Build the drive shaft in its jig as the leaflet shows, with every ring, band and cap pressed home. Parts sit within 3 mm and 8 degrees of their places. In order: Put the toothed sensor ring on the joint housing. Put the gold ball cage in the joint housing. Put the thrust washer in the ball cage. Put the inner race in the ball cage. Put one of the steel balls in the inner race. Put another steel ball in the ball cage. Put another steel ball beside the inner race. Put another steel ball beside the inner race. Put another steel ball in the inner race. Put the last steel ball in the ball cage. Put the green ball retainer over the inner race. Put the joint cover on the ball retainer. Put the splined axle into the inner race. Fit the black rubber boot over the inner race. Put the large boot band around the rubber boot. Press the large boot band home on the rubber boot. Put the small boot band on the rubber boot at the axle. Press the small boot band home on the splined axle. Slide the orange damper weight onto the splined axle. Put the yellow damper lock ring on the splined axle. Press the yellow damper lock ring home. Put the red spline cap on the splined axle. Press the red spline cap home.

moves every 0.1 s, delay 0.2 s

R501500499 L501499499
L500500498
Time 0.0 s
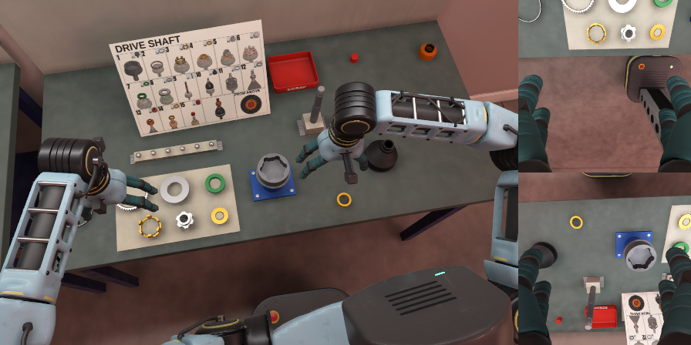C568 R539688333500600500401500486112t519434631i519566631m481566631r481434631e614644321 L429684309500600500599500514112t519566631i519434631m481434631r481566631e431625233

L493503497501498500500
L482508495503494499500
L470517492504490498500e488521488
L460528489505486496500e482534484
L455543487504485495500e479544485
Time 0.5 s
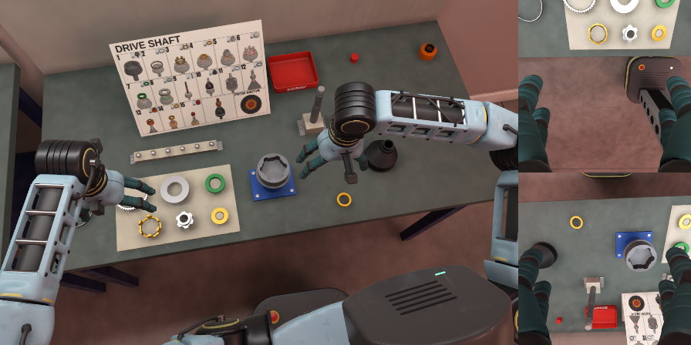C568 R539688333500600500401500486112t519434631i519566631m481566631r481434631e614644321 L427685309500600501599499516112t519566631i519434631m481434631r481566631e431626232

R501499499 L456558488503485495500e478553488
L464571493501487495500e479558496
L477581500500490496500e481562504
L491585508498495498500e484561515
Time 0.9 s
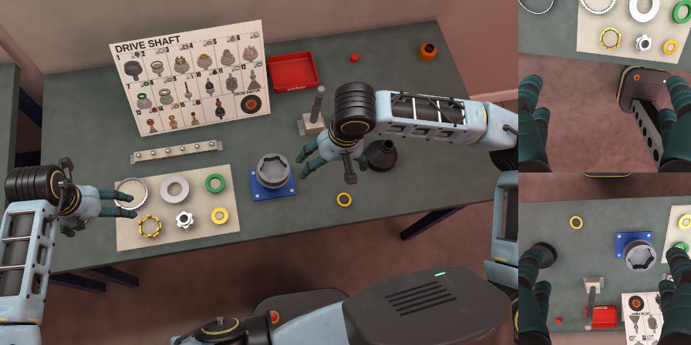C568 R539688333500600500401500486112t519434631i519566631m481566631r481434631e614644321 L416694306505600506595494529112t519566631i519434631m481434631r481566631e425638226

L504583517497500500500e487557525
L513575523496505503500e492549535
L517563526496508506500e496540537
L518550526496509508500e498532536
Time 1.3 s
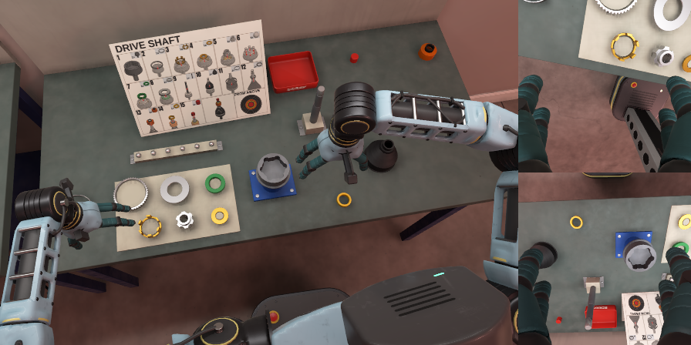C568 R539688333500600500401500486112t519434631i519566631m481566631r481434631e614644321 L408722306510599506591489539112t519566631i519434631m481434631r481566631e419657229

L516537523497509508500e500523531
L512524518499507507500e501513525
L507513511500505505500e500506517
L504505506
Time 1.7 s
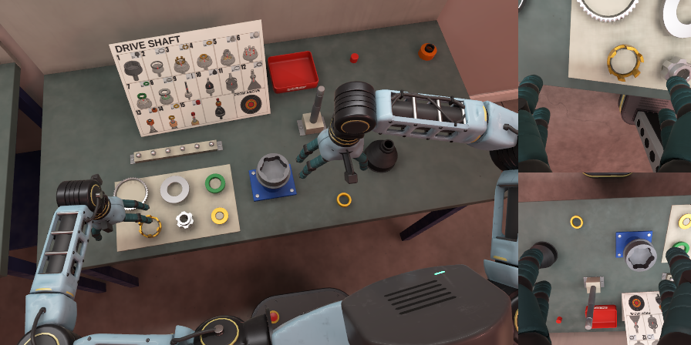C568 R539688334500600500401500486112t519434631i519566631m481566631r481434631e614643321 L412739314505600501594494532112t519566631i519434631m481434631r481566631e418668240

hold
hold
hold
L501499499
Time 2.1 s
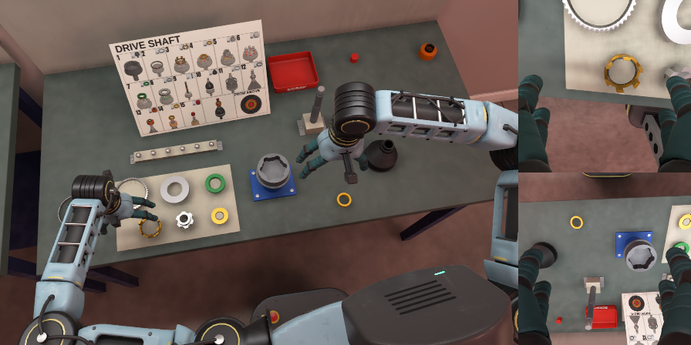C568 R539688333501600500401500486112t519434631i519566631m481566631r481434631e614644321 L413744318500600500596500527112t519566631i519434631m481434631r481566631e418669243

hold
hold
hold
L502499498
L502498498
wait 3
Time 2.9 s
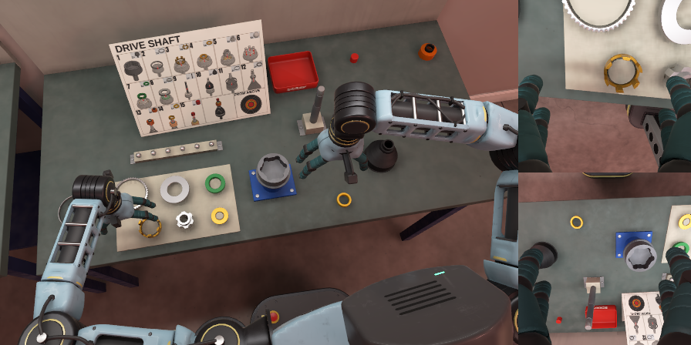C568 R539688333501600500401500486112t519434631i519566631m481566631r481434631e614644321 L414744318500600500596500527112t519566631i519434631m481434631r481566631e418669243

L501499499
B505500501
B516501502
B529502504
B539503505
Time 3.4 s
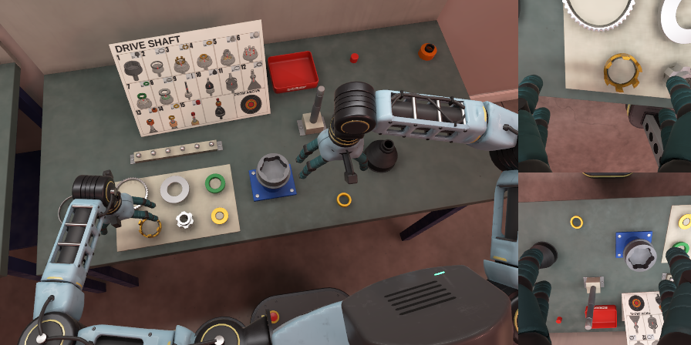C568 R539688333501600500401500486112t519434631i519566631m481566631r481434631e614644322 L414744317500600500596500527112t519566631i519434631m481434631r481566631e418669244

B544503506
B545503506
B540503506
B532503505
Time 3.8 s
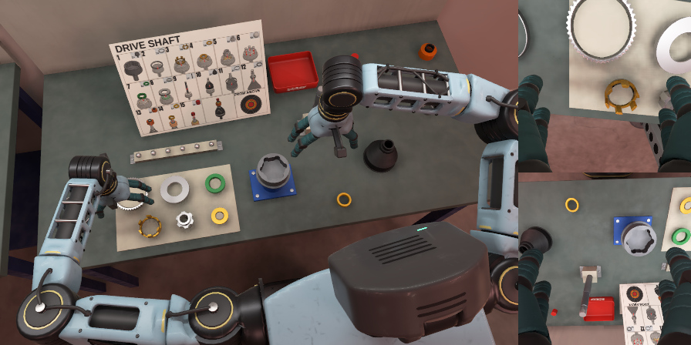C568 R534688349501600500401501485112t519434631i519566631m481566631r481434631e609644338 L409744331500600500596500528112t519566631i519434631m481434631r481566631e415669257

B520502503
hold
hold
hold
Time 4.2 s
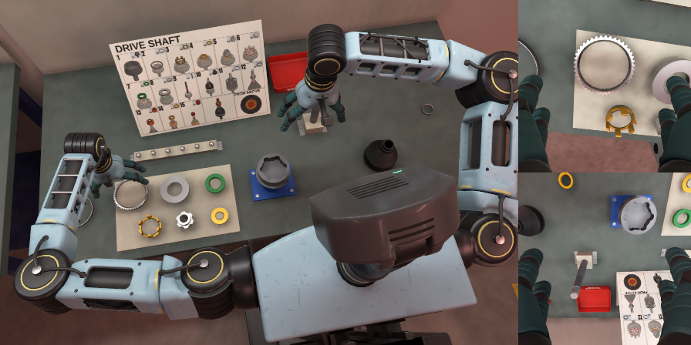C568 R529688363501600499401500483112t519434631i519566631m481566631r481434631e605643352 L404744343500600500595500530112t519566631i519434631m481434631r481566631e411669268

hold
hold
hold
hold
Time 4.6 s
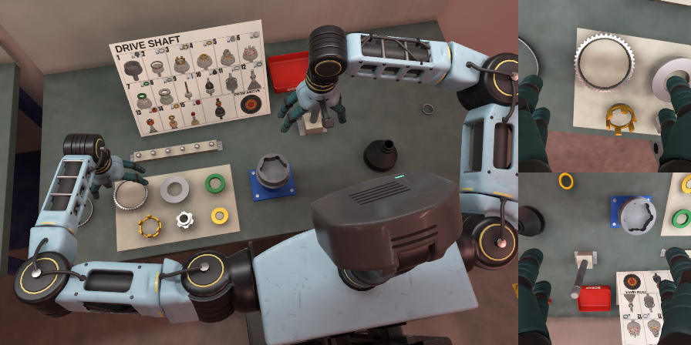C568 R529688361500600500401500483112t519434631i519566631m481566631r481434631e604643352 L405743342500600500595500530112t519566631i519434631m481434631r481566631e411669268

hold
R510500500t500502500i500498500m500498500r500502500 L501508498t500498500i500502500m500502500r500498500
R520502503t500512500i500488500m500488500r500512500 L501519499t500495500i500505500m500505500r500495500
R533504508 L501532500t500495500i500505500m500505500
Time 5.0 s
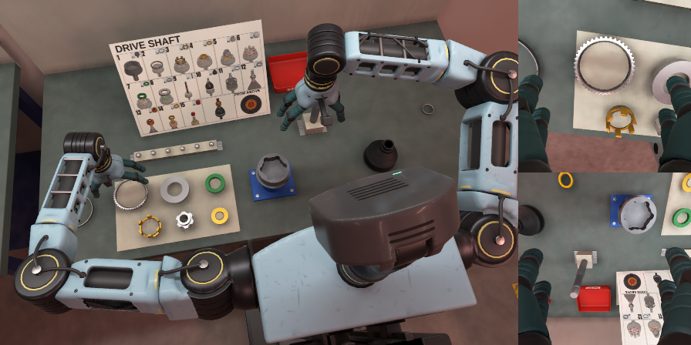C568 R529688363501600500401501483112t519434631i519566631m481566631r481434631e604644352 L404744343500600500595500530112t519566631i519434631m481434631r481566631e411669268

R544504510t500511500i500489500m500489500r500511500 L501539500t500499500i500502500m500502500r500499500
R554505512t500511499i500490499m500490499r500510499 L501538499t500490502i500516503m500516503r500484503
R561507513t500511500i500489500m500489500r500511500e548509484 L501532499t500499500i500501500m500501500r500499500
R564510513t500511500i500489500m500489500r500511500 L501520499t500489502i500516503m500516503r500483503
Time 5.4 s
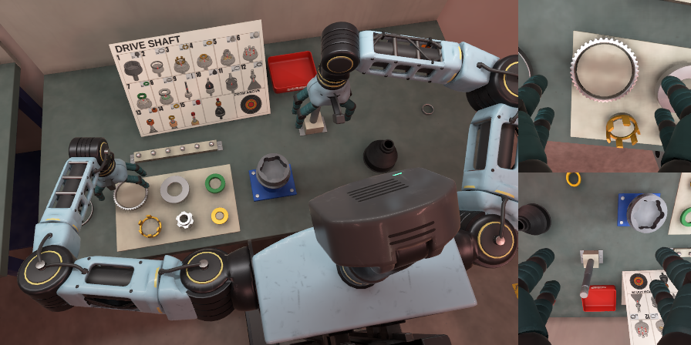C568 R535689364500600500401500483095t519445631i519556632m481556632r481444632e612645351 L404750343501600500595500530107t519561631i519438631m481438631r481562631e411671271

R566512513t500512500i500488500m500488500r500512500 L501510499t500504499i500495498m500495498r500505498
R566513514t500512500i500489500m500489500r500511500 Lt500503499
R565514514t500512500i500489500m500489500r500511500
R560514513t500512500i500488500m500488500r500512500
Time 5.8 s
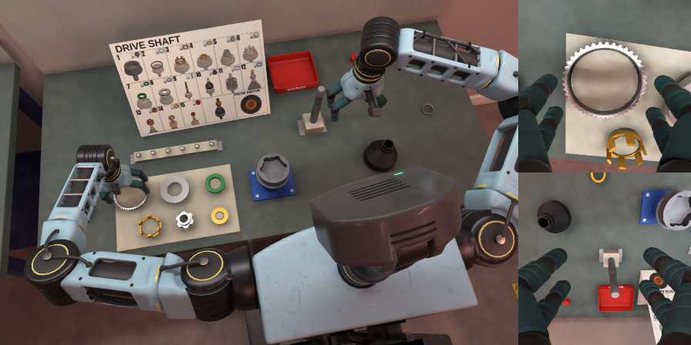C568 R556692370500600500401500483068t519459631i519543631m481543631r481457631e628649346 L404760343500600500595500530090t519554633i519448633m481448633r481552633e412674273

R553515511t500505500i500488500m500488500r500512500
R541517508t500505500i500495500m500495500r500505500
R528518505t500501500 Li500499500m500499500
R516514502t500509498i500489497m500489497r500511497
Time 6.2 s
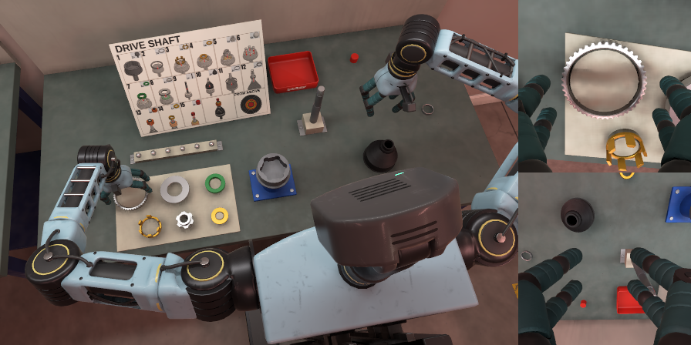C568 R572696375499600500401499483044t519472631i519532631m481532631r481468632e641654338 L405760343500600500595500530103t519560631i519441631m481441631r481559631e412674273

Rt500501499i500498499m500498499r500502499
Rt500508498i500487497m500487497r500513497
Rt500497501i500502501m500502501r500498501
hold
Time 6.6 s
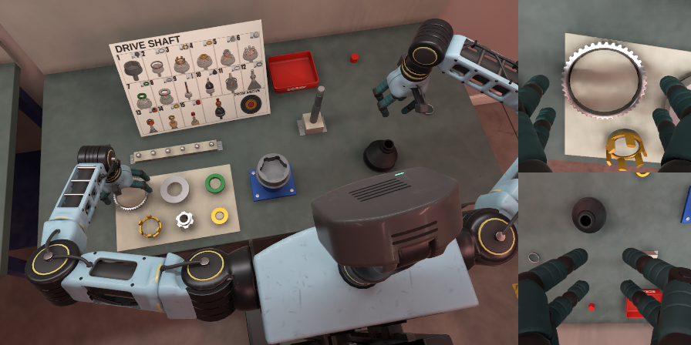C568 R581701377500600499401500483029t519478630i519523630m481523630r481477630e645657335 L405760343500600500595500530104t519560631i519440631m481440631r481560631e412674273

hold
hold
hold
hold
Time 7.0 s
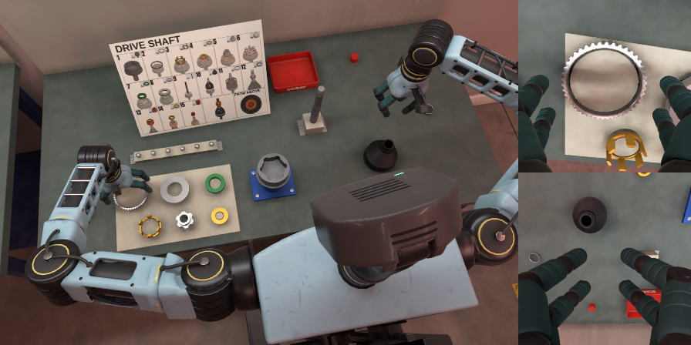C568 R581701377500600500401500483032t519476631i519523631m481523631r481477631e645657335 L405760343500600500595500530104t519560631i519440631m481440631r481560631e412674273

R501499498
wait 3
L500508499
L500516500500500501500
L500522500
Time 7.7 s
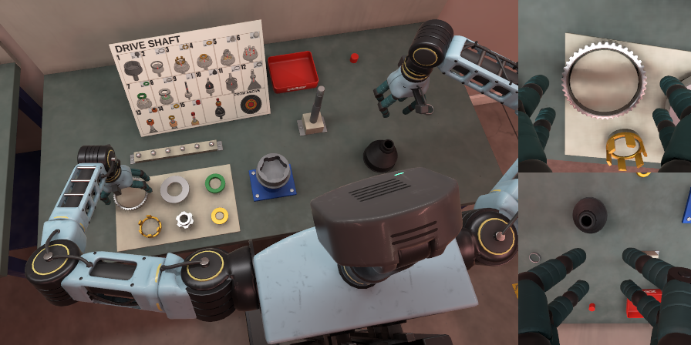C568 R581701377500600500401500483033t519475631i519524631m481524631r481476631e645657335 L405760343500600500595500530104t519560631i519440631m481440631r481560631e412674273

L500522500
L500516499
hold
hold
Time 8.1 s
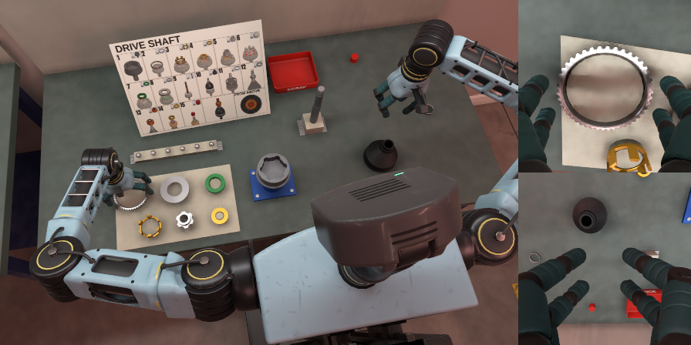C568 R581701377500600500401500483033t519475631i519524631m481524631r481476631e645657335 L404766343500600500595500530104t519560631i519440631m481440631r481560631e412676275

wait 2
L501499500
hold
L501499500
L501499501
hold
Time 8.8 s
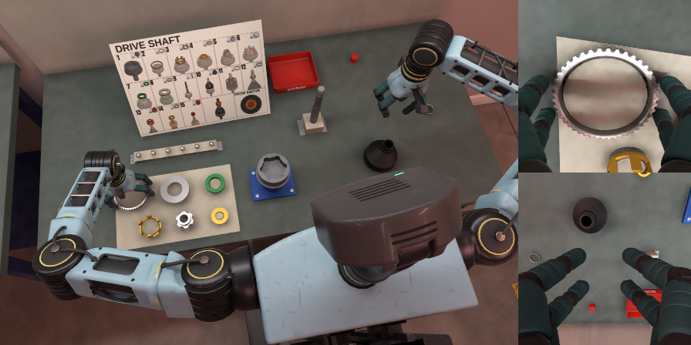C568 R581701377500600500401500483033t519475631i519524631m481524631r481476631e645657335 L404769343499600500595501530104t519560631i519440631m481440631r481560631e413677276

hold
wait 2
Lt500488500i500512500m500512500r500488500
Lt500495501i500508502m500508502r500492502
Lt500482502i500528502m500528502r500472502
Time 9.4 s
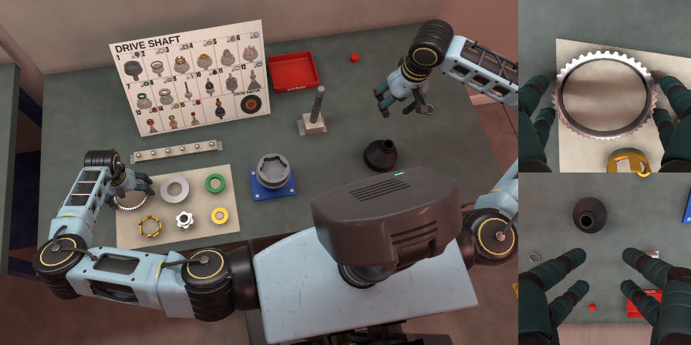C568 R581701377500600500401500483033t519475631i519524631m481524631r481476631e645657335 L404769343499600500595501530104t519560631i519440631m481440631r481560631e413677276

Lt500495500i500509501m500509501r500491501
Lt500478500i500532499m500533499r500466499
Lt500463496i500554490m500555490r500444489
L501495499t500458494i500562484m500563484r500437484
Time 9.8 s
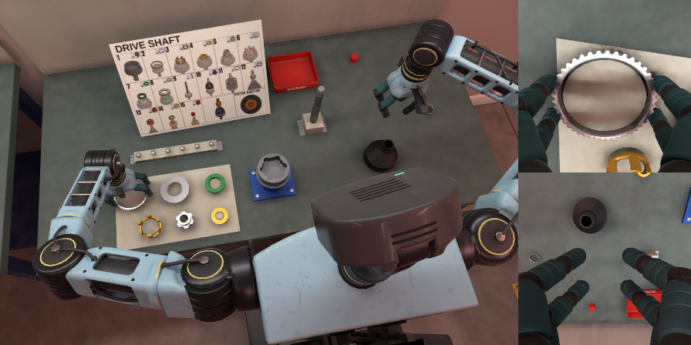C568 R581701377500600500401500483033t519475631i519524631m481524631r481476631e645657335 L404769343499600500595501530090t519553632i519447632m481446632r481554632e413677276

L501487499
L505478499
L514472499
L527468500r500439483
L541466502
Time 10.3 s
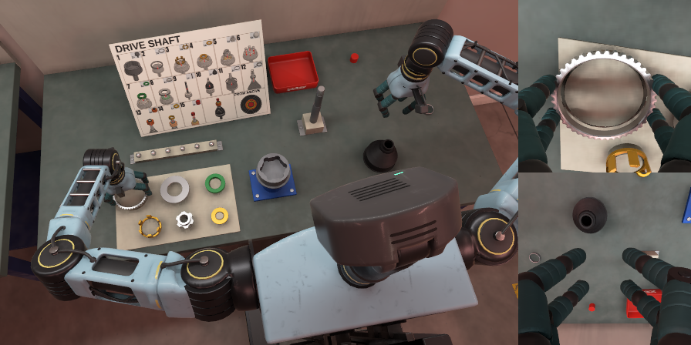C568 R581701377500600500401500483033t519475631i519524631m481524631r481476631e645657335 L405766344499600500595500530085t520550631i519448632m481447632r481552632e412676275

L552465503
L559466503
L563467503
L565469503
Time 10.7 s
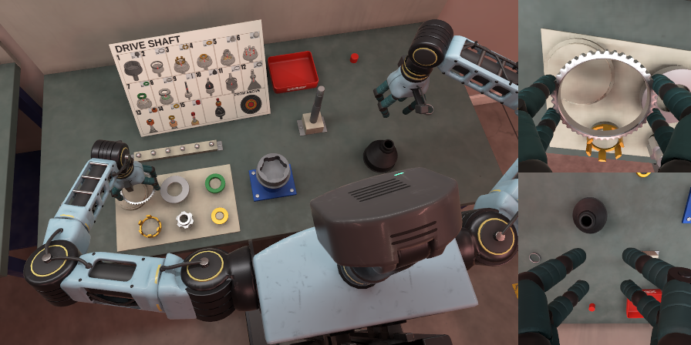C568 R581701377500600500401500483033t519475631i519524631m481524631r481476631e645657335 L415756344499600500595501530086t520550631i519448632m481447632r481551632e412673273

L567471502
L568473503
L569475503e507506530
Re499496500 L569477503e510506536
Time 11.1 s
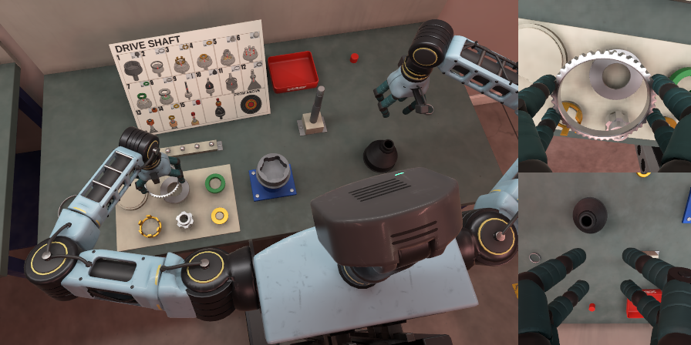C568 R581701377500600500401500483033t519475631i519524631m481524631r481476631e645657335 L432747346499600500595501530086t520550631i519448632m481447632r481551632e412673275

L570479503e513507540
L570482502e517507544
L570485502
L571488502
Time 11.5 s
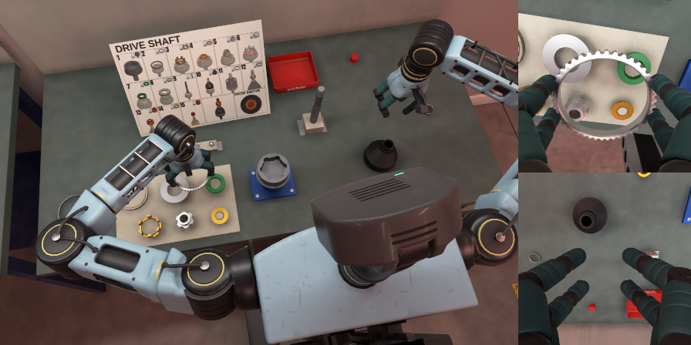C568 R581701377500600500401500483033t519475631i519524631m481524631r481476631e645656335 L456739349499600500595501530086t520550631i519448632m481447632r481551632e414675285

L571491503i501562483m501562484r501439483
L572493503i501562483m501562484r501439483
L570496503i501562483m501562484r501439483
L568499502i501562484m501563484r501439484
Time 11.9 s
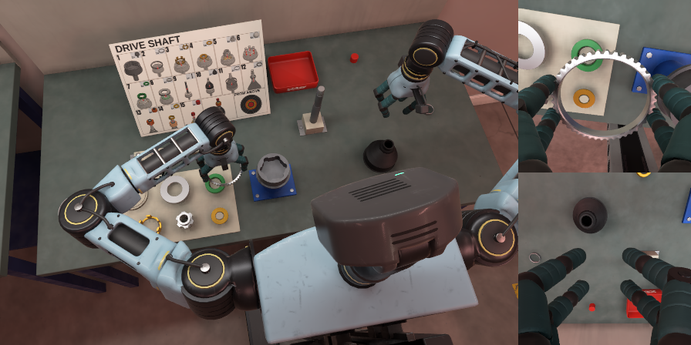C568 R581701377500600500401500483033t519475631i519524631m481524631r481476631e645656335 L478735351499600500595501530086t520550631i519448632m481447632r481551632e421678301

L561502502i502562484m502563484r502439484
L550505501i502562484m502562484r502439484
L536509500i502562483m502562484r502439483
L521514500i502562483m502562484r502439483
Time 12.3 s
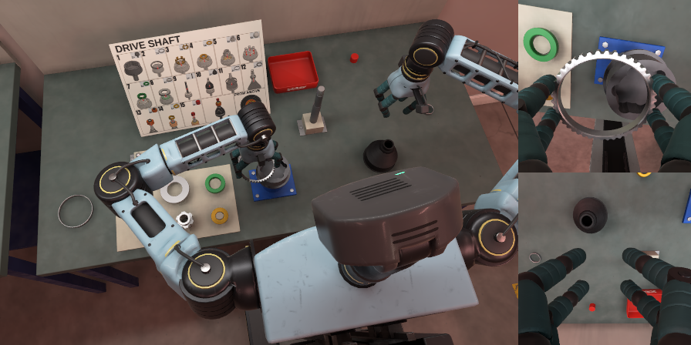C568 R582701377500600500401500483033t519475631i519524631m481524631r481476631e645656335 L497734353499600500595501530086t520550631i519448632m481447632r481551632e434681316

L510514499i502562484m502563484r502439484
Li502561484m502563484r502439484
Lt498461494i502561483m502562484r502439483
Li502561483m502562484r502439483
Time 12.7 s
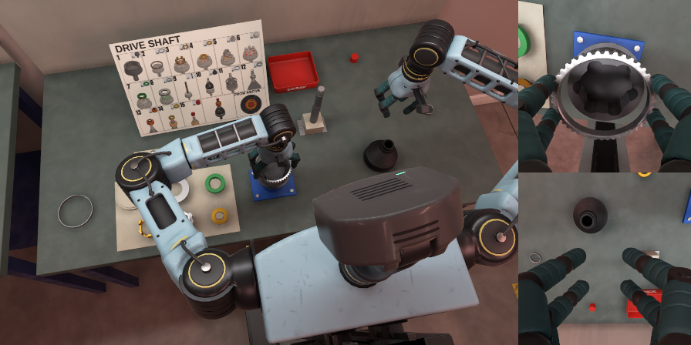C568 R582701377500600500401500483033t519475631i519524631m481524631r481476631e645656335 L509738354499600500595501530086t520550631i519448632m481447632r481551632e441684321

Li502561483m502562484r502439483
Li502561483m502562484r502439483
Li502561484m502563484r502439484
Li502561483m502562484r502439483
Li503561484m503562484r503439484
L498500499i503561484m503562485r503439484
Li503561484m503562485r503439484
Li503561483m503562484r503439483
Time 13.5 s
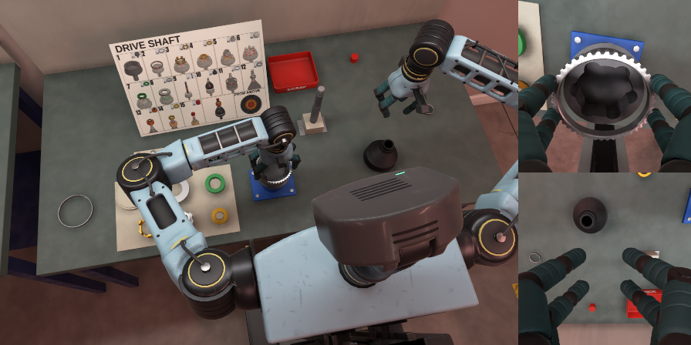C568 R582701377500600500401500483033t519475631i519524631m481524631r481476631e645656335 L509739354499600500595501530085t520549631i519448632m481447632r481552632e441685320

L499499498i503561484m503562484r503439484
Li503561484m503562485r503439484
Li503561484m503562485r503439484
Li503561484m503562485r503439484
L500500499i503561484m503562484r503439484
L500502500i503561484m503562484r503440484
L500505501499500500500i503561484m503562484r503440484
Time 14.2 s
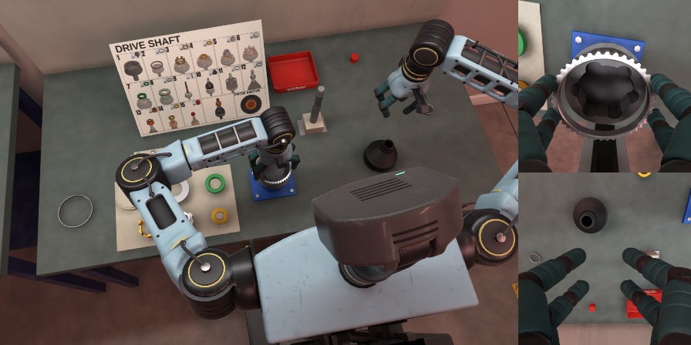C568 R582701377500600500401500483033t519475631i519524631m481524631r481476631e645656335 L509739353499600500595501530085t521549631i519448632m481447632r481552632e440685320

L500508501i504561484m504562485r504440484
L500510500t497461494i504561483m504562484r504440483
L500513500i504561484m504562484r504440484
L500516499i504561484m504562484r504440484
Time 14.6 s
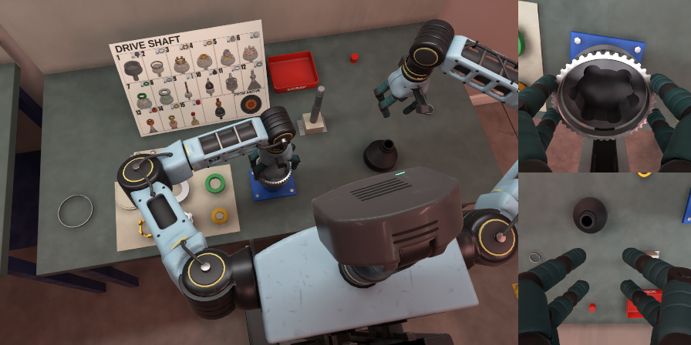C568 R582701377500600500401500483033t519475631i519524631m481524631r481476631e645656335 L509741354499600499595501530085t521549631i519448632m481447632r481552632e441685320

L500518499i504561484m504562485r504440484
L499517499i504561484m504562485r504440484
L499513498i504561483m504562484r504440483
Li504561483m504562484r504440483
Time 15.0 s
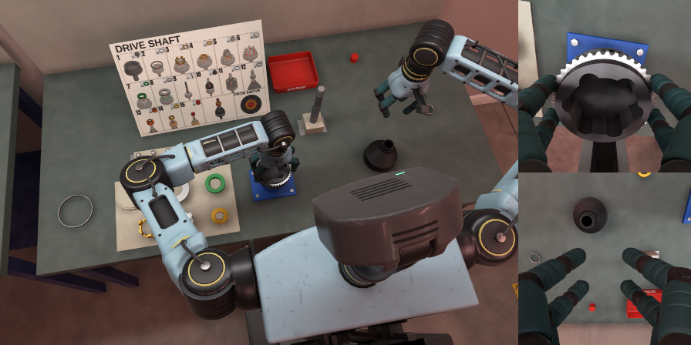C568 R582701377500600500401500483033t519475631i519524631m481524631r481476631e645656335 L509747354499600499595501530085t521549631i519448632m481447632r481552632e441687320

L500502499i504561484m504562485r504440484
Li504561484m504562484r504440484
Li505561484m505562484r504440484
Li505561483m505562484r505440483
L499500499i505561483m505562484r505440483
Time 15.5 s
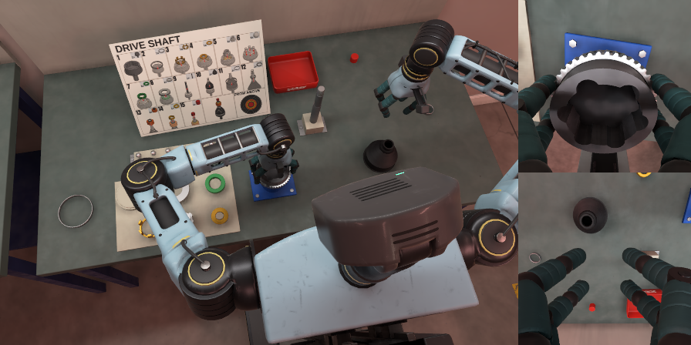C568 R582701377500600500401500483033t519475631i519524631m481524631r481476631e645656335 L509749354499600499595501530085t521549631i519448632m481447632r481552632e442688320

L499503499i505561484m505562484r505440484
L499506499i505561484m505562484r505440484
L499509499i505561484m505562484r505440484
L499511499500500500500i505561484m505562484r505440484
L499512499i505561483m505562484r505440483
L500510499
L500507499
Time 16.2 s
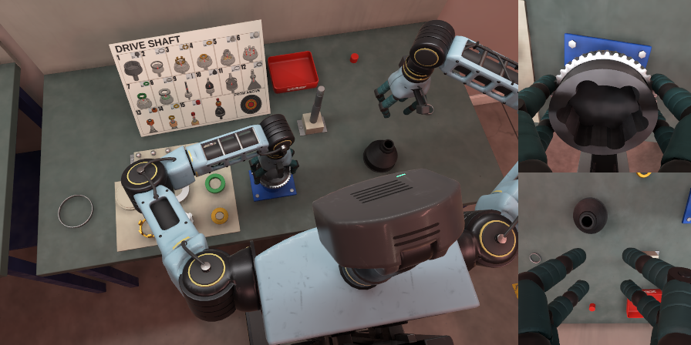C568 R582701376500600500401500483033t519475631i519524631m481524631r481476631e645656335 L509749354500600500595501530085t521549631i519448632m481447632r481552632e442689319

L499503499
L499499499
L499496499
hold
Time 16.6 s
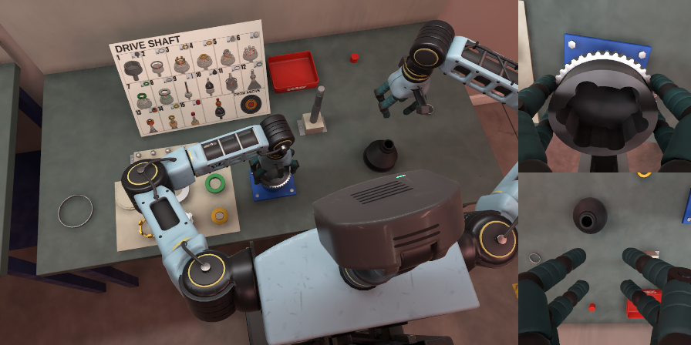C568 R582701376500600500401500483033t519475631i519524631m481524631r481476631e645656335 L509750354500600500595501530085t521549631i519448632m481446632r481551632e442689319

hold
hold
L500496499t498471498i500548493m500549493r500452492
Lt499490500i500517501m500517501r500483501
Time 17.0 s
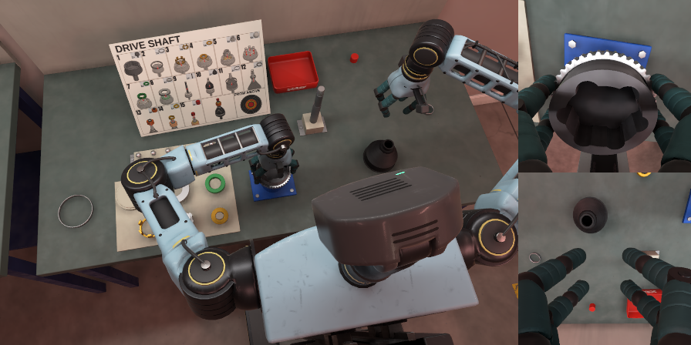C568 R582701377500600499401500483033t519475631i519524631m481524631r481476631e645656335 L509749354500600499595501530085t521549631i519448632m481446632r481551632e442689319

L500495499t500501500i500499500m500499500r500501500
L500494499t500503500i500497500m500497500r500503500
Lt500505500i500495500m500495500r500505500
L499495498t499511500i500492500m500492500r500508500
L499493499t498510500i500492500m500493500
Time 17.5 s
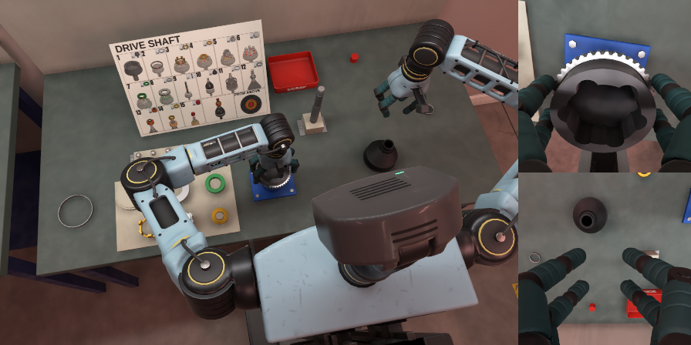C568 R582701377500600500401500483033t519475631i519524631m481524631r481476631e645656335 L509748354500600499595501530091t521552631i519445632m481443631r481554631e442688320

L499489499t498505500i500498500m500499500r500503500
L499482499
L500476498
L500475498
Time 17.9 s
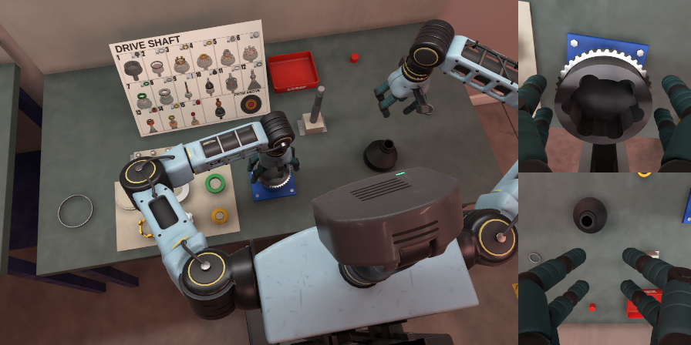C568 R582701377500600500401500483033t519475631i519524631m481524631r481476631e645656335 L509746354500600499595501530107t519561631i519438632m481437631r481561631e441687320

L500477499
L499485499
hold
hold
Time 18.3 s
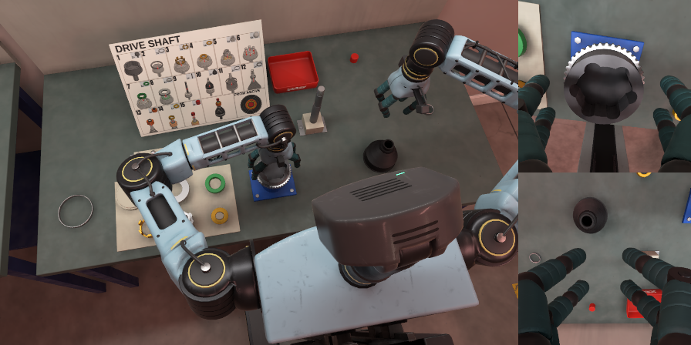C568 R582701377500600500401500483033t519475631i519524631m481524631r481476631e645656335 L509738354500600500595501530104t519560631i519440632m481440631r481560632e441685320

hold
hold
L494493497500497500500t500494500i500504500m500505500r500495500
L487487494500493500500t500488500i500510500m500511500r500489500
L473485489500489500500t500488500m500511500
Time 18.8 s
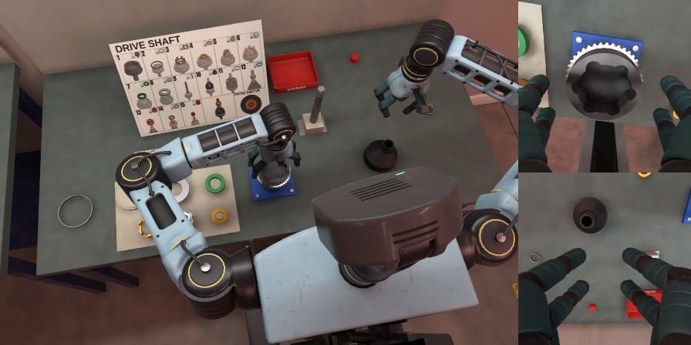C568 R582701377500600500401500483033t519475631i519524631m481524631r481476631e645656335 L509737354500600499595501530104t519560631i519440632m481440631r481560632e441684321

L460487485500487500500t500489500i500510499m500510499r500490499
L448491480500485500500t500488500i500509499m500510499r500490499
L441495477500484500500t500489500i500510500m500511500r500489500
L436499476500483500500t500495500i500511500m500510500r500490500
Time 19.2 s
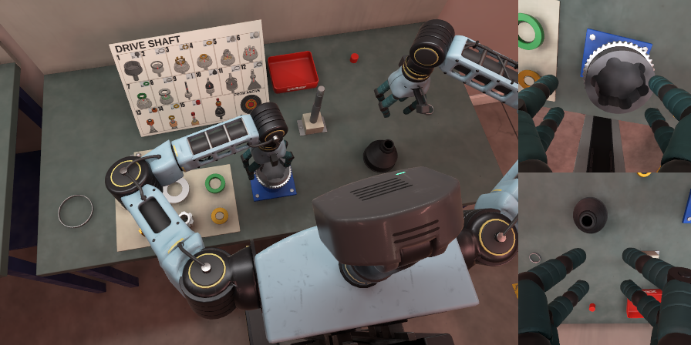C568 R582701377500600499401500483033t519475631i519524631m481524631r481476631e645656335 L503733351500600500592500539082t519548631i519450632m481450631r481550632e435682316

L435502475500483500500t500497500i500505500m500505500r500495500
L434505474499483501500i500504500m500504500r500496500
L435508475499483501500t500496500i500504500m500504500r500496500
L435511475499483501500t500489498i500516498m500516498r500484498
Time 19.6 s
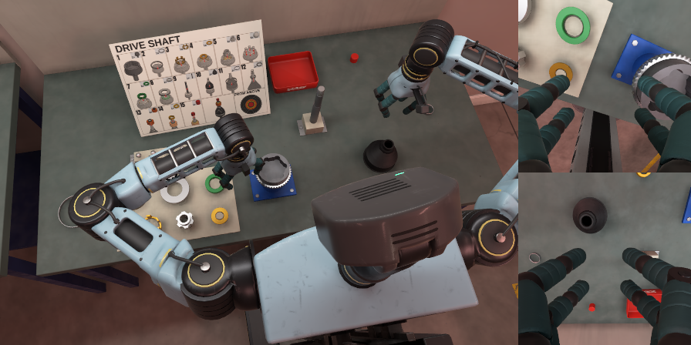C568 R582701377500600499401500483033t519475631i519524631m481524631r481476631e645656335 L484732344501600500584499554062t519538631i519460631m481461631r481539631e421679300

L435514475499483501500t500496500i500506500m500506500r500494500
L436516475500483501500t500503500i500499500m500498500r500502500
L437519475500483501500
L438522476500483501500
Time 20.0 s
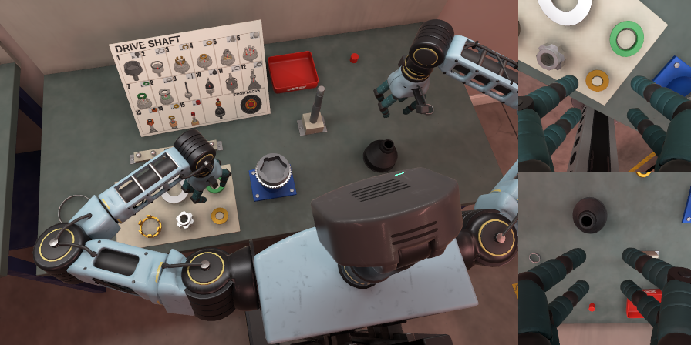C568 R582701377500600500401500483033t519475631i519524631m481524631r481476631e645656335 L464736336500600500572500569045t519531630i519470631m481470630r481530631e413674279

L439524476500484501500i500497500
L440526477500483501500
L442528478500484501500
L446529479500484500500
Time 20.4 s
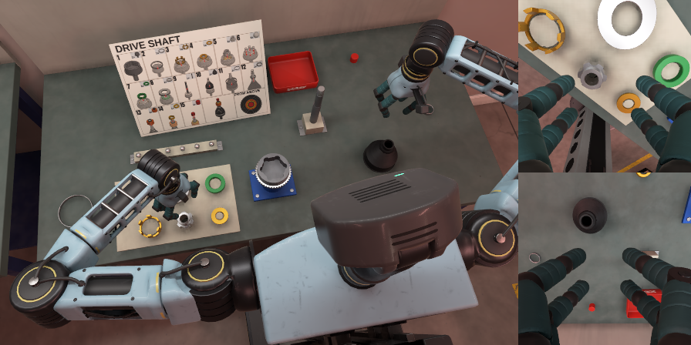C568 R581701377500600500401500483033t519475631i519524631m481524631r481476631e645656335 L444742328500600500558500581057t519537631i519464631m481464631r481536631e411667262

L453529481500485501500
L464527485500487501500
L475523490501490501500
L486515494501493501500
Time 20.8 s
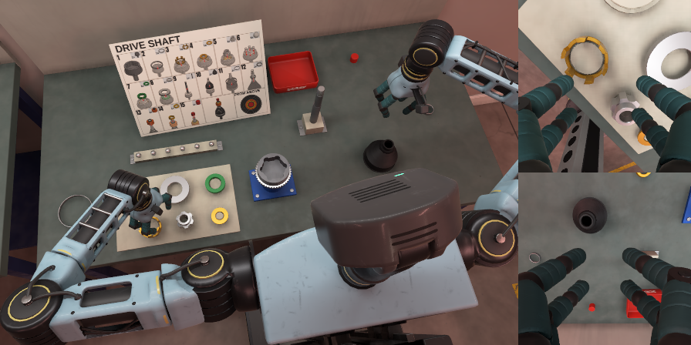C568 R581701377500600500401500483033t519475631i519524631m481524631r481476631e645656335 L427752321501600499544500590058t519537631i519463631m481463631r481537631e412662254

L494508497
hold
hold
L501500499500500500500
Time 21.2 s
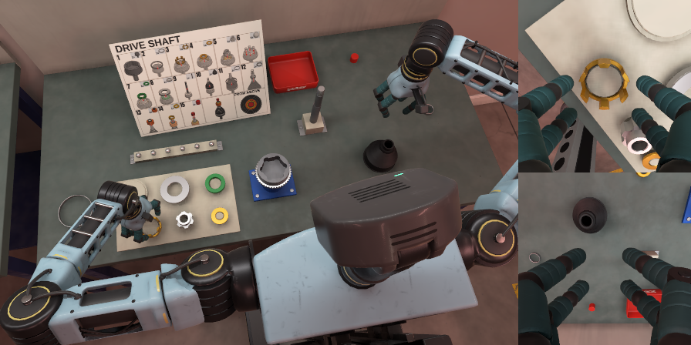C568 R581701377500600500401500483033t519475631i519524631m481524631r481476631e645656335 L421758318500600500535500594058t519537631i519463631m481463631r481537631e412662253

hold
L501500499
L501506499
L502512499
L502517499
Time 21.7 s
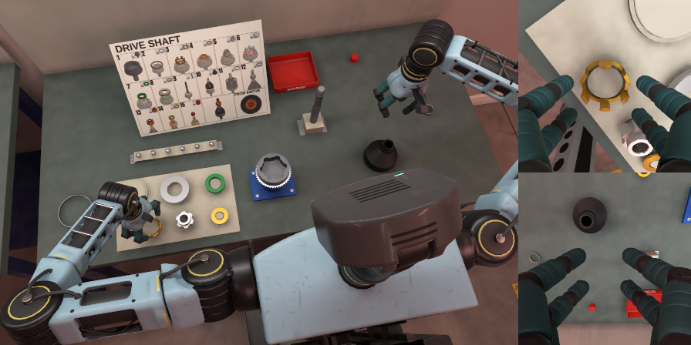C568 R581701377500600500401500483033t519475631i519524631m481524631r481476631e645656335 L421758318500600500535500594058t519537631i519463631m481463631r481537631e412662254

L501517499
L501513499
hold
hold
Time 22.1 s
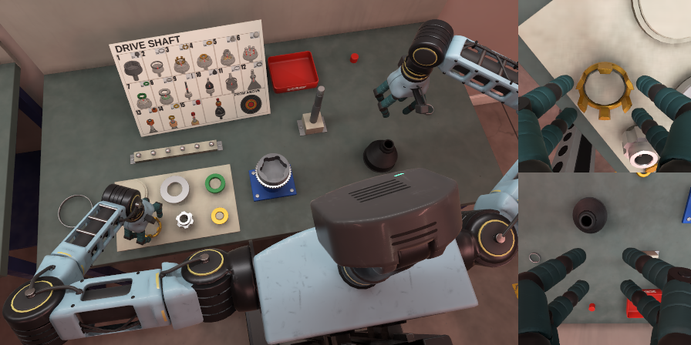C568 R581701377500600500401500483033t519475631i519524631m481524631r481476631e645656335 L421763318500600500535500594058t519537631i519463631m481463631r481537631e412664256

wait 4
L501499500
hold
hold
Lt500490500i500505500m500505500r500495500
hold
Lt500495500m500505500r500495500
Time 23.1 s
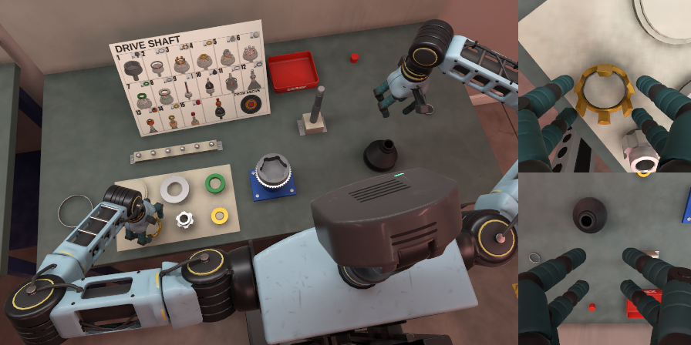C568 R581701377500600500401500483033t519475631i519524631m481524631r481476631e645656335 L421764318500600500535500594058t519537631i519463631m481463631r481537631e412665256

Lt500501500i500500499m500501500r500495500
Lr500495500
Lt500498500i500502500m500502500r500499500
Lt500494499i500508499m500507499r500494499
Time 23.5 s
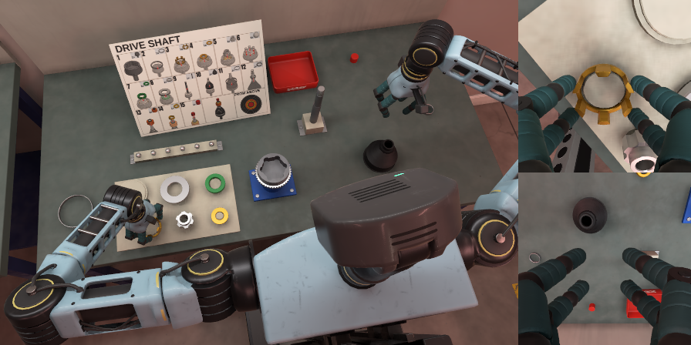C568 R581701377500600500401500483033t519475631i519524631m481524631r481476631e645656335 L421764318500600500535500594051t519532631i519465631m481466631r481532631e412665256

Lt500491498i500513498m500513498r500489497
Lt500490498i500515498m500515498r500485497
Lr500486497
L501495499
L502487499
L506478501
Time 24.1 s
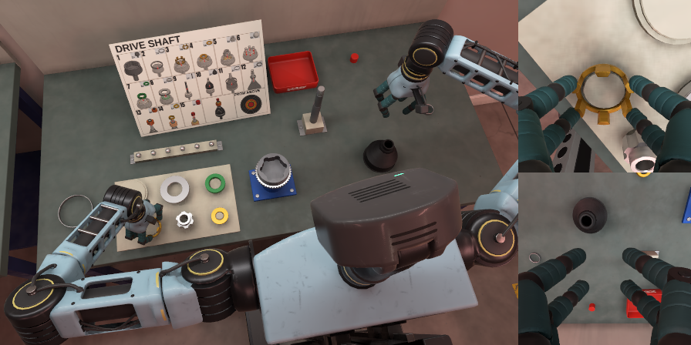C568 R581701377500600500401500483033t519475631i519524631m481524631r481476631e645656335 L421764318500600500535500594047t519530631i519467631m481467631r481530631e412665256

L514471504
L526466509
L538464513
L548463517
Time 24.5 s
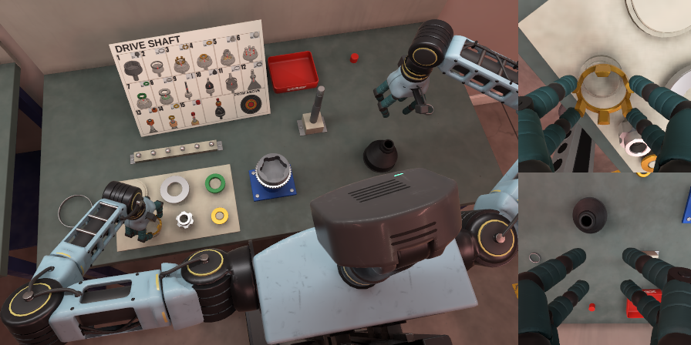C568 R581701377500600500401500483033t519475631i519524631m481524631r481476631e645656335 L423759319500600500535500594047t519530631i519467631m481467631r481530631e412663255

L555464519
L559466520
L561468521
L562470521e500519546
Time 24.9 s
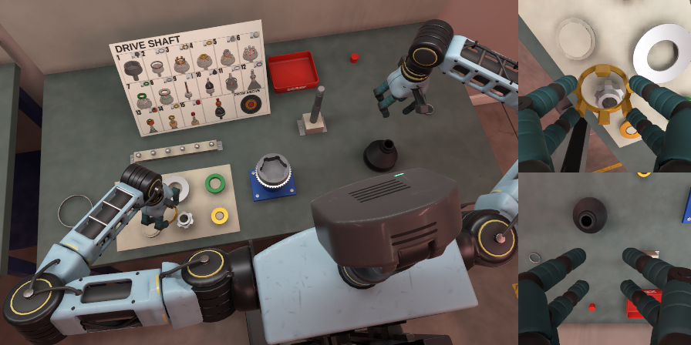C568 R581701377500600500401500483033t519475631i519524631m481524631r481476631e645656335 L436748324500600500535500594047t519530631i519467631m481467631r481530631e412664257

L563473521
L563475522
L564478522
L565480522
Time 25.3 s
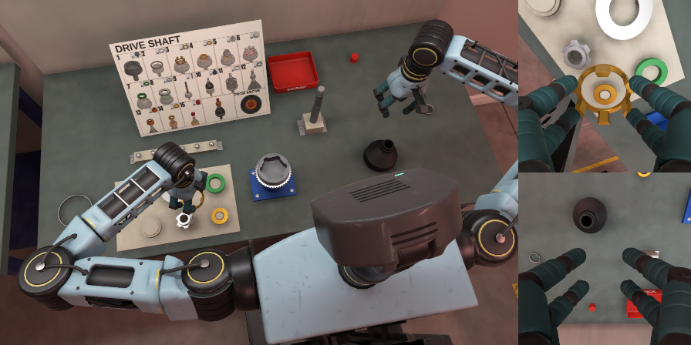C568 R581701377500600500401500483033t519475631i519524631m481524631r481476631e645656335 L457738333500600500534500594047t519530631i519467631m481467631r481530631e411670270

L566483522
L567487522
L568490523
L567494522
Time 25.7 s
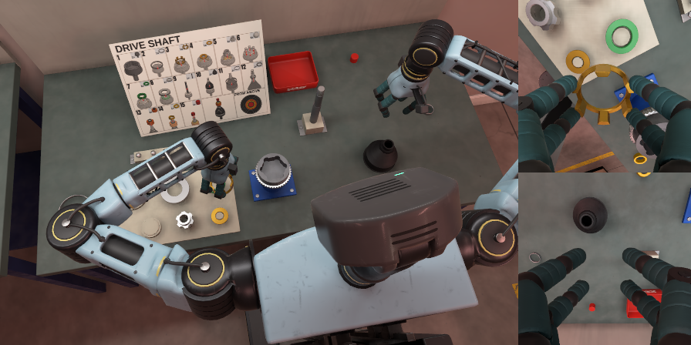C568 R581701377500600500401500483033t519475631i519524631m481524631r481476631e645656335 L475732340499600500535501594047t519530631i519467631m481467631r481530631e416676291

L565498521
L558502519
L549505516
L535510511
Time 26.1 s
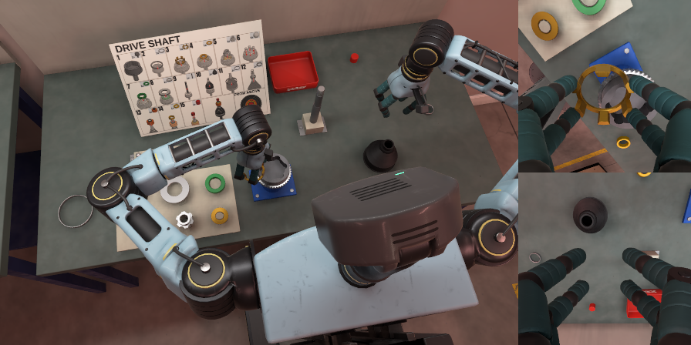C568 R582701377500600500401500483033t519475631i519524631m481524631r481476631e645656335 L498730349499600499534501594047t519530631i519467631m481467631r481530631e429681311

L520514506
L509514502
L503510500
hold
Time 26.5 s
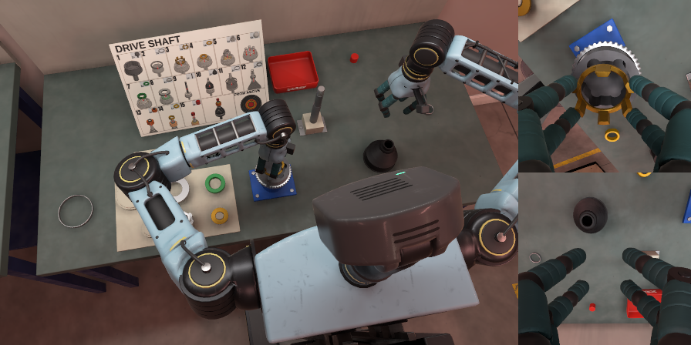C568 R582701377500600500401500483033t519475631i519524631m481524631r481476631e645656335 L509733353499600499535501594047t519530631i519467631m481467631r481530631e440683320

hold
hold
hold
hold
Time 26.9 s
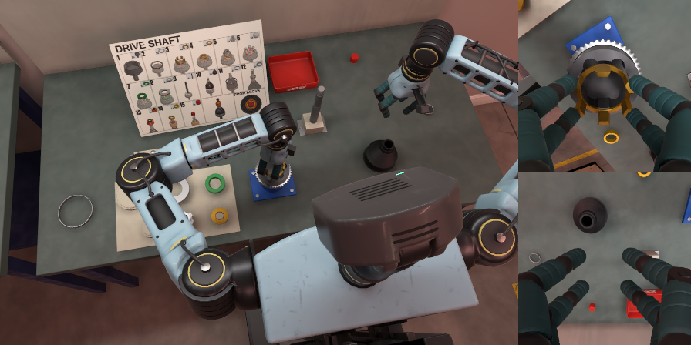C568 R582701377500600500401500483033t519475631i519524631m481524631r481476631e645656335 L509735354500600500535500594047t519530631i519467631m481467631r481530631e441684320

hold
L499499499
L498499499
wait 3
L500501498500501500500
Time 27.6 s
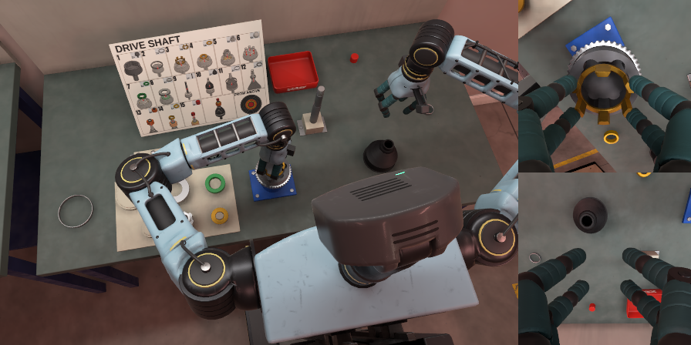C568 R582701377500600500401500483033t519475631i519524631m481524631r481476631e645656335 L509735354500600500535500594047t519530631i519467631m481467631r481530631e440684320

L500503499500502500500
L500506499
L500508499
L500506499500501500500
hold
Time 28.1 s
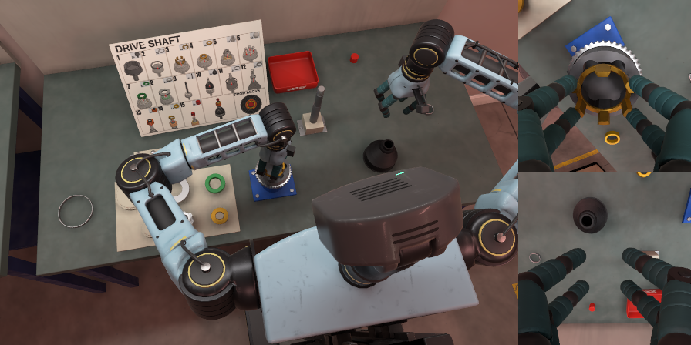C568 R582701377500600500401500483033t519475631i519524631m481524631r481476631e645656335 L509736353500600500536500593047t519530631i519467631m481467631r481530631e441685320

hold
hold
L500504499
L500508499
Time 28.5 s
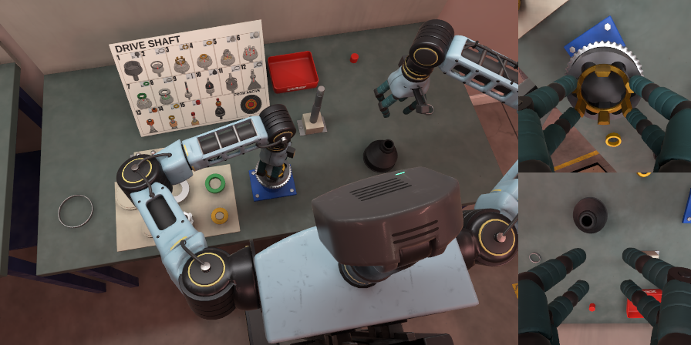C568 R582701377500600500401500483033t519475631i519524631m481524631r481476631e645656335 L509738353500600500537500593047t519530631i519467631m481467631r481530631e441685320

L500508499t499492499i501514497m501514497r501488498
hold
hold
hold
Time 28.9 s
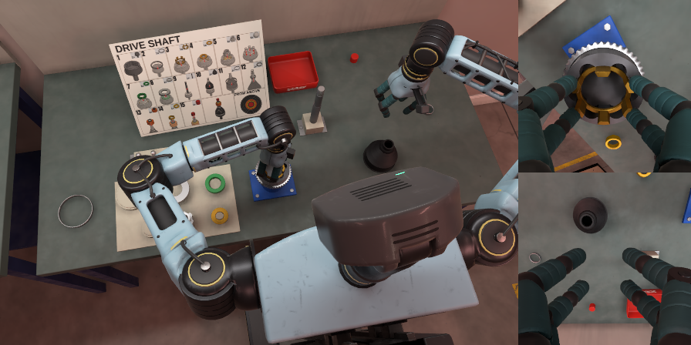C568 R582701377500600500401500483033t519475631i519524631m481524631r481476631e645656335 L509740354500600500537500593047t519530631i519467631m481467631r481530631e441686320

hold
Lt500494499i501510498m501510498r501490498
Lt500498500i500503500m500503500r500497500
Lt500501500i500499500m500499500r500501500
Lt500503500i500497500m500497500r500503500
Lt500504500i500497500m500497500r500504500
Lm500497500
Li500499500m500499500
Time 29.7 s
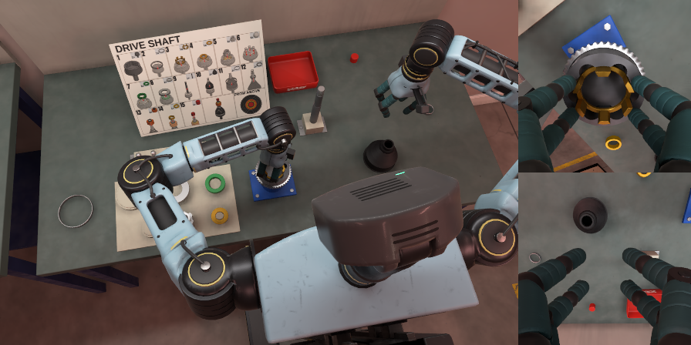C568 R582701377500600500401500483033t519475631i519524631m481524631r481476631e645656335 L509740354500600500537500593052t519533631i519465631m481465631r481533631e441686320

L499500499
L499498499t500501500
L499491499
L499482498500499500500
L496477496500497500500
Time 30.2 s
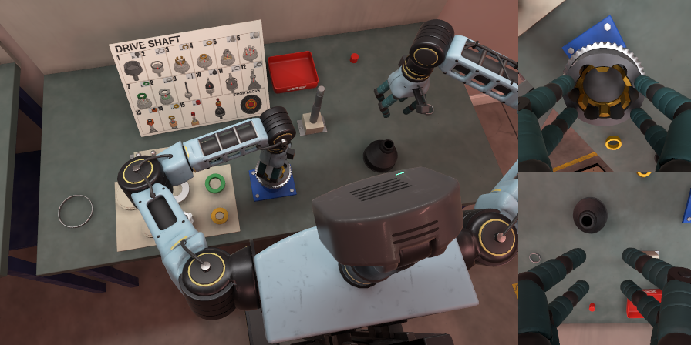C568 R582701377500600500401500483033t519475631i519524631m481524631r481476631e645656335 L509740354500600500537500593055t519536631i519464631m481464631r481535631e441686320

L491477493500494500500
L481484488500492500500
L471492481500490500500
R499499499 L460499474500488500500e464493470
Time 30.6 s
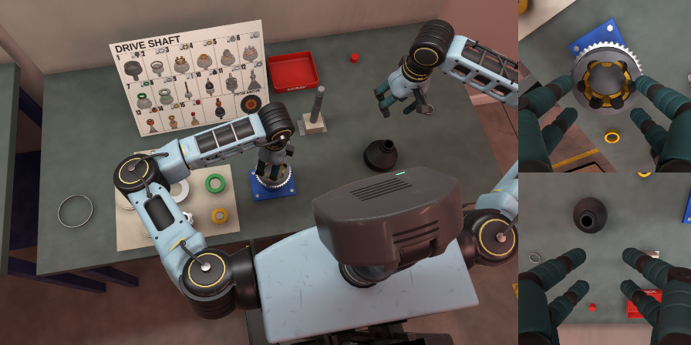C568 R582701377500600500401500483033t519475631i519524631m481524631r481476631e645656335 L508734352500600500533500594056t519536631i519464631m481464631r481535631e440684320

L452503468500487500500
L448505465499486500500
L448508465499486500500
L451518467499485500500
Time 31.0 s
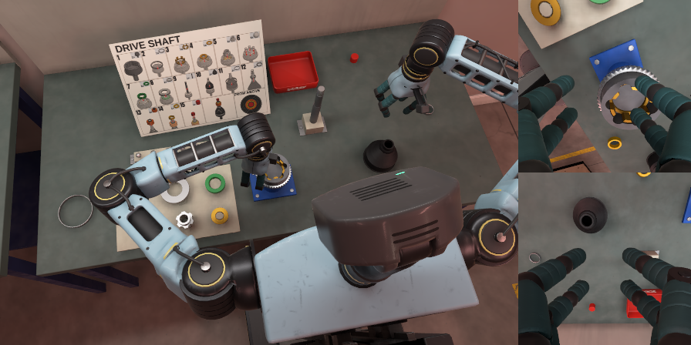C568 R582701377500600499401500483033t519475631i519524631m481524631r481476631e645656335 L498733346500600501523499597056t519536631i519464631m481464631r481535631e430682311

L455531469499485500500
L460543473499484501500
L465550477500485501500
L472552480500486501500
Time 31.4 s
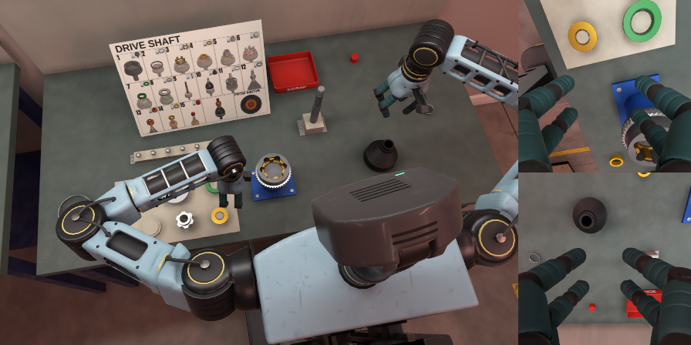C568 R582701377500600500401500483033t519475631i519524631m481524631r481476631e645656335 L481740334501600500505500600056t519536631i519464631m481464631r481535631e418680294

L477549484500487500500
L484542488500489500500
L489533491500492500500
L494521495
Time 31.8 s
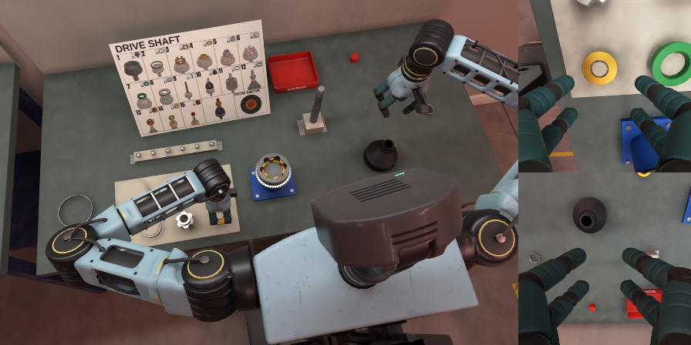C568 R582701377500600500401500483033t519475631i519524631m481524631r481476631e645656335 L473756328500600500489500599056t519536631i519464631m481464631r481535631e415681282

hold
L499503499501499500500
L500500499
hold
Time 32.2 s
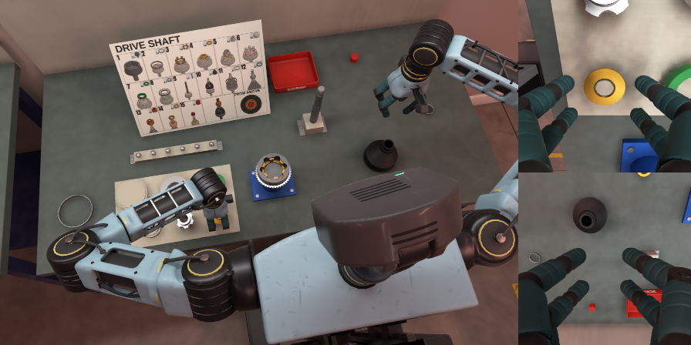C568 R581701377500600500401500483033t519475631i519524631m481524631r481476631e645656335 L470762326500600500484500599056t519536631i519464631m481464631r481535631e415683280

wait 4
L501500500
hold
hold
hold
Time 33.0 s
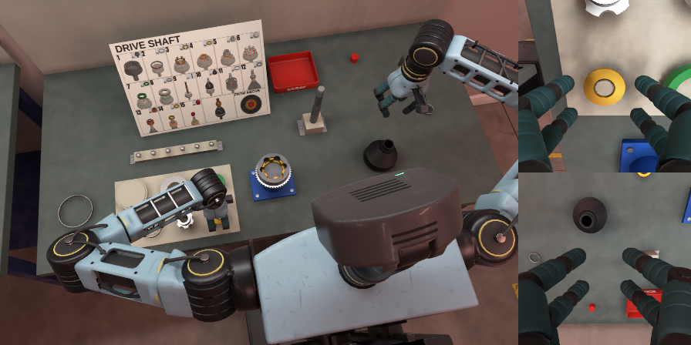C568 R582701377500600500401500483033t519475631i519524631m481524631r481476631e645656335 L471763327500600500484500599056t519536631i519464631m481464631r481535631e415683280

L500506499t500495500i500505500m500505500r500496500
L500513498500500501500
L500518498t500499500i500501500m500501500r500499500
L500518498t500491498i500514497m500514497r500485497
L500513498t500499500i500501500m500501500r500498500
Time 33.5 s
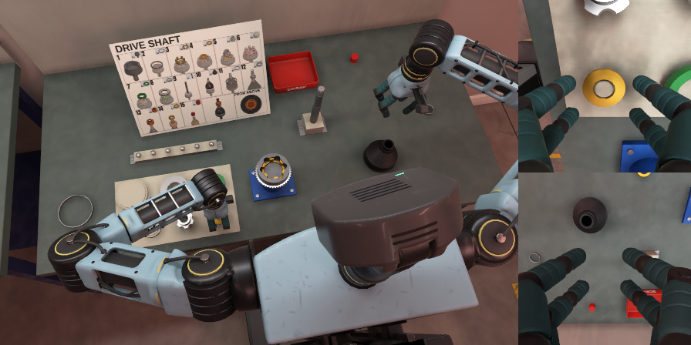C568 R582701377500600500401500483033t519475631i519524631m481524631r481476631e645656335 L471764327500600500484500599050t519533631i519466631m481466631r481533631e415684280

Lt500490498i500514497m500514497r500486497
Lt500503501i500496501m500496501r500505501
hold
Lt500506501i500493501m500493501r500507501
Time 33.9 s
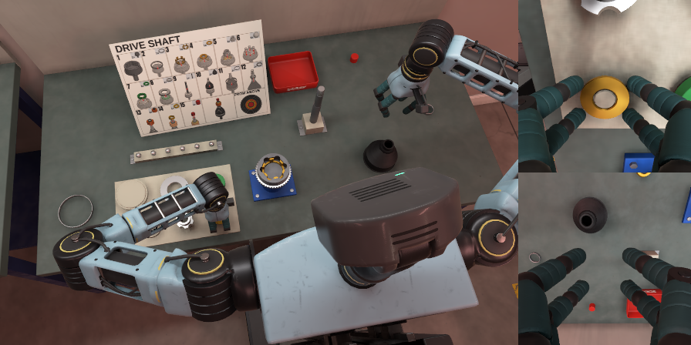C568 R582701377500600500401500483033t519475631i519524631m481524631r481476631e645656335 L471769326500600500484500599039t519528631i519473630m481473630r481527630e416686281

Li500496501m500496501
Lt500494500i500505500m500506500r500495500
Lt500496500i500502500m500502500r500498500
Lt500495499i500507499m500507499r500493499
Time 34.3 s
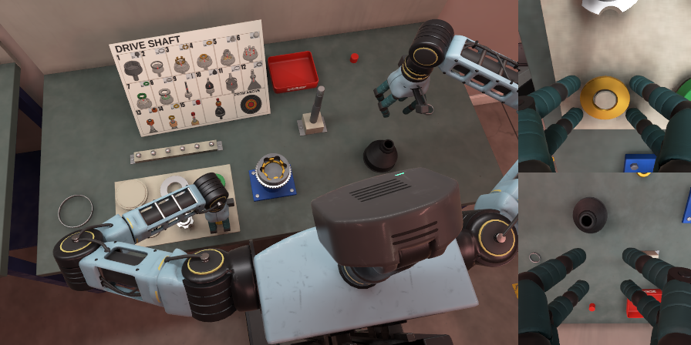C568 R582701377500600500401500483033t519475631i519524631m481524631r481476631e645656335 L471769326500600500484500599046t519531631i519469631m481469631r481531631e416686281

Lt500496500i500504500m500504500r500496500
Lt500495500i500504500m500505500r500495500
Lt500499500i500504500m500501500r500499500
Lt500498499i500505499m500505499r500495499
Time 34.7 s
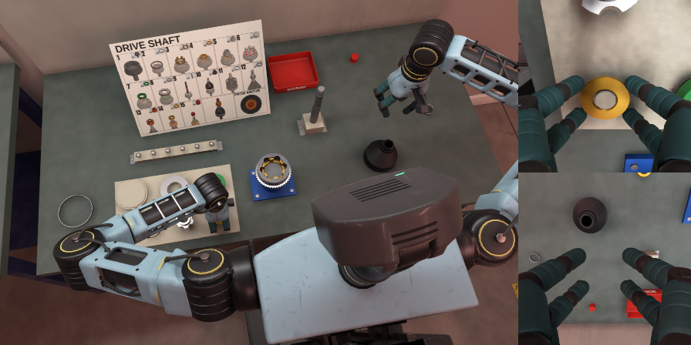C568 R582701377500600500401500483033t519475631i519524631m481524631r481476631e645656335 L471769326500600500484500599037t519526631i519473631m481473631r481527631e416686281

Lt500494498i500511497m500512497r500489497
L500498500t500489497i500516495m500517495r500483495
L501491500
L501481500
L505469502t499492498
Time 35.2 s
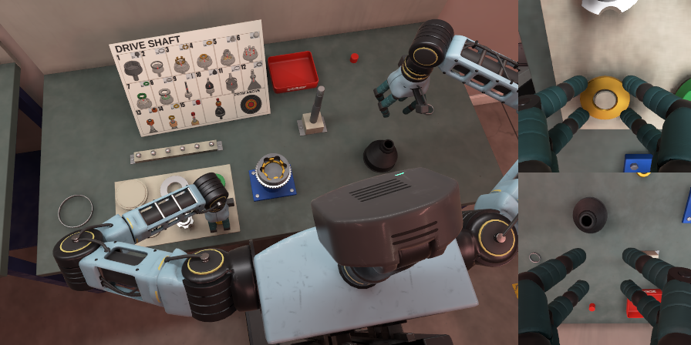C568 R582701377500600500401500483033t519475631i519524631m481524631r481476631e645656335 L470769326500600500484500599031t519524630i519477630m481477631r481524631e416686281

L509459505t499493498i500512496m500512496r500487496
L516450509e501489514
L521445512
L527443516
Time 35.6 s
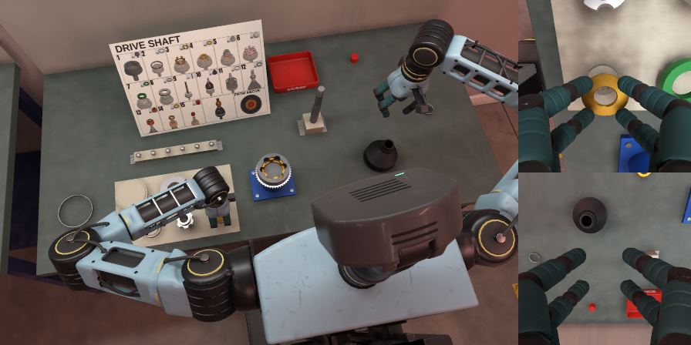C568 R581701377500600500401500483033t519475631i519524631m481524631r481476631e645656335 L472759327500600501484499599022t519519630i519481629m481482629r481519630e415683281

L532445519
L537453523
L542464526
L547477530
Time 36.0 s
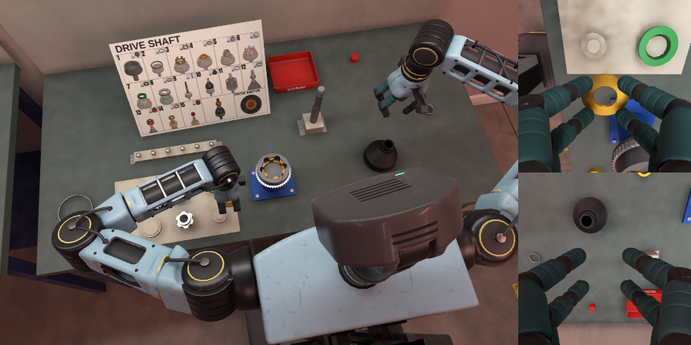C568 R582701377500600500401500483033t519475631i519524631m481524631r481476631e645655335 L480742333500600501483499599022t519519630i519481629m481482630r481519630e417681289

L551488531
L552494532
L550498530e543506543
L543501526501500499500e538503534
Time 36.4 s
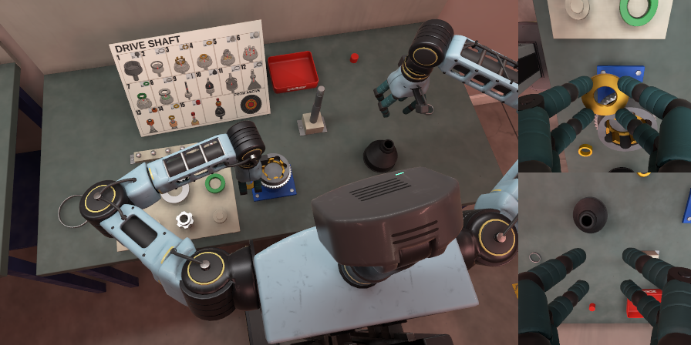C568 R582701377500600500401500483033t519475631i519524631m481524631r481476631e645655335 L494735343499600500484500599022t519519630i519481629m481481630r481519630e426684305

L534505520
L522509513
L511513506
L504511502
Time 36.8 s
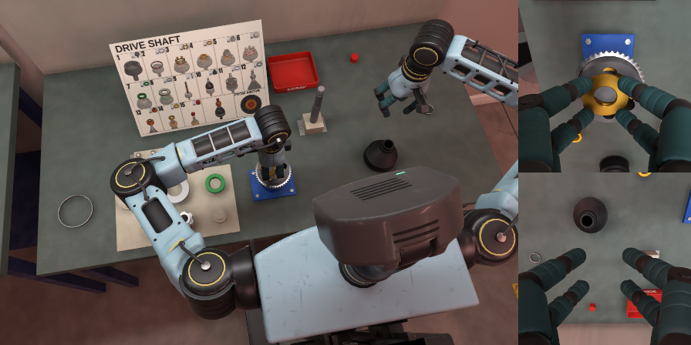C568 R582701377500600500401500483033t519475631i519524631m481524631r481476631e645656335 L506735351500600500484500599022t519519630i519481629m481481630r481519630e438685318

hold
hold
hold
hold
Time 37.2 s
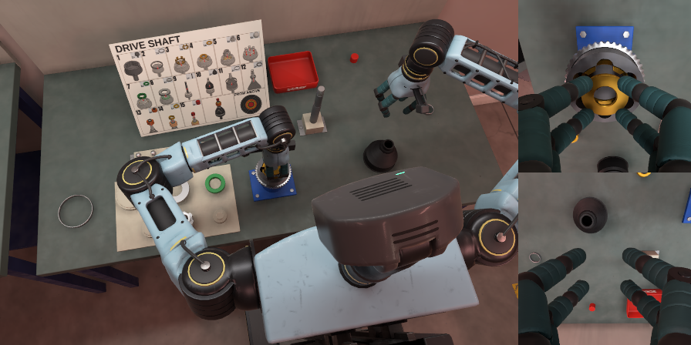C568 R582701377500600500401500483033t519475631i519524631m481524631r481476631e645656335 L509739353500600500484500599022t519519630i519481629m481481630r481519630e441687319

L500501499501500499500
L500503499
L499505499501500499500
L499506498
hold
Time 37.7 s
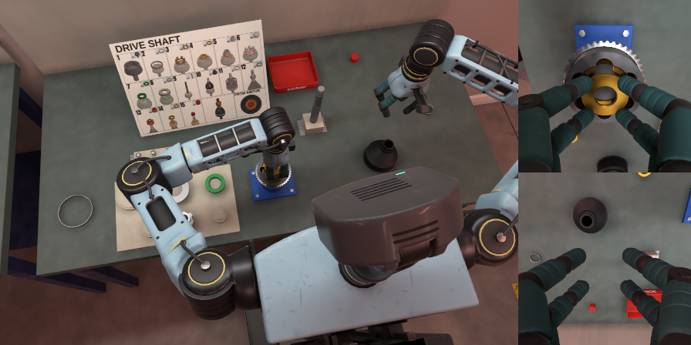C568 R582701377500600500401500483033t519475631i519524631m481524631r481476631e645656335 L509739353501600501484499599022t519519630i519481629m481481630r481519630e440687319

hold
hold
L500500499
hold
hold
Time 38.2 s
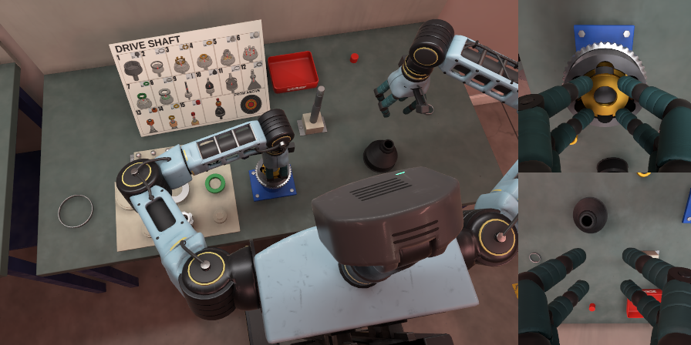C568 R582701377500600500401500483033t519475631i519524631m481524631r481476631e645656335 L509741353501600501484499599022t519519630i519481629m481481630r481519630e440688319

Lt500494498i500510497m500511496r500489496
Lt500501500i500502500m500502499r500497499
Lt500508501i500493501m500493501r500507500
Lt500510501i500489501m500489501r500510501
Lt500510501i500488501m500488501r500511501
Li500493501m500488501r500507501
Lt500504501i500496501m500491501
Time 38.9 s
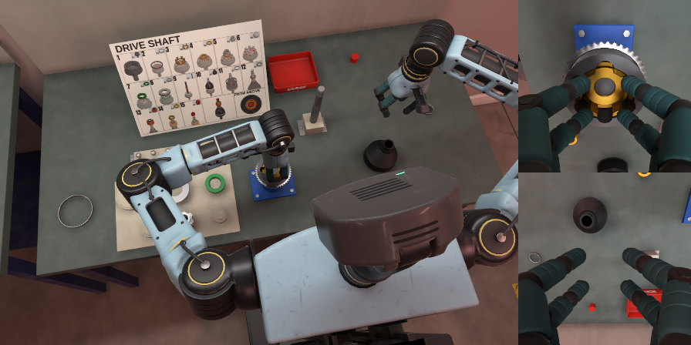C568 R582701377500600500401500483033t519475631i519524631m481524631r481476631e645656335 L509741353501600501484499599031t519525630i519477630m481480630r481523630e440688319

Li500496501m500493501
L499495499t499501501i500496501
L499485498m500496501
L499478498500498500500i500496501m500500501
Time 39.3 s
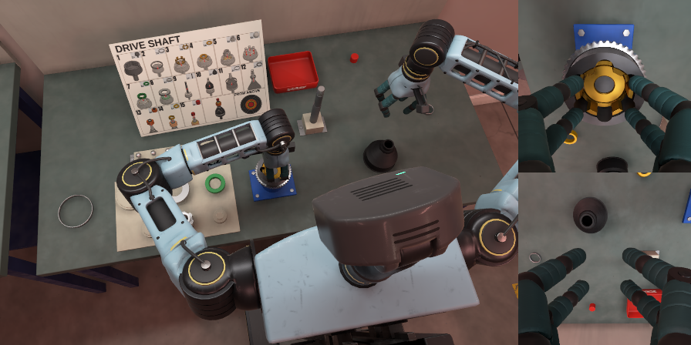C568 R582701377500600500401500483033t519475631i519524631m481524631r481476631e645656335 L509741353501600501484499599041t519530631i519473631m481469631r481529631e440688319

L499476499500496500500t500499500i500499500m500503500
L495482497500495500500i500501500m500504500
L488491494500494500500
L475498488500493500500
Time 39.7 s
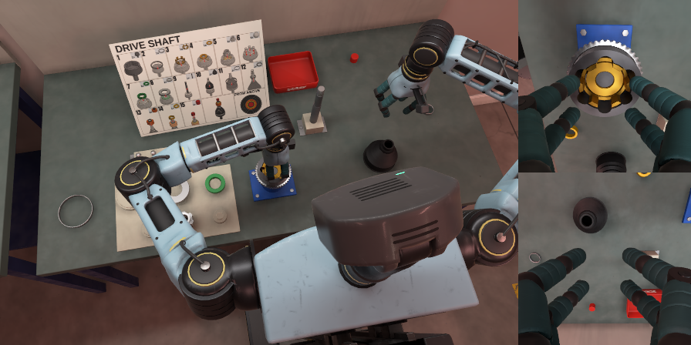C568 R582701377500600500401500483033t519475631i519524631m481524631r481476631e645656335 L509736353501600501482499598045t518531632i519469631m481467632r481530631e440686319

L461501482500491500500
L449502476500490500500
L440503472499489501500
L435505470499488501500
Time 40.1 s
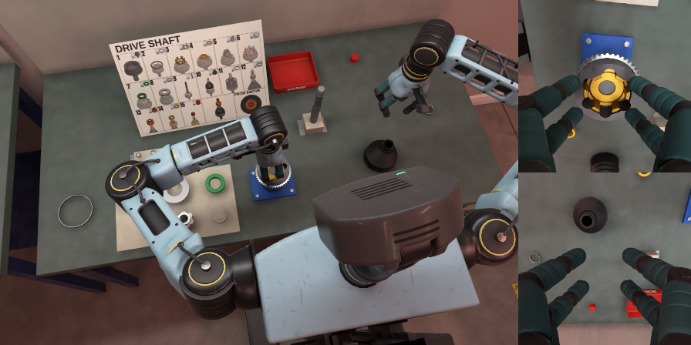C568 R582701377500600499401500483033t519475631i519524631m481524631r481476631e645656335 L503734350501600502475499597044t518530631i519470631m481470632r481530631e434685315

L433510469499487501500
L433514469499487501500
L433520469499487501500
L435525469499487501500
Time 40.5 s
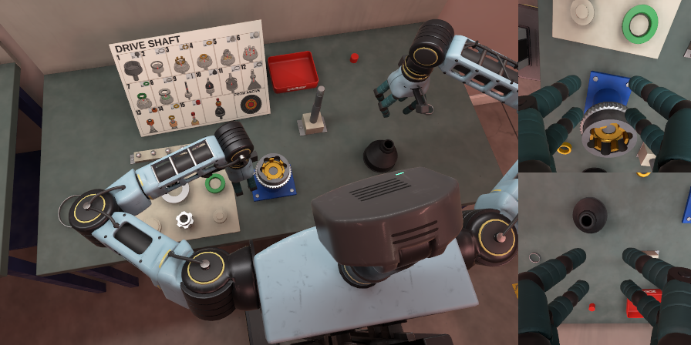C568 R582701377500600500401500483033t519475631i519524631m481524631r481476631e645656335 L484735341501600502463499593044t518530631i519470631m481470632r481530631e420682298

L437530470499487501500
L441532472499487501500
L445533474499487500500
L455532479499489501500
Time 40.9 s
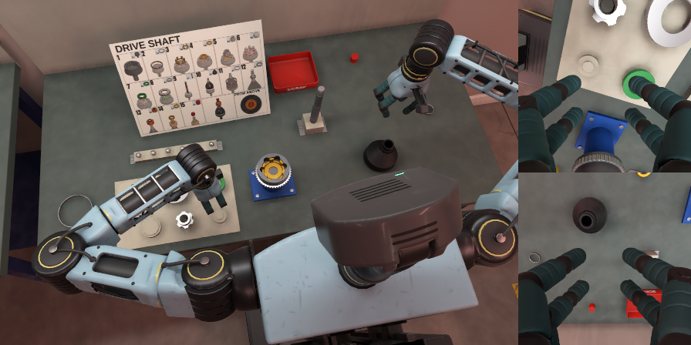C568 R581701377500600500401500483033t519475631i519524631m481524631r481476631e645656335 L464743331501600501450499586044t518530631i519470631m481470632r481530631e412675275

L466529484499491501500
L479522489500493501500
L489513494
hold
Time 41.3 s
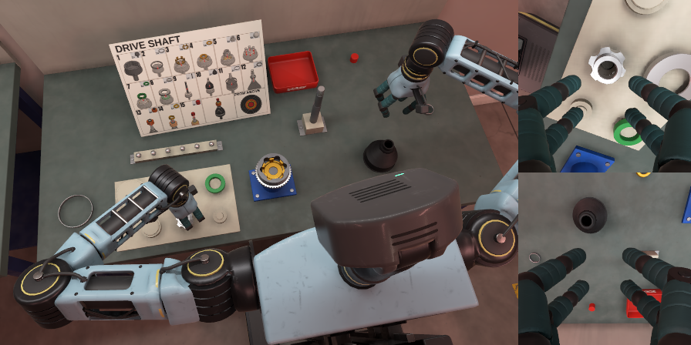C568 R581701377500600500401500483033t519475631i519524631m481524631r481476631e645656335 L449753324500600500439500579044t518530631i519470631m481470632r481530631e411669264

hold
hold
L500500499
hold
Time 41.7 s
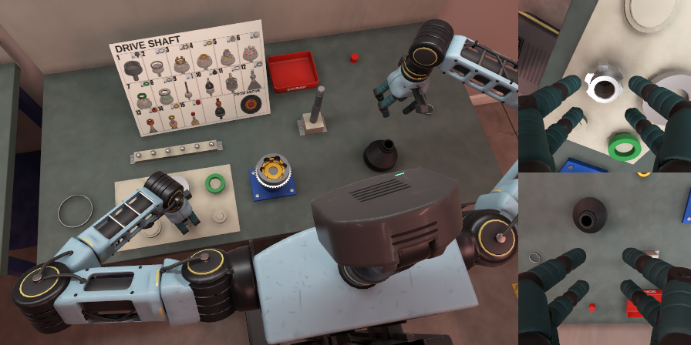C568 R581701377500600500401500483033t519475631i519524631m481524631r481476631e645656335 L446756322500600500436500577044t518530631i519470631m481470632r481530631e411669262

L500503499t500494500i500506500m500506500r500495500
L500510499
L500515498t500494500r500495500
L500518498t500495500i500505500m500506500r500495500
L501515499t500495499i500507498m500508498r500493499
L501509499500500500500t500486495i500520493m500521493r500481494
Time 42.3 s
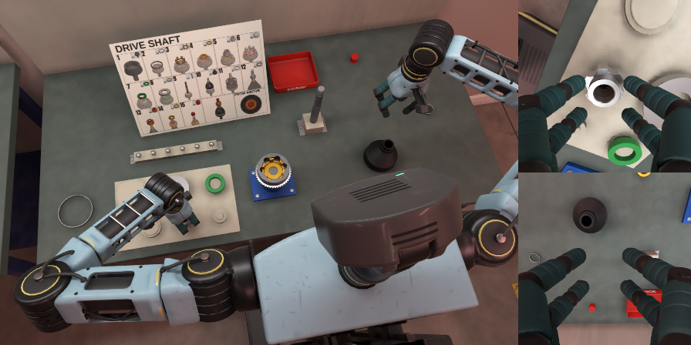C568 R581701377500600500401500483033t519475631i519524631m481524631r481476631e645656335 L446758322500600500436500577035t518525632i519474631m481474632r481526631e411670263

L501504499t500500499i500501500m500501500r500499500
Lt500503501
Li500491503m500491503r500507503
L500500499
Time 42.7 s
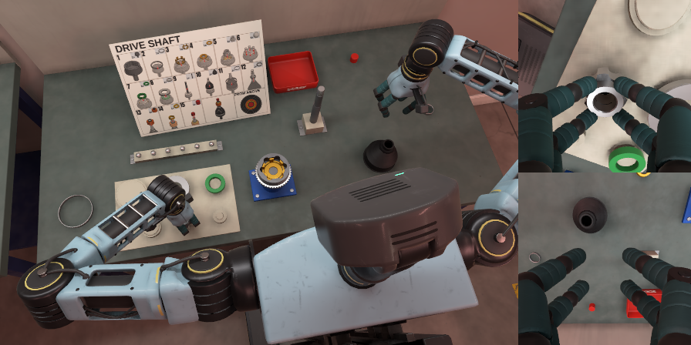C568 R581701377500600500401500483033t519475631i519524631m481524631r481476631e645656335 L446763322500600500436500577013t518516629i519486629m481486629r481515629e411671264

Li500498500m500498500r500502500
Lt500490500i500509500m500506500r500494500
Li500511500
Lt500494500i500507500
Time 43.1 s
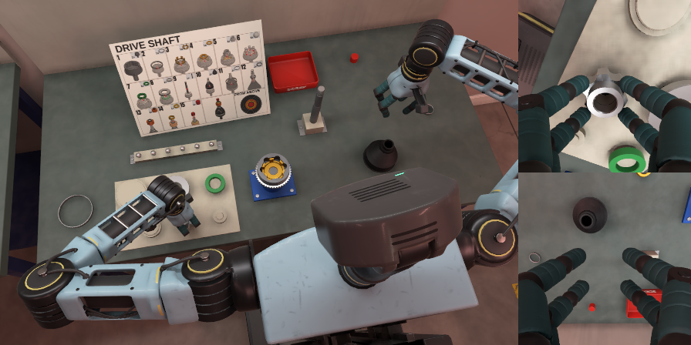C568 R581701377500600500401500483033t519475631i519524631m481524631r481476631e645656335 L446763322500600500436500577028t518522631i519478631m481478632r481522632e411671264

Lt500501499i500506500m500502499r500499500
Lt500493497i500505497m500509497r500493497
Lt500489496i500511495m500515495r500486495
Lt500485494i500516492m500520492r500481492
hold
L501495499i500514494
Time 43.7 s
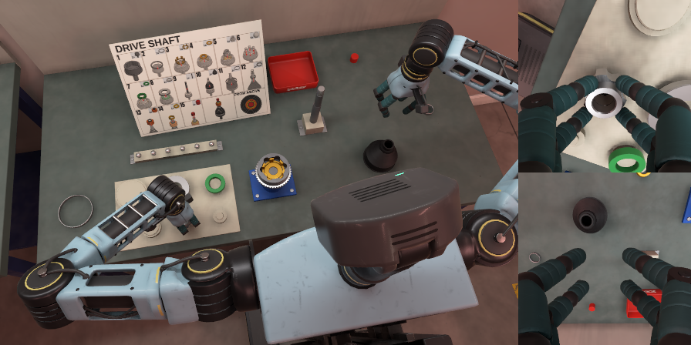C568 R581701377500600500401500483033t519475631i519524631m481524631r481476631e645656335 L446763322500600500436500577015t519518632i519487631m481480632r481519632e411671264

L501486499t499486495
L506476501
L513467505500501500500
L524462510500502500500
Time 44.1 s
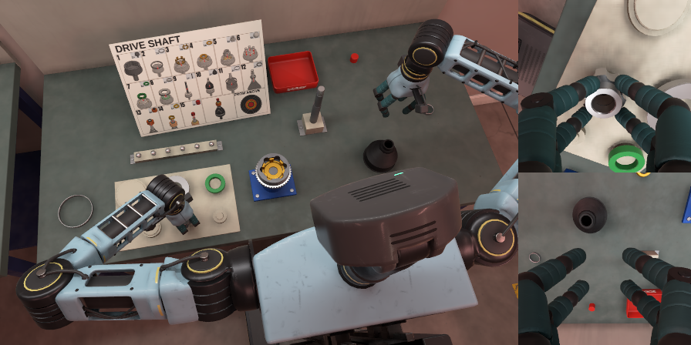C568 R581701377500600500401500483033t519475631i519524631m481524631r481476631e645656335 L446761322500600500436500577013t519517631i519488630m481479632r481519632e411671264

L535458515
L544457519500502500500t500494498m500515494
L550457521500502500500r500484494e505516542
L554460523500502500500e509517552
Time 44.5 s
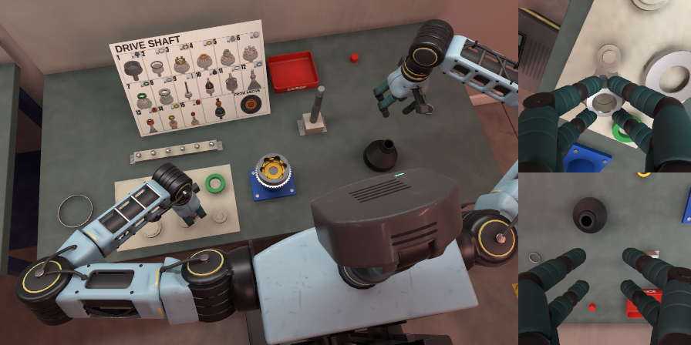C568 R581701377500600500401500483033t519475631i519524631m481524631r481476631e645656335 L454749326500600500437500578003t519510629i519490629m481485631r481515630e411670265

L556462524500503500500
L557466525
L559470525500503500500
L561475526
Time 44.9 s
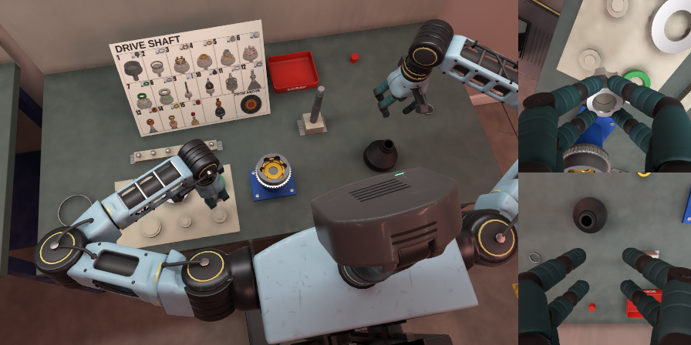C568 R581701377500600500401500483033t519475631i519524631m481524631r481476631e645656335 L468738333500600500439500579003t519510629i519490629m481485630r481515631e413676280

L563480526501502500500
L563486526501502499500
L562492526501502499500
L556498523501502499500
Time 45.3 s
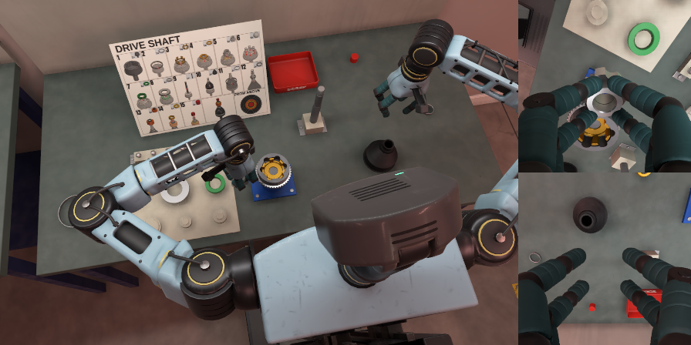C568 R581701377500600500401500483033t519475631i519524631m481524631r481476631e645656335 L489730343499600500441500581003t519510629i519490629m481485630r481515631e422681301

L547504519501502500500
L533509513
L520514508
L509514503
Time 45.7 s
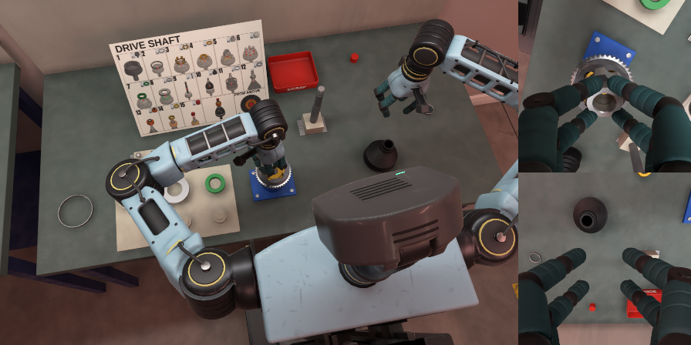C568 R582701377500600500401500483033t519475631i519524631m481524631r481476631e645656335 L506729352499600500443500582003t519510629i519490629m481485630r481515631e436684317

L502510501
L500505499
hold
hold
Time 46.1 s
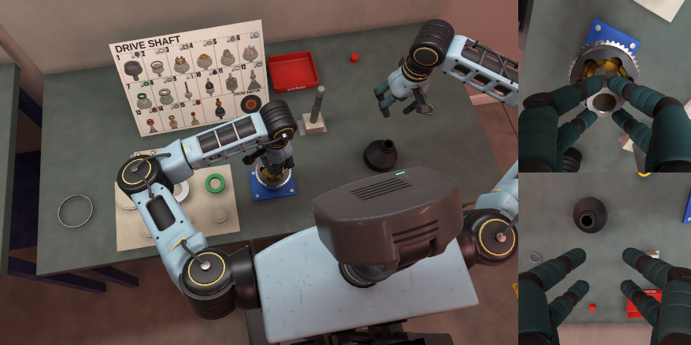C568 R582701377500600500401500483033t519475631i519524631m481524631r481476631e645656335 L509733353499600500443500582003t519510629i519490629m481485630r481515631e441686320

hold
L499499499501501499500
L499499499502502499500
L499499498502503498500
L499500498502504498500
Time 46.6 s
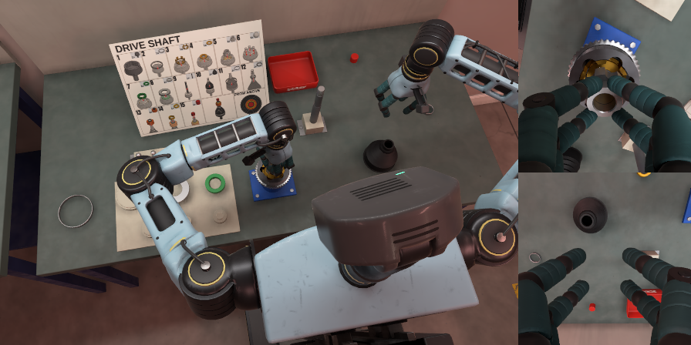C568 R582701377500600500401500483033t519475631i519524631m481524631r481476631e645656335 L509734353500600501444499583003t519510629i519490629m481485630r481515631e441686320

hold
L499500498502504499500
L499500498502503499500
L499500498502504499500
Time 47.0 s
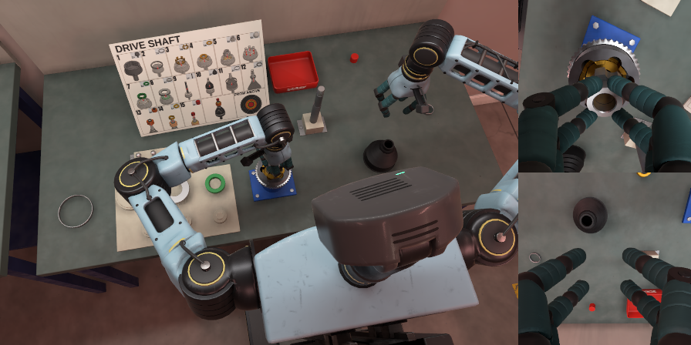C568 R582701377500600500401500483033t519475631i519524631m481524631r481476631e645656335 L509734353502600503447499585003t519510629i519490629m481485630r481515631e440686319

L499500499502503499500
L499500499502503499500
L499502499
L499505498501502499500
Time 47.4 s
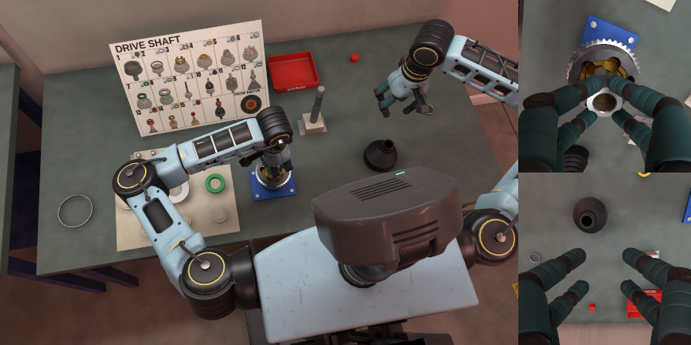C568 R582701377500600500401500483033t519475631i519524631m481524631r481476631e645656335 L509734353503600505450497587003t519510629i519490629m481485630r481515631e439686318

hold
hold
hold
hold
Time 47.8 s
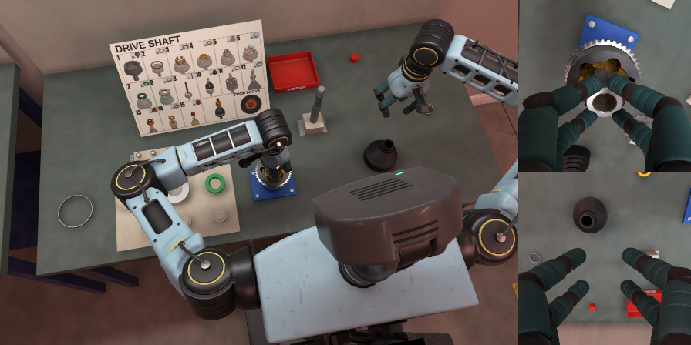C568 R582701377500600500401500483033t519475631i519524631m481524631r481476631e645656335 L509736353504600506452497587003t519510629i519490629m481485630r481515631e438687317

hold
L500503499
L500507499
L500510499
L499511499
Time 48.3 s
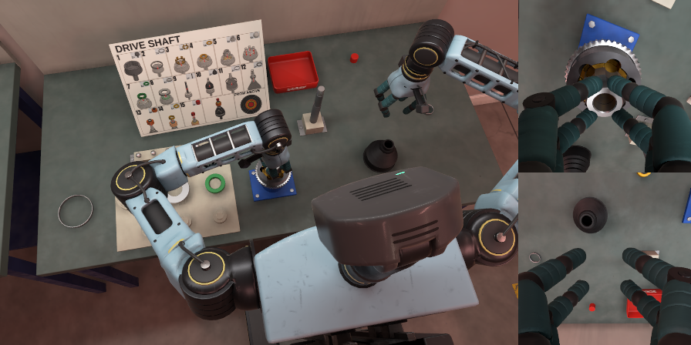C568 R582701377500600500401500483033t519475631i519524631m481524631r481476631e645656335 L509737353504600506452497587003t519510629i519490629m481485630r481515631e438687317

L499508499
hold
Lt499495498m500514494r500484492
hold
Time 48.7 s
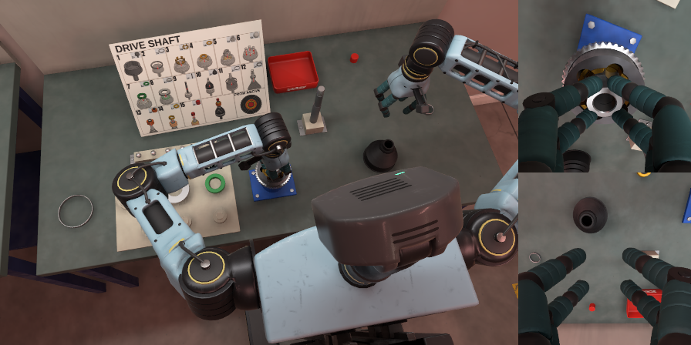C568 R582701377500600500401500483033t519475631i519524631m481524631r481476631e645656335 L509740353504600506452497588003t519510629i519490629m481485630r481515631e438688317

hold
L500500499t499496498i500509496m500511496r500488495
Lt500499500i500503499m500504499r500496499
Lt500501500i500499500m500499500r500501500
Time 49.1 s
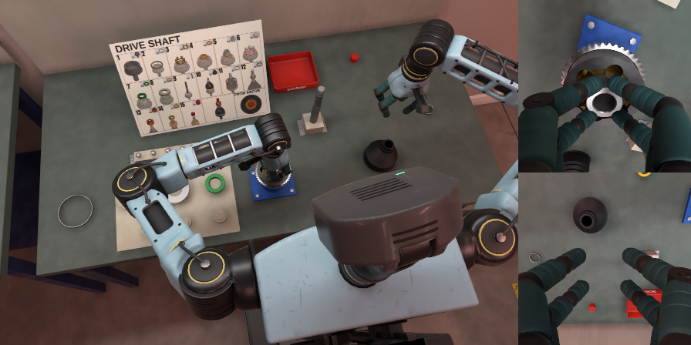C568 R582701377500600500401500483033t519475631i519524631m481524631r481476631e645656335 L509740353504600506452497587003t519510629i519490629m481485630r481515630e438689316

Lt500503500i500497500m500497500r500503500
Lt500504500i500495500m500495500r500504500
hold
Lt500503500
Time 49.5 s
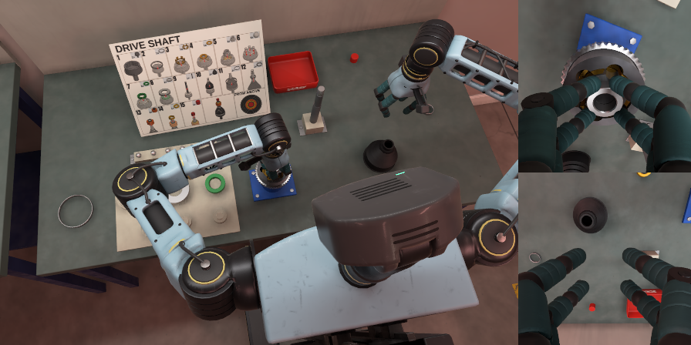C568 R582701377500600500401500483033t519475631i519524631m481524631r481476631e645656335 L509740353504600506452497587008t519512630i519488630m481483631r481518631e438689316

Lt500501500m500501500
L499498499t500502501i500498501m500501500r500499500
L499490499t500503501i500496501
L499481499t500504501r500499500
L497475501500499500500e498487504
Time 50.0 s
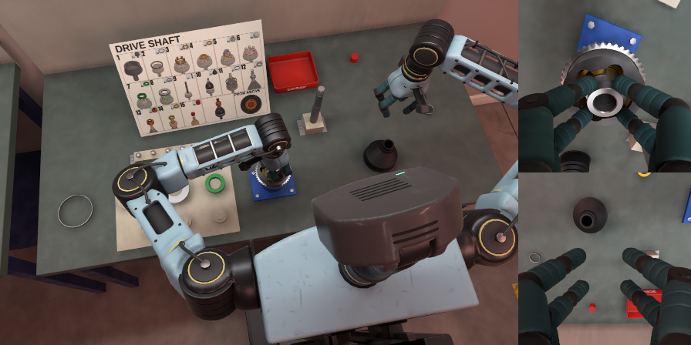C568 R582701377500600500401500483033t519475631i519524631m481524631r481476631e645656335 L509740353504600506452497587015t519516630i519485630m481480631r481521631e438689316

L492474505
L483479513499498500500t499501500i500498500m500499500
L473486522499497501500
L462495530498496501500
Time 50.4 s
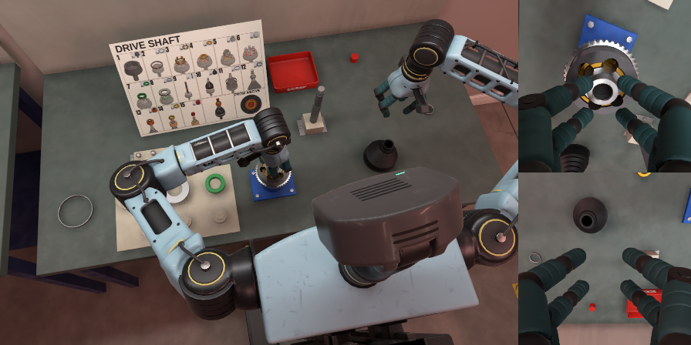C568 R582701377500600500401500483033t519475631i519524631m481524631r481476631e645656335 L508735353504600506451497587021t519519631i519482630m481481631r481520631e437686317

L455503536499495501500
L451511539499495501500
L451518540499495501500
L452526539499495501500
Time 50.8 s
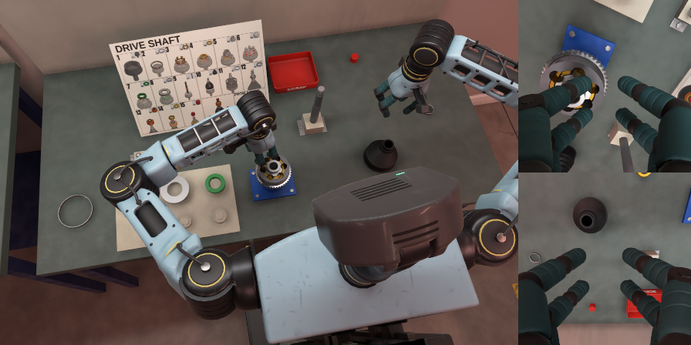C568 R582701377500600500401500483033t519475631i519524631m481524631r481476631e645656335 L498731362503600504448498585023t518520631i519480630m481480631r481520631e434683315

L453532538499495502500
L455538536499495502500
L458541533500495502500
L464542529500495501500
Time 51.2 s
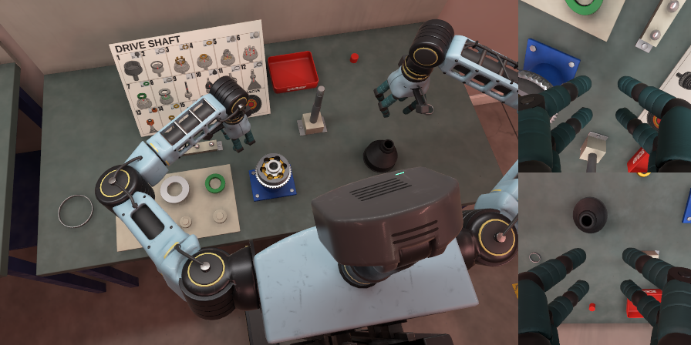C568 R582701377500600500401500483033t519475631i519524631m481524631r481476631e645656335 L482738374502600502443500582024t518520631i519480630m481480631r481520631e432683314

L469541524500496501500
L477536517500497501500
L485530510500497502500
L492519505
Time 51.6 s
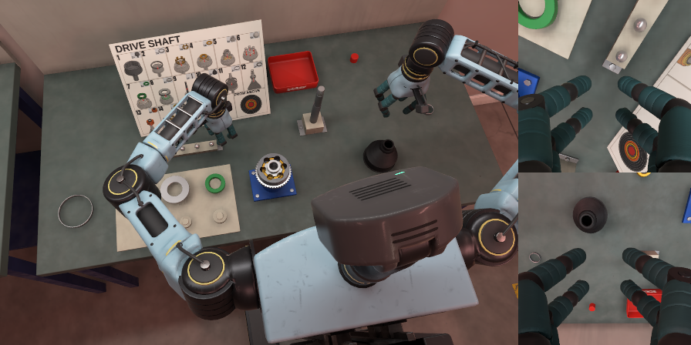C568 R582701377500600500401500483033t519475631i519524631m481524631r481476631e645656335 L470751384502600500439501579024t518520631i519480630m481480631r481520631e435687315

L497510502501499501500
hold
L500501499
hold
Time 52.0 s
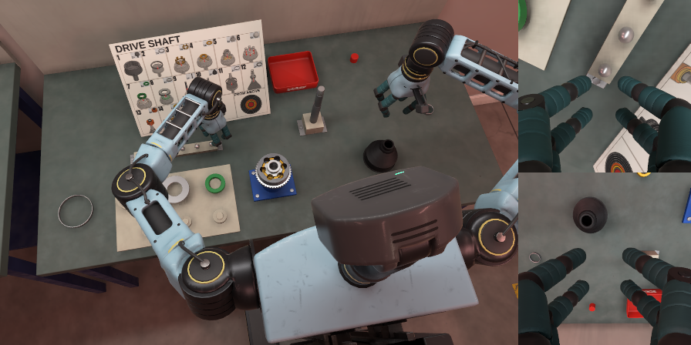C568 R582701377500600500401500483033t519475631i519524631m481524631r481476631e645656335 L466759386500600499437501578024t518520631i519480630m481480631r481520631e438689316

hold
L500508498
L500516498
L500522498
L500522499
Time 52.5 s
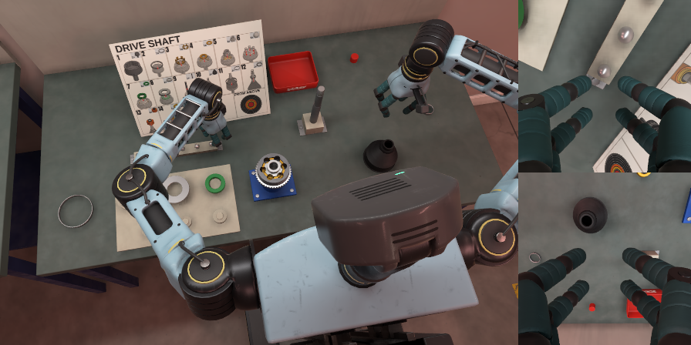C568 R582701377500600500401500483033t519475631i519524631m481524631r481476631e645656335 L466760386500600500437500578024t518520631i519480630m481480631r481520631e438689316

L500516498
hold
hold
L500501499
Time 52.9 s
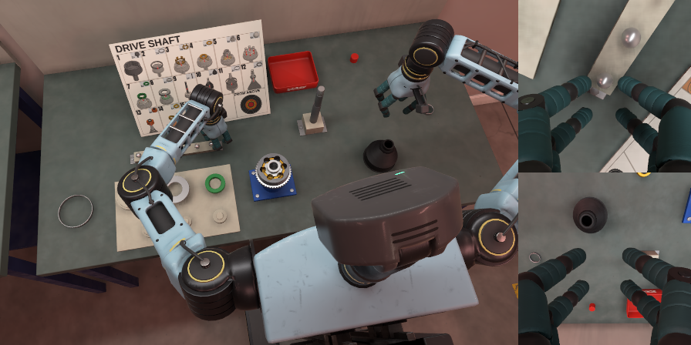C568 R582701377500600500401500483033t519475631i519524631m481524631r481476631e645656335 L466766386500600500437500578024t518520631i519480630m481480631r481520631e440692316

hold
hold
Lt500496500i500503500m500504500r500496500
hold
Lt500496500m500504500r500496500
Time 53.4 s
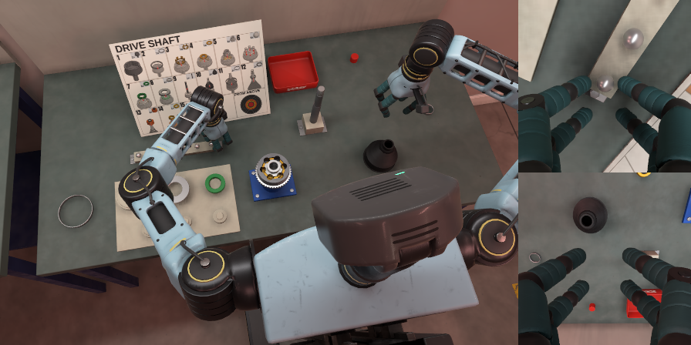C568 R582701377500600500401500483033t519475631i519524631m481524631r481476631e645656335 L466767386500600500437500578023t518520631i519480630m481480631r481520631e440692316

Lt500496500i500503500m500504500r500496500
Lt500496500i500503500m500504500r500496500
Li500503500m500504500
Lt500501500i500503500
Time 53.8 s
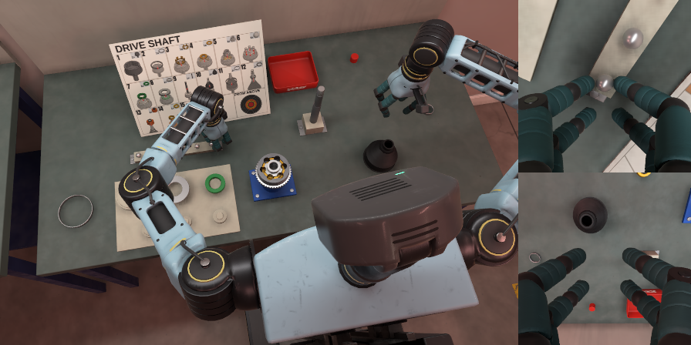C568 R582701377500600500401500483033t519475631i519524631m481524631r481476631e645656335 L466767386500600500437500578016t518515631i519483630m481484631r481515631e440692316

Lt500498499i500502499m500502499r500498499
Lt500495498i500507498m500506498r500494498
Lt500491497i500511496m500511495r500489495
L500498499i500511496
L500490499t500491497i500511496r500492497
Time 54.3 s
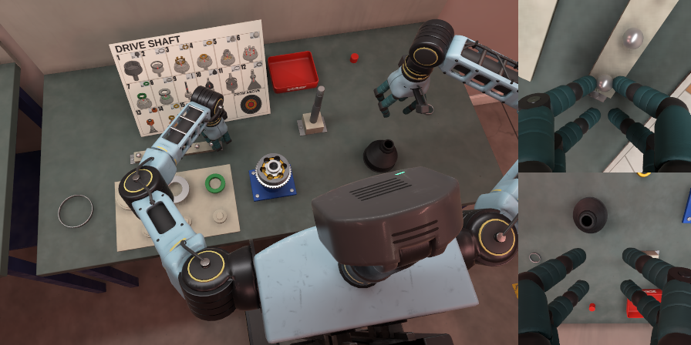C568 R582701377500600500401500483033t519475631i519524631m481524631r481476631e645656335 L466767386500600500437500578013t518514631i519485630m481490630r481510630e440692316

L502480498501498500500
L508469495501495500500i500512496m500505498
L515461491500491500500
L526455486500488500500
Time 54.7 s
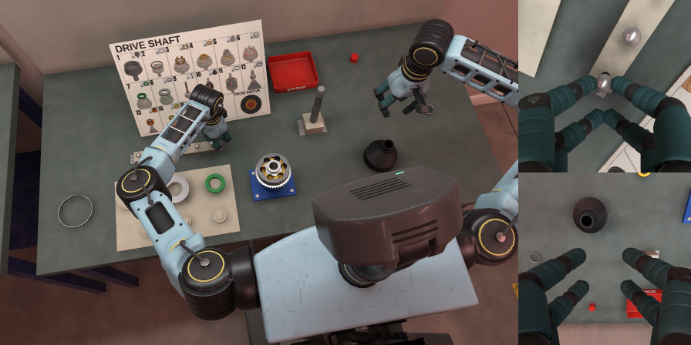C568 R582701377500600500401500483033t519475631i519524631m481524631r481476631e645656335 L466764386500600501437499577012t518513630i519485630m481494628r481506628e439691316

L534452482499486500500
L541452478499485500500
L546454475499485499500
L550457474499485499500
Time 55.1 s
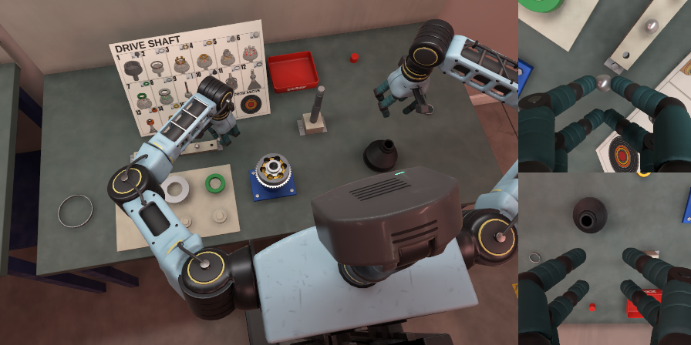C568 R582701377500600499401500483033t519475631i519524631m481524631r481476631e645656335 L474750382500600501427499569012t518513630i519485631m481493628r481506628e436688316

L553462472499485499500
L555469471499484500500
L557476470499484500500
L555486471500485500500
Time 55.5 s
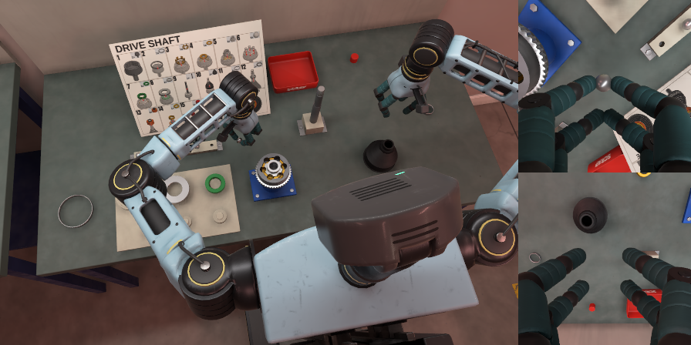C568 R582701377500600499401500483033t519475631i519524631m481524631r481476631e645656335 L488739376500600501418500558012t518513630i519485631m481493628r481506628e438685318

L551494473500487500500
L540503478500488499500
L528510484500490499500
L516517490
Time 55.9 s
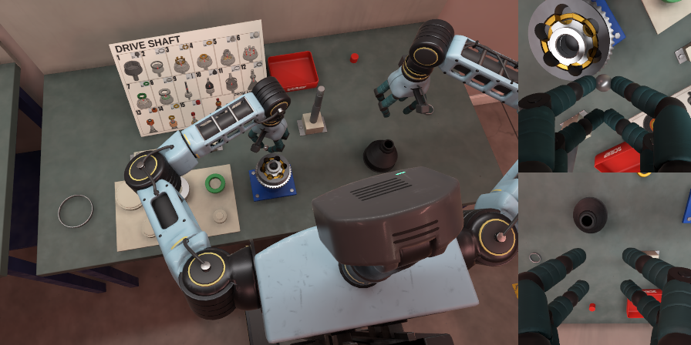C568 R582701377500600500401500483033t519475631i519524631m481524631r481476631e645656335 L507733367499600501409499542012t518513630i519485631m481493628r481506628e444686322

L507519495
L502515497
Lt500493498i500513495
hold
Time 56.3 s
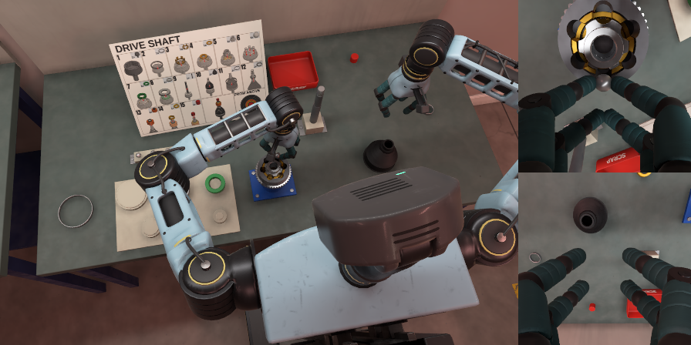C568 R582701377500600500401500483033t519475631i519524631m481524631r481476631e645656335 L513738365500600501406499535012t518513630i519485631m481493628r481506628e449689324

hold
hold
hold
hold
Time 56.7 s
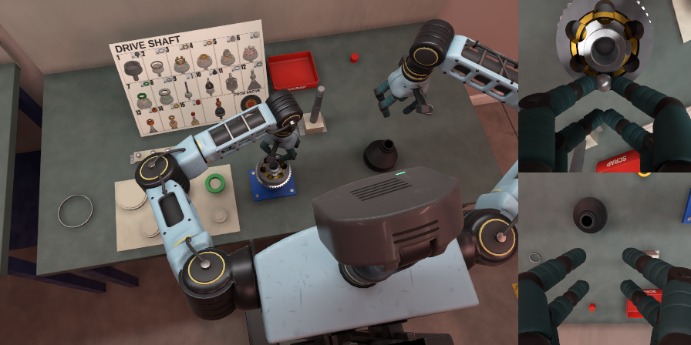C568 R582701377500600500401500483033t519475631i519524631m481524631r481476631e645656335 L513740365500600501406500535012t518513631i519485631m481493628r481506628e449690323

L499500499
hold
hold
L498501499499500500500
L498503499
L498503499
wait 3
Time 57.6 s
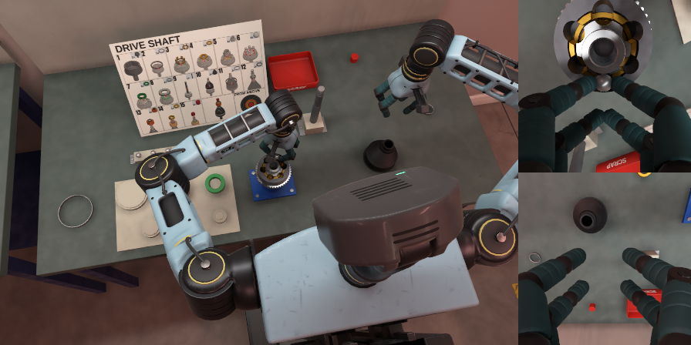C568 R582701377500600500401500483033t519475631i519524631m481524631r481476631e645656335 L513740365500600500406500535012t518513631i519485631m481493628r481506628e449690323

Lt500495498i500510496m500504498r500496498
Lt500498500i500503499m500501500r500499500
Lt500501500i500499500m500499500r500501500
Lt500503500i500497500m500497500r500503500
Lt500505500i500495500m500495500r500505500
Lt500507500i500494500m500491501r500510501
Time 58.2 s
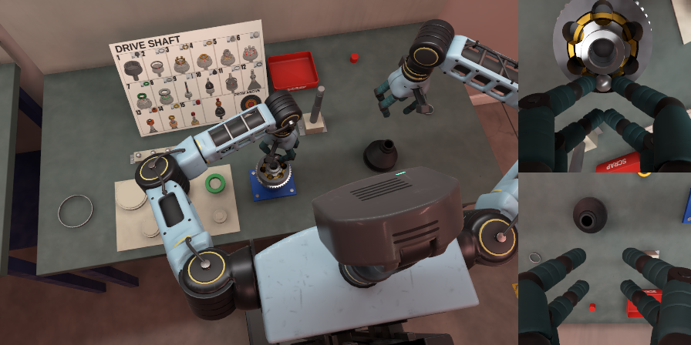C568 R582701377500600500401500483033t519475631i519524631m481524631r481476631e645656335 L513740364500600500406500535013t518513631i519484631m481493629r481506629e449690323

Lm500491502r500510502
Li500497500m500492502r500509502
L499498499t500502500
L499491499
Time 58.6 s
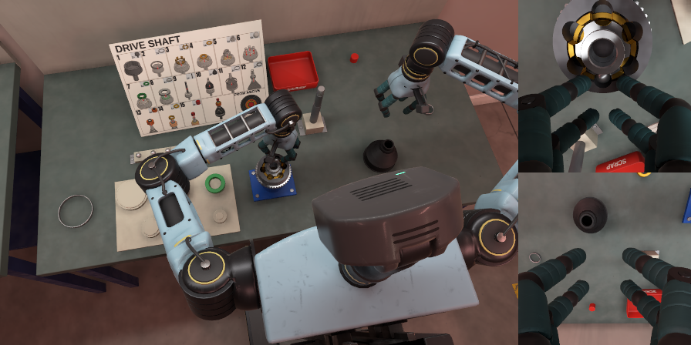C568 R582701377500600500401500483033t519475631i519524631m481524631r481476631e645656335 L513741365500600500406500535025t518520631i519479631m481485629r481514629e449690323

L498482499i500502500
L493476501500503500500t500499500
L485476504500506500500
L471481510500509500500
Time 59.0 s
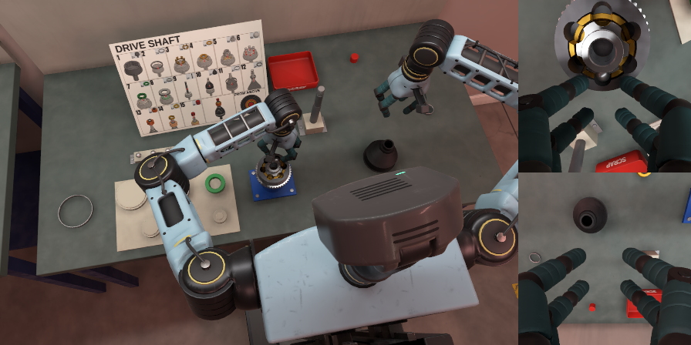C568 R582701377500600500401500483033t519475631i519524631m481524631r481476631e645656335 L513738364500600500406500535028t518521631i519478631m481481631r481519631e448689323

L458488515500511500500
L446496519500512500500
L439504521500513500500
L436512523500513501500
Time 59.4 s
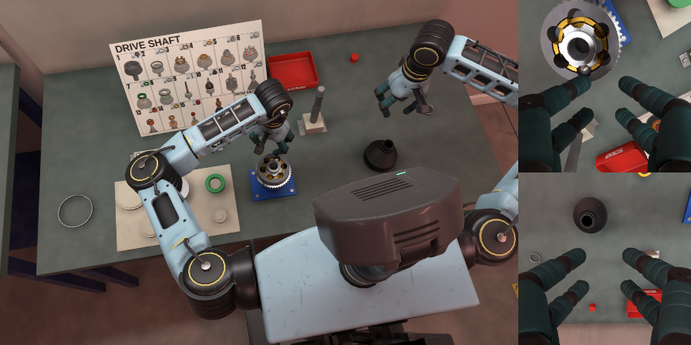C568 R582701377500600500401500483033t519475631i519524631m481524631r481476631e645656335 L506732367500600500410500543025t518520631i519480631m481481631r481519631e444686322

L436518523500513501500
L438524522501514501500
L439530521501514500500
L442535520501514500500
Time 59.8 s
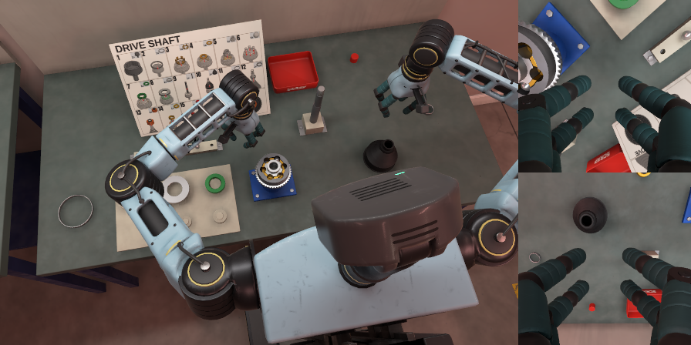C568 R582701377500600500401500483033t519475631i519524631m481524631r481476631e645656335 L486735374500600500417501555025t518520631i519480631m481481631r481519631e436684316

L444539520501513501500
L450540517501513501500
L457539515501512501500
L469535511501510501500
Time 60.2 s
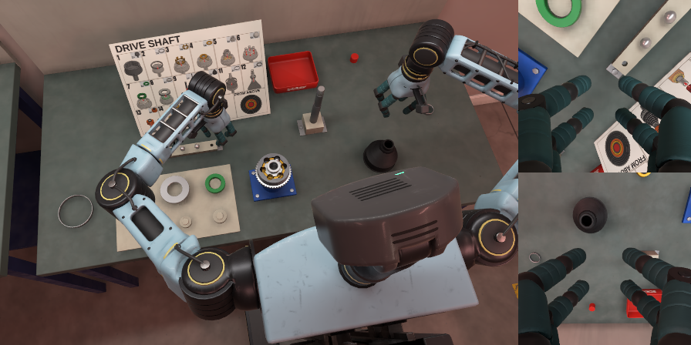C568 R582701377500600500401500483033t519475631i519524631m481524631r481476631e645656335 L467745380501600499426501567025t518520631i519480631m481481631r481519631e432685312

L479529506501508501500
L489520503
hold
L499504500501501500500
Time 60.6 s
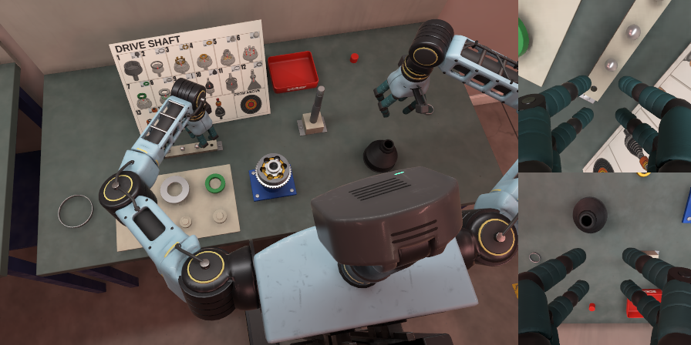C568 R582701377500600500401500483033t519475631i519524631m481524631r481476631e645656335 L456757384500600499434501575025t518520631i519480631m481481631r481519631e433688312

L500501499
hold
hold
hold
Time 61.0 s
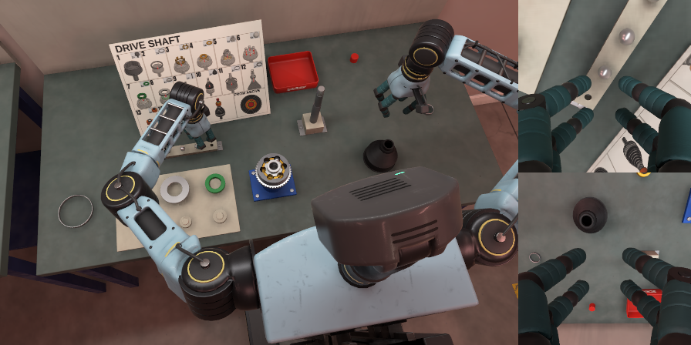C568 R582701377500600500401500483033t519475631i519524631m481524631r481476631e645656335 L454759384500600500436500577025t518520631i519480631m481481631r481519631e433689312

hold
L501499499
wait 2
L501507499
L502515499
L501521499
L500521500
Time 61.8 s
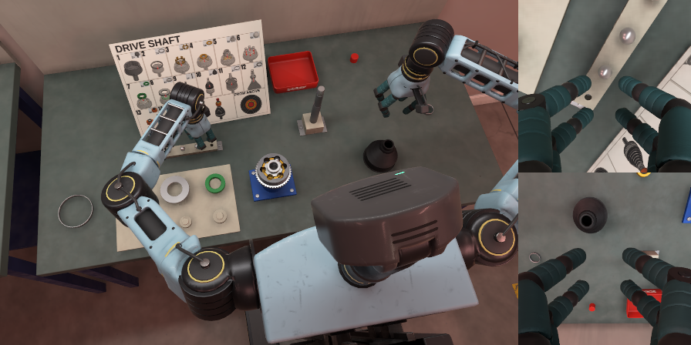C568 R582701377500600500401500483033t519475631i519524631m481524631r481476631e645656335 L455760384500600500436500577025t518520631i519480631m481481631r481519631e433689312

L500515500
L500509499
hold
hold
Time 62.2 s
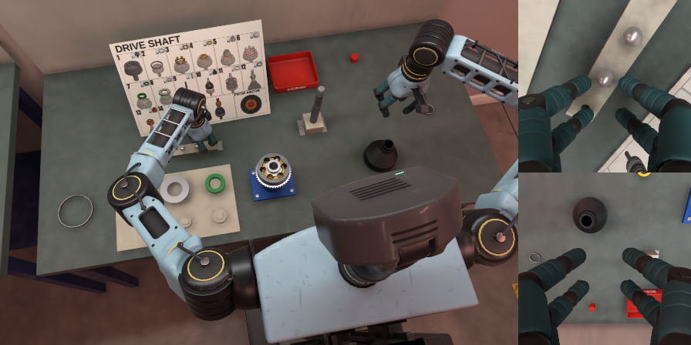C568 R582701377500600500401500483033t519475631i519524631m481524631r481476631e645656335 L455767384500600500436500577025t518520631i519480631m481481631r481519631e435691313

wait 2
Lt500495500i500505500m500504500r500496500
hold
Lt500495500i500505500
Lt500495500i500505500m500504500r500496500
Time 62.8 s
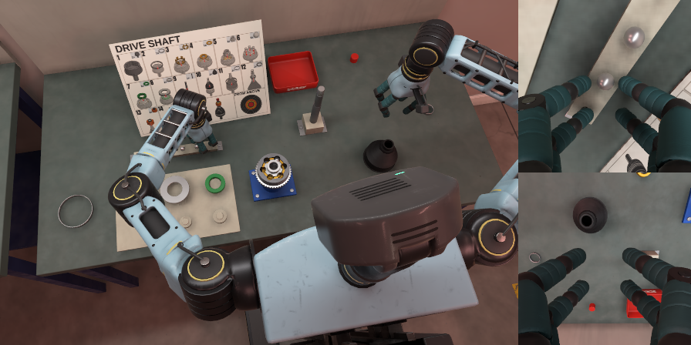C568 R582701377500600500401500483033t519475631i519524631m481524631r481476631e645656335 L455767384500600500436500577024t518520631i519480631m481481631r481519631e436692313

Lt500499500i500501500m500500501r500500501
Lt500497499i500505498m500504499r500496499
Lt500494497i500510496m500508497r500492497
Lt500492497i500513495m500512495r500488495
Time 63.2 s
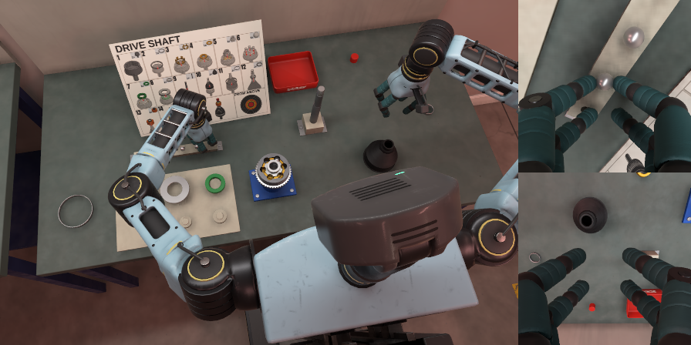C568 R582701377500600500401500483033t519475631i519524631m481524631r481476631e645656335 L455767384500600500436500577014t518515631i519485631m481485631r481515631e436692313

L501494499i500512495m500509496r500491496
L501485498500501500500t500492497i500513495m500507497r500493497
L506474496500503500500
L515466491500506500500
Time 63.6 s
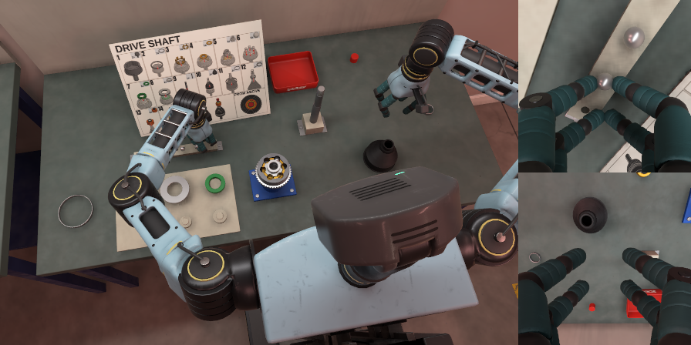C568 R582701377500600500401500483033t519475631i519524631m481524631r481476631e645656335 L455767384500600500436500577012t518514631i519486631m481493628r481507628e435692313

L526460486500509500500
L538457481500511500500e493485501
L547456476499512500500
L553457473499513500500
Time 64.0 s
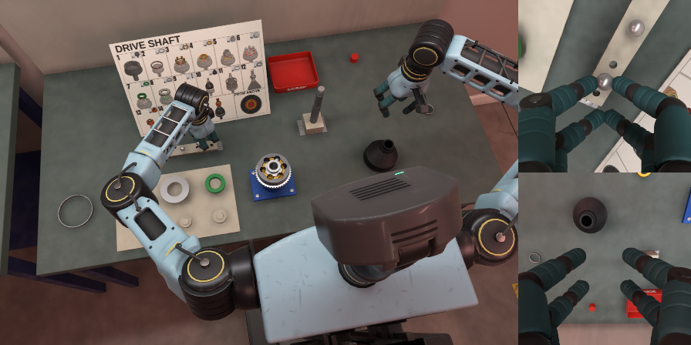C568 R582701377500600499401500483033t519475631i519524631m481524631r481476631e645656335 L459758383500600501440499580012t518514630i519486631m481494628r481506628e433689311

L557460471499513500500
L559463470499513500500
L561467469499513500500
L562472468499513500500
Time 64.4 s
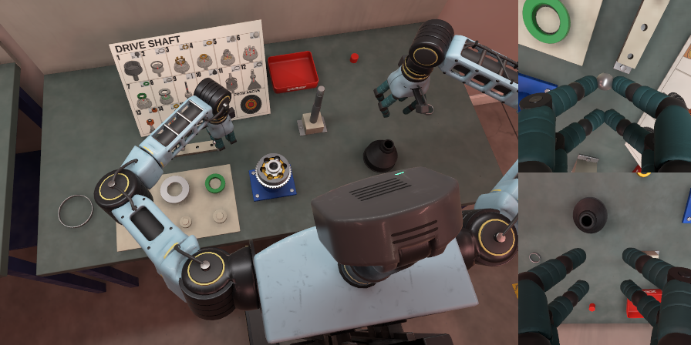C568 R582701377500600499401500483033t519475631i519524631m481524631r481476631e645656335 L474745376500600501451499587011t518514630i519486631m481494628r481506628e431684312

L564477467499513499500
L566483466499513499500
L565489466499513499500
L562495468500513500500
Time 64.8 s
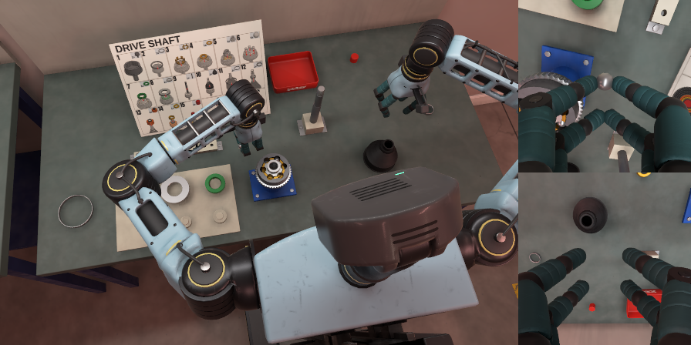C568 R582701377500600499401500483033t519475631i519524631m481524631r481476631e645656335 L494735367499600501464499593011t518514630i519486631m481494628r481506628e436683317

L552501473500512500500
L540508479500510500500
L526514485500507499500
L514519492500504499500
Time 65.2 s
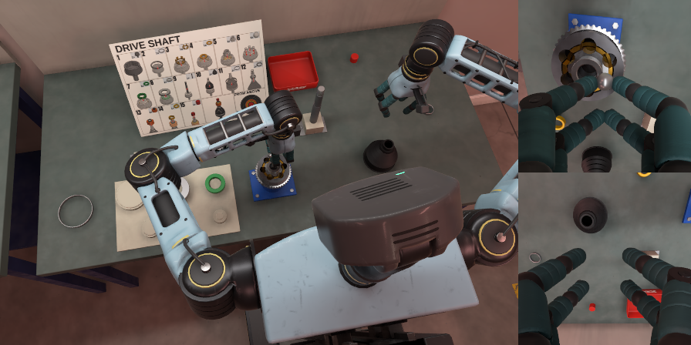C568 R582701377500600500401500483033t519475631i519524631m481524631r481476631e645656335 L512733359500600501475499597011t518514630i519486631m481494628r481506628e446684324

L506518495
L501512498
hold
hold
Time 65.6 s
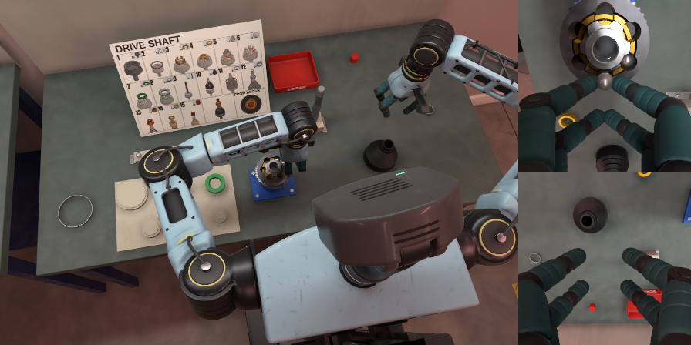C568 R582701377500600500401500483033t519475631i519524631m481524631r481476631e645656335 L521737355500600500483500599011t518514630i519486631m481494628r481506628e451687325

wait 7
L499500498t500496499i500507498m500502499r500498499
Lt500499500i500499500m500501500r500501500
Lt500502500i500498500m500498500r500502500
Lt500504500i500496500m500496500r500504500
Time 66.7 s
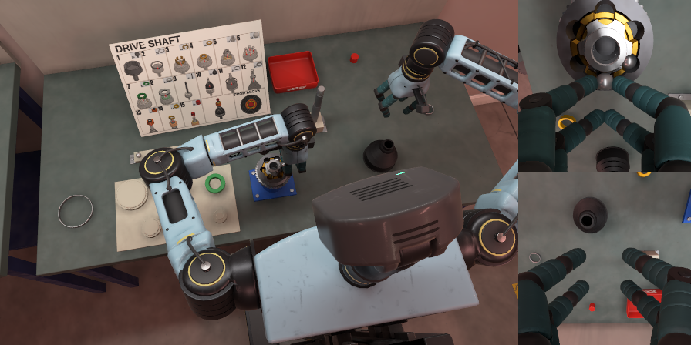C568 R582701377500600500401500483033t519475631i519524631m481524631r481476631e645656335 L521740355500600500483500599012t518514630i519486631m481494628r481506628e451688325

L499499499t500511500i500490500m500487502r500512502
Lt500513500i500488500m500483502r500517502
Lt500510500m500484502r500516502
Lm500489502r500511502
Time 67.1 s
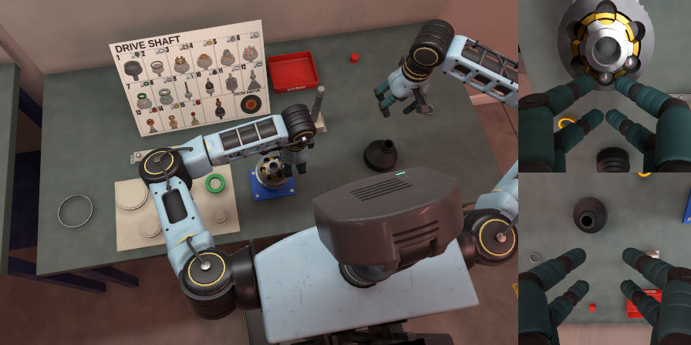C568 R582701377500600500401500483033t519475631i519524631m481524631r481476631e645656335 L521740355500600500483500599020t518518631i519482631m481490628r481511628e450688325

Lm500493501r500506501
hold
L499496499r500502500
L499488499
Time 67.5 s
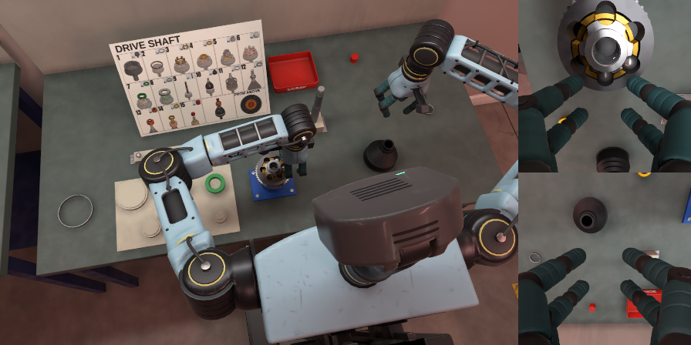C568 R582701377500600500401500483033t519475631i519524631m481524631r481476631e645656335 L521740355500600500483500599040t518528631i519472631m481474631r481526631e450688325

L499482499500499500500
L499479500500497500500
L497476503500493500500
L495471507500489500500
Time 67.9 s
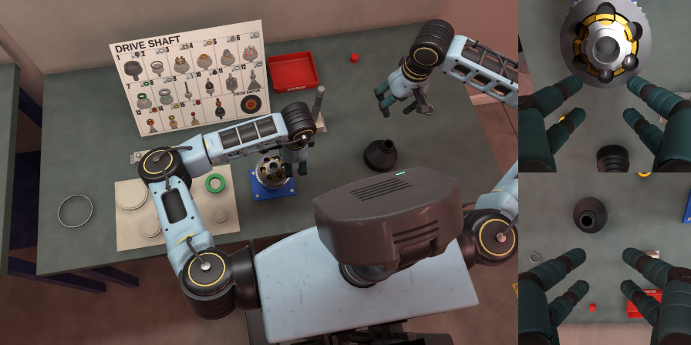C568 R582701377500600500401500483033t519475631i519524631m481524631r481476631e645656335 L521737355500600500483500599040t518528631i519472631m481472631r481528631e450687325

L491468512500486500500
L488469516500484500500
L485479520500484500500
L483493522500484500500
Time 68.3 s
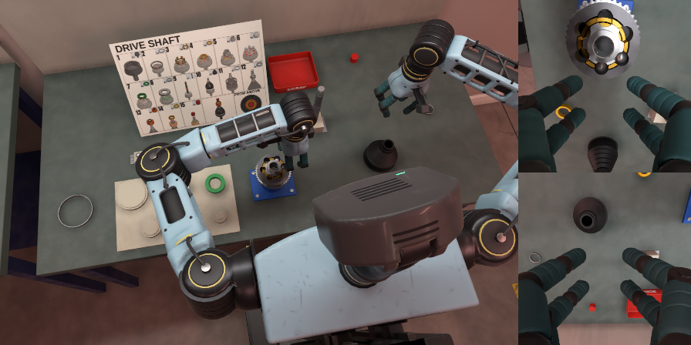C568 R582701377500600500401500483033t519475631i519524631m481524631r481476631e645656335 L520729357500600500473500596040t518528631i519472631m481472631r481528631e450684326

L483508522500484500500
L485521520500484500500
L488527516500485500500
L492526510500487500500
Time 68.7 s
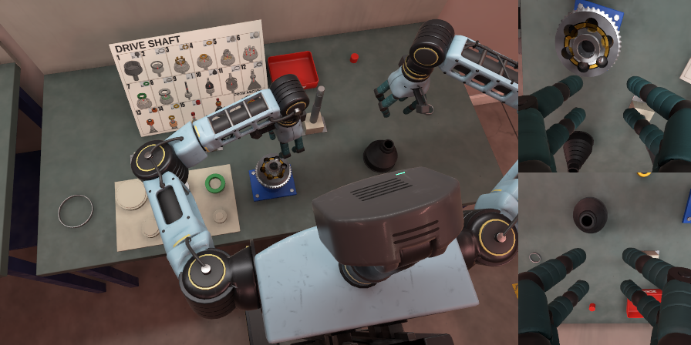C568 R582701377500600500401500483033t519475631i519524631m481524631r481476631e645656335 L515724363500600500459500591040t518528631i519472631m481472631r481528631e449681326

L495519505500490500500
hold
hold
L499502499
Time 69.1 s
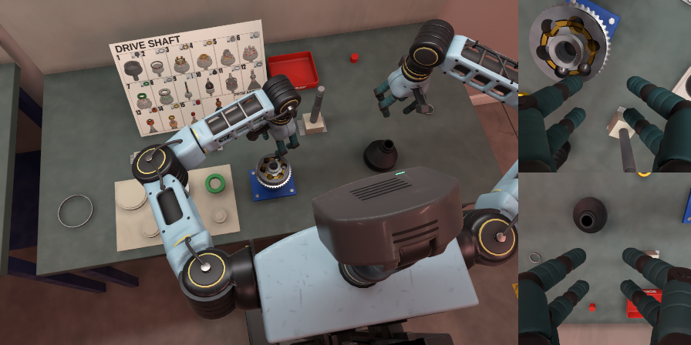C568 R582701377500600500401500483033t519475631i519524631m481524631r481476631e645656335 L512733368500600499444501583040t518528631i519472631m481472631r481528631e448684325

hold
hold
hold
L500506499501500500500
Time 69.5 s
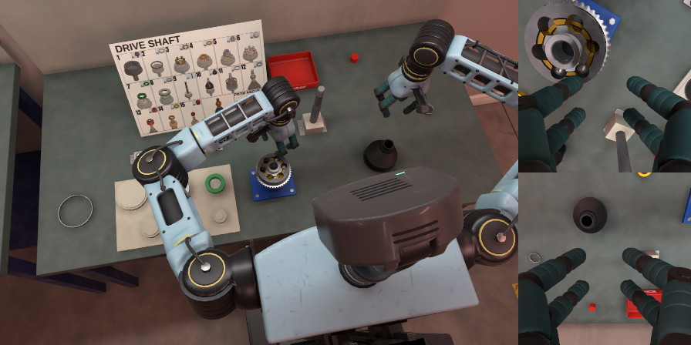C568 R582701377500600500401500483033t519475631i519524631m481524631r481476631e645656335 L511734368500600499442501581040t518528631i519472631m481472631r481528631e448685325

L500511499
L500515499
L500515499
L500514499
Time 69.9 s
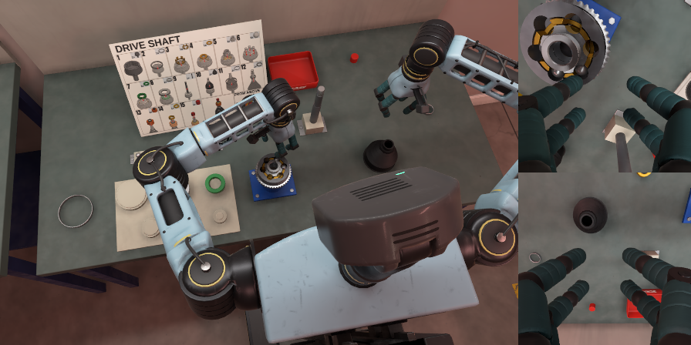C568 R582701377500600500401500483033t519475631i519524631m481524631r481476631e645656335 L511736368500600500442500581040t518528631i519472631m481472631r481528631e448686325

L500512499
L499508499
hold
L499502499
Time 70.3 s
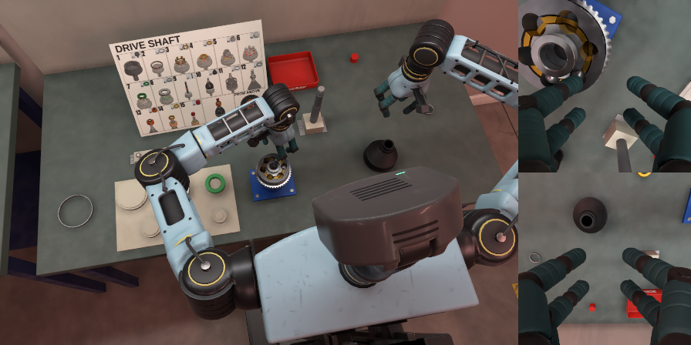C568 R582701377500600500401500483033t519475631i519524631m481524631r481476631e645656335 L512741368500600500442500581040t518528631i519472631m481472631r481528631e449687324

hold
hold
hold
L500490499
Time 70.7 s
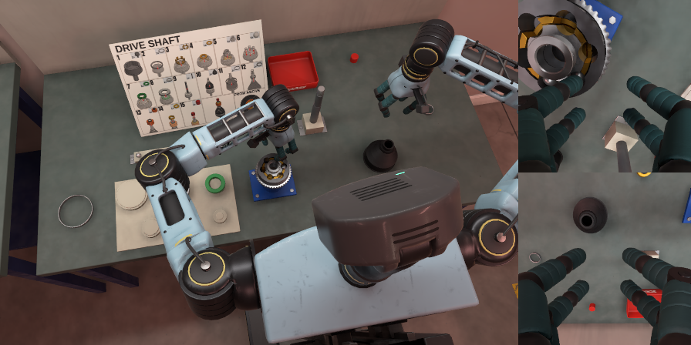C568 R582701377500600500401500483033t519475631i519524631m481524631r481476631e645656335 L511741368500600500442500581040t518528631i519472631m481472631r481528631e449688324

L499481499500501500500
L496474499500502500500
L491474500500504500500
L479477503500507500500
L465483506500509500500
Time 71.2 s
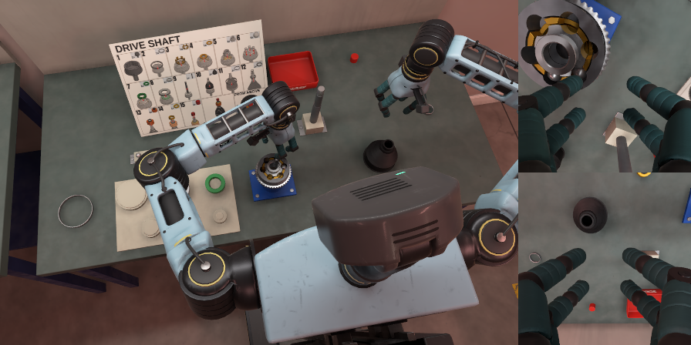C568 R582701377500600500401500483033t519475631i519524631m481524631r481476631e645656335 L511738368500600500442500582040t518528631i519472631m481472631r481528631e448686325

L451491509500510500500
L441498511500511500500
L436505512500512501500
L434510512500513501500
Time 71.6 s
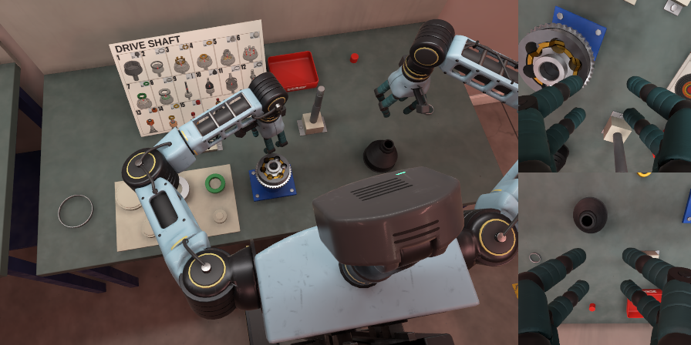C568 R582701377500600500401500483033t519475631i519524631m481524631r481476631e645656335 L503731370500600500450500586040t518528631i519472631m481472631r481528631e443683322

L434516512500513501500
L435521512500512500500
L436526512500512500500
L438530511500512500500
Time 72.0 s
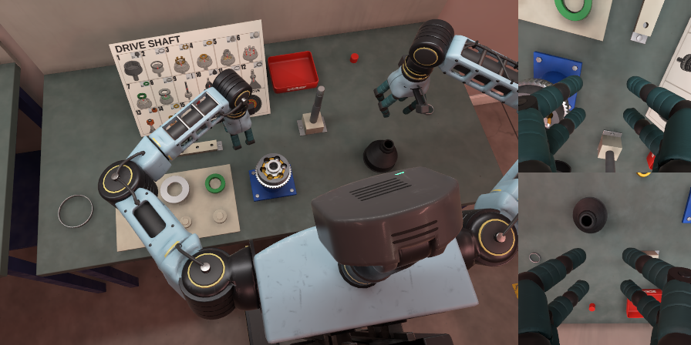C568 R582701377500600500401500483033t519475631i519524631m481524631r481476631e645656335 L482734374500600500462500592040t518528631i519472631m481472631r481528631e433682315

L440534511501513501500
L443537510501513501500
L449537509501512501500
L456536508501511501500
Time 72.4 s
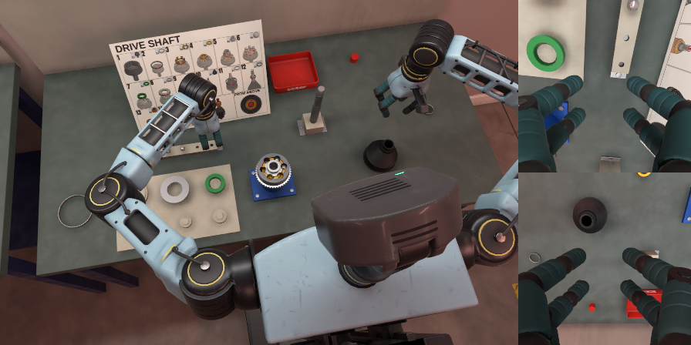C568 R582701377500600500401500483033t519475631i519524631m481524631r481476631e645656335 L463743377501600499475501597040t518528631i519472631m481472631r481528631e428683309

L468533505501509501500
L479527503501507501500
L489518501
hold
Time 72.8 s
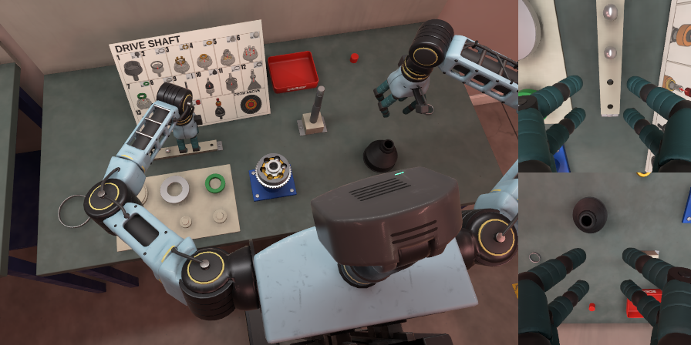C568 R581701377500600500401500483033t519475631i519524631m481524631r481476631e645656335 L448754379500600500487501599040t518528631i519472631m481472631r481528631e427685307

hold
L499501499
hold
L500500499
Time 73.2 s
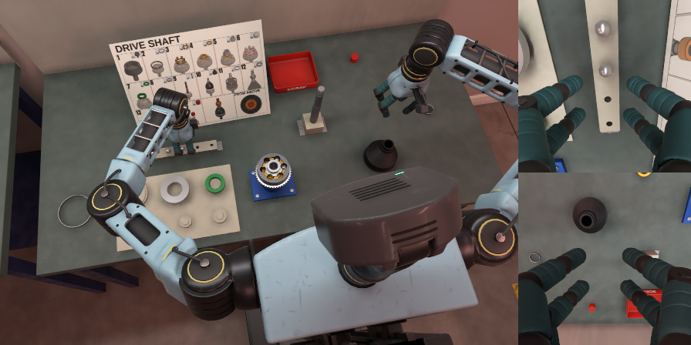C568 R582701377500600500401500483033t519475631i519524631m481524631r481476631e645656335 L445759380500600500491500600040t518528631i519472631m481472631r481528631e428687307

hold
hold
L501499499
L502499499
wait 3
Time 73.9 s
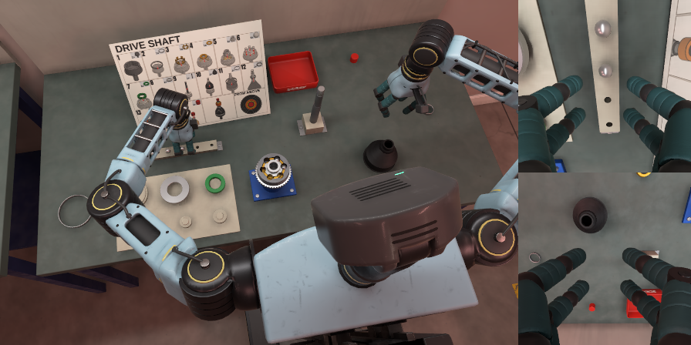C568 R582701377500600500401500483033t519475631i519524631m481524631r481476631e645656335 L445759380500600500491500600040t518528631i519472631m481472631r481528631e428687307

hold
L499508500t500495500i500505500m500504500r500496500
L498516500
L499522500m500504500r500496500
L499522499500501499500t500496500i500505500m500504500r500496500
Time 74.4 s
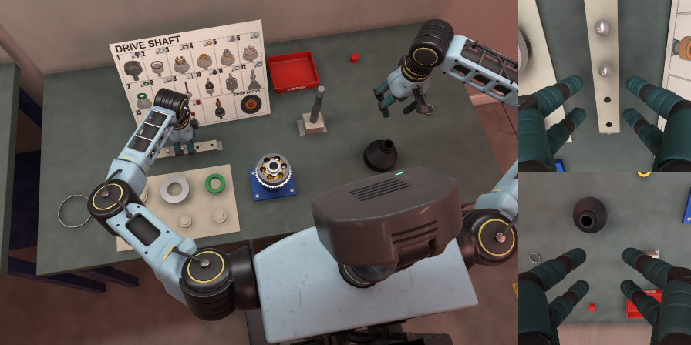C568 R582701377500600500401500483033t519475631i519524631m481524631r481476631e645656335 L445760380500600500491500600037t518526631i519473631m481474631r481527631e428687307

L500515499t500496500i500504500m500504500r500496500
L500508499500500500500t500497499i500506499m500505499r500495499
Lt500486495i500522492m500522492r500478492
Lt500495499i500508498m500508498r500492498
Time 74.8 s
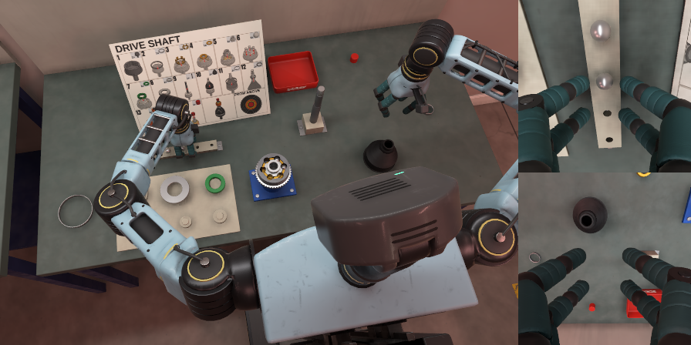C568 R582701377500600500401500483033t519475631i519524631m481524631r481476631e645656335 L445767380501600500491500600026t518521631i519479631m481478631r481522631e430689308

L500500499t500487495i500520491m500520492r500480492
Lt500506503i500491503m500490504r500510504
Lt500507503i500490503
Lt501508503i500488504
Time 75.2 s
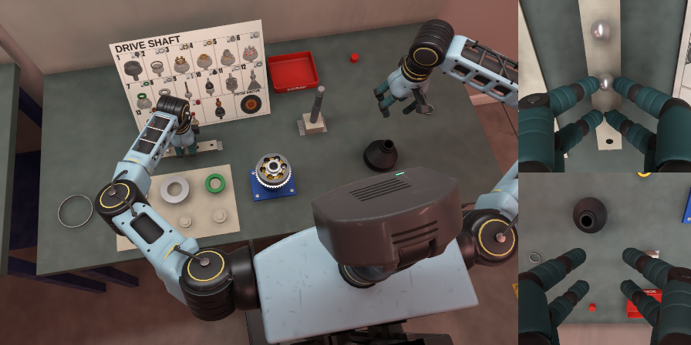C568 R582701377500600500401500483033t519475631i519524631m481524631r481476631e645656335 L445767380500600500491500600012t518515629i519487629m481491627r481509627e430690308

Lt500503501i500493502
Lt500494500i500504500m500503501r500497501
Li500507499m500504500r500496500
Lt500493499
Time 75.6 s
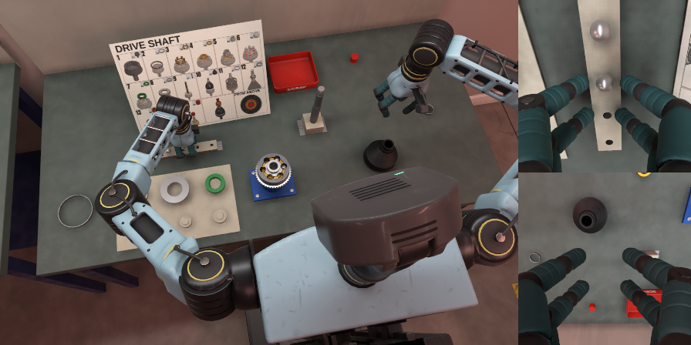C568 R582701377500600500401500483033t519475631i519524631m481524631r481476631e645656335 L445767380500600500491500600028t519522632i519477632m481481631r481519631e430690308

Lt500495500i500506500m500504500r500500499
Lt500497499i500503499m500502499r500497499
Lt500495498i500507497m500506498r500492497
L500495499500501500500t500494497i500508496m500507497r500491497
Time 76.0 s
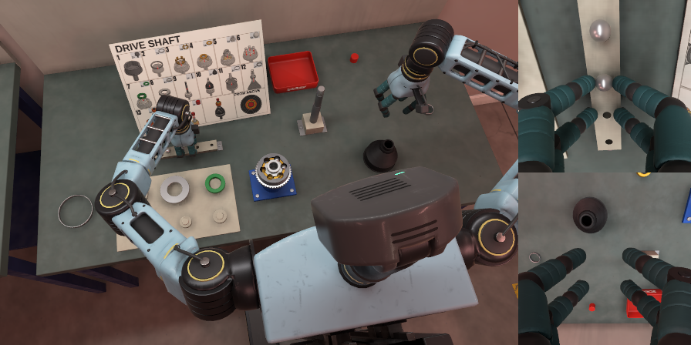C568 R582701377500600500401500483033t519475631i519524631m481524631r481476631e645656335 L445767380500600500491500600015t518515632i519484631m481486631r481517631e430690308

L501486499t500493497i500509496m500508497r500491497
L505476496500504500500t500493498i500510497m500507498r500493498
L513469492500509500500t500492497i500512496m500505498r500494498
L524464486500514500500i500513495m500505498r500495498
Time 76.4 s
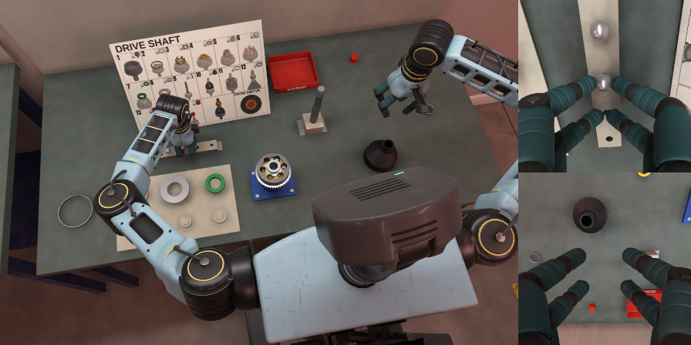C568 R582701377500600500401500483033t519475631i519524631m481524631r481476631e645656335 L445765380500600500492500600012t518513631i519485630m481493628r481509628e430689308

L536461480500518500500t500492497r500495498
L545460474500520500500
L551460471499521500500
L554462469499521500500e498488503
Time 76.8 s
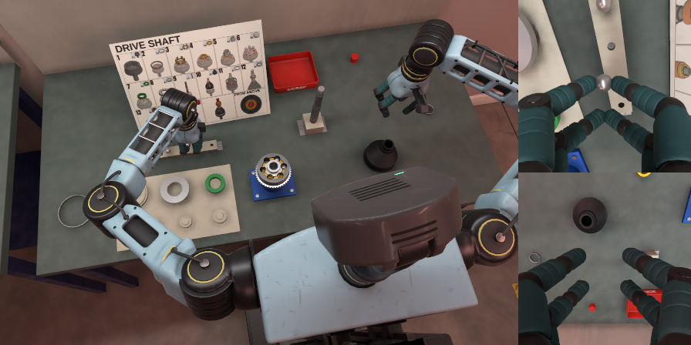C568 R581701377500600499401500483033t519475631i519524631m481524631r481476631e645656335 L453754376500600501506499600012t518513631i519485631m481494628r481507628e426686305

L556465468499521500500
L558468467499521499500
L559471466499521499500
L560475465499521500500
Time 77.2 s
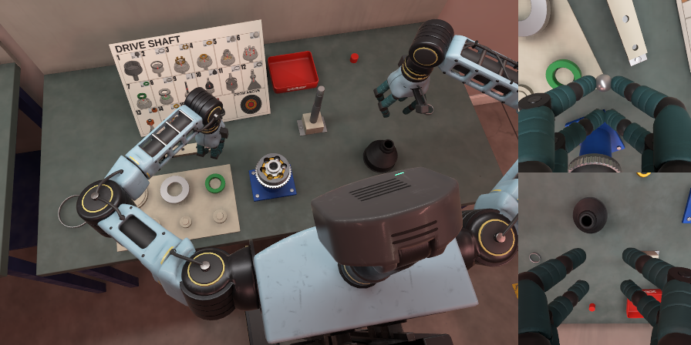C568 R582701377500600499401500483033t519475631i519524631m481524631r481476631e645656335 L470742368499600501529499596012t518513631i519485631m481494628r481507628e425682305

L562479464499522500500
L563484464499522500500
L564489463499522500500
L562494464499521499500
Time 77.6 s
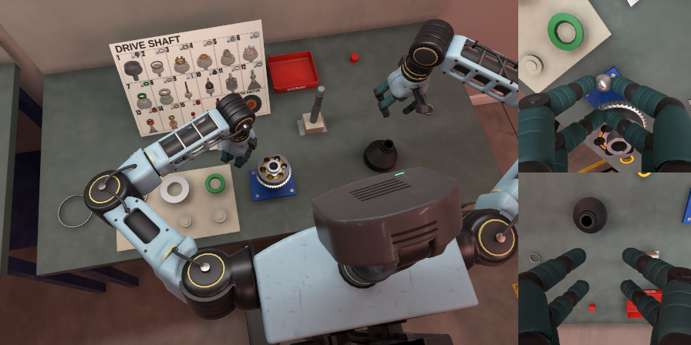C568 R582701377500600500401500483033t519475631i519524631m481524631r481476631e645656335 L489735358499600501550500587012t518513631i519485631m481494628r481507628e428681310

L559498466499521499500
L550504471499519499500
L537509478500516500500
L523514486500511499500
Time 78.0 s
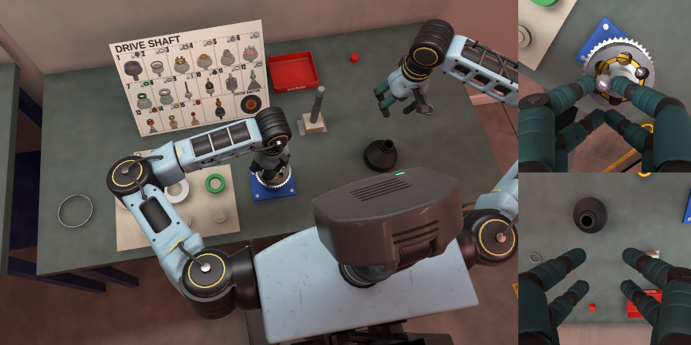C568 R582701377500600500401500483033t519475631i519524631m481524631r481476631e645656335 L509733348499600500568500573012t518513631i519485631m481494628r481507628e437683318

L512518492
L505517496500503499500
hold
hold
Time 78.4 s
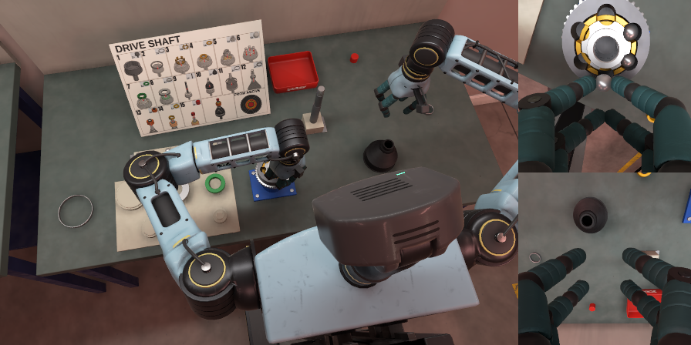C568 R582701377500600500401500483033t519475631i519524631m481524631r481476631e645656335 L517737344500600500577500564012t518513631i519485631m481494628r481507628e444685322

hold
L499500499
hold
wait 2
L499500499
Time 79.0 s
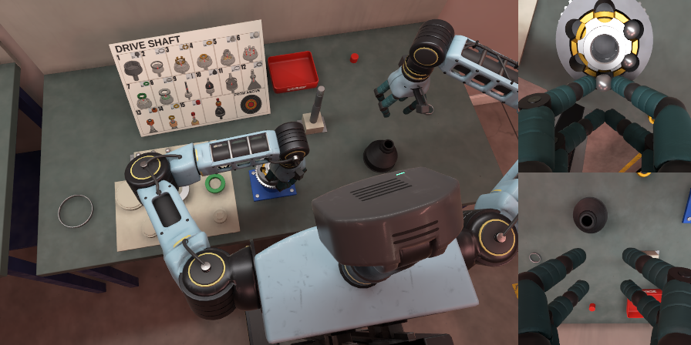C568 R582701377500600500401500483033t519475631i519524631m481524631r481476631e645656335 L517740344500600500577500564012t518513631i519485631m481494628r481507628e444687322

L498500499
hold
hold
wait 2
L500501500
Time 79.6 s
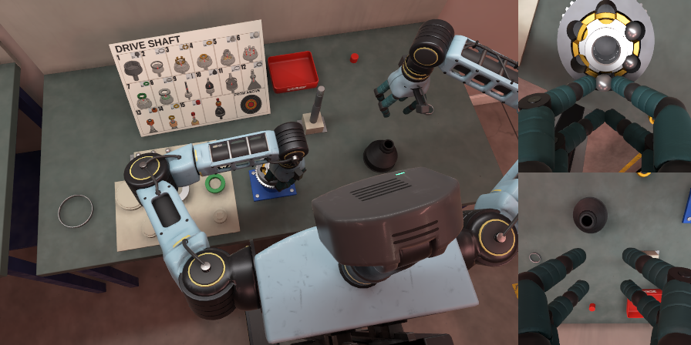C568 R582701377500600500401500483033t519475631i519524631m481524631r481476631e645656335 L517740344500600500577500564012t518513631i519485631m481494628r481507628e444687322

L501502501
hold
hold
hold
hold
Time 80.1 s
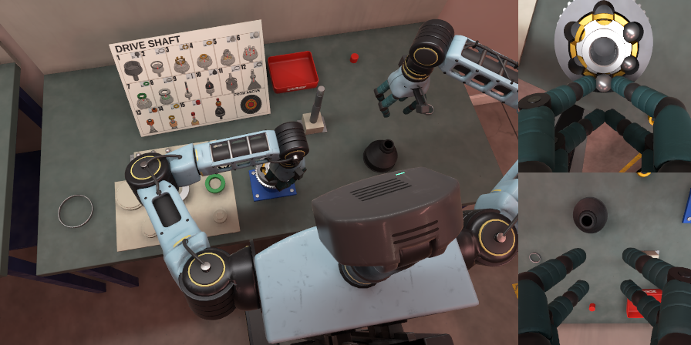C568 R582701377500600500401500483033t519475631i519524631m481524631r481476631e645656335 L517740345500600500577500564012t518513631i519485631m481494628r481507628e444687322

Lt500496499i500507498m500502499r500498499
Lt500501500i500501500m500501500r500501500
Lt500502500i500498500m500498500r500502500
Lt500504500i500496500m500496500r500504500
Lt500510500i500489500m500487502r500512502
Lt500513500i500487500m500482502r500516502
Li500491500m500483502r500515502
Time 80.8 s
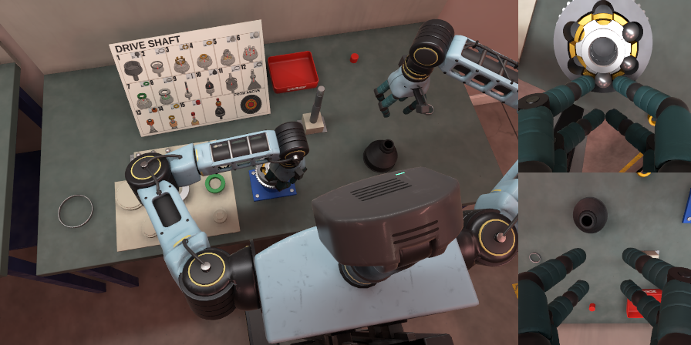C568 R582701377500600500401500483033t519475631i519524631m481524631r481476631e645656335 L517740345500600500577500564017t518516631i519482631m481492628r481510628e444687322

Lr500511502
Lm500494501
Lm500497501r500504501
L499495499
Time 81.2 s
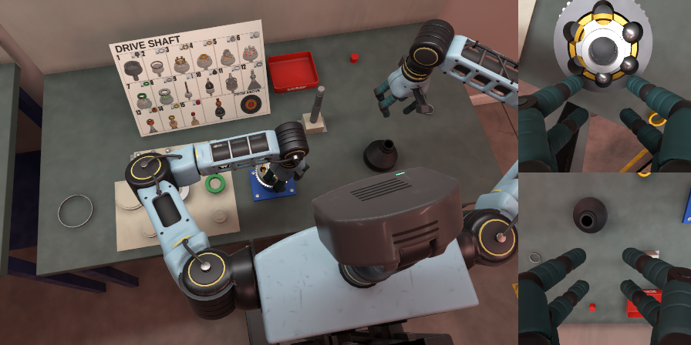C568 R582701377500600500401500483033t519475631i519524631m481524631r481476631e645656335 L517740345500600500577500564040t518528631i519472631m481475630r481525631e444687322

L499487499m500499500
L499477501500503500500m500499500
L500469504500507500500
L501464512499512500500
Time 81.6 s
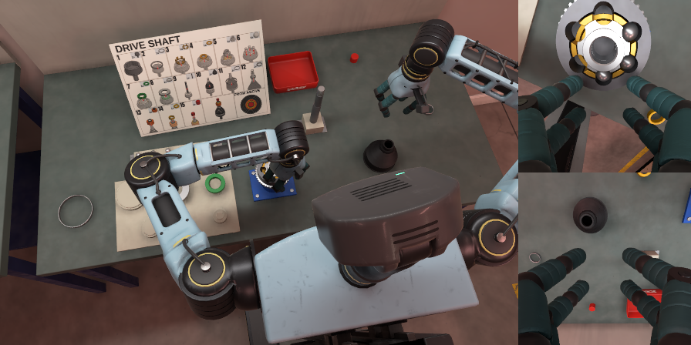C568 R582701377500600500401500483033t519475631i519524631m481524631r481476631e645656335 L517738345500600500577500564040t518528631i519472631m481473631r481528631e444686322

L501461522499515501500
L501467531500517501500
L501479537500518500500
L501497540500518500500
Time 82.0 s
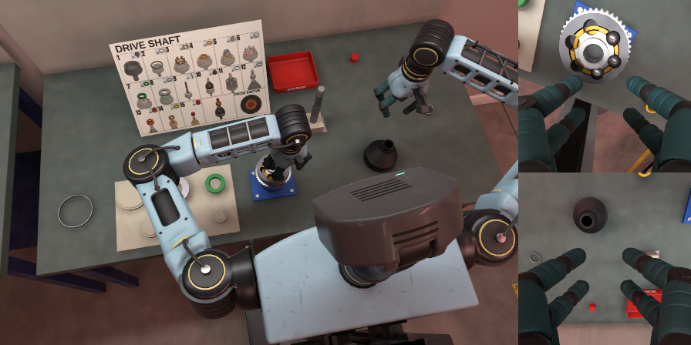C568 R582701377500600500401500483033t519475631i519524631m481524631r481476631e645656335 L517729348500600500583500556040t518528631i519472631m481472631r481528631e445681324

L501515539500518500500
L501525532501517500500
L501528522501515499500
L500523512502511499500
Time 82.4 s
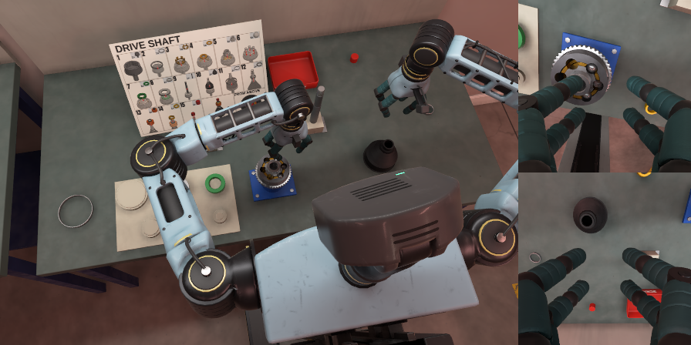C568 R582701377500600500401500483033t519475631i519524631m481524631r481476631e645656335 L517727362499600498593501536040t518528631i519472631m481472631r481528631e449678327

L499515505
L499508501501503500500
hold
hold
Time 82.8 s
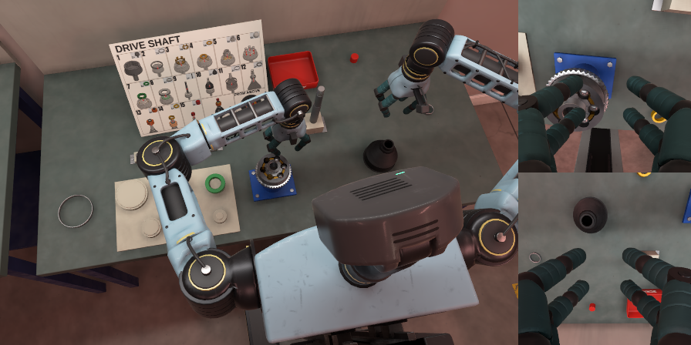C568 R582701377500600500401500483033t519475631i519524631m481524631r481476631e645656335 L517733366500600499597500525040t518528631i519472631m481472631r481528631e451680328

hold
hold
L499505500
L499511500501500499500
L499516500
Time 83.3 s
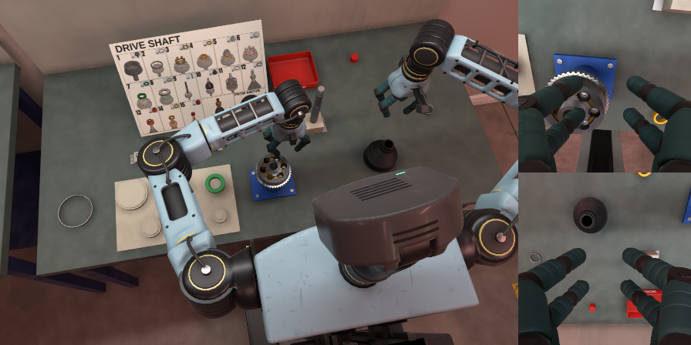C568 R582701377500600500401500483033t519475631i519524631m481524631r481476631e645656335 L517734366499600500597501524040t518528631i519472631m481472631r481528631e451681328

L499516500
L499515499
L499512499
L499508499
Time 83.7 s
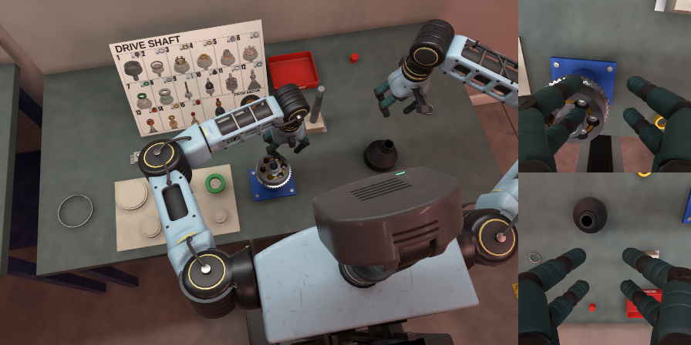C568 R582701377500600500401500483033t519475631i519524631m481524631r481476631e645656335 L517739367500600500597500524040t518528631i519472631m481472631r481528631e451682327

hold
hold
hold
hold
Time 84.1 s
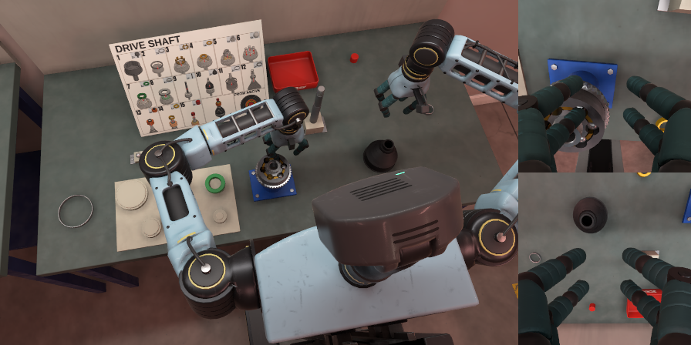C568 R582701377500600500401500483033t519475631i519524631m481524631r481476631e645656335 L517741367500600500597500524040t518528631i519472631m481472631r481528631e451684327

L500490499
L499481499
L495474499500498500500
L489474500500496500500
L476479502500494500500
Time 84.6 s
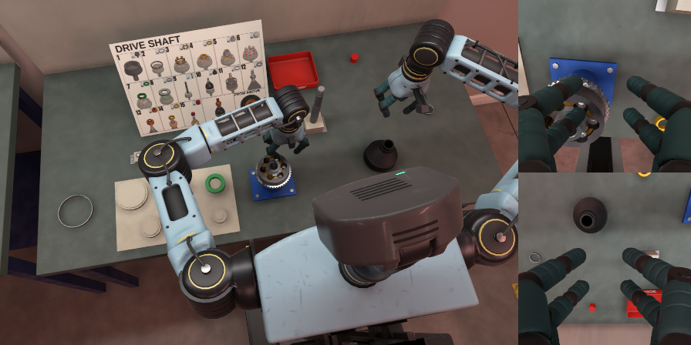C568 R582701377500600500401500483033t519475631i519524631m481524631r481476631e645656335 L517738367500600500597500524040t518528631i519472631m481472631r481528631e451683327

L462484504500492500500
L446491506500491500500
L436496506500490500500
L430501507499489500500
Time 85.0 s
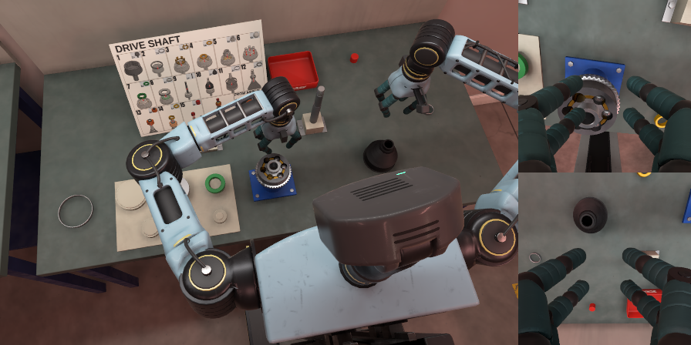C568 R582701377500600500401500483033t519475631i519524631m481524631r481476631e645656335 L509732368500600501595500531040t518528631i519472631m481472631r481528631e446680326

L429506507499489501500
L428510508500489501500
L429514508500489501500
L429518507500489501500
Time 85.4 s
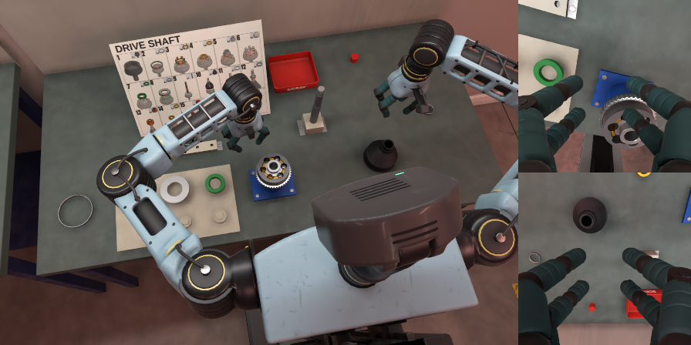C568 R582701377500600500401500483033t519475631i519524631m481524631r481476631e645656335 L488732369501600500591499542040t518528631i519472631m481472631r481528631e434679317

L431521507500489500500
L431525507500489501500
L433528507500489501500
L434531507500489501500
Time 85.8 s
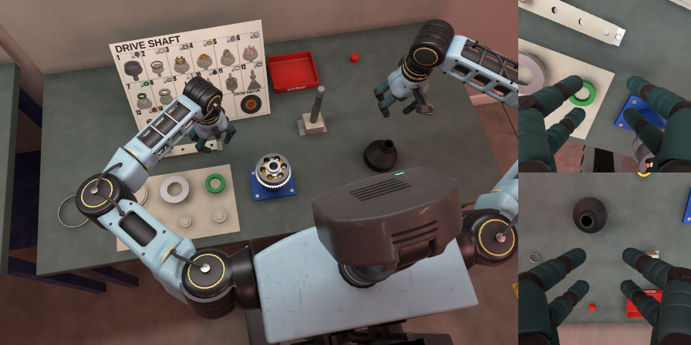C568 R582701377500600500401500483033t519475631i519524631m481524631r481476631e645656335 L466738371501600500585499552040t518528631i519472631m481472631r481528631e426679307

L436533506500489501500
L442534505501490501500
L449534505501491501500
L462531504501492501500
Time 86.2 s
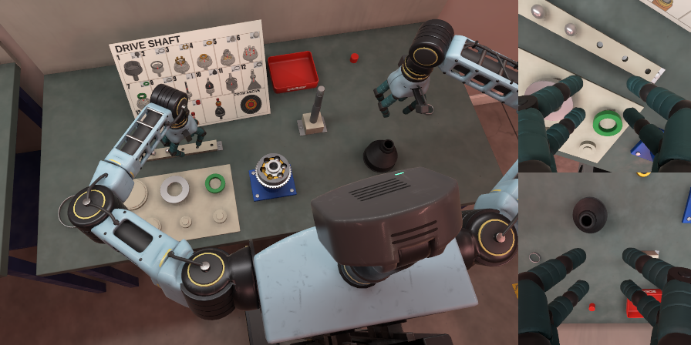C568 R582701377500600500401500483033t519475631i519524631m481524631r481476631e645656335 L447747373500600499579500561040t518528631i519472631m481472631r481528631e422680302

L474527502501493501500
L486518501
hold
hold
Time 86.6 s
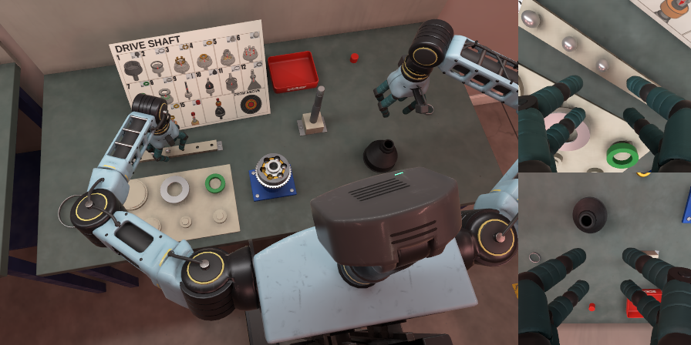C568 R581701377500600500401500483033t519475631i519524631m481524631r481476631e645656335 L433758374500600499573500569040t518528631i519472631m481472631r481528631e422683301

hold
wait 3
L501499499
L502499499
hold
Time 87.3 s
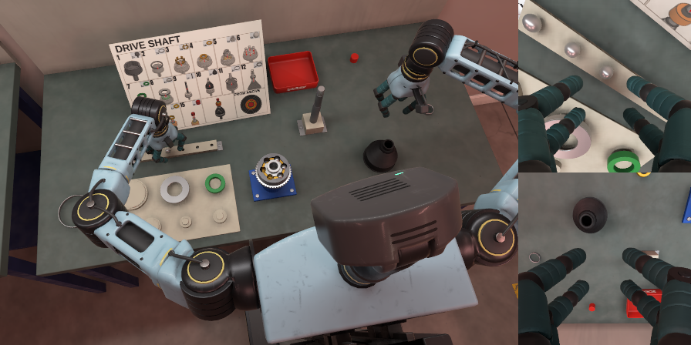C568 R581701377500600500401500483033t519475631i519524631m481524631r481476631e645656335 L432759374499600500572500570040t518528631i519472631m481472631r481528631e423684301

hold
hold
hold
L500507499500500499500t500495500i500505500m500505500r500495500
L500515500
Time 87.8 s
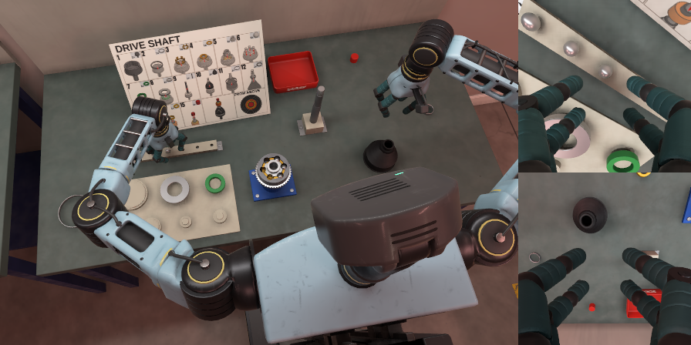C568 R581701377500600500401500483033t519475631i519524631m481524631r481476631e645656335 L432759374499600500572500570040t518528631i519472631m481472631r481528631e423684301

L500521500i500505500r500495500
L500522500t500495500i500505500m500505500r500495500
L501516499t500496499i500507498m500507498r500493498
Lt500485495i500523491m500523491r500476491
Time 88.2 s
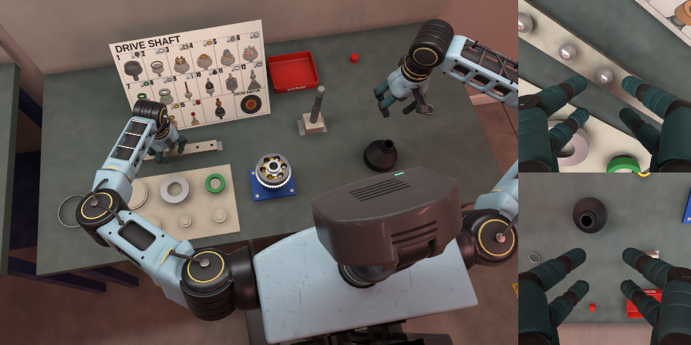C568 R581701377500600500401500483033t519475631i519524631m481524631r481476631e645656335 L432764374500600500572500569031t518523631i519477631m481477631r481523631e424685301

Lt500495499i500509498m500509498r500491498
Lt500486495i500520491m500520491r500479491
Lt500506503i500491504m500489505r500512505
Lt500507503i500489504r500513504
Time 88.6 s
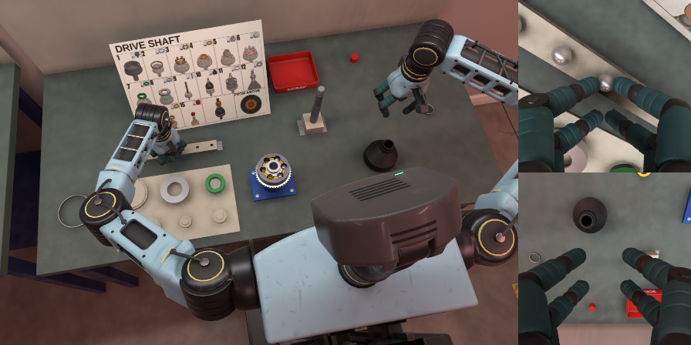C568 R581701377500600500401500483033t519475631i519524631m481524631r481476631e645656335 L432767374500600500572500570012t518515629i519488628m481491627r481508627e425687302

Lt500506503i500492504m500495505r500506505
L500500499t500498500i500502500m500501501r500498501
Lt500492497i500511496m500510497r500489497
Lt500489496i500516494m500513494r500486494
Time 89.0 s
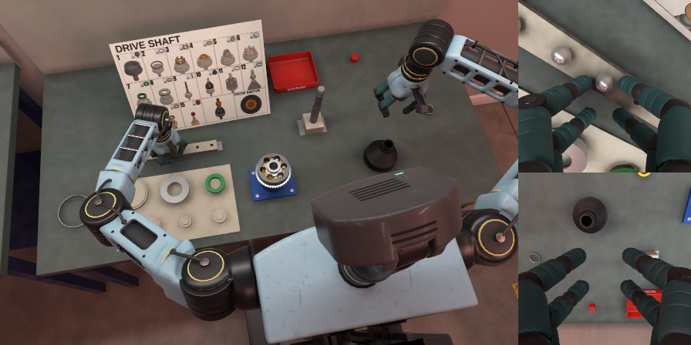C568 R581701377500600500401500483033t519475631i519524631m481524631r481476631e645656335 L432767374500600500572500570024t518520632i519480632m481484631r481516631e425687302

Li500513495m500511495
Lm500507497r500493497
L500498499i500510497
L501491499
L502483498500502500500
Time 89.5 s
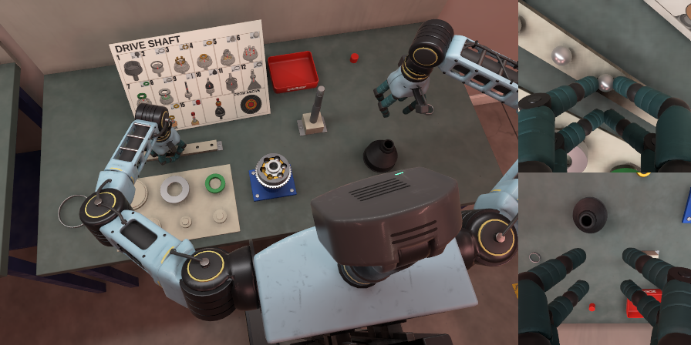C568 R581701377500600500401500483033t519475631i519524631m481524631r481476631e645656335 L432767374500600500572500570012t518515630i519487629m481493628r481506628e425687302

L507475496500506500500t500493498
L514470493500511500500
L526465487500516500500
L537461481500520500500
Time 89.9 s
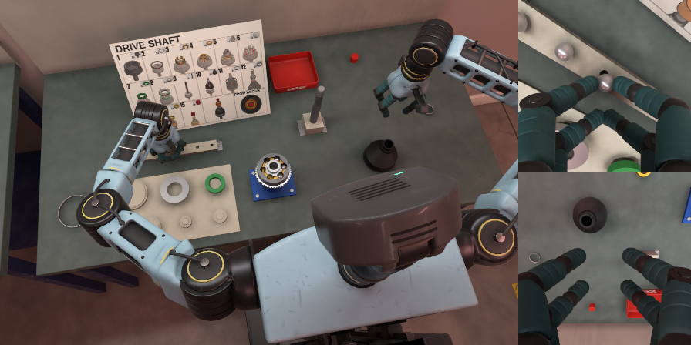C568 R581701377500600500401500483033t519475631i519524631m481524631r481476631e645656335 L433763374500600500573500568012t518515630i519487630m481493628r481506628e423685301

L547459476500523500500e491483493
L553459472499525500500
L558461470499526500500
L561464469499526500500
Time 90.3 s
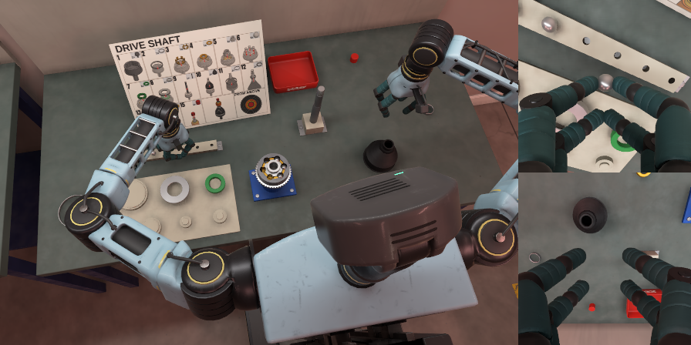C568 R581701377500600499401500483033t519475631i519524631m481524631r481476631e645656335 L443752370500600501585500553011t518514630i519487630m481493628r481506628e420681298

L562468468499526500500
L563471468499526500500
L565476467499526500500
L566480467499526499500i500511496r500494498
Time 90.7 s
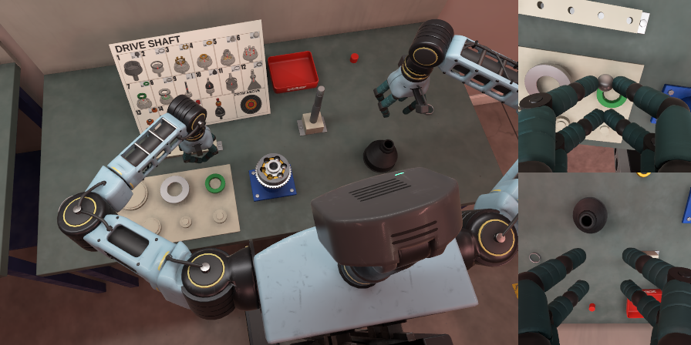C568 R582701377500600499401500483033t519475631i519524631m481524631r481476631e645656335 L461740362499600501596501527011t518514630i519487630m481493628r481506628e419677298

L567485466499526499500
L567490466499526499500
L564496467499525500500
L557501470499523500500
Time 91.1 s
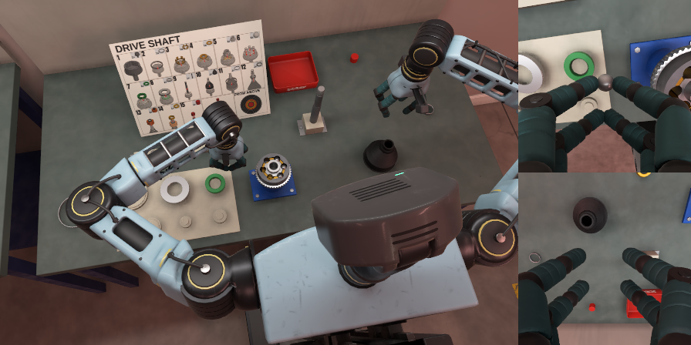C568 R582701377500600500401500483033t519475631i519524631m481524631r481476631e645656335 L482734353499600501600501500011t518514630i519487630m481493628r481506628e423678304

L544507477499520500500
L530511484500516499500
L516516490500510499500
L507518494
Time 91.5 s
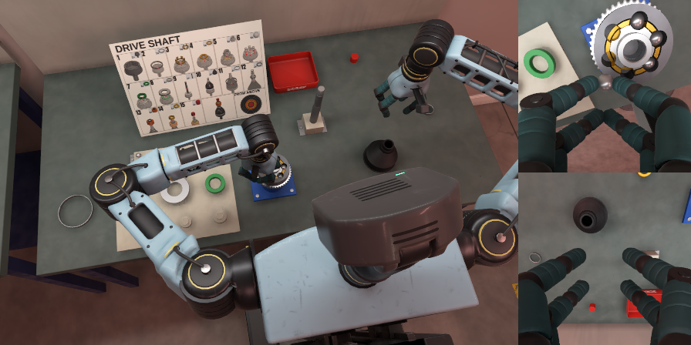C568 R582701377500600500401500483033t519475631i519524631m481524631r481476631e645656335 L501733344499600500597501474011t518514630i519487630m481493628r481505628e431680314

L502515497
hold
hold
hold
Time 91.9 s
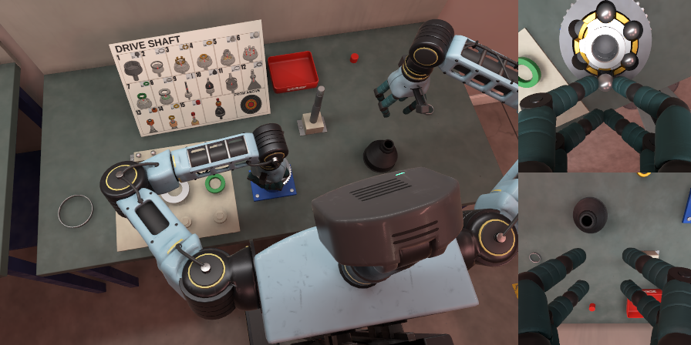C568 R582701377500600500401500483033t519475631i519524631m481524631r481476631e645656335 L505738342499600500594501466011t518514630i519487630m481493628r481505628e434683315

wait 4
L499500499
hold
hold
L499502499
L499504500
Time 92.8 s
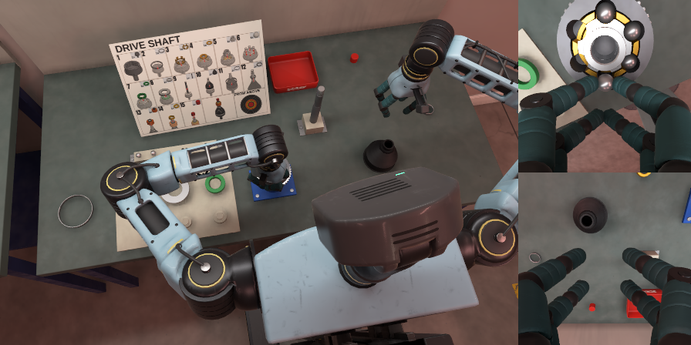C568 R582701377500600500401500483033t519475631i519524631m481524631r481476631e645656335 L505739342500600500594500466011t518514630i519487630m481493628r481505628e434683315

hold
L499502500500500499500i500512495m500506498
hold
hold
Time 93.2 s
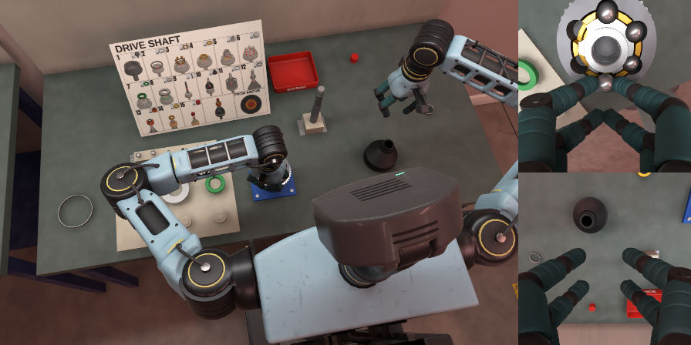C568 R582701377500600500401500483033t519475631i519524631m481524631r481476631e645656335 L505741342500600500594500466011t518514630i519487630m481493628r481505628e434684315

L500499499500500500500
hold
Lt500495499i500509497m500504498r500496498
Lt500498500i500503499m500501500r500499500
Lt500501500i500499500m500499500r500501500
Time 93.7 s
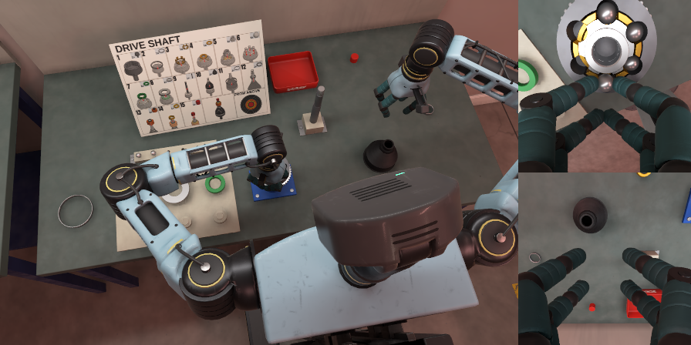C568 R582701377500600500401500483033t519475631i519524631m481524631r481476631e645656335 L505741342500600500594500466011t518514630i519487630m481493628r481506628e434684315

Lt500503500i500497500m500497500r500503500
Lt500504500i500496500m500496500r500504500
Lt500503500m500495500r500505500
Li500496500m500492501r500509501
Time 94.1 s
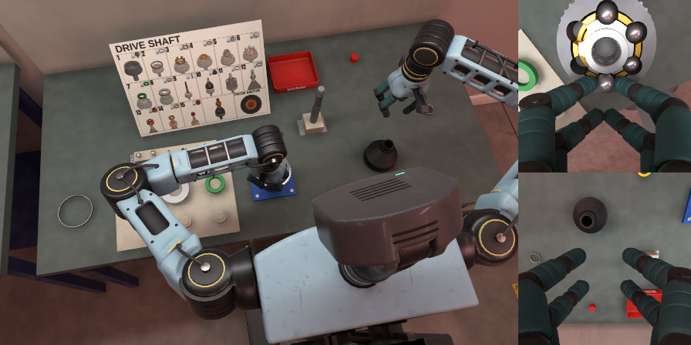C568 R582701377500600500401500483033t519475631i519524631m481524631r481476631e645656335 L505741342500600500594500466014t518516631i519486631m481492629r481507629e434684315

Lm500492502r500509502
L499499499m500493502r500508502
L499491499t500501500
L498482499r500503501
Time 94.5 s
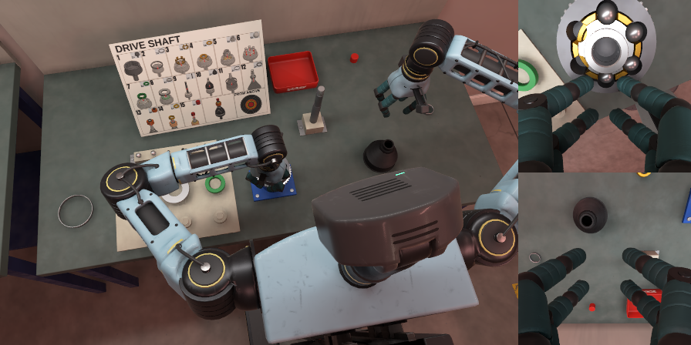C568 R582701377500600500401500483033t519475631i519524631m481524631r481476631e645656335 L505740342500600500594500466021t518519630i519481631m481485630r481514629e434684315

L492477502
L483477507m500499500
L469482514r500501500
L456488521
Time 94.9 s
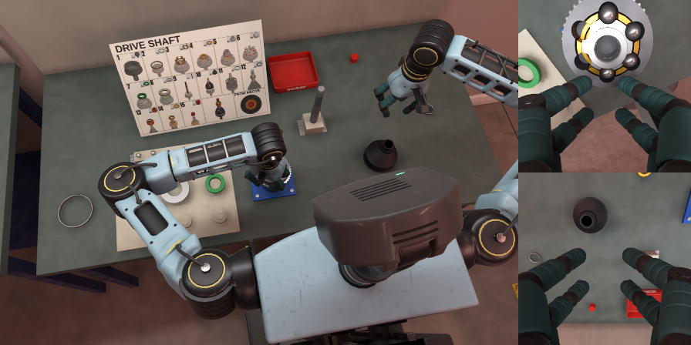C568 R582701377500600500401500483033t519475631i519524631m481524631r481476631e645656335 L505737342500600500594500466023t518520630i519481631m481481631r481519631e433682315

L444493526
L437498529
L433502531
L432506532
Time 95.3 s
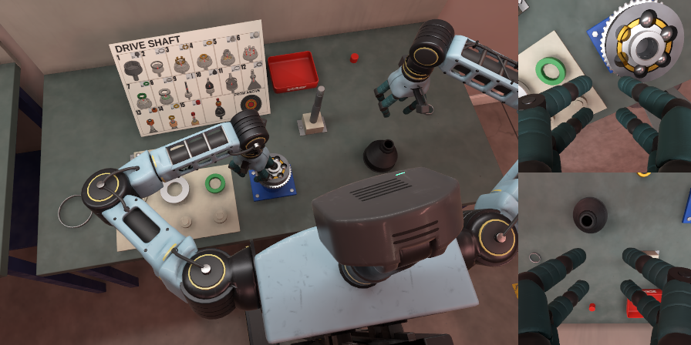C568 R582701377500600500401500483033t519475631i519524631m481524631r481476631e645656335 L492732348500600500594499466023t518520631i519481631m481480631r481520631e427678309

L432510532
L433513531
L433517531e494498490
L434520531e497499495
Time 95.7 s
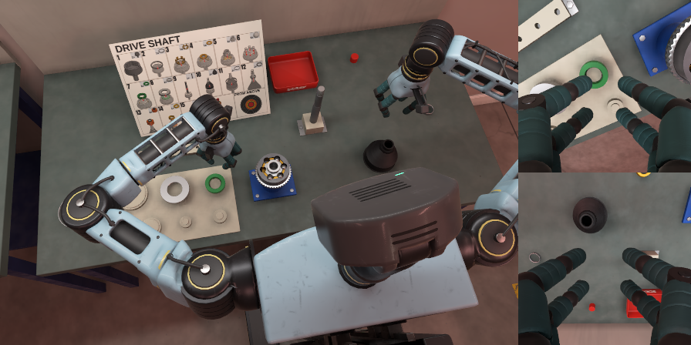C568 R582701377500600500401500483033t519475631i519524631m481524631r481476631e645656335 L471733357501600499594499466023t518520631i519481631m481480631r481520631e420676300

L435524530e500500500
L436527529e504505506
L437530529
L439532528
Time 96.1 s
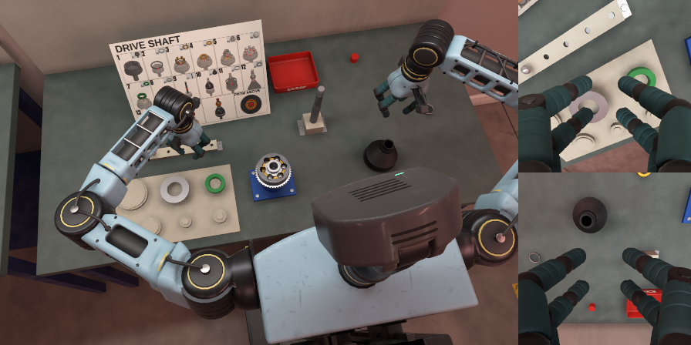C568 R582701377500600500401500483033t519475631i519524631m481524631r481476631e645656335 L450739367501600499594499466023t518520631i519481631m481480631r481520631e419676297

L444534526
L450534523
L462531518501500502500
L474527512
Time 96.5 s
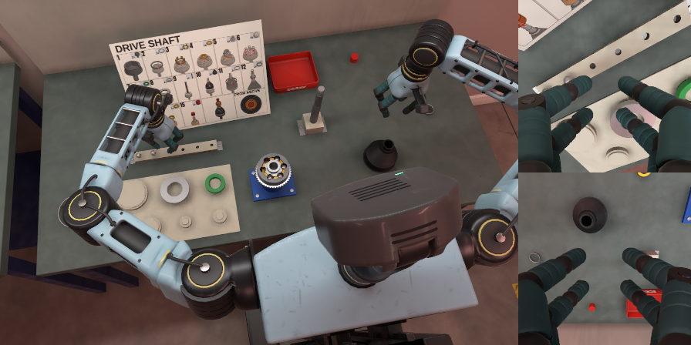C568 R581701377500600500401500483033t519475631i519524631m481524631r481476631e645656335 L430749375501600499594498466023t518520631i519481631m481480631r481520631e421679301

L486518506
L494510502
hold
hold
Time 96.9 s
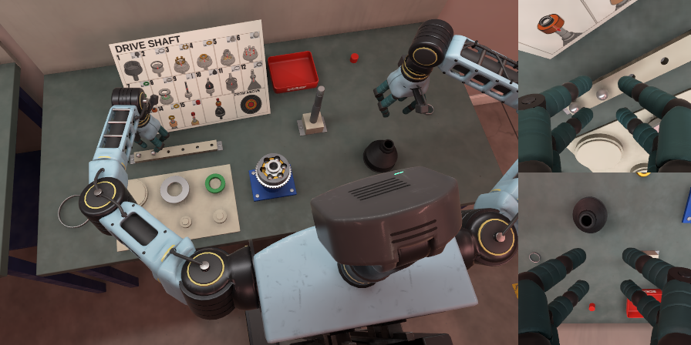C568 R581701377500600500401500483033t519475631i519524631m481524631r481476631e645656335 L420758380501600499594499466023t518520631i519481631m481480631r481520631e426682306

hold
hold
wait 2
L501499500
hold
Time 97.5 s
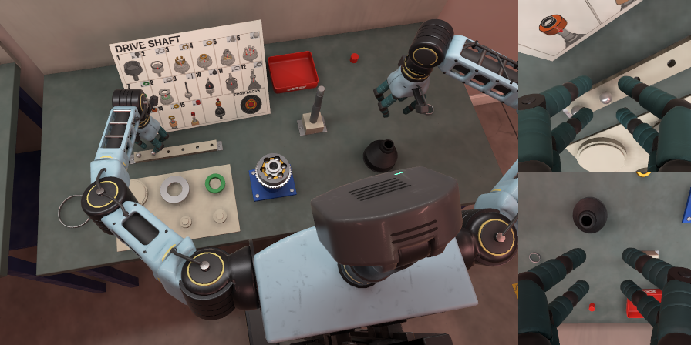C568 R581701377500600500401500483033t519475631i519524631m481524631r481476631e645656335 L419759380500600499594500466023t518520631i519481631m481480631r481520631e426683307

hold
L501499499
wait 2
L501508499
L501516499
L502522499
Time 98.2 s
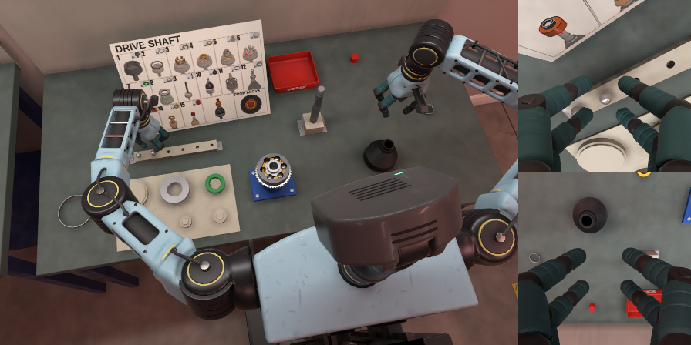C568 R581701377500600500401500483033t519475631i519524631m481524631r481476631e645656335 L419759380500600500594500466023t518520631i519481631m481480631r481520631e427683307

L502522499
L501516498501500500500
hold
hold
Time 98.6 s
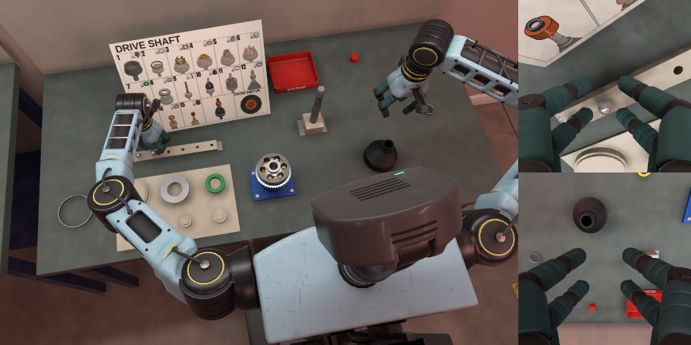C568 R581701377500600500401500483033t519475631i519524631m481524631r481476631e645656335 L419764380500600499594500466023t518520631i519481631m481480631r481520631e429685308

hold
hold
Lt500496500i500504500m500504500r500495500
hold
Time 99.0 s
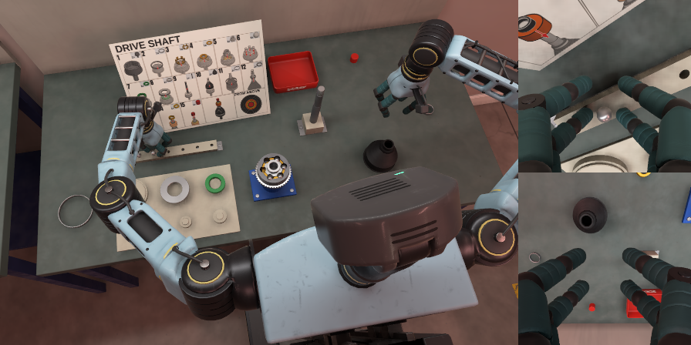C568 R581701377500600500401500483033t519475631i519524631m481524631r481476631e645656335 L420767380500600500594500466023t518520631i519481631m481480631r481520631e429686308

Lm500504500
Lt500496500i500504500m500504500r500495500
Lm500504500r500496500
Lt500496501i500503501m500501500
Lt500500499i500502499m500504498r500496498
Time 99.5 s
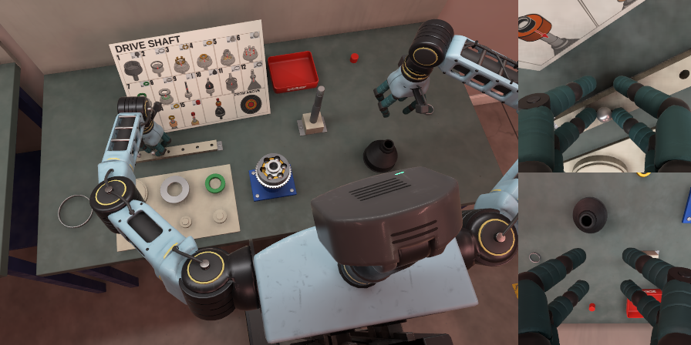C568 R581701377500600500401500483033t519475631i519524631m481524631r481476631e645656335 L420767380500600500594500466014t518515631i519485631m481484631r481515631e429686308

L500500499t500497498i500506497m500509496r500491496
L500499499t500495497i500510495m500513495r500487494
L500491499
L502483498500498500500r500488495
L509476497500494500500i500502499
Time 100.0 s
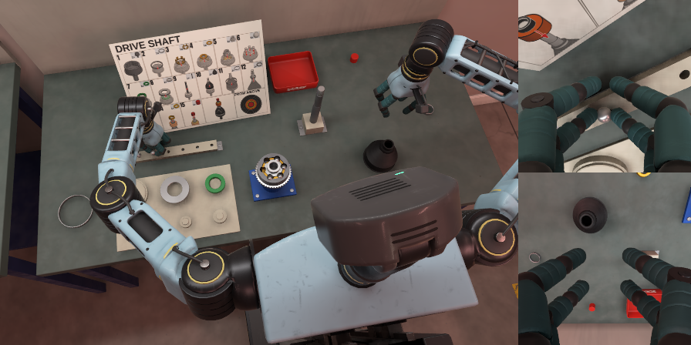C568 R581701377500600500401500483033t519475631i519524631m481524631r481476631e645656335 L420767380500600500594500466004t518511629i519491629m481485630r481514631e429686308

L519474494500489500500
L534473490500484500500
L548475486500480499500
L559476484500478499500
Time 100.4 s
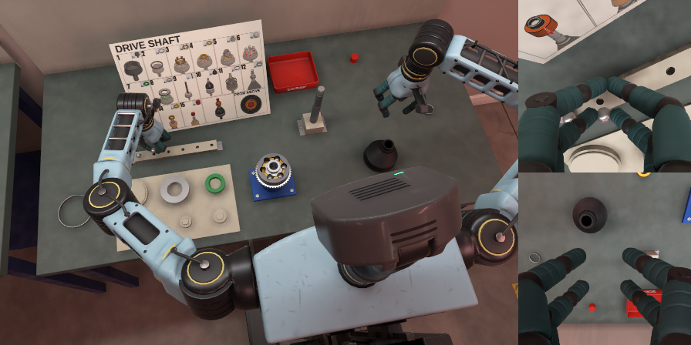C568 R581701377500600500401500483033t519475631i519524631m481524631r481476631e645656335 L422761380500600500596501471000t518509628i519495627m481486631r481513630e426684306

L565477482499477499500
L568477482499476499500
L569477481499476499500
L570477481499476499500
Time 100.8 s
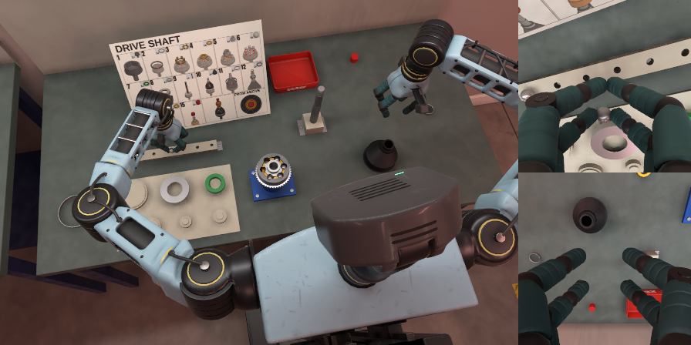C568 R581701377500600499401500483033t519475631i519524631m481524631r481476631e645656335 L438754376500600501600500493000t518509628i519495627m481486631r481513630e423681303

L570477481500476500500
L570477481500476500500
L570477481499476499500e516498521
L569479481499476499500
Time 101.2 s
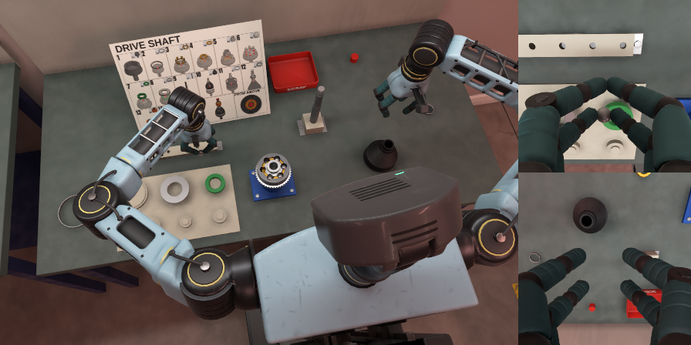C568 R582701377500600499401500483033t519475631i519524631m481524631r481476631e645656335 L460747372500600501598500518000t518509628i519495627m481486631r481513630e424681304

L569480481499476499500
L566483482500478500500
L560485483500479500500
L549488486500483499500
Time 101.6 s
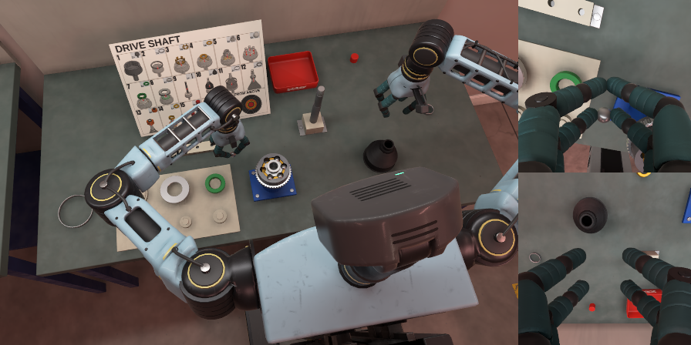C568 R582701377500600500401500483033t519475631i519524631m481524631r481476631e645656335 L482740367500600500590500543000t518509628i519495627m481486631r481513630e429681311

L536492489500486499500
L522502493
L511511496
L504512498
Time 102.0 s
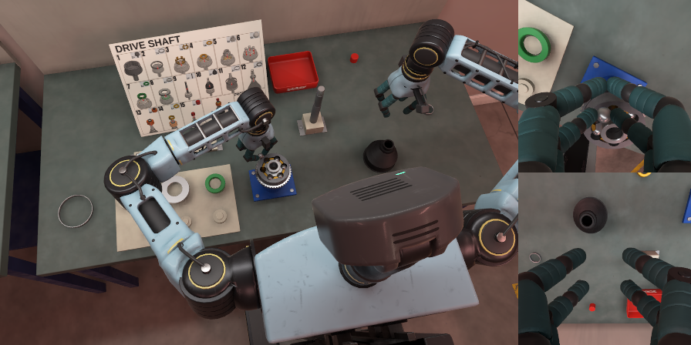C568 R582701377500600500401500483033t519475631i519524631m481524631r481476631e645656335 L498737364500600500581500559000t518509628i519495627m481486631r481513630e437682318

hold
hold
hold
hold
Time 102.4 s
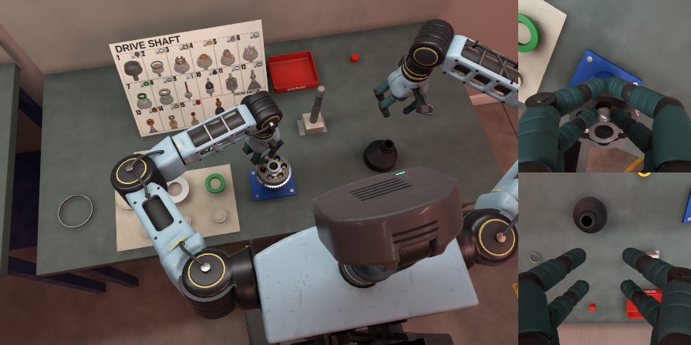C568 R582701377500600500401500483033t519475631i519524631m481524631r481476631e645656335 L502739363500600500577500564000t518509628i519495627m481486631r481513630e439683319

hold
hold
L499500499
L498500499
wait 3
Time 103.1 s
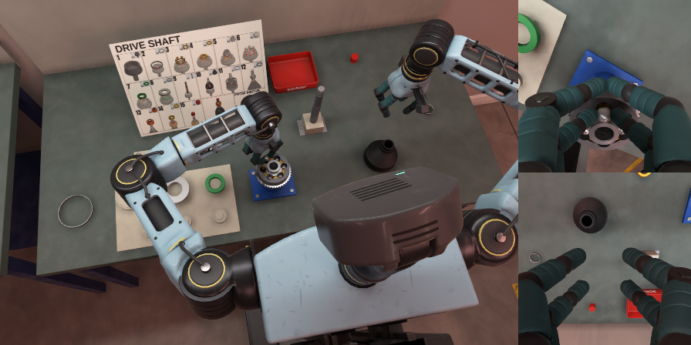C568 R582701377500600500401500483033t519475631i519524631m481524631r481476631e645656335 L501740363500600500577500564000t518509628i519495627m481486631r481513630e438683319

hold
Lt500501500i500500501m500510496r500490496
Lt500505501i500494502m500504498r500496498
Lt500509502i500488503m500497500r500504500
Lt500510503i500486504m500495501r500507501
Lt500507502i500489503m500494501r500507501
hold
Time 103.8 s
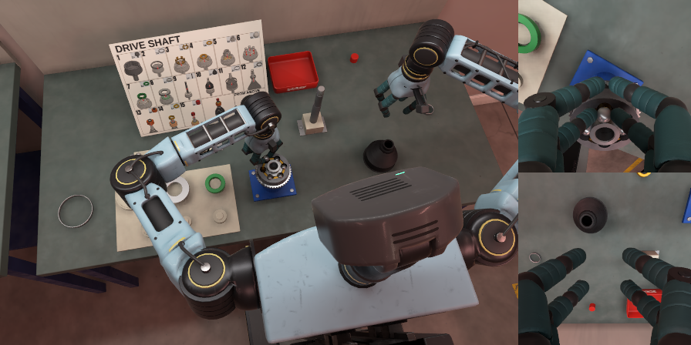C568 R582701377500600500401500483033t519475631i519524631m481524631r481476631e645656335 L501740363500600500577500564006t518513629i519491628m481485630r481514630e438683319

L500495498m500498500r500502500
L500486498i500499500
L497481499500498500500
L491480500500494500500
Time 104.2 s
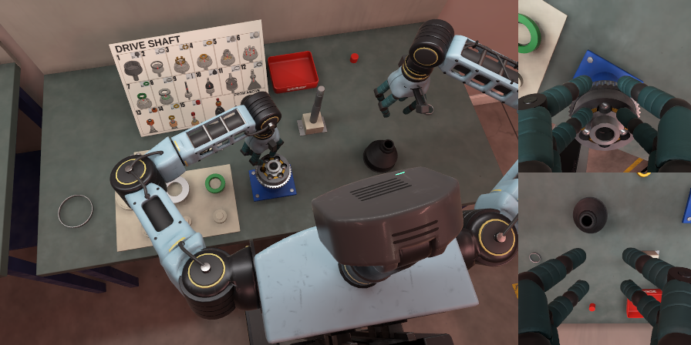C568 R582701377500600500401500483033t519475631i519524631m481524631r481476631e645656335 L501739363500600500577500563023t518520631i519480631m481480631r481521631e438683319

L480486502500489500500
L465495504500484500500
L450503506500480500500
L440511507500478500500
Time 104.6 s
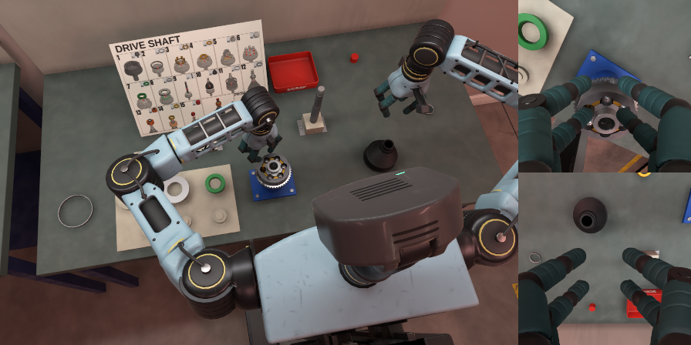C568 R582701377500600500401500483033t519475631i519524631m481524631r481476631e645656335 L499734363500600501574500567023t518520631i519480631m481480631r481520631e437681318

L434515507500478500500
L431518507500478500500
L430518508500477500500
L430518508500477501500
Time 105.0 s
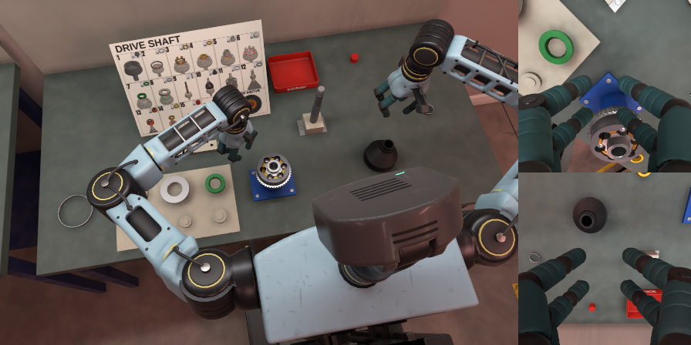C568 R582701377500600500401500483033t519475631i519524631m481524631r481476631e645656335 L482736365501600500557499582023t518520631i519480631m481480631r481520631e428681310

L430517508500477501500
L430517508500478501500
L430516508500478501500
L430516508500478500500
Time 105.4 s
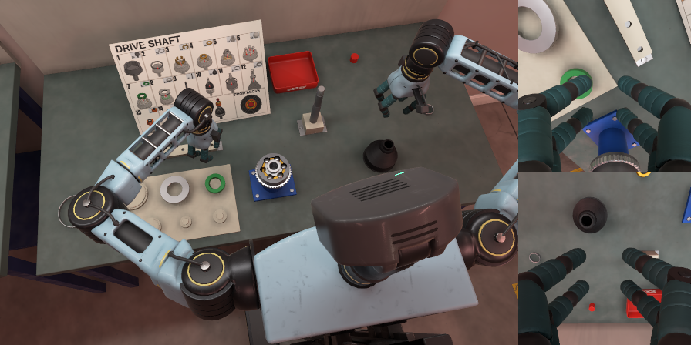C568 R582701377500600500401500483033t519475631i519524631m481524631r481476631e645656335 L463741366501600500538500593023t518520631i519480631m481480631r481520631e422681301

L430516508501477501500
L430515508501477501500
L430515508501477501500
L430515508501477501500
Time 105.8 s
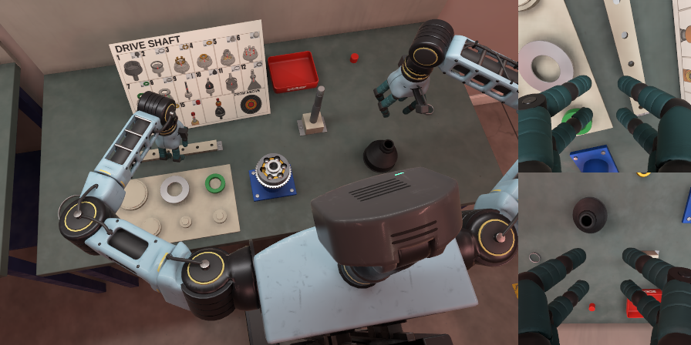C568 R581701377500600500401500483033t519475631i519524631m481524631r481476631e645656335 L438747369501600500511500599023t518520631i519480631m481480631r481520631e419680296

L434516508501478501500
L440517507501479501500
L452518505500481501500
L467518504500485501500
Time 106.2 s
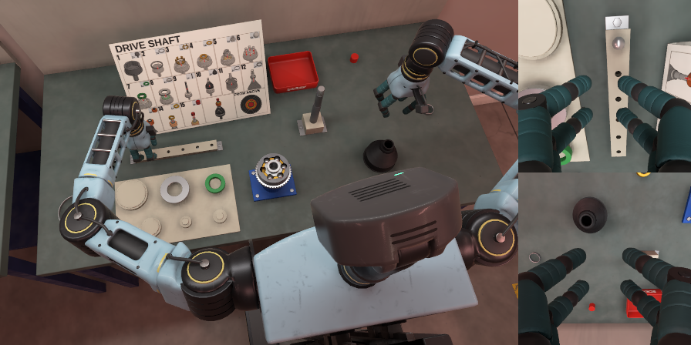C568 R581701377500600500401500483033t519475631i519524631m481524631r481476631e645656335 L418752371501600500489500599023t518520631i519480631m481480631r481520631e419681296

L481515502500489501500
hold
hold
hold
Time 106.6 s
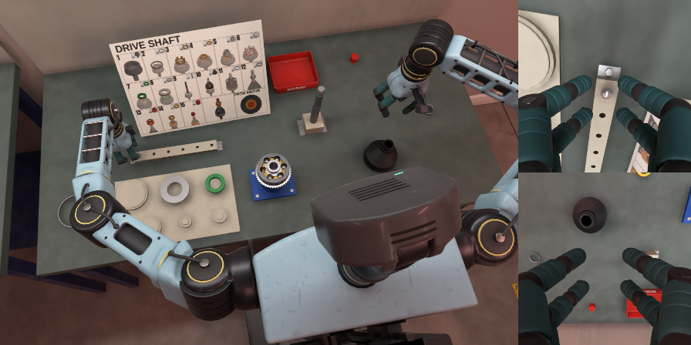C568 R581701377500600500401500483033t519475631i519524631m481524631r481476631e645656335 L403758372501600500469501595023t518520631i519480631m481480631r481520631e423684300

hold
hold
hold
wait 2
L502499500
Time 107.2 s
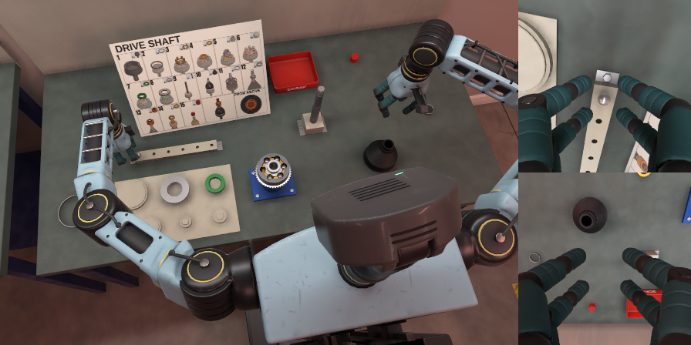C568 R581701377500600500401500483033t519475631i519524631m481524631r481476631e645656335 L402759372500600500466500594023t518520631i519480631m481480631r481520631e423684301

hold
hold
L501499499
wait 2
L500507498
L500515497
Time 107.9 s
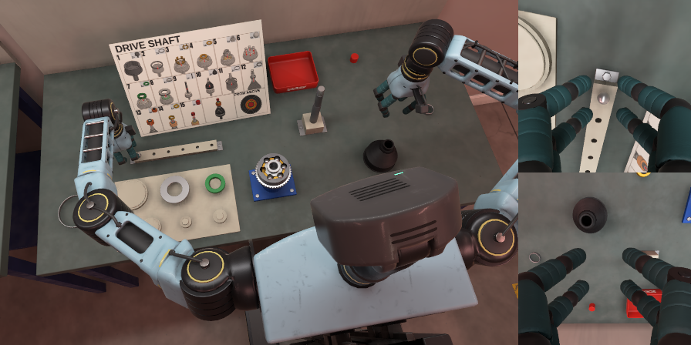C568 R581701377500600500401500483033t519475631i519524631m481524631r481476631e645656335 L402759373500600500466500594023t518520631i519480631m481480631r481520631e423684301

L500521497
L500521497
L500516498
hold
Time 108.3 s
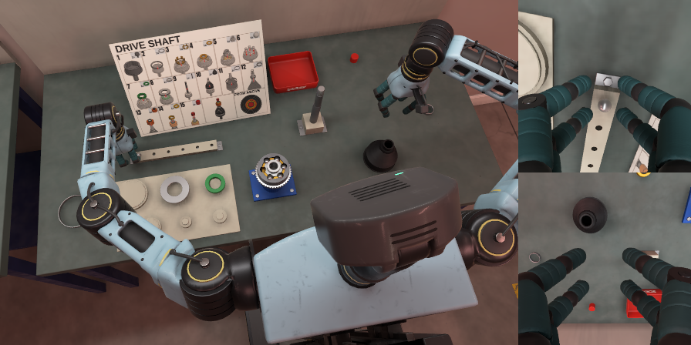C568 R581701377500600500401500483033t519475631i519524631m481524631r481476631e645656335 L402764372500600500466500594023t518520631i519480631m481480631r481520631e424686302

L500503499501500501500
L501500499
hold
hold
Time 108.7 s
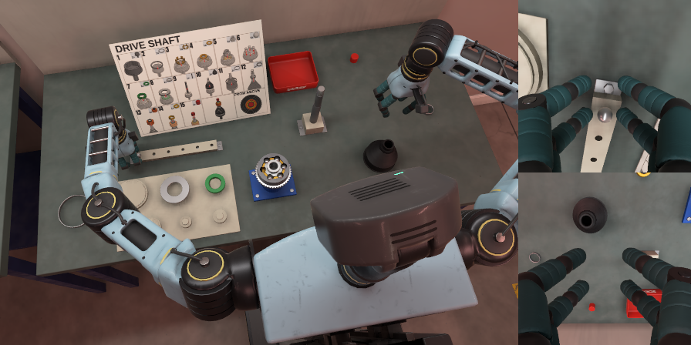C568 R581701377500600500401500483033t519475631i519524631m481524631r481476631e645656335 L402767372500600500466500594023t518520631i519480631m481480631r481520631e425687303

Lt500495500i500505500m500505500r500495500
hold
Lt500495500i500505500m500505500r500495500
Lt500496500i500505500m500505500r500495500
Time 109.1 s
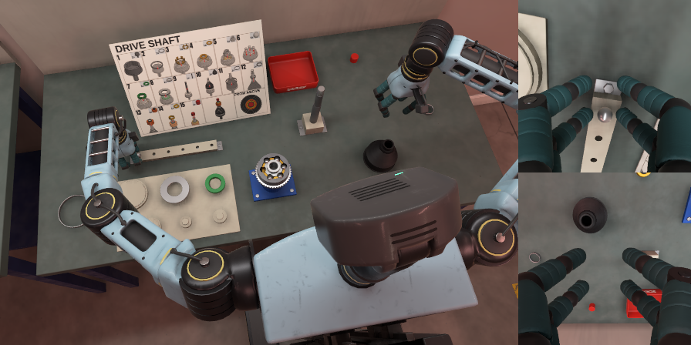C568 R581701377500600500401500483033t519475631i519524631m481524631r481476631e645656335 L402767372500600500466499594020t518518631i519482631m481481631r481519631e425687303

Lt500498499i500503499m500503499r500497499
Lt500496498i500507497m500508497r500492497
L500498499t500496498i500506497
L501491499t500495498i500508497m500509496r500490496
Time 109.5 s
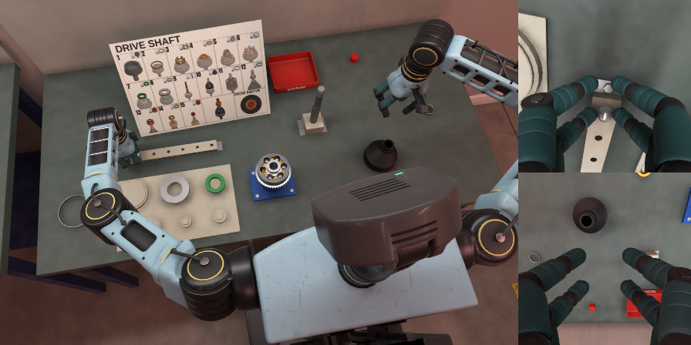C568 R581701377500600500401500483033t519475631i519524631m481524631r481476631e645656335 L402767372500600500466499594010t518513631i519487631m481485631r481516631e425687302

L503482498t500496499i500506498m500510496r500489496
L511476496500501500500t500496499i500506498m500511496r500488496
L522473493500502500500t500497499i500505498m500512495r500487495
L538474489500503499500t500497499
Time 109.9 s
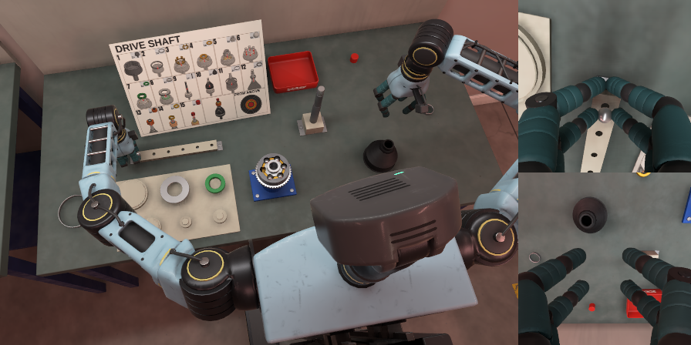C568 R581701377500600500401500483033t519475631i519524631m481524631r481476631e645656335 L402764372499600500466499594000t518508629i519494628m481486630r481515631e424687302

L551476486500503499500t500503501i500496502m500504499r500496499
L561479483500503499500e488489484
L567480482499503499500
L569481481499504499500t500498500i500502499m500509497r500491497
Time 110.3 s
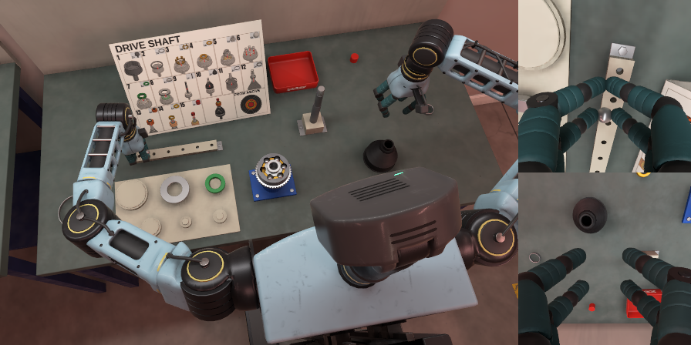C568 R581701377500600499401500483033t519475631i519524631m481524631r481476631e645656335 L414756370499600501469499595000t518509629i519494628m481486631r481515631e420683295

L570481480499504499500t500495498i500507497m500513495r500487495
L570481480499504499500
L570480480499503499500r500487495
L571480481499503499500t500505502i500494503m500502500r500497500
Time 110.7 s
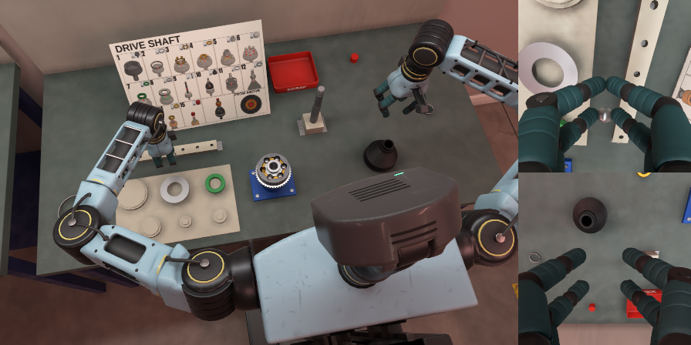C568 R581701377500600499401500483033t519475631i519524631m481524631r481476631e645656335 L435751365499600501473499596000t518508629i519494628m481486631r481514631e417680291

L571480481499503499500
L570480481499504499500t500504502
L570481482500504499500m500504500r500495499
L571482481500504499500r500495499
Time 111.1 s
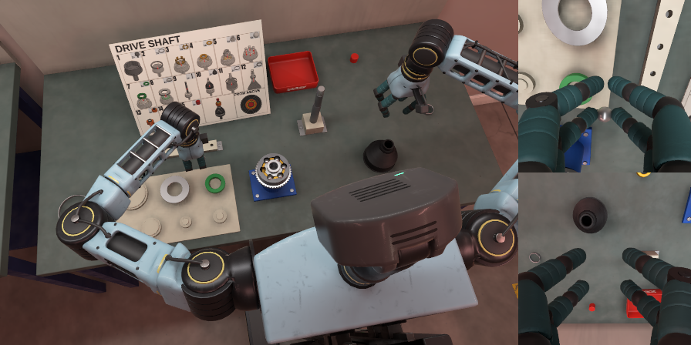C568 R581701377500600500401500483033t519475631i519524631m481524631r481476631e645656335 L457745360499600501476499597005t518511630i519491630m481485631r481515632e418681294

L570484481500504499500i500499500m500505499r500495499e522506531
L567485482m500506499r500494499e525505533
L561487483499503499500m500506498
L551489486m500507498r500494498
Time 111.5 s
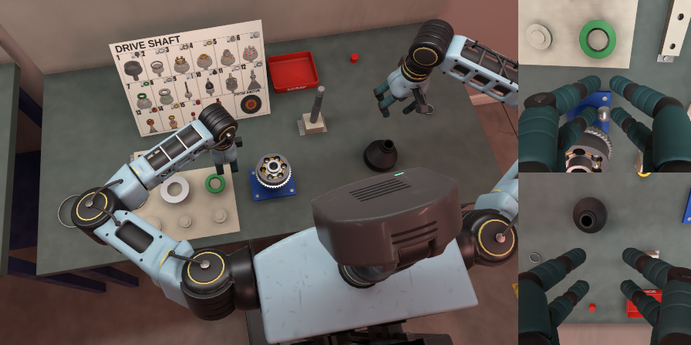C568 R582701377500600500401500483033t519475631i519524631m481524631r481476631e645656335 L477740356499600501480499598007t518512631i519489631m481485632r481514632e423683301

L540493488499502499500m500507497
L525502492m500508497r500493497
L513511495
L504512498m500508497r500492497
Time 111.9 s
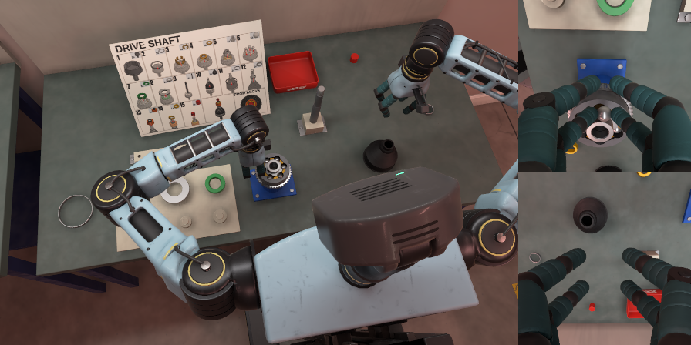C568 R582701377500600500401500483033t519475631i519524631m481524631r481476631e645656335 L495736352500600500482500598008t518512631i519488631m481486632r481514632e430684311

hold
Lm500509496r500492496
Lr500491496
Lm500509496
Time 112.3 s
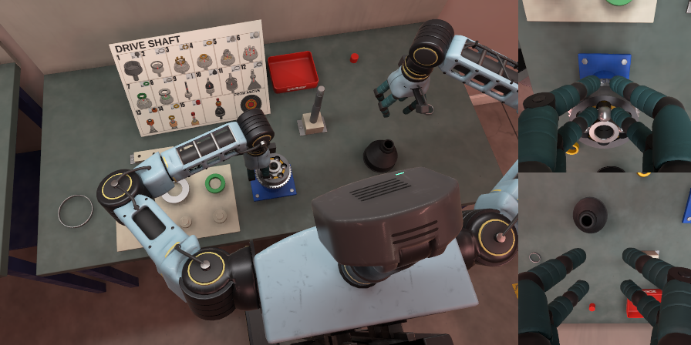C568 R582701377500600500401500483033t519475631i519524631m481524631r481476631e645656335 L497739351500600500483500598008t518512631i519488631m481486632r481514632e432686312

Lm500510496r500490496
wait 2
Lm500511496r500489496
L499500498
Lm500511495
Lr500488495
Lm500512495
hold
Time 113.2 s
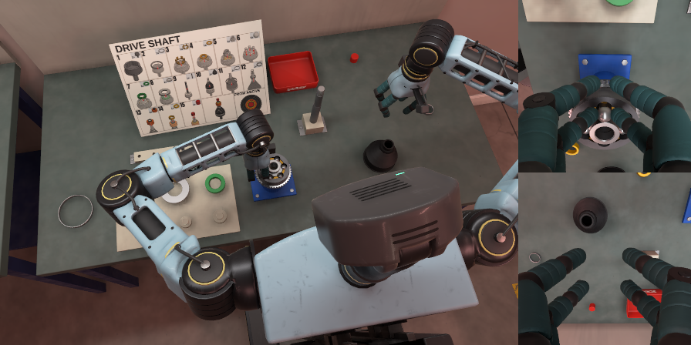C568 R582701377500600500401500483033t519475631i519524631m481524631r481476631e645656335 L497740351500600500483500599008t518512631i519488631m481486631r481514632e432686312

Lr500487495
Lm500513495
Lt500513500i500487500m500499497r500500497
Lt500524500i500475500m500484498r500515498
Lm500480498r500519498
Lt500514500m500479499r500521499
Lm500487501r500514501
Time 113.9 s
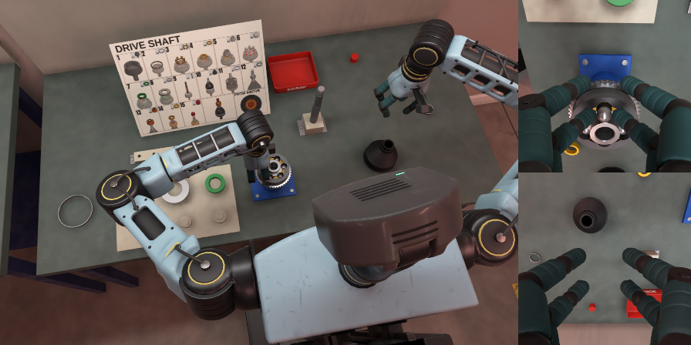C568 R582701377500600500401500483033t519475631i519524631m481524631r481476631e645656335 L497740351500600500483500599037t518527631i519475632m481480630r481519630e432686312

hold
hold
hold
L499494499
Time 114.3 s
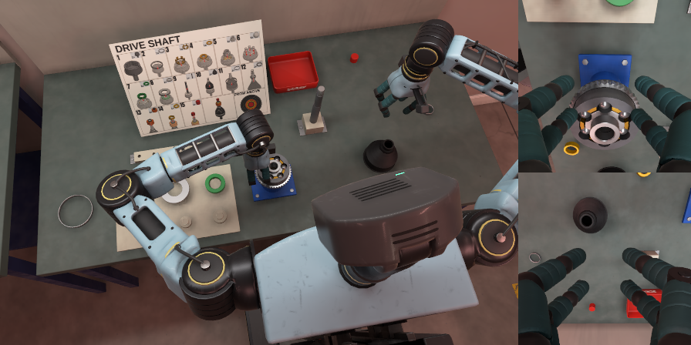C568 R582701377500600500401500483033t519475631i519524631m481524631r481476631e645656335 L497740351500600500483500599056t518536631i519464631m481464630r481536631e432686312

L499485499
L496478499501499500500
L491475499500497500500
L481481500500495500500
L468491500500494500500
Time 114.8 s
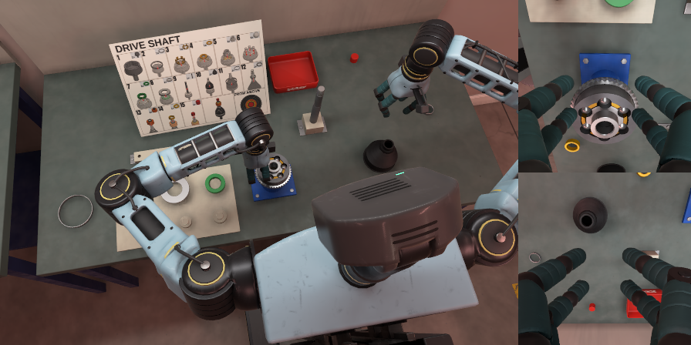C568 R582701377500600500401500483033t519475631i519524631m481524631r481476631e645656335 L497736351500600500483500598057t518536631i519463631m481463631r481537631e431685312

L457507500500492500500
L450523500500491500500
L449537500500490501500
L452548500500490501500
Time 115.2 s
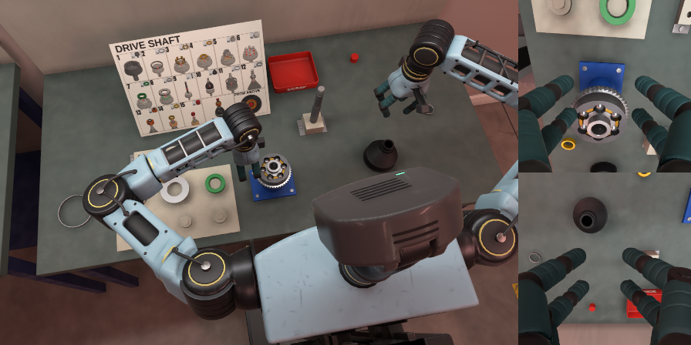C568 R582701377500600500401500483033t519475631i519524631m481524631r481476631e645656335 L489732351501600500477500597057t518536631i519463631m481463631r481537631e426682307

L457552500500491501500
L464552500501491501500
L473547499501492501500
L482540499501494500500
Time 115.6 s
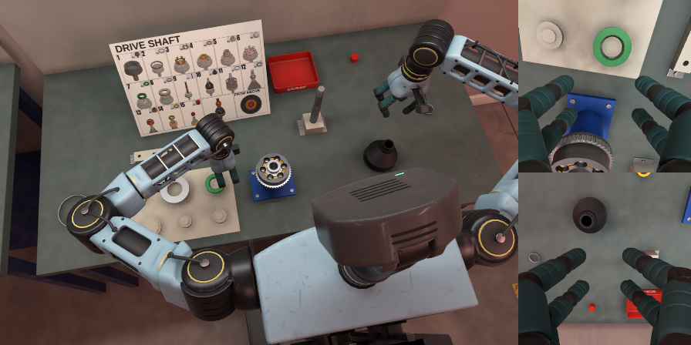C568 R582701377500600500401500483033t519475631i519524631m481524631r481476631e645656335 L474746351501600500466500594057t518536631i519463631m481463631r481537631e420684297

L490529499501495500500
hold
L498507499
hold
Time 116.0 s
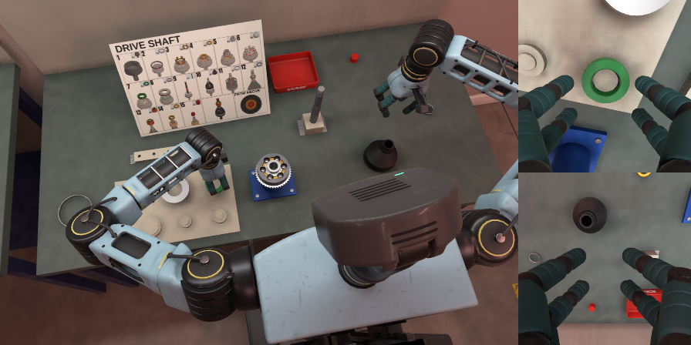C568 R582701377500600500401500483033t519475631i519524631m481524631r481476631e645656335 L467759351500600500460500591057t518536631i519463631m481463631r481537631e420687293

hold
hold
L501506499
L501512499499500500500
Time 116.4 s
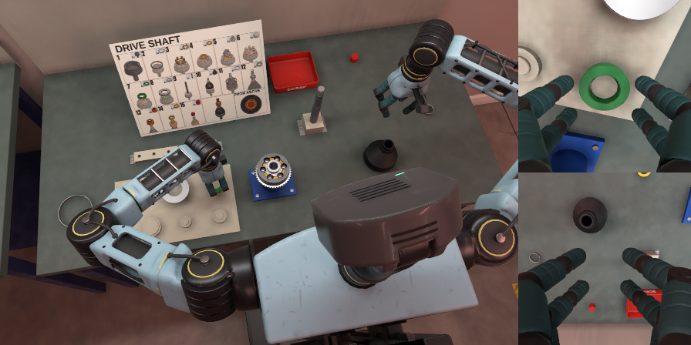C568 R582701377500600500401500483033t519475631i519524631m481524631r481476631e645656335 L466761351500600501458500591057t518536631i519463631m481463631r481537631e420687292

L501517499
L500517499
L500512499
hold
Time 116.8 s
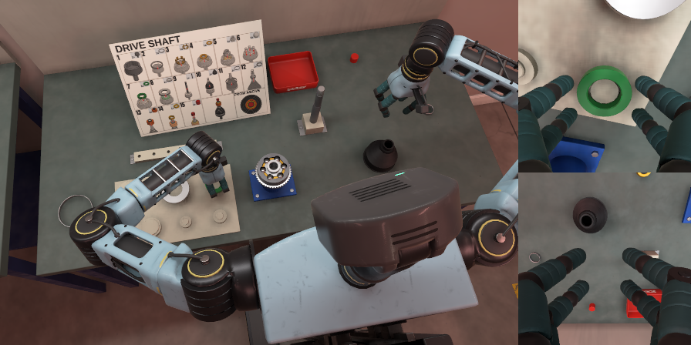C568 R582701377500600500401500483033t519475631i519524631m481524631r481476631e645656335 L466765351500600500458500591057t518536631i519463631m481463631r481537631e421689293

L500502499
hold
hold
hold
Lt500490500i500511500m500511500r500489500
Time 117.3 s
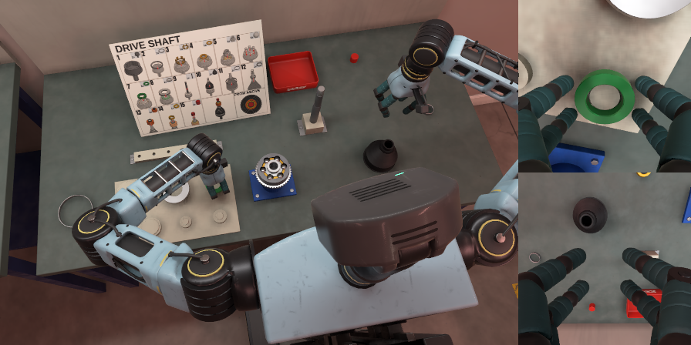C568 R582701377500600500401500483033t519475631i519524631m481524631r481476631e645656335 L466767351500600500458501591057t518536631i519463631m481463631r481537631e421690293

Lt500496500i500506500m500506500r500494500
Lt500496500i500504500m500504500r500496500
Lt500499500
Lt500495499i500506499m500506499r500494499
Lt500491498i500511498m500512498r500488498
Lt500490498i500515497m500515497r500485497
hold
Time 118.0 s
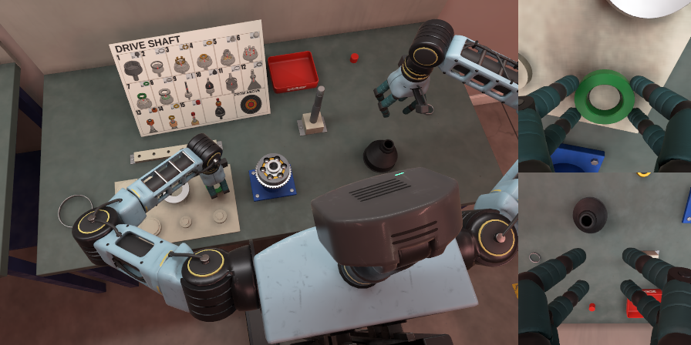C568 R582701377500600500401500483033t519475631i519524631m481524631r481476631e645656335 L466767351500600500458500591046t518531631i519469631m481468631r481532631e421690293

L501494499m500515497
L501485499e498492502
L505473499
L512462499
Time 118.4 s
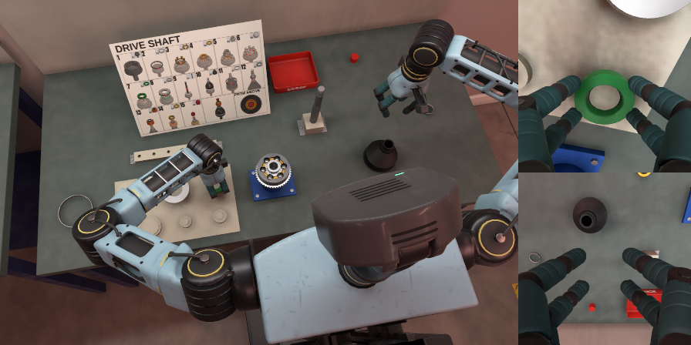C568 R582701377500600500401500483033t519475631i519524631m481524631r481476631e645656335 L466767351500600500458501591043t519529631i519470631m481469631r481530631e421690293

L522453500
L531447500
L539444500
L544443500
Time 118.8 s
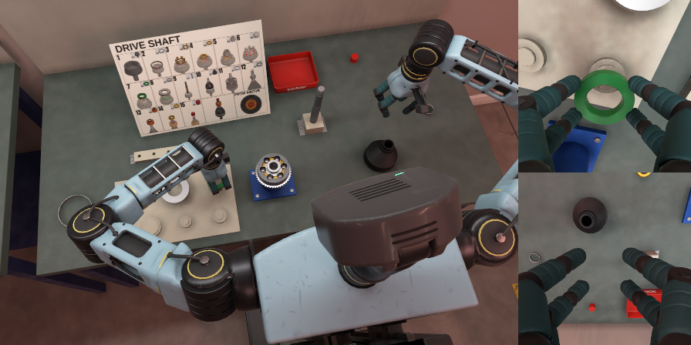C568 R581701377500600500401500483033t519475631i519524631m481524631r481476631e645656335 L469757351500600500458500591043t519529631i519470631m481469631r481530631e420686294

L550447499500501500500
L556454499
L560466499
L561479499
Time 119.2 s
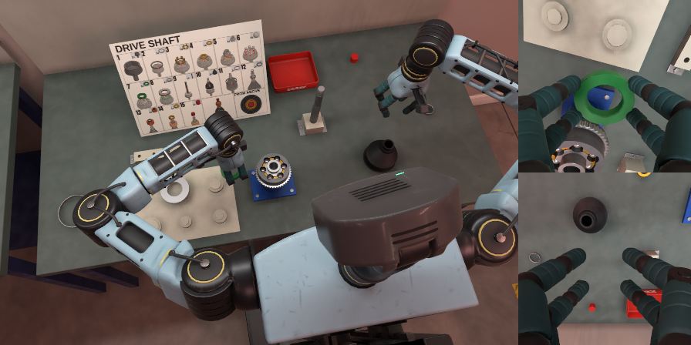C568 R582701377500600500401500483033t519475631i519524631m481524631r481476631e645656335 L482740352500600500458500591043t519529631i519470631m481469631r481530631e424684302

L556490500500500500500
L546496500
L532503499
L518511498
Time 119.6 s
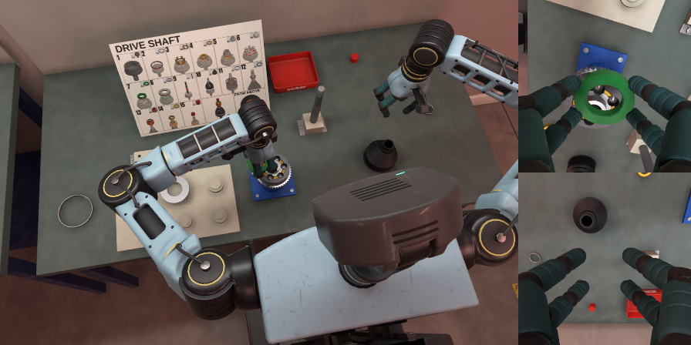C568 R582701377500600500401500483033t519475631i519524631m481524631r481476631e645656335 L501731353500600500459500591043t519529631i519470631m481469631r481530631e435685315

L507514498
L502511499
hold
hold
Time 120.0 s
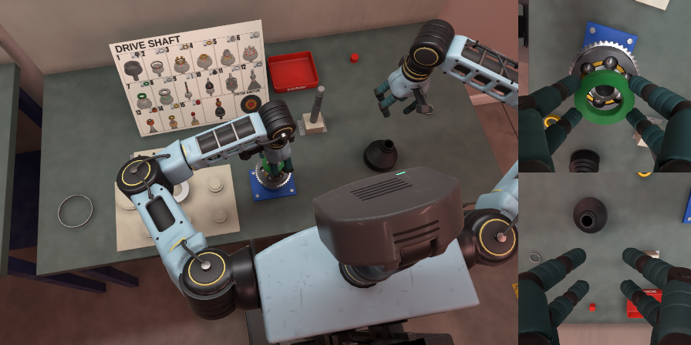C568 R582701377500600500401500483033t519475631i519524631m481524631r481476631e645656335 L509734353500600500458500591043t519529631i519470631m481469631r481530631e441687320

hold
hold
L499502499500500499500
L498504499
L498507499499500498500
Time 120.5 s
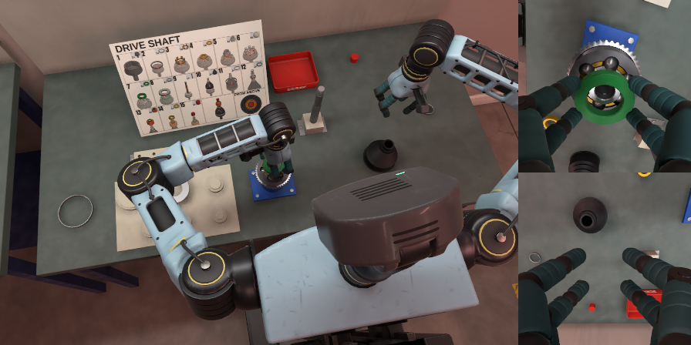C568 R582701377500600500401500483033t519475631i519524631m481524631r481476631e645656335 L509735353500600500459500591043t519529631i519470631m481469631r481530631e441687319

L498509499
L499512499
L499513499
L500510499
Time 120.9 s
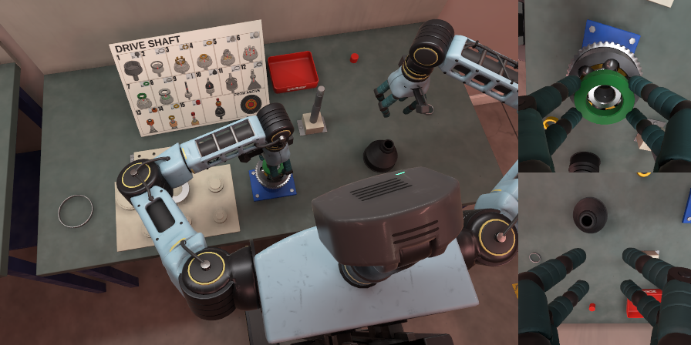C568 R582701377500600500401500483033t519475631i519524631m481524631r481476631e645656335 L509737353502600499459501591043t519529631i519470631m481469631r481530631e440688319

hold
hold
hold
Lt500494499i500510498m500511498r500490498
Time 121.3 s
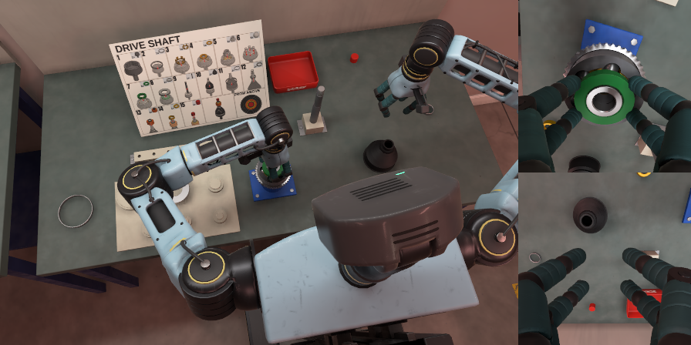C568 R582701377500600500401500483033t519475631i519524631m481524631r481476631e645656335 L509740353502600499459502591043t519529631i519470631m481469631r481530631e440689318

L499499499t500498500i500503500m500504500r500497500
L499498499t500501500i500499500m500499500r500501500
Lt500503500i500497500m500497500r500503500
L500497499t500505500i500495500m500495500r500505500
L500496499t500518500i500482500m500483500r500517500
L500491499t500521500i500480500m500480500r500521500
L499484499t500516500m500485500r500516500
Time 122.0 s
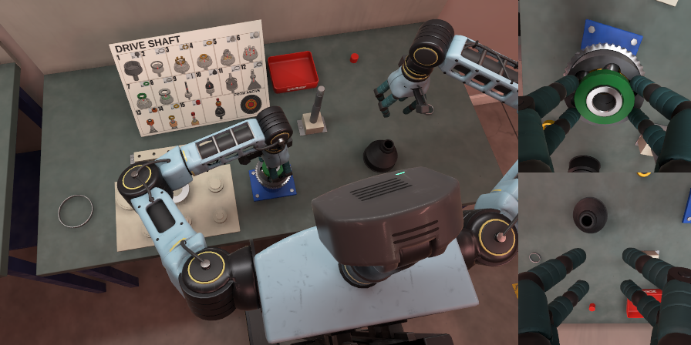C568 R582701377500600500401500483033t519475631i519524631m481524631r481476631e645656335 L509740353502600499459501591047t519532631i519468631m481467631r481532631e440689318

L494480498500498500500
L486478498501495501500e488487497
L472482497500493501500i500499500
L458487496500491501500
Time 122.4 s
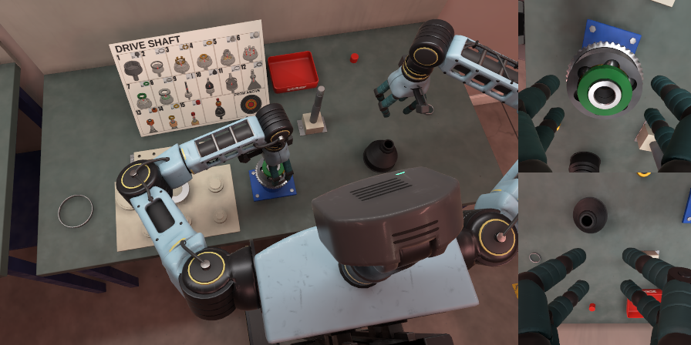C568 R582701377500600500401500483033t519475631i519524631m481524631r481476631e645656335 L508736353502600499458501591086t519552631i519449631m481449631r481551631e440688318

L444494495500489500500
L435500495500488500500
L431507494500488500500
L431512494500488501500
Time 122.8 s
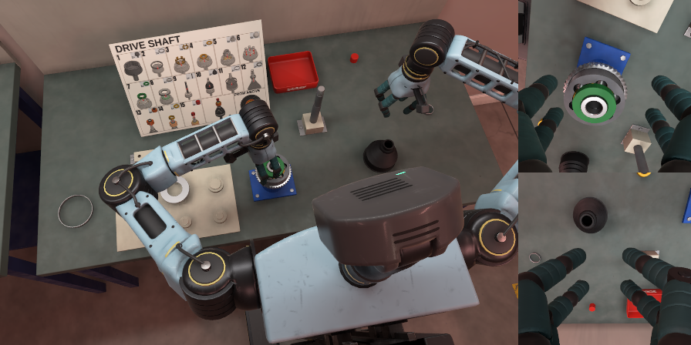C568 R582701377500600499401500483033t519475631i519524631m481524631r481476631e645656335 L498732352501600500450501587088t519552631i519448631m481448631r481552631e432684312

L431518494500488501500
L432522494500488501500
L434526495500488501500
L435530494500488501500
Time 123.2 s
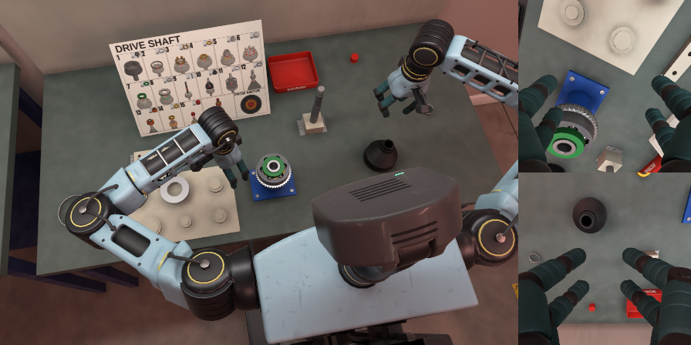C568 R582701377500600500401500483033t519475631i519524631m481524631r481476631e645656335 L476735350502600500439501579088t519552631i519448631m481448631r481552631e420681297

L437533495500488502500
L440536495500488502500
L445537495500488501500
L452537495500489501500
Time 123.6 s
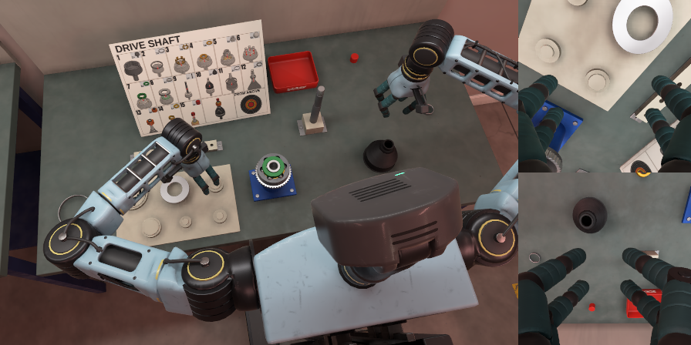C568 R581701377500600500401500483033t519475631i519524631m481524631r481476631e645656335 L456744348501600500429501571088t519552631i519448631m481448631r481552631e414679284

L465533496500491501500
L476528497501493501500
L487518498501495501500
hold
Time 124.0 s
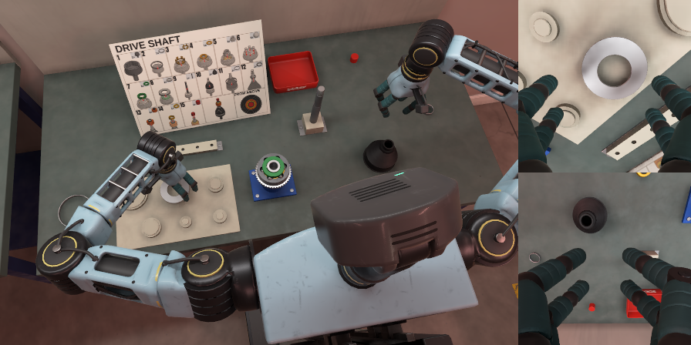C568 R581701377500600500401500483033t519475631i519524631m481524631r481476631e645656335 L440756346501600500421501562088t519552631i519448631m481448631r481552631e413678278

hold
hold
hold
hold
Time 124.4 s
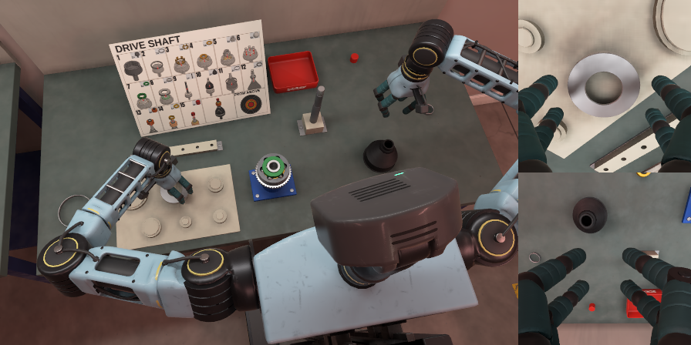C568 R581701377500600500401500483033t519475631i519524631m481524631r481476631e645656335 L436760346500600500419500558088t519552631i519448631m481448631r481552631e413679277

hold
L502499500
hold
hold
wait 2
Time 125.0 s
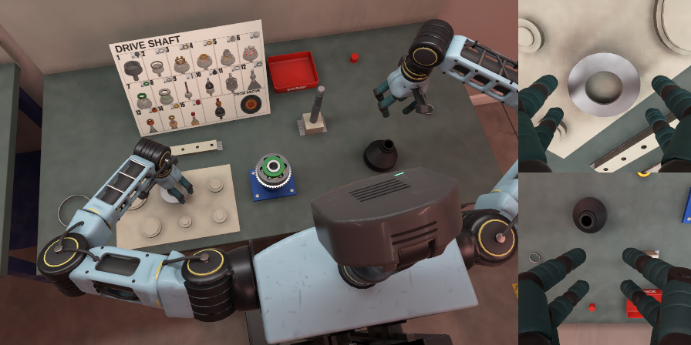C568 R581701377500600500401500483033t519475631i519524631m481524631r481476631e645656335 L437760346500600500419500558088t519552631i519448631m481448631r481552631e413679277

L501507499
L501514498
L501519498
L500518498
L500513498
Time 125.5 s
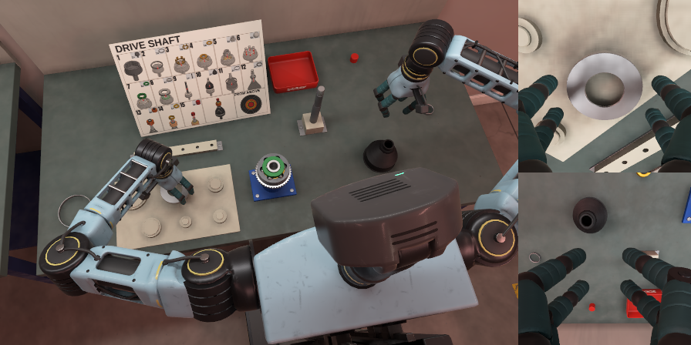C568 R581701377500600500401500483033t519475631i519524631m481524631r481476631e645656335 L437763346500600500419500558088t519552631i519448631m481448631r481552631e414680278

L501507499500500500500
hold
hold
hold
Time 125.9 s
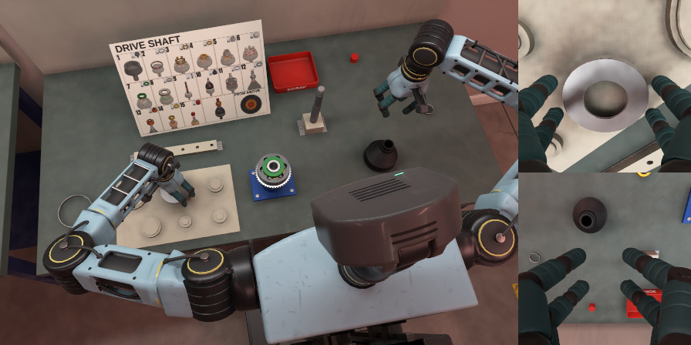C568 R581701377500600500401500483033t519475631i519524631m481524631r481476631e645656335 L437767346500600500419500558088t519552631i519448631m481448631r481552631e414682279

Lt500494500i500505500m500505500r500494500
Lt500488500i500512500m500512500r500488500
hold
Lt500497500i500506500m500506500r500494500
L500499499t500484499i500527498m500528498r500473498
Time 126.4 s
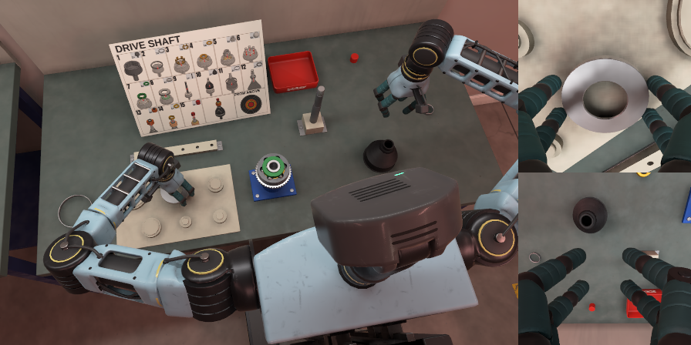C568 R581701377500600500401500483033t519475631i519524631m481524631r481476631e645656335 L437767346500600500419500558079t519547631i519452631m481452631r481548631e414682279

Lt500469495i500548488m500549488r500452488
L500498499t500462491i500557480m500558479r500443479
L500490499t499463491r500443479
L502481500
L511470500t498465492
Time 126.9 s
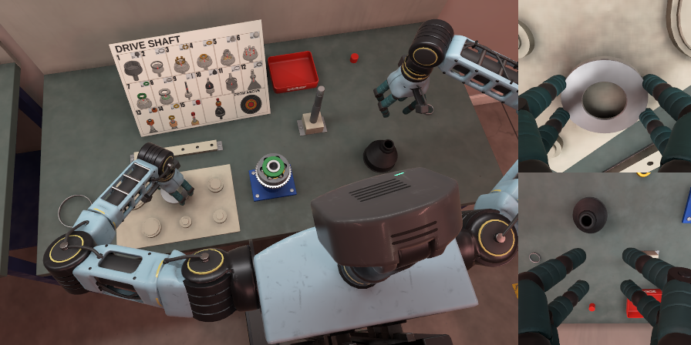C568 R581701377500600500401500483033t519475631i519524631m481524631r481476631e645656335 L437767346500600500419500558068t521542631i519457632m481456632r481544631e414682279

L522463501
L535458501
L545456502e502494515
L554456503e505498522
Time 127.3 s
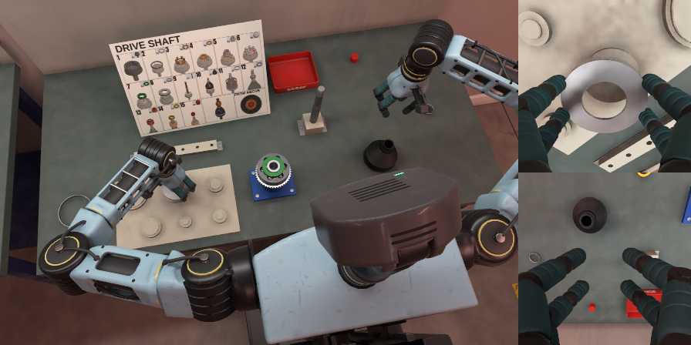C568 R581701377500600500401500483033t519475631i519524631m481524631r481476631e645656335 L441758346500600500419500558068t521541631i519457632m481456632r481544631e414680278

L558457503i501554481m501556480r501444480
L562459503
L564462503
L566466503
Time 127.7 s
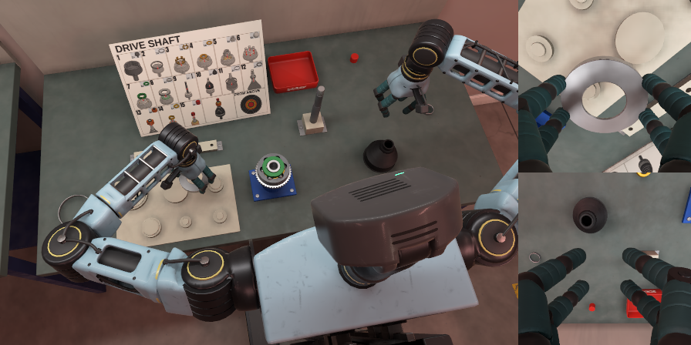C568 R581701377500600500401500483033t519475631i519524631m481524631r481476631e645656335 L457745348500600500419500558068t521541631i519457632m481456632r481544631e414679283

L567470503
L569476503
L570482503
L570488503t497466492i501554480m501556479r501445479
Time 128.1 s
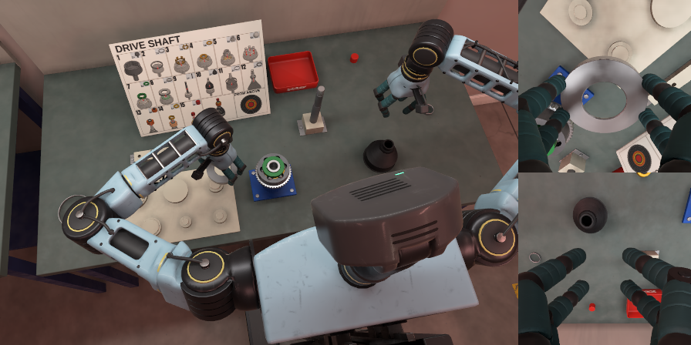C568 R581701377500600500401500483033t519475631i519524631m481524631r481476631e645655335 L477734350500600500419500558068t521541631i519457632m481456632r481543631e420682297

L567494503i501554480m501556479r501445479e544507544
L558499502i501554481m501556480r501445480
L546504501i501554481m501556480r501445480
L530509500i501554480m501556479r501445479
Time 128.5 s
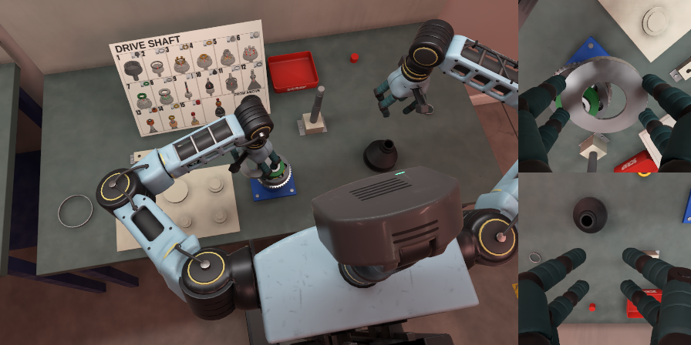C568 R582701377500600500401500483033t519475631i519524631m481524631r481476631e645655335 L499731352500600500419500558068t520542631i519457632m481456632r481543631e432685312

L516512499t498465492i501555480m501557479r501444479
L507511499i502555480m502557479r502444479
Li502555480m502557479r502444480
Li502555480m502557479r502444480
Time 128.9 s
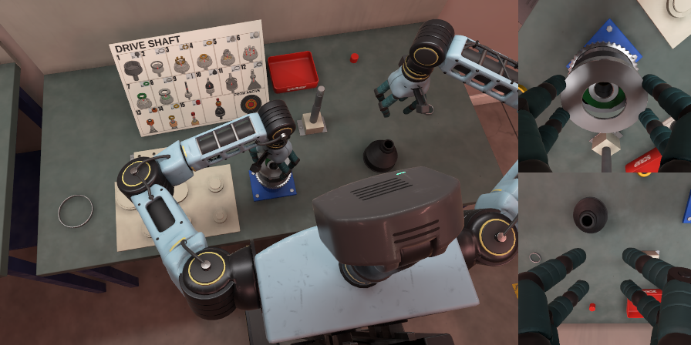C568 R582701377500600500401500483033t519475631i519524631m481524631r481476631e645656335 L509734353500600500419500558068t520542631i519457632m481456632r481543631e441687319

Li502555480m502557479r502444479
Li502555480m502557479r502444479
Li502555480m502557479r502444479
Li502555480m502557479r502444480
Li502555480m502557479r502444480
L499499499i502555480m502557479r502444479
L498499499i502555480m502557479r502444479
Li502555480m502557479r502444479
Li502555480m502557479r502444480
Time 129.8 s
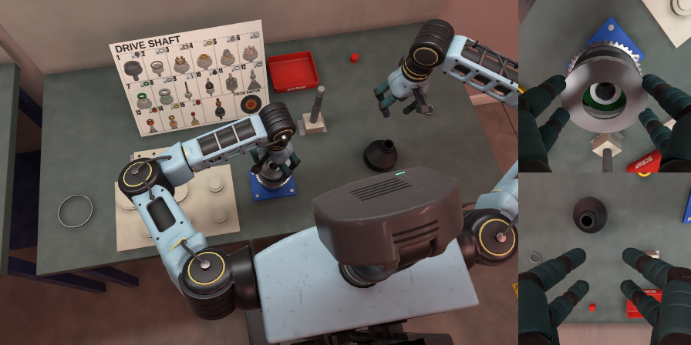C568 R582701377500600500401500483033t519475631i519524631m481524631r481476631e645656335 L509735353500600500419500558068t520541631i519457632m481456632r481543631e441688319

Li502555480m502557479r502444480
Li502555480m502557479r502444479
Li502555480m502557479r502444479
Li502555480m502557479r502444479
L499500499i503555480m502557479r502444480
L499502499501500499500i503555480m503557479r503444480
L499505499501500498500i503555480m503557479r503444479
L499507498i503555480m503557479r503444479
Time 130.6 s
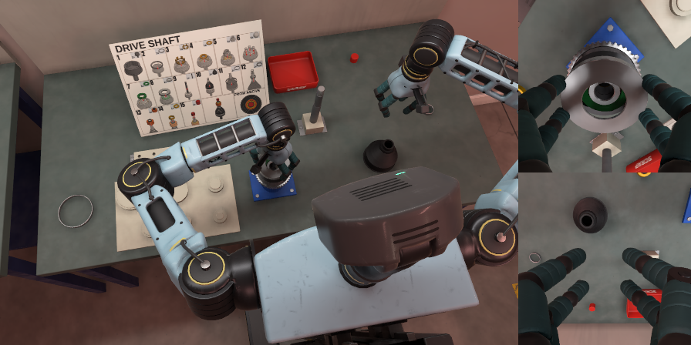C568 R582701377500600500401500483033t519475631i519524631m481524631r481476631e645656335 L509735353500600500419500558068t520541631i519457632m481456632r481543631e441688319

L499509499i503555480m503557479r503444479
L500510499i503555480m503557479r503444480
L500509499i503555480m503557479r503444480
Li503555480m503557479r503444480
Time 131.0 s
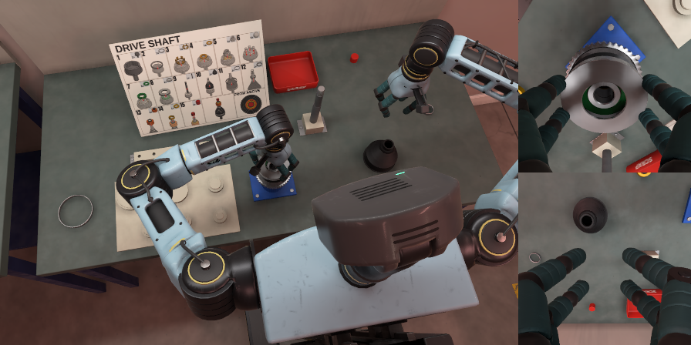C568 R582701377500600500401500483033t519475631i519524631m481524631r481476631e645656335 L509737353501600501419501558068t520541631i519457632m481456632r481543631e440689318

Li503555480m503557479r503444479
Li503555480m503557479r503444479
Li503555480m503557479r503444479
L500500499i503555480m503557479r503444480
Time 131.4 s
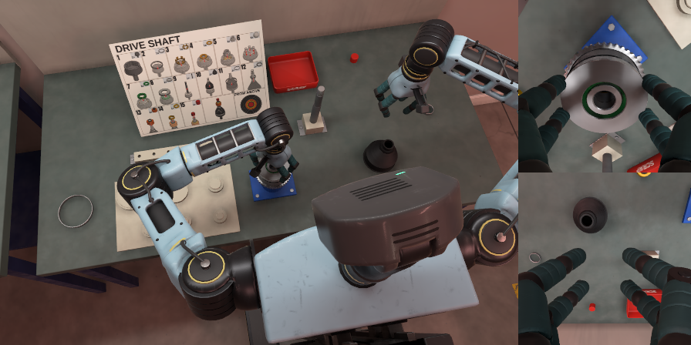C568 R582701377500600500401500483033t519475631i519524631m481524631r481476631e645656335 L509739353502600501419501558068t520541631i519457632m481456632r481543631e440690318

Li503555480m503557479r503444480
L500501499i503555480m503557479r503444479
L499504499i503555480m503557479r503444479
L499507499i503555480m503557479r503444479
L499510499i503555480m503557479r503444480
L499511499i504554480m503557479r503445480
L499511499
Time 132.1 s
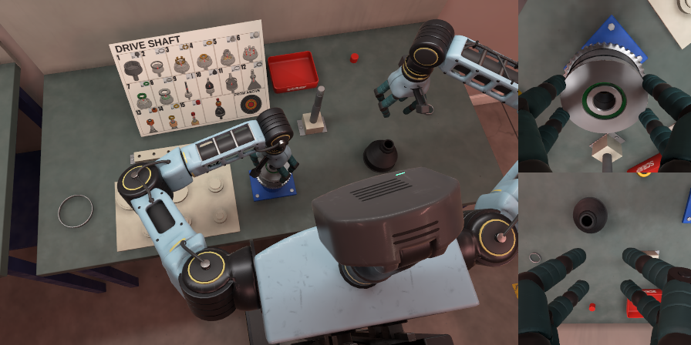C568 R582701377500600500401500483033t519475631i519524631m481524631r481476631e645656335 L509740353502600501419501558068t520541631i519457632m481456632r481543631e440690318

L499508499
L499504499m500556480
L499501499
L499497499t498466492i500553481m500555481r500446481
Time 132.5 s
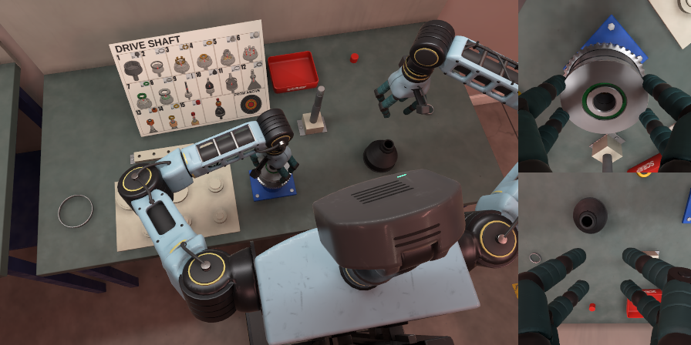C568 R582701376500600500401500483033t519475631i519524631m481524631r481476631e645656335 L509740353501600501419500558068t520542631i519457632m481456632r481544631e440690318

L499496499
L499496499
L499496499
hold
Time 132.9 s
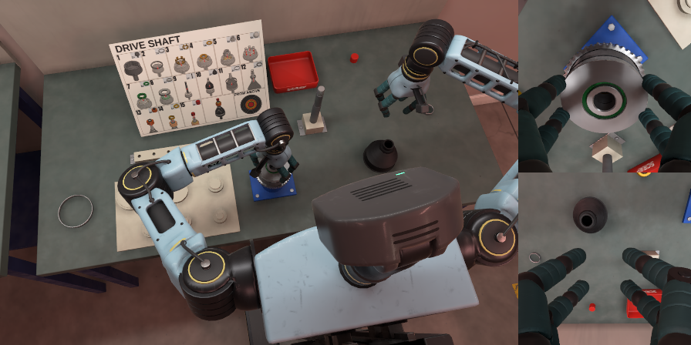C568 R582701377500600499401500483033t519475631i519524631m481524631r481476631e645656335 L509740353501600501419501558068t520541631i519457632m481456632r481543631e440690318

hold
R491501504500502500500 Lt499482498i500529496m500530496r500470496
R482502512500503500500 L499495499t500501500i500500499m500501500r500501500
R470503522500506500500 Lt500502500i500498500m500498500r500502500
R460504530501507500500 L499495499t500504500i500496500m500496500r500504500
R452508536501508500500 L499496499t499511500i500491500m500490500r500510500
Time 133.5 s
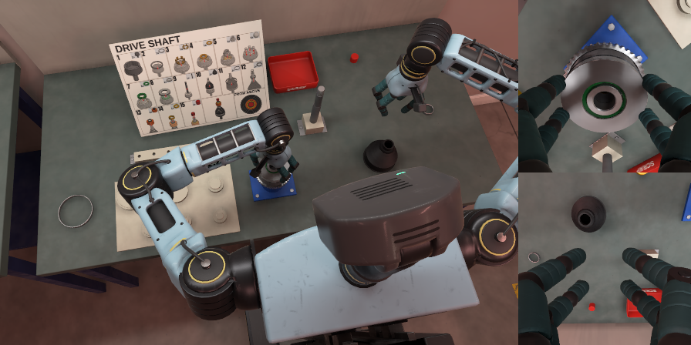C568 R580701378500600499401500485033t519475631i519524631m481524631r481476631e643655336 L509740353501600501419501558070t521542631i519456632m481455632r481544631e440690318

R447511541501509500500 L500496499t499522499i500479499m500480499r500520499
R444514543501510500500 L500491499t498517500i500484499m500485499r500515499
R444516543501510501500 L499484498i500490499m500491499
R447516540502510501500 L493476496i500498500r500503500
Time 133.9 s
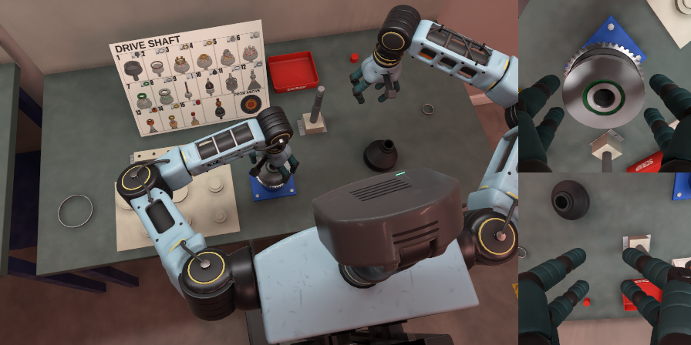C568 R566703389501600499400500493033t519475631i519524631m481524631r481476631e629655347 L509738353502600501419501558090t520553631i519447632m481446632r481554632e440689318

R452517535502509501500e440506517 L485471494r500501500
R463518527502508501500 L471469491
R475519518502506500500 L457469487
R486514510502504500500 L446469484
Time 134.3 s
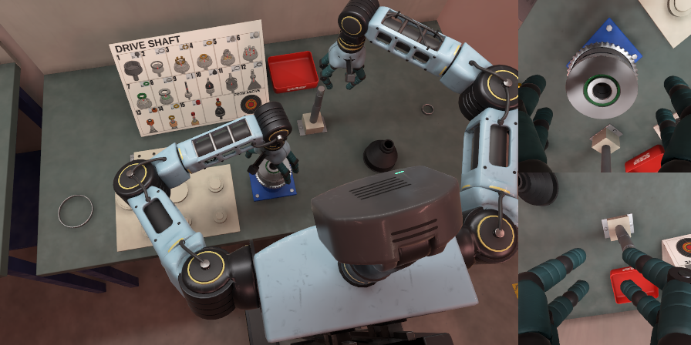C568 R549708401500600499400500504033t519475631i519524631m481524631r481476631e609657354 L507732353502600501419501558111t519564631i519437631m481437631r481563631e438687318

L441469483
L438469482
R500501499 L438469481
L437469481
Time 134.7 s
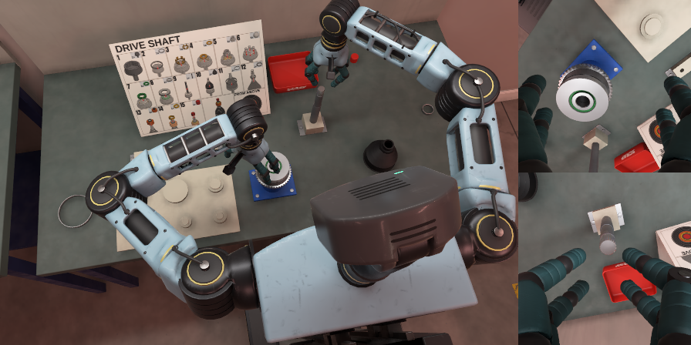C568 R543713406501600499400501509033t519475631i519524631m481524631r481476631e601659356 L495724349502600501419501558110t519564631i519437631m481437631r481563631e427681308

L437469482
L436470482
L436471481
L439474482
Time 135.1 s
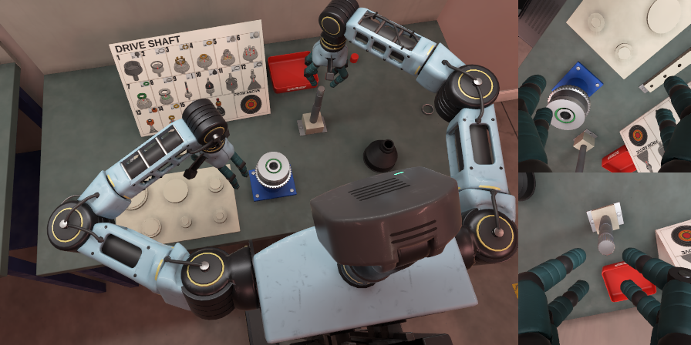C568 R542713406500600500400500509033t519475631i519524631m481524631r481476631e601659356 L473713342502600502419501558110t519564631i519437631m481437631r481563631e416674291

L445477483
L455482486
L465486489
L478491493500500501500
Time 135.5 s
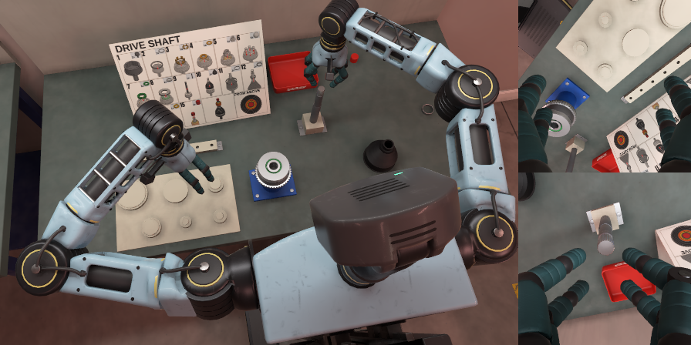C568 R542713406500600500400500509033t519475631i519524631m481524631r481476631e601659356 L454704336502600501419501558110t519564631i519437631m481437631r481563631e411667273

hold
hold
hold
hold
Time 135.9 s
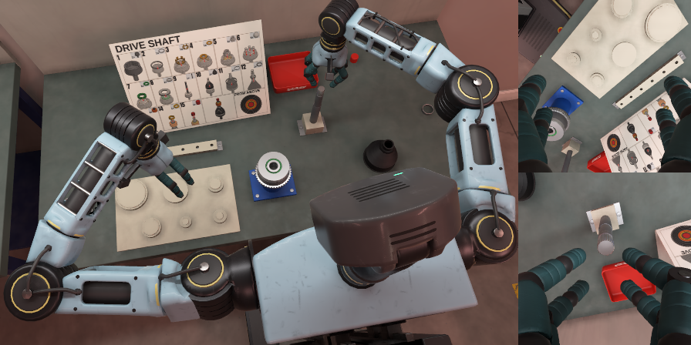C568 R542713406500600500400500509033t519475631i519524631m481524631r481476631e601659356 L445701333502600501419501558110t519564631i519437631m481437631r481563631e411664266

L501499499
hold
hold
L502499499
L503499499
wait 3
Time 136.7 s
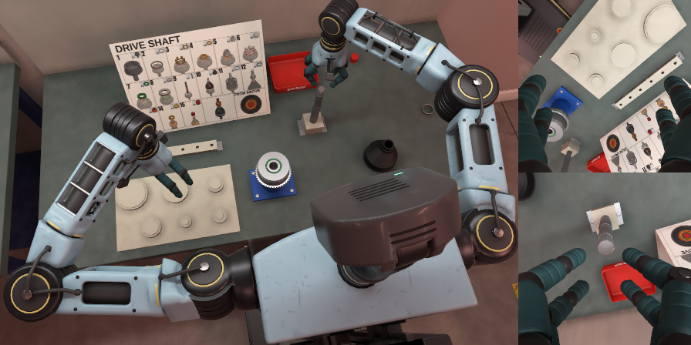C568 R542713406500600500400500509033t519475631i519524631m481524631r481476631e601659356 L445701333502600501419501558110t519564631i519437631m481437631r481563631e411664266

hold
R500509500500500501500
R500520501
R500533501
R501541501
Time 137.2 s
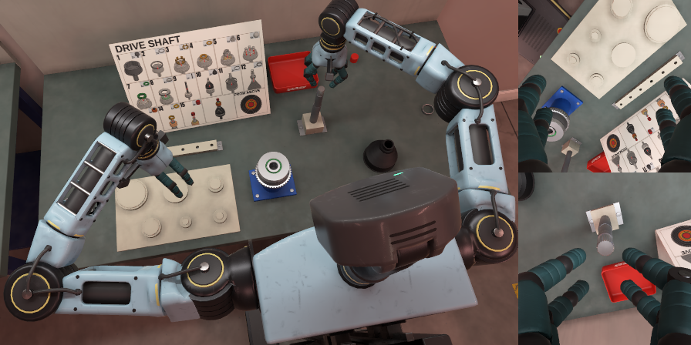C568 R542715406500600500400500509033t519475631i519524631m481524631r481476631e601659356 L445701333502600501419501558110t519564631i519437631m481437631r481563631e411664266

R501546500
R501547499e494520501
R501541498
R501532498
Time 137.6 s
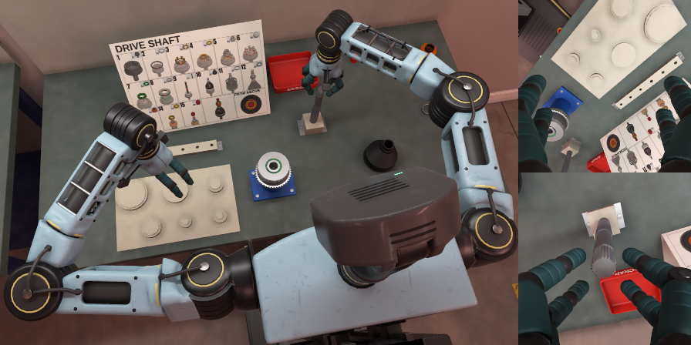C568 R542727407500600500400500509033t519475631i519524631m481524631r481476631e600665356 L445701333502600501419501558110t519564631i519437631m481437631r481563631e411664266

R501520498
R501510499
hold
hold
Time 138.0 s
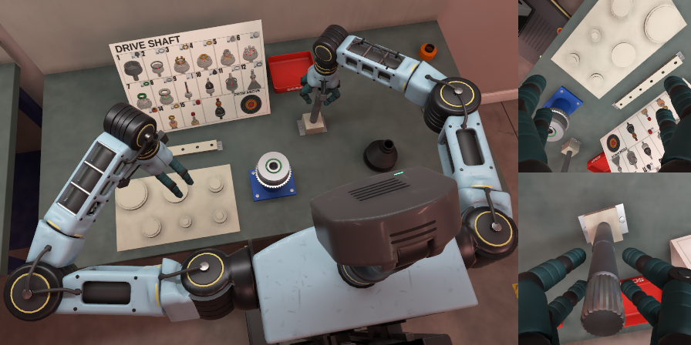C568 R542737407500600500400500509033t519475631i519524631m481524631r481476631e599669356 L445701333502600501419501558110t519564631i519437631m481437631r481563631e411664266

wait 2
Rt500512500i500488500m500488500r500512500
hold
Rt500512500i500488500m500488500r500512500
Rt500508497i500488495m500488495r500512495
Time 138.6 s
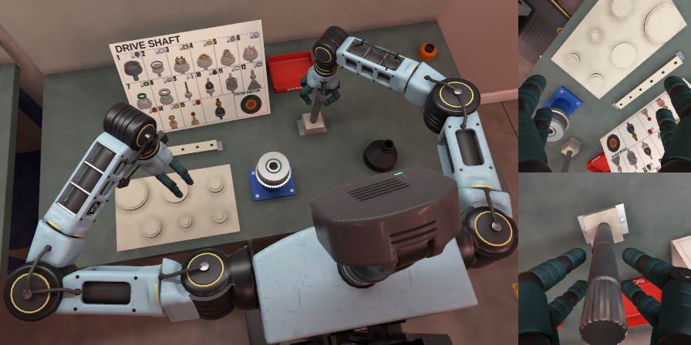C568 R542738407500600500400500509030t519477631i519523631m481523631r481477631e598670356 L445701333502600501419501558110t519564631i519437631m481437631r481563631e411664266

Rt500519490i500470483m500473484r500527484
Rt500530480i500457466m500462469r500538469
R501494499t500530480i500457466
R501484499t500531480i500456464m500468472r500532472
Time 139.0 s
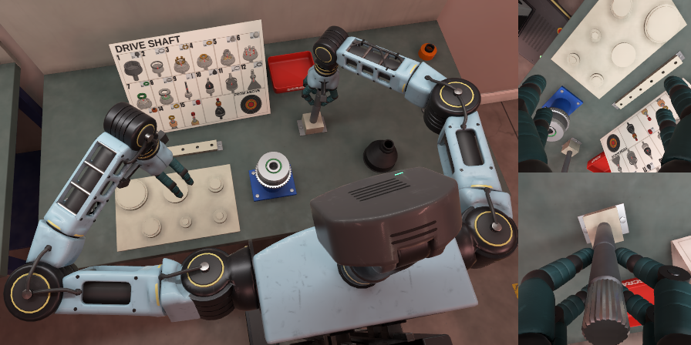C568 R542738407500600500400500509015t519484631i519516631m481506628r481494628e598670356 L445701333502600501419501558110t519564631i519437631m481437631r481563631e411664266

R501473499t500530481
R501466498
R499462495
R495458490
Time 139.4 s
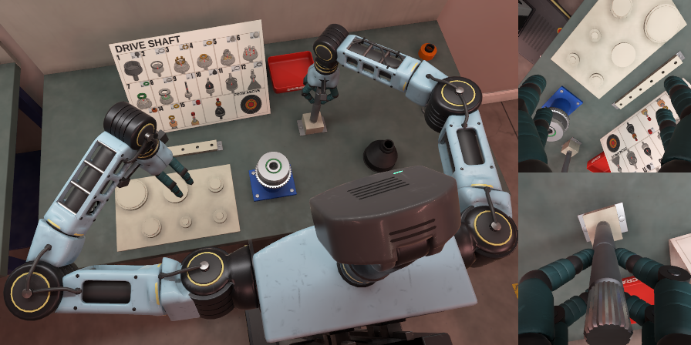C568 R542735407499600500400499509013t519486630i519515631m481505626r481495626e599669356 L445701333502600501419501558110t519564631i519437631m481437631r481563631e411664266

R489456481e501480500
R481453470e499477500
R475452461e498476499 L501499499
R470451455e493476499
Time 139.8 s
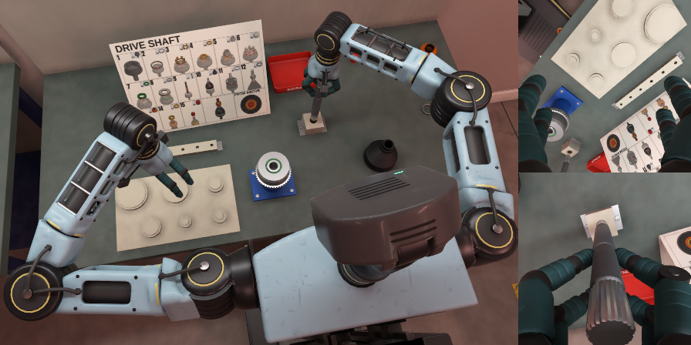C568 R540723405499600501400499509013t519486630i519515631m481505626r481495626e601664356 L445701333502600501419501558110t519564631i519437631m481437631r481563631e411664266

R467454450e491478498
R464459447e486480498
R462467444e483483498
R460475441e479486498
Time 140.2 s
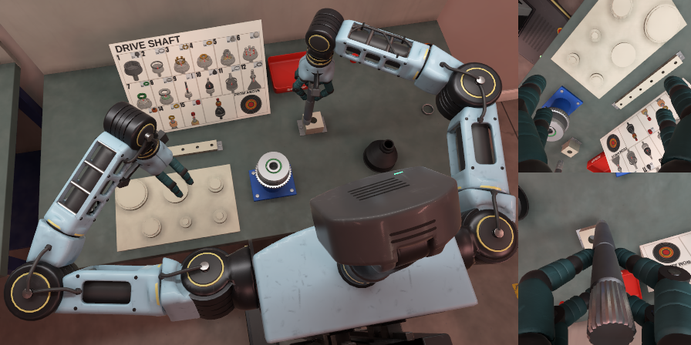C568 R532709392500600501400500509013t519486630i519515631m481505626r481495626e600656355 L445701333502600501419501558110t519564631i519437631m481437631r481563631e411664266

R460483441e474491499
R461490443e474492498
R466495449
R473498458499501501500
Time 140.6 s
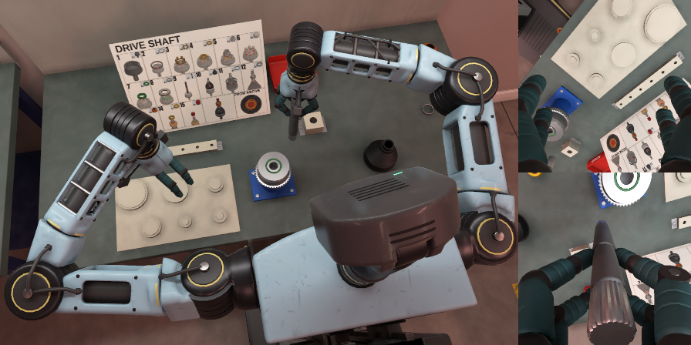C568 R520701374500600501400500509013t519486630i519515631m481505626r481495626e595651355 L445701333502600501419501558110t519564631i519437631m481437631r481563631e411664266

R482503471
R490510483
R496512491
R500509496
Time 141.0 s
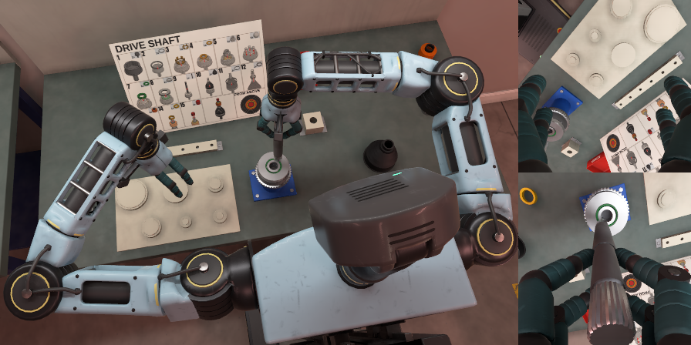C568 R511700360500600501400500510013t519486630i519515631m481505626r481495626e588650354 L445701333502600501419501558110t519564631i519437631m481437631r481563631e411664266

Ri500456463
hold
R501498499499500500500
R501498499
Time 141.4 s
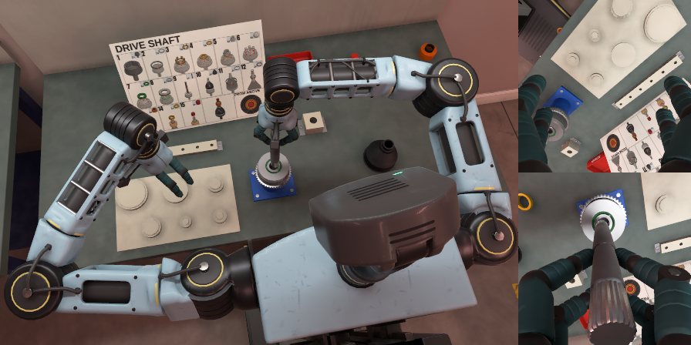C568 R510704358499600501401499510013t519486630i519515631m481505626r481495626e587651354 L445701333502600501419501558110t519564631i519437631m481437631r481563631e411664266

hold
hold
R502499498499500502500
R503500498
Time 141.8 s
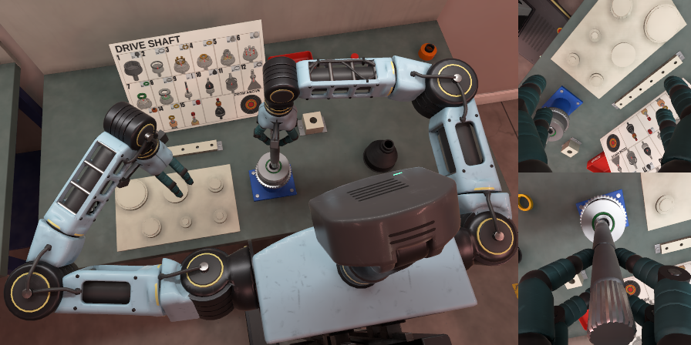C568 R509704358500600500401500510013t519486630i519515631m481505626r481495626e587652354 L445701333502600501419501558110t519564631i519437631m481437631r481563631e411664266

R503502499499500503500
R503503499500500503500
R502505499
R501508499
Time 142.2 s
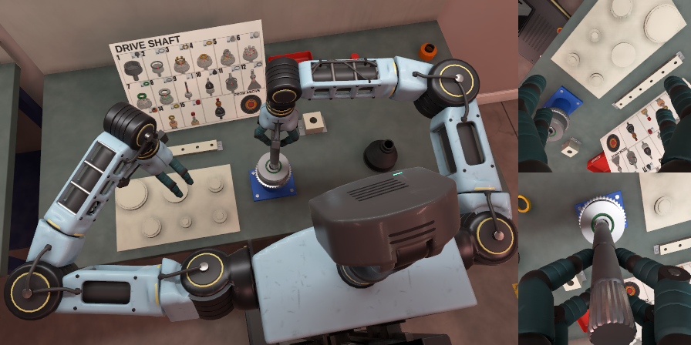C568 R510705358497600499401498510013t519486630i519515631m481505626r481495626e588652354 L445701333502600501419501558110t519564631i519437631m481437631r481563631e411664266

R501512499
R501516499
R502517498
R502516499
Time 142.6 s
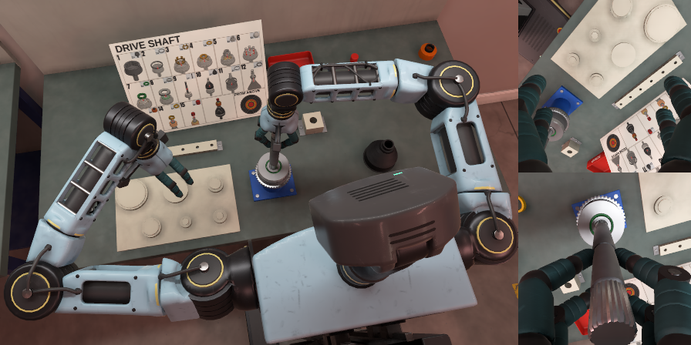C568 R510709358496600500401496510013t519486630i519515631m481505626r481495626e589654355 L445701333502600501419501558110t519564631i519437631m481437631r481563631e411664266

R502511499
hold
hold
hold
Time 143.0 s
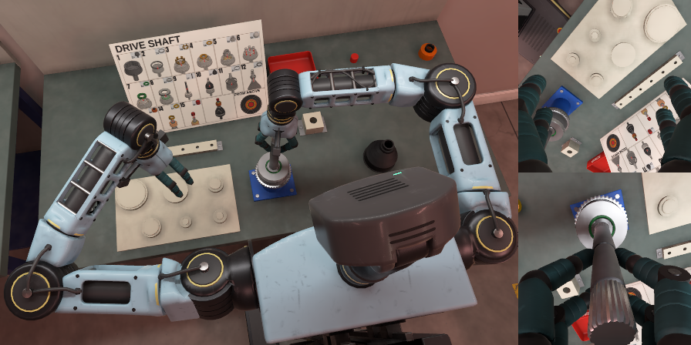C568 R510714358496600500401496510013t519486630i519515631m481505626r481495626e589657355 L445701333502600501419501558110t519564631i519437631m481437631r481563631e411664266

hold
R501500499e497499500
R501503499t500529483i500456462e497500500
R501505499e498501500
R501507499e499502500
R501509499
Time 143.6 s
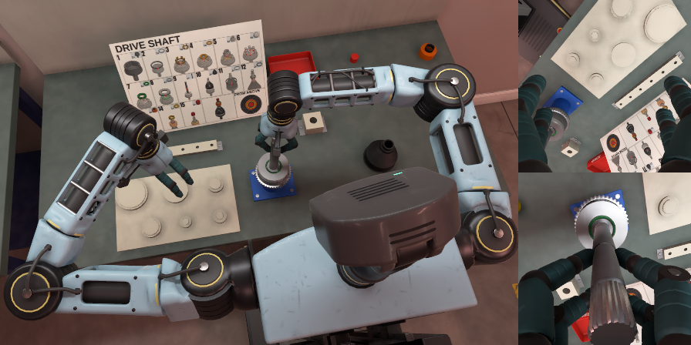C568 R510715358496600500401496510013t519486630i519515631m481505626r481495626e589657355 L445701333502600501419501558110t519564631i519437631m481437631r481563631e411664266

R501511499
R501511499
Rt500530481i500456465
R501506499
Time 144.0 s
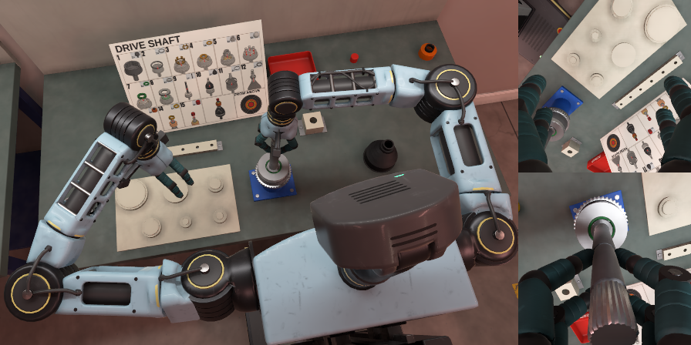C568 R510715358496600499401496510013t519486629i519515630m481505626r481495626e589657355 L445701333502600501419501558110t519564631i519437631m481437631r481563631e411664266

R501501499
R501497499
R502494499
R502493499
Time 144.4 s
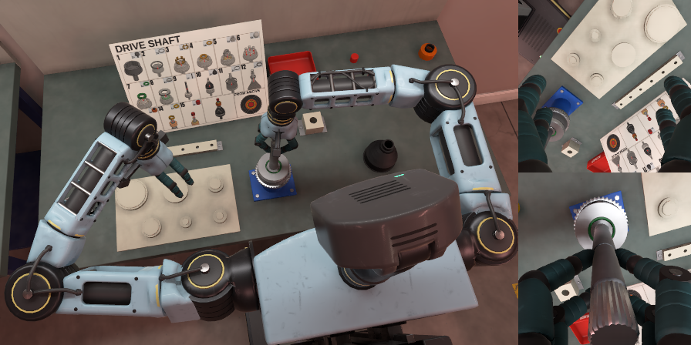C568 R510715358496600499401496510013t519486629i519515630m481505626r481495626e589657355 L445701333502600501419501558110t519564631i519437631m481437631r481563631e411664266

hold
hold
hold
R501496498t500523488i500464476m500474481r500526481
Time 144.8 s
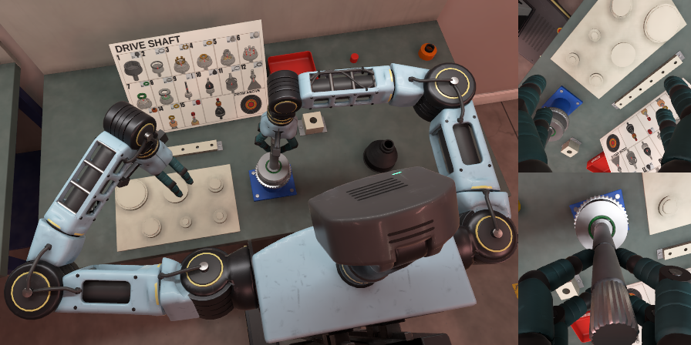C568 R510715358496600500401496510013t519486629i519515630m481505626r481495626e589657355 L445701334502600501419501558110t519564631i519437631m481437631r481563631e411664266

R501495499t500508497i500486495m500490495r500510495
Rt500499500i500501500m500501500r500499500
R501494499t500497500i500503500m500503500r500497500
Rt500495500i500505500m500505500r500495500
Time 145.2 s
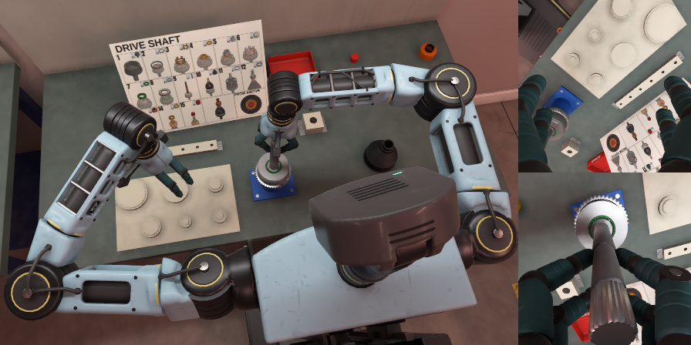C568 R510715358496600500401496510015t519485629i519516631m481505627r481495627e589657355 L445701333502600501419501558110t519564631i519437631m481437631r481563631e411664266

R501496499t500486501i500514500m500518503r500482503
R501492499t500485501m500519503r500481503
R501484499t500491501i500509500m500518503r500483503
R502474499m500511502r500489502
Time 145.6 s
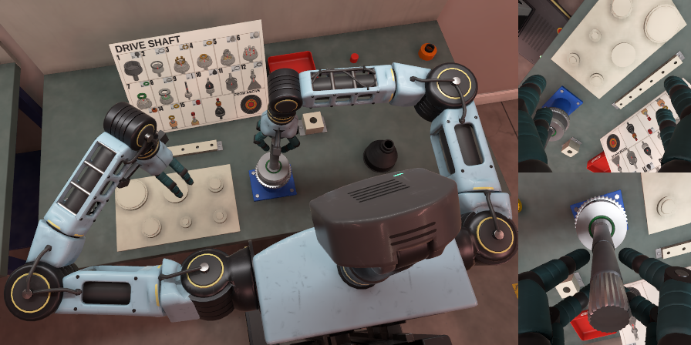C568 R510713358496600500401496510032t519476630i519524631m481515628r481485628e589656355 L445701333502600501419501558110t519564631i519437631m481437631r481563631e411664266

R502465499
R502460499m500503501
R502458499e497480496
R502458499r500499500e496479495
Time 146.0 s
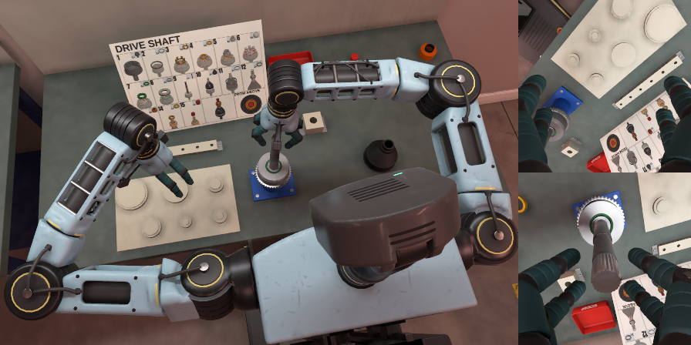C568 R510705358496600499401496510044t519470631i519530631m481529631r481472631e589653355 L445701333502600501419501558110t519564631i519437631m481437631r481563631e411664266

R503460500m500501500r500499500
R511466501
R521473504
R536481508
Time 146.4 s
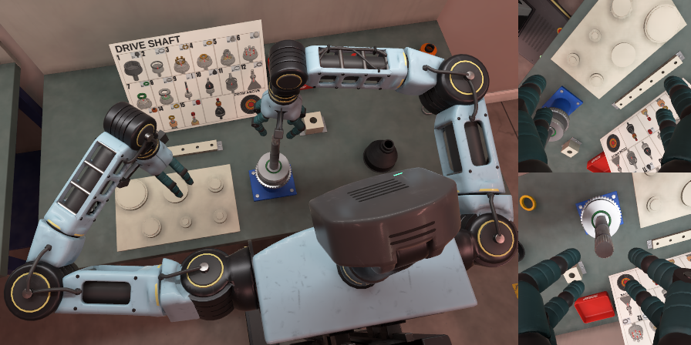C568 R510692358496600499401496510044t519470631i519530631m481529631r481471631e589647353 L445701333502600501419501558110t519564631i519437631m481437631r481563631e411664266

R549487512
R558490514e549500496
R564491515500500499500
R566492516
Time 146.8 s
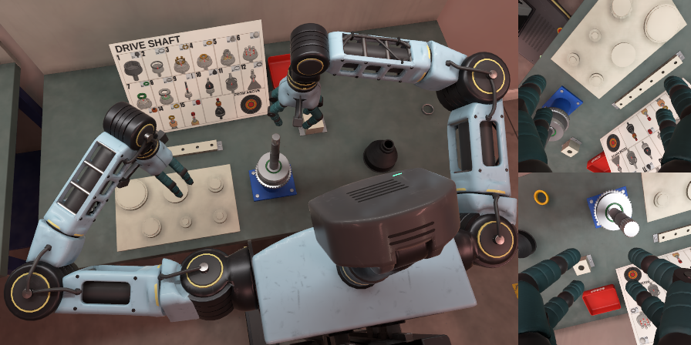C568 R521686362495600500401495510044t519470631i519530631m481530631r481470631e597645353 L445701333502600501419501558110t519564631i519437631m481437631r481563631e411664266

R567493516
R563496515
R558498513
R548500511e533505486
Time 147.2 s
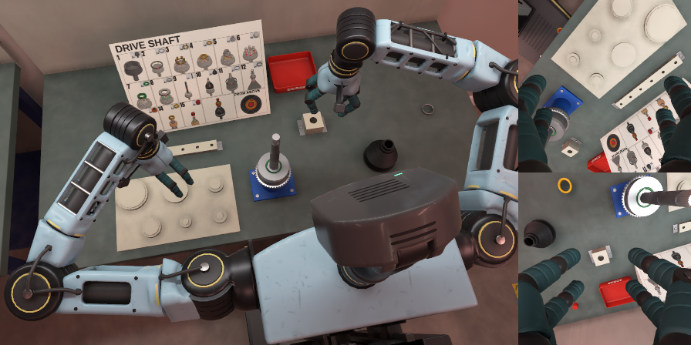C568 R541683368495600500401495510044t519470631i519530631m481530631r481470631e614646351 L445701333502600501419501558110t519564631i519437631m481437631r481563631e411664266

R537501508
R523501505
R512501502
hold
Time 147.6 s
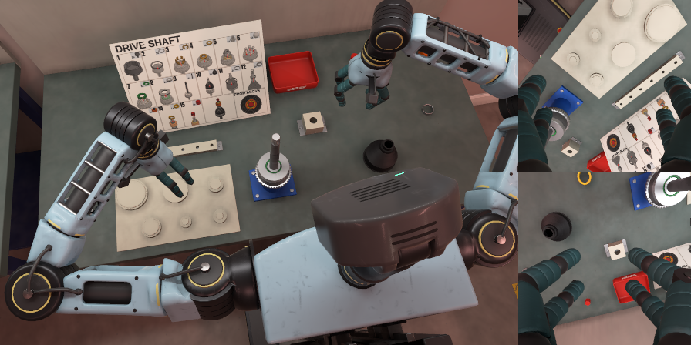C568 R555683372496600499401496510044t519470631i519530631m481530631r481470631e626648347 L445701333502600501419501558110t519564631i519437631m481437631r481563631e411664266

hold
hold
B499500500
B491500500
B477500500
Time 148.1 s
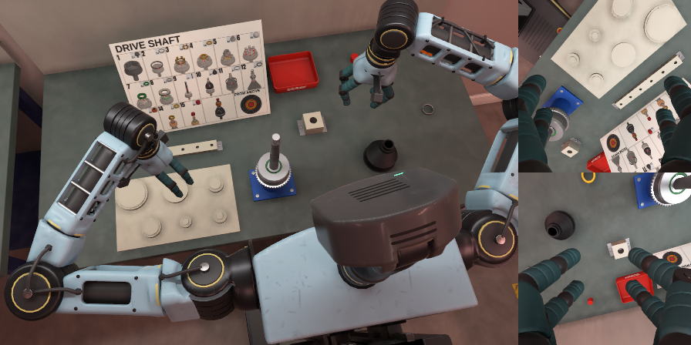C568 R557683372496600499401496510044t519470631i519530631m481530631r481470631e628649346 L445701333502600501419501558110t519564631i519437631m481437631r481563631e411664266

B467501500
B468501500
B480500500
hold
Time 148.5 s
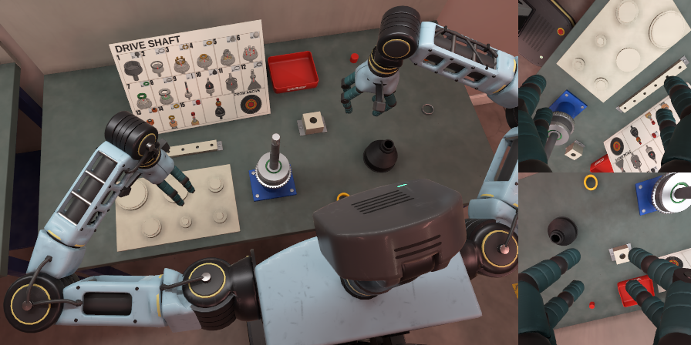C568 R558684365496600499401496510044t519470631i519530631m481530631r481470631e630649338 L446701326502600501419501558110t519564631i519437631m481437631r481563631e412664257

hold
hold
hold
hold
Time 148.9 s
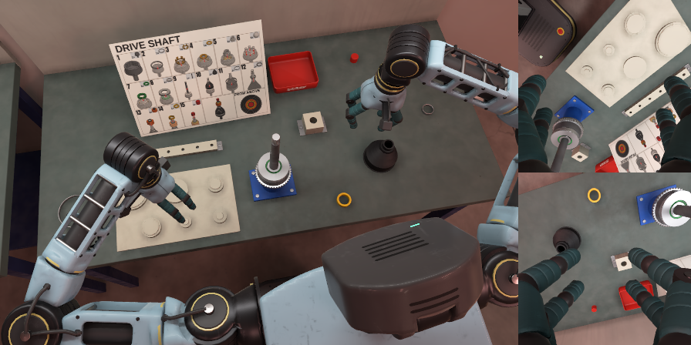C568 R559683359496600499401496510044t519470631i519530631m481530631r481470631e630649333 L447701320502600501419501558110t519564631i519437631m481437631r481563631e413664253

hold
hold
hold
hold
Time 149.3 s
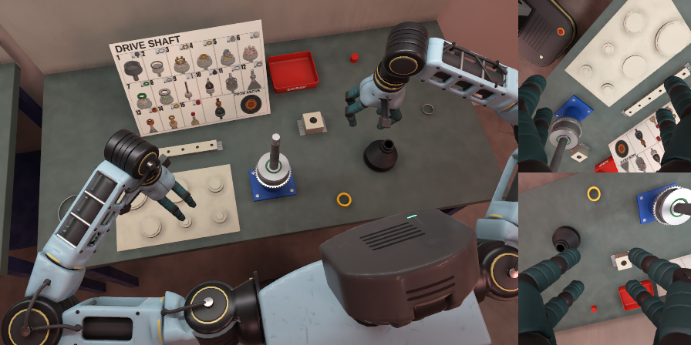C568 R559683359496600500401496510044t519470631i519530631m481530631r481470631e630649333 L447700320502600501419500558110t519564631i519437631m481437631r481563631e413664253

hold
hold
hold
hold
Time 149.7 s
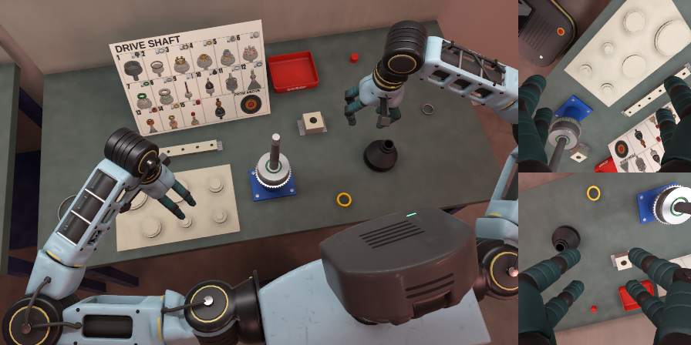C568 R559684360496600499401496510044t519470631i519530631m481530631r481470631e630649333 L447701321502600501419501558110t519564631i519437631m481437631r481563631e413664253

R505507502503502500500
R511515504506503499500
R519525506510506498500
R527534508514507497500
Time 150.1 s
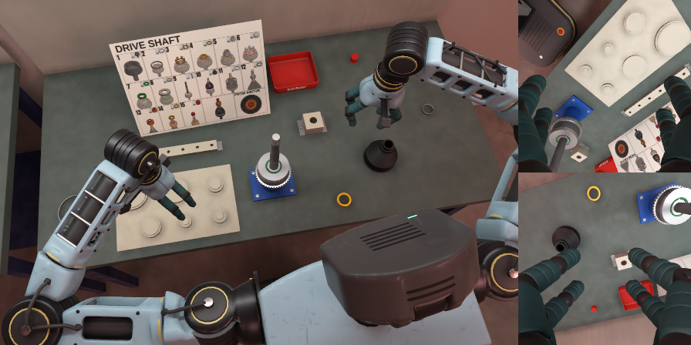C568 R559684360496600500401496510044t519470631i519530631m481530631r481470631e630649333 L447701320502600501419501558110t519564631i519437631m481437631r481563631e413664253

R533543511517509496500
R536549513519510495500
R537553514520511494500
R537555513520511493500
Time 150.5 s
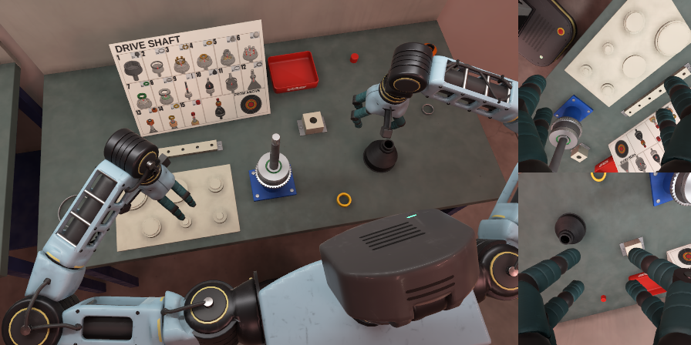C568 R566694363499599513402497517044t519470631i519530631m481530631r481470631e637653330 L447701320502600501419501558110t519564631i519437631m481437631r481563631e413664253

R536556513520511492500e518519485
R536557512519510492500e514518487
R535557513519510492500
R535556513519510491500
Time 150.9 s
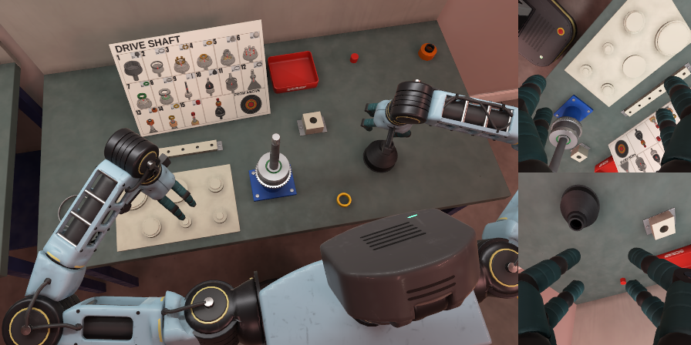C568 R576709368507595531404498527044t519470631i519530631m481530631r481470631e645660324 L447701320502600501419501558110t519564631i519437631m481437631r481563631e413664253

R532553511518510491500
R527549509517509492500
R519540506514507493500
R512531504511505494500
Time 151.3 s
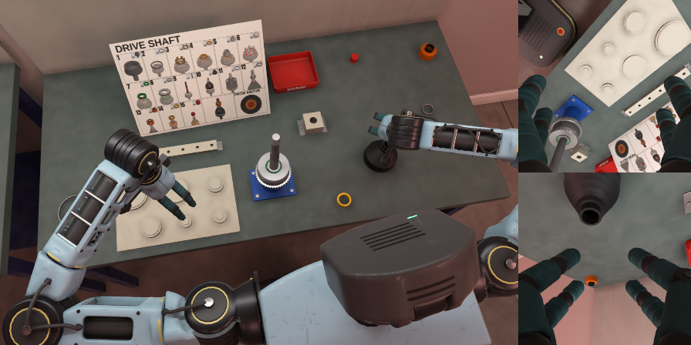C568 R589728374521584550408500539044t519470631i519530631m481530631r481470631e648666322 L447701320502600501419501558110t519564631i519437631m481437631r481563631e413664253

R506519501
R503510500
hold
hold
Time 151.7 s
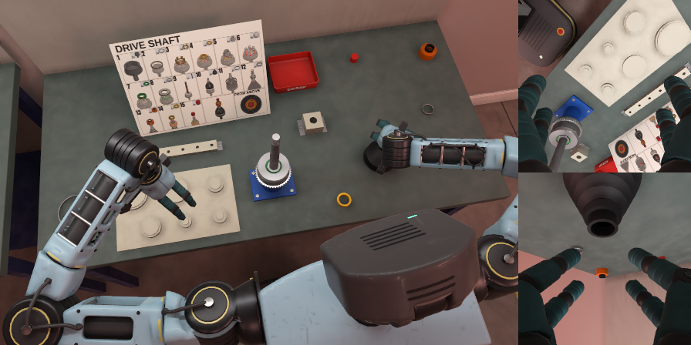C568 R593739376529576558410500544044t519470631i519530631m481530631r481470631e646672323 L447701320502600501419501558110t519564631i519437631m481437631r481563631e413664253

hold
hold
R500507500
R500514500500501500500
R500520499
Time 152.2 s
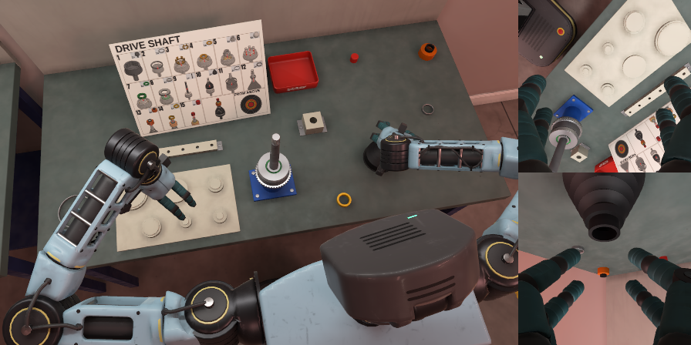C568 R594740376530574560411500545044t519470631i519530631m481530631r481470631e646672323 L447701320502600501419501558110t519564631i519437631m481437631r481563631e413664253

R500520499
R501514499
hold
R501503499
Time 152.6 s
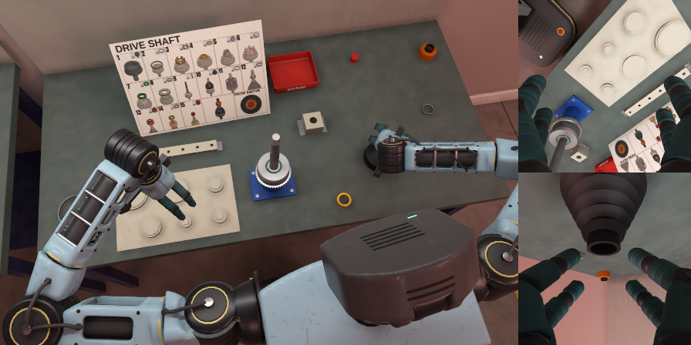C568 R594745377531574559411500546044t519470631i519530631m481530631r481470631e644674324 L447701320502600501419501558110t519564631i519437631m481437631r481563631e413664253

hold
hold
hold
Rt500505500i500494500m500494500r500506500
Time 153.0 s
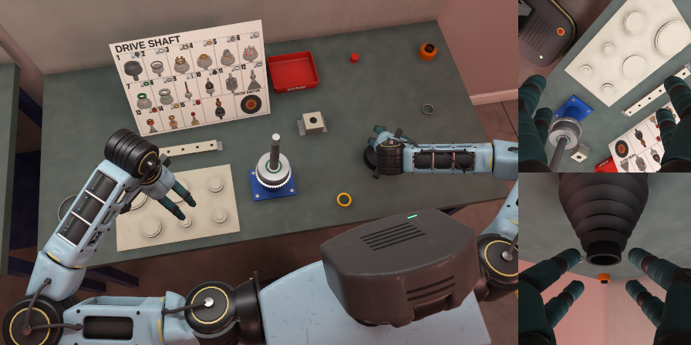C568 R594748377531574559411500546044t519470631i519530631m481530631r481470631e644675324 L447701320502600501419501558110t519564631i519437631m481437631r481563631e413664253

Rt500511500i500488500m500488500r500512500
Rt500511500i500488500m500488500r500512500
Rt500502500i500497499m500497499r500503499
Rt500503499i500494498m500495498r500505498
hold
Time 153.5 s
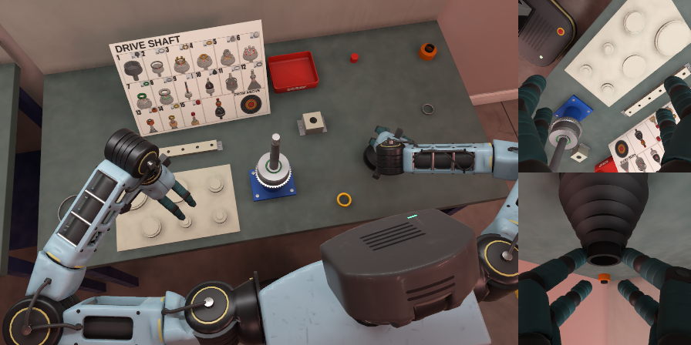C568 R594748377531574559411500546028t519478631i519522631m481520631r481480631e644675324 L447701320502600501419501558110t519564631i519437631m481437631r481563631e413664253

R500498499t500506499i500492499m500494499r500506499
R500490499500499500500e501493500
R499480498t500504499i500495499m500499500r500501500
R494468497500496500500
R487459496500494500500
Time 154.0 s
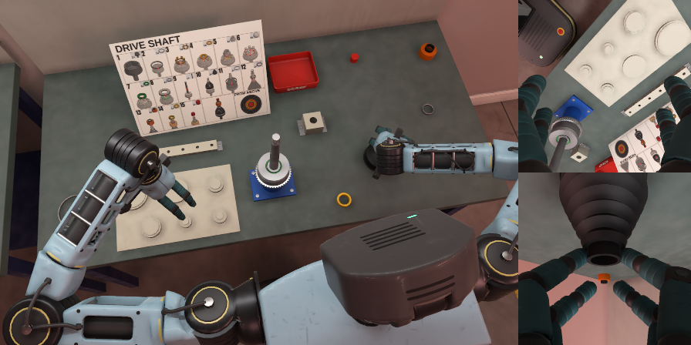C568 R594747377531574559411500546027t519478631i519521631m481516629r481485629e644675324 L447701320502600501419501558110t519564631i519437631m481437631r481563631e413664253

R480449495501491500500
R474441494501490500500
R469437492500489500500e497477506
R467435492500488500500i500494498m500499500e493475507
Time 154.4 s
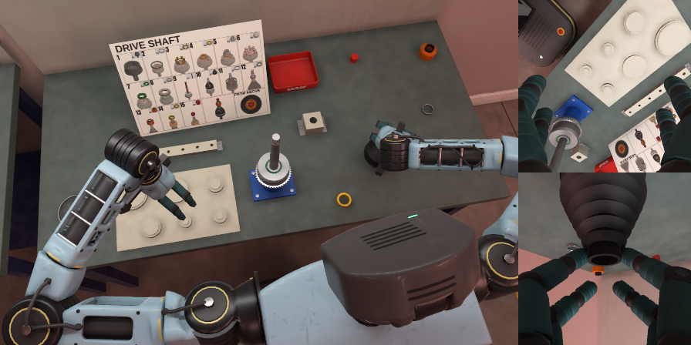C568 R591736376527574561409500541027t519478631i519521631m481516630r481484629e646670323 L447701320502600501419501558110t519564631i519437631m481437631r481563631e413664253

R466434492500488500500t500504499i500493498m500498500r500502500e490472509
R465434492500488500500
R464433491500488500500
R463434491500488500500
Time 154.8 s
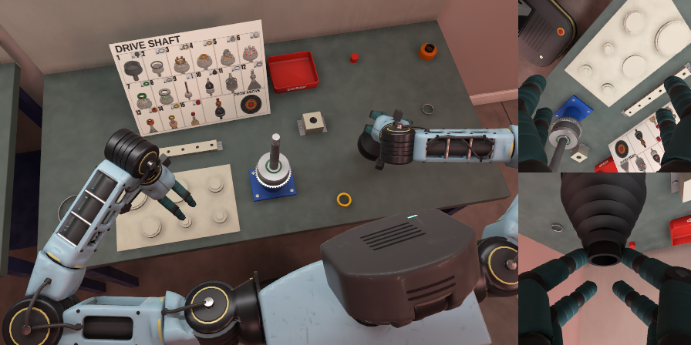C568 R582718374520574564405500530026t519478631i519521631m481516630r481484629e645663325 L447701320502600501419501558110t519564631i519437631m481437631r481563631e413664253

R462435490500487500500
R460436490500487500500
R457438490500487500500
R454441489501487500500e468469513
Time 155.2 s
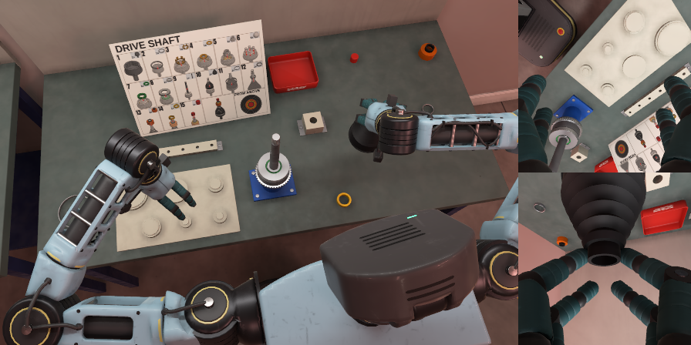C568 R569695371510575566401500516026t519479631i519521631m481514630r481486629e639655328 L447701320502600501419501558110t519564631i519437631m481437631r481563631e413664253

R450445488501487500500
R447450487501486500500
R441457486500486500500
R437465486500486501500
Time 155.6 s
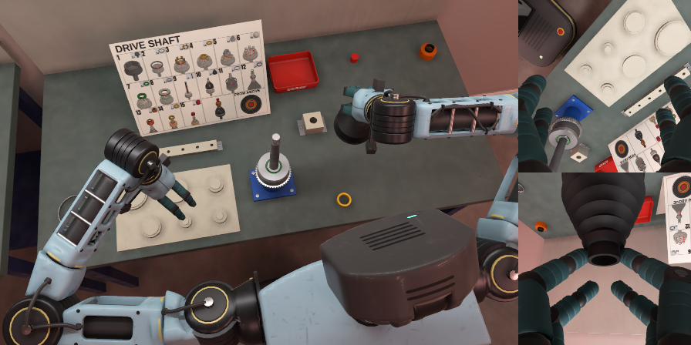C568 R554676367502574567400500502026t519479631i519521631m481514630r481486629e630645332 L447701320502600501419501558110t519564631i519437631m481437631r481563631e413664253

R433476485500486501500
R431486484500486501500e446485507
R433494484501487501500
R438498485501489501500
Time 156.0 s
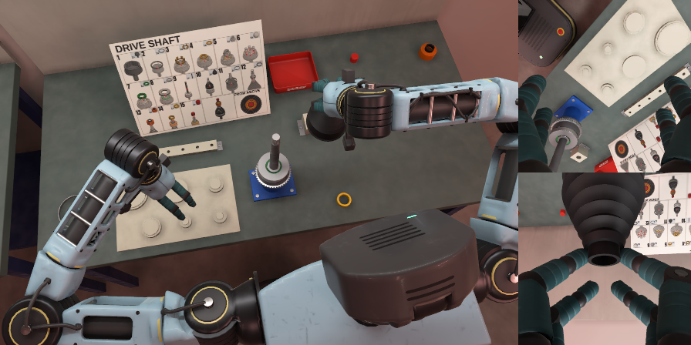C568 R535664362492575566401500488025t519479631i519520631m481514630r481486629e614638336 L447701320502600501419501558110t519564631i519437631m481437631r481563631e413664253

R449500488501490501500
R461502491500492501500
R477509494500494501500t500505499i500493498m500499499
R489514497500495501500
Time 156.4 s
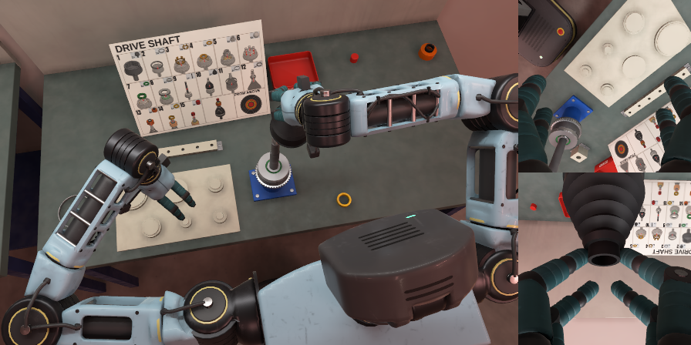C568 R514663357484575565403501475025t519479631i519520631m481514630r481486629e598635336 L447701320502600501419501558110t519564631i519437631m481437631r481563631e413664253

R497513498
hold
hold
hold
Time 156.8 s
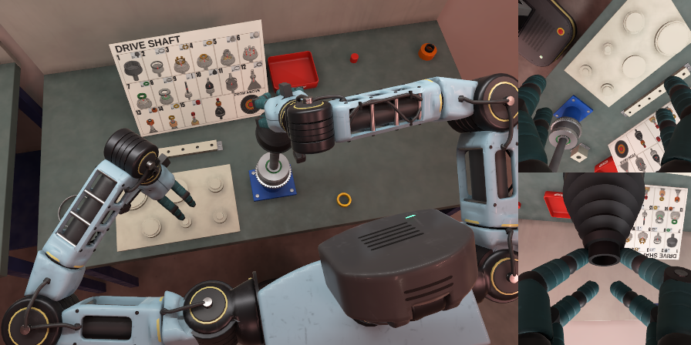C568 R508666356480574564405500470025t519479631i519520631m481513629r481486629e594636337 L447701320502600501419501558110t519564631i519437631m481437631r481563631e413664253

hold
hold
R502500499
hold
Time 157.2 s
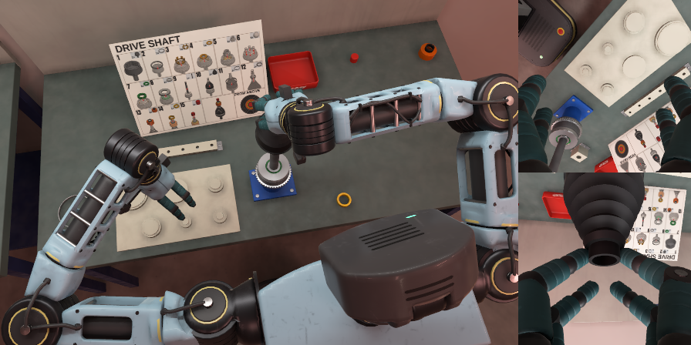C568 R508667356479574563405500469024t519480631i519520631m481513629r481486629e594637337 L447701320502600501419501558110t519564631i519437631m481437631r481563631e413664253

R502503499
R502508500
R502517500
R502527500
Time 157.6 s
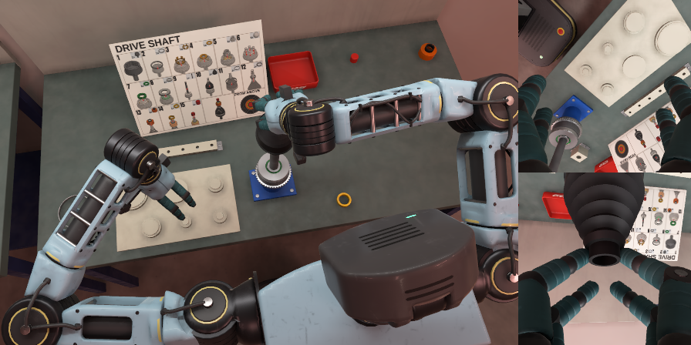C568 R508668356479574563405500469024t519480631i519520631m481513629r481486629e594637337 L447701320502600501419501558110t519564631i519437631m481437631r481563631e413664253

R502537499
R502545499e500516506
R501548498
R501545498
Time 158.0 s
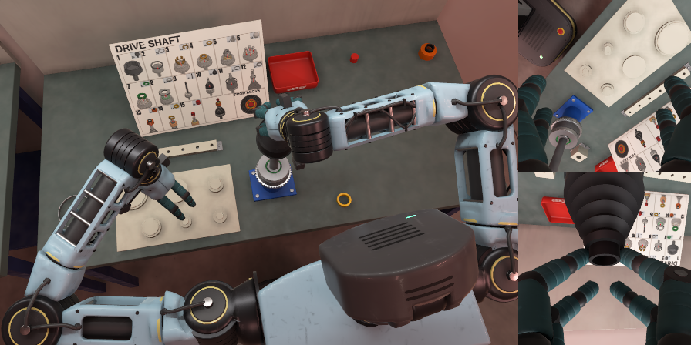C568 R508677356479574564405500469024t519480631i519520631m481513629r481486629e594640338 L447701320502600501419501558110t519564631i519437631m481437631r481563631e413664253

R501539498
R502532498
R502530498
R501531498
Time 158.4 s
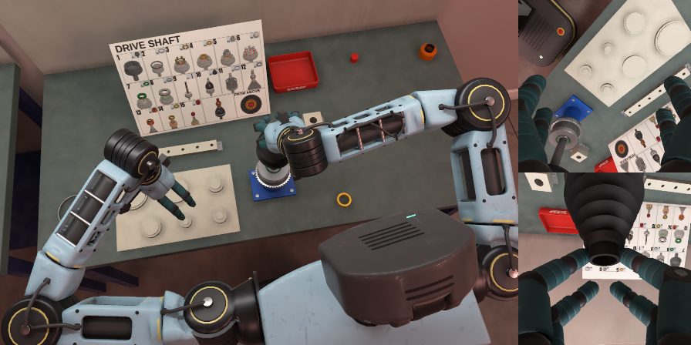C568 R508689356479574564405500469024t519480631i519520631m481513629r481486629e594645340 L447701320502600501419501558110t519564631i519437631m481437631r481563631e413664253

R501536498
R501540499
R501539499e496517503
R501533499e496513502
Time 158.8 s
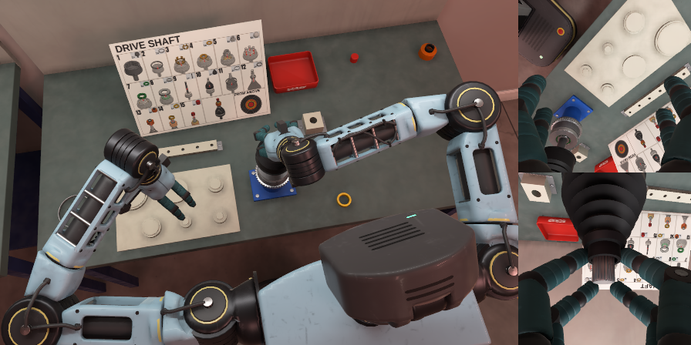C568 R508701356479574564405500469025t519479631i519521631m481513629r481486629e593650341 L447701320502600501419501558110t519564631i519437631m481437631r481563631e413664253

R501524498
hold
hold
R502502499
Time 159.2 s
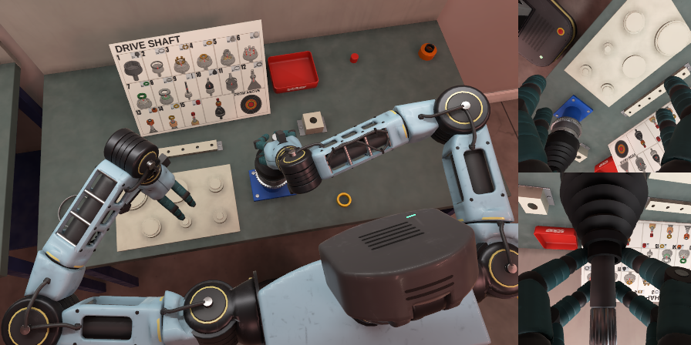C568 R508711356479574564405500469026t519479631i519521631m481513629r481486629e592655342 L447701320502600501419501558110t519564631i519437631m481437631r481563631e413664253

hold
hold
hold
R501502499
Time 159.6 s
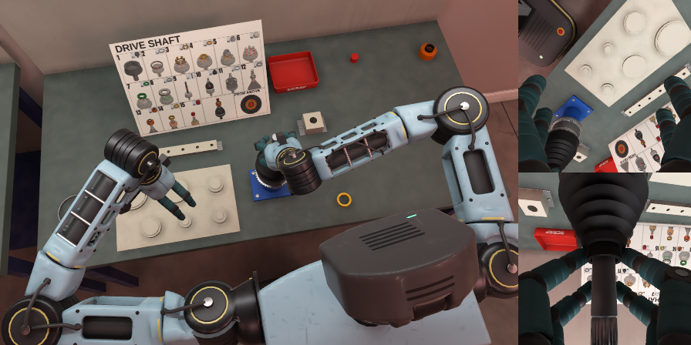C568 R509712356479574564405500469027t519479631i519521631m481513629r481486629e592656342 L447701320502600501419501558110t519564631i519437631m481437631r481563631e413664253

R502506498
R501511498
R501514498
R501516499
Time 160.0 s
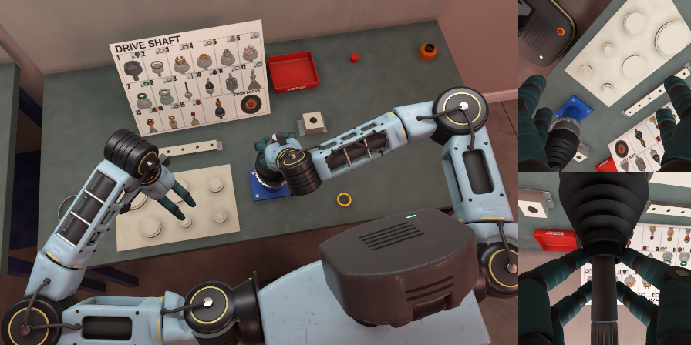C568 R509714356479574563405500469027t519478631i519521631m481513629r481486629e592656342 L447701320502600501419501558110t519564631i519437631m481437631r481563631e413664253

R501518499
R501517499
R501514499
R501512499
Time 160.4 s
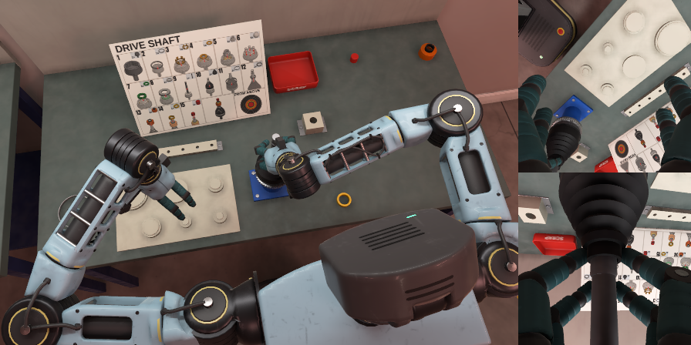C568 R509719356479574564405500469027t519478631i519521631m481513629r481486629e591659342 L447701320502600501419501558110t519564631i519437631m481437631r481563631e413664253

R502512498
R501512499
hold
R501507500
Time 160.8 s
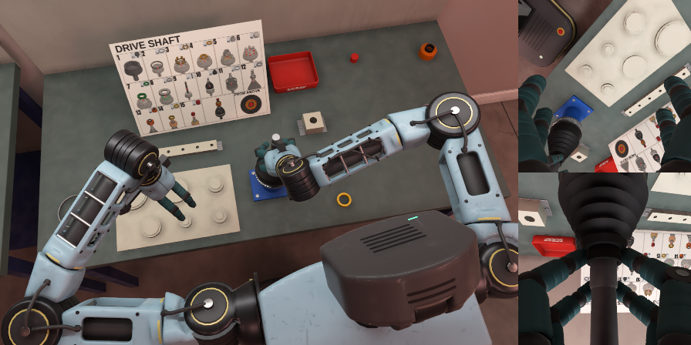C568 R509721356479574564405500469027t518478631i519521631m481513629r481486629e591660342 L447701320502600501419501558110t519564631i519437631m481437631r481563631e413664253

R501502500
R501498500
R501495499
hold
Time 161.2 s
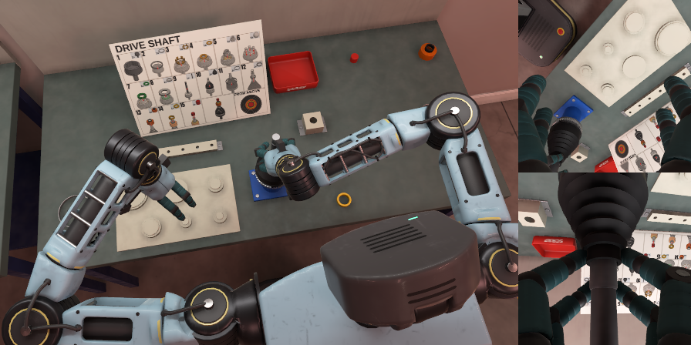C568 R509721356479574564405500469027t518478631i519521630m481513629r481486629e591660342 L447701320502600501419501558110t519564631i519437631m481437631r481563631e413664253

hold
hold
hold
hold
R501497499t500504499i500494499 L493505500502498499500
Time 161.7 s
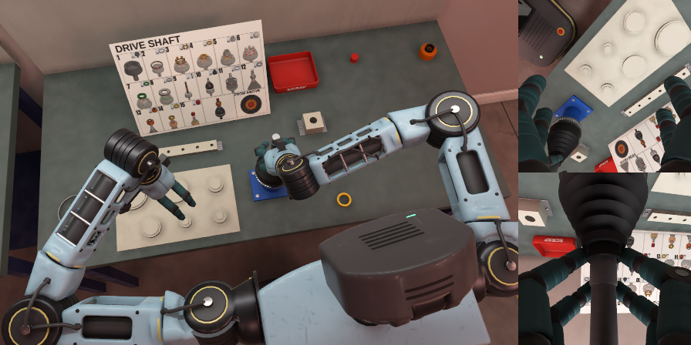C568 R509720356479575563405500469027t519478631i519521631m481513629r481486629e591660342 L447701320502600501419501558110t519564631i519437631m481437631r481563631e413664253

Rt500501500i500498500 L484511502504496498500
R501496499t500499500i500501500m500501500r500499500 L472519504506492496500
Rt500497500i500503500m500503500r500496500 L462524505508490495500
R501497499t500495499i500505499m500506500r500494500 L453529507510488494500
R502498497t500489500i500511500m500515502r500485501 L446532507511487494500
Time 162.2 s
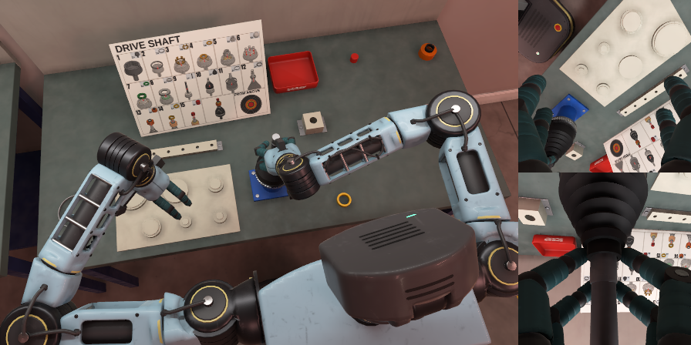C568 R509720356479574564405500469029t519477631i519522631m481513629r481486629e591660342 L443704321504600504417501555110t519564631i519437631m481437631r481563631e413663249

R505498490t500492500i500508500m500515502r500486501e498496499 L443535508512486495500
R507498480t500496500m500513502r500488501 L441536508513485495500
R510496470 L442538508513485496500
R511494463 L442538508514485496500
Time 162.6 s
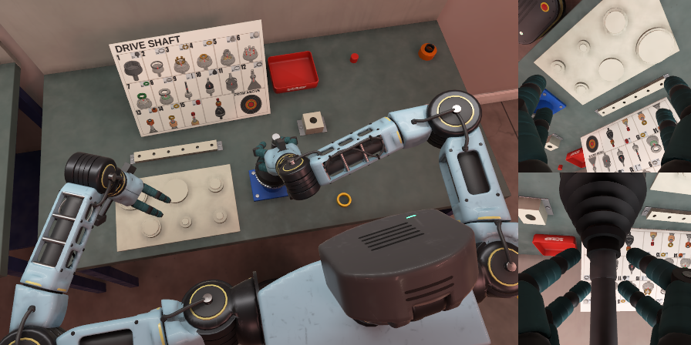C568 R509719355479574564405500469045t519468631i519530631m481524630r481475630e591659342 L427714323510598515410502544110t519564631i519437631m481437631r481563631e415659239

R512493461m500502500 L443539508514486497500
R512493463500501500500 L443540508514485497500
R515495471500504500500 L443541508514485498500
R519498482500508500500 L443541508514485499500
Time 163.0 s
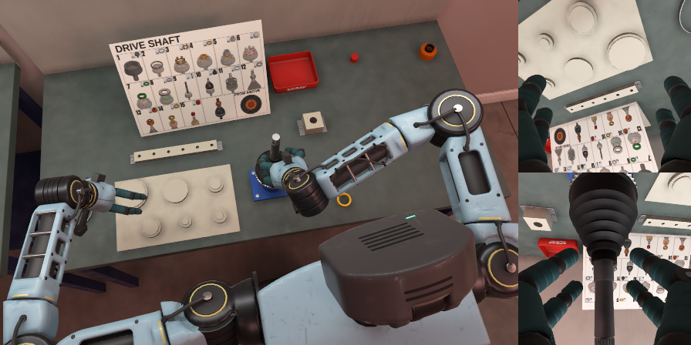C568 R512717345479574564405500469047t519468631i519531631m481531631r481469631e591658342 L409726326511595530405502530110t519564631i519437631m481437631r481563631e416658236

R529503497500513500500 L443541508514485499500
R540508511500517500500e519502501 L443540508514485500500
R550512523500519499500 L444540508514485500500
R556514531500520499500 L445540508513485500500
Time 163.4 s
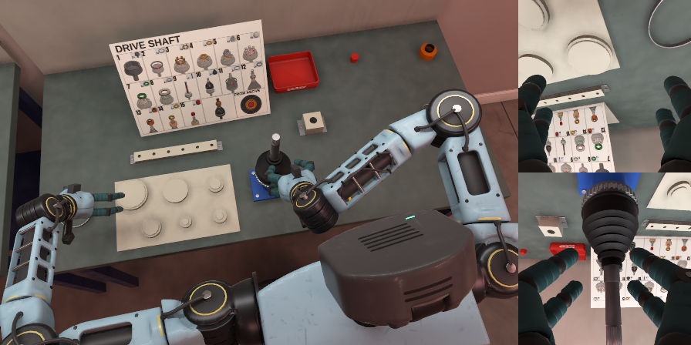C568 R516716339482574565404500473047t519468631i519531631m481532631r481469631e591658342 L393737329509590544401502517110t519564631i519437631m481437631r481563631e415661239

R559516534500520499500 L449539507513485501500
R560517536500521500500 L455537506512486502500
R561518535500521500500e543505492 L466533504511488503500
R561518534500521500500 L477527502508490503500e502520521
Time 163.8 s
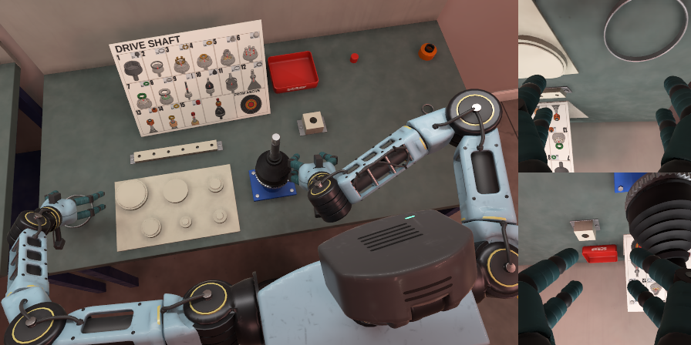C568 R534721348497574567400500495047t519468631i519531631m481532631r481469631e602659343 L374751332502581558400502500110t519564631i519437631m481437631r481563631e414668247

R562519533500521499500 L488518501505493502500
R563519532500521499500 L495509500503496501500
R563520531500520499500 L499504500
R563521531500520500500
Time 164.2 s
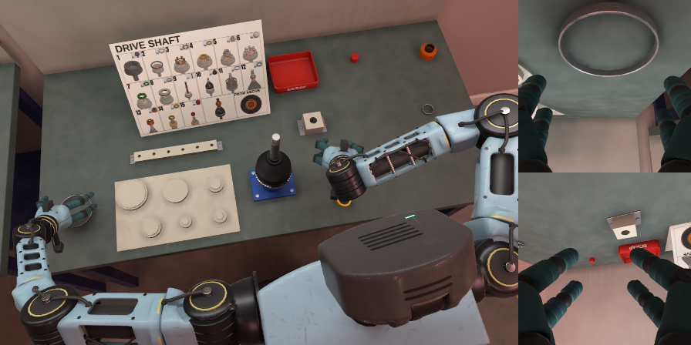C568 R552726360511574566402499518047t519468631i519531631m481532631r481469631e617661340 L364760333494575566401501490110t519564631i519437631m481437631r481563631e414674254

R563520531500520500500
R564520531500521500500
R564519531500521499500e524506486
R563520530500520499500e518505488
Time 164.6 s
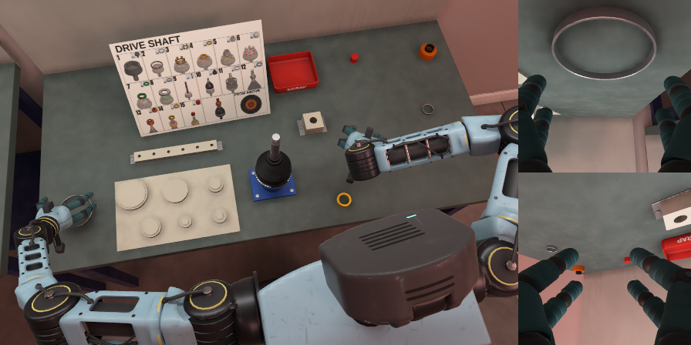C568 R572733371526575561408500539047t519468631i519531631m481532631r481469631e629663336 L364762333492574566401500488110t519564631i519437631m481437631r481563631e414675255

R558520528500519499500
R552521525501518500500
R540521519501516500500
R528519513501513500500
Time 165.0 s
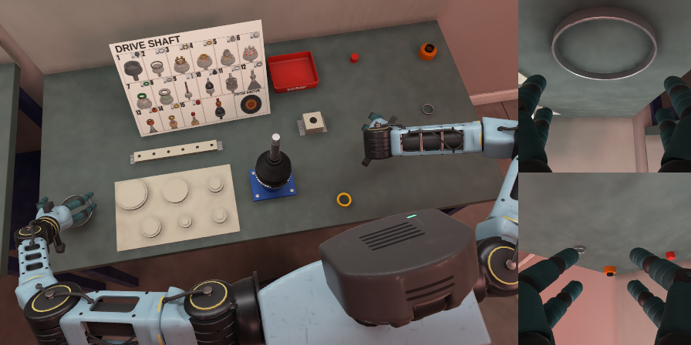C568 R591739381539575554419500558047t519468631i519531631m481532631r481469631e636665332 L364762333492574566401500488110t519564631i519437631m481437631r481563631e414675255

R515514507
R507507503500504500500
hold
hold
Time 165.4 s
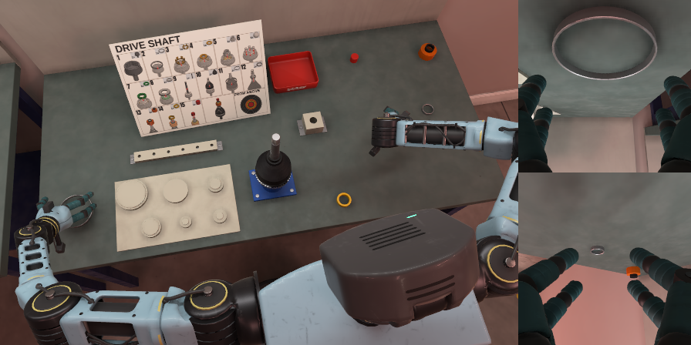C568 R601745387547574548429500570047t519468631i519531631m481532631r481469631e637668331 L364762333492574566401500488110t519564631i519437631m481437631r481563631e414675255

hold
L502506499
L502513499
L502519500500500501500
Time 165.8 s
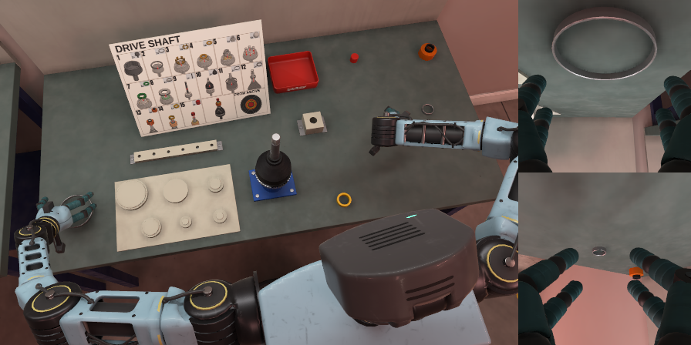C568 R602746387548574547430500571047t519468631i519531631m481532631r481469631e636669331 L364762333492574566401500488110t519564631i519437631m481437631r481563631e414675255

L501518499
L502513499
R501500499 L501507499
hold
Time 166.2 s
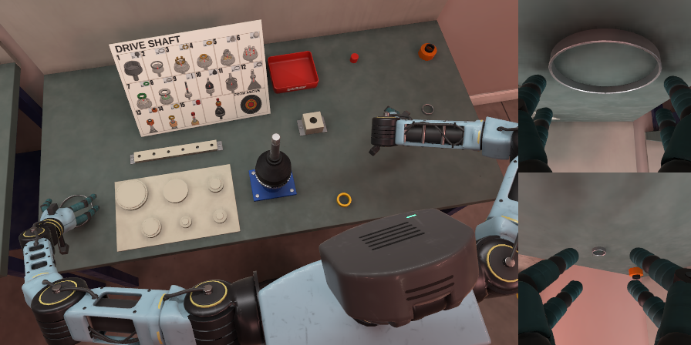C568 R602746387548574547429500571047t519468631i519531631m481532631r481469631e636669331 L364767333492574566401500488110t519564631i519437631m481437631r481563631e415679257

hold
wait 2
Lt500494500i500505500m500505500r500495500
hold
Lm500505500r500495500
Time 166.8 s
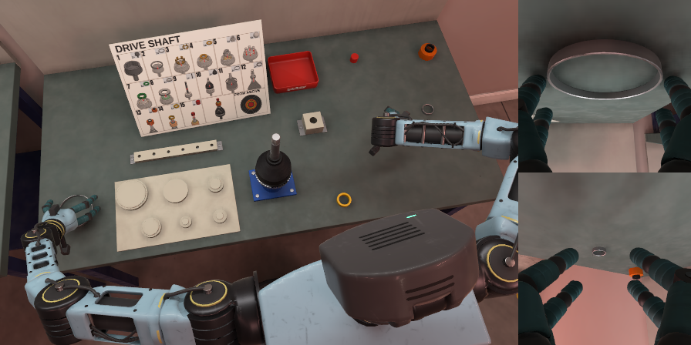C568 R602746387548574547429500571047t519468631i519531631m481532631r481469631e636669331 L364769333492574566401500488110t519564631i519437631m481437631r481563631e415680258

Lt500495500i500504500m500505500r500495500
Li500505500m500505500r500496500
Lt500498500i500502500m500502500r500498500
Lt500497501i500505501m500504501r500496501
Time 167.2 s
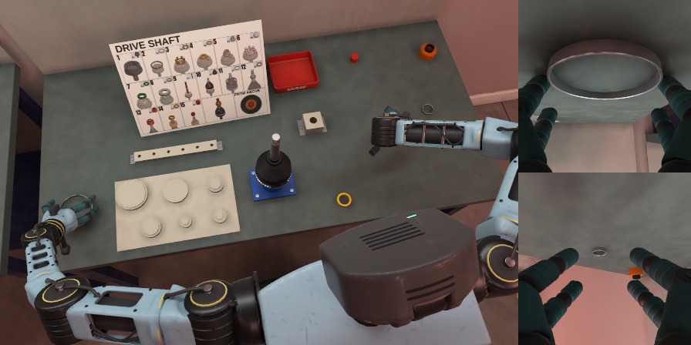C568 R602746387548574547429500571047t519468631i519531631m481532631r481469631e636669331 L364769333492574566401500488100t519557631i519441631m481442631r481557631e415680258

Lt500495501i500506501m500504501r500496501
L502494499
L502487499501501500500r500497500
L505477500501503500500
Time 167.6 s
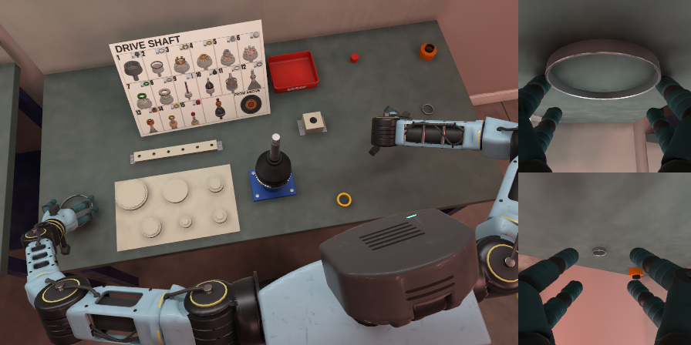C568 R602746387548574547429500571047t519468631i519531631m481532631r481469631e636669331 L364769333492574566401500488096t519555631i519443631m481447632r481553632e415680258

L512469500500507500500t500497500
L521462501500511500500
L532455502500515500500
L540449503500517500500
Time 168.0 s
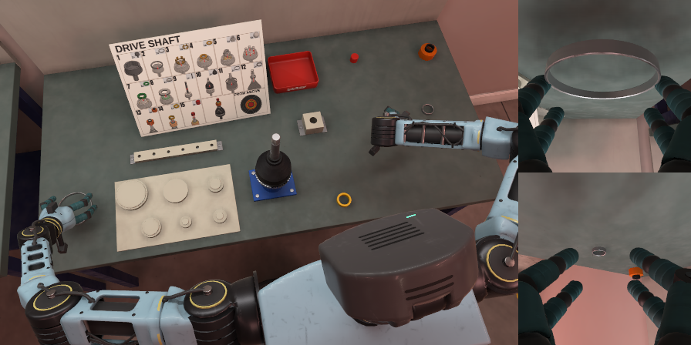C568 R602746387548574547430500571047t519468631i519531631m481532631r481469631e636669331 L365763333493574567400500491096t519555631i519442631m481449632r481550632e414676255

L546445504500519500500i500505501r500501500
L549444504500520499500t500498501i500504501m500499500r500502500
L551444504500520499500m500498500
L551444504500520499500i500503501r500502500
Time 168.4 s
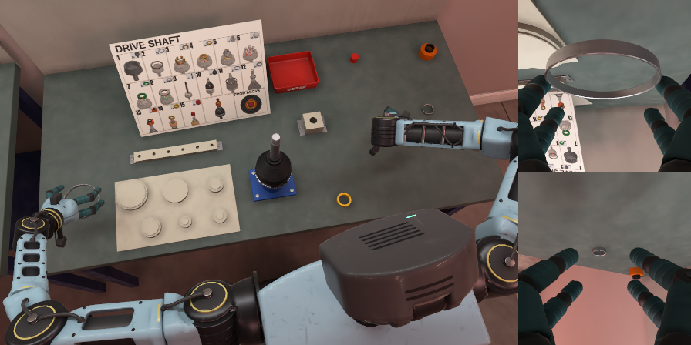C568 R602746387548574547430500571047t519468631i519531631m481532631r481469631e636669331 L378747335506574567400499510096t519555631i519443631m481449632r481551632e414667246

L552444504500520500500t500496501i500505501m500501500r500499500e503489482
L553444505500521500500i500506501e504490485
L553445505501521500500e503494488
L554446505501521499500
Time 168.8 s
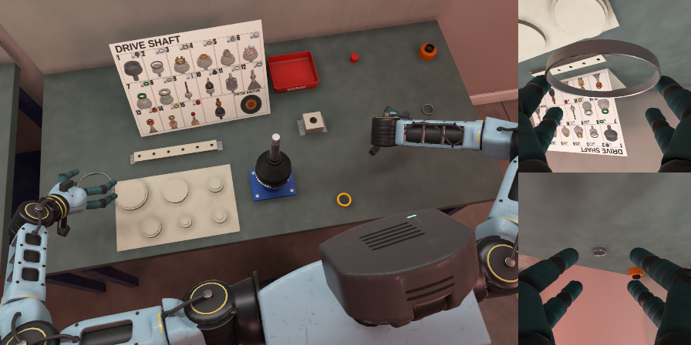C568 R602746387548574547430500571047t519468631i519531631m481532631r481469631e636669331 L394730337520575564405499530096t519555631i519442631m481448632r481552632e415661239

L555448505500521499500
L557449505500521499500
L559451505500521499500
L561453505500521499500
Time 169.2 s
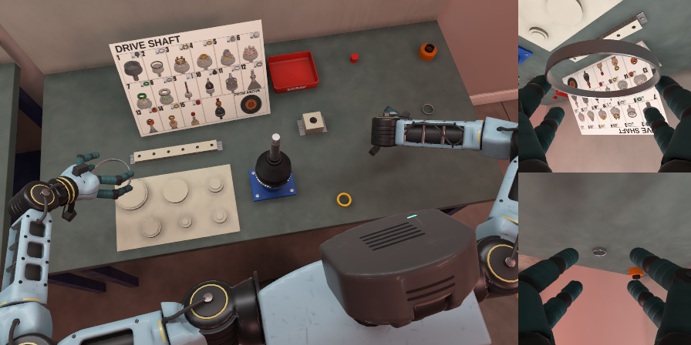C568 R602746387548574547430500571047t519468631i519531631m481532631r481469631e636669331 L411713339533574558413499550096t519555631i519443631m481449632r481551632e416659235

L563456506500521500500
L565459506500522500500
L566463506500522500500
L568467506500522499500
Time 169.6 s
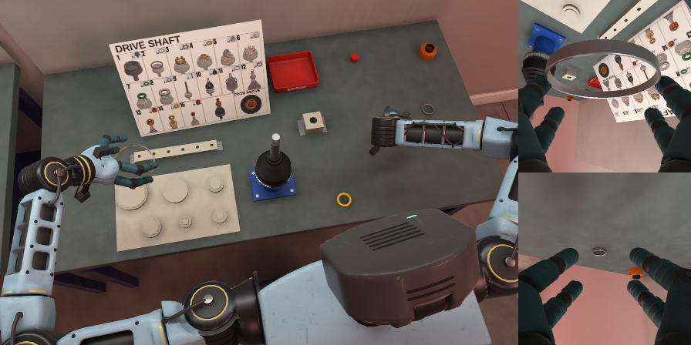C568 R602746387548574547430500571047t519468631i519531631m481532631r481469631e636669331 L430699342545575549426499568096t519555631i519443631m481449632r481551632e415659238

L570471506500521499500
L571476507500521499500
L573481506500521499500
L574486507501521499500
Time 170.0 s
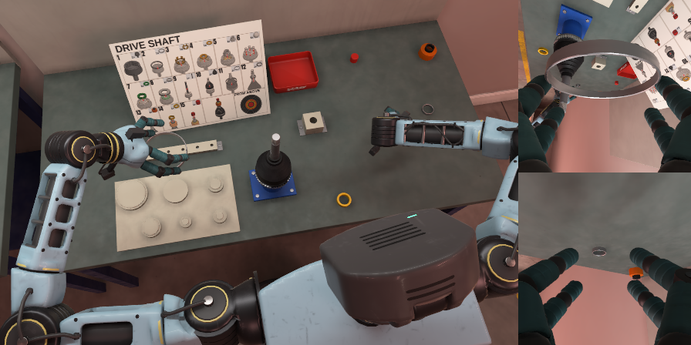C568 R602746387548574547430500571047t519468631i519531631m481532631r481469631e636669331 L451689345555575537444500583096t519555631i519443631m481449632r481551632e413662248

L575491506501520499500
L575495507501520500500e514513559
L575497506500520500500e519508561
L574498506500519500500e525507562
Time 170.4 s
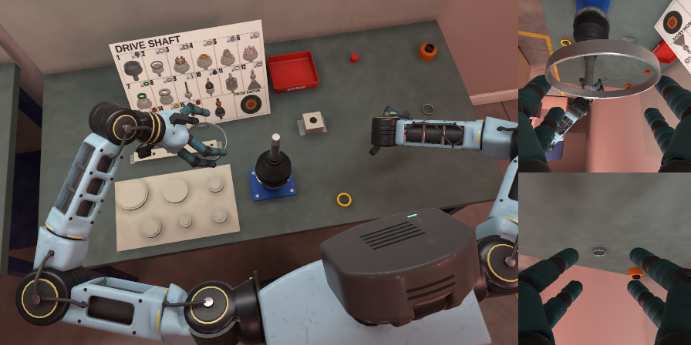C568 R602746387548574547430500571047t519468631i519531631m481532631r481469631e636669331 L474685348562574524464500593096t519555631i519443631m481449632r481551632e414668264

L573499506500519500500e530507561
L568499506501517499500e532506555
L559500505501515499500
L544502503501512499500
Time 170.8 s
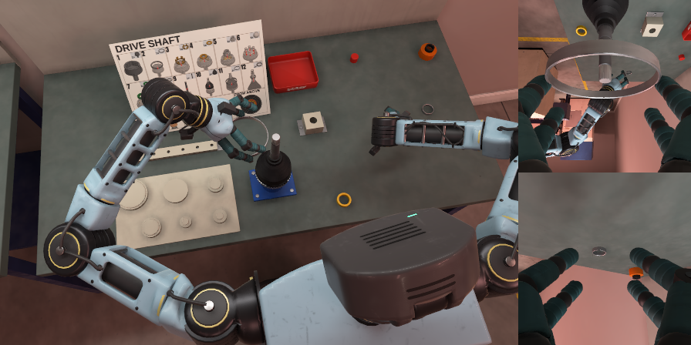C568 R602746387548574547430500571047t519468631i519531631m481532631r481469631e636669331 L497685351566575510485500599096t519555631i519443631m481449632r481551632e420670284

L529507501500510499500
L515518500500507500500
L506532500500504500500
L502546499
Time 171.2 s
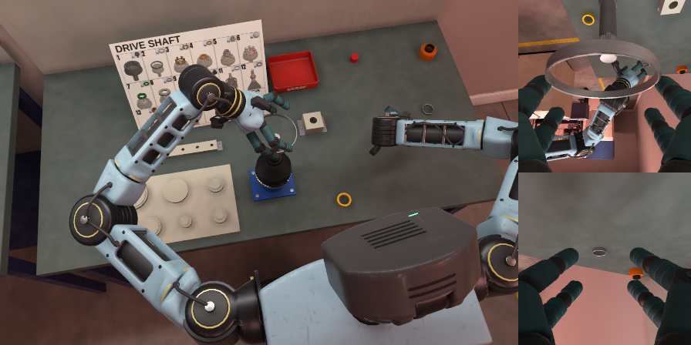C568 R602746387548574547429500571047t519468631i519531631m481532631r481469631e636669331 L511686353567574501499500600096t519555631i519443631m481449632r481551632e428672296

L500555499
L500561499
L500564498
L500564498
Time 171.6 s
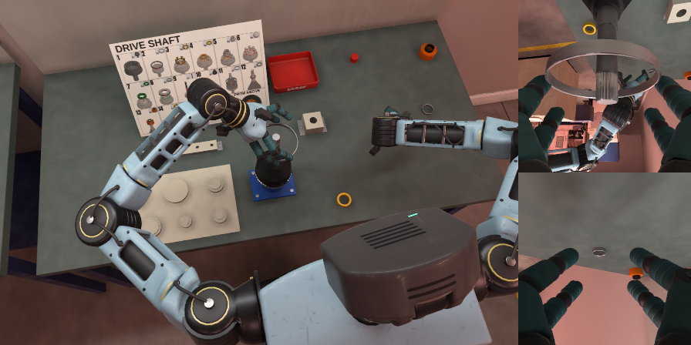C568 R602746387547574547429500571047t519468631i519531631m481532631r481469631e636669331 L512700353567574499501500600096t519555631i519443631m481449632r481551632e429677296

L499562498
L499555498
L499545498
L500532499
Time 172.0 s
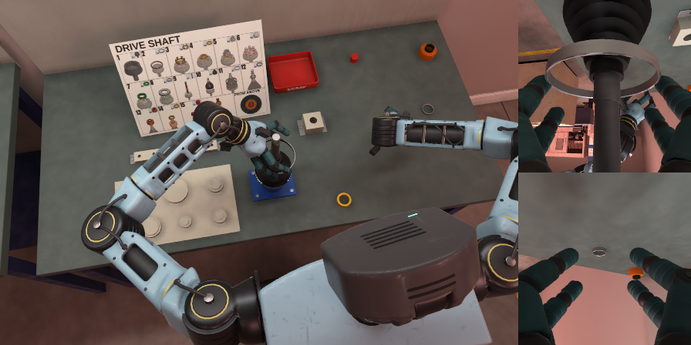C568 R602746387547574547429500571047t519468631i519531631m481532631r481469631e636669331 L512718353567574499501500600096t519555631i519443631m481449632r481551632e429684293

L500518499
L500508499501500500500
hold
hold
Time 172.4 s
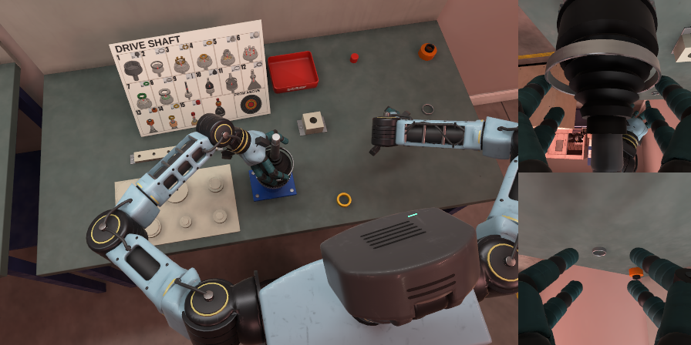C568 R602746387548574547429500571047t519468631i519531631m481532631r481469631e636669331 L512730353567574499501500600096t519555631i519443631m481449632r481551632e429689292

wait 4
L499499499
hold
hold
hold
L499502500500500499500
L498504502501500498500
L498507502
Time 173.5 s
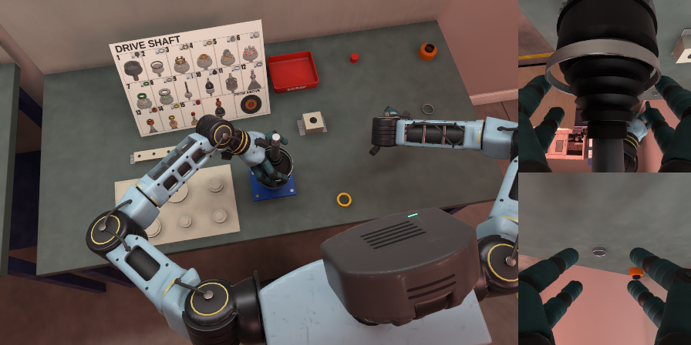C568 R602746387548574547429500571047t519468631i519531631m481532631r481469631e636669331 L512731353567574499501500600096t519555631i519443631m481449632r481551632e429689291

L499510501
L500513500
L500516499
L500518499
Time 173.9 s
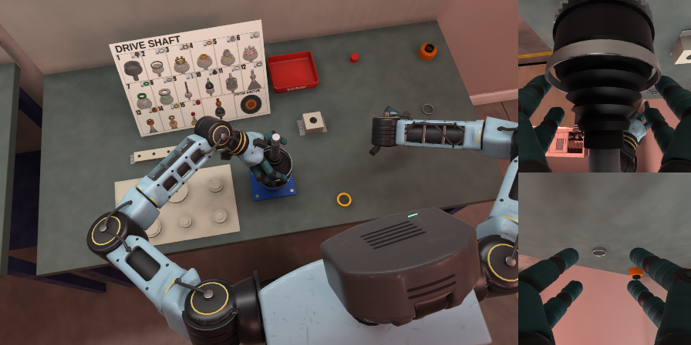C568 R602746387548574547429500571047t519468631i519531631m481532631r481469631e636669331 L511733354568573500501499600096t519555631i519443631m481449632r481551632e429690291

L500519499
L500514498
L500508498
hold
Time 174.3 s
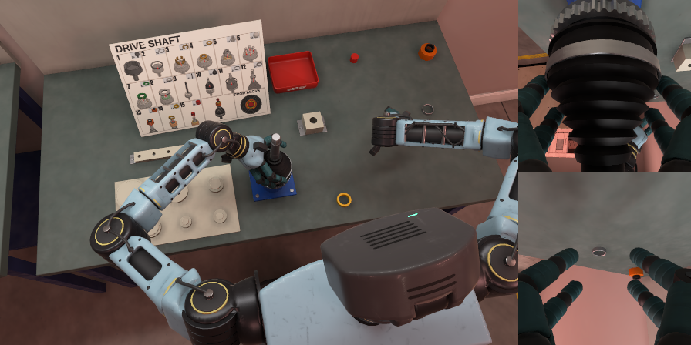C568 R602746387548574547429500571047t519468631i519531631m481532631r481469631e636669331 L511738354568573500501499600096t519555631i519443631m481449632r481551632e430692291

hold
hold
Lt500498500i500505501
Lt500499500i500502500
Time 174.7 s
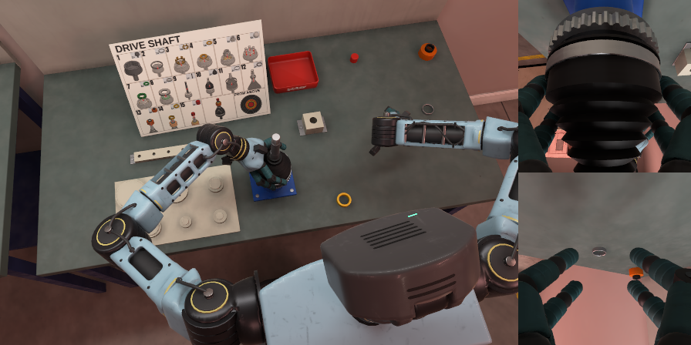C568 R602746387548574547429500571047t519468631i519531631m481532631r481469631e636669331 L511740353568573500501499600096t519555631i519443631m481449632r481551632e430693291

Lt500501500i500499500m500499500r500501500
Lt500503500i500496500m500496500r500504500
Lt500505500i500495500m500494500r500506500
Lt500506500i500494500m500491500r500509500
Lt500504500i500498500m500492499r500508499
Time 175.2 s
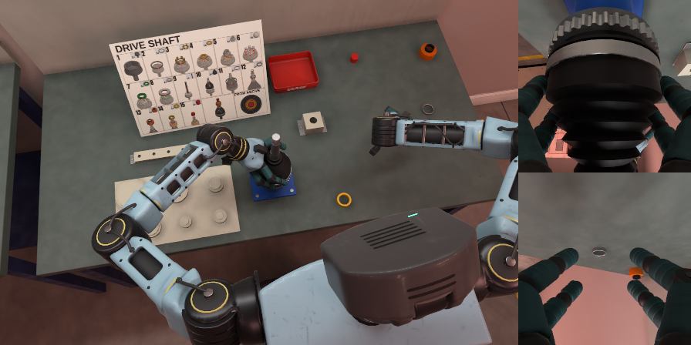C568 R602746387548574547429500571047t519468631i519531631m481532631r481469631e636669331 L511740353568573500501499600099t519557631i519441631m481448632r481552632e430693291

hold
hold
L500496499499500501500
L500493498499500502500r500501500
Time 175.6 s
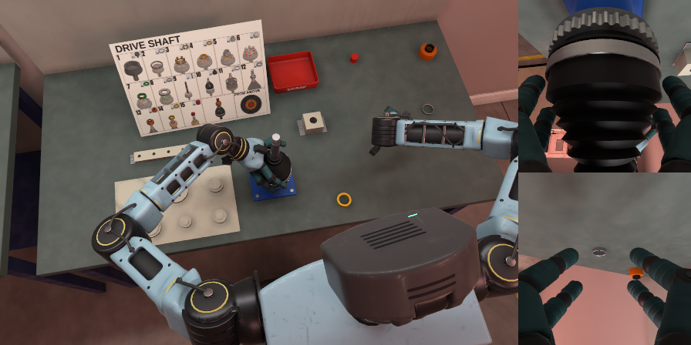C568 R602746387548574547429500571047t519468631i519531631m481532631r481469631e636669331 L511740353568573500501499600109t519562631i519437631m481440632r481560631e430693291

L500493498m500499500r500501500
L500495498
hold
hold
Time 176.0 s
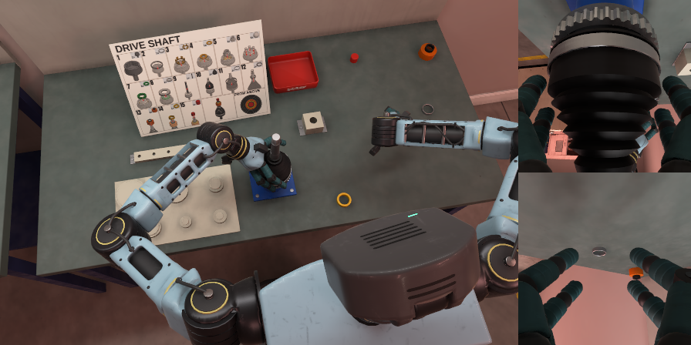C568 R602746387548574547429500571047t519468631i519531631m481532631r481469631e636669331 L511739353567574499501500600109t519562631i519438631m481439631r481562631e430692291

hold
Lt500491500i500507500
Lt500485500i500514503
Li500521504
Lt500492500i500520502
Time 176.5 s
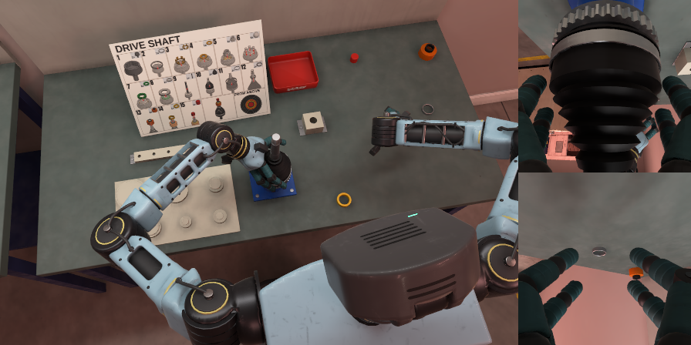C568 R602746387548574547429500571047t519468631i519531631m481532631r481469631e636669331 L511738353567574499501500600106t519561631i519438631m481438631r481562631e430692291

Lt500488500i500522502
Lt500483500
Lt500478499
Lt500473499
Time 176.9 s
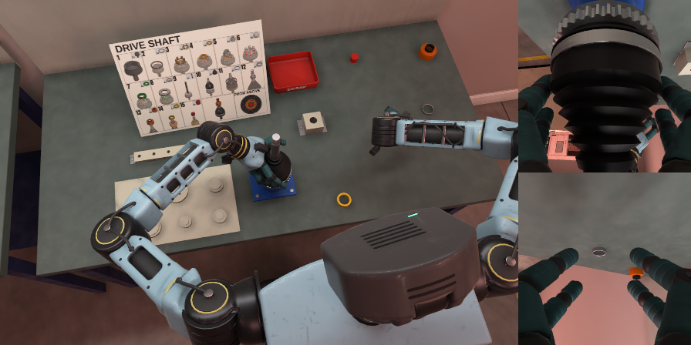C568 R602746387548574547429500571047t519468631i519531631m481532631r481469631e636669331 L511739353567574499502500600089t519553630i519448633m481438631r481562631e430692291

Lt500470498
Lt500468498
hold
hold
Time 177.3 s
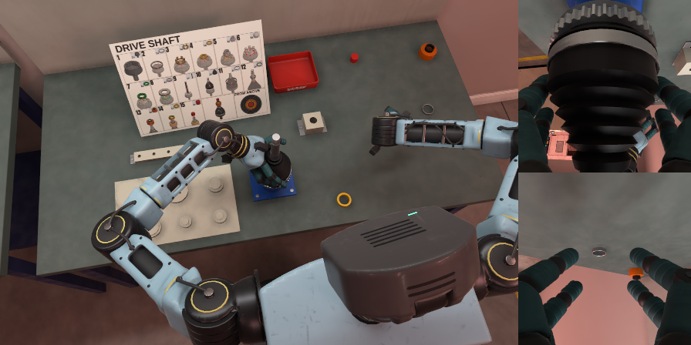C568 R602747387548574547429500571047t519468631i519531631m481532631r481469631e636669331 L511739354567574499502500600088t519550630i519446633m481438631r481562631e431692291

hold
hold
L500502495
L500505495
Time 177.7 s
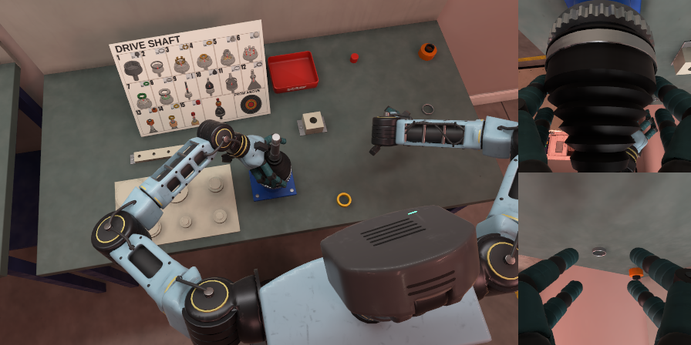C568 R602747387548574547429500571047t519468631i519531631m481532631r481469631e636669331 L511739354567574499501500600088t519548631i519444632m481438631r481562631e430692291

L500508495
L500510495
L500513495
L500515495
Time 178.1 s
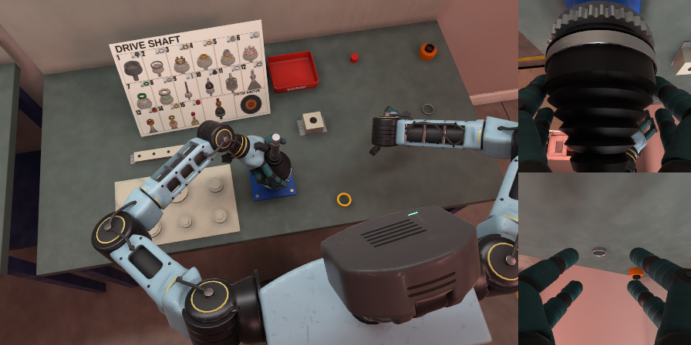C568 R602746387547574547430500571047t519468631i519531631m481532631r481469631e636669331 L511739354567574500501499600088t518548630i519444632m481438631r481562631e431692291

hold
Lt501499501
L501510495t503499502
L501505495t504498502
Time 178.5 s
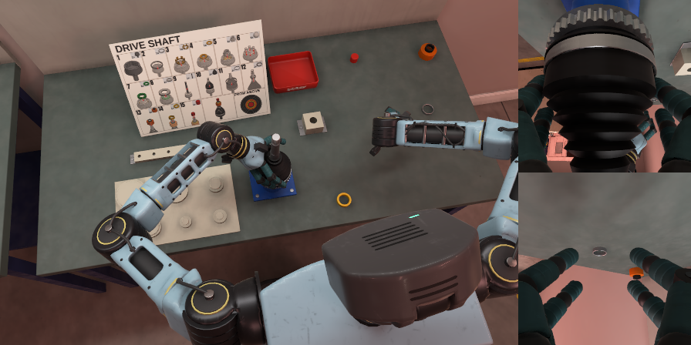C568 R602746387547574547430500571047t519468631i519531631m481532631r481469631e636669331 L511739354567574500501498600089t517548630i519442632m481438631r481562631e431692291

L501499498t506489503
L501496500t506480503
Lt504472501
L500498499t502471500i500523502
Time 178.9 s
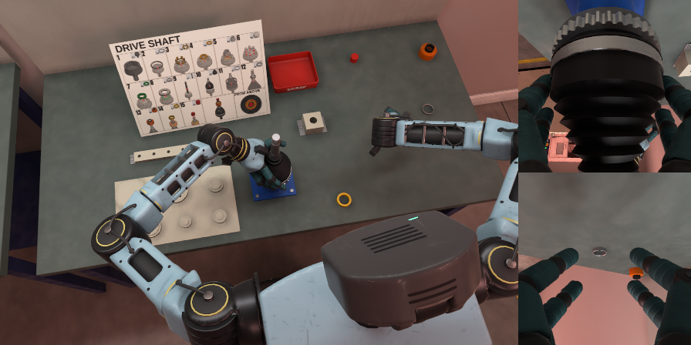C568 R602746387548574547429500571047t519468631i519531631m481532631r481469631e636669331 L511740353567574500502498600093t519556630i519447633m481438631r481562631e431692291

Li500525501
Lt500477499i501526501
hold
hold
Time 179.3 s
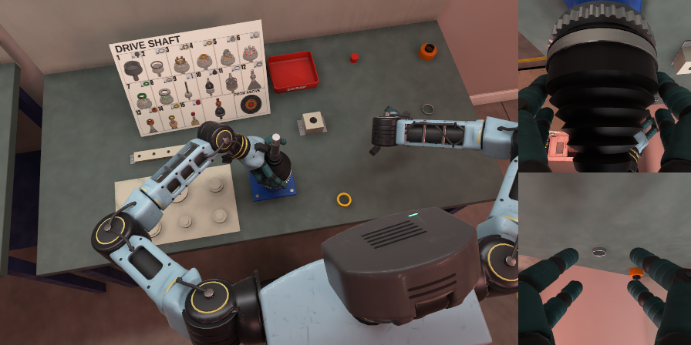C568 R602746387547574547429500571047t519468631i519531631m481532631r481469631e636669331 L511739354567574500502499600088t522550632i519445633m481438631r481562631e430692291

R508501505t500501500m500499500 L500501497t500488501i500513502
R516503512 L500500497t500499500i500499500
R529506522 Lt500502500i500497500m500498500r500502500
R539507529 L500498498t500503500i500495500m500497500r500504500
R547511536e505502496 L499491498t500511501i500493500m500497500
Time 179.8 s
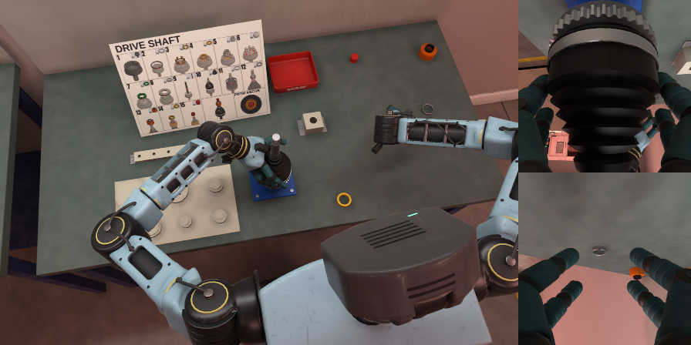C568 R605747390548574547430500571046t519469631i519531631m481531631r481469631e637669331 L511739353567574500502499600091t522552631i519445633m481438631r481562631e430692291

R552514539e502504498 L497481499t498512500i500494499m500498500r500502500
R554517541e497507502 L496471499t497510500m500501500r500499500
R555519541 L495463499t497503499i500498499
R552519539501500500500 L495458499
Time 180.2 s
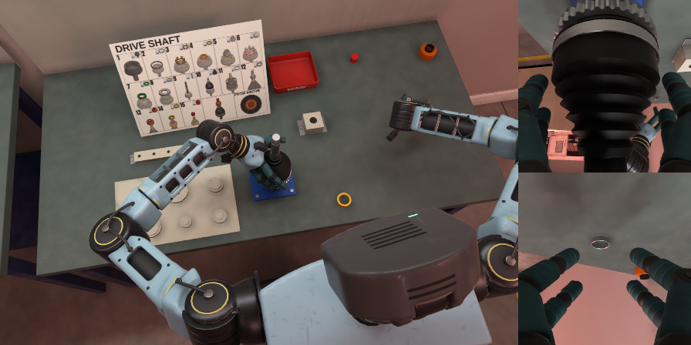C568 R619751402548575547430500571046t519469631i519532631m481531631r481469631e639670330 L511735353567574499501500600109t522563632i519438632m481434631r481566631e430691291

R547519535 L494455499t499499500
R535519526 L494455499
R523519517 L494455499e497481505
R513514509 L494455499
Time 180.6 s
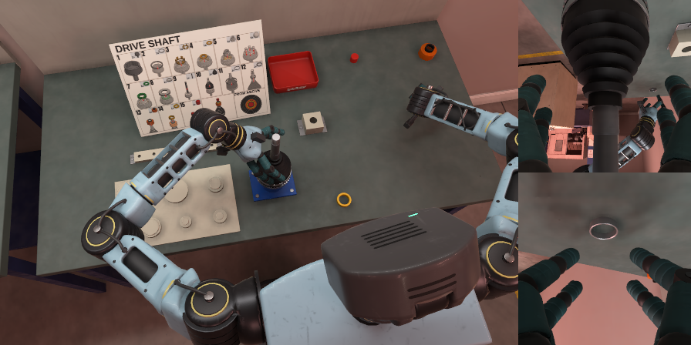C568 R634757415548575546430500572046t519469631i519531631m481531631r481469631e636673331 L509723353567574500501500600112t519564631i519437632m481436631r481564631e428687291

R505508503 L494455499
R502503500 L494454499
L494455499
L495455499
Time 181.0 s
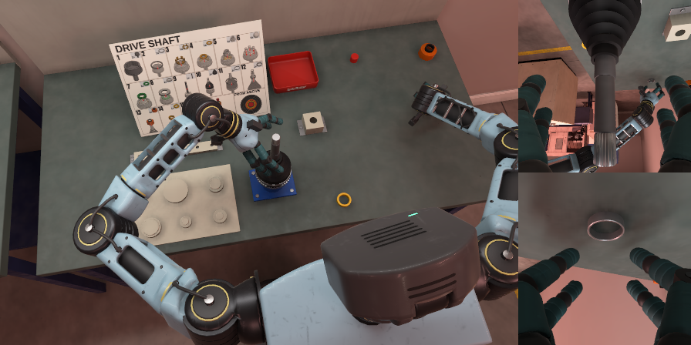C568 R639762418548574547430500571046t519469631i519532631m481531631r481469631e633677332 L507709353567574500501500600112t519564631i519437632m481436631r481564631e426681292

L495456499
L494460498
L490464496
L480472490
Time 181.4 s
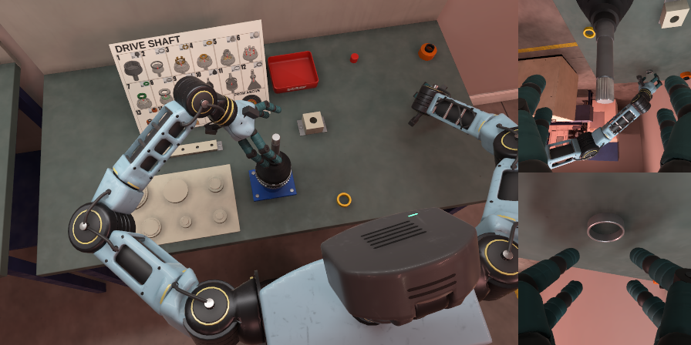C568 R639762418548574547430500571046t519469631i519532631m481531631r481469631e633678332 L506695353567574499501500600112t519564631i519437632m481436631r481564631e426676293

L469478484
L456486476
L446492471
L440495467
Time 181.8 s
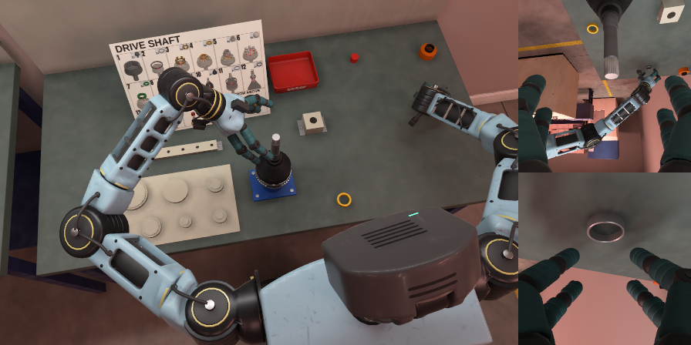C568 R639762418548574547430500571046t519469631i519532631m481531631r481469631e633678332 L500686350567574500501500600112t519564631i519437632m481436631r481564631e424672291

L437495465
L437495465
L436495465
L436496465
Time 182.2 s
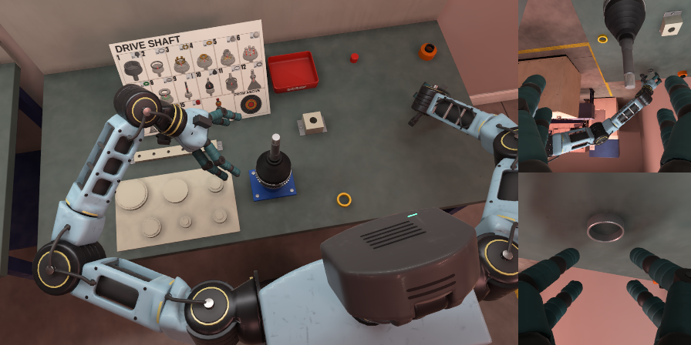C568 R638762418548574547430500571046t519469631i519531631m481531631r481469631e633678332 L481684340567574500501499600112t519564631i519437632m481436631r481564631e417670276

L436497465
L440498467
L445500470
L456502475
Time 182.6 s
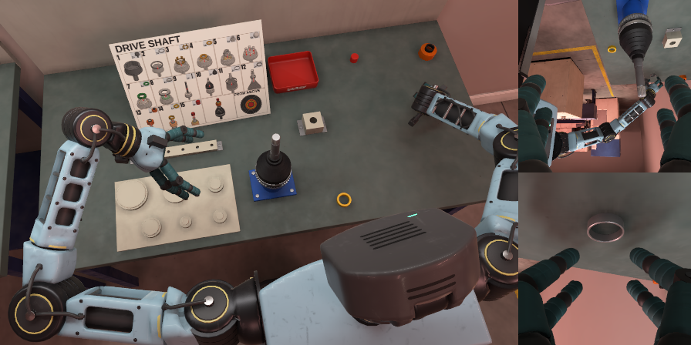C568 R638762418548574547430500571046t519469631i519532631m481531631r481469631e633678332 L462682329568574500501499600112t519564631i519437632m481436631r481564631e413666258

L466504481
L479504488
hold
hold
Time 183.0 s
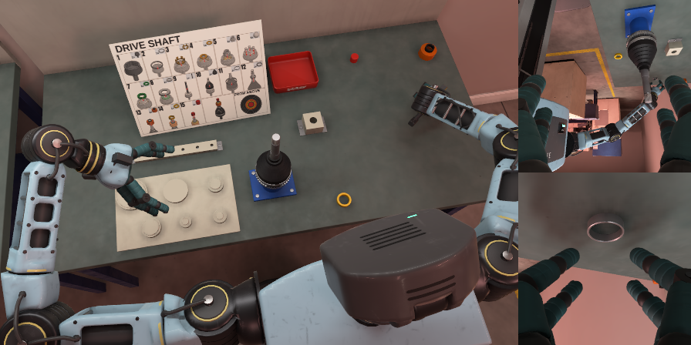C568 R638762418548574547430500571046t519469631i519531631m481531631r481469631e633678332 L449683321568574500501499600112t519564631i519437632m481436631r481564631e414662247

hold
hold
hold
R500506500
R500513500
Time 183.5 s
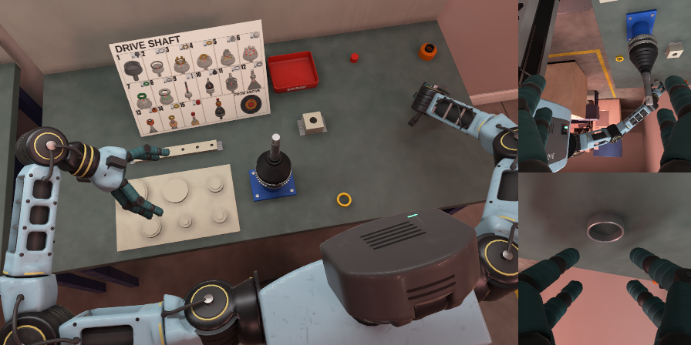C568 R638762418548574547430500571046t519469631i519532631m481531631r481469631e633678332 L446683320567574499501500600112t519564631i519437632m481436631r481564631e414661246

R499518500
R500517499
R499513499
R500506499500500500500 L501499498
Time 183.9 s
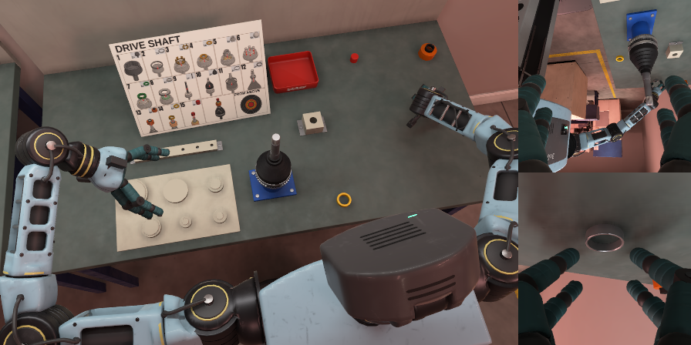C568 R638766419548574547430500571046t519469631i519531631m481531631r481469631e631680333 L446683320567574499501500600112t519564631i519437632m481436631r481564631e414661246

hold
Ri500499500
hold
hold
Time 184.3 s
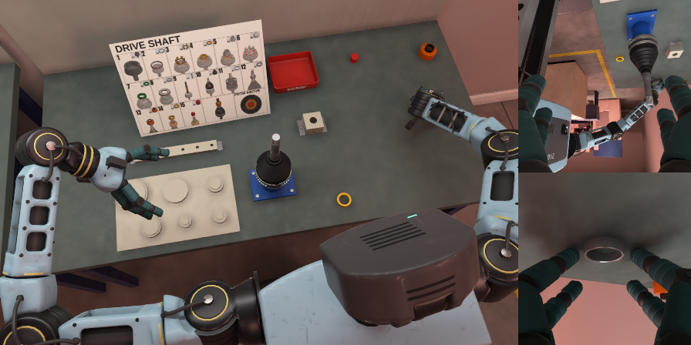C568 R638768419548574547430500571046t519469631i519532631m481531631r481469631e629682333 L446683320567574499501500600112t519564631i519437632m481436631r481564631e414661246

Rt500505500i500495500m500495500r500504500
hold
Rr500504500
Rt500505500i500495500m500495500r500504500
Ri500495500r500504500
Ri500495500r500504500
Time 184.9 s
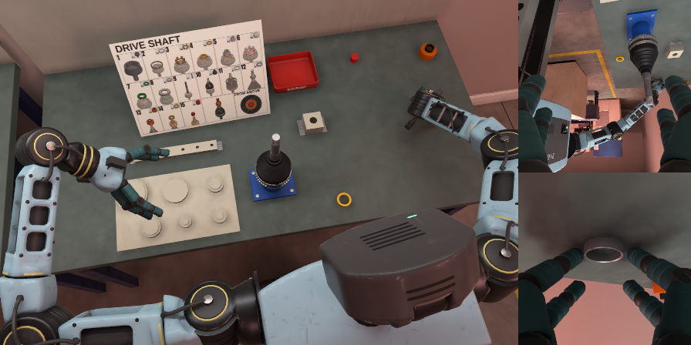C568 R638768419548574547430500571039t519473631i519529631m481527631r481472631e629682333 L446683320567574499501500600112t519564631i519437632m481436631r481564631e414661246

Rt500502499i500495499m500496499r500504499
hold
R501496499t500503500i500494499m500496500r500503500
R501488499i500495499m500498500r500502500
R497478497500498500500
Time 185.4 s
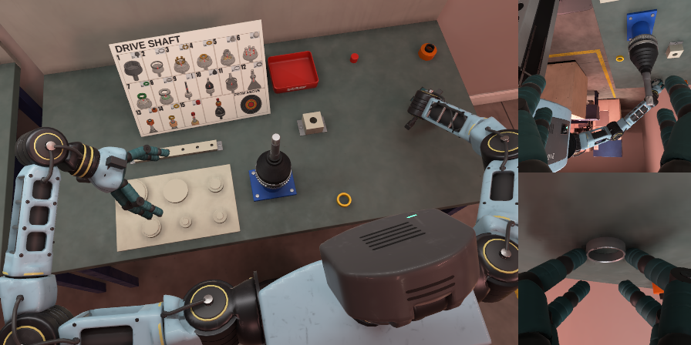C568 R638768419548574547430500571034t519476630i519526631m481522630r481477630e629682333 L446683320567574499501500600112t519564631i519437632m481436631r481564631e414661246

R491470494500496500500t500503499e516479496
R481462490500493500500e520472493
R472455486500490500500
R465449483500488500500
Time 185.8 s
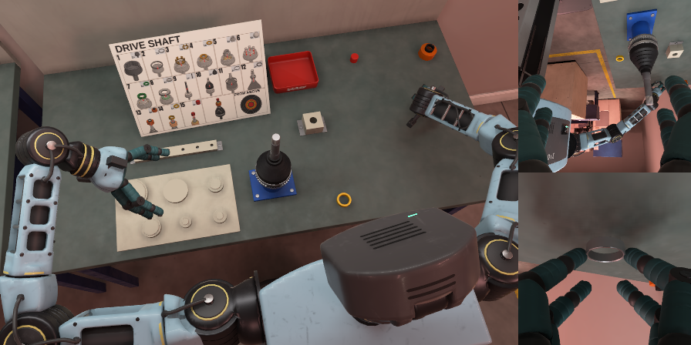C568 R636762418546574548428500569033t519476631i519526631m481520630r481478630e633678332 L446683320567574499501500600112t519564631i519437632m481436631r481564631e414661246

R460445481500487500500
R457444479500487500500
R455444479500487500500
R454444479500487500500e511477489
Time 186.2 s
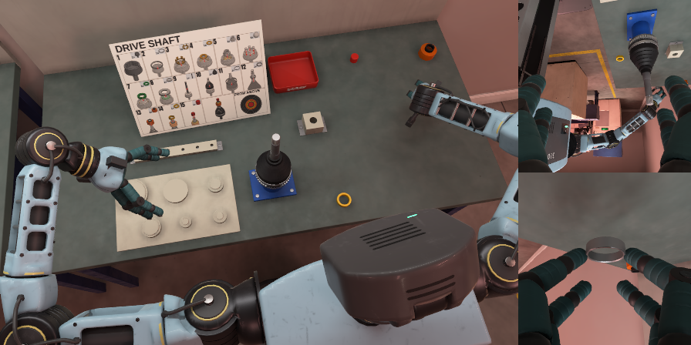C568 R627748413541574553421500561033t519476631i519526631m481520630r481478630e641669328 L446683320567574499501500600112t519564631i519437632m481436631r481564631e414661246

R454444478500488500500
R454444478500488500500
R454445477500487500500
R453446477500487500500
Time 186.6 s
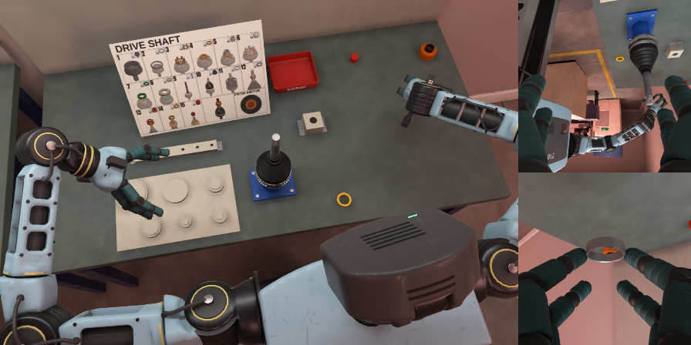C568 R611729406532574559412500548033t519476631i519526631m481520630r481478630e645662324 L446683320567574499501500600112t519564631i519437632m481436631r481564631e414661246

R451448477500487500500
R449449476500487500500e492479504
R448451476500486500500
R446454474499486499500
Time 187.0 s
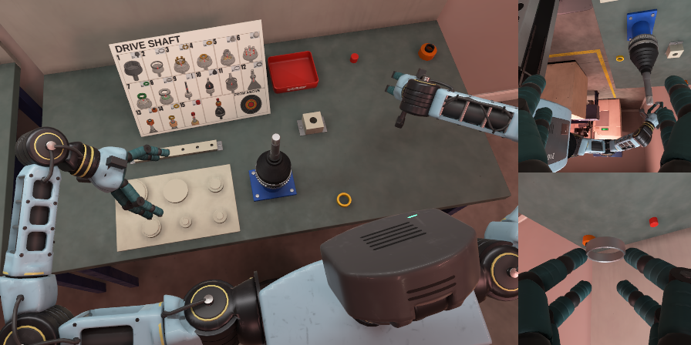C568 R596712398523574563406499535033t519476631i519526631m481520630r481478630e647657323 L446683320567574499501500600112t519564631i519437632m481436631r481564631e414661246

R445457474500486500500
R442460473500486500500
R440464472500486500500e474477514
R438468471500486500500e470476515
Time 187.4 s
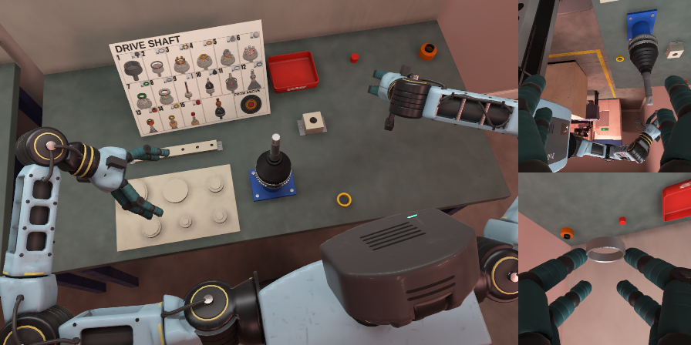C568 R581699391515574565403500523033t519476631i519526631m481520630r481478630e643650325 L446683320567574499501500600112t519564631i519437632m481436631r481564631e414661246

R437473470499486500500e466477516
R436478469499486500500e463481517
R434484469499486500500e459483517
R433489468500486501500e455485516
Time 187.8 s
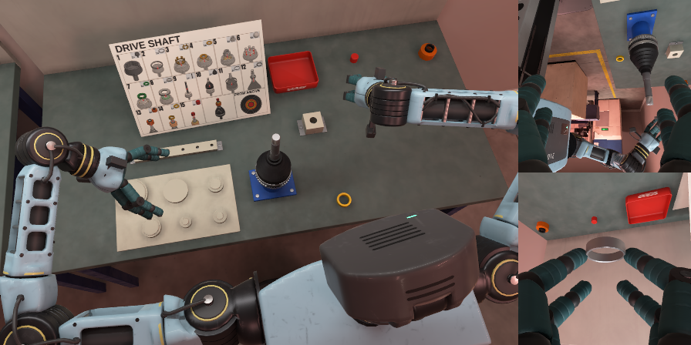C568 R560688381505574567400500507033t519476631i519526631m481520630r481478630e634643329 L446683320567574499501500600112t519564631i519437632m481436631r481564631e414661246

R432494468500486501500e452489516
R432497468500486501500e450490514
R432499468500486501500e448492512
R435500469500486501500
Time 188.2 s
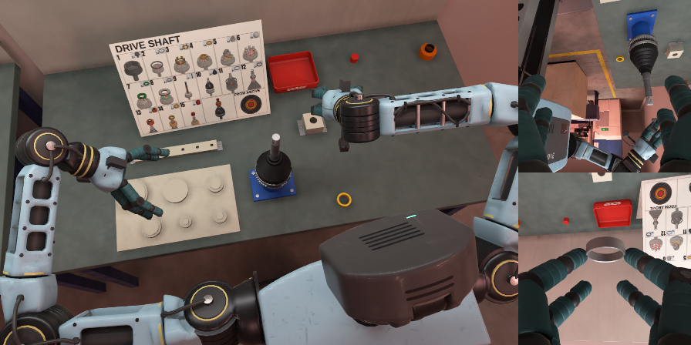C568 R539685371495574567400501492033t519476631i519526631m481520630r481478630e620638334 L446683320567574499501500600112t519564631i519437632m481436631r481564631e414662246

R438500470500487501500
R447500474500489501500
R457500479500490501500
R471504485500492501500
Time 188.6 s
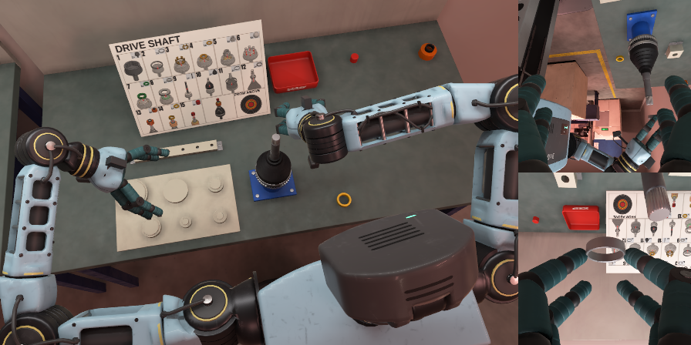C568 R518685361486574566402501478033t519476631i519526631m481520630r481478630e604635336 L446683320567574499501500600112t519564631i519437632m481436631r481564631e414661246

R484511491500494501500
R493514495
hold
hold
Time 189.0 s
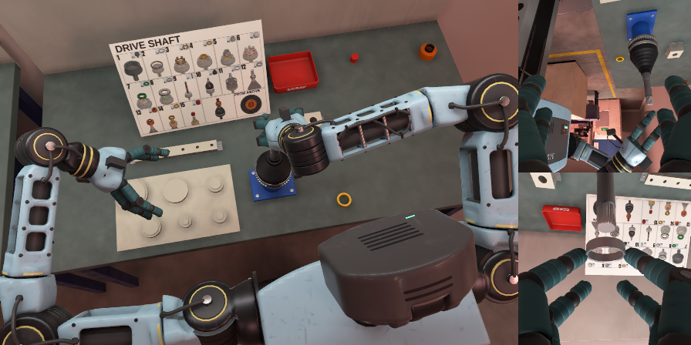C568 R509686356481574565404500471033t519476631i519526631m481520630r481478630e595636337 L446683320567574499501500600112t519564631i519437632m481436631r481564631e414661246

R501502499500499500500
hold
hold
hold
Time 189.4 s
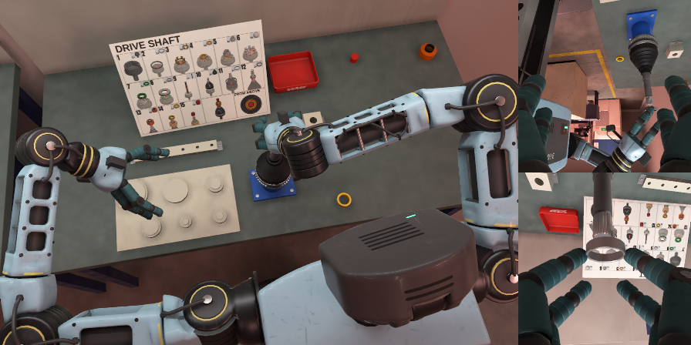C568 R508689356479574564405500469033t519476631i519526631m481520630r481478630e594637337 L446683320567574499501500600112t519564631i519437632m481436631r481564631e414661246

hold
hold
R502499499
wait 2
R502504499499500500500
R502510499
R502519499e497506502
R502528499e495509503
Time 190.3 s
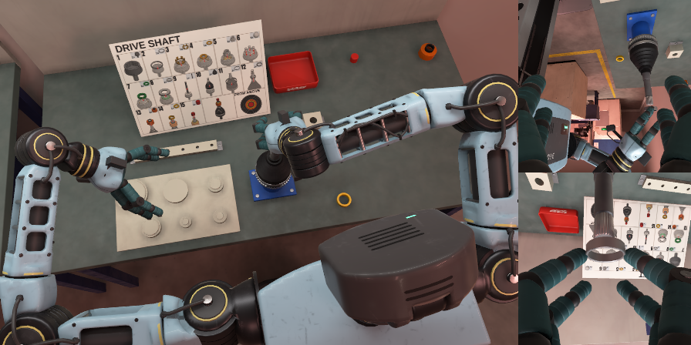C568 R509689356479574564405500469033t519476631i519526631m481520630r481478630e594638337 L446683320567574499501500600112t519564631i519437632m481436631r481564631e414661246

R501536499e493514505
R501542499e492517506
R501544499e491519506
R501542499e490519505
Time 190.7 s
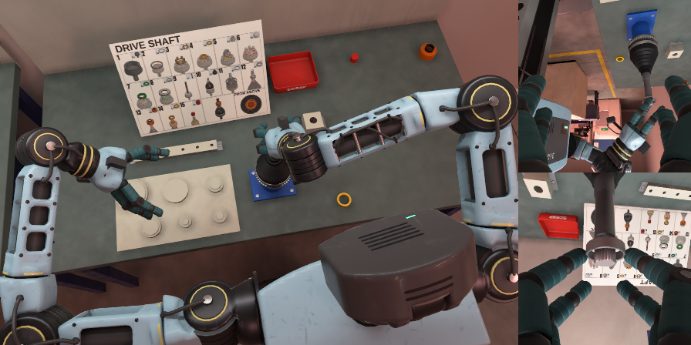C568 R509697356480575563405500469033t519476631i519526631m481520630r481478630e593640338 L446683320567574499501500600112t519564631i519437632m481436631r481564631e414661246

R501536498
R502528498
R501517498
R502509499
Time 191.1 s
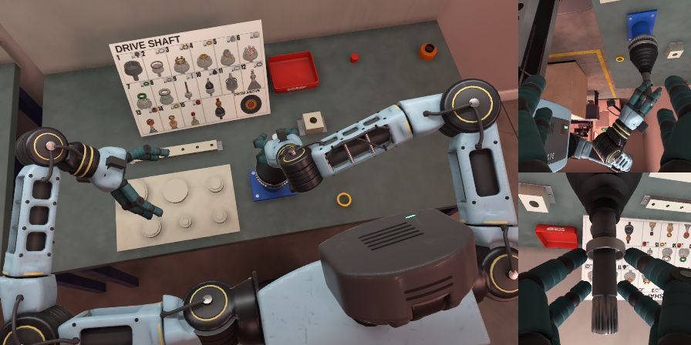C568 R509710356480575564405500469033t519476631i519526631m481520630r481478630e591646340 L446683320567574499501500600112t519564631i519437632m481436631r481564631e414661246

hold
hold
hold
R501499499
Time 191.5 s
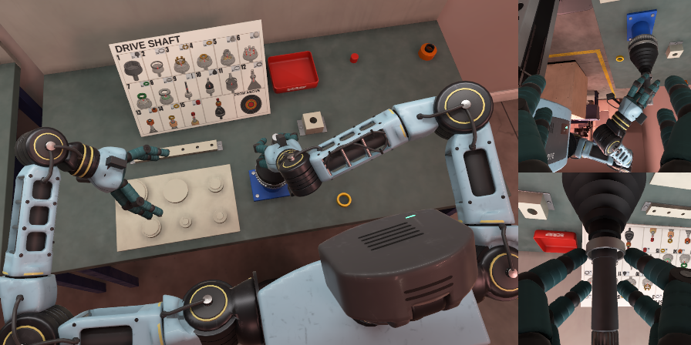C568 R509715356479575563405500469033t519476631i519526631m481520630r481478630e590648340 L446683320567574499501500600112t519564631i519437632m481436631r481564631e414661246

R501500499
R501503499
R501507499499500500500
R501511499
R501512499
R501510499
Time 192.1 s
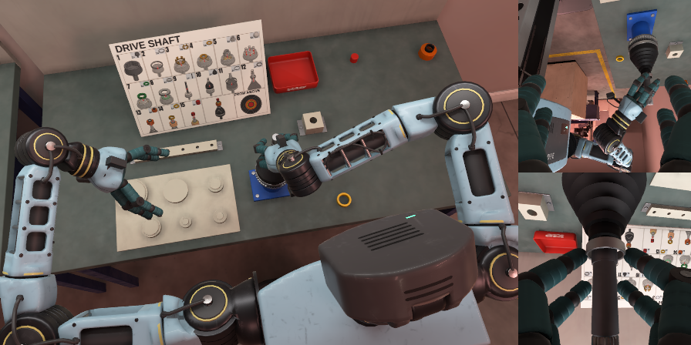C568 R509715356479575563405500469033t519476631i519526631m481520630r481478630e590649341 L446683320567574499501500600112t519564631i519437632m481436631r481564631e414661246

hold
hold
hold
hold
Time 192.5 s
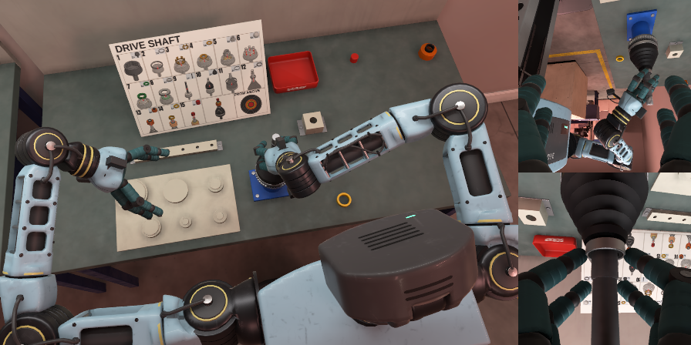C568 R509719356480575563405500469033t519476631i519526631m481520630r481478630e589651341 L446683320567574499501500600112t519564631i519437632m481436631r481564631e414661246

Rt500501500i500498500
Rt500501500i500501500
Rt500498500i500502500m500502500r500498500
Rt500496500i500504500m500505500r500495500
Rt500495500i500505500m500506500r500494500
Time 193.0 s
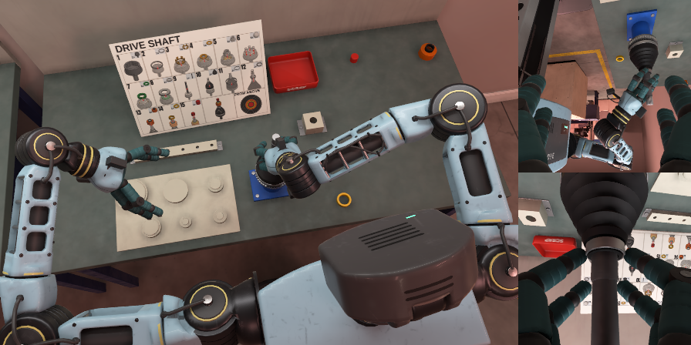C568 R509719356480575563405500469034t519476631i519526631m481520630r481478630e589651341 L446683320567574499501500600112t519564631i519437632m481436631r481564631e414661246

Ri500502500m500507500r500495500
Ri500501500r500496500
R502499499m500504501r500497501
R501498499t500499500
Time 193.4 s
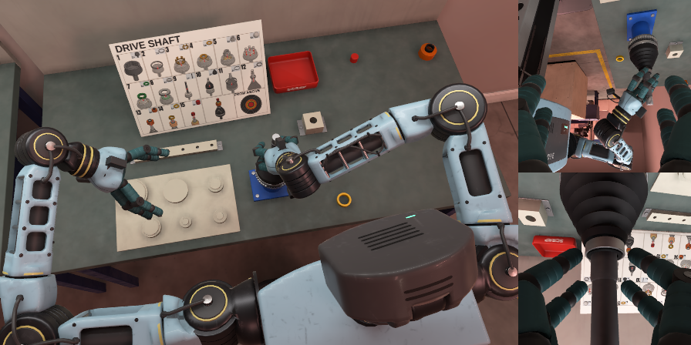C568 R509719356480575563405500469042t519471631i519530631m481526631r481473630e589651341 L446683320567574499501500600112t519564631i519437632m481436631r481564631e414661246

R501496499501500500500
R500495498m500501500r500499500
hold
hold
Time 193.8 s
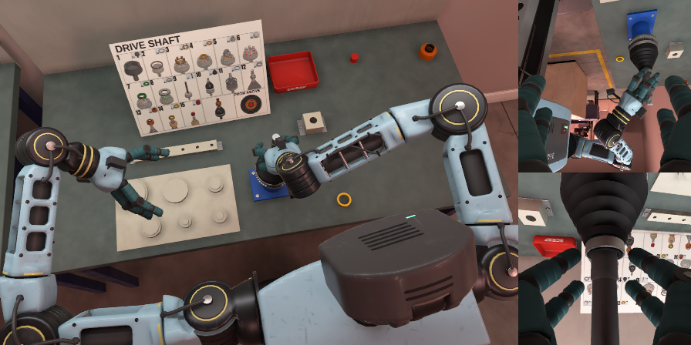C568 R509719356480575563405500469043t519470631i519530631m481529631r481470631e589651341 L446683320567574499501500600112t519564631i519437632m481436631r481564631e414661246

hold
hold
Rt500511500i500489500m500489500r500511500
Rt500509498i500486497m500486497r500513497
Rt500503500i500496500m500496500r500504500
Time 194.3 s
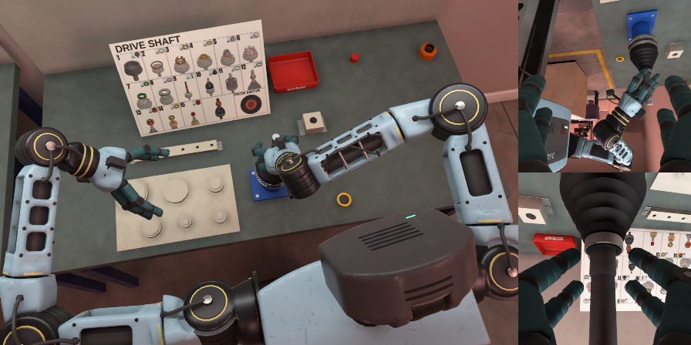C568 R509718356480575563405500469044t519470631i519530631m481530631r481470631e589650341 L446683320567574499501500600112t519564631i519437632m481436631r481564631e414661246

Rt500499500i500499500m500496500r500504500
Rt500505499i500493499m500494499r500506499
hold
R502501500t500506499i500492498
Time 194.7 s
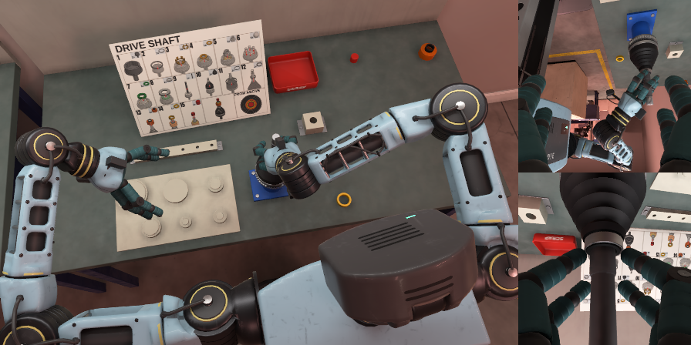C568 R509718356480575563405500469031t519476631i519523631m481521630r481478630e589650341 L446683320567574499501500600112t519564631i519437632m481436631r481564631e414661246

R502504500t500505500i500493498m500496499r500504499
R501508500t500505499i500493498m500495499r500505499
R501510499t500506499i500491498m500494499r500506499
R501511499t500507498i500490497m500493498r500506498
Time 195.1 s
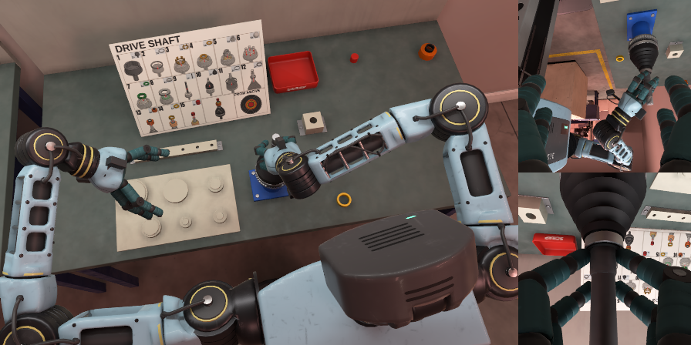C568 R509718356479575563405500469021t518480630i519517630m481514629r481485629e589650341 L446683320567574499501500600112t519564631i519437632m481436631r481564631e414661246

R501511500t500508498i500489497m500494498r500506498
R502509500t501509498i500487497m500494498r500506498
R502506500t501510498i500486496m500495498r500505498
R502503500t501511497i500485495m500495497r500505498
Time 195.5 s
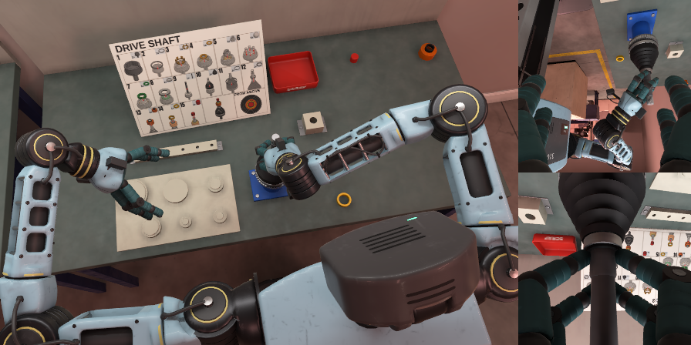C568 R508718356479574564405500469019t518481630i519516629m481508628r481491627e589651341 L446683320567574499501500600112t519564631i519437632m481436631r481564631e414661246

R501501500i500485495m500496498
R501500500t501508498i500489497m500501500r500500501
Rt501505499i500492498m500503501r500497501
Rt500504499i500495499m500505502r500495502
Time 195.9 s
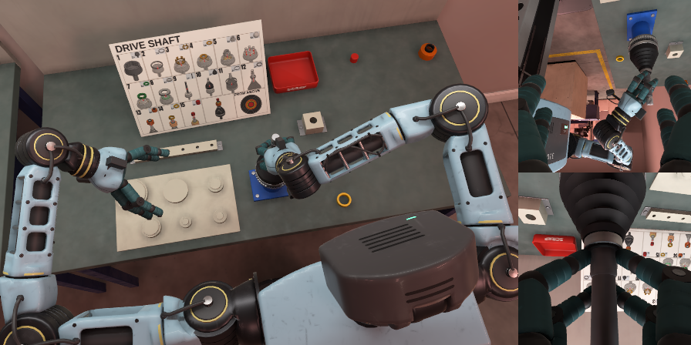C568 R509718356479575563405500469019t518482630i519517630m481506627r481493627e589651341 L446683320567574499501500600112t519564631i519437632m481436631r481564631e414662246

R501500500t500503500i500496500m500506503r500494502
Rt500502500i500497500m500506502r500494502
Ri500498500m500505502r500495502
Rt500502500i500499500m500504501r500496501
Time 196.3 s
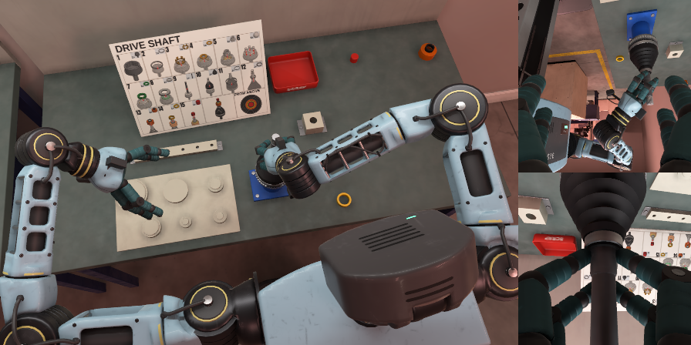C568 R509718356480575563405500469020t518481631i519517630m481511629r481488629e589650341 L446683320567574499501500600112t519564631i519437632m481436631r481564631e414662246

Rt500501500m500501500r500499500
R501500500t500501500i500499500m500498499r500502499
R501499500t500498500i500502500m500500499r500501499
Rt500496500i500504500m500502500r500498500
R501498500t500489500i500512500m500513501r500488501
Rt500482500i500519500m500518502r500482502
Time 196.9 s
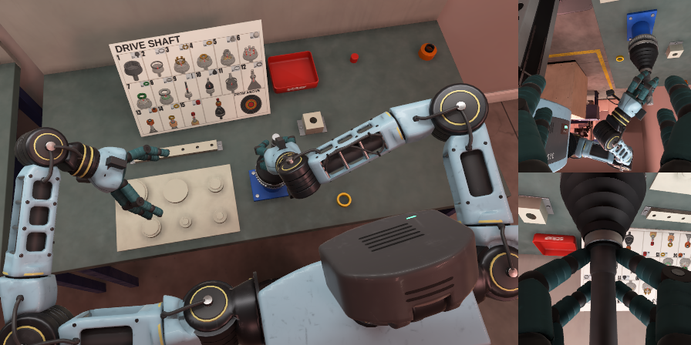C568 R509718356480575563405500469022t518480631i519518631m481514629r481486629e589650341 L446683320567574499501500600112t519564631i519437632m481436631r481564631e414662246

R503497494t500489500i500514500m500517501r500484501
R506498484i500508500r500489501e499495499
R509497473i500502500m500506500r500494500e497493498
R511495464
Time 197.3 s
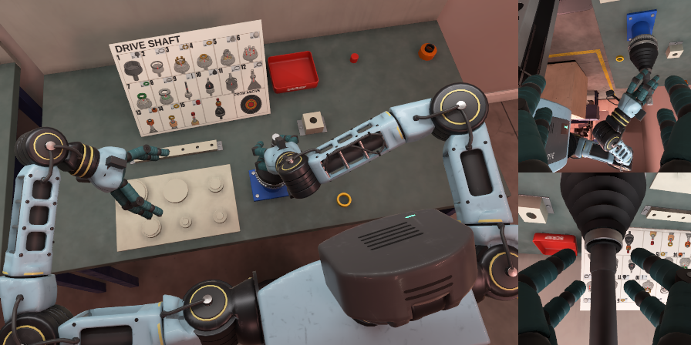C568 R509717355480575563405500469052t518465631i519533631m481530631r481470631e589650341 L446683320567574499501500600112t519564631i519437632m481436631r481564631e414661246

R512493460
R512492460500501500500
R515493466499504500500
R521494476497508499500
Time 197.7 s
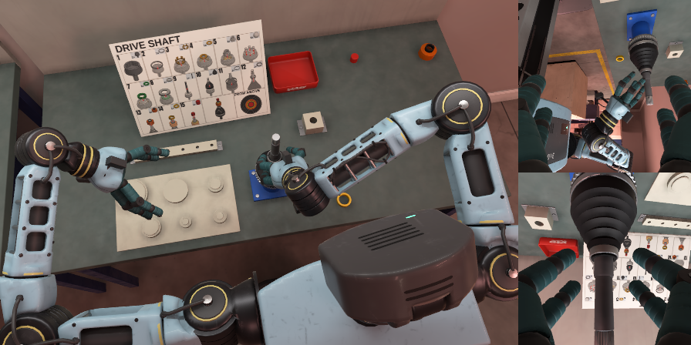C568 R512716345479575563405500469053t518465631i519534631m481533631r481466631e589648340 L446683320567574499501500600112t519564631i519437632m481436631r481564631e414661246

R531497491495513499500
R544498507494517499500
R556501519493520499500e545501501
R564502526492522499500e555501498
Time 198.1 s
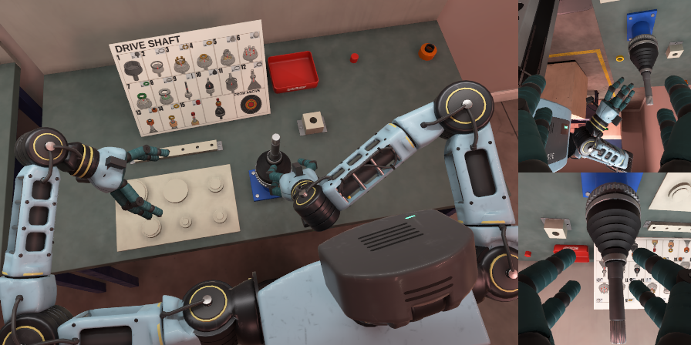C568 R519714338485577563403500477053t518465631i519534631m481534631r481466631e589647340 L446683320567574499501500600112t519564631i519437632m481436631r481564631e414661246

R568504528492523499500e559501494
R570505528492523500500e561503489
R571507526492523500500
R572507524493523501500
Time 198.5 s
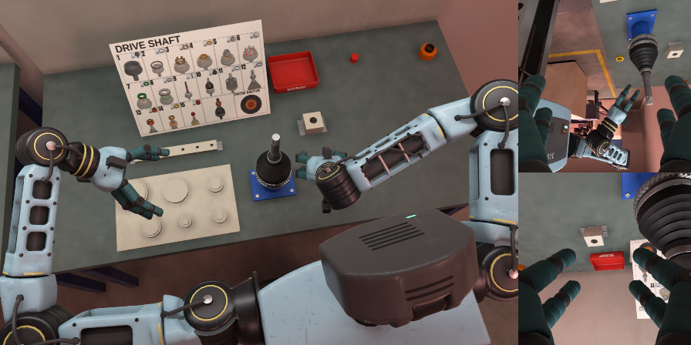C568 R538715347499582558400500500053t518465631i519534631m481534631r481466631e605647340 L446683320567574499501500600112t519564631i519437632m481436631r481564631e414661246

R573508523493523501500
R573507523493523501500
R570508522493523502500e553509469
R565509520493522502500
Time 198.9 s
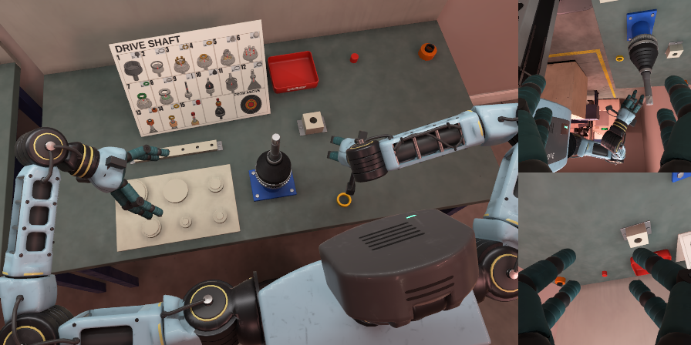C568 R560717355511586549403499524053t518465631i519534631m481534631r481466631e625650336 L446683320567574499501500600112t519564631i519437632m481436631r481564631e414661246

R553512516494519502500
R538514511495516502500
R524513507497511501500
R512509503
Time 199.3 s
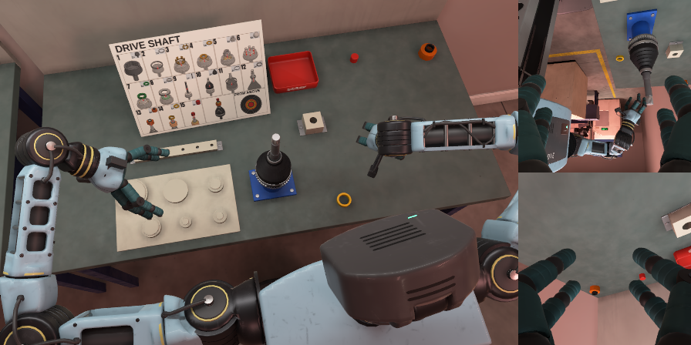C568 R579721362519590539411500545053t518465631i519534631m481534631r481466631e641653327 L446683320567574499501500600112t519564631i519437632m481436631r481564631e414661246

hold
R502501499500502500500
hold
hold
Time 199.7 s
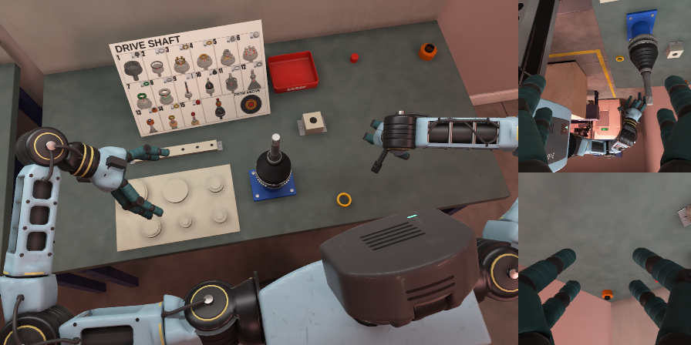C568 R583724364521591536414500551053t518465631i519534631m481534631r481466631e643655325 L446683320567574499501500600112t519564631i519437632m481436631r481564631e414661246

hold
B500497504
B502489516
B504478532
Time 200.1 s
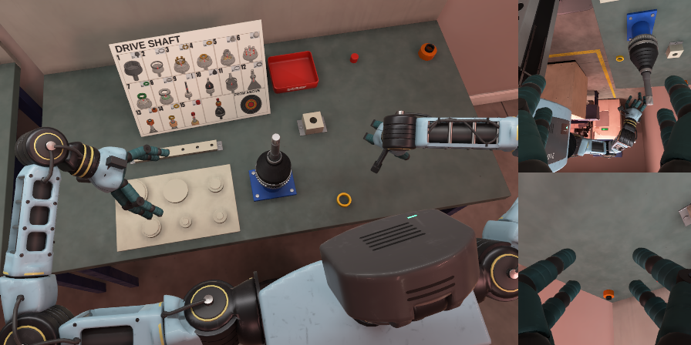C568 R583724363522591535415500552053t518465631i519534631m481534631r481466631e643655325 L446683320567574499501500600112t519564631i519437632m481436631r481564631e414661246

B506467547
R505501501 B508458558
B509453566
B510452569
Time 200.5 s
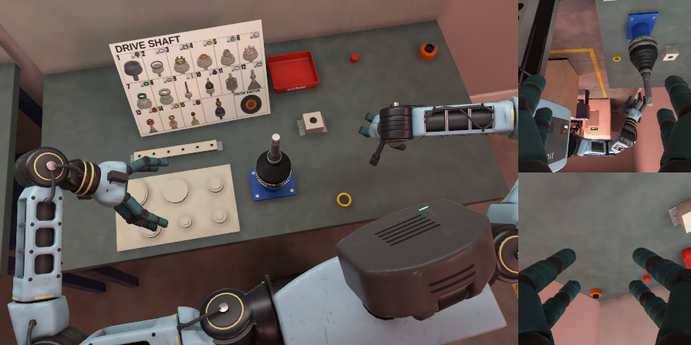C568 R580723371518591538409500542053t518465631i519534631m481534631r481466631e645655336 L449683313567574507490500600112t519564631i519437632m481436631r481564631e422662238

B510454567
B508459559
B506466548
B504476534
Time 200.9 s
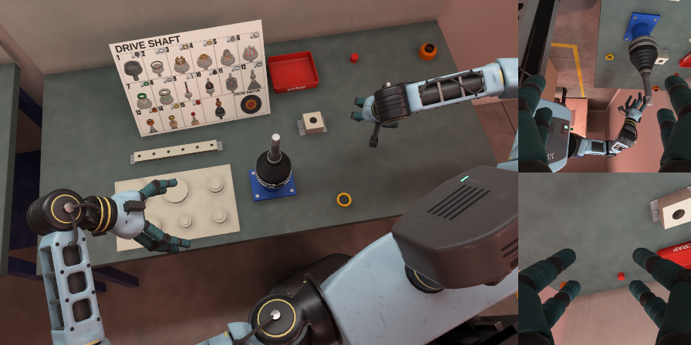C568 R575724385510591540403500524053t518465631i519534631m481534631r481466631e643655363 L457683301564574520471500596112t519564631i519437632m481436631r481564631e445662223

B502488517
B500494510
B497488518
B494476535
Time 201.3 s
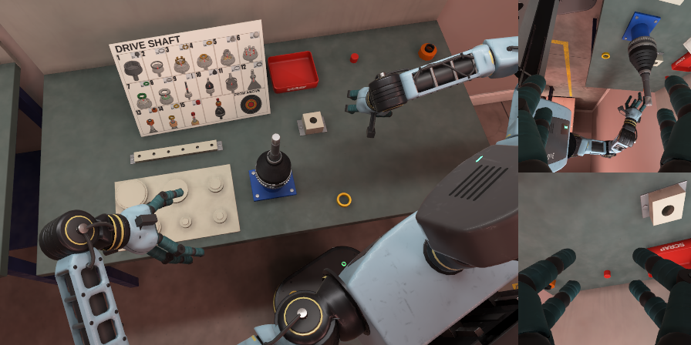C568 R572724390506591541401500515053t518465631i519534631m481534631r481466631e641655377 L462683297562574525463500593112t519564631i519437632m481436631r481564631e459661216

B492465549
B491457560
B491453567
B491452569
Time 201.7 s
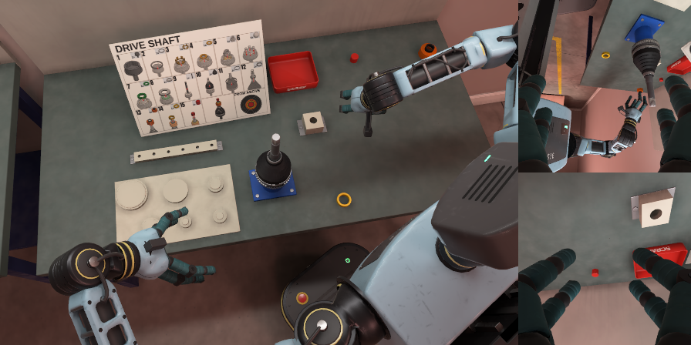C568 R567723392502591542400500504053t518465631i519534631m481534631r481466631e640655386 L469683286559574532452500588112t519564631i519437632m481436631r481564631e473661208

B491455565
B492460558
B494468546
B496479531
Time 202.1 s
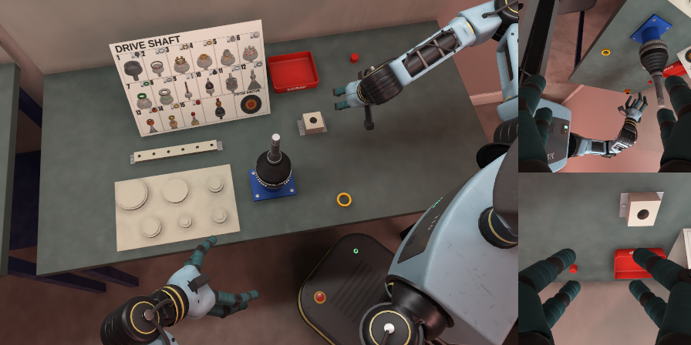C568 R562724395494591541401500486053t518465631i519534631m481534631r481466631e633655404 L484683275552574542438500578112t519564631i519437632m481436631r481564631e505662197

B498491514
hold
hold
hold
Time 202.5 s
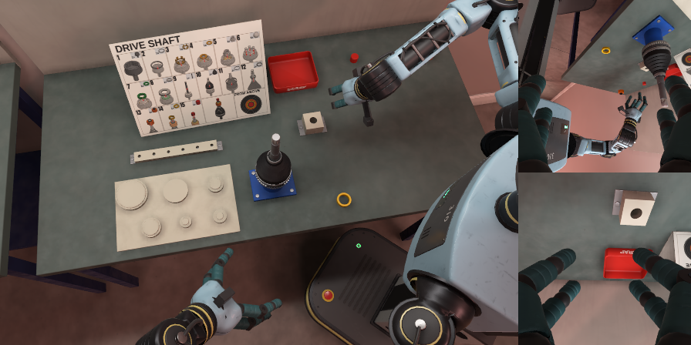C568 R559724397490591540403500476053t518465631i519534631m481534631r481466631e628655412 L493683269548574547430500571112t519564631i519437632m481436631r481564631e522662194

hold
hold
hold
hold
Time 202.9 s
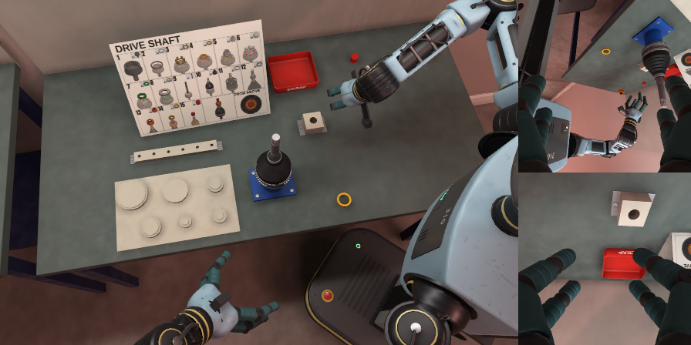C568 R558724396490591541403500476053t518465631i519534631m481534631r481466631e628655412 L492683268548574547430500571112t519564631i519437632m481436631r481564631e522661193

hold
hold
hold
R507502507499503500500
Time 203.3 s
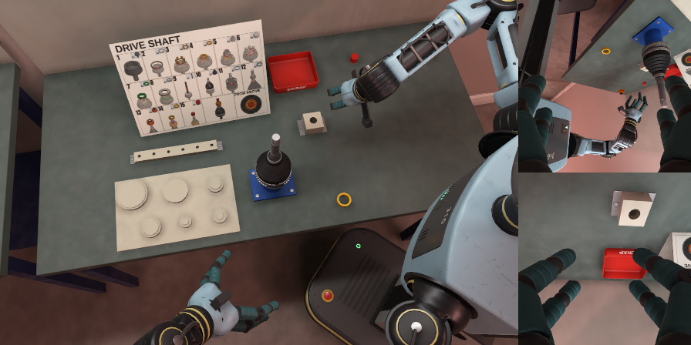C568 R559724397490591540403500476053t518465631i519534631m481534631r481466631e628655412 L493683269548574547430500572112t519564631i519437632m481436631r481564631e522661194

R513505515498507500500
R521508527497513500500
R526510538495517500500
R529512549494521499500
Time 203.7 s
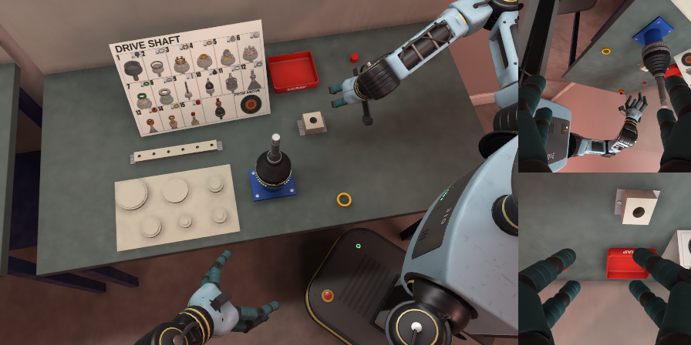C568 R560724399492591540402500480053t518465631i519534631m481534631r481466631e630656412 L493683269548574547430500572112t519564631i519437632m481436631r481564631e522661193

R530513557494523500500
R531513561494525500500
R533513562494525501500e523507496
R536514560494525501500
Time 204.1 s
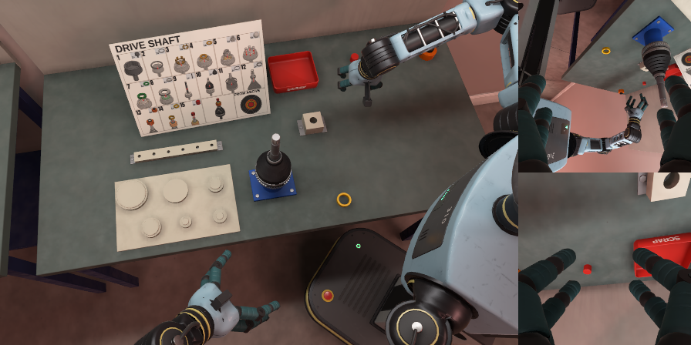C568 R568728414501594534400500502053t518465631i519534631m481534631r481466631e640659412 L493683269548574547430500572112t519564631i519437632m481436631r481564631e522661193

R540515557494525502500
R544517554494525502500
R547518551495525502500
R550518548495525503500
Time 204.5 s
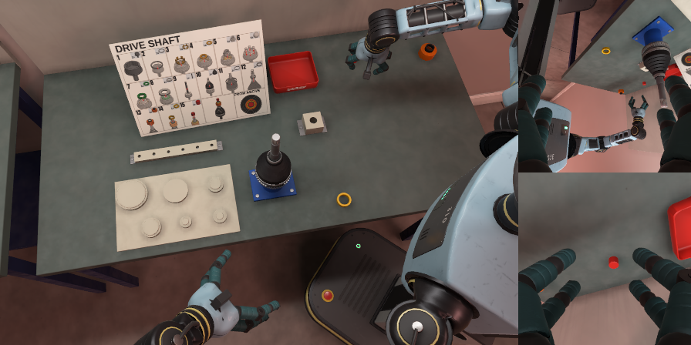C568 R579733433508596526404500529053t518465631i519534631m481534631r481466631e648661411 L493683269548574547430500571112t519564631i519437632m481436631r481564631e522661193

R553519545495525503500
R556519542495525504500
R558519539496525504500
R561519535496525504500
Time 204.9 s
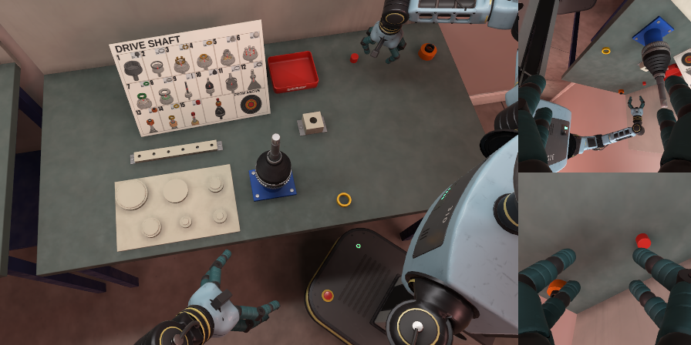C568 R592738447511598518414500551053t518465631i519534631m481534631r481466631e654664409 L493683269548574547430500571112t519564631i519437632m481436631r481564631e522660193

R562518531496525505500
R564518528497524505500
R566517525497524505500
R566518522497525505500
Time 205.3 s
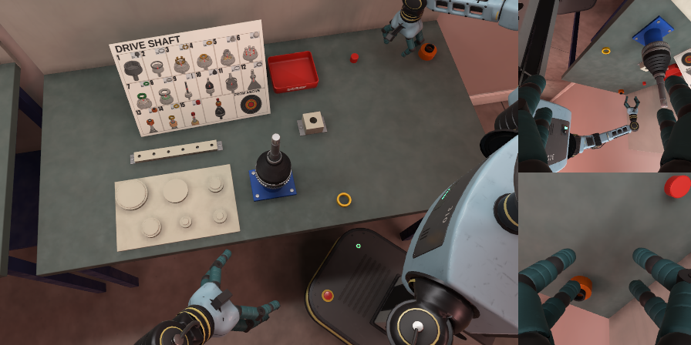C568 R612745461510599508434501575053t518465631i519534631m481534631r481466631e659666407 L493683269548574547430500572112t519564631i519437632m481436631r481564631e522660193

R566518519498525506500
R560519517498523506500
R552519514499521505500
R538518511500518504500
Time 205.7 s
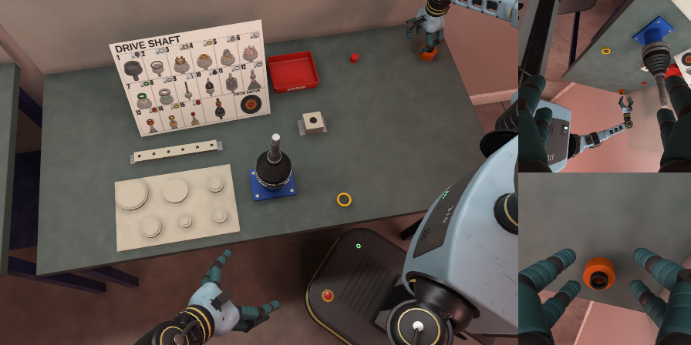C568 R629751468506600502453501588053t518465631i519534631m481534631r481466631e663667406 L493683269548574547430500572112t519564631i519437632m481436631r481564631e522661193

R526516507500514503500
R514510504
hold
hold
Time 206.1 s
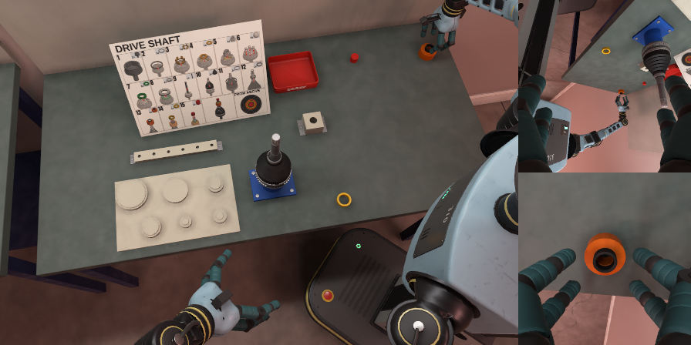C568 R643757473500600500474500597053t518465631i519534631m481534631r481466631e662669406 L493683269548574547430500572112t519564631i519437632m481436631r481564631e522661193

R501500499
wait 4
R499499498
hold
R499499498
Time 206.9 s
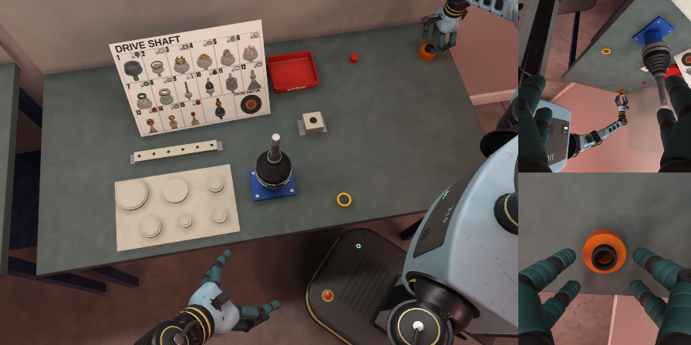C568 R644758473500600500476500597053t518465631i519534631m481534631r481466631e661669406 L493683269548574547430500572112t519564631i519437632m481436631r481564631e522661193

hold
hold
hold
R500507499
R499514499
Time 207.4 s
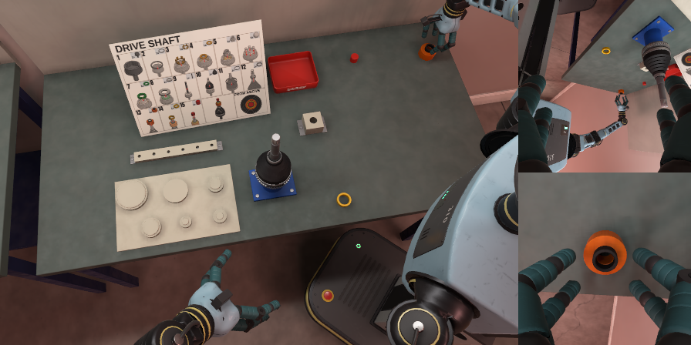C568 R644758473500600500476500597053t518465631i519534631m481534631r481466631e661669406 L493683269548574547430500572112t519564631i519437632m481436631r481564631e522661193

R499521499
R500523499
R500523500
R501520499
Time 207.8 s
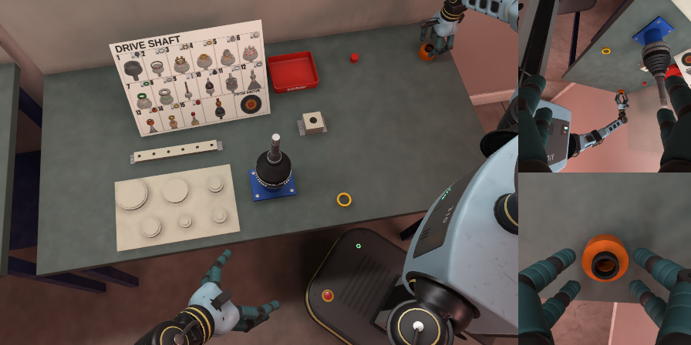C568 R644762473500600500476500597053t518465631i519534631m481534631r481466631e659670407 L493683269548574547430500572112t519564631i519437632m481436631r481564631e522661193

R501514499
hold
hold
hold
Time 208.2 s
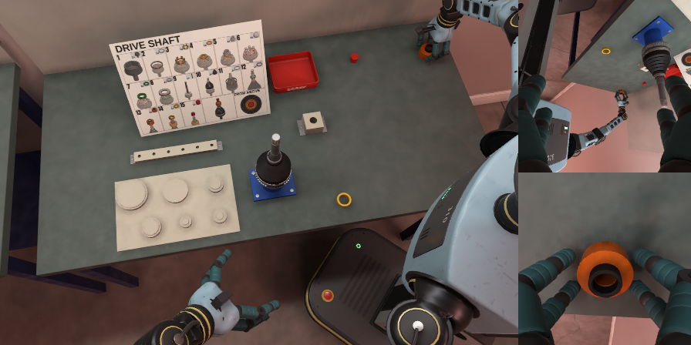C568 R644769473500600500476500597053t518465631i519534631m481534631r481466631e655674408 L493683269548574547430500572112t519564631i519437632m481436631r481564631e522661193

hold
Rt500506500i500494500m500494500r500506500
Rt500512500i500488500m500488500r500512500
Rt500509500i500492500m500492500r500508500
Rt500506498i500491498m500491498r500509498
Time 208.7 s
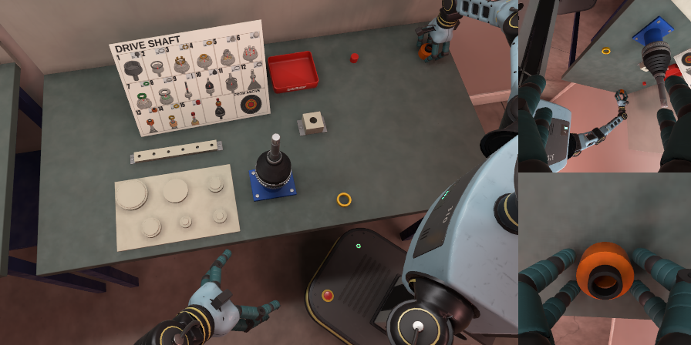C568 R644769473500600500476500597048t518468631i519532631m481532631r481468631e655674408 L493683269548574547430500572112t519564631i519437632m481436631r481564631e522661193

Rt500512496i500480494m500480494r500519494
Rt500519493i500469488m500468488r500530488
R500497499t500520493i500469487m500468487r500531487
R500490499i500470488
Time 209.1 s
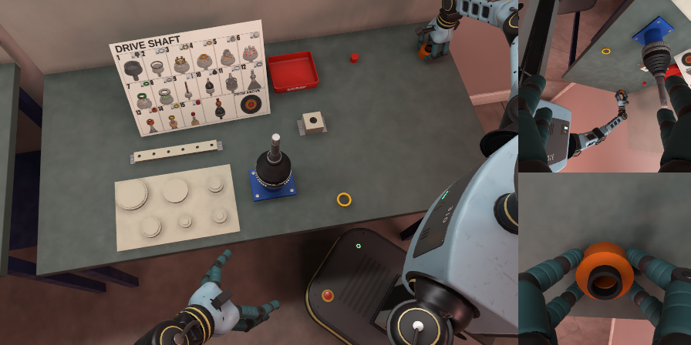C568 R644769473500600500476500597037t518474630i519527631m481527631r481474631e655674408 L493683269548574547430500572112t519564631i519437632m481436631r481564631e522661193

R499482498t500518494m500470488
R494474494
R488469489
R479462481
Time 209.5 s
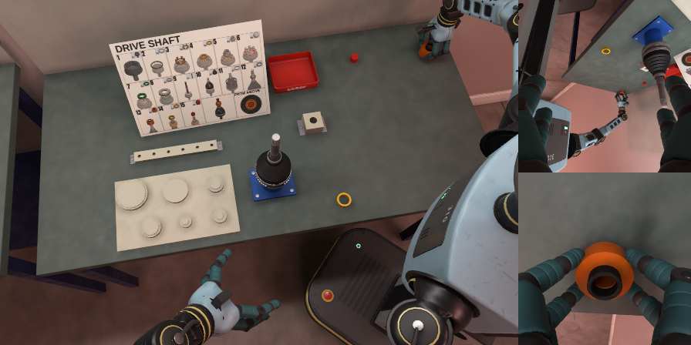C568 R644768473500600500476500597035t519475630i519526630m481525631r481474630e656673408 L493683269548574547430500572112t519564631i519437632m481436631r481564631e522661193

R471456476e532490483
R464451471e530493481
R461448468e526497482
R459448466e520498485
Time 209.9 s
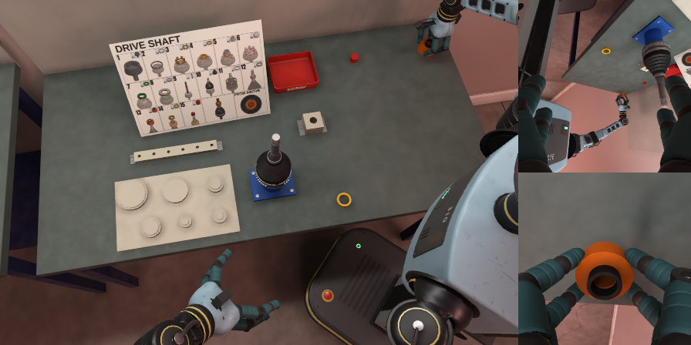C568 R637756467500600500476500597035t519475630i519526630m481525631r481474630e665668404 L493683269548574547430500572112t519564631i519437632m481436631r481564631e522661193

R458448464500501500500e514500489
R457449464
R457450463
R457450463
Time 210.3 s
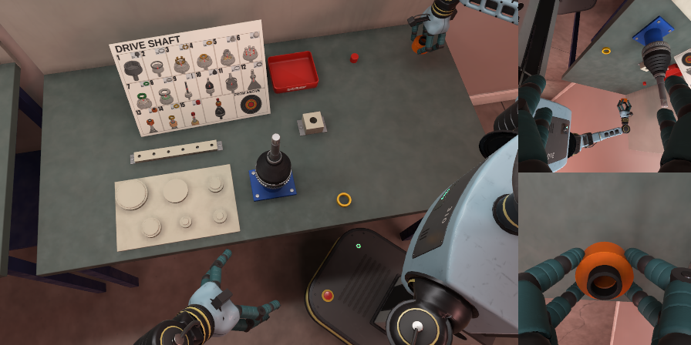C568 R624740456500600500476500597035t519475630i519526630m481525631r481474630e673667399 L493683269548574547430500572112t519564631i519437632m481436631r481564631e522662194

R457451462
R456451462
R455452462
R454454461
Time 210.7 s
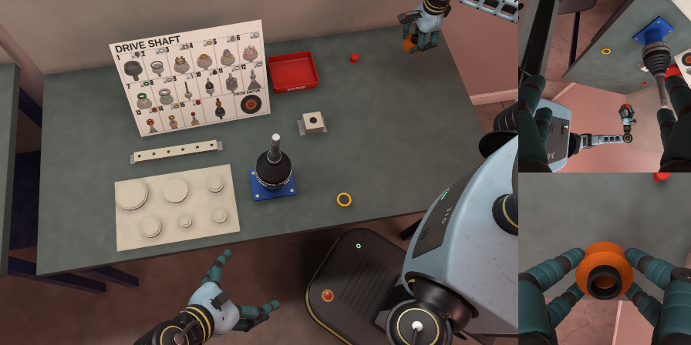C568 R611725444500600501477499597035t519475630i519526630m481525631r481474630e674667399 L493683269548574547430500572112t519564631i519437632m481436631r481564631e522662194

R454455460
R453458459
R452459459
R450461457e463484518
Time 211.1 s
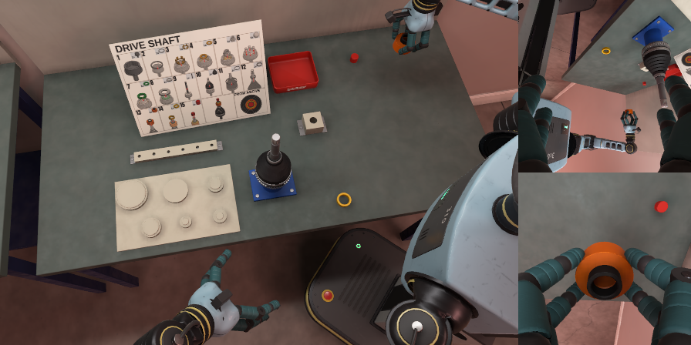C568 R597710432500600501477499597035t519475630i519526630m481525631r481474630e669665402 L493683269548574547430500572112t519564631i519437632m481436631r481564631e522662194

R449463456e460481518
R448466456
R448469455i501470487m501471487r501530487
R447472454
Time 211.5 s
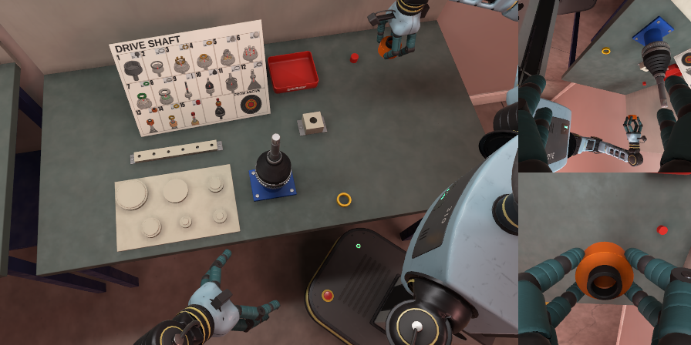C568 R582698419500600501477500597035t519475630i519526630m481525631r481474630e658661408 L493683269548574547430500572112t519564631i519437632m481436631r481564631e522662194

R446475453i501470488m501470488r501530488
R445478453499500501500i501470488m501471488r501530488e442477504
R445481452t499518495i501470488m501471488r501530488
R444485452i501470488m501471488r501530488
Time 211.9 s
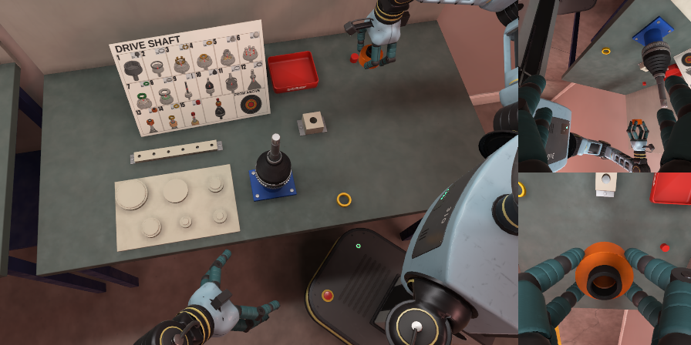C568 R566690404501600501477499597035t519475630i519526630m481525631r481474630e642654411 L493683269548574547430500572112t519564631i519437632m481436631r481564631e522662194

R444489451i501470488m501471488r501530488
R443493450i501470488m501471488r501530488
R443496450i501470487m501471487r501530487
R443498450i502470487m502471487r502530487e436489476
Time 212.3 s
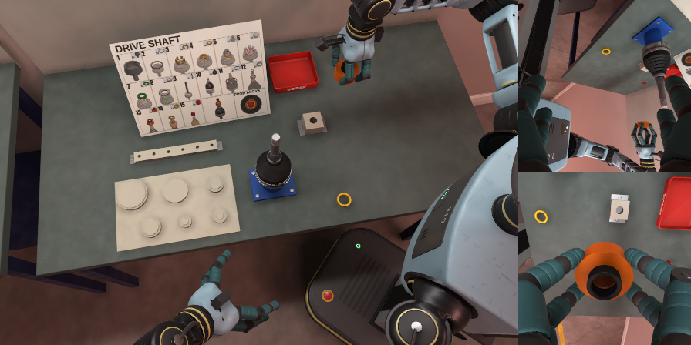C568 R551686391501600501477499597035t519474630i519526630m481525631r481474630e623648410 L493683269548574547430500572112t519564631i519437632m481436631r481564631e522661193

R443499450i502470487m502471487r502530487e439490471
R444499450i502470488m502471488r502530488e440491466
R444499451i502470488m502471488r502530488e442494461
R447500453i502470488m502471488r502530488e447497459
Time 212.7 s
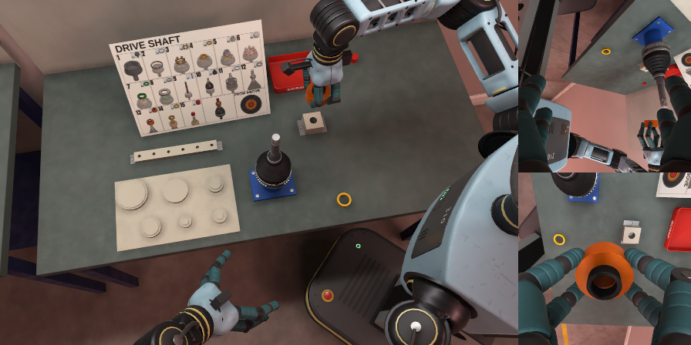C568 R531685374501600501477500597035t519474630i519526630m481525630r481474630e603644403 L493683269548574547430500572112t519564631i519437632m481436631r481564631e522661193

R452500457i502470487m502471487r502531487e451499457
R461501465i502470487m502471487r502531487e461501462
R470502473i502470487m502471487r502530487e472502469
R482508483i502470488m502471488r502530488
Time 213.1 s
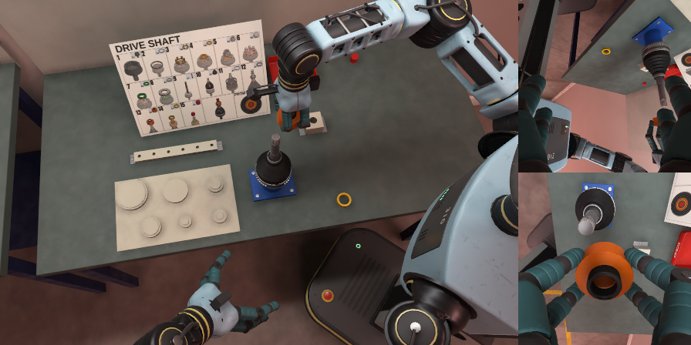C568 R515685359501600501477500597035t519474630i519526630m481525630r481474630e586642390 L492683269548574547430500572112t519564631i519437632m481436631r481564631e522661193

R491513491i502470488m502471488r502530488
R498513496i502470487m502471487r502531487
Ri502470487m502471487r502531487
Ri502470487m502471487r502531487
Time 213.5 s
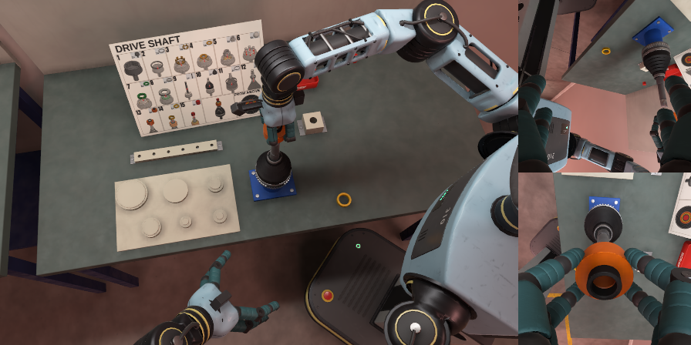C568 R509687354501600501477499597035t519474630i519526630m481525630r481474630e579643382 L493683268548574547430500572112t519564631i519437632m481436631r481564631e522661193

Ri502470487m502471487r502530487
Ri502470487m502471487r502530487
Ri502470487m502471487r502531487
Ri502470487m502471487r502531487
Ri502470487m502471487r502531487
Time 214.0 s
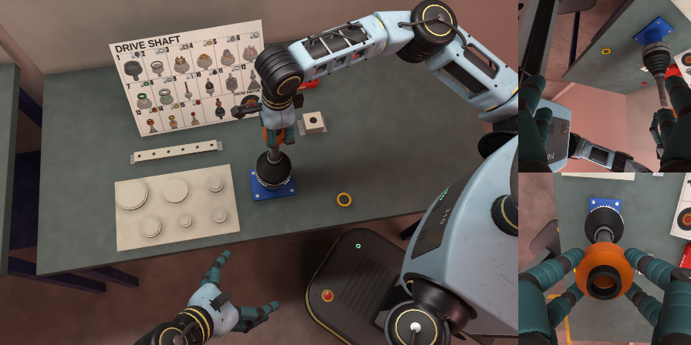C568 R508689353500600500477500597035t519474630i519526630m481525630r481474630e579644382 L493683269548574547430500572112t519564631i519437632m481436631r481564631e522661193

R503498501i502470487m502471487r502531487
Ri502470487m502471487r502531487
R503498501i502470487m502471487r502531487
Ri502470487m502471487r502531487
Ri502470487m502471487r502531487
Ri502470487m502471487r502531487
Ri503470487m502471487r502531487
Ri503470487m503471487r503531487
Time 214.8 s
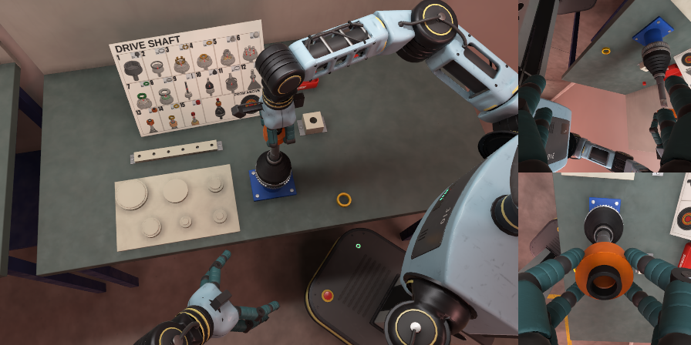C568 R509689354500600500477500597035t519474630i519526630m481525630r481474630e579644383 L493683269548574547430500572112t519564631i519437632m481436631r481564631e522661193

R503501500i503470487m503471487r503531487
R504504500499500500500i503470487m503471487r503531487
R505508500i503470487m503471487r503531487
R504511500i503470487m503471487r503531487
R503516500i503470487m503471487r503531487
R502524500t499517495i503470488m503471487r503531487
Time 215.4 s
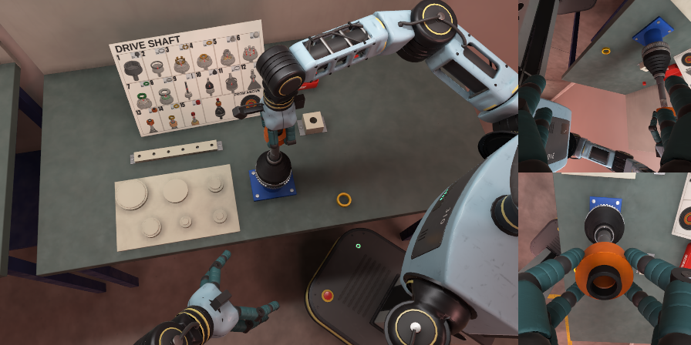C568 R509691353500600500477500597035t519474630i519526630m481525630r481474630e580645384 L493683269548574547430500572112t519564631i519437632m481436631r481564631e522661193

R502532500i503470488m503471487r503531487
R502540500i503470488m503471487r503531487
R502541500i503470488m503471487r503531487e498516503
R502536500i503470488m503471487r503531487
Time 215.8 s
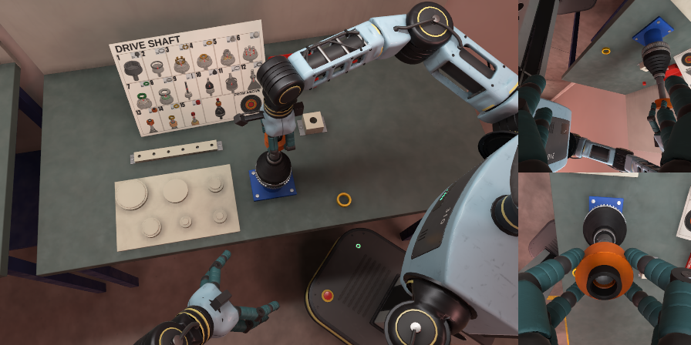C568 R509699353500600500477501597035t519474630i519526630m481525630r481474630e580649385 L493683269548574547430500572112t519564631i519437632m481436631r481564631e522661193

R502526500i503470488m503471487r503531487
Ri503470488m503471487r503531487
Ri503470488m503471487r503531487
Ri503470488m503471487r503531487
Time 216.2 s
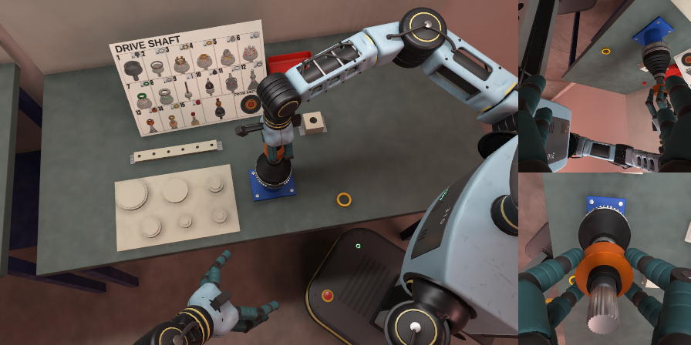C568 R509711354501600500477501597035t519474630i519526630m481525630r481474630e579653386 L493683269548574547430500572112t519564631i519437632m481436631r481564631e522661193

Ri503470488m503471487r503531487
Ri503470488m503471487r503531487
Ri503470488m503471487r503531487
R502501500i503470488m503471487r503531487
R502504500i503470488m503471487r503531487
R502507500i503470488m503471487r503531487
R502510500i503470488m503471487r503531487
R502511500i503470488m503471487r503531487
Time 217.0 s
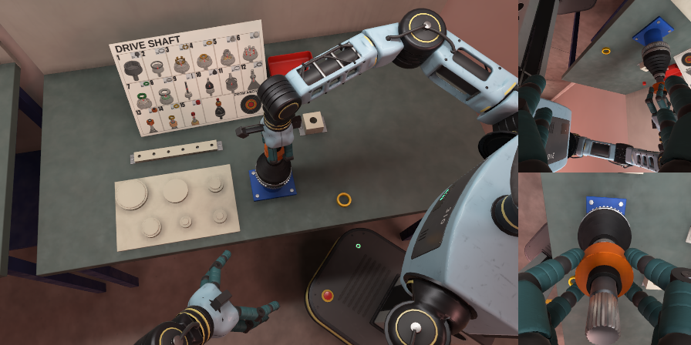C568 R509712354500600500477500597035t519474630i519526630m481525630r481474630e579654386 L493683269548574547430500572112t519564631i519437632m481436631r481564631e522661193

Ri503470488m503471488r503530488
R501508500t500519494
R502504500
R502500501
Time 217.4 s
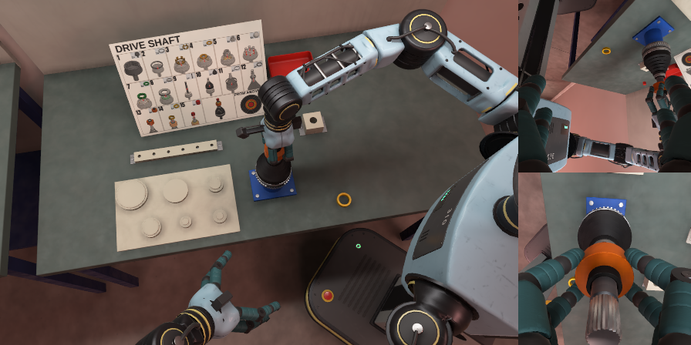C568 R509712353500600500477500597035t519474630i519526630m481525630r481474630e579655386 L493683268548574547430500572112t519564631i519437632m481436631r481564631e522661194

R502497500
R502495500
hold
hold
hold
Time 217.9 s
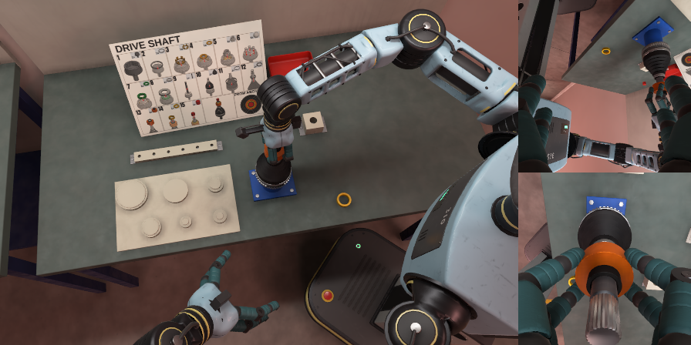C568 R509712353500600500477500597035t520475630i519526630m481525630r481474630e579654386 L492684269548574547430500572112t519564631i519437632m481436631r481564631e522662194

R502497500t499514496i500477492m500478492r500523492
Rt500505499i500492498m500492498r500508498
Rt500499500i500501500m500501500r500499500
Rt500497500i500503500m500503500r500497500
Rt500495500i500505500m500504500r500496500
hold
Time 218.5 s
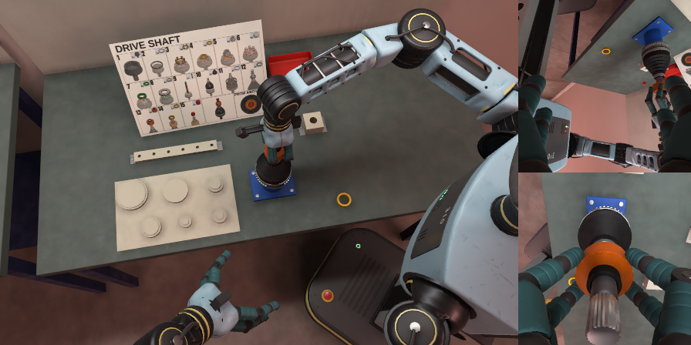C568 R509712353500600500477501597037t520473630i519527631m481526630r481473631e579654386 L493683269548574547430500572112t519564631i519437632m481436631r481564631e522661193

hold
Rm500502500r500498500
R501498500t499499500i500501500m500503500r500498500
R502490500
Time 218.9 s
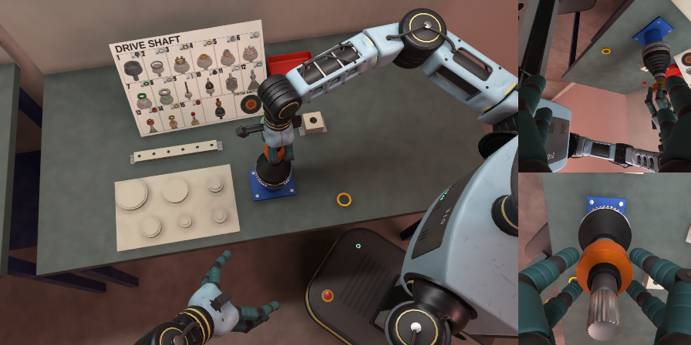C568 R510711353500600500477500597046t520469630i519531631m481530630r481469631e579654386 L493683269548574547430500572112t519564631i519437632m481436631r481564631e522661193

R502479500t499499501i500501501
R502468501m500501501
R502461501t500499501
R502457500
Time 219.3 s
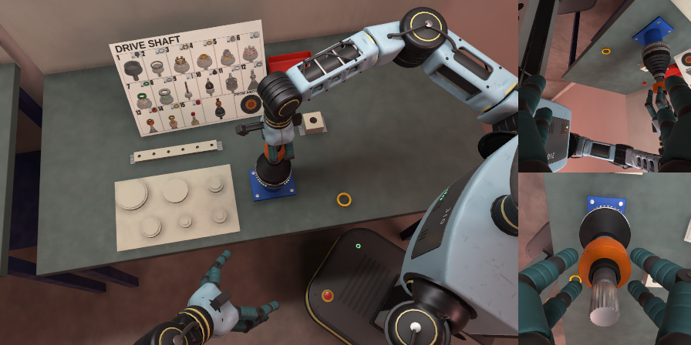C568 R510708353500600499477501597048t519468631i519532631m481532630r481468631e579653386 L493683269548574547430500572112t519564631i519437632m481436631r481564631e522661193

R501456500e499480491
R501460500500498500500e499481491
R502466500500497500500
R508479499500496500500
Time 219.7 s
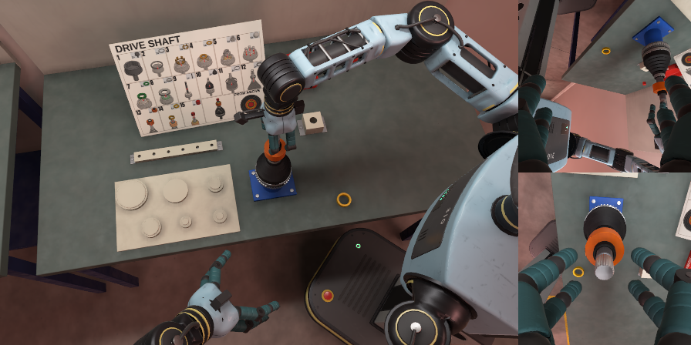C568 R509694354500600499477501597049t519467631i519533631m481533631r481468631e580648385 L493683269548574547430500572112t519564631i519437632m481436631r481564631e522661193

R515491496500496500500
R528499493500495500500
R539502489500494500500
R548505487500493500500
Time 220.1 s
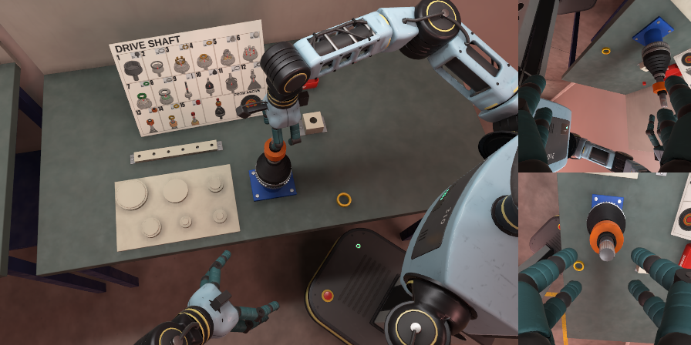C568 R511688353500600499473501596049t519467631i519533631m481533631r481468631e581644385 L493683268548574547430500572112t519564631i519437632m481436631r481564631e522661193

R553510485500492500500e527500524
R553523484500491499500
R551536485500490499500
R547549486499489499500
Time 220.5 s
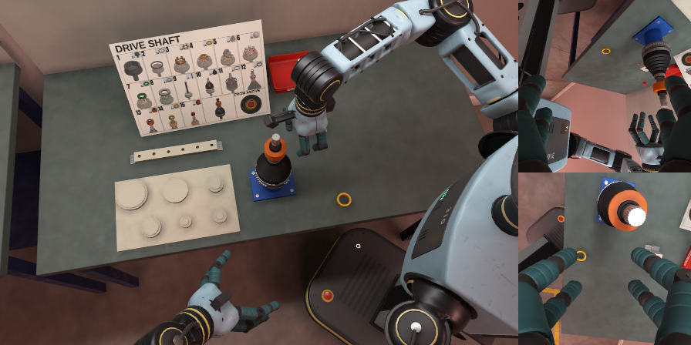C568 R526690349499600500465500594049t519467631i519533631m481533631r481468631e588644392 L493683269548574547430500572112t519564631i519437632m481436631r481564631e522661193

R543556487499489499500
R538561489499490499500
R534563489500490499500e507524510
R531565490500490500500
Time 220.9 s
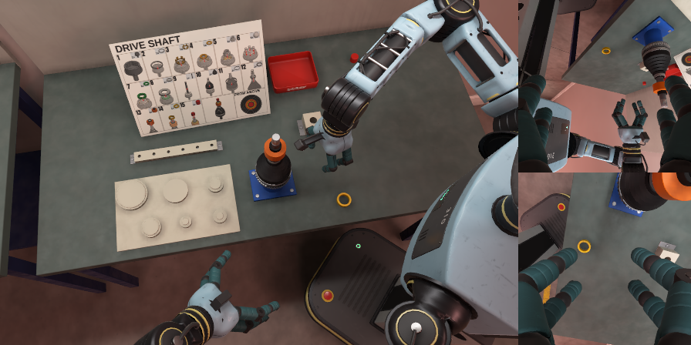C568 R540705346500600500455500589049t519467631i519533631m481533631r481468631e594649399 L493683269548574547430500572112t519564631i519437632m481436631r481564631e522662193

R529566491499490500500
R528567491499490500500
R527567492499491500500
R527567492500491500500e498531499
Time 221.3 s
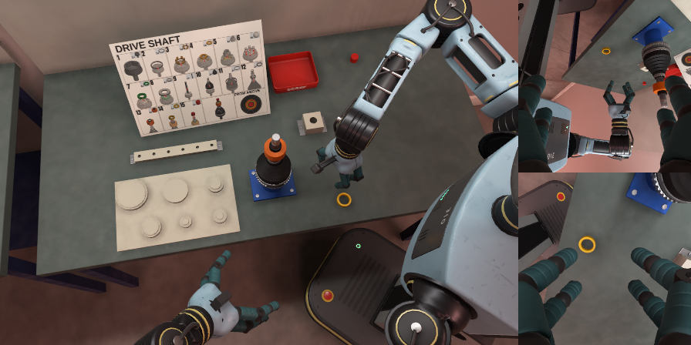C568 R549726343500600500446500584049t519467631i519533631m481533631r481468631e596657402 L493683268548574547430500572112t519564631i519437632m481436631r481564631e522662193

R526566492500491500500e497530498 Le499500501
R524563492500491500500e497529497
R521557493499491501500e498528496
R517547495499493501500
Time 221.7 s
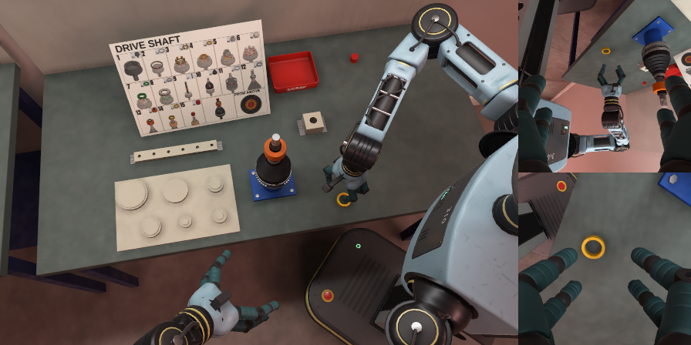C568 R556745341501600500439500579049t519467631i519533631m481533631r481468631e596667402 L493683269548574547430500572112t519564631i519437632m481436631r481564631e522661193

R512536497500495501500
R508523498500497501500
hold
R502504500500499500500
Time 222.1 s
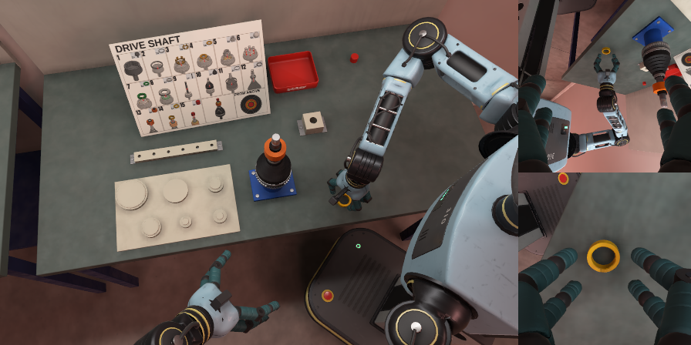C568 R562763340500600500432500573049t519467631i519533631m481533631r481468631e595675401 L493683269548574547430500572112t519564631i519437632m481436631r481564631e522661193

R501501500
hold
hold
hold
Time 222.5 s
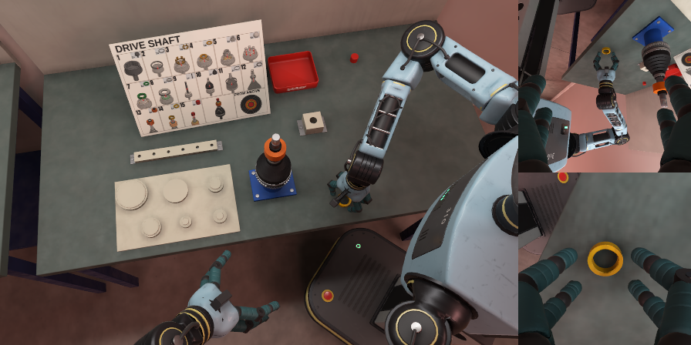C568 R562764339500600500431500572049t519467631i519533631m481533631r481468631e595677400 L493683269548574547430500572112t519564631i519437632m481436631r481564631e522661193

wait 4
R500507501t500505500i500495500m500495500r500505501
R500513501
R500518501t500506500i500494500m500495500
R501518501t500505499i500492499m500492499r500507499
R501513500t500514496i500479494m500479494r500520494
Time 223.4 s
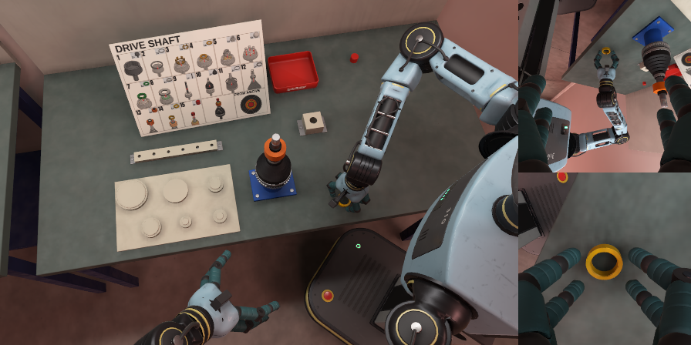C568 R562767340500600500431500573042t519471631i519529632m481529631r481471631e595678400 L493683269548574547430500572112t519564631i519437632m481436631r481564631e522661193

Rt500501500i500500499m500499500r500501500
Rt500497501
Ri500509502m500509502r500492502
hold
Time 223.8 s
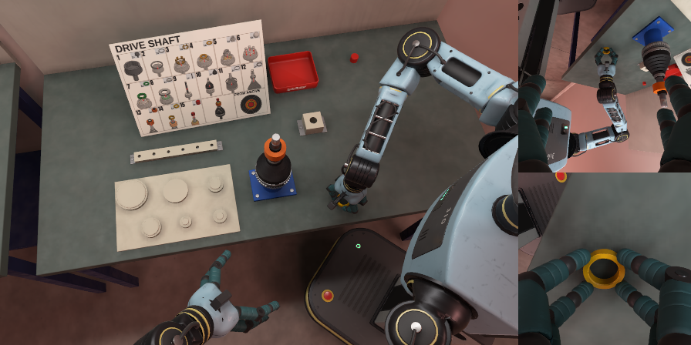C568 R562771340500600500431500572026t519478630i519520630m481520630r481479630e594680399 L493683269548574547430500572112t519564631i519437632m481436631r481564631e522661193

Ri500502501m500502500r500498500
Rt500507500i500494500m500494500r500507500
Rt500503499i500497499m500497499r500503499
Rt500505498i500492498m500492498r500508498
Rt500506500i500495500m500495500r500505500
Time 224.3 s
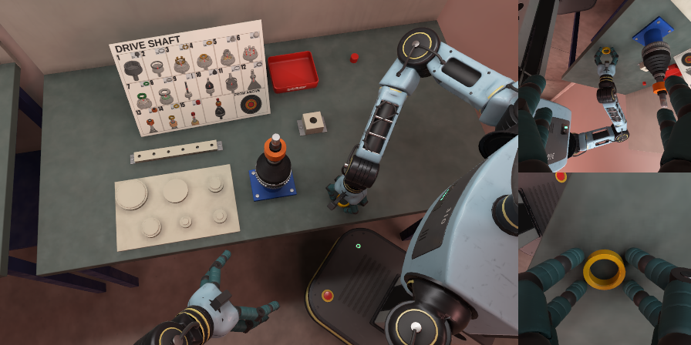C568 R562771340500600500431500572036t519474631i519527631m481526631r481474631e594681399 L493683269548574547430500572112t519564631i519437632m481436631r481564631e522661193

Rt500504500
Rt500500501i500502501m500500501r500498501
Rt500500499i500496499m500496499r500504499
Rt500502499i500494498m500494498r500506498
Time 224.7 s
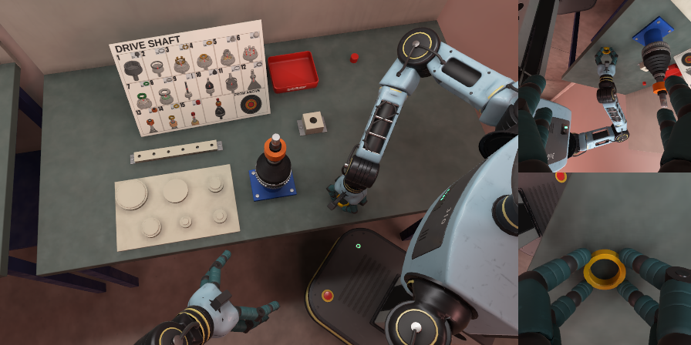C568 R562771340500600500431500572025t519480631i519521631m481520631r481480631e594681399 L493683269548574547430500572112t519564631i519437632m481436631r481564631e522661193

R501498501t500504499i500492498m500493498r500508498
R501490501t500504499
R500479501
R496464502e501477506
R491452503
R486442505
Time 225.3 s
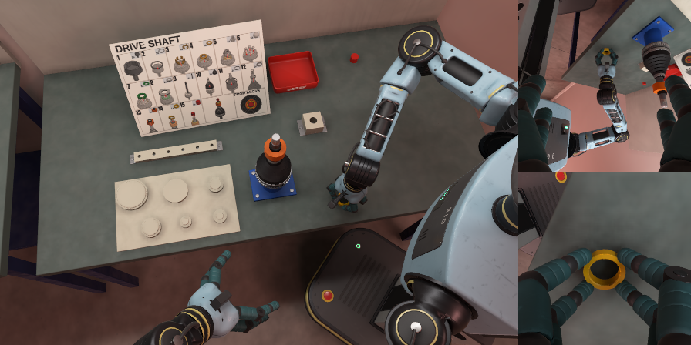C568 R562768340500600500431500572023t519480631i519520631m481519631r481481631e595679400 L493683269548574547430500572112t519564631i519437632m481436631r481564631e522661193

R482435506
R480431507
R478429507e502463502
R478428507
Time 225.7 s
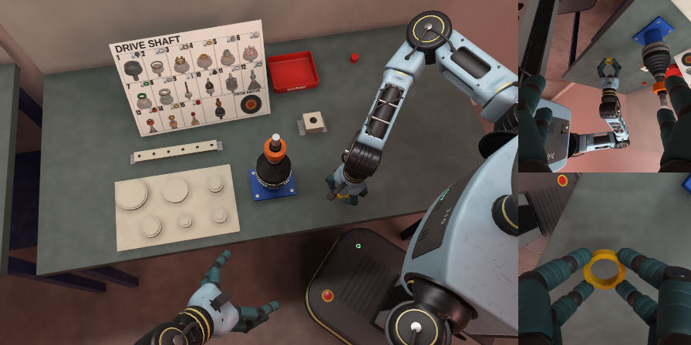C568 R558752341500600500431500573023t519480630i519520631m481519631r481481631e595670402 L493683269548574547430500572112t519564631i519437632m481436631r481564631e522661193

R477428507
R476429507
R475429508
R473430509
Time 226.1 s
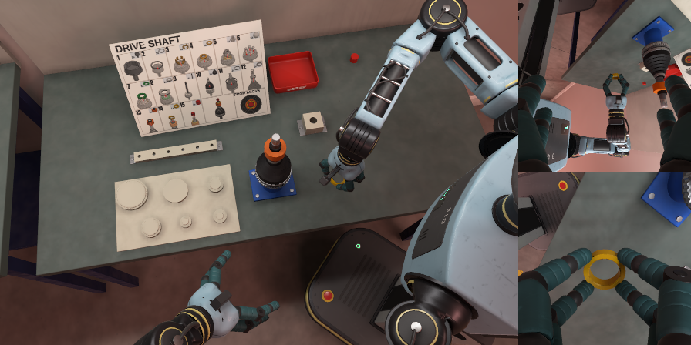C568 R550730343500600500431500573023t519480630i519520631m481519631r481481631e596659402 L493683269548574547430500572112t519564631i519437632m481436631r481564631e522661193

R471431509e492471488
R467433510
R462437511
R456447513
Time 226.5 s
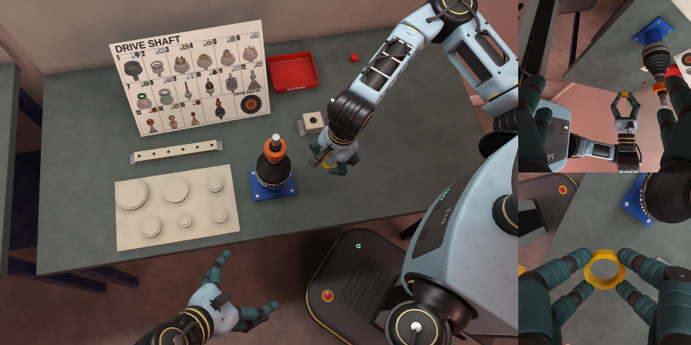C568 R541708345500600500431500573023t519480630i519520631m481519631r481481631e595650400 L493683269548574547430500572112t519564631i519437632m481436631r481564631e522661193

R452459515
R449474516
R448487516
R454496514
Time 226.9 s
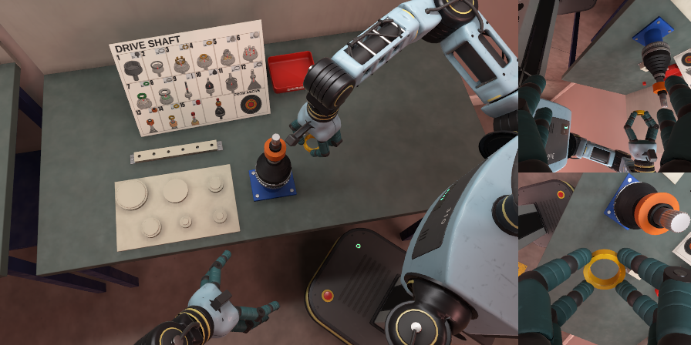C568 R528690349501600500431501572023t519480630i519520631m481519631r481481631e590644394 L493683269548574547430500572112t519564631i519437632m481436631r481564631e522661193

R463501512
R477508508
R489514505e493506494
R496514503e497503498
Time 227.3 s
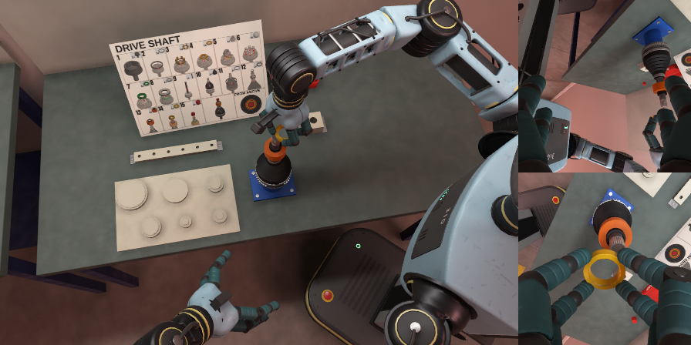C568 R512687352501600499431501572023t519480630i519520631m481519631r481481631e581644385 L492683269548574547430500572112t519564631i519437632m481436631r481564631e522661193

R500509501
hold
hold
hold
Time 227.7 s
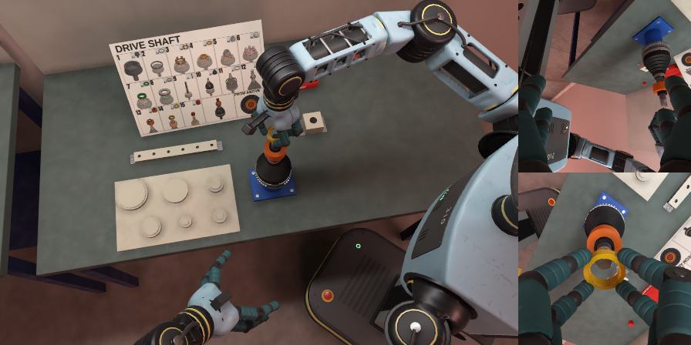C568 R509691354500600500431500572023t519480630i519520631m481519631r481481631e580645384 L493683269548574547430500572112t519564631i519437632m481436631r481564631e522661193

hold
R502505501
R502512501
R502518501499500500500
R502522501
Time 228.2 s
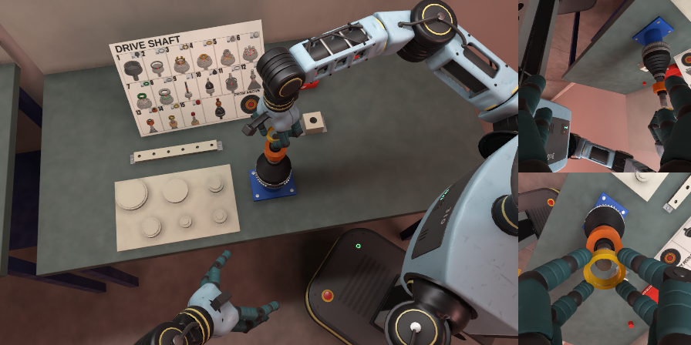C568 R509692353500600500431500572023t519480630i519520631m481519631r481481631e580645384 L493683269548574547430500572112t519564631i519437632m481436631r481564631e522661193

R502523500
R502522500
R502515500
hold
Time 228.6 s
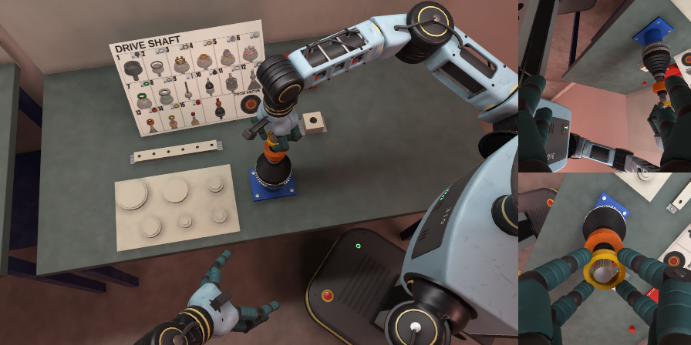C568 R509698354500600499431501572023t519480630i519520631m481519631r481481631e580649385 L493683269548574547430500572112t519564631i519437632m481436631r481564631e522661193

hold
hold
hold
R502503500
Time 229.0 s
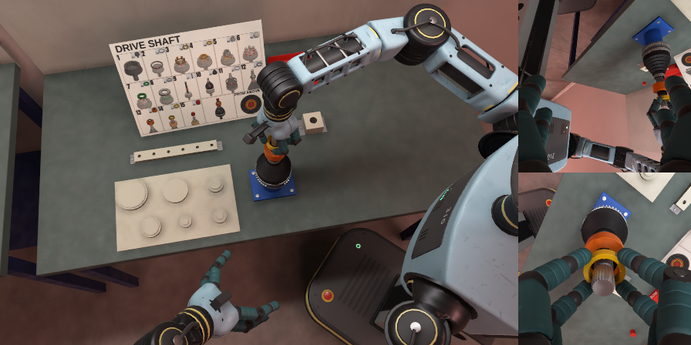C568 R509702354500600499431501572023t519480630i519520631m481519631r481481631e580651386 L493683269548574547430500572112t519564631i519437632m481436631r481564631e522661193

R502507500501500500500
R502511500
R502513500
R502510500
hold
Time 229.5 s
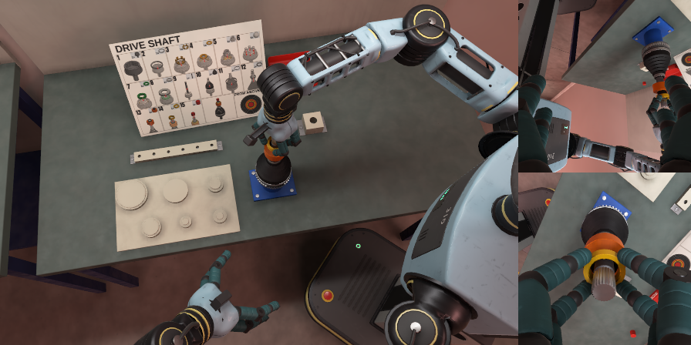C568 R509703354500600500431500572023t519480630i519520631m481519631r481481631e579651386 L493683269548574547430500572112t519564631i519437632m481436631r481564631e522661193

hold
hold
hold
hold
Rt500501500i500497499m500497499r500503499
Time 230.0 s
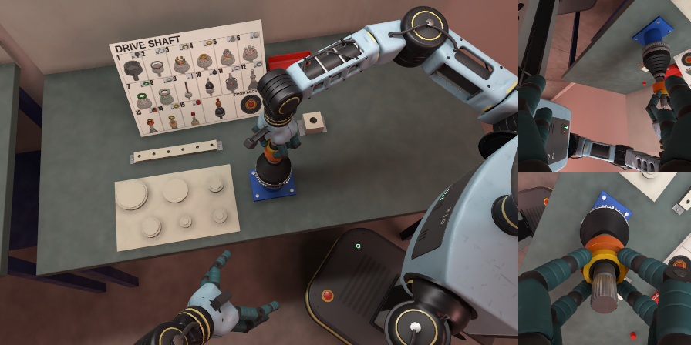C568 R509706354500600500431500572024t519480631i519520631m481519631r481480631e579652386 L493683269548574547430500572112t519564631i519437632m481436631r481564631e522661193

Rt500499500i500501500m500501500r500499500
Rt500498500i500502500m500502500r500498500
Rt500496500i500504500m500504500r500496500
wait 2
Rm500502500r500498500
Rt500499500i500501500r500498500
R501496500
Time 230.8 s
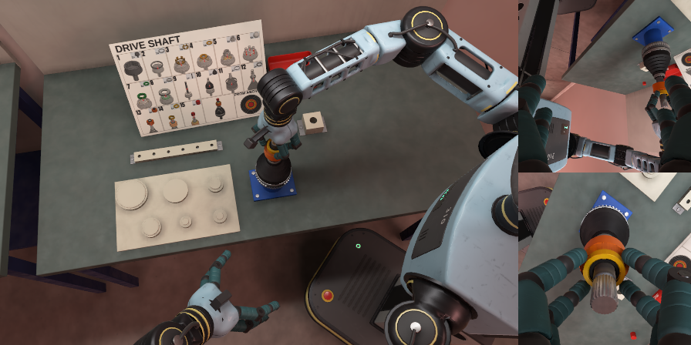C568 R510707354500600500431500572031t519476631i519524631m481523631r481477631e579653386 L493683269548574547430500572112t519564631i519437632m481436631r481564631e522661193

R501491500m500501500
R501489500
hold
hold
hold
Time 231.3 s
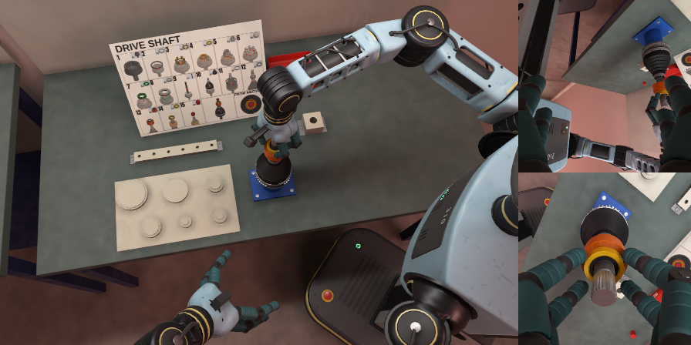C568 R509704353500600500431500572033t519475631i519524631m481524631r481475631e579652386 L493683269548574547430500572112t519564631i519437632m481436631r481564631e522661193

hold
Rt500505500i500495500m500495500r500506500
Rt500511500i500489500m500489500r500512500
Rt500511500i500489500m500489500r500512500
Rr500508500
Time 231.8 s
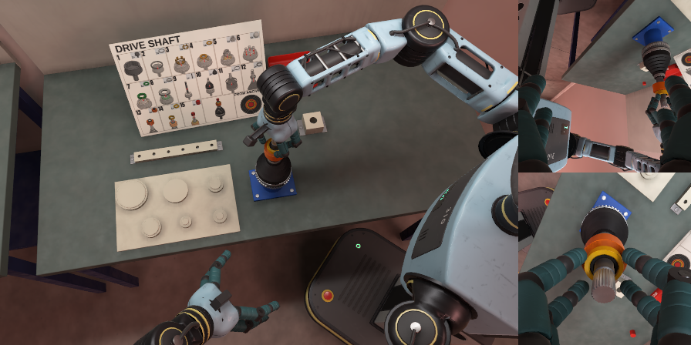C568 R509704354500600500431500572032t519476631i519524631m481524631r481476631e579651386 L493683269548574547430500572112t519564631i519437632m481436631r481564631e522661193

Rt500508497i500487495m500487495r500514495
Rt500503500i500496500m500496500r500504500
Rt500504499i500493498m500493498r500508497
Rt500503499i500495498m500495498r500505498
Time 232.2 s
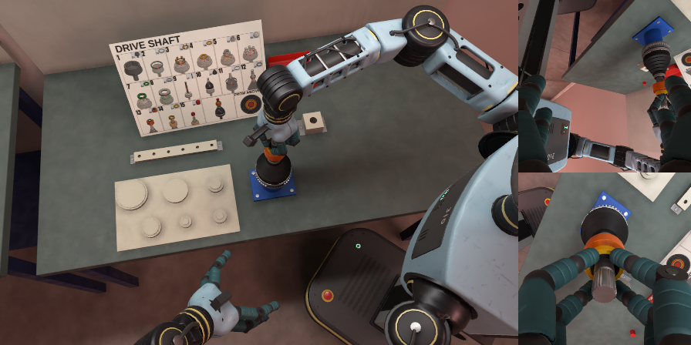C568 R509704353500600500431500572005t519489630i519510629m481510629r481490630e579651386 L493683269548574547430500572112t519564631i519437632m481436631r481564631e522661193

Rt500500501i500502501m500502501r500498501
Rt500508496i500487494m500487494r500513494
Rt499517491i500475485m500474484r500526484
R502501500t500502499i500496499m500496499r500504499
R501504500t500496502i500506503m500505502r500494502
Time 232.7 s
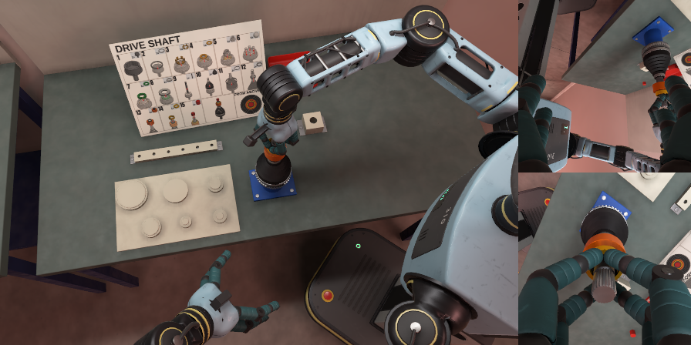C568 R509704354500600500431500572000t519492630i519507629m481507629r481493629e579651386 L493683269548574547430500572112t519564631i519437632m481436631r481564631e522661193

R501506500t500495502i500508503
R501507500t500497502i500506502m500505502r500495502
R502509500t500497502i500505502m500504502
R502511500t500500501i500498500m500499500r500501500
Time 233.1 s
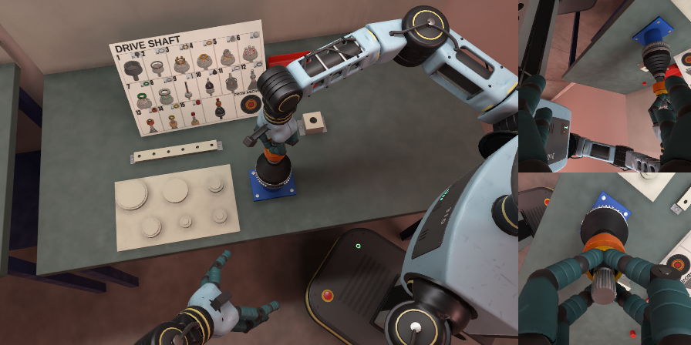C568 R509704354500600500431500573000t519491629i519507629m481508629r481493629e579652386 L493683269548574547430500572112t519564631i519437632m481436631r481564631e522661193

R501512500t500505498i500490496m500490496r500509496
R501510500t500508496i500484493m500485493r500515493
R501506501t500507497i500487494m500487494r500513494
R500501501t500504499i500491497m500492497r500508497
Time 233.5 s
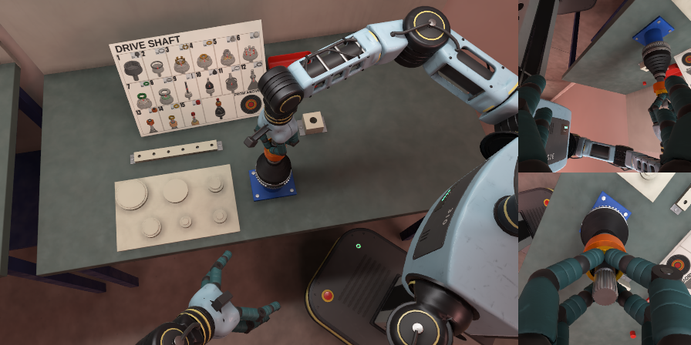C568 R510704353500600500431500572000t519492629i519507629m481508629r481493629e579652386 L493683268548574547430500572112t519564631i519437632m481436631r481564631e522661194

R501496501t500500501i500497499m500497499r500503499e500495498
R501492501t500501500m500496499r500504499
R502491500t500503499i500495498m500494498r500506498
Rt500497501i500505502m500504502r500496502
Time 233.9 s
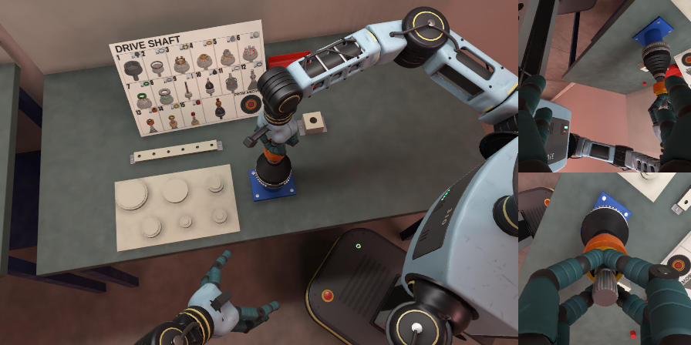C568 R509705353500600500431500573000t519493629i519505629m481506629r481494629e579652386 L493683268548574547430500572112t519564631i519437632m481436631r481564631e522661194

hold
hold
Rt500499501i500503501
hold
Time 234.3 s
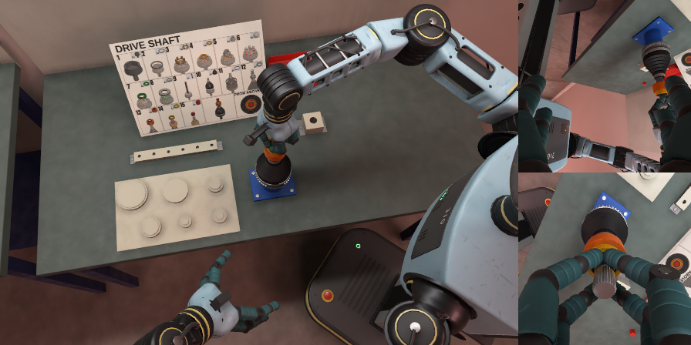C568 R509702353500600500431500572001t519490630i519508630m481508630r481492630e579650385 L493683268548574547430500572112t519564631i519437632m481436631r481564631e522662193

R501498500t500494500i500507500m500507500r500493500
R502489500t500485500i500516500m500516500r500484500
R502479500
R502470501
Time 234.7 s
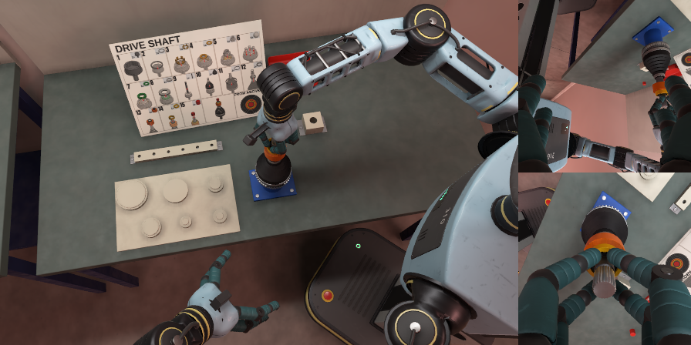C568 R509702353500600500431500572005t519489631i519510631m481510631r481490631e579650385 L493683269548574547430500572112t519564631i519437632m481436631r481564631e522662193

R502466501
R505471506501498499500
R509479512502497498500r500499500
R516490523503495497500
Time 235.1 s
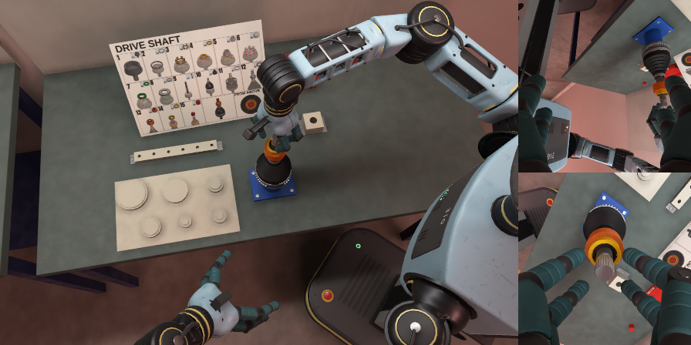C568 R509696353500600500431500572033t519475631i519525631m481525631r481476631e580647384 L493683269548574547430500572112t519564631i519437632m481436631r481564631e522661193

R524500534504493496500e516497517
R531509545505492495500e523500524
R537515552506491494500e529502528
R539519556507491494500
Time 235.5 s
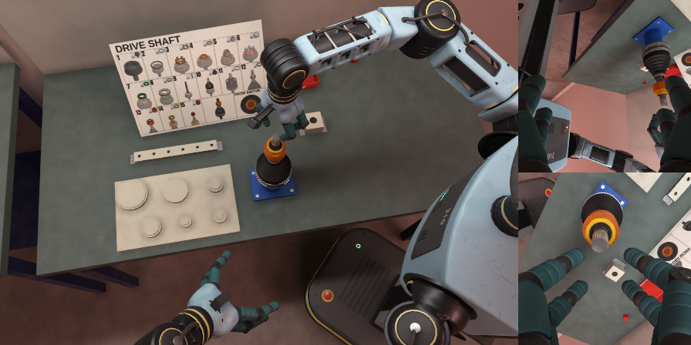C568 R513690359502600503428500569035t519474631i519526631m481526631r481474631e582645387 L493683268548574547430500572112t519564631i519437632m481436631r481564631e522662193

R540522557507491494500
R540524558507491494500
R541526558506491494500
R541528558507491495500e537510522
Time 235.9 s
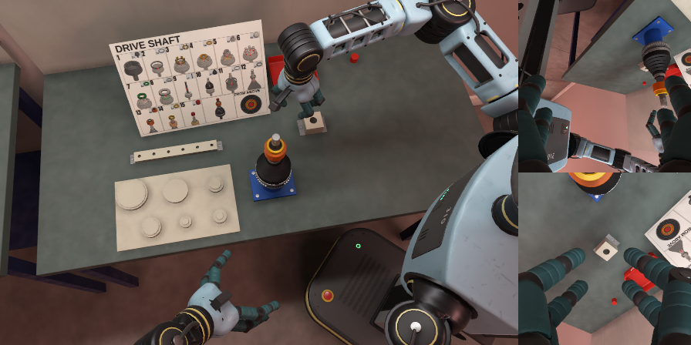C568 R523695377507599510421499562035t519474631i519526631m481526631r481474631e592646397 L493683269548574547430500572112t519564631i519437632m481436631r481564631e522661193

R540529557507491495500e536510519
R540530556507492495500e535509516
R539531556507492495500
R539532555507491495500
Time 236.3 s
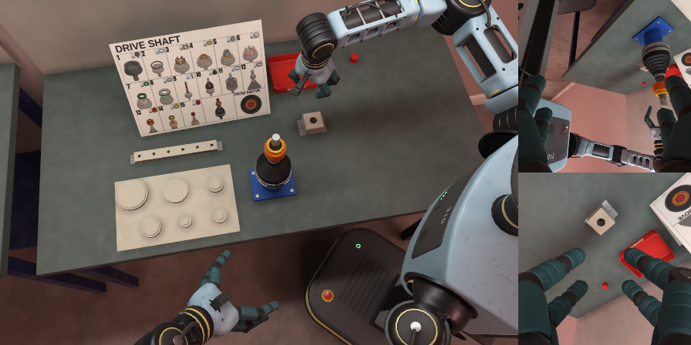C568 R535704396511598518416499554035t519474631i519526631m481526631r481474631e604650405 L493683269548574547430500572112t519564631i519437632m481436631r481564631e522661193

R539534555507491496500
R539535554508491496500
R539536554508491496500
R538537553508491496500e529511505
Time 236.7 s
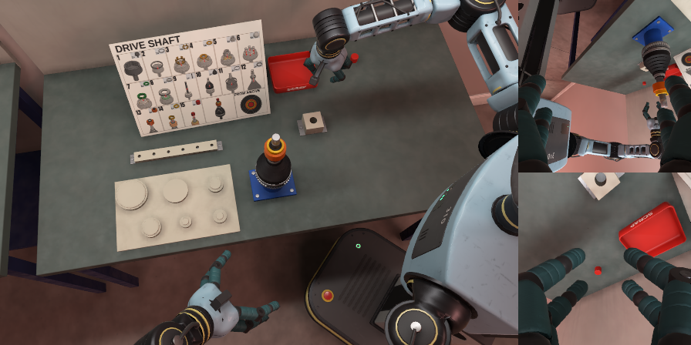C568 R546714414513596526411500545035t519474631i519526631m481526631r481474631e615654410 L493683269548574547430500572112t519564631i519437632m481436631r481564631e522661193

R537538553508491497500
R537538553508491497500
R537539552508491497500
R537540552508491497500
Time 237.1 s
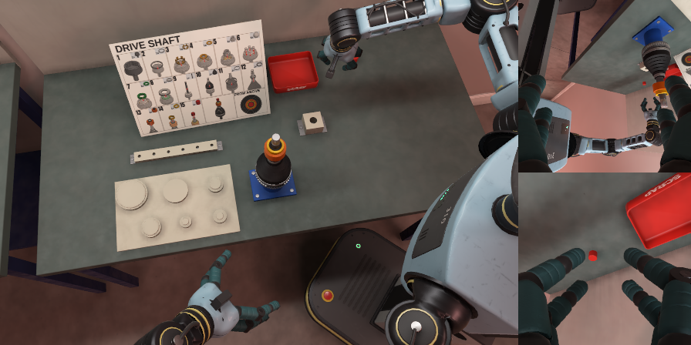C568 R557726431514593535407500536035t519474631i519526631m481526631r481474631e625658412 L493683269548574547430500572112t519564631i519437632m481436631r481564631e522661193

R536541551509491498500
R536543550509491498500
R535544549509491498500
R532543546508491498500e506512499
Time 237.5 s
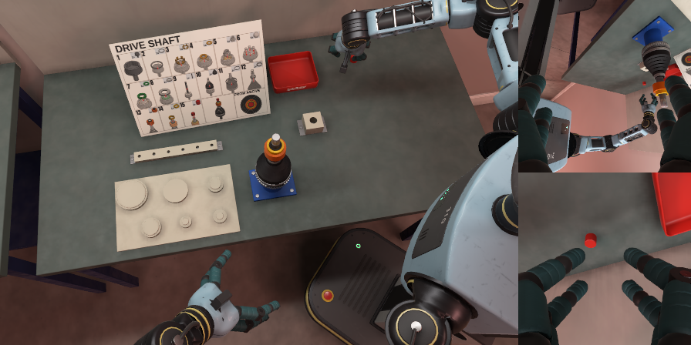C568 R568738448513589544404500528035t519474631i519526631m481526631r481474631e632663413 L493683269548574547430500572112t519564631i519437632m481436631r481564631e522661193

R529541541508491499500
R523535531507492500500
R517529521506494500500
R510519512
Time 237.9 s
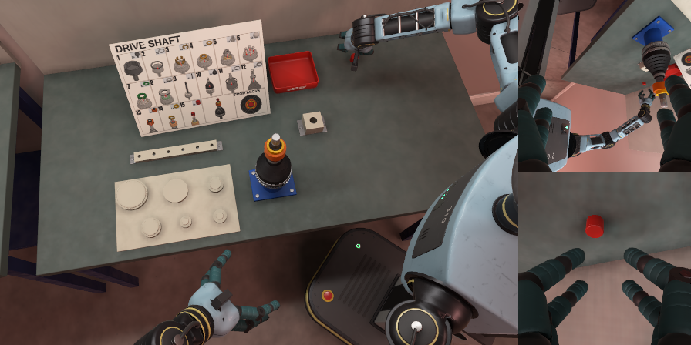C568 R576750462511585551402501520035t519474631i519526631m481526631r481474631e635668413 L493683269548574547430500572112t519564631i519437632m481436631r481564631e522661193

R505510506502498500500
R501503502
hold
hold
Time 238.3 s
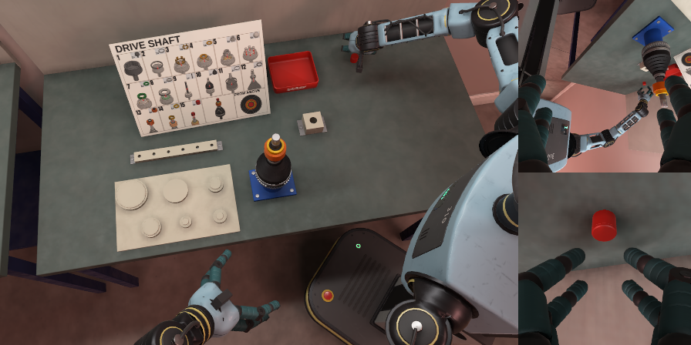C568 R581759470508582557401500513035t519474631i519526631m481526631r481474631e635671412 L493683269548574547430500572112t519564631i519437632m481436631r481564631e522661193

hold
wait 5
R501507498
R501515498
R501521498
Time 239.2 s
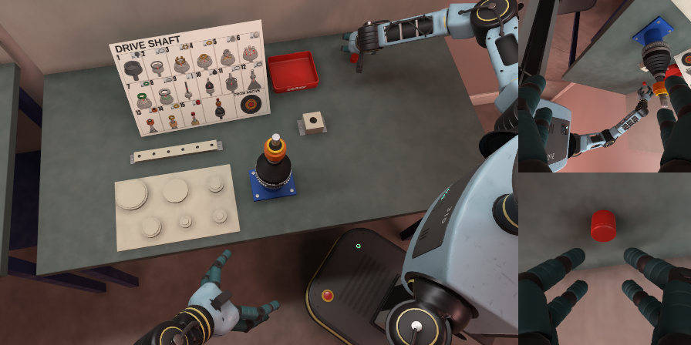C568 R581759470507582557401500513035t519474631i519526631m481526631r481474631e634671412 L493683269548574547430500572112t519564631i519437632m481436631r481564631e522661193

R501521499
R501515499
hold
hold
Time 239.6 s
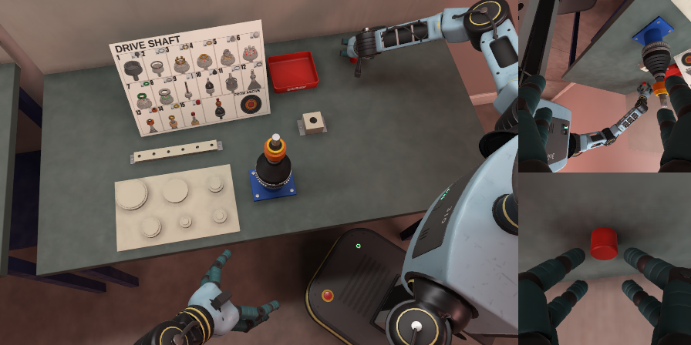C568 R581765470507582557401500513035t519474631i519526631m481526631r481474631e632673412 L493683269548574547430500572112t519564631i519437632m481436631r481564631e522661193

hold
hold
Rt500505500i500495500m500490500r500505500
hold
Rt500505500i500495500m500495500r500505500
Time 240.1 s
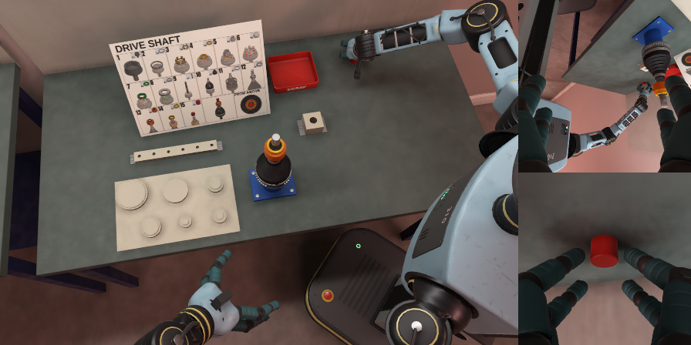C568 R581767469507582557401500513035t519474631i519526631m481526631r481474631e631674412 L493683269548574547430500572112t519564631i519437632m481436631r481564631e522661193

Rt500505500i500495500m500496500r500505500
Rt500505500i500495500r500505500
Rt500501500i500498500r500501500
Rt500502499i500496499m500496499r500503499
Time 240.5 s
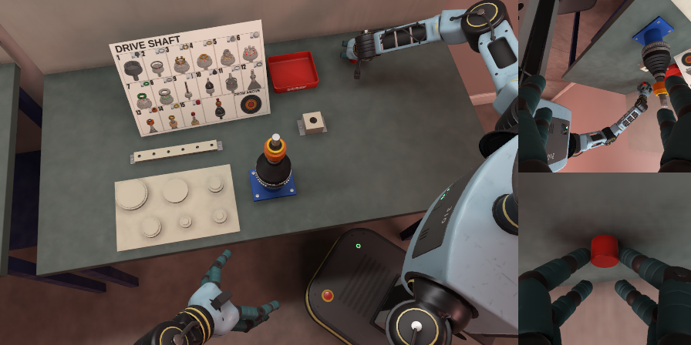C568 R581767469507582557401500513023t519481631i519520631m481518631r481480631e631674412 L493683269548574547430500572112t519564631i519437632m481436631r481564631e522661193

hold
R501495500t500504499i500494499m500495499r500504499
R500487499i500494498
R498478496500498500500
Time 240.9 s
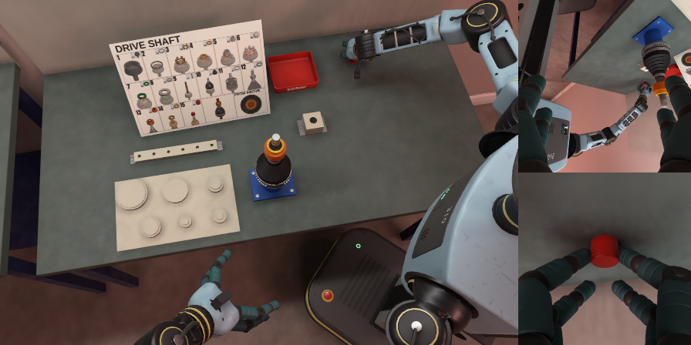C568 R581767469507582557401500513022t519481631i519519631m481515630r481483630e631674412 L493683269548574547430500572112t519564631i519437632m481436631r481564631e522661193

R495471491500496500500
R490464484500493500500
R485457476500491500500
R480450470500489500500e519481499
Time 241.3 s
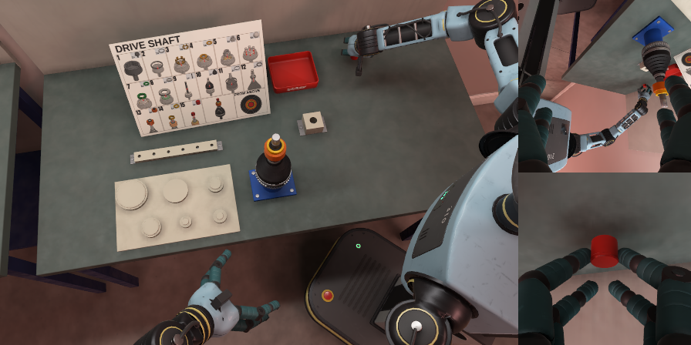C568 R580760468506582557401500510021t519481631i519519631m481512630r481485630e634672412 L493683269548574547430500572112t519564631i519437632m481436631r481564631e522661193

R477446466500488500500e517481499
R475445463500487500500e514482497
R475445461500487500500
R474445461500487500500
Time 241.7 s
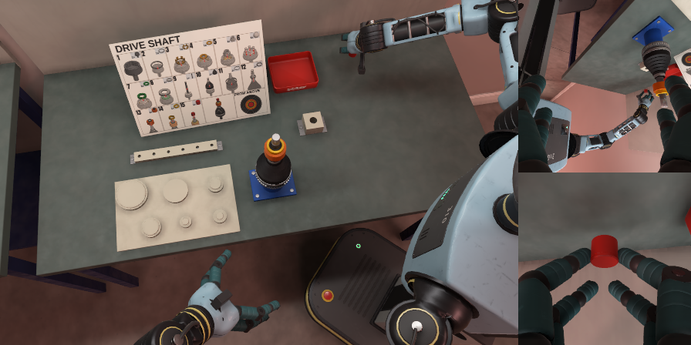C568 R574745459499582557400500498021t519481631i519519631m481511630r481485630e641666412 L493683269548574547430500572112t519564631i519437632m481436631r481564631e522661193

R474444461500487500500
R474445460500487499500
R473445459500487499500
R472447458500487500500e489481500
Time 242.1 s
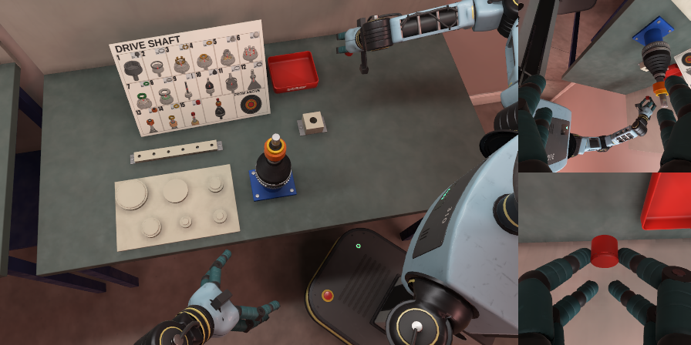C568 R566728446490582557401499484021t519481631i519519631m481511630r481485630e644662412 L493683269548574547430500572112t519564631i519437632m481436631r481564631e522661193

R472448458500487500500e487480500
R471449457500487500500
R470451455500486500500
R469454453500486500500
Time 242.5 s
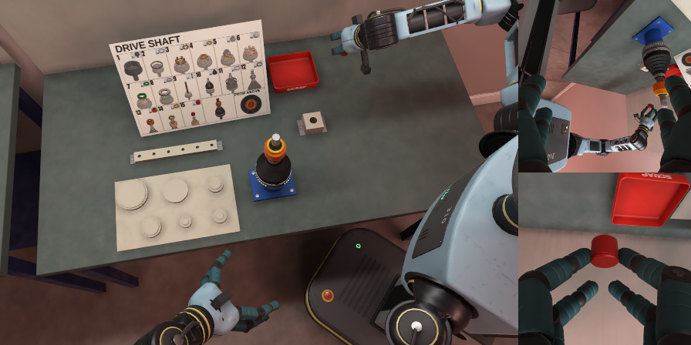C568 R557711433483582555404500470021t519481631i519519631m481511630r481485630e643657412 L493683269548574547430500572112t519564631i519437632m481436631r481564631e522661193

R468457451500486500500
R467460449500486500500
R465463448499486500500e465476495
R464467446499486500500e461475492
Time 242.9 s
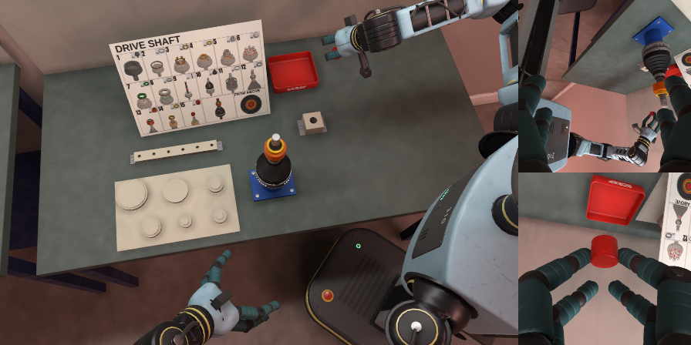C568 R547697418475581552410500457021t519481631i519519631m481511630r481485630e636651411 L493683269548574547430500572112t519564631i519437632m481436631r481564631e522662194

R463472445499485500500e459476490
R462477443500485500500
R461483442500486500500
R460489441499486500500
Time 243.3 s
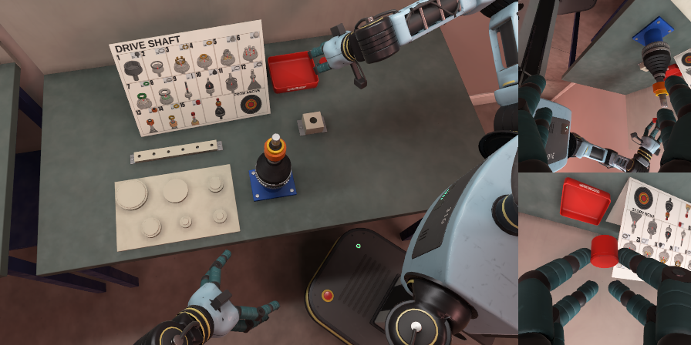C568 R536687401468582548417500444021t519481631i519519631m481511630r481485630e625643409 L493683269548574547430500572112t519564631i519437632m481436631r481564631e522661194

R460494440499486500500e452488480
R460497440499486501500e453490477
R461498440500486501500
R462499442500487501500
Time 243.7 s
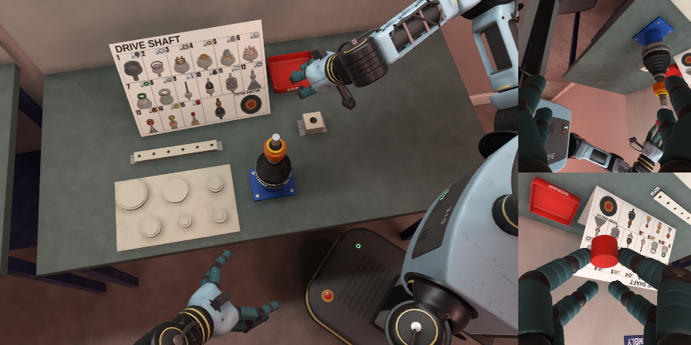C568 R524683382462582542427501432021t519481631i519519631m481511630r481485630e610638403 L493683269548574547430500572112t519564631i519437632m481436631r481564631e522661193

R465500446499488501500
R470501453499489501500
R476501463499491501500
R484505475499493501500
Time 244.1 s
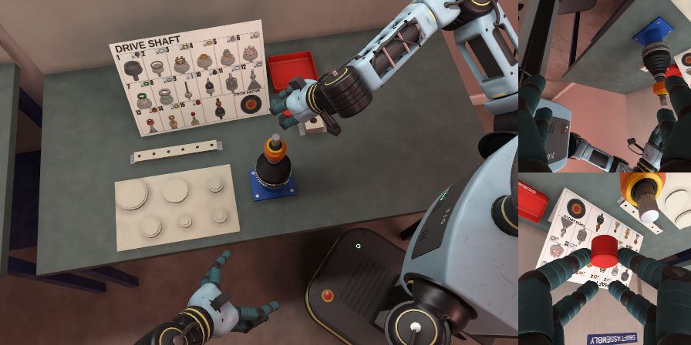C568 R512683363456582537436501423021t519481631i519519631m481511630r481485630e596636395 L493683268548574547430500572112t519564631i519437632m481436631r481564631e522662193

R492512487500495501500e490503494
R498514495500496501500
R501511498
hold
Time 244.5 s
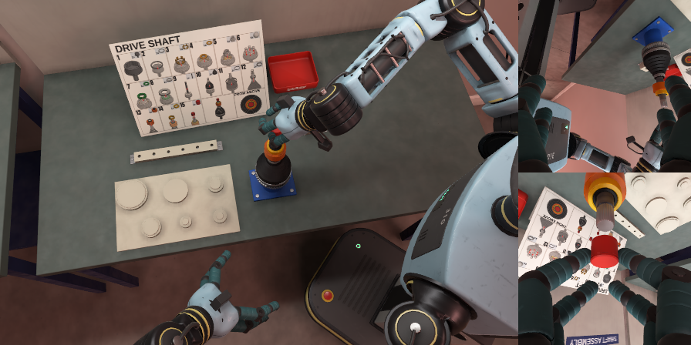C568 R507685355453582533442500418021t519481631i519519631m481511630r481485630e589637390 L493683269548574547430500572112t519564631i519437632m481436631r481564631e522662193

hold
R501500500
hold
hold
R502503501500500499500
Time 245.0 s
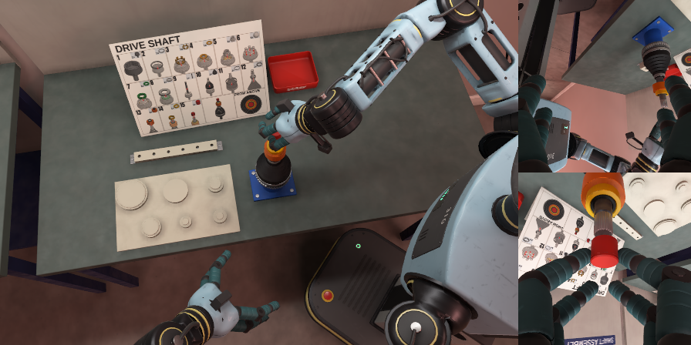C568 R507687355452582533444500417021t519481631i519519631m481511630r481485630e589638390 L493683269548574547430500572112t519564631i519437632m481436631r481564631e522661193

R503506501
R503509501
R502511500
R502513500
R502515500
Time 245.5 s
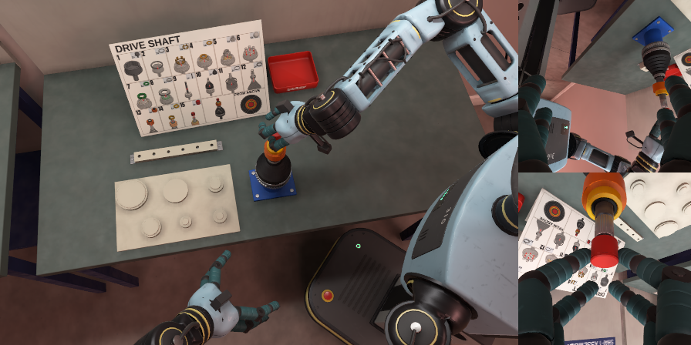C568 R507689355453582533444501417021t519481631i519519631m481511630r481485630e589638390 L493683269548574547430500572112t519564631i519437632m481436631r481564631e522661193

R502512500
hold
hold
hold
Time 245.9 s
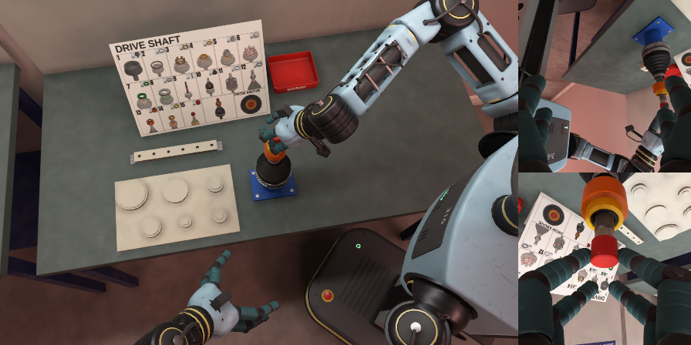C568 R507693355453582533444501417021t519481631i519519631m481511630r481485630e588640390 L493683269548574547430500572112t519564631i519437632m481436631r481564631e522661193

hold
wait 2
R502499501
hold
hold
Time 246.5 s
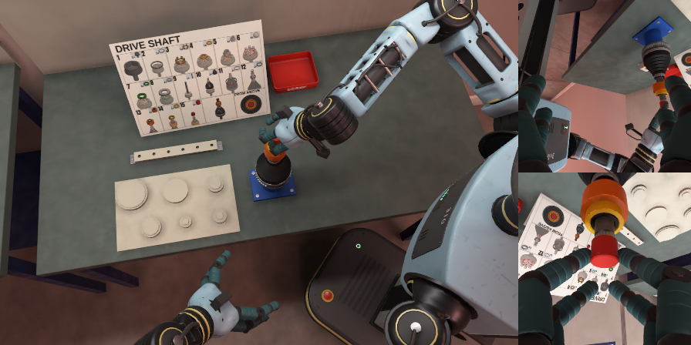C568 R507694355453582533444501417021t519481631i519519631m481511630r481485630e588640390 L493683269548574547430500572112t519564631i519437632m481436631r481564631e522661193

hold
Rt500502500i500498500
Rt500499500i500499500
Rt500498500i500502500m500502500r500498500
Rt500495500i500504500m500505500r500495500
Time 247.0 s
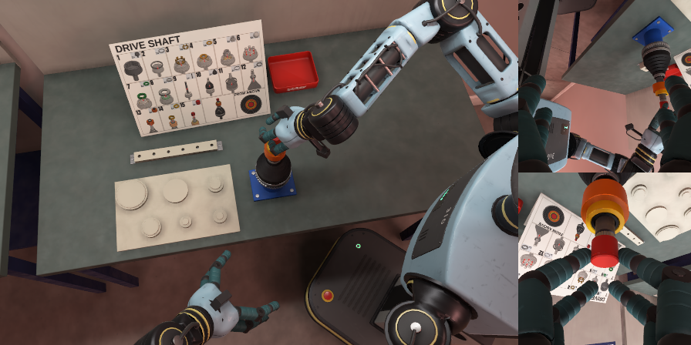C568 R507694355453582533444501417022t519481631i519519631m481511630r481485630e588640391 L493683269548574547430500572112t519564631i519437632m481436631r481564631e522661193

Rt500495500i500506500m500510501r500493501
Rt500497500m500510501r500493501
Ri500501500
hold
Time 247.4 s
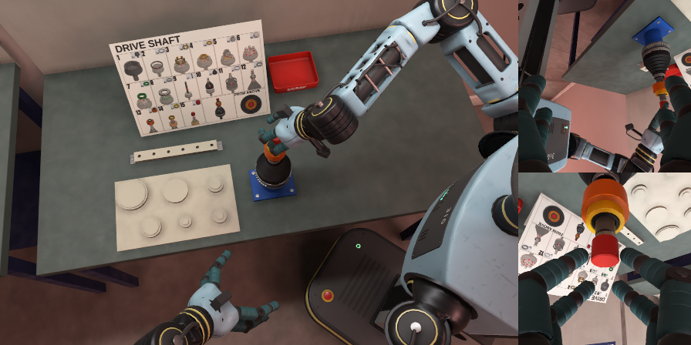C568 R507694355453582533444501417031t519477631i519523631m481517630r481481630e588640391 L493683269548574547430500572112t519564631i519437632m481436631r481564631e522661193

R502497500r500498500
R502493501m500502500
R501489501
R501486501m500501500
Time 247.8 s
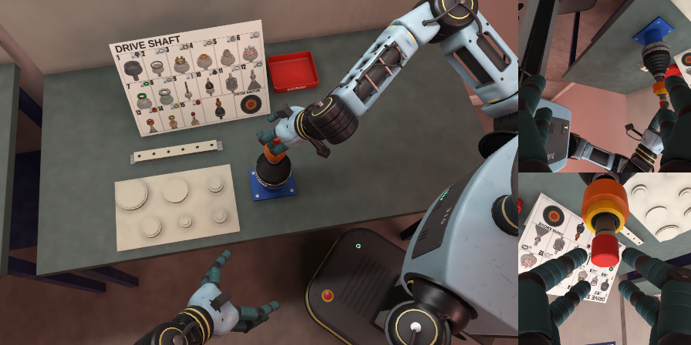C568 R507694355453582533444501417031t519476631i519524631m481522631r481477631e588640391 L493683269548574547430500572112t519564631i519437632m481436631r481564631e522661193

R501488500
hold
R502496500499500501500
hold
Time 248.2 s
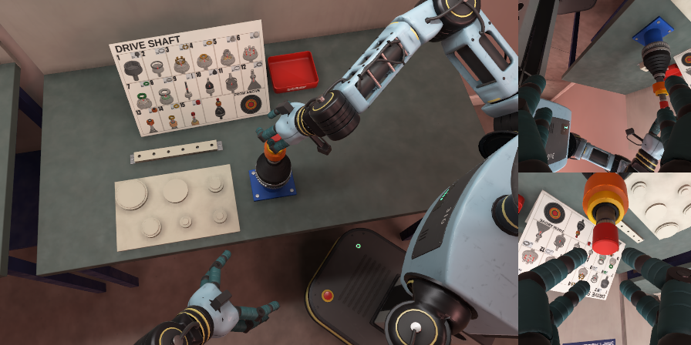C568 R507691355453582533444501417031t519476631i519524631m481524631r481477631e588639390 L493683269548574547430500572112t519564631i519437632m481436631r481564631e522661193

hold
hold
Rt500507500i500493500m500494500r500505500
R501499500t500513500i500487500m500488500r500512500
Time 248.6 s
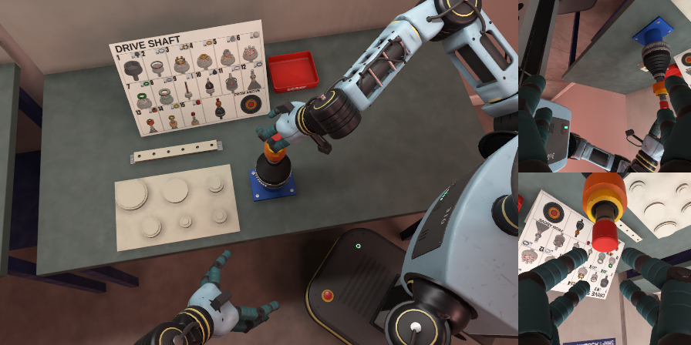C568 R507690355453582532444500417031t519476631i519524631m481524631r481477631e589639391 L493683269548574547430500572112t519564631i519437632m481436631r481564631e522661193

hold
Rt500505498i500492497m500493498r500507498
Rt500516492i500476488m500476489r500523489
Rt500506498i500491497m500492497r500508497
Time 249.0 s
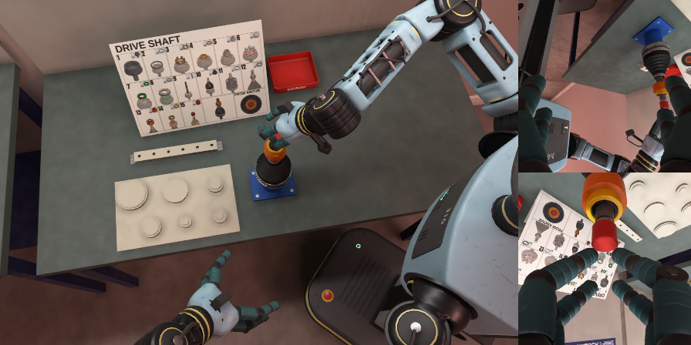C568 R507690355453582532444500417009t519488631i519513632m481514631r481486631e589639391 L493683269548574547430500572112t519564631i519437632m481436631r481564631e522661193

Rt500514495i500481491m500481491r500519491
Rt500514494i500480489m500481490r500519490
Rt500495502i500506503m500506503r500493503
R502502500i500507503r500493503
R502504500t500494502i500508503m500507503
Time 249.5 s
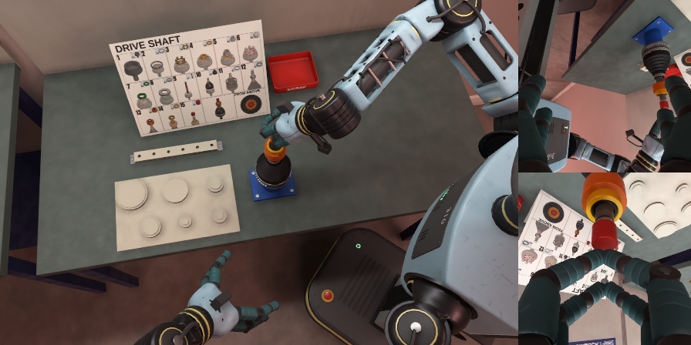C568 R507690355453582532444500417000t519494629i519505628m481505628r481494628e589639391 L493683269548574547430500572112t519564631i519437632m481436631r481564631e522661193

R502506501i500505502
R502507501m500502501r500499501
R501509501
R501511501t500499500i500500499m500499499
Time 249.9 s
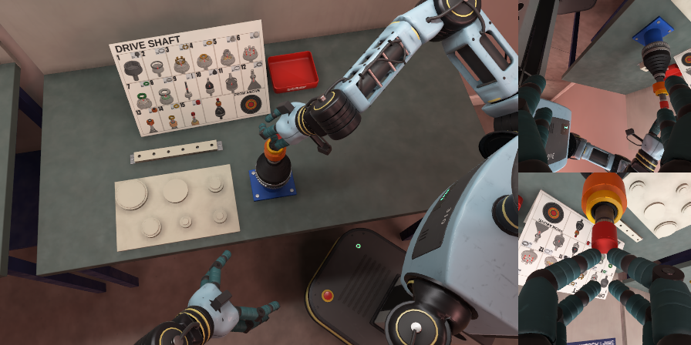C568 R507690355452582532444499417004t518489630i519510631m481512631r481488630e589639391 L493683268548574547430500572112t519564631i519437632m481436631r481564631e522661193

Rt500504498i500493497m500491496r500508497
Rt500508497i500486494m500485493r500514494
R501506501t501513494i500479490m500479489r500520489
R501502502501500499500t501516492i500473485m500477486r500523486
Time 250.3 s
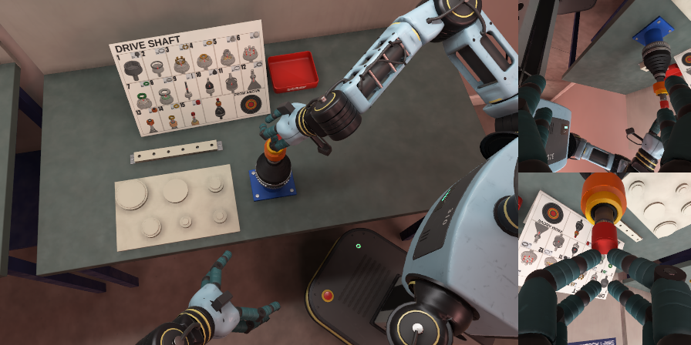C568 R507691355452582532444499417004t518489630i519510630m481511630r481489631e589640391 L493683268548574547430500572112t519564631i519437632m481436631r481564631e522661194

R502497503t501511494i500479489m500481489r500519488
R503493502t501509496i500483491m500484491r500516491e501494497
Rt500507497i500486493m500487493r500513493
R502494500t500495503i500506503m500507503r500495503
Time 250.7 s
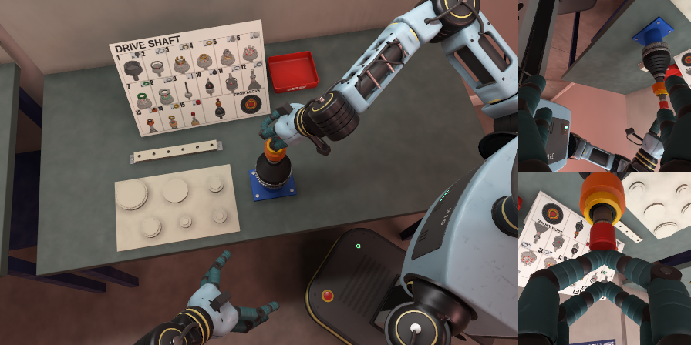C568 R507691355453582532444500417000t518494628i519505628m481504628r481494628e588640391 L492684269548574547430500572112t519564631i519437632m481436631r481564631e522661194

hold
hold
hold
hold
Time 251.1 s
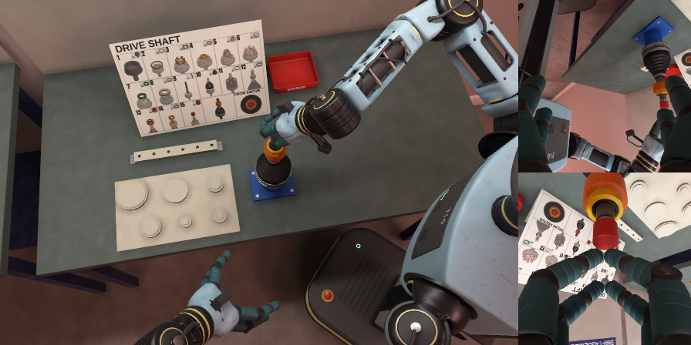C568 R507689355453582532444500417002t519490630i519508630m481509630r481491631e589638390 L493683268548574547430500572112t519564631i519437632m481436631r481564631e522662193

R502489500t500494500i500507500m500506500r500494500
R503478499t500482500i500519500m500518500r500482500
R508467495t500471500i500530500m500529500r500471500
R516461489t500473500i500528500m500527500r500472500
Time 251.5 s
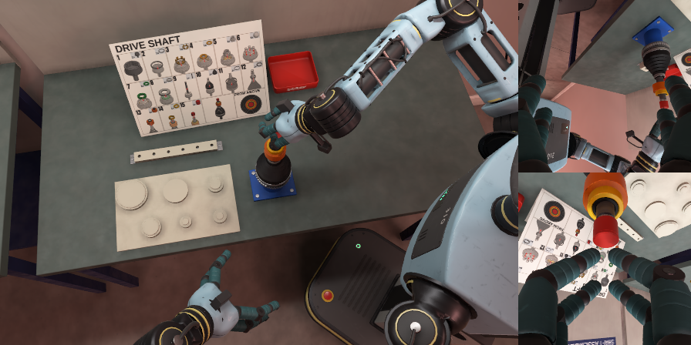C568 R507688356453582532444500417010t519487631i519513631m481513631r481487631e589638390 L493683269548574547430500572112t519564631i519437632m481436631r481564631e522662194

R528459481m500519500
R538458473r500490499e513475494
R546457468
R549457465
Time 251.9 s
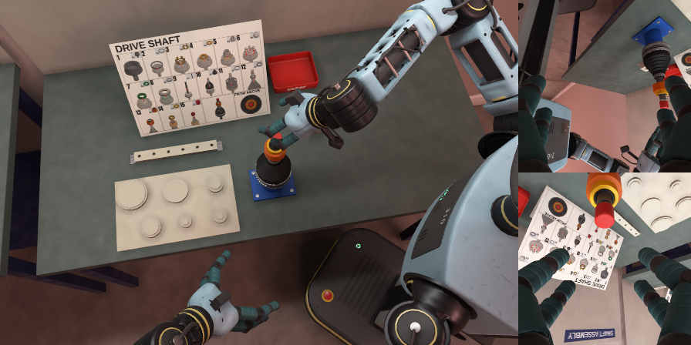C568 R511678353453582532444500417064t519459631i519539631m481539631r481461632e591634389 L493683269548574547430500572112t519564631i519437632m481436631r481564631e522662193

R548461465
R545466468
R538473473
R530480479
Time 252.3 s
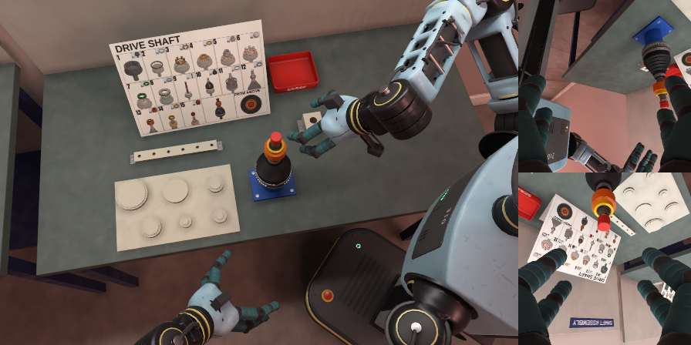C568 R527663341452582532444500417070t519457631i519543631m481543631r481457631e596626387 L493683268548574547430500572112t519564631i519437632m481436631r481564631e522661193

R520488486e505490493
hold
hold
hold
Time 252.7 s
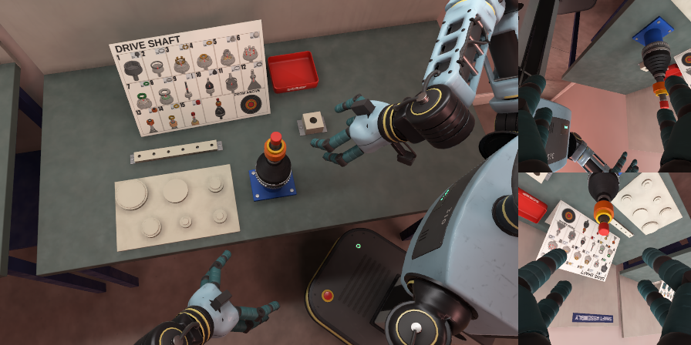C568 R536657335452582532444500417070t519457631i519543631m481543631r481457631e598621385 L493683269548574547430500572112t519564631i519437632m481436631r481564631e522661194

hold
hold
hold
hold
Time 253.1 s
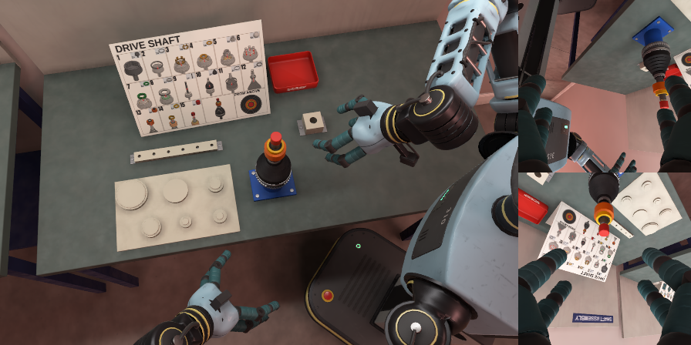C568 R536657335453582532444500417070t519457631i519543631m481543631r481457631e599620384 L493683269548574547430500572112t519564631i519437632m481436631r481564631e522662194

hold
hold
hold
hold
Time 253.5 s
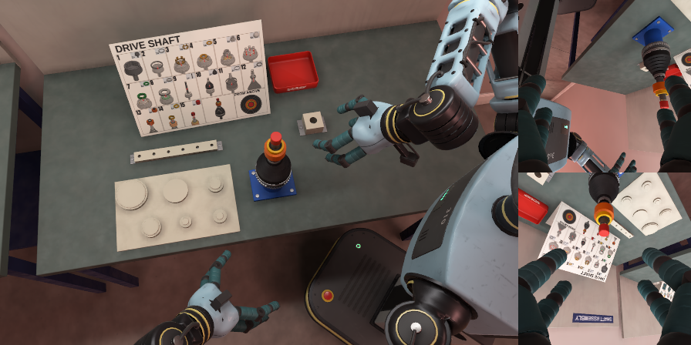C568 R536657335453582532444500417070t519457631i519543631m481543631r481457631e599620384 L493683269548574547430500572112t519564631i519437632m481436631r481564631e522662194

done
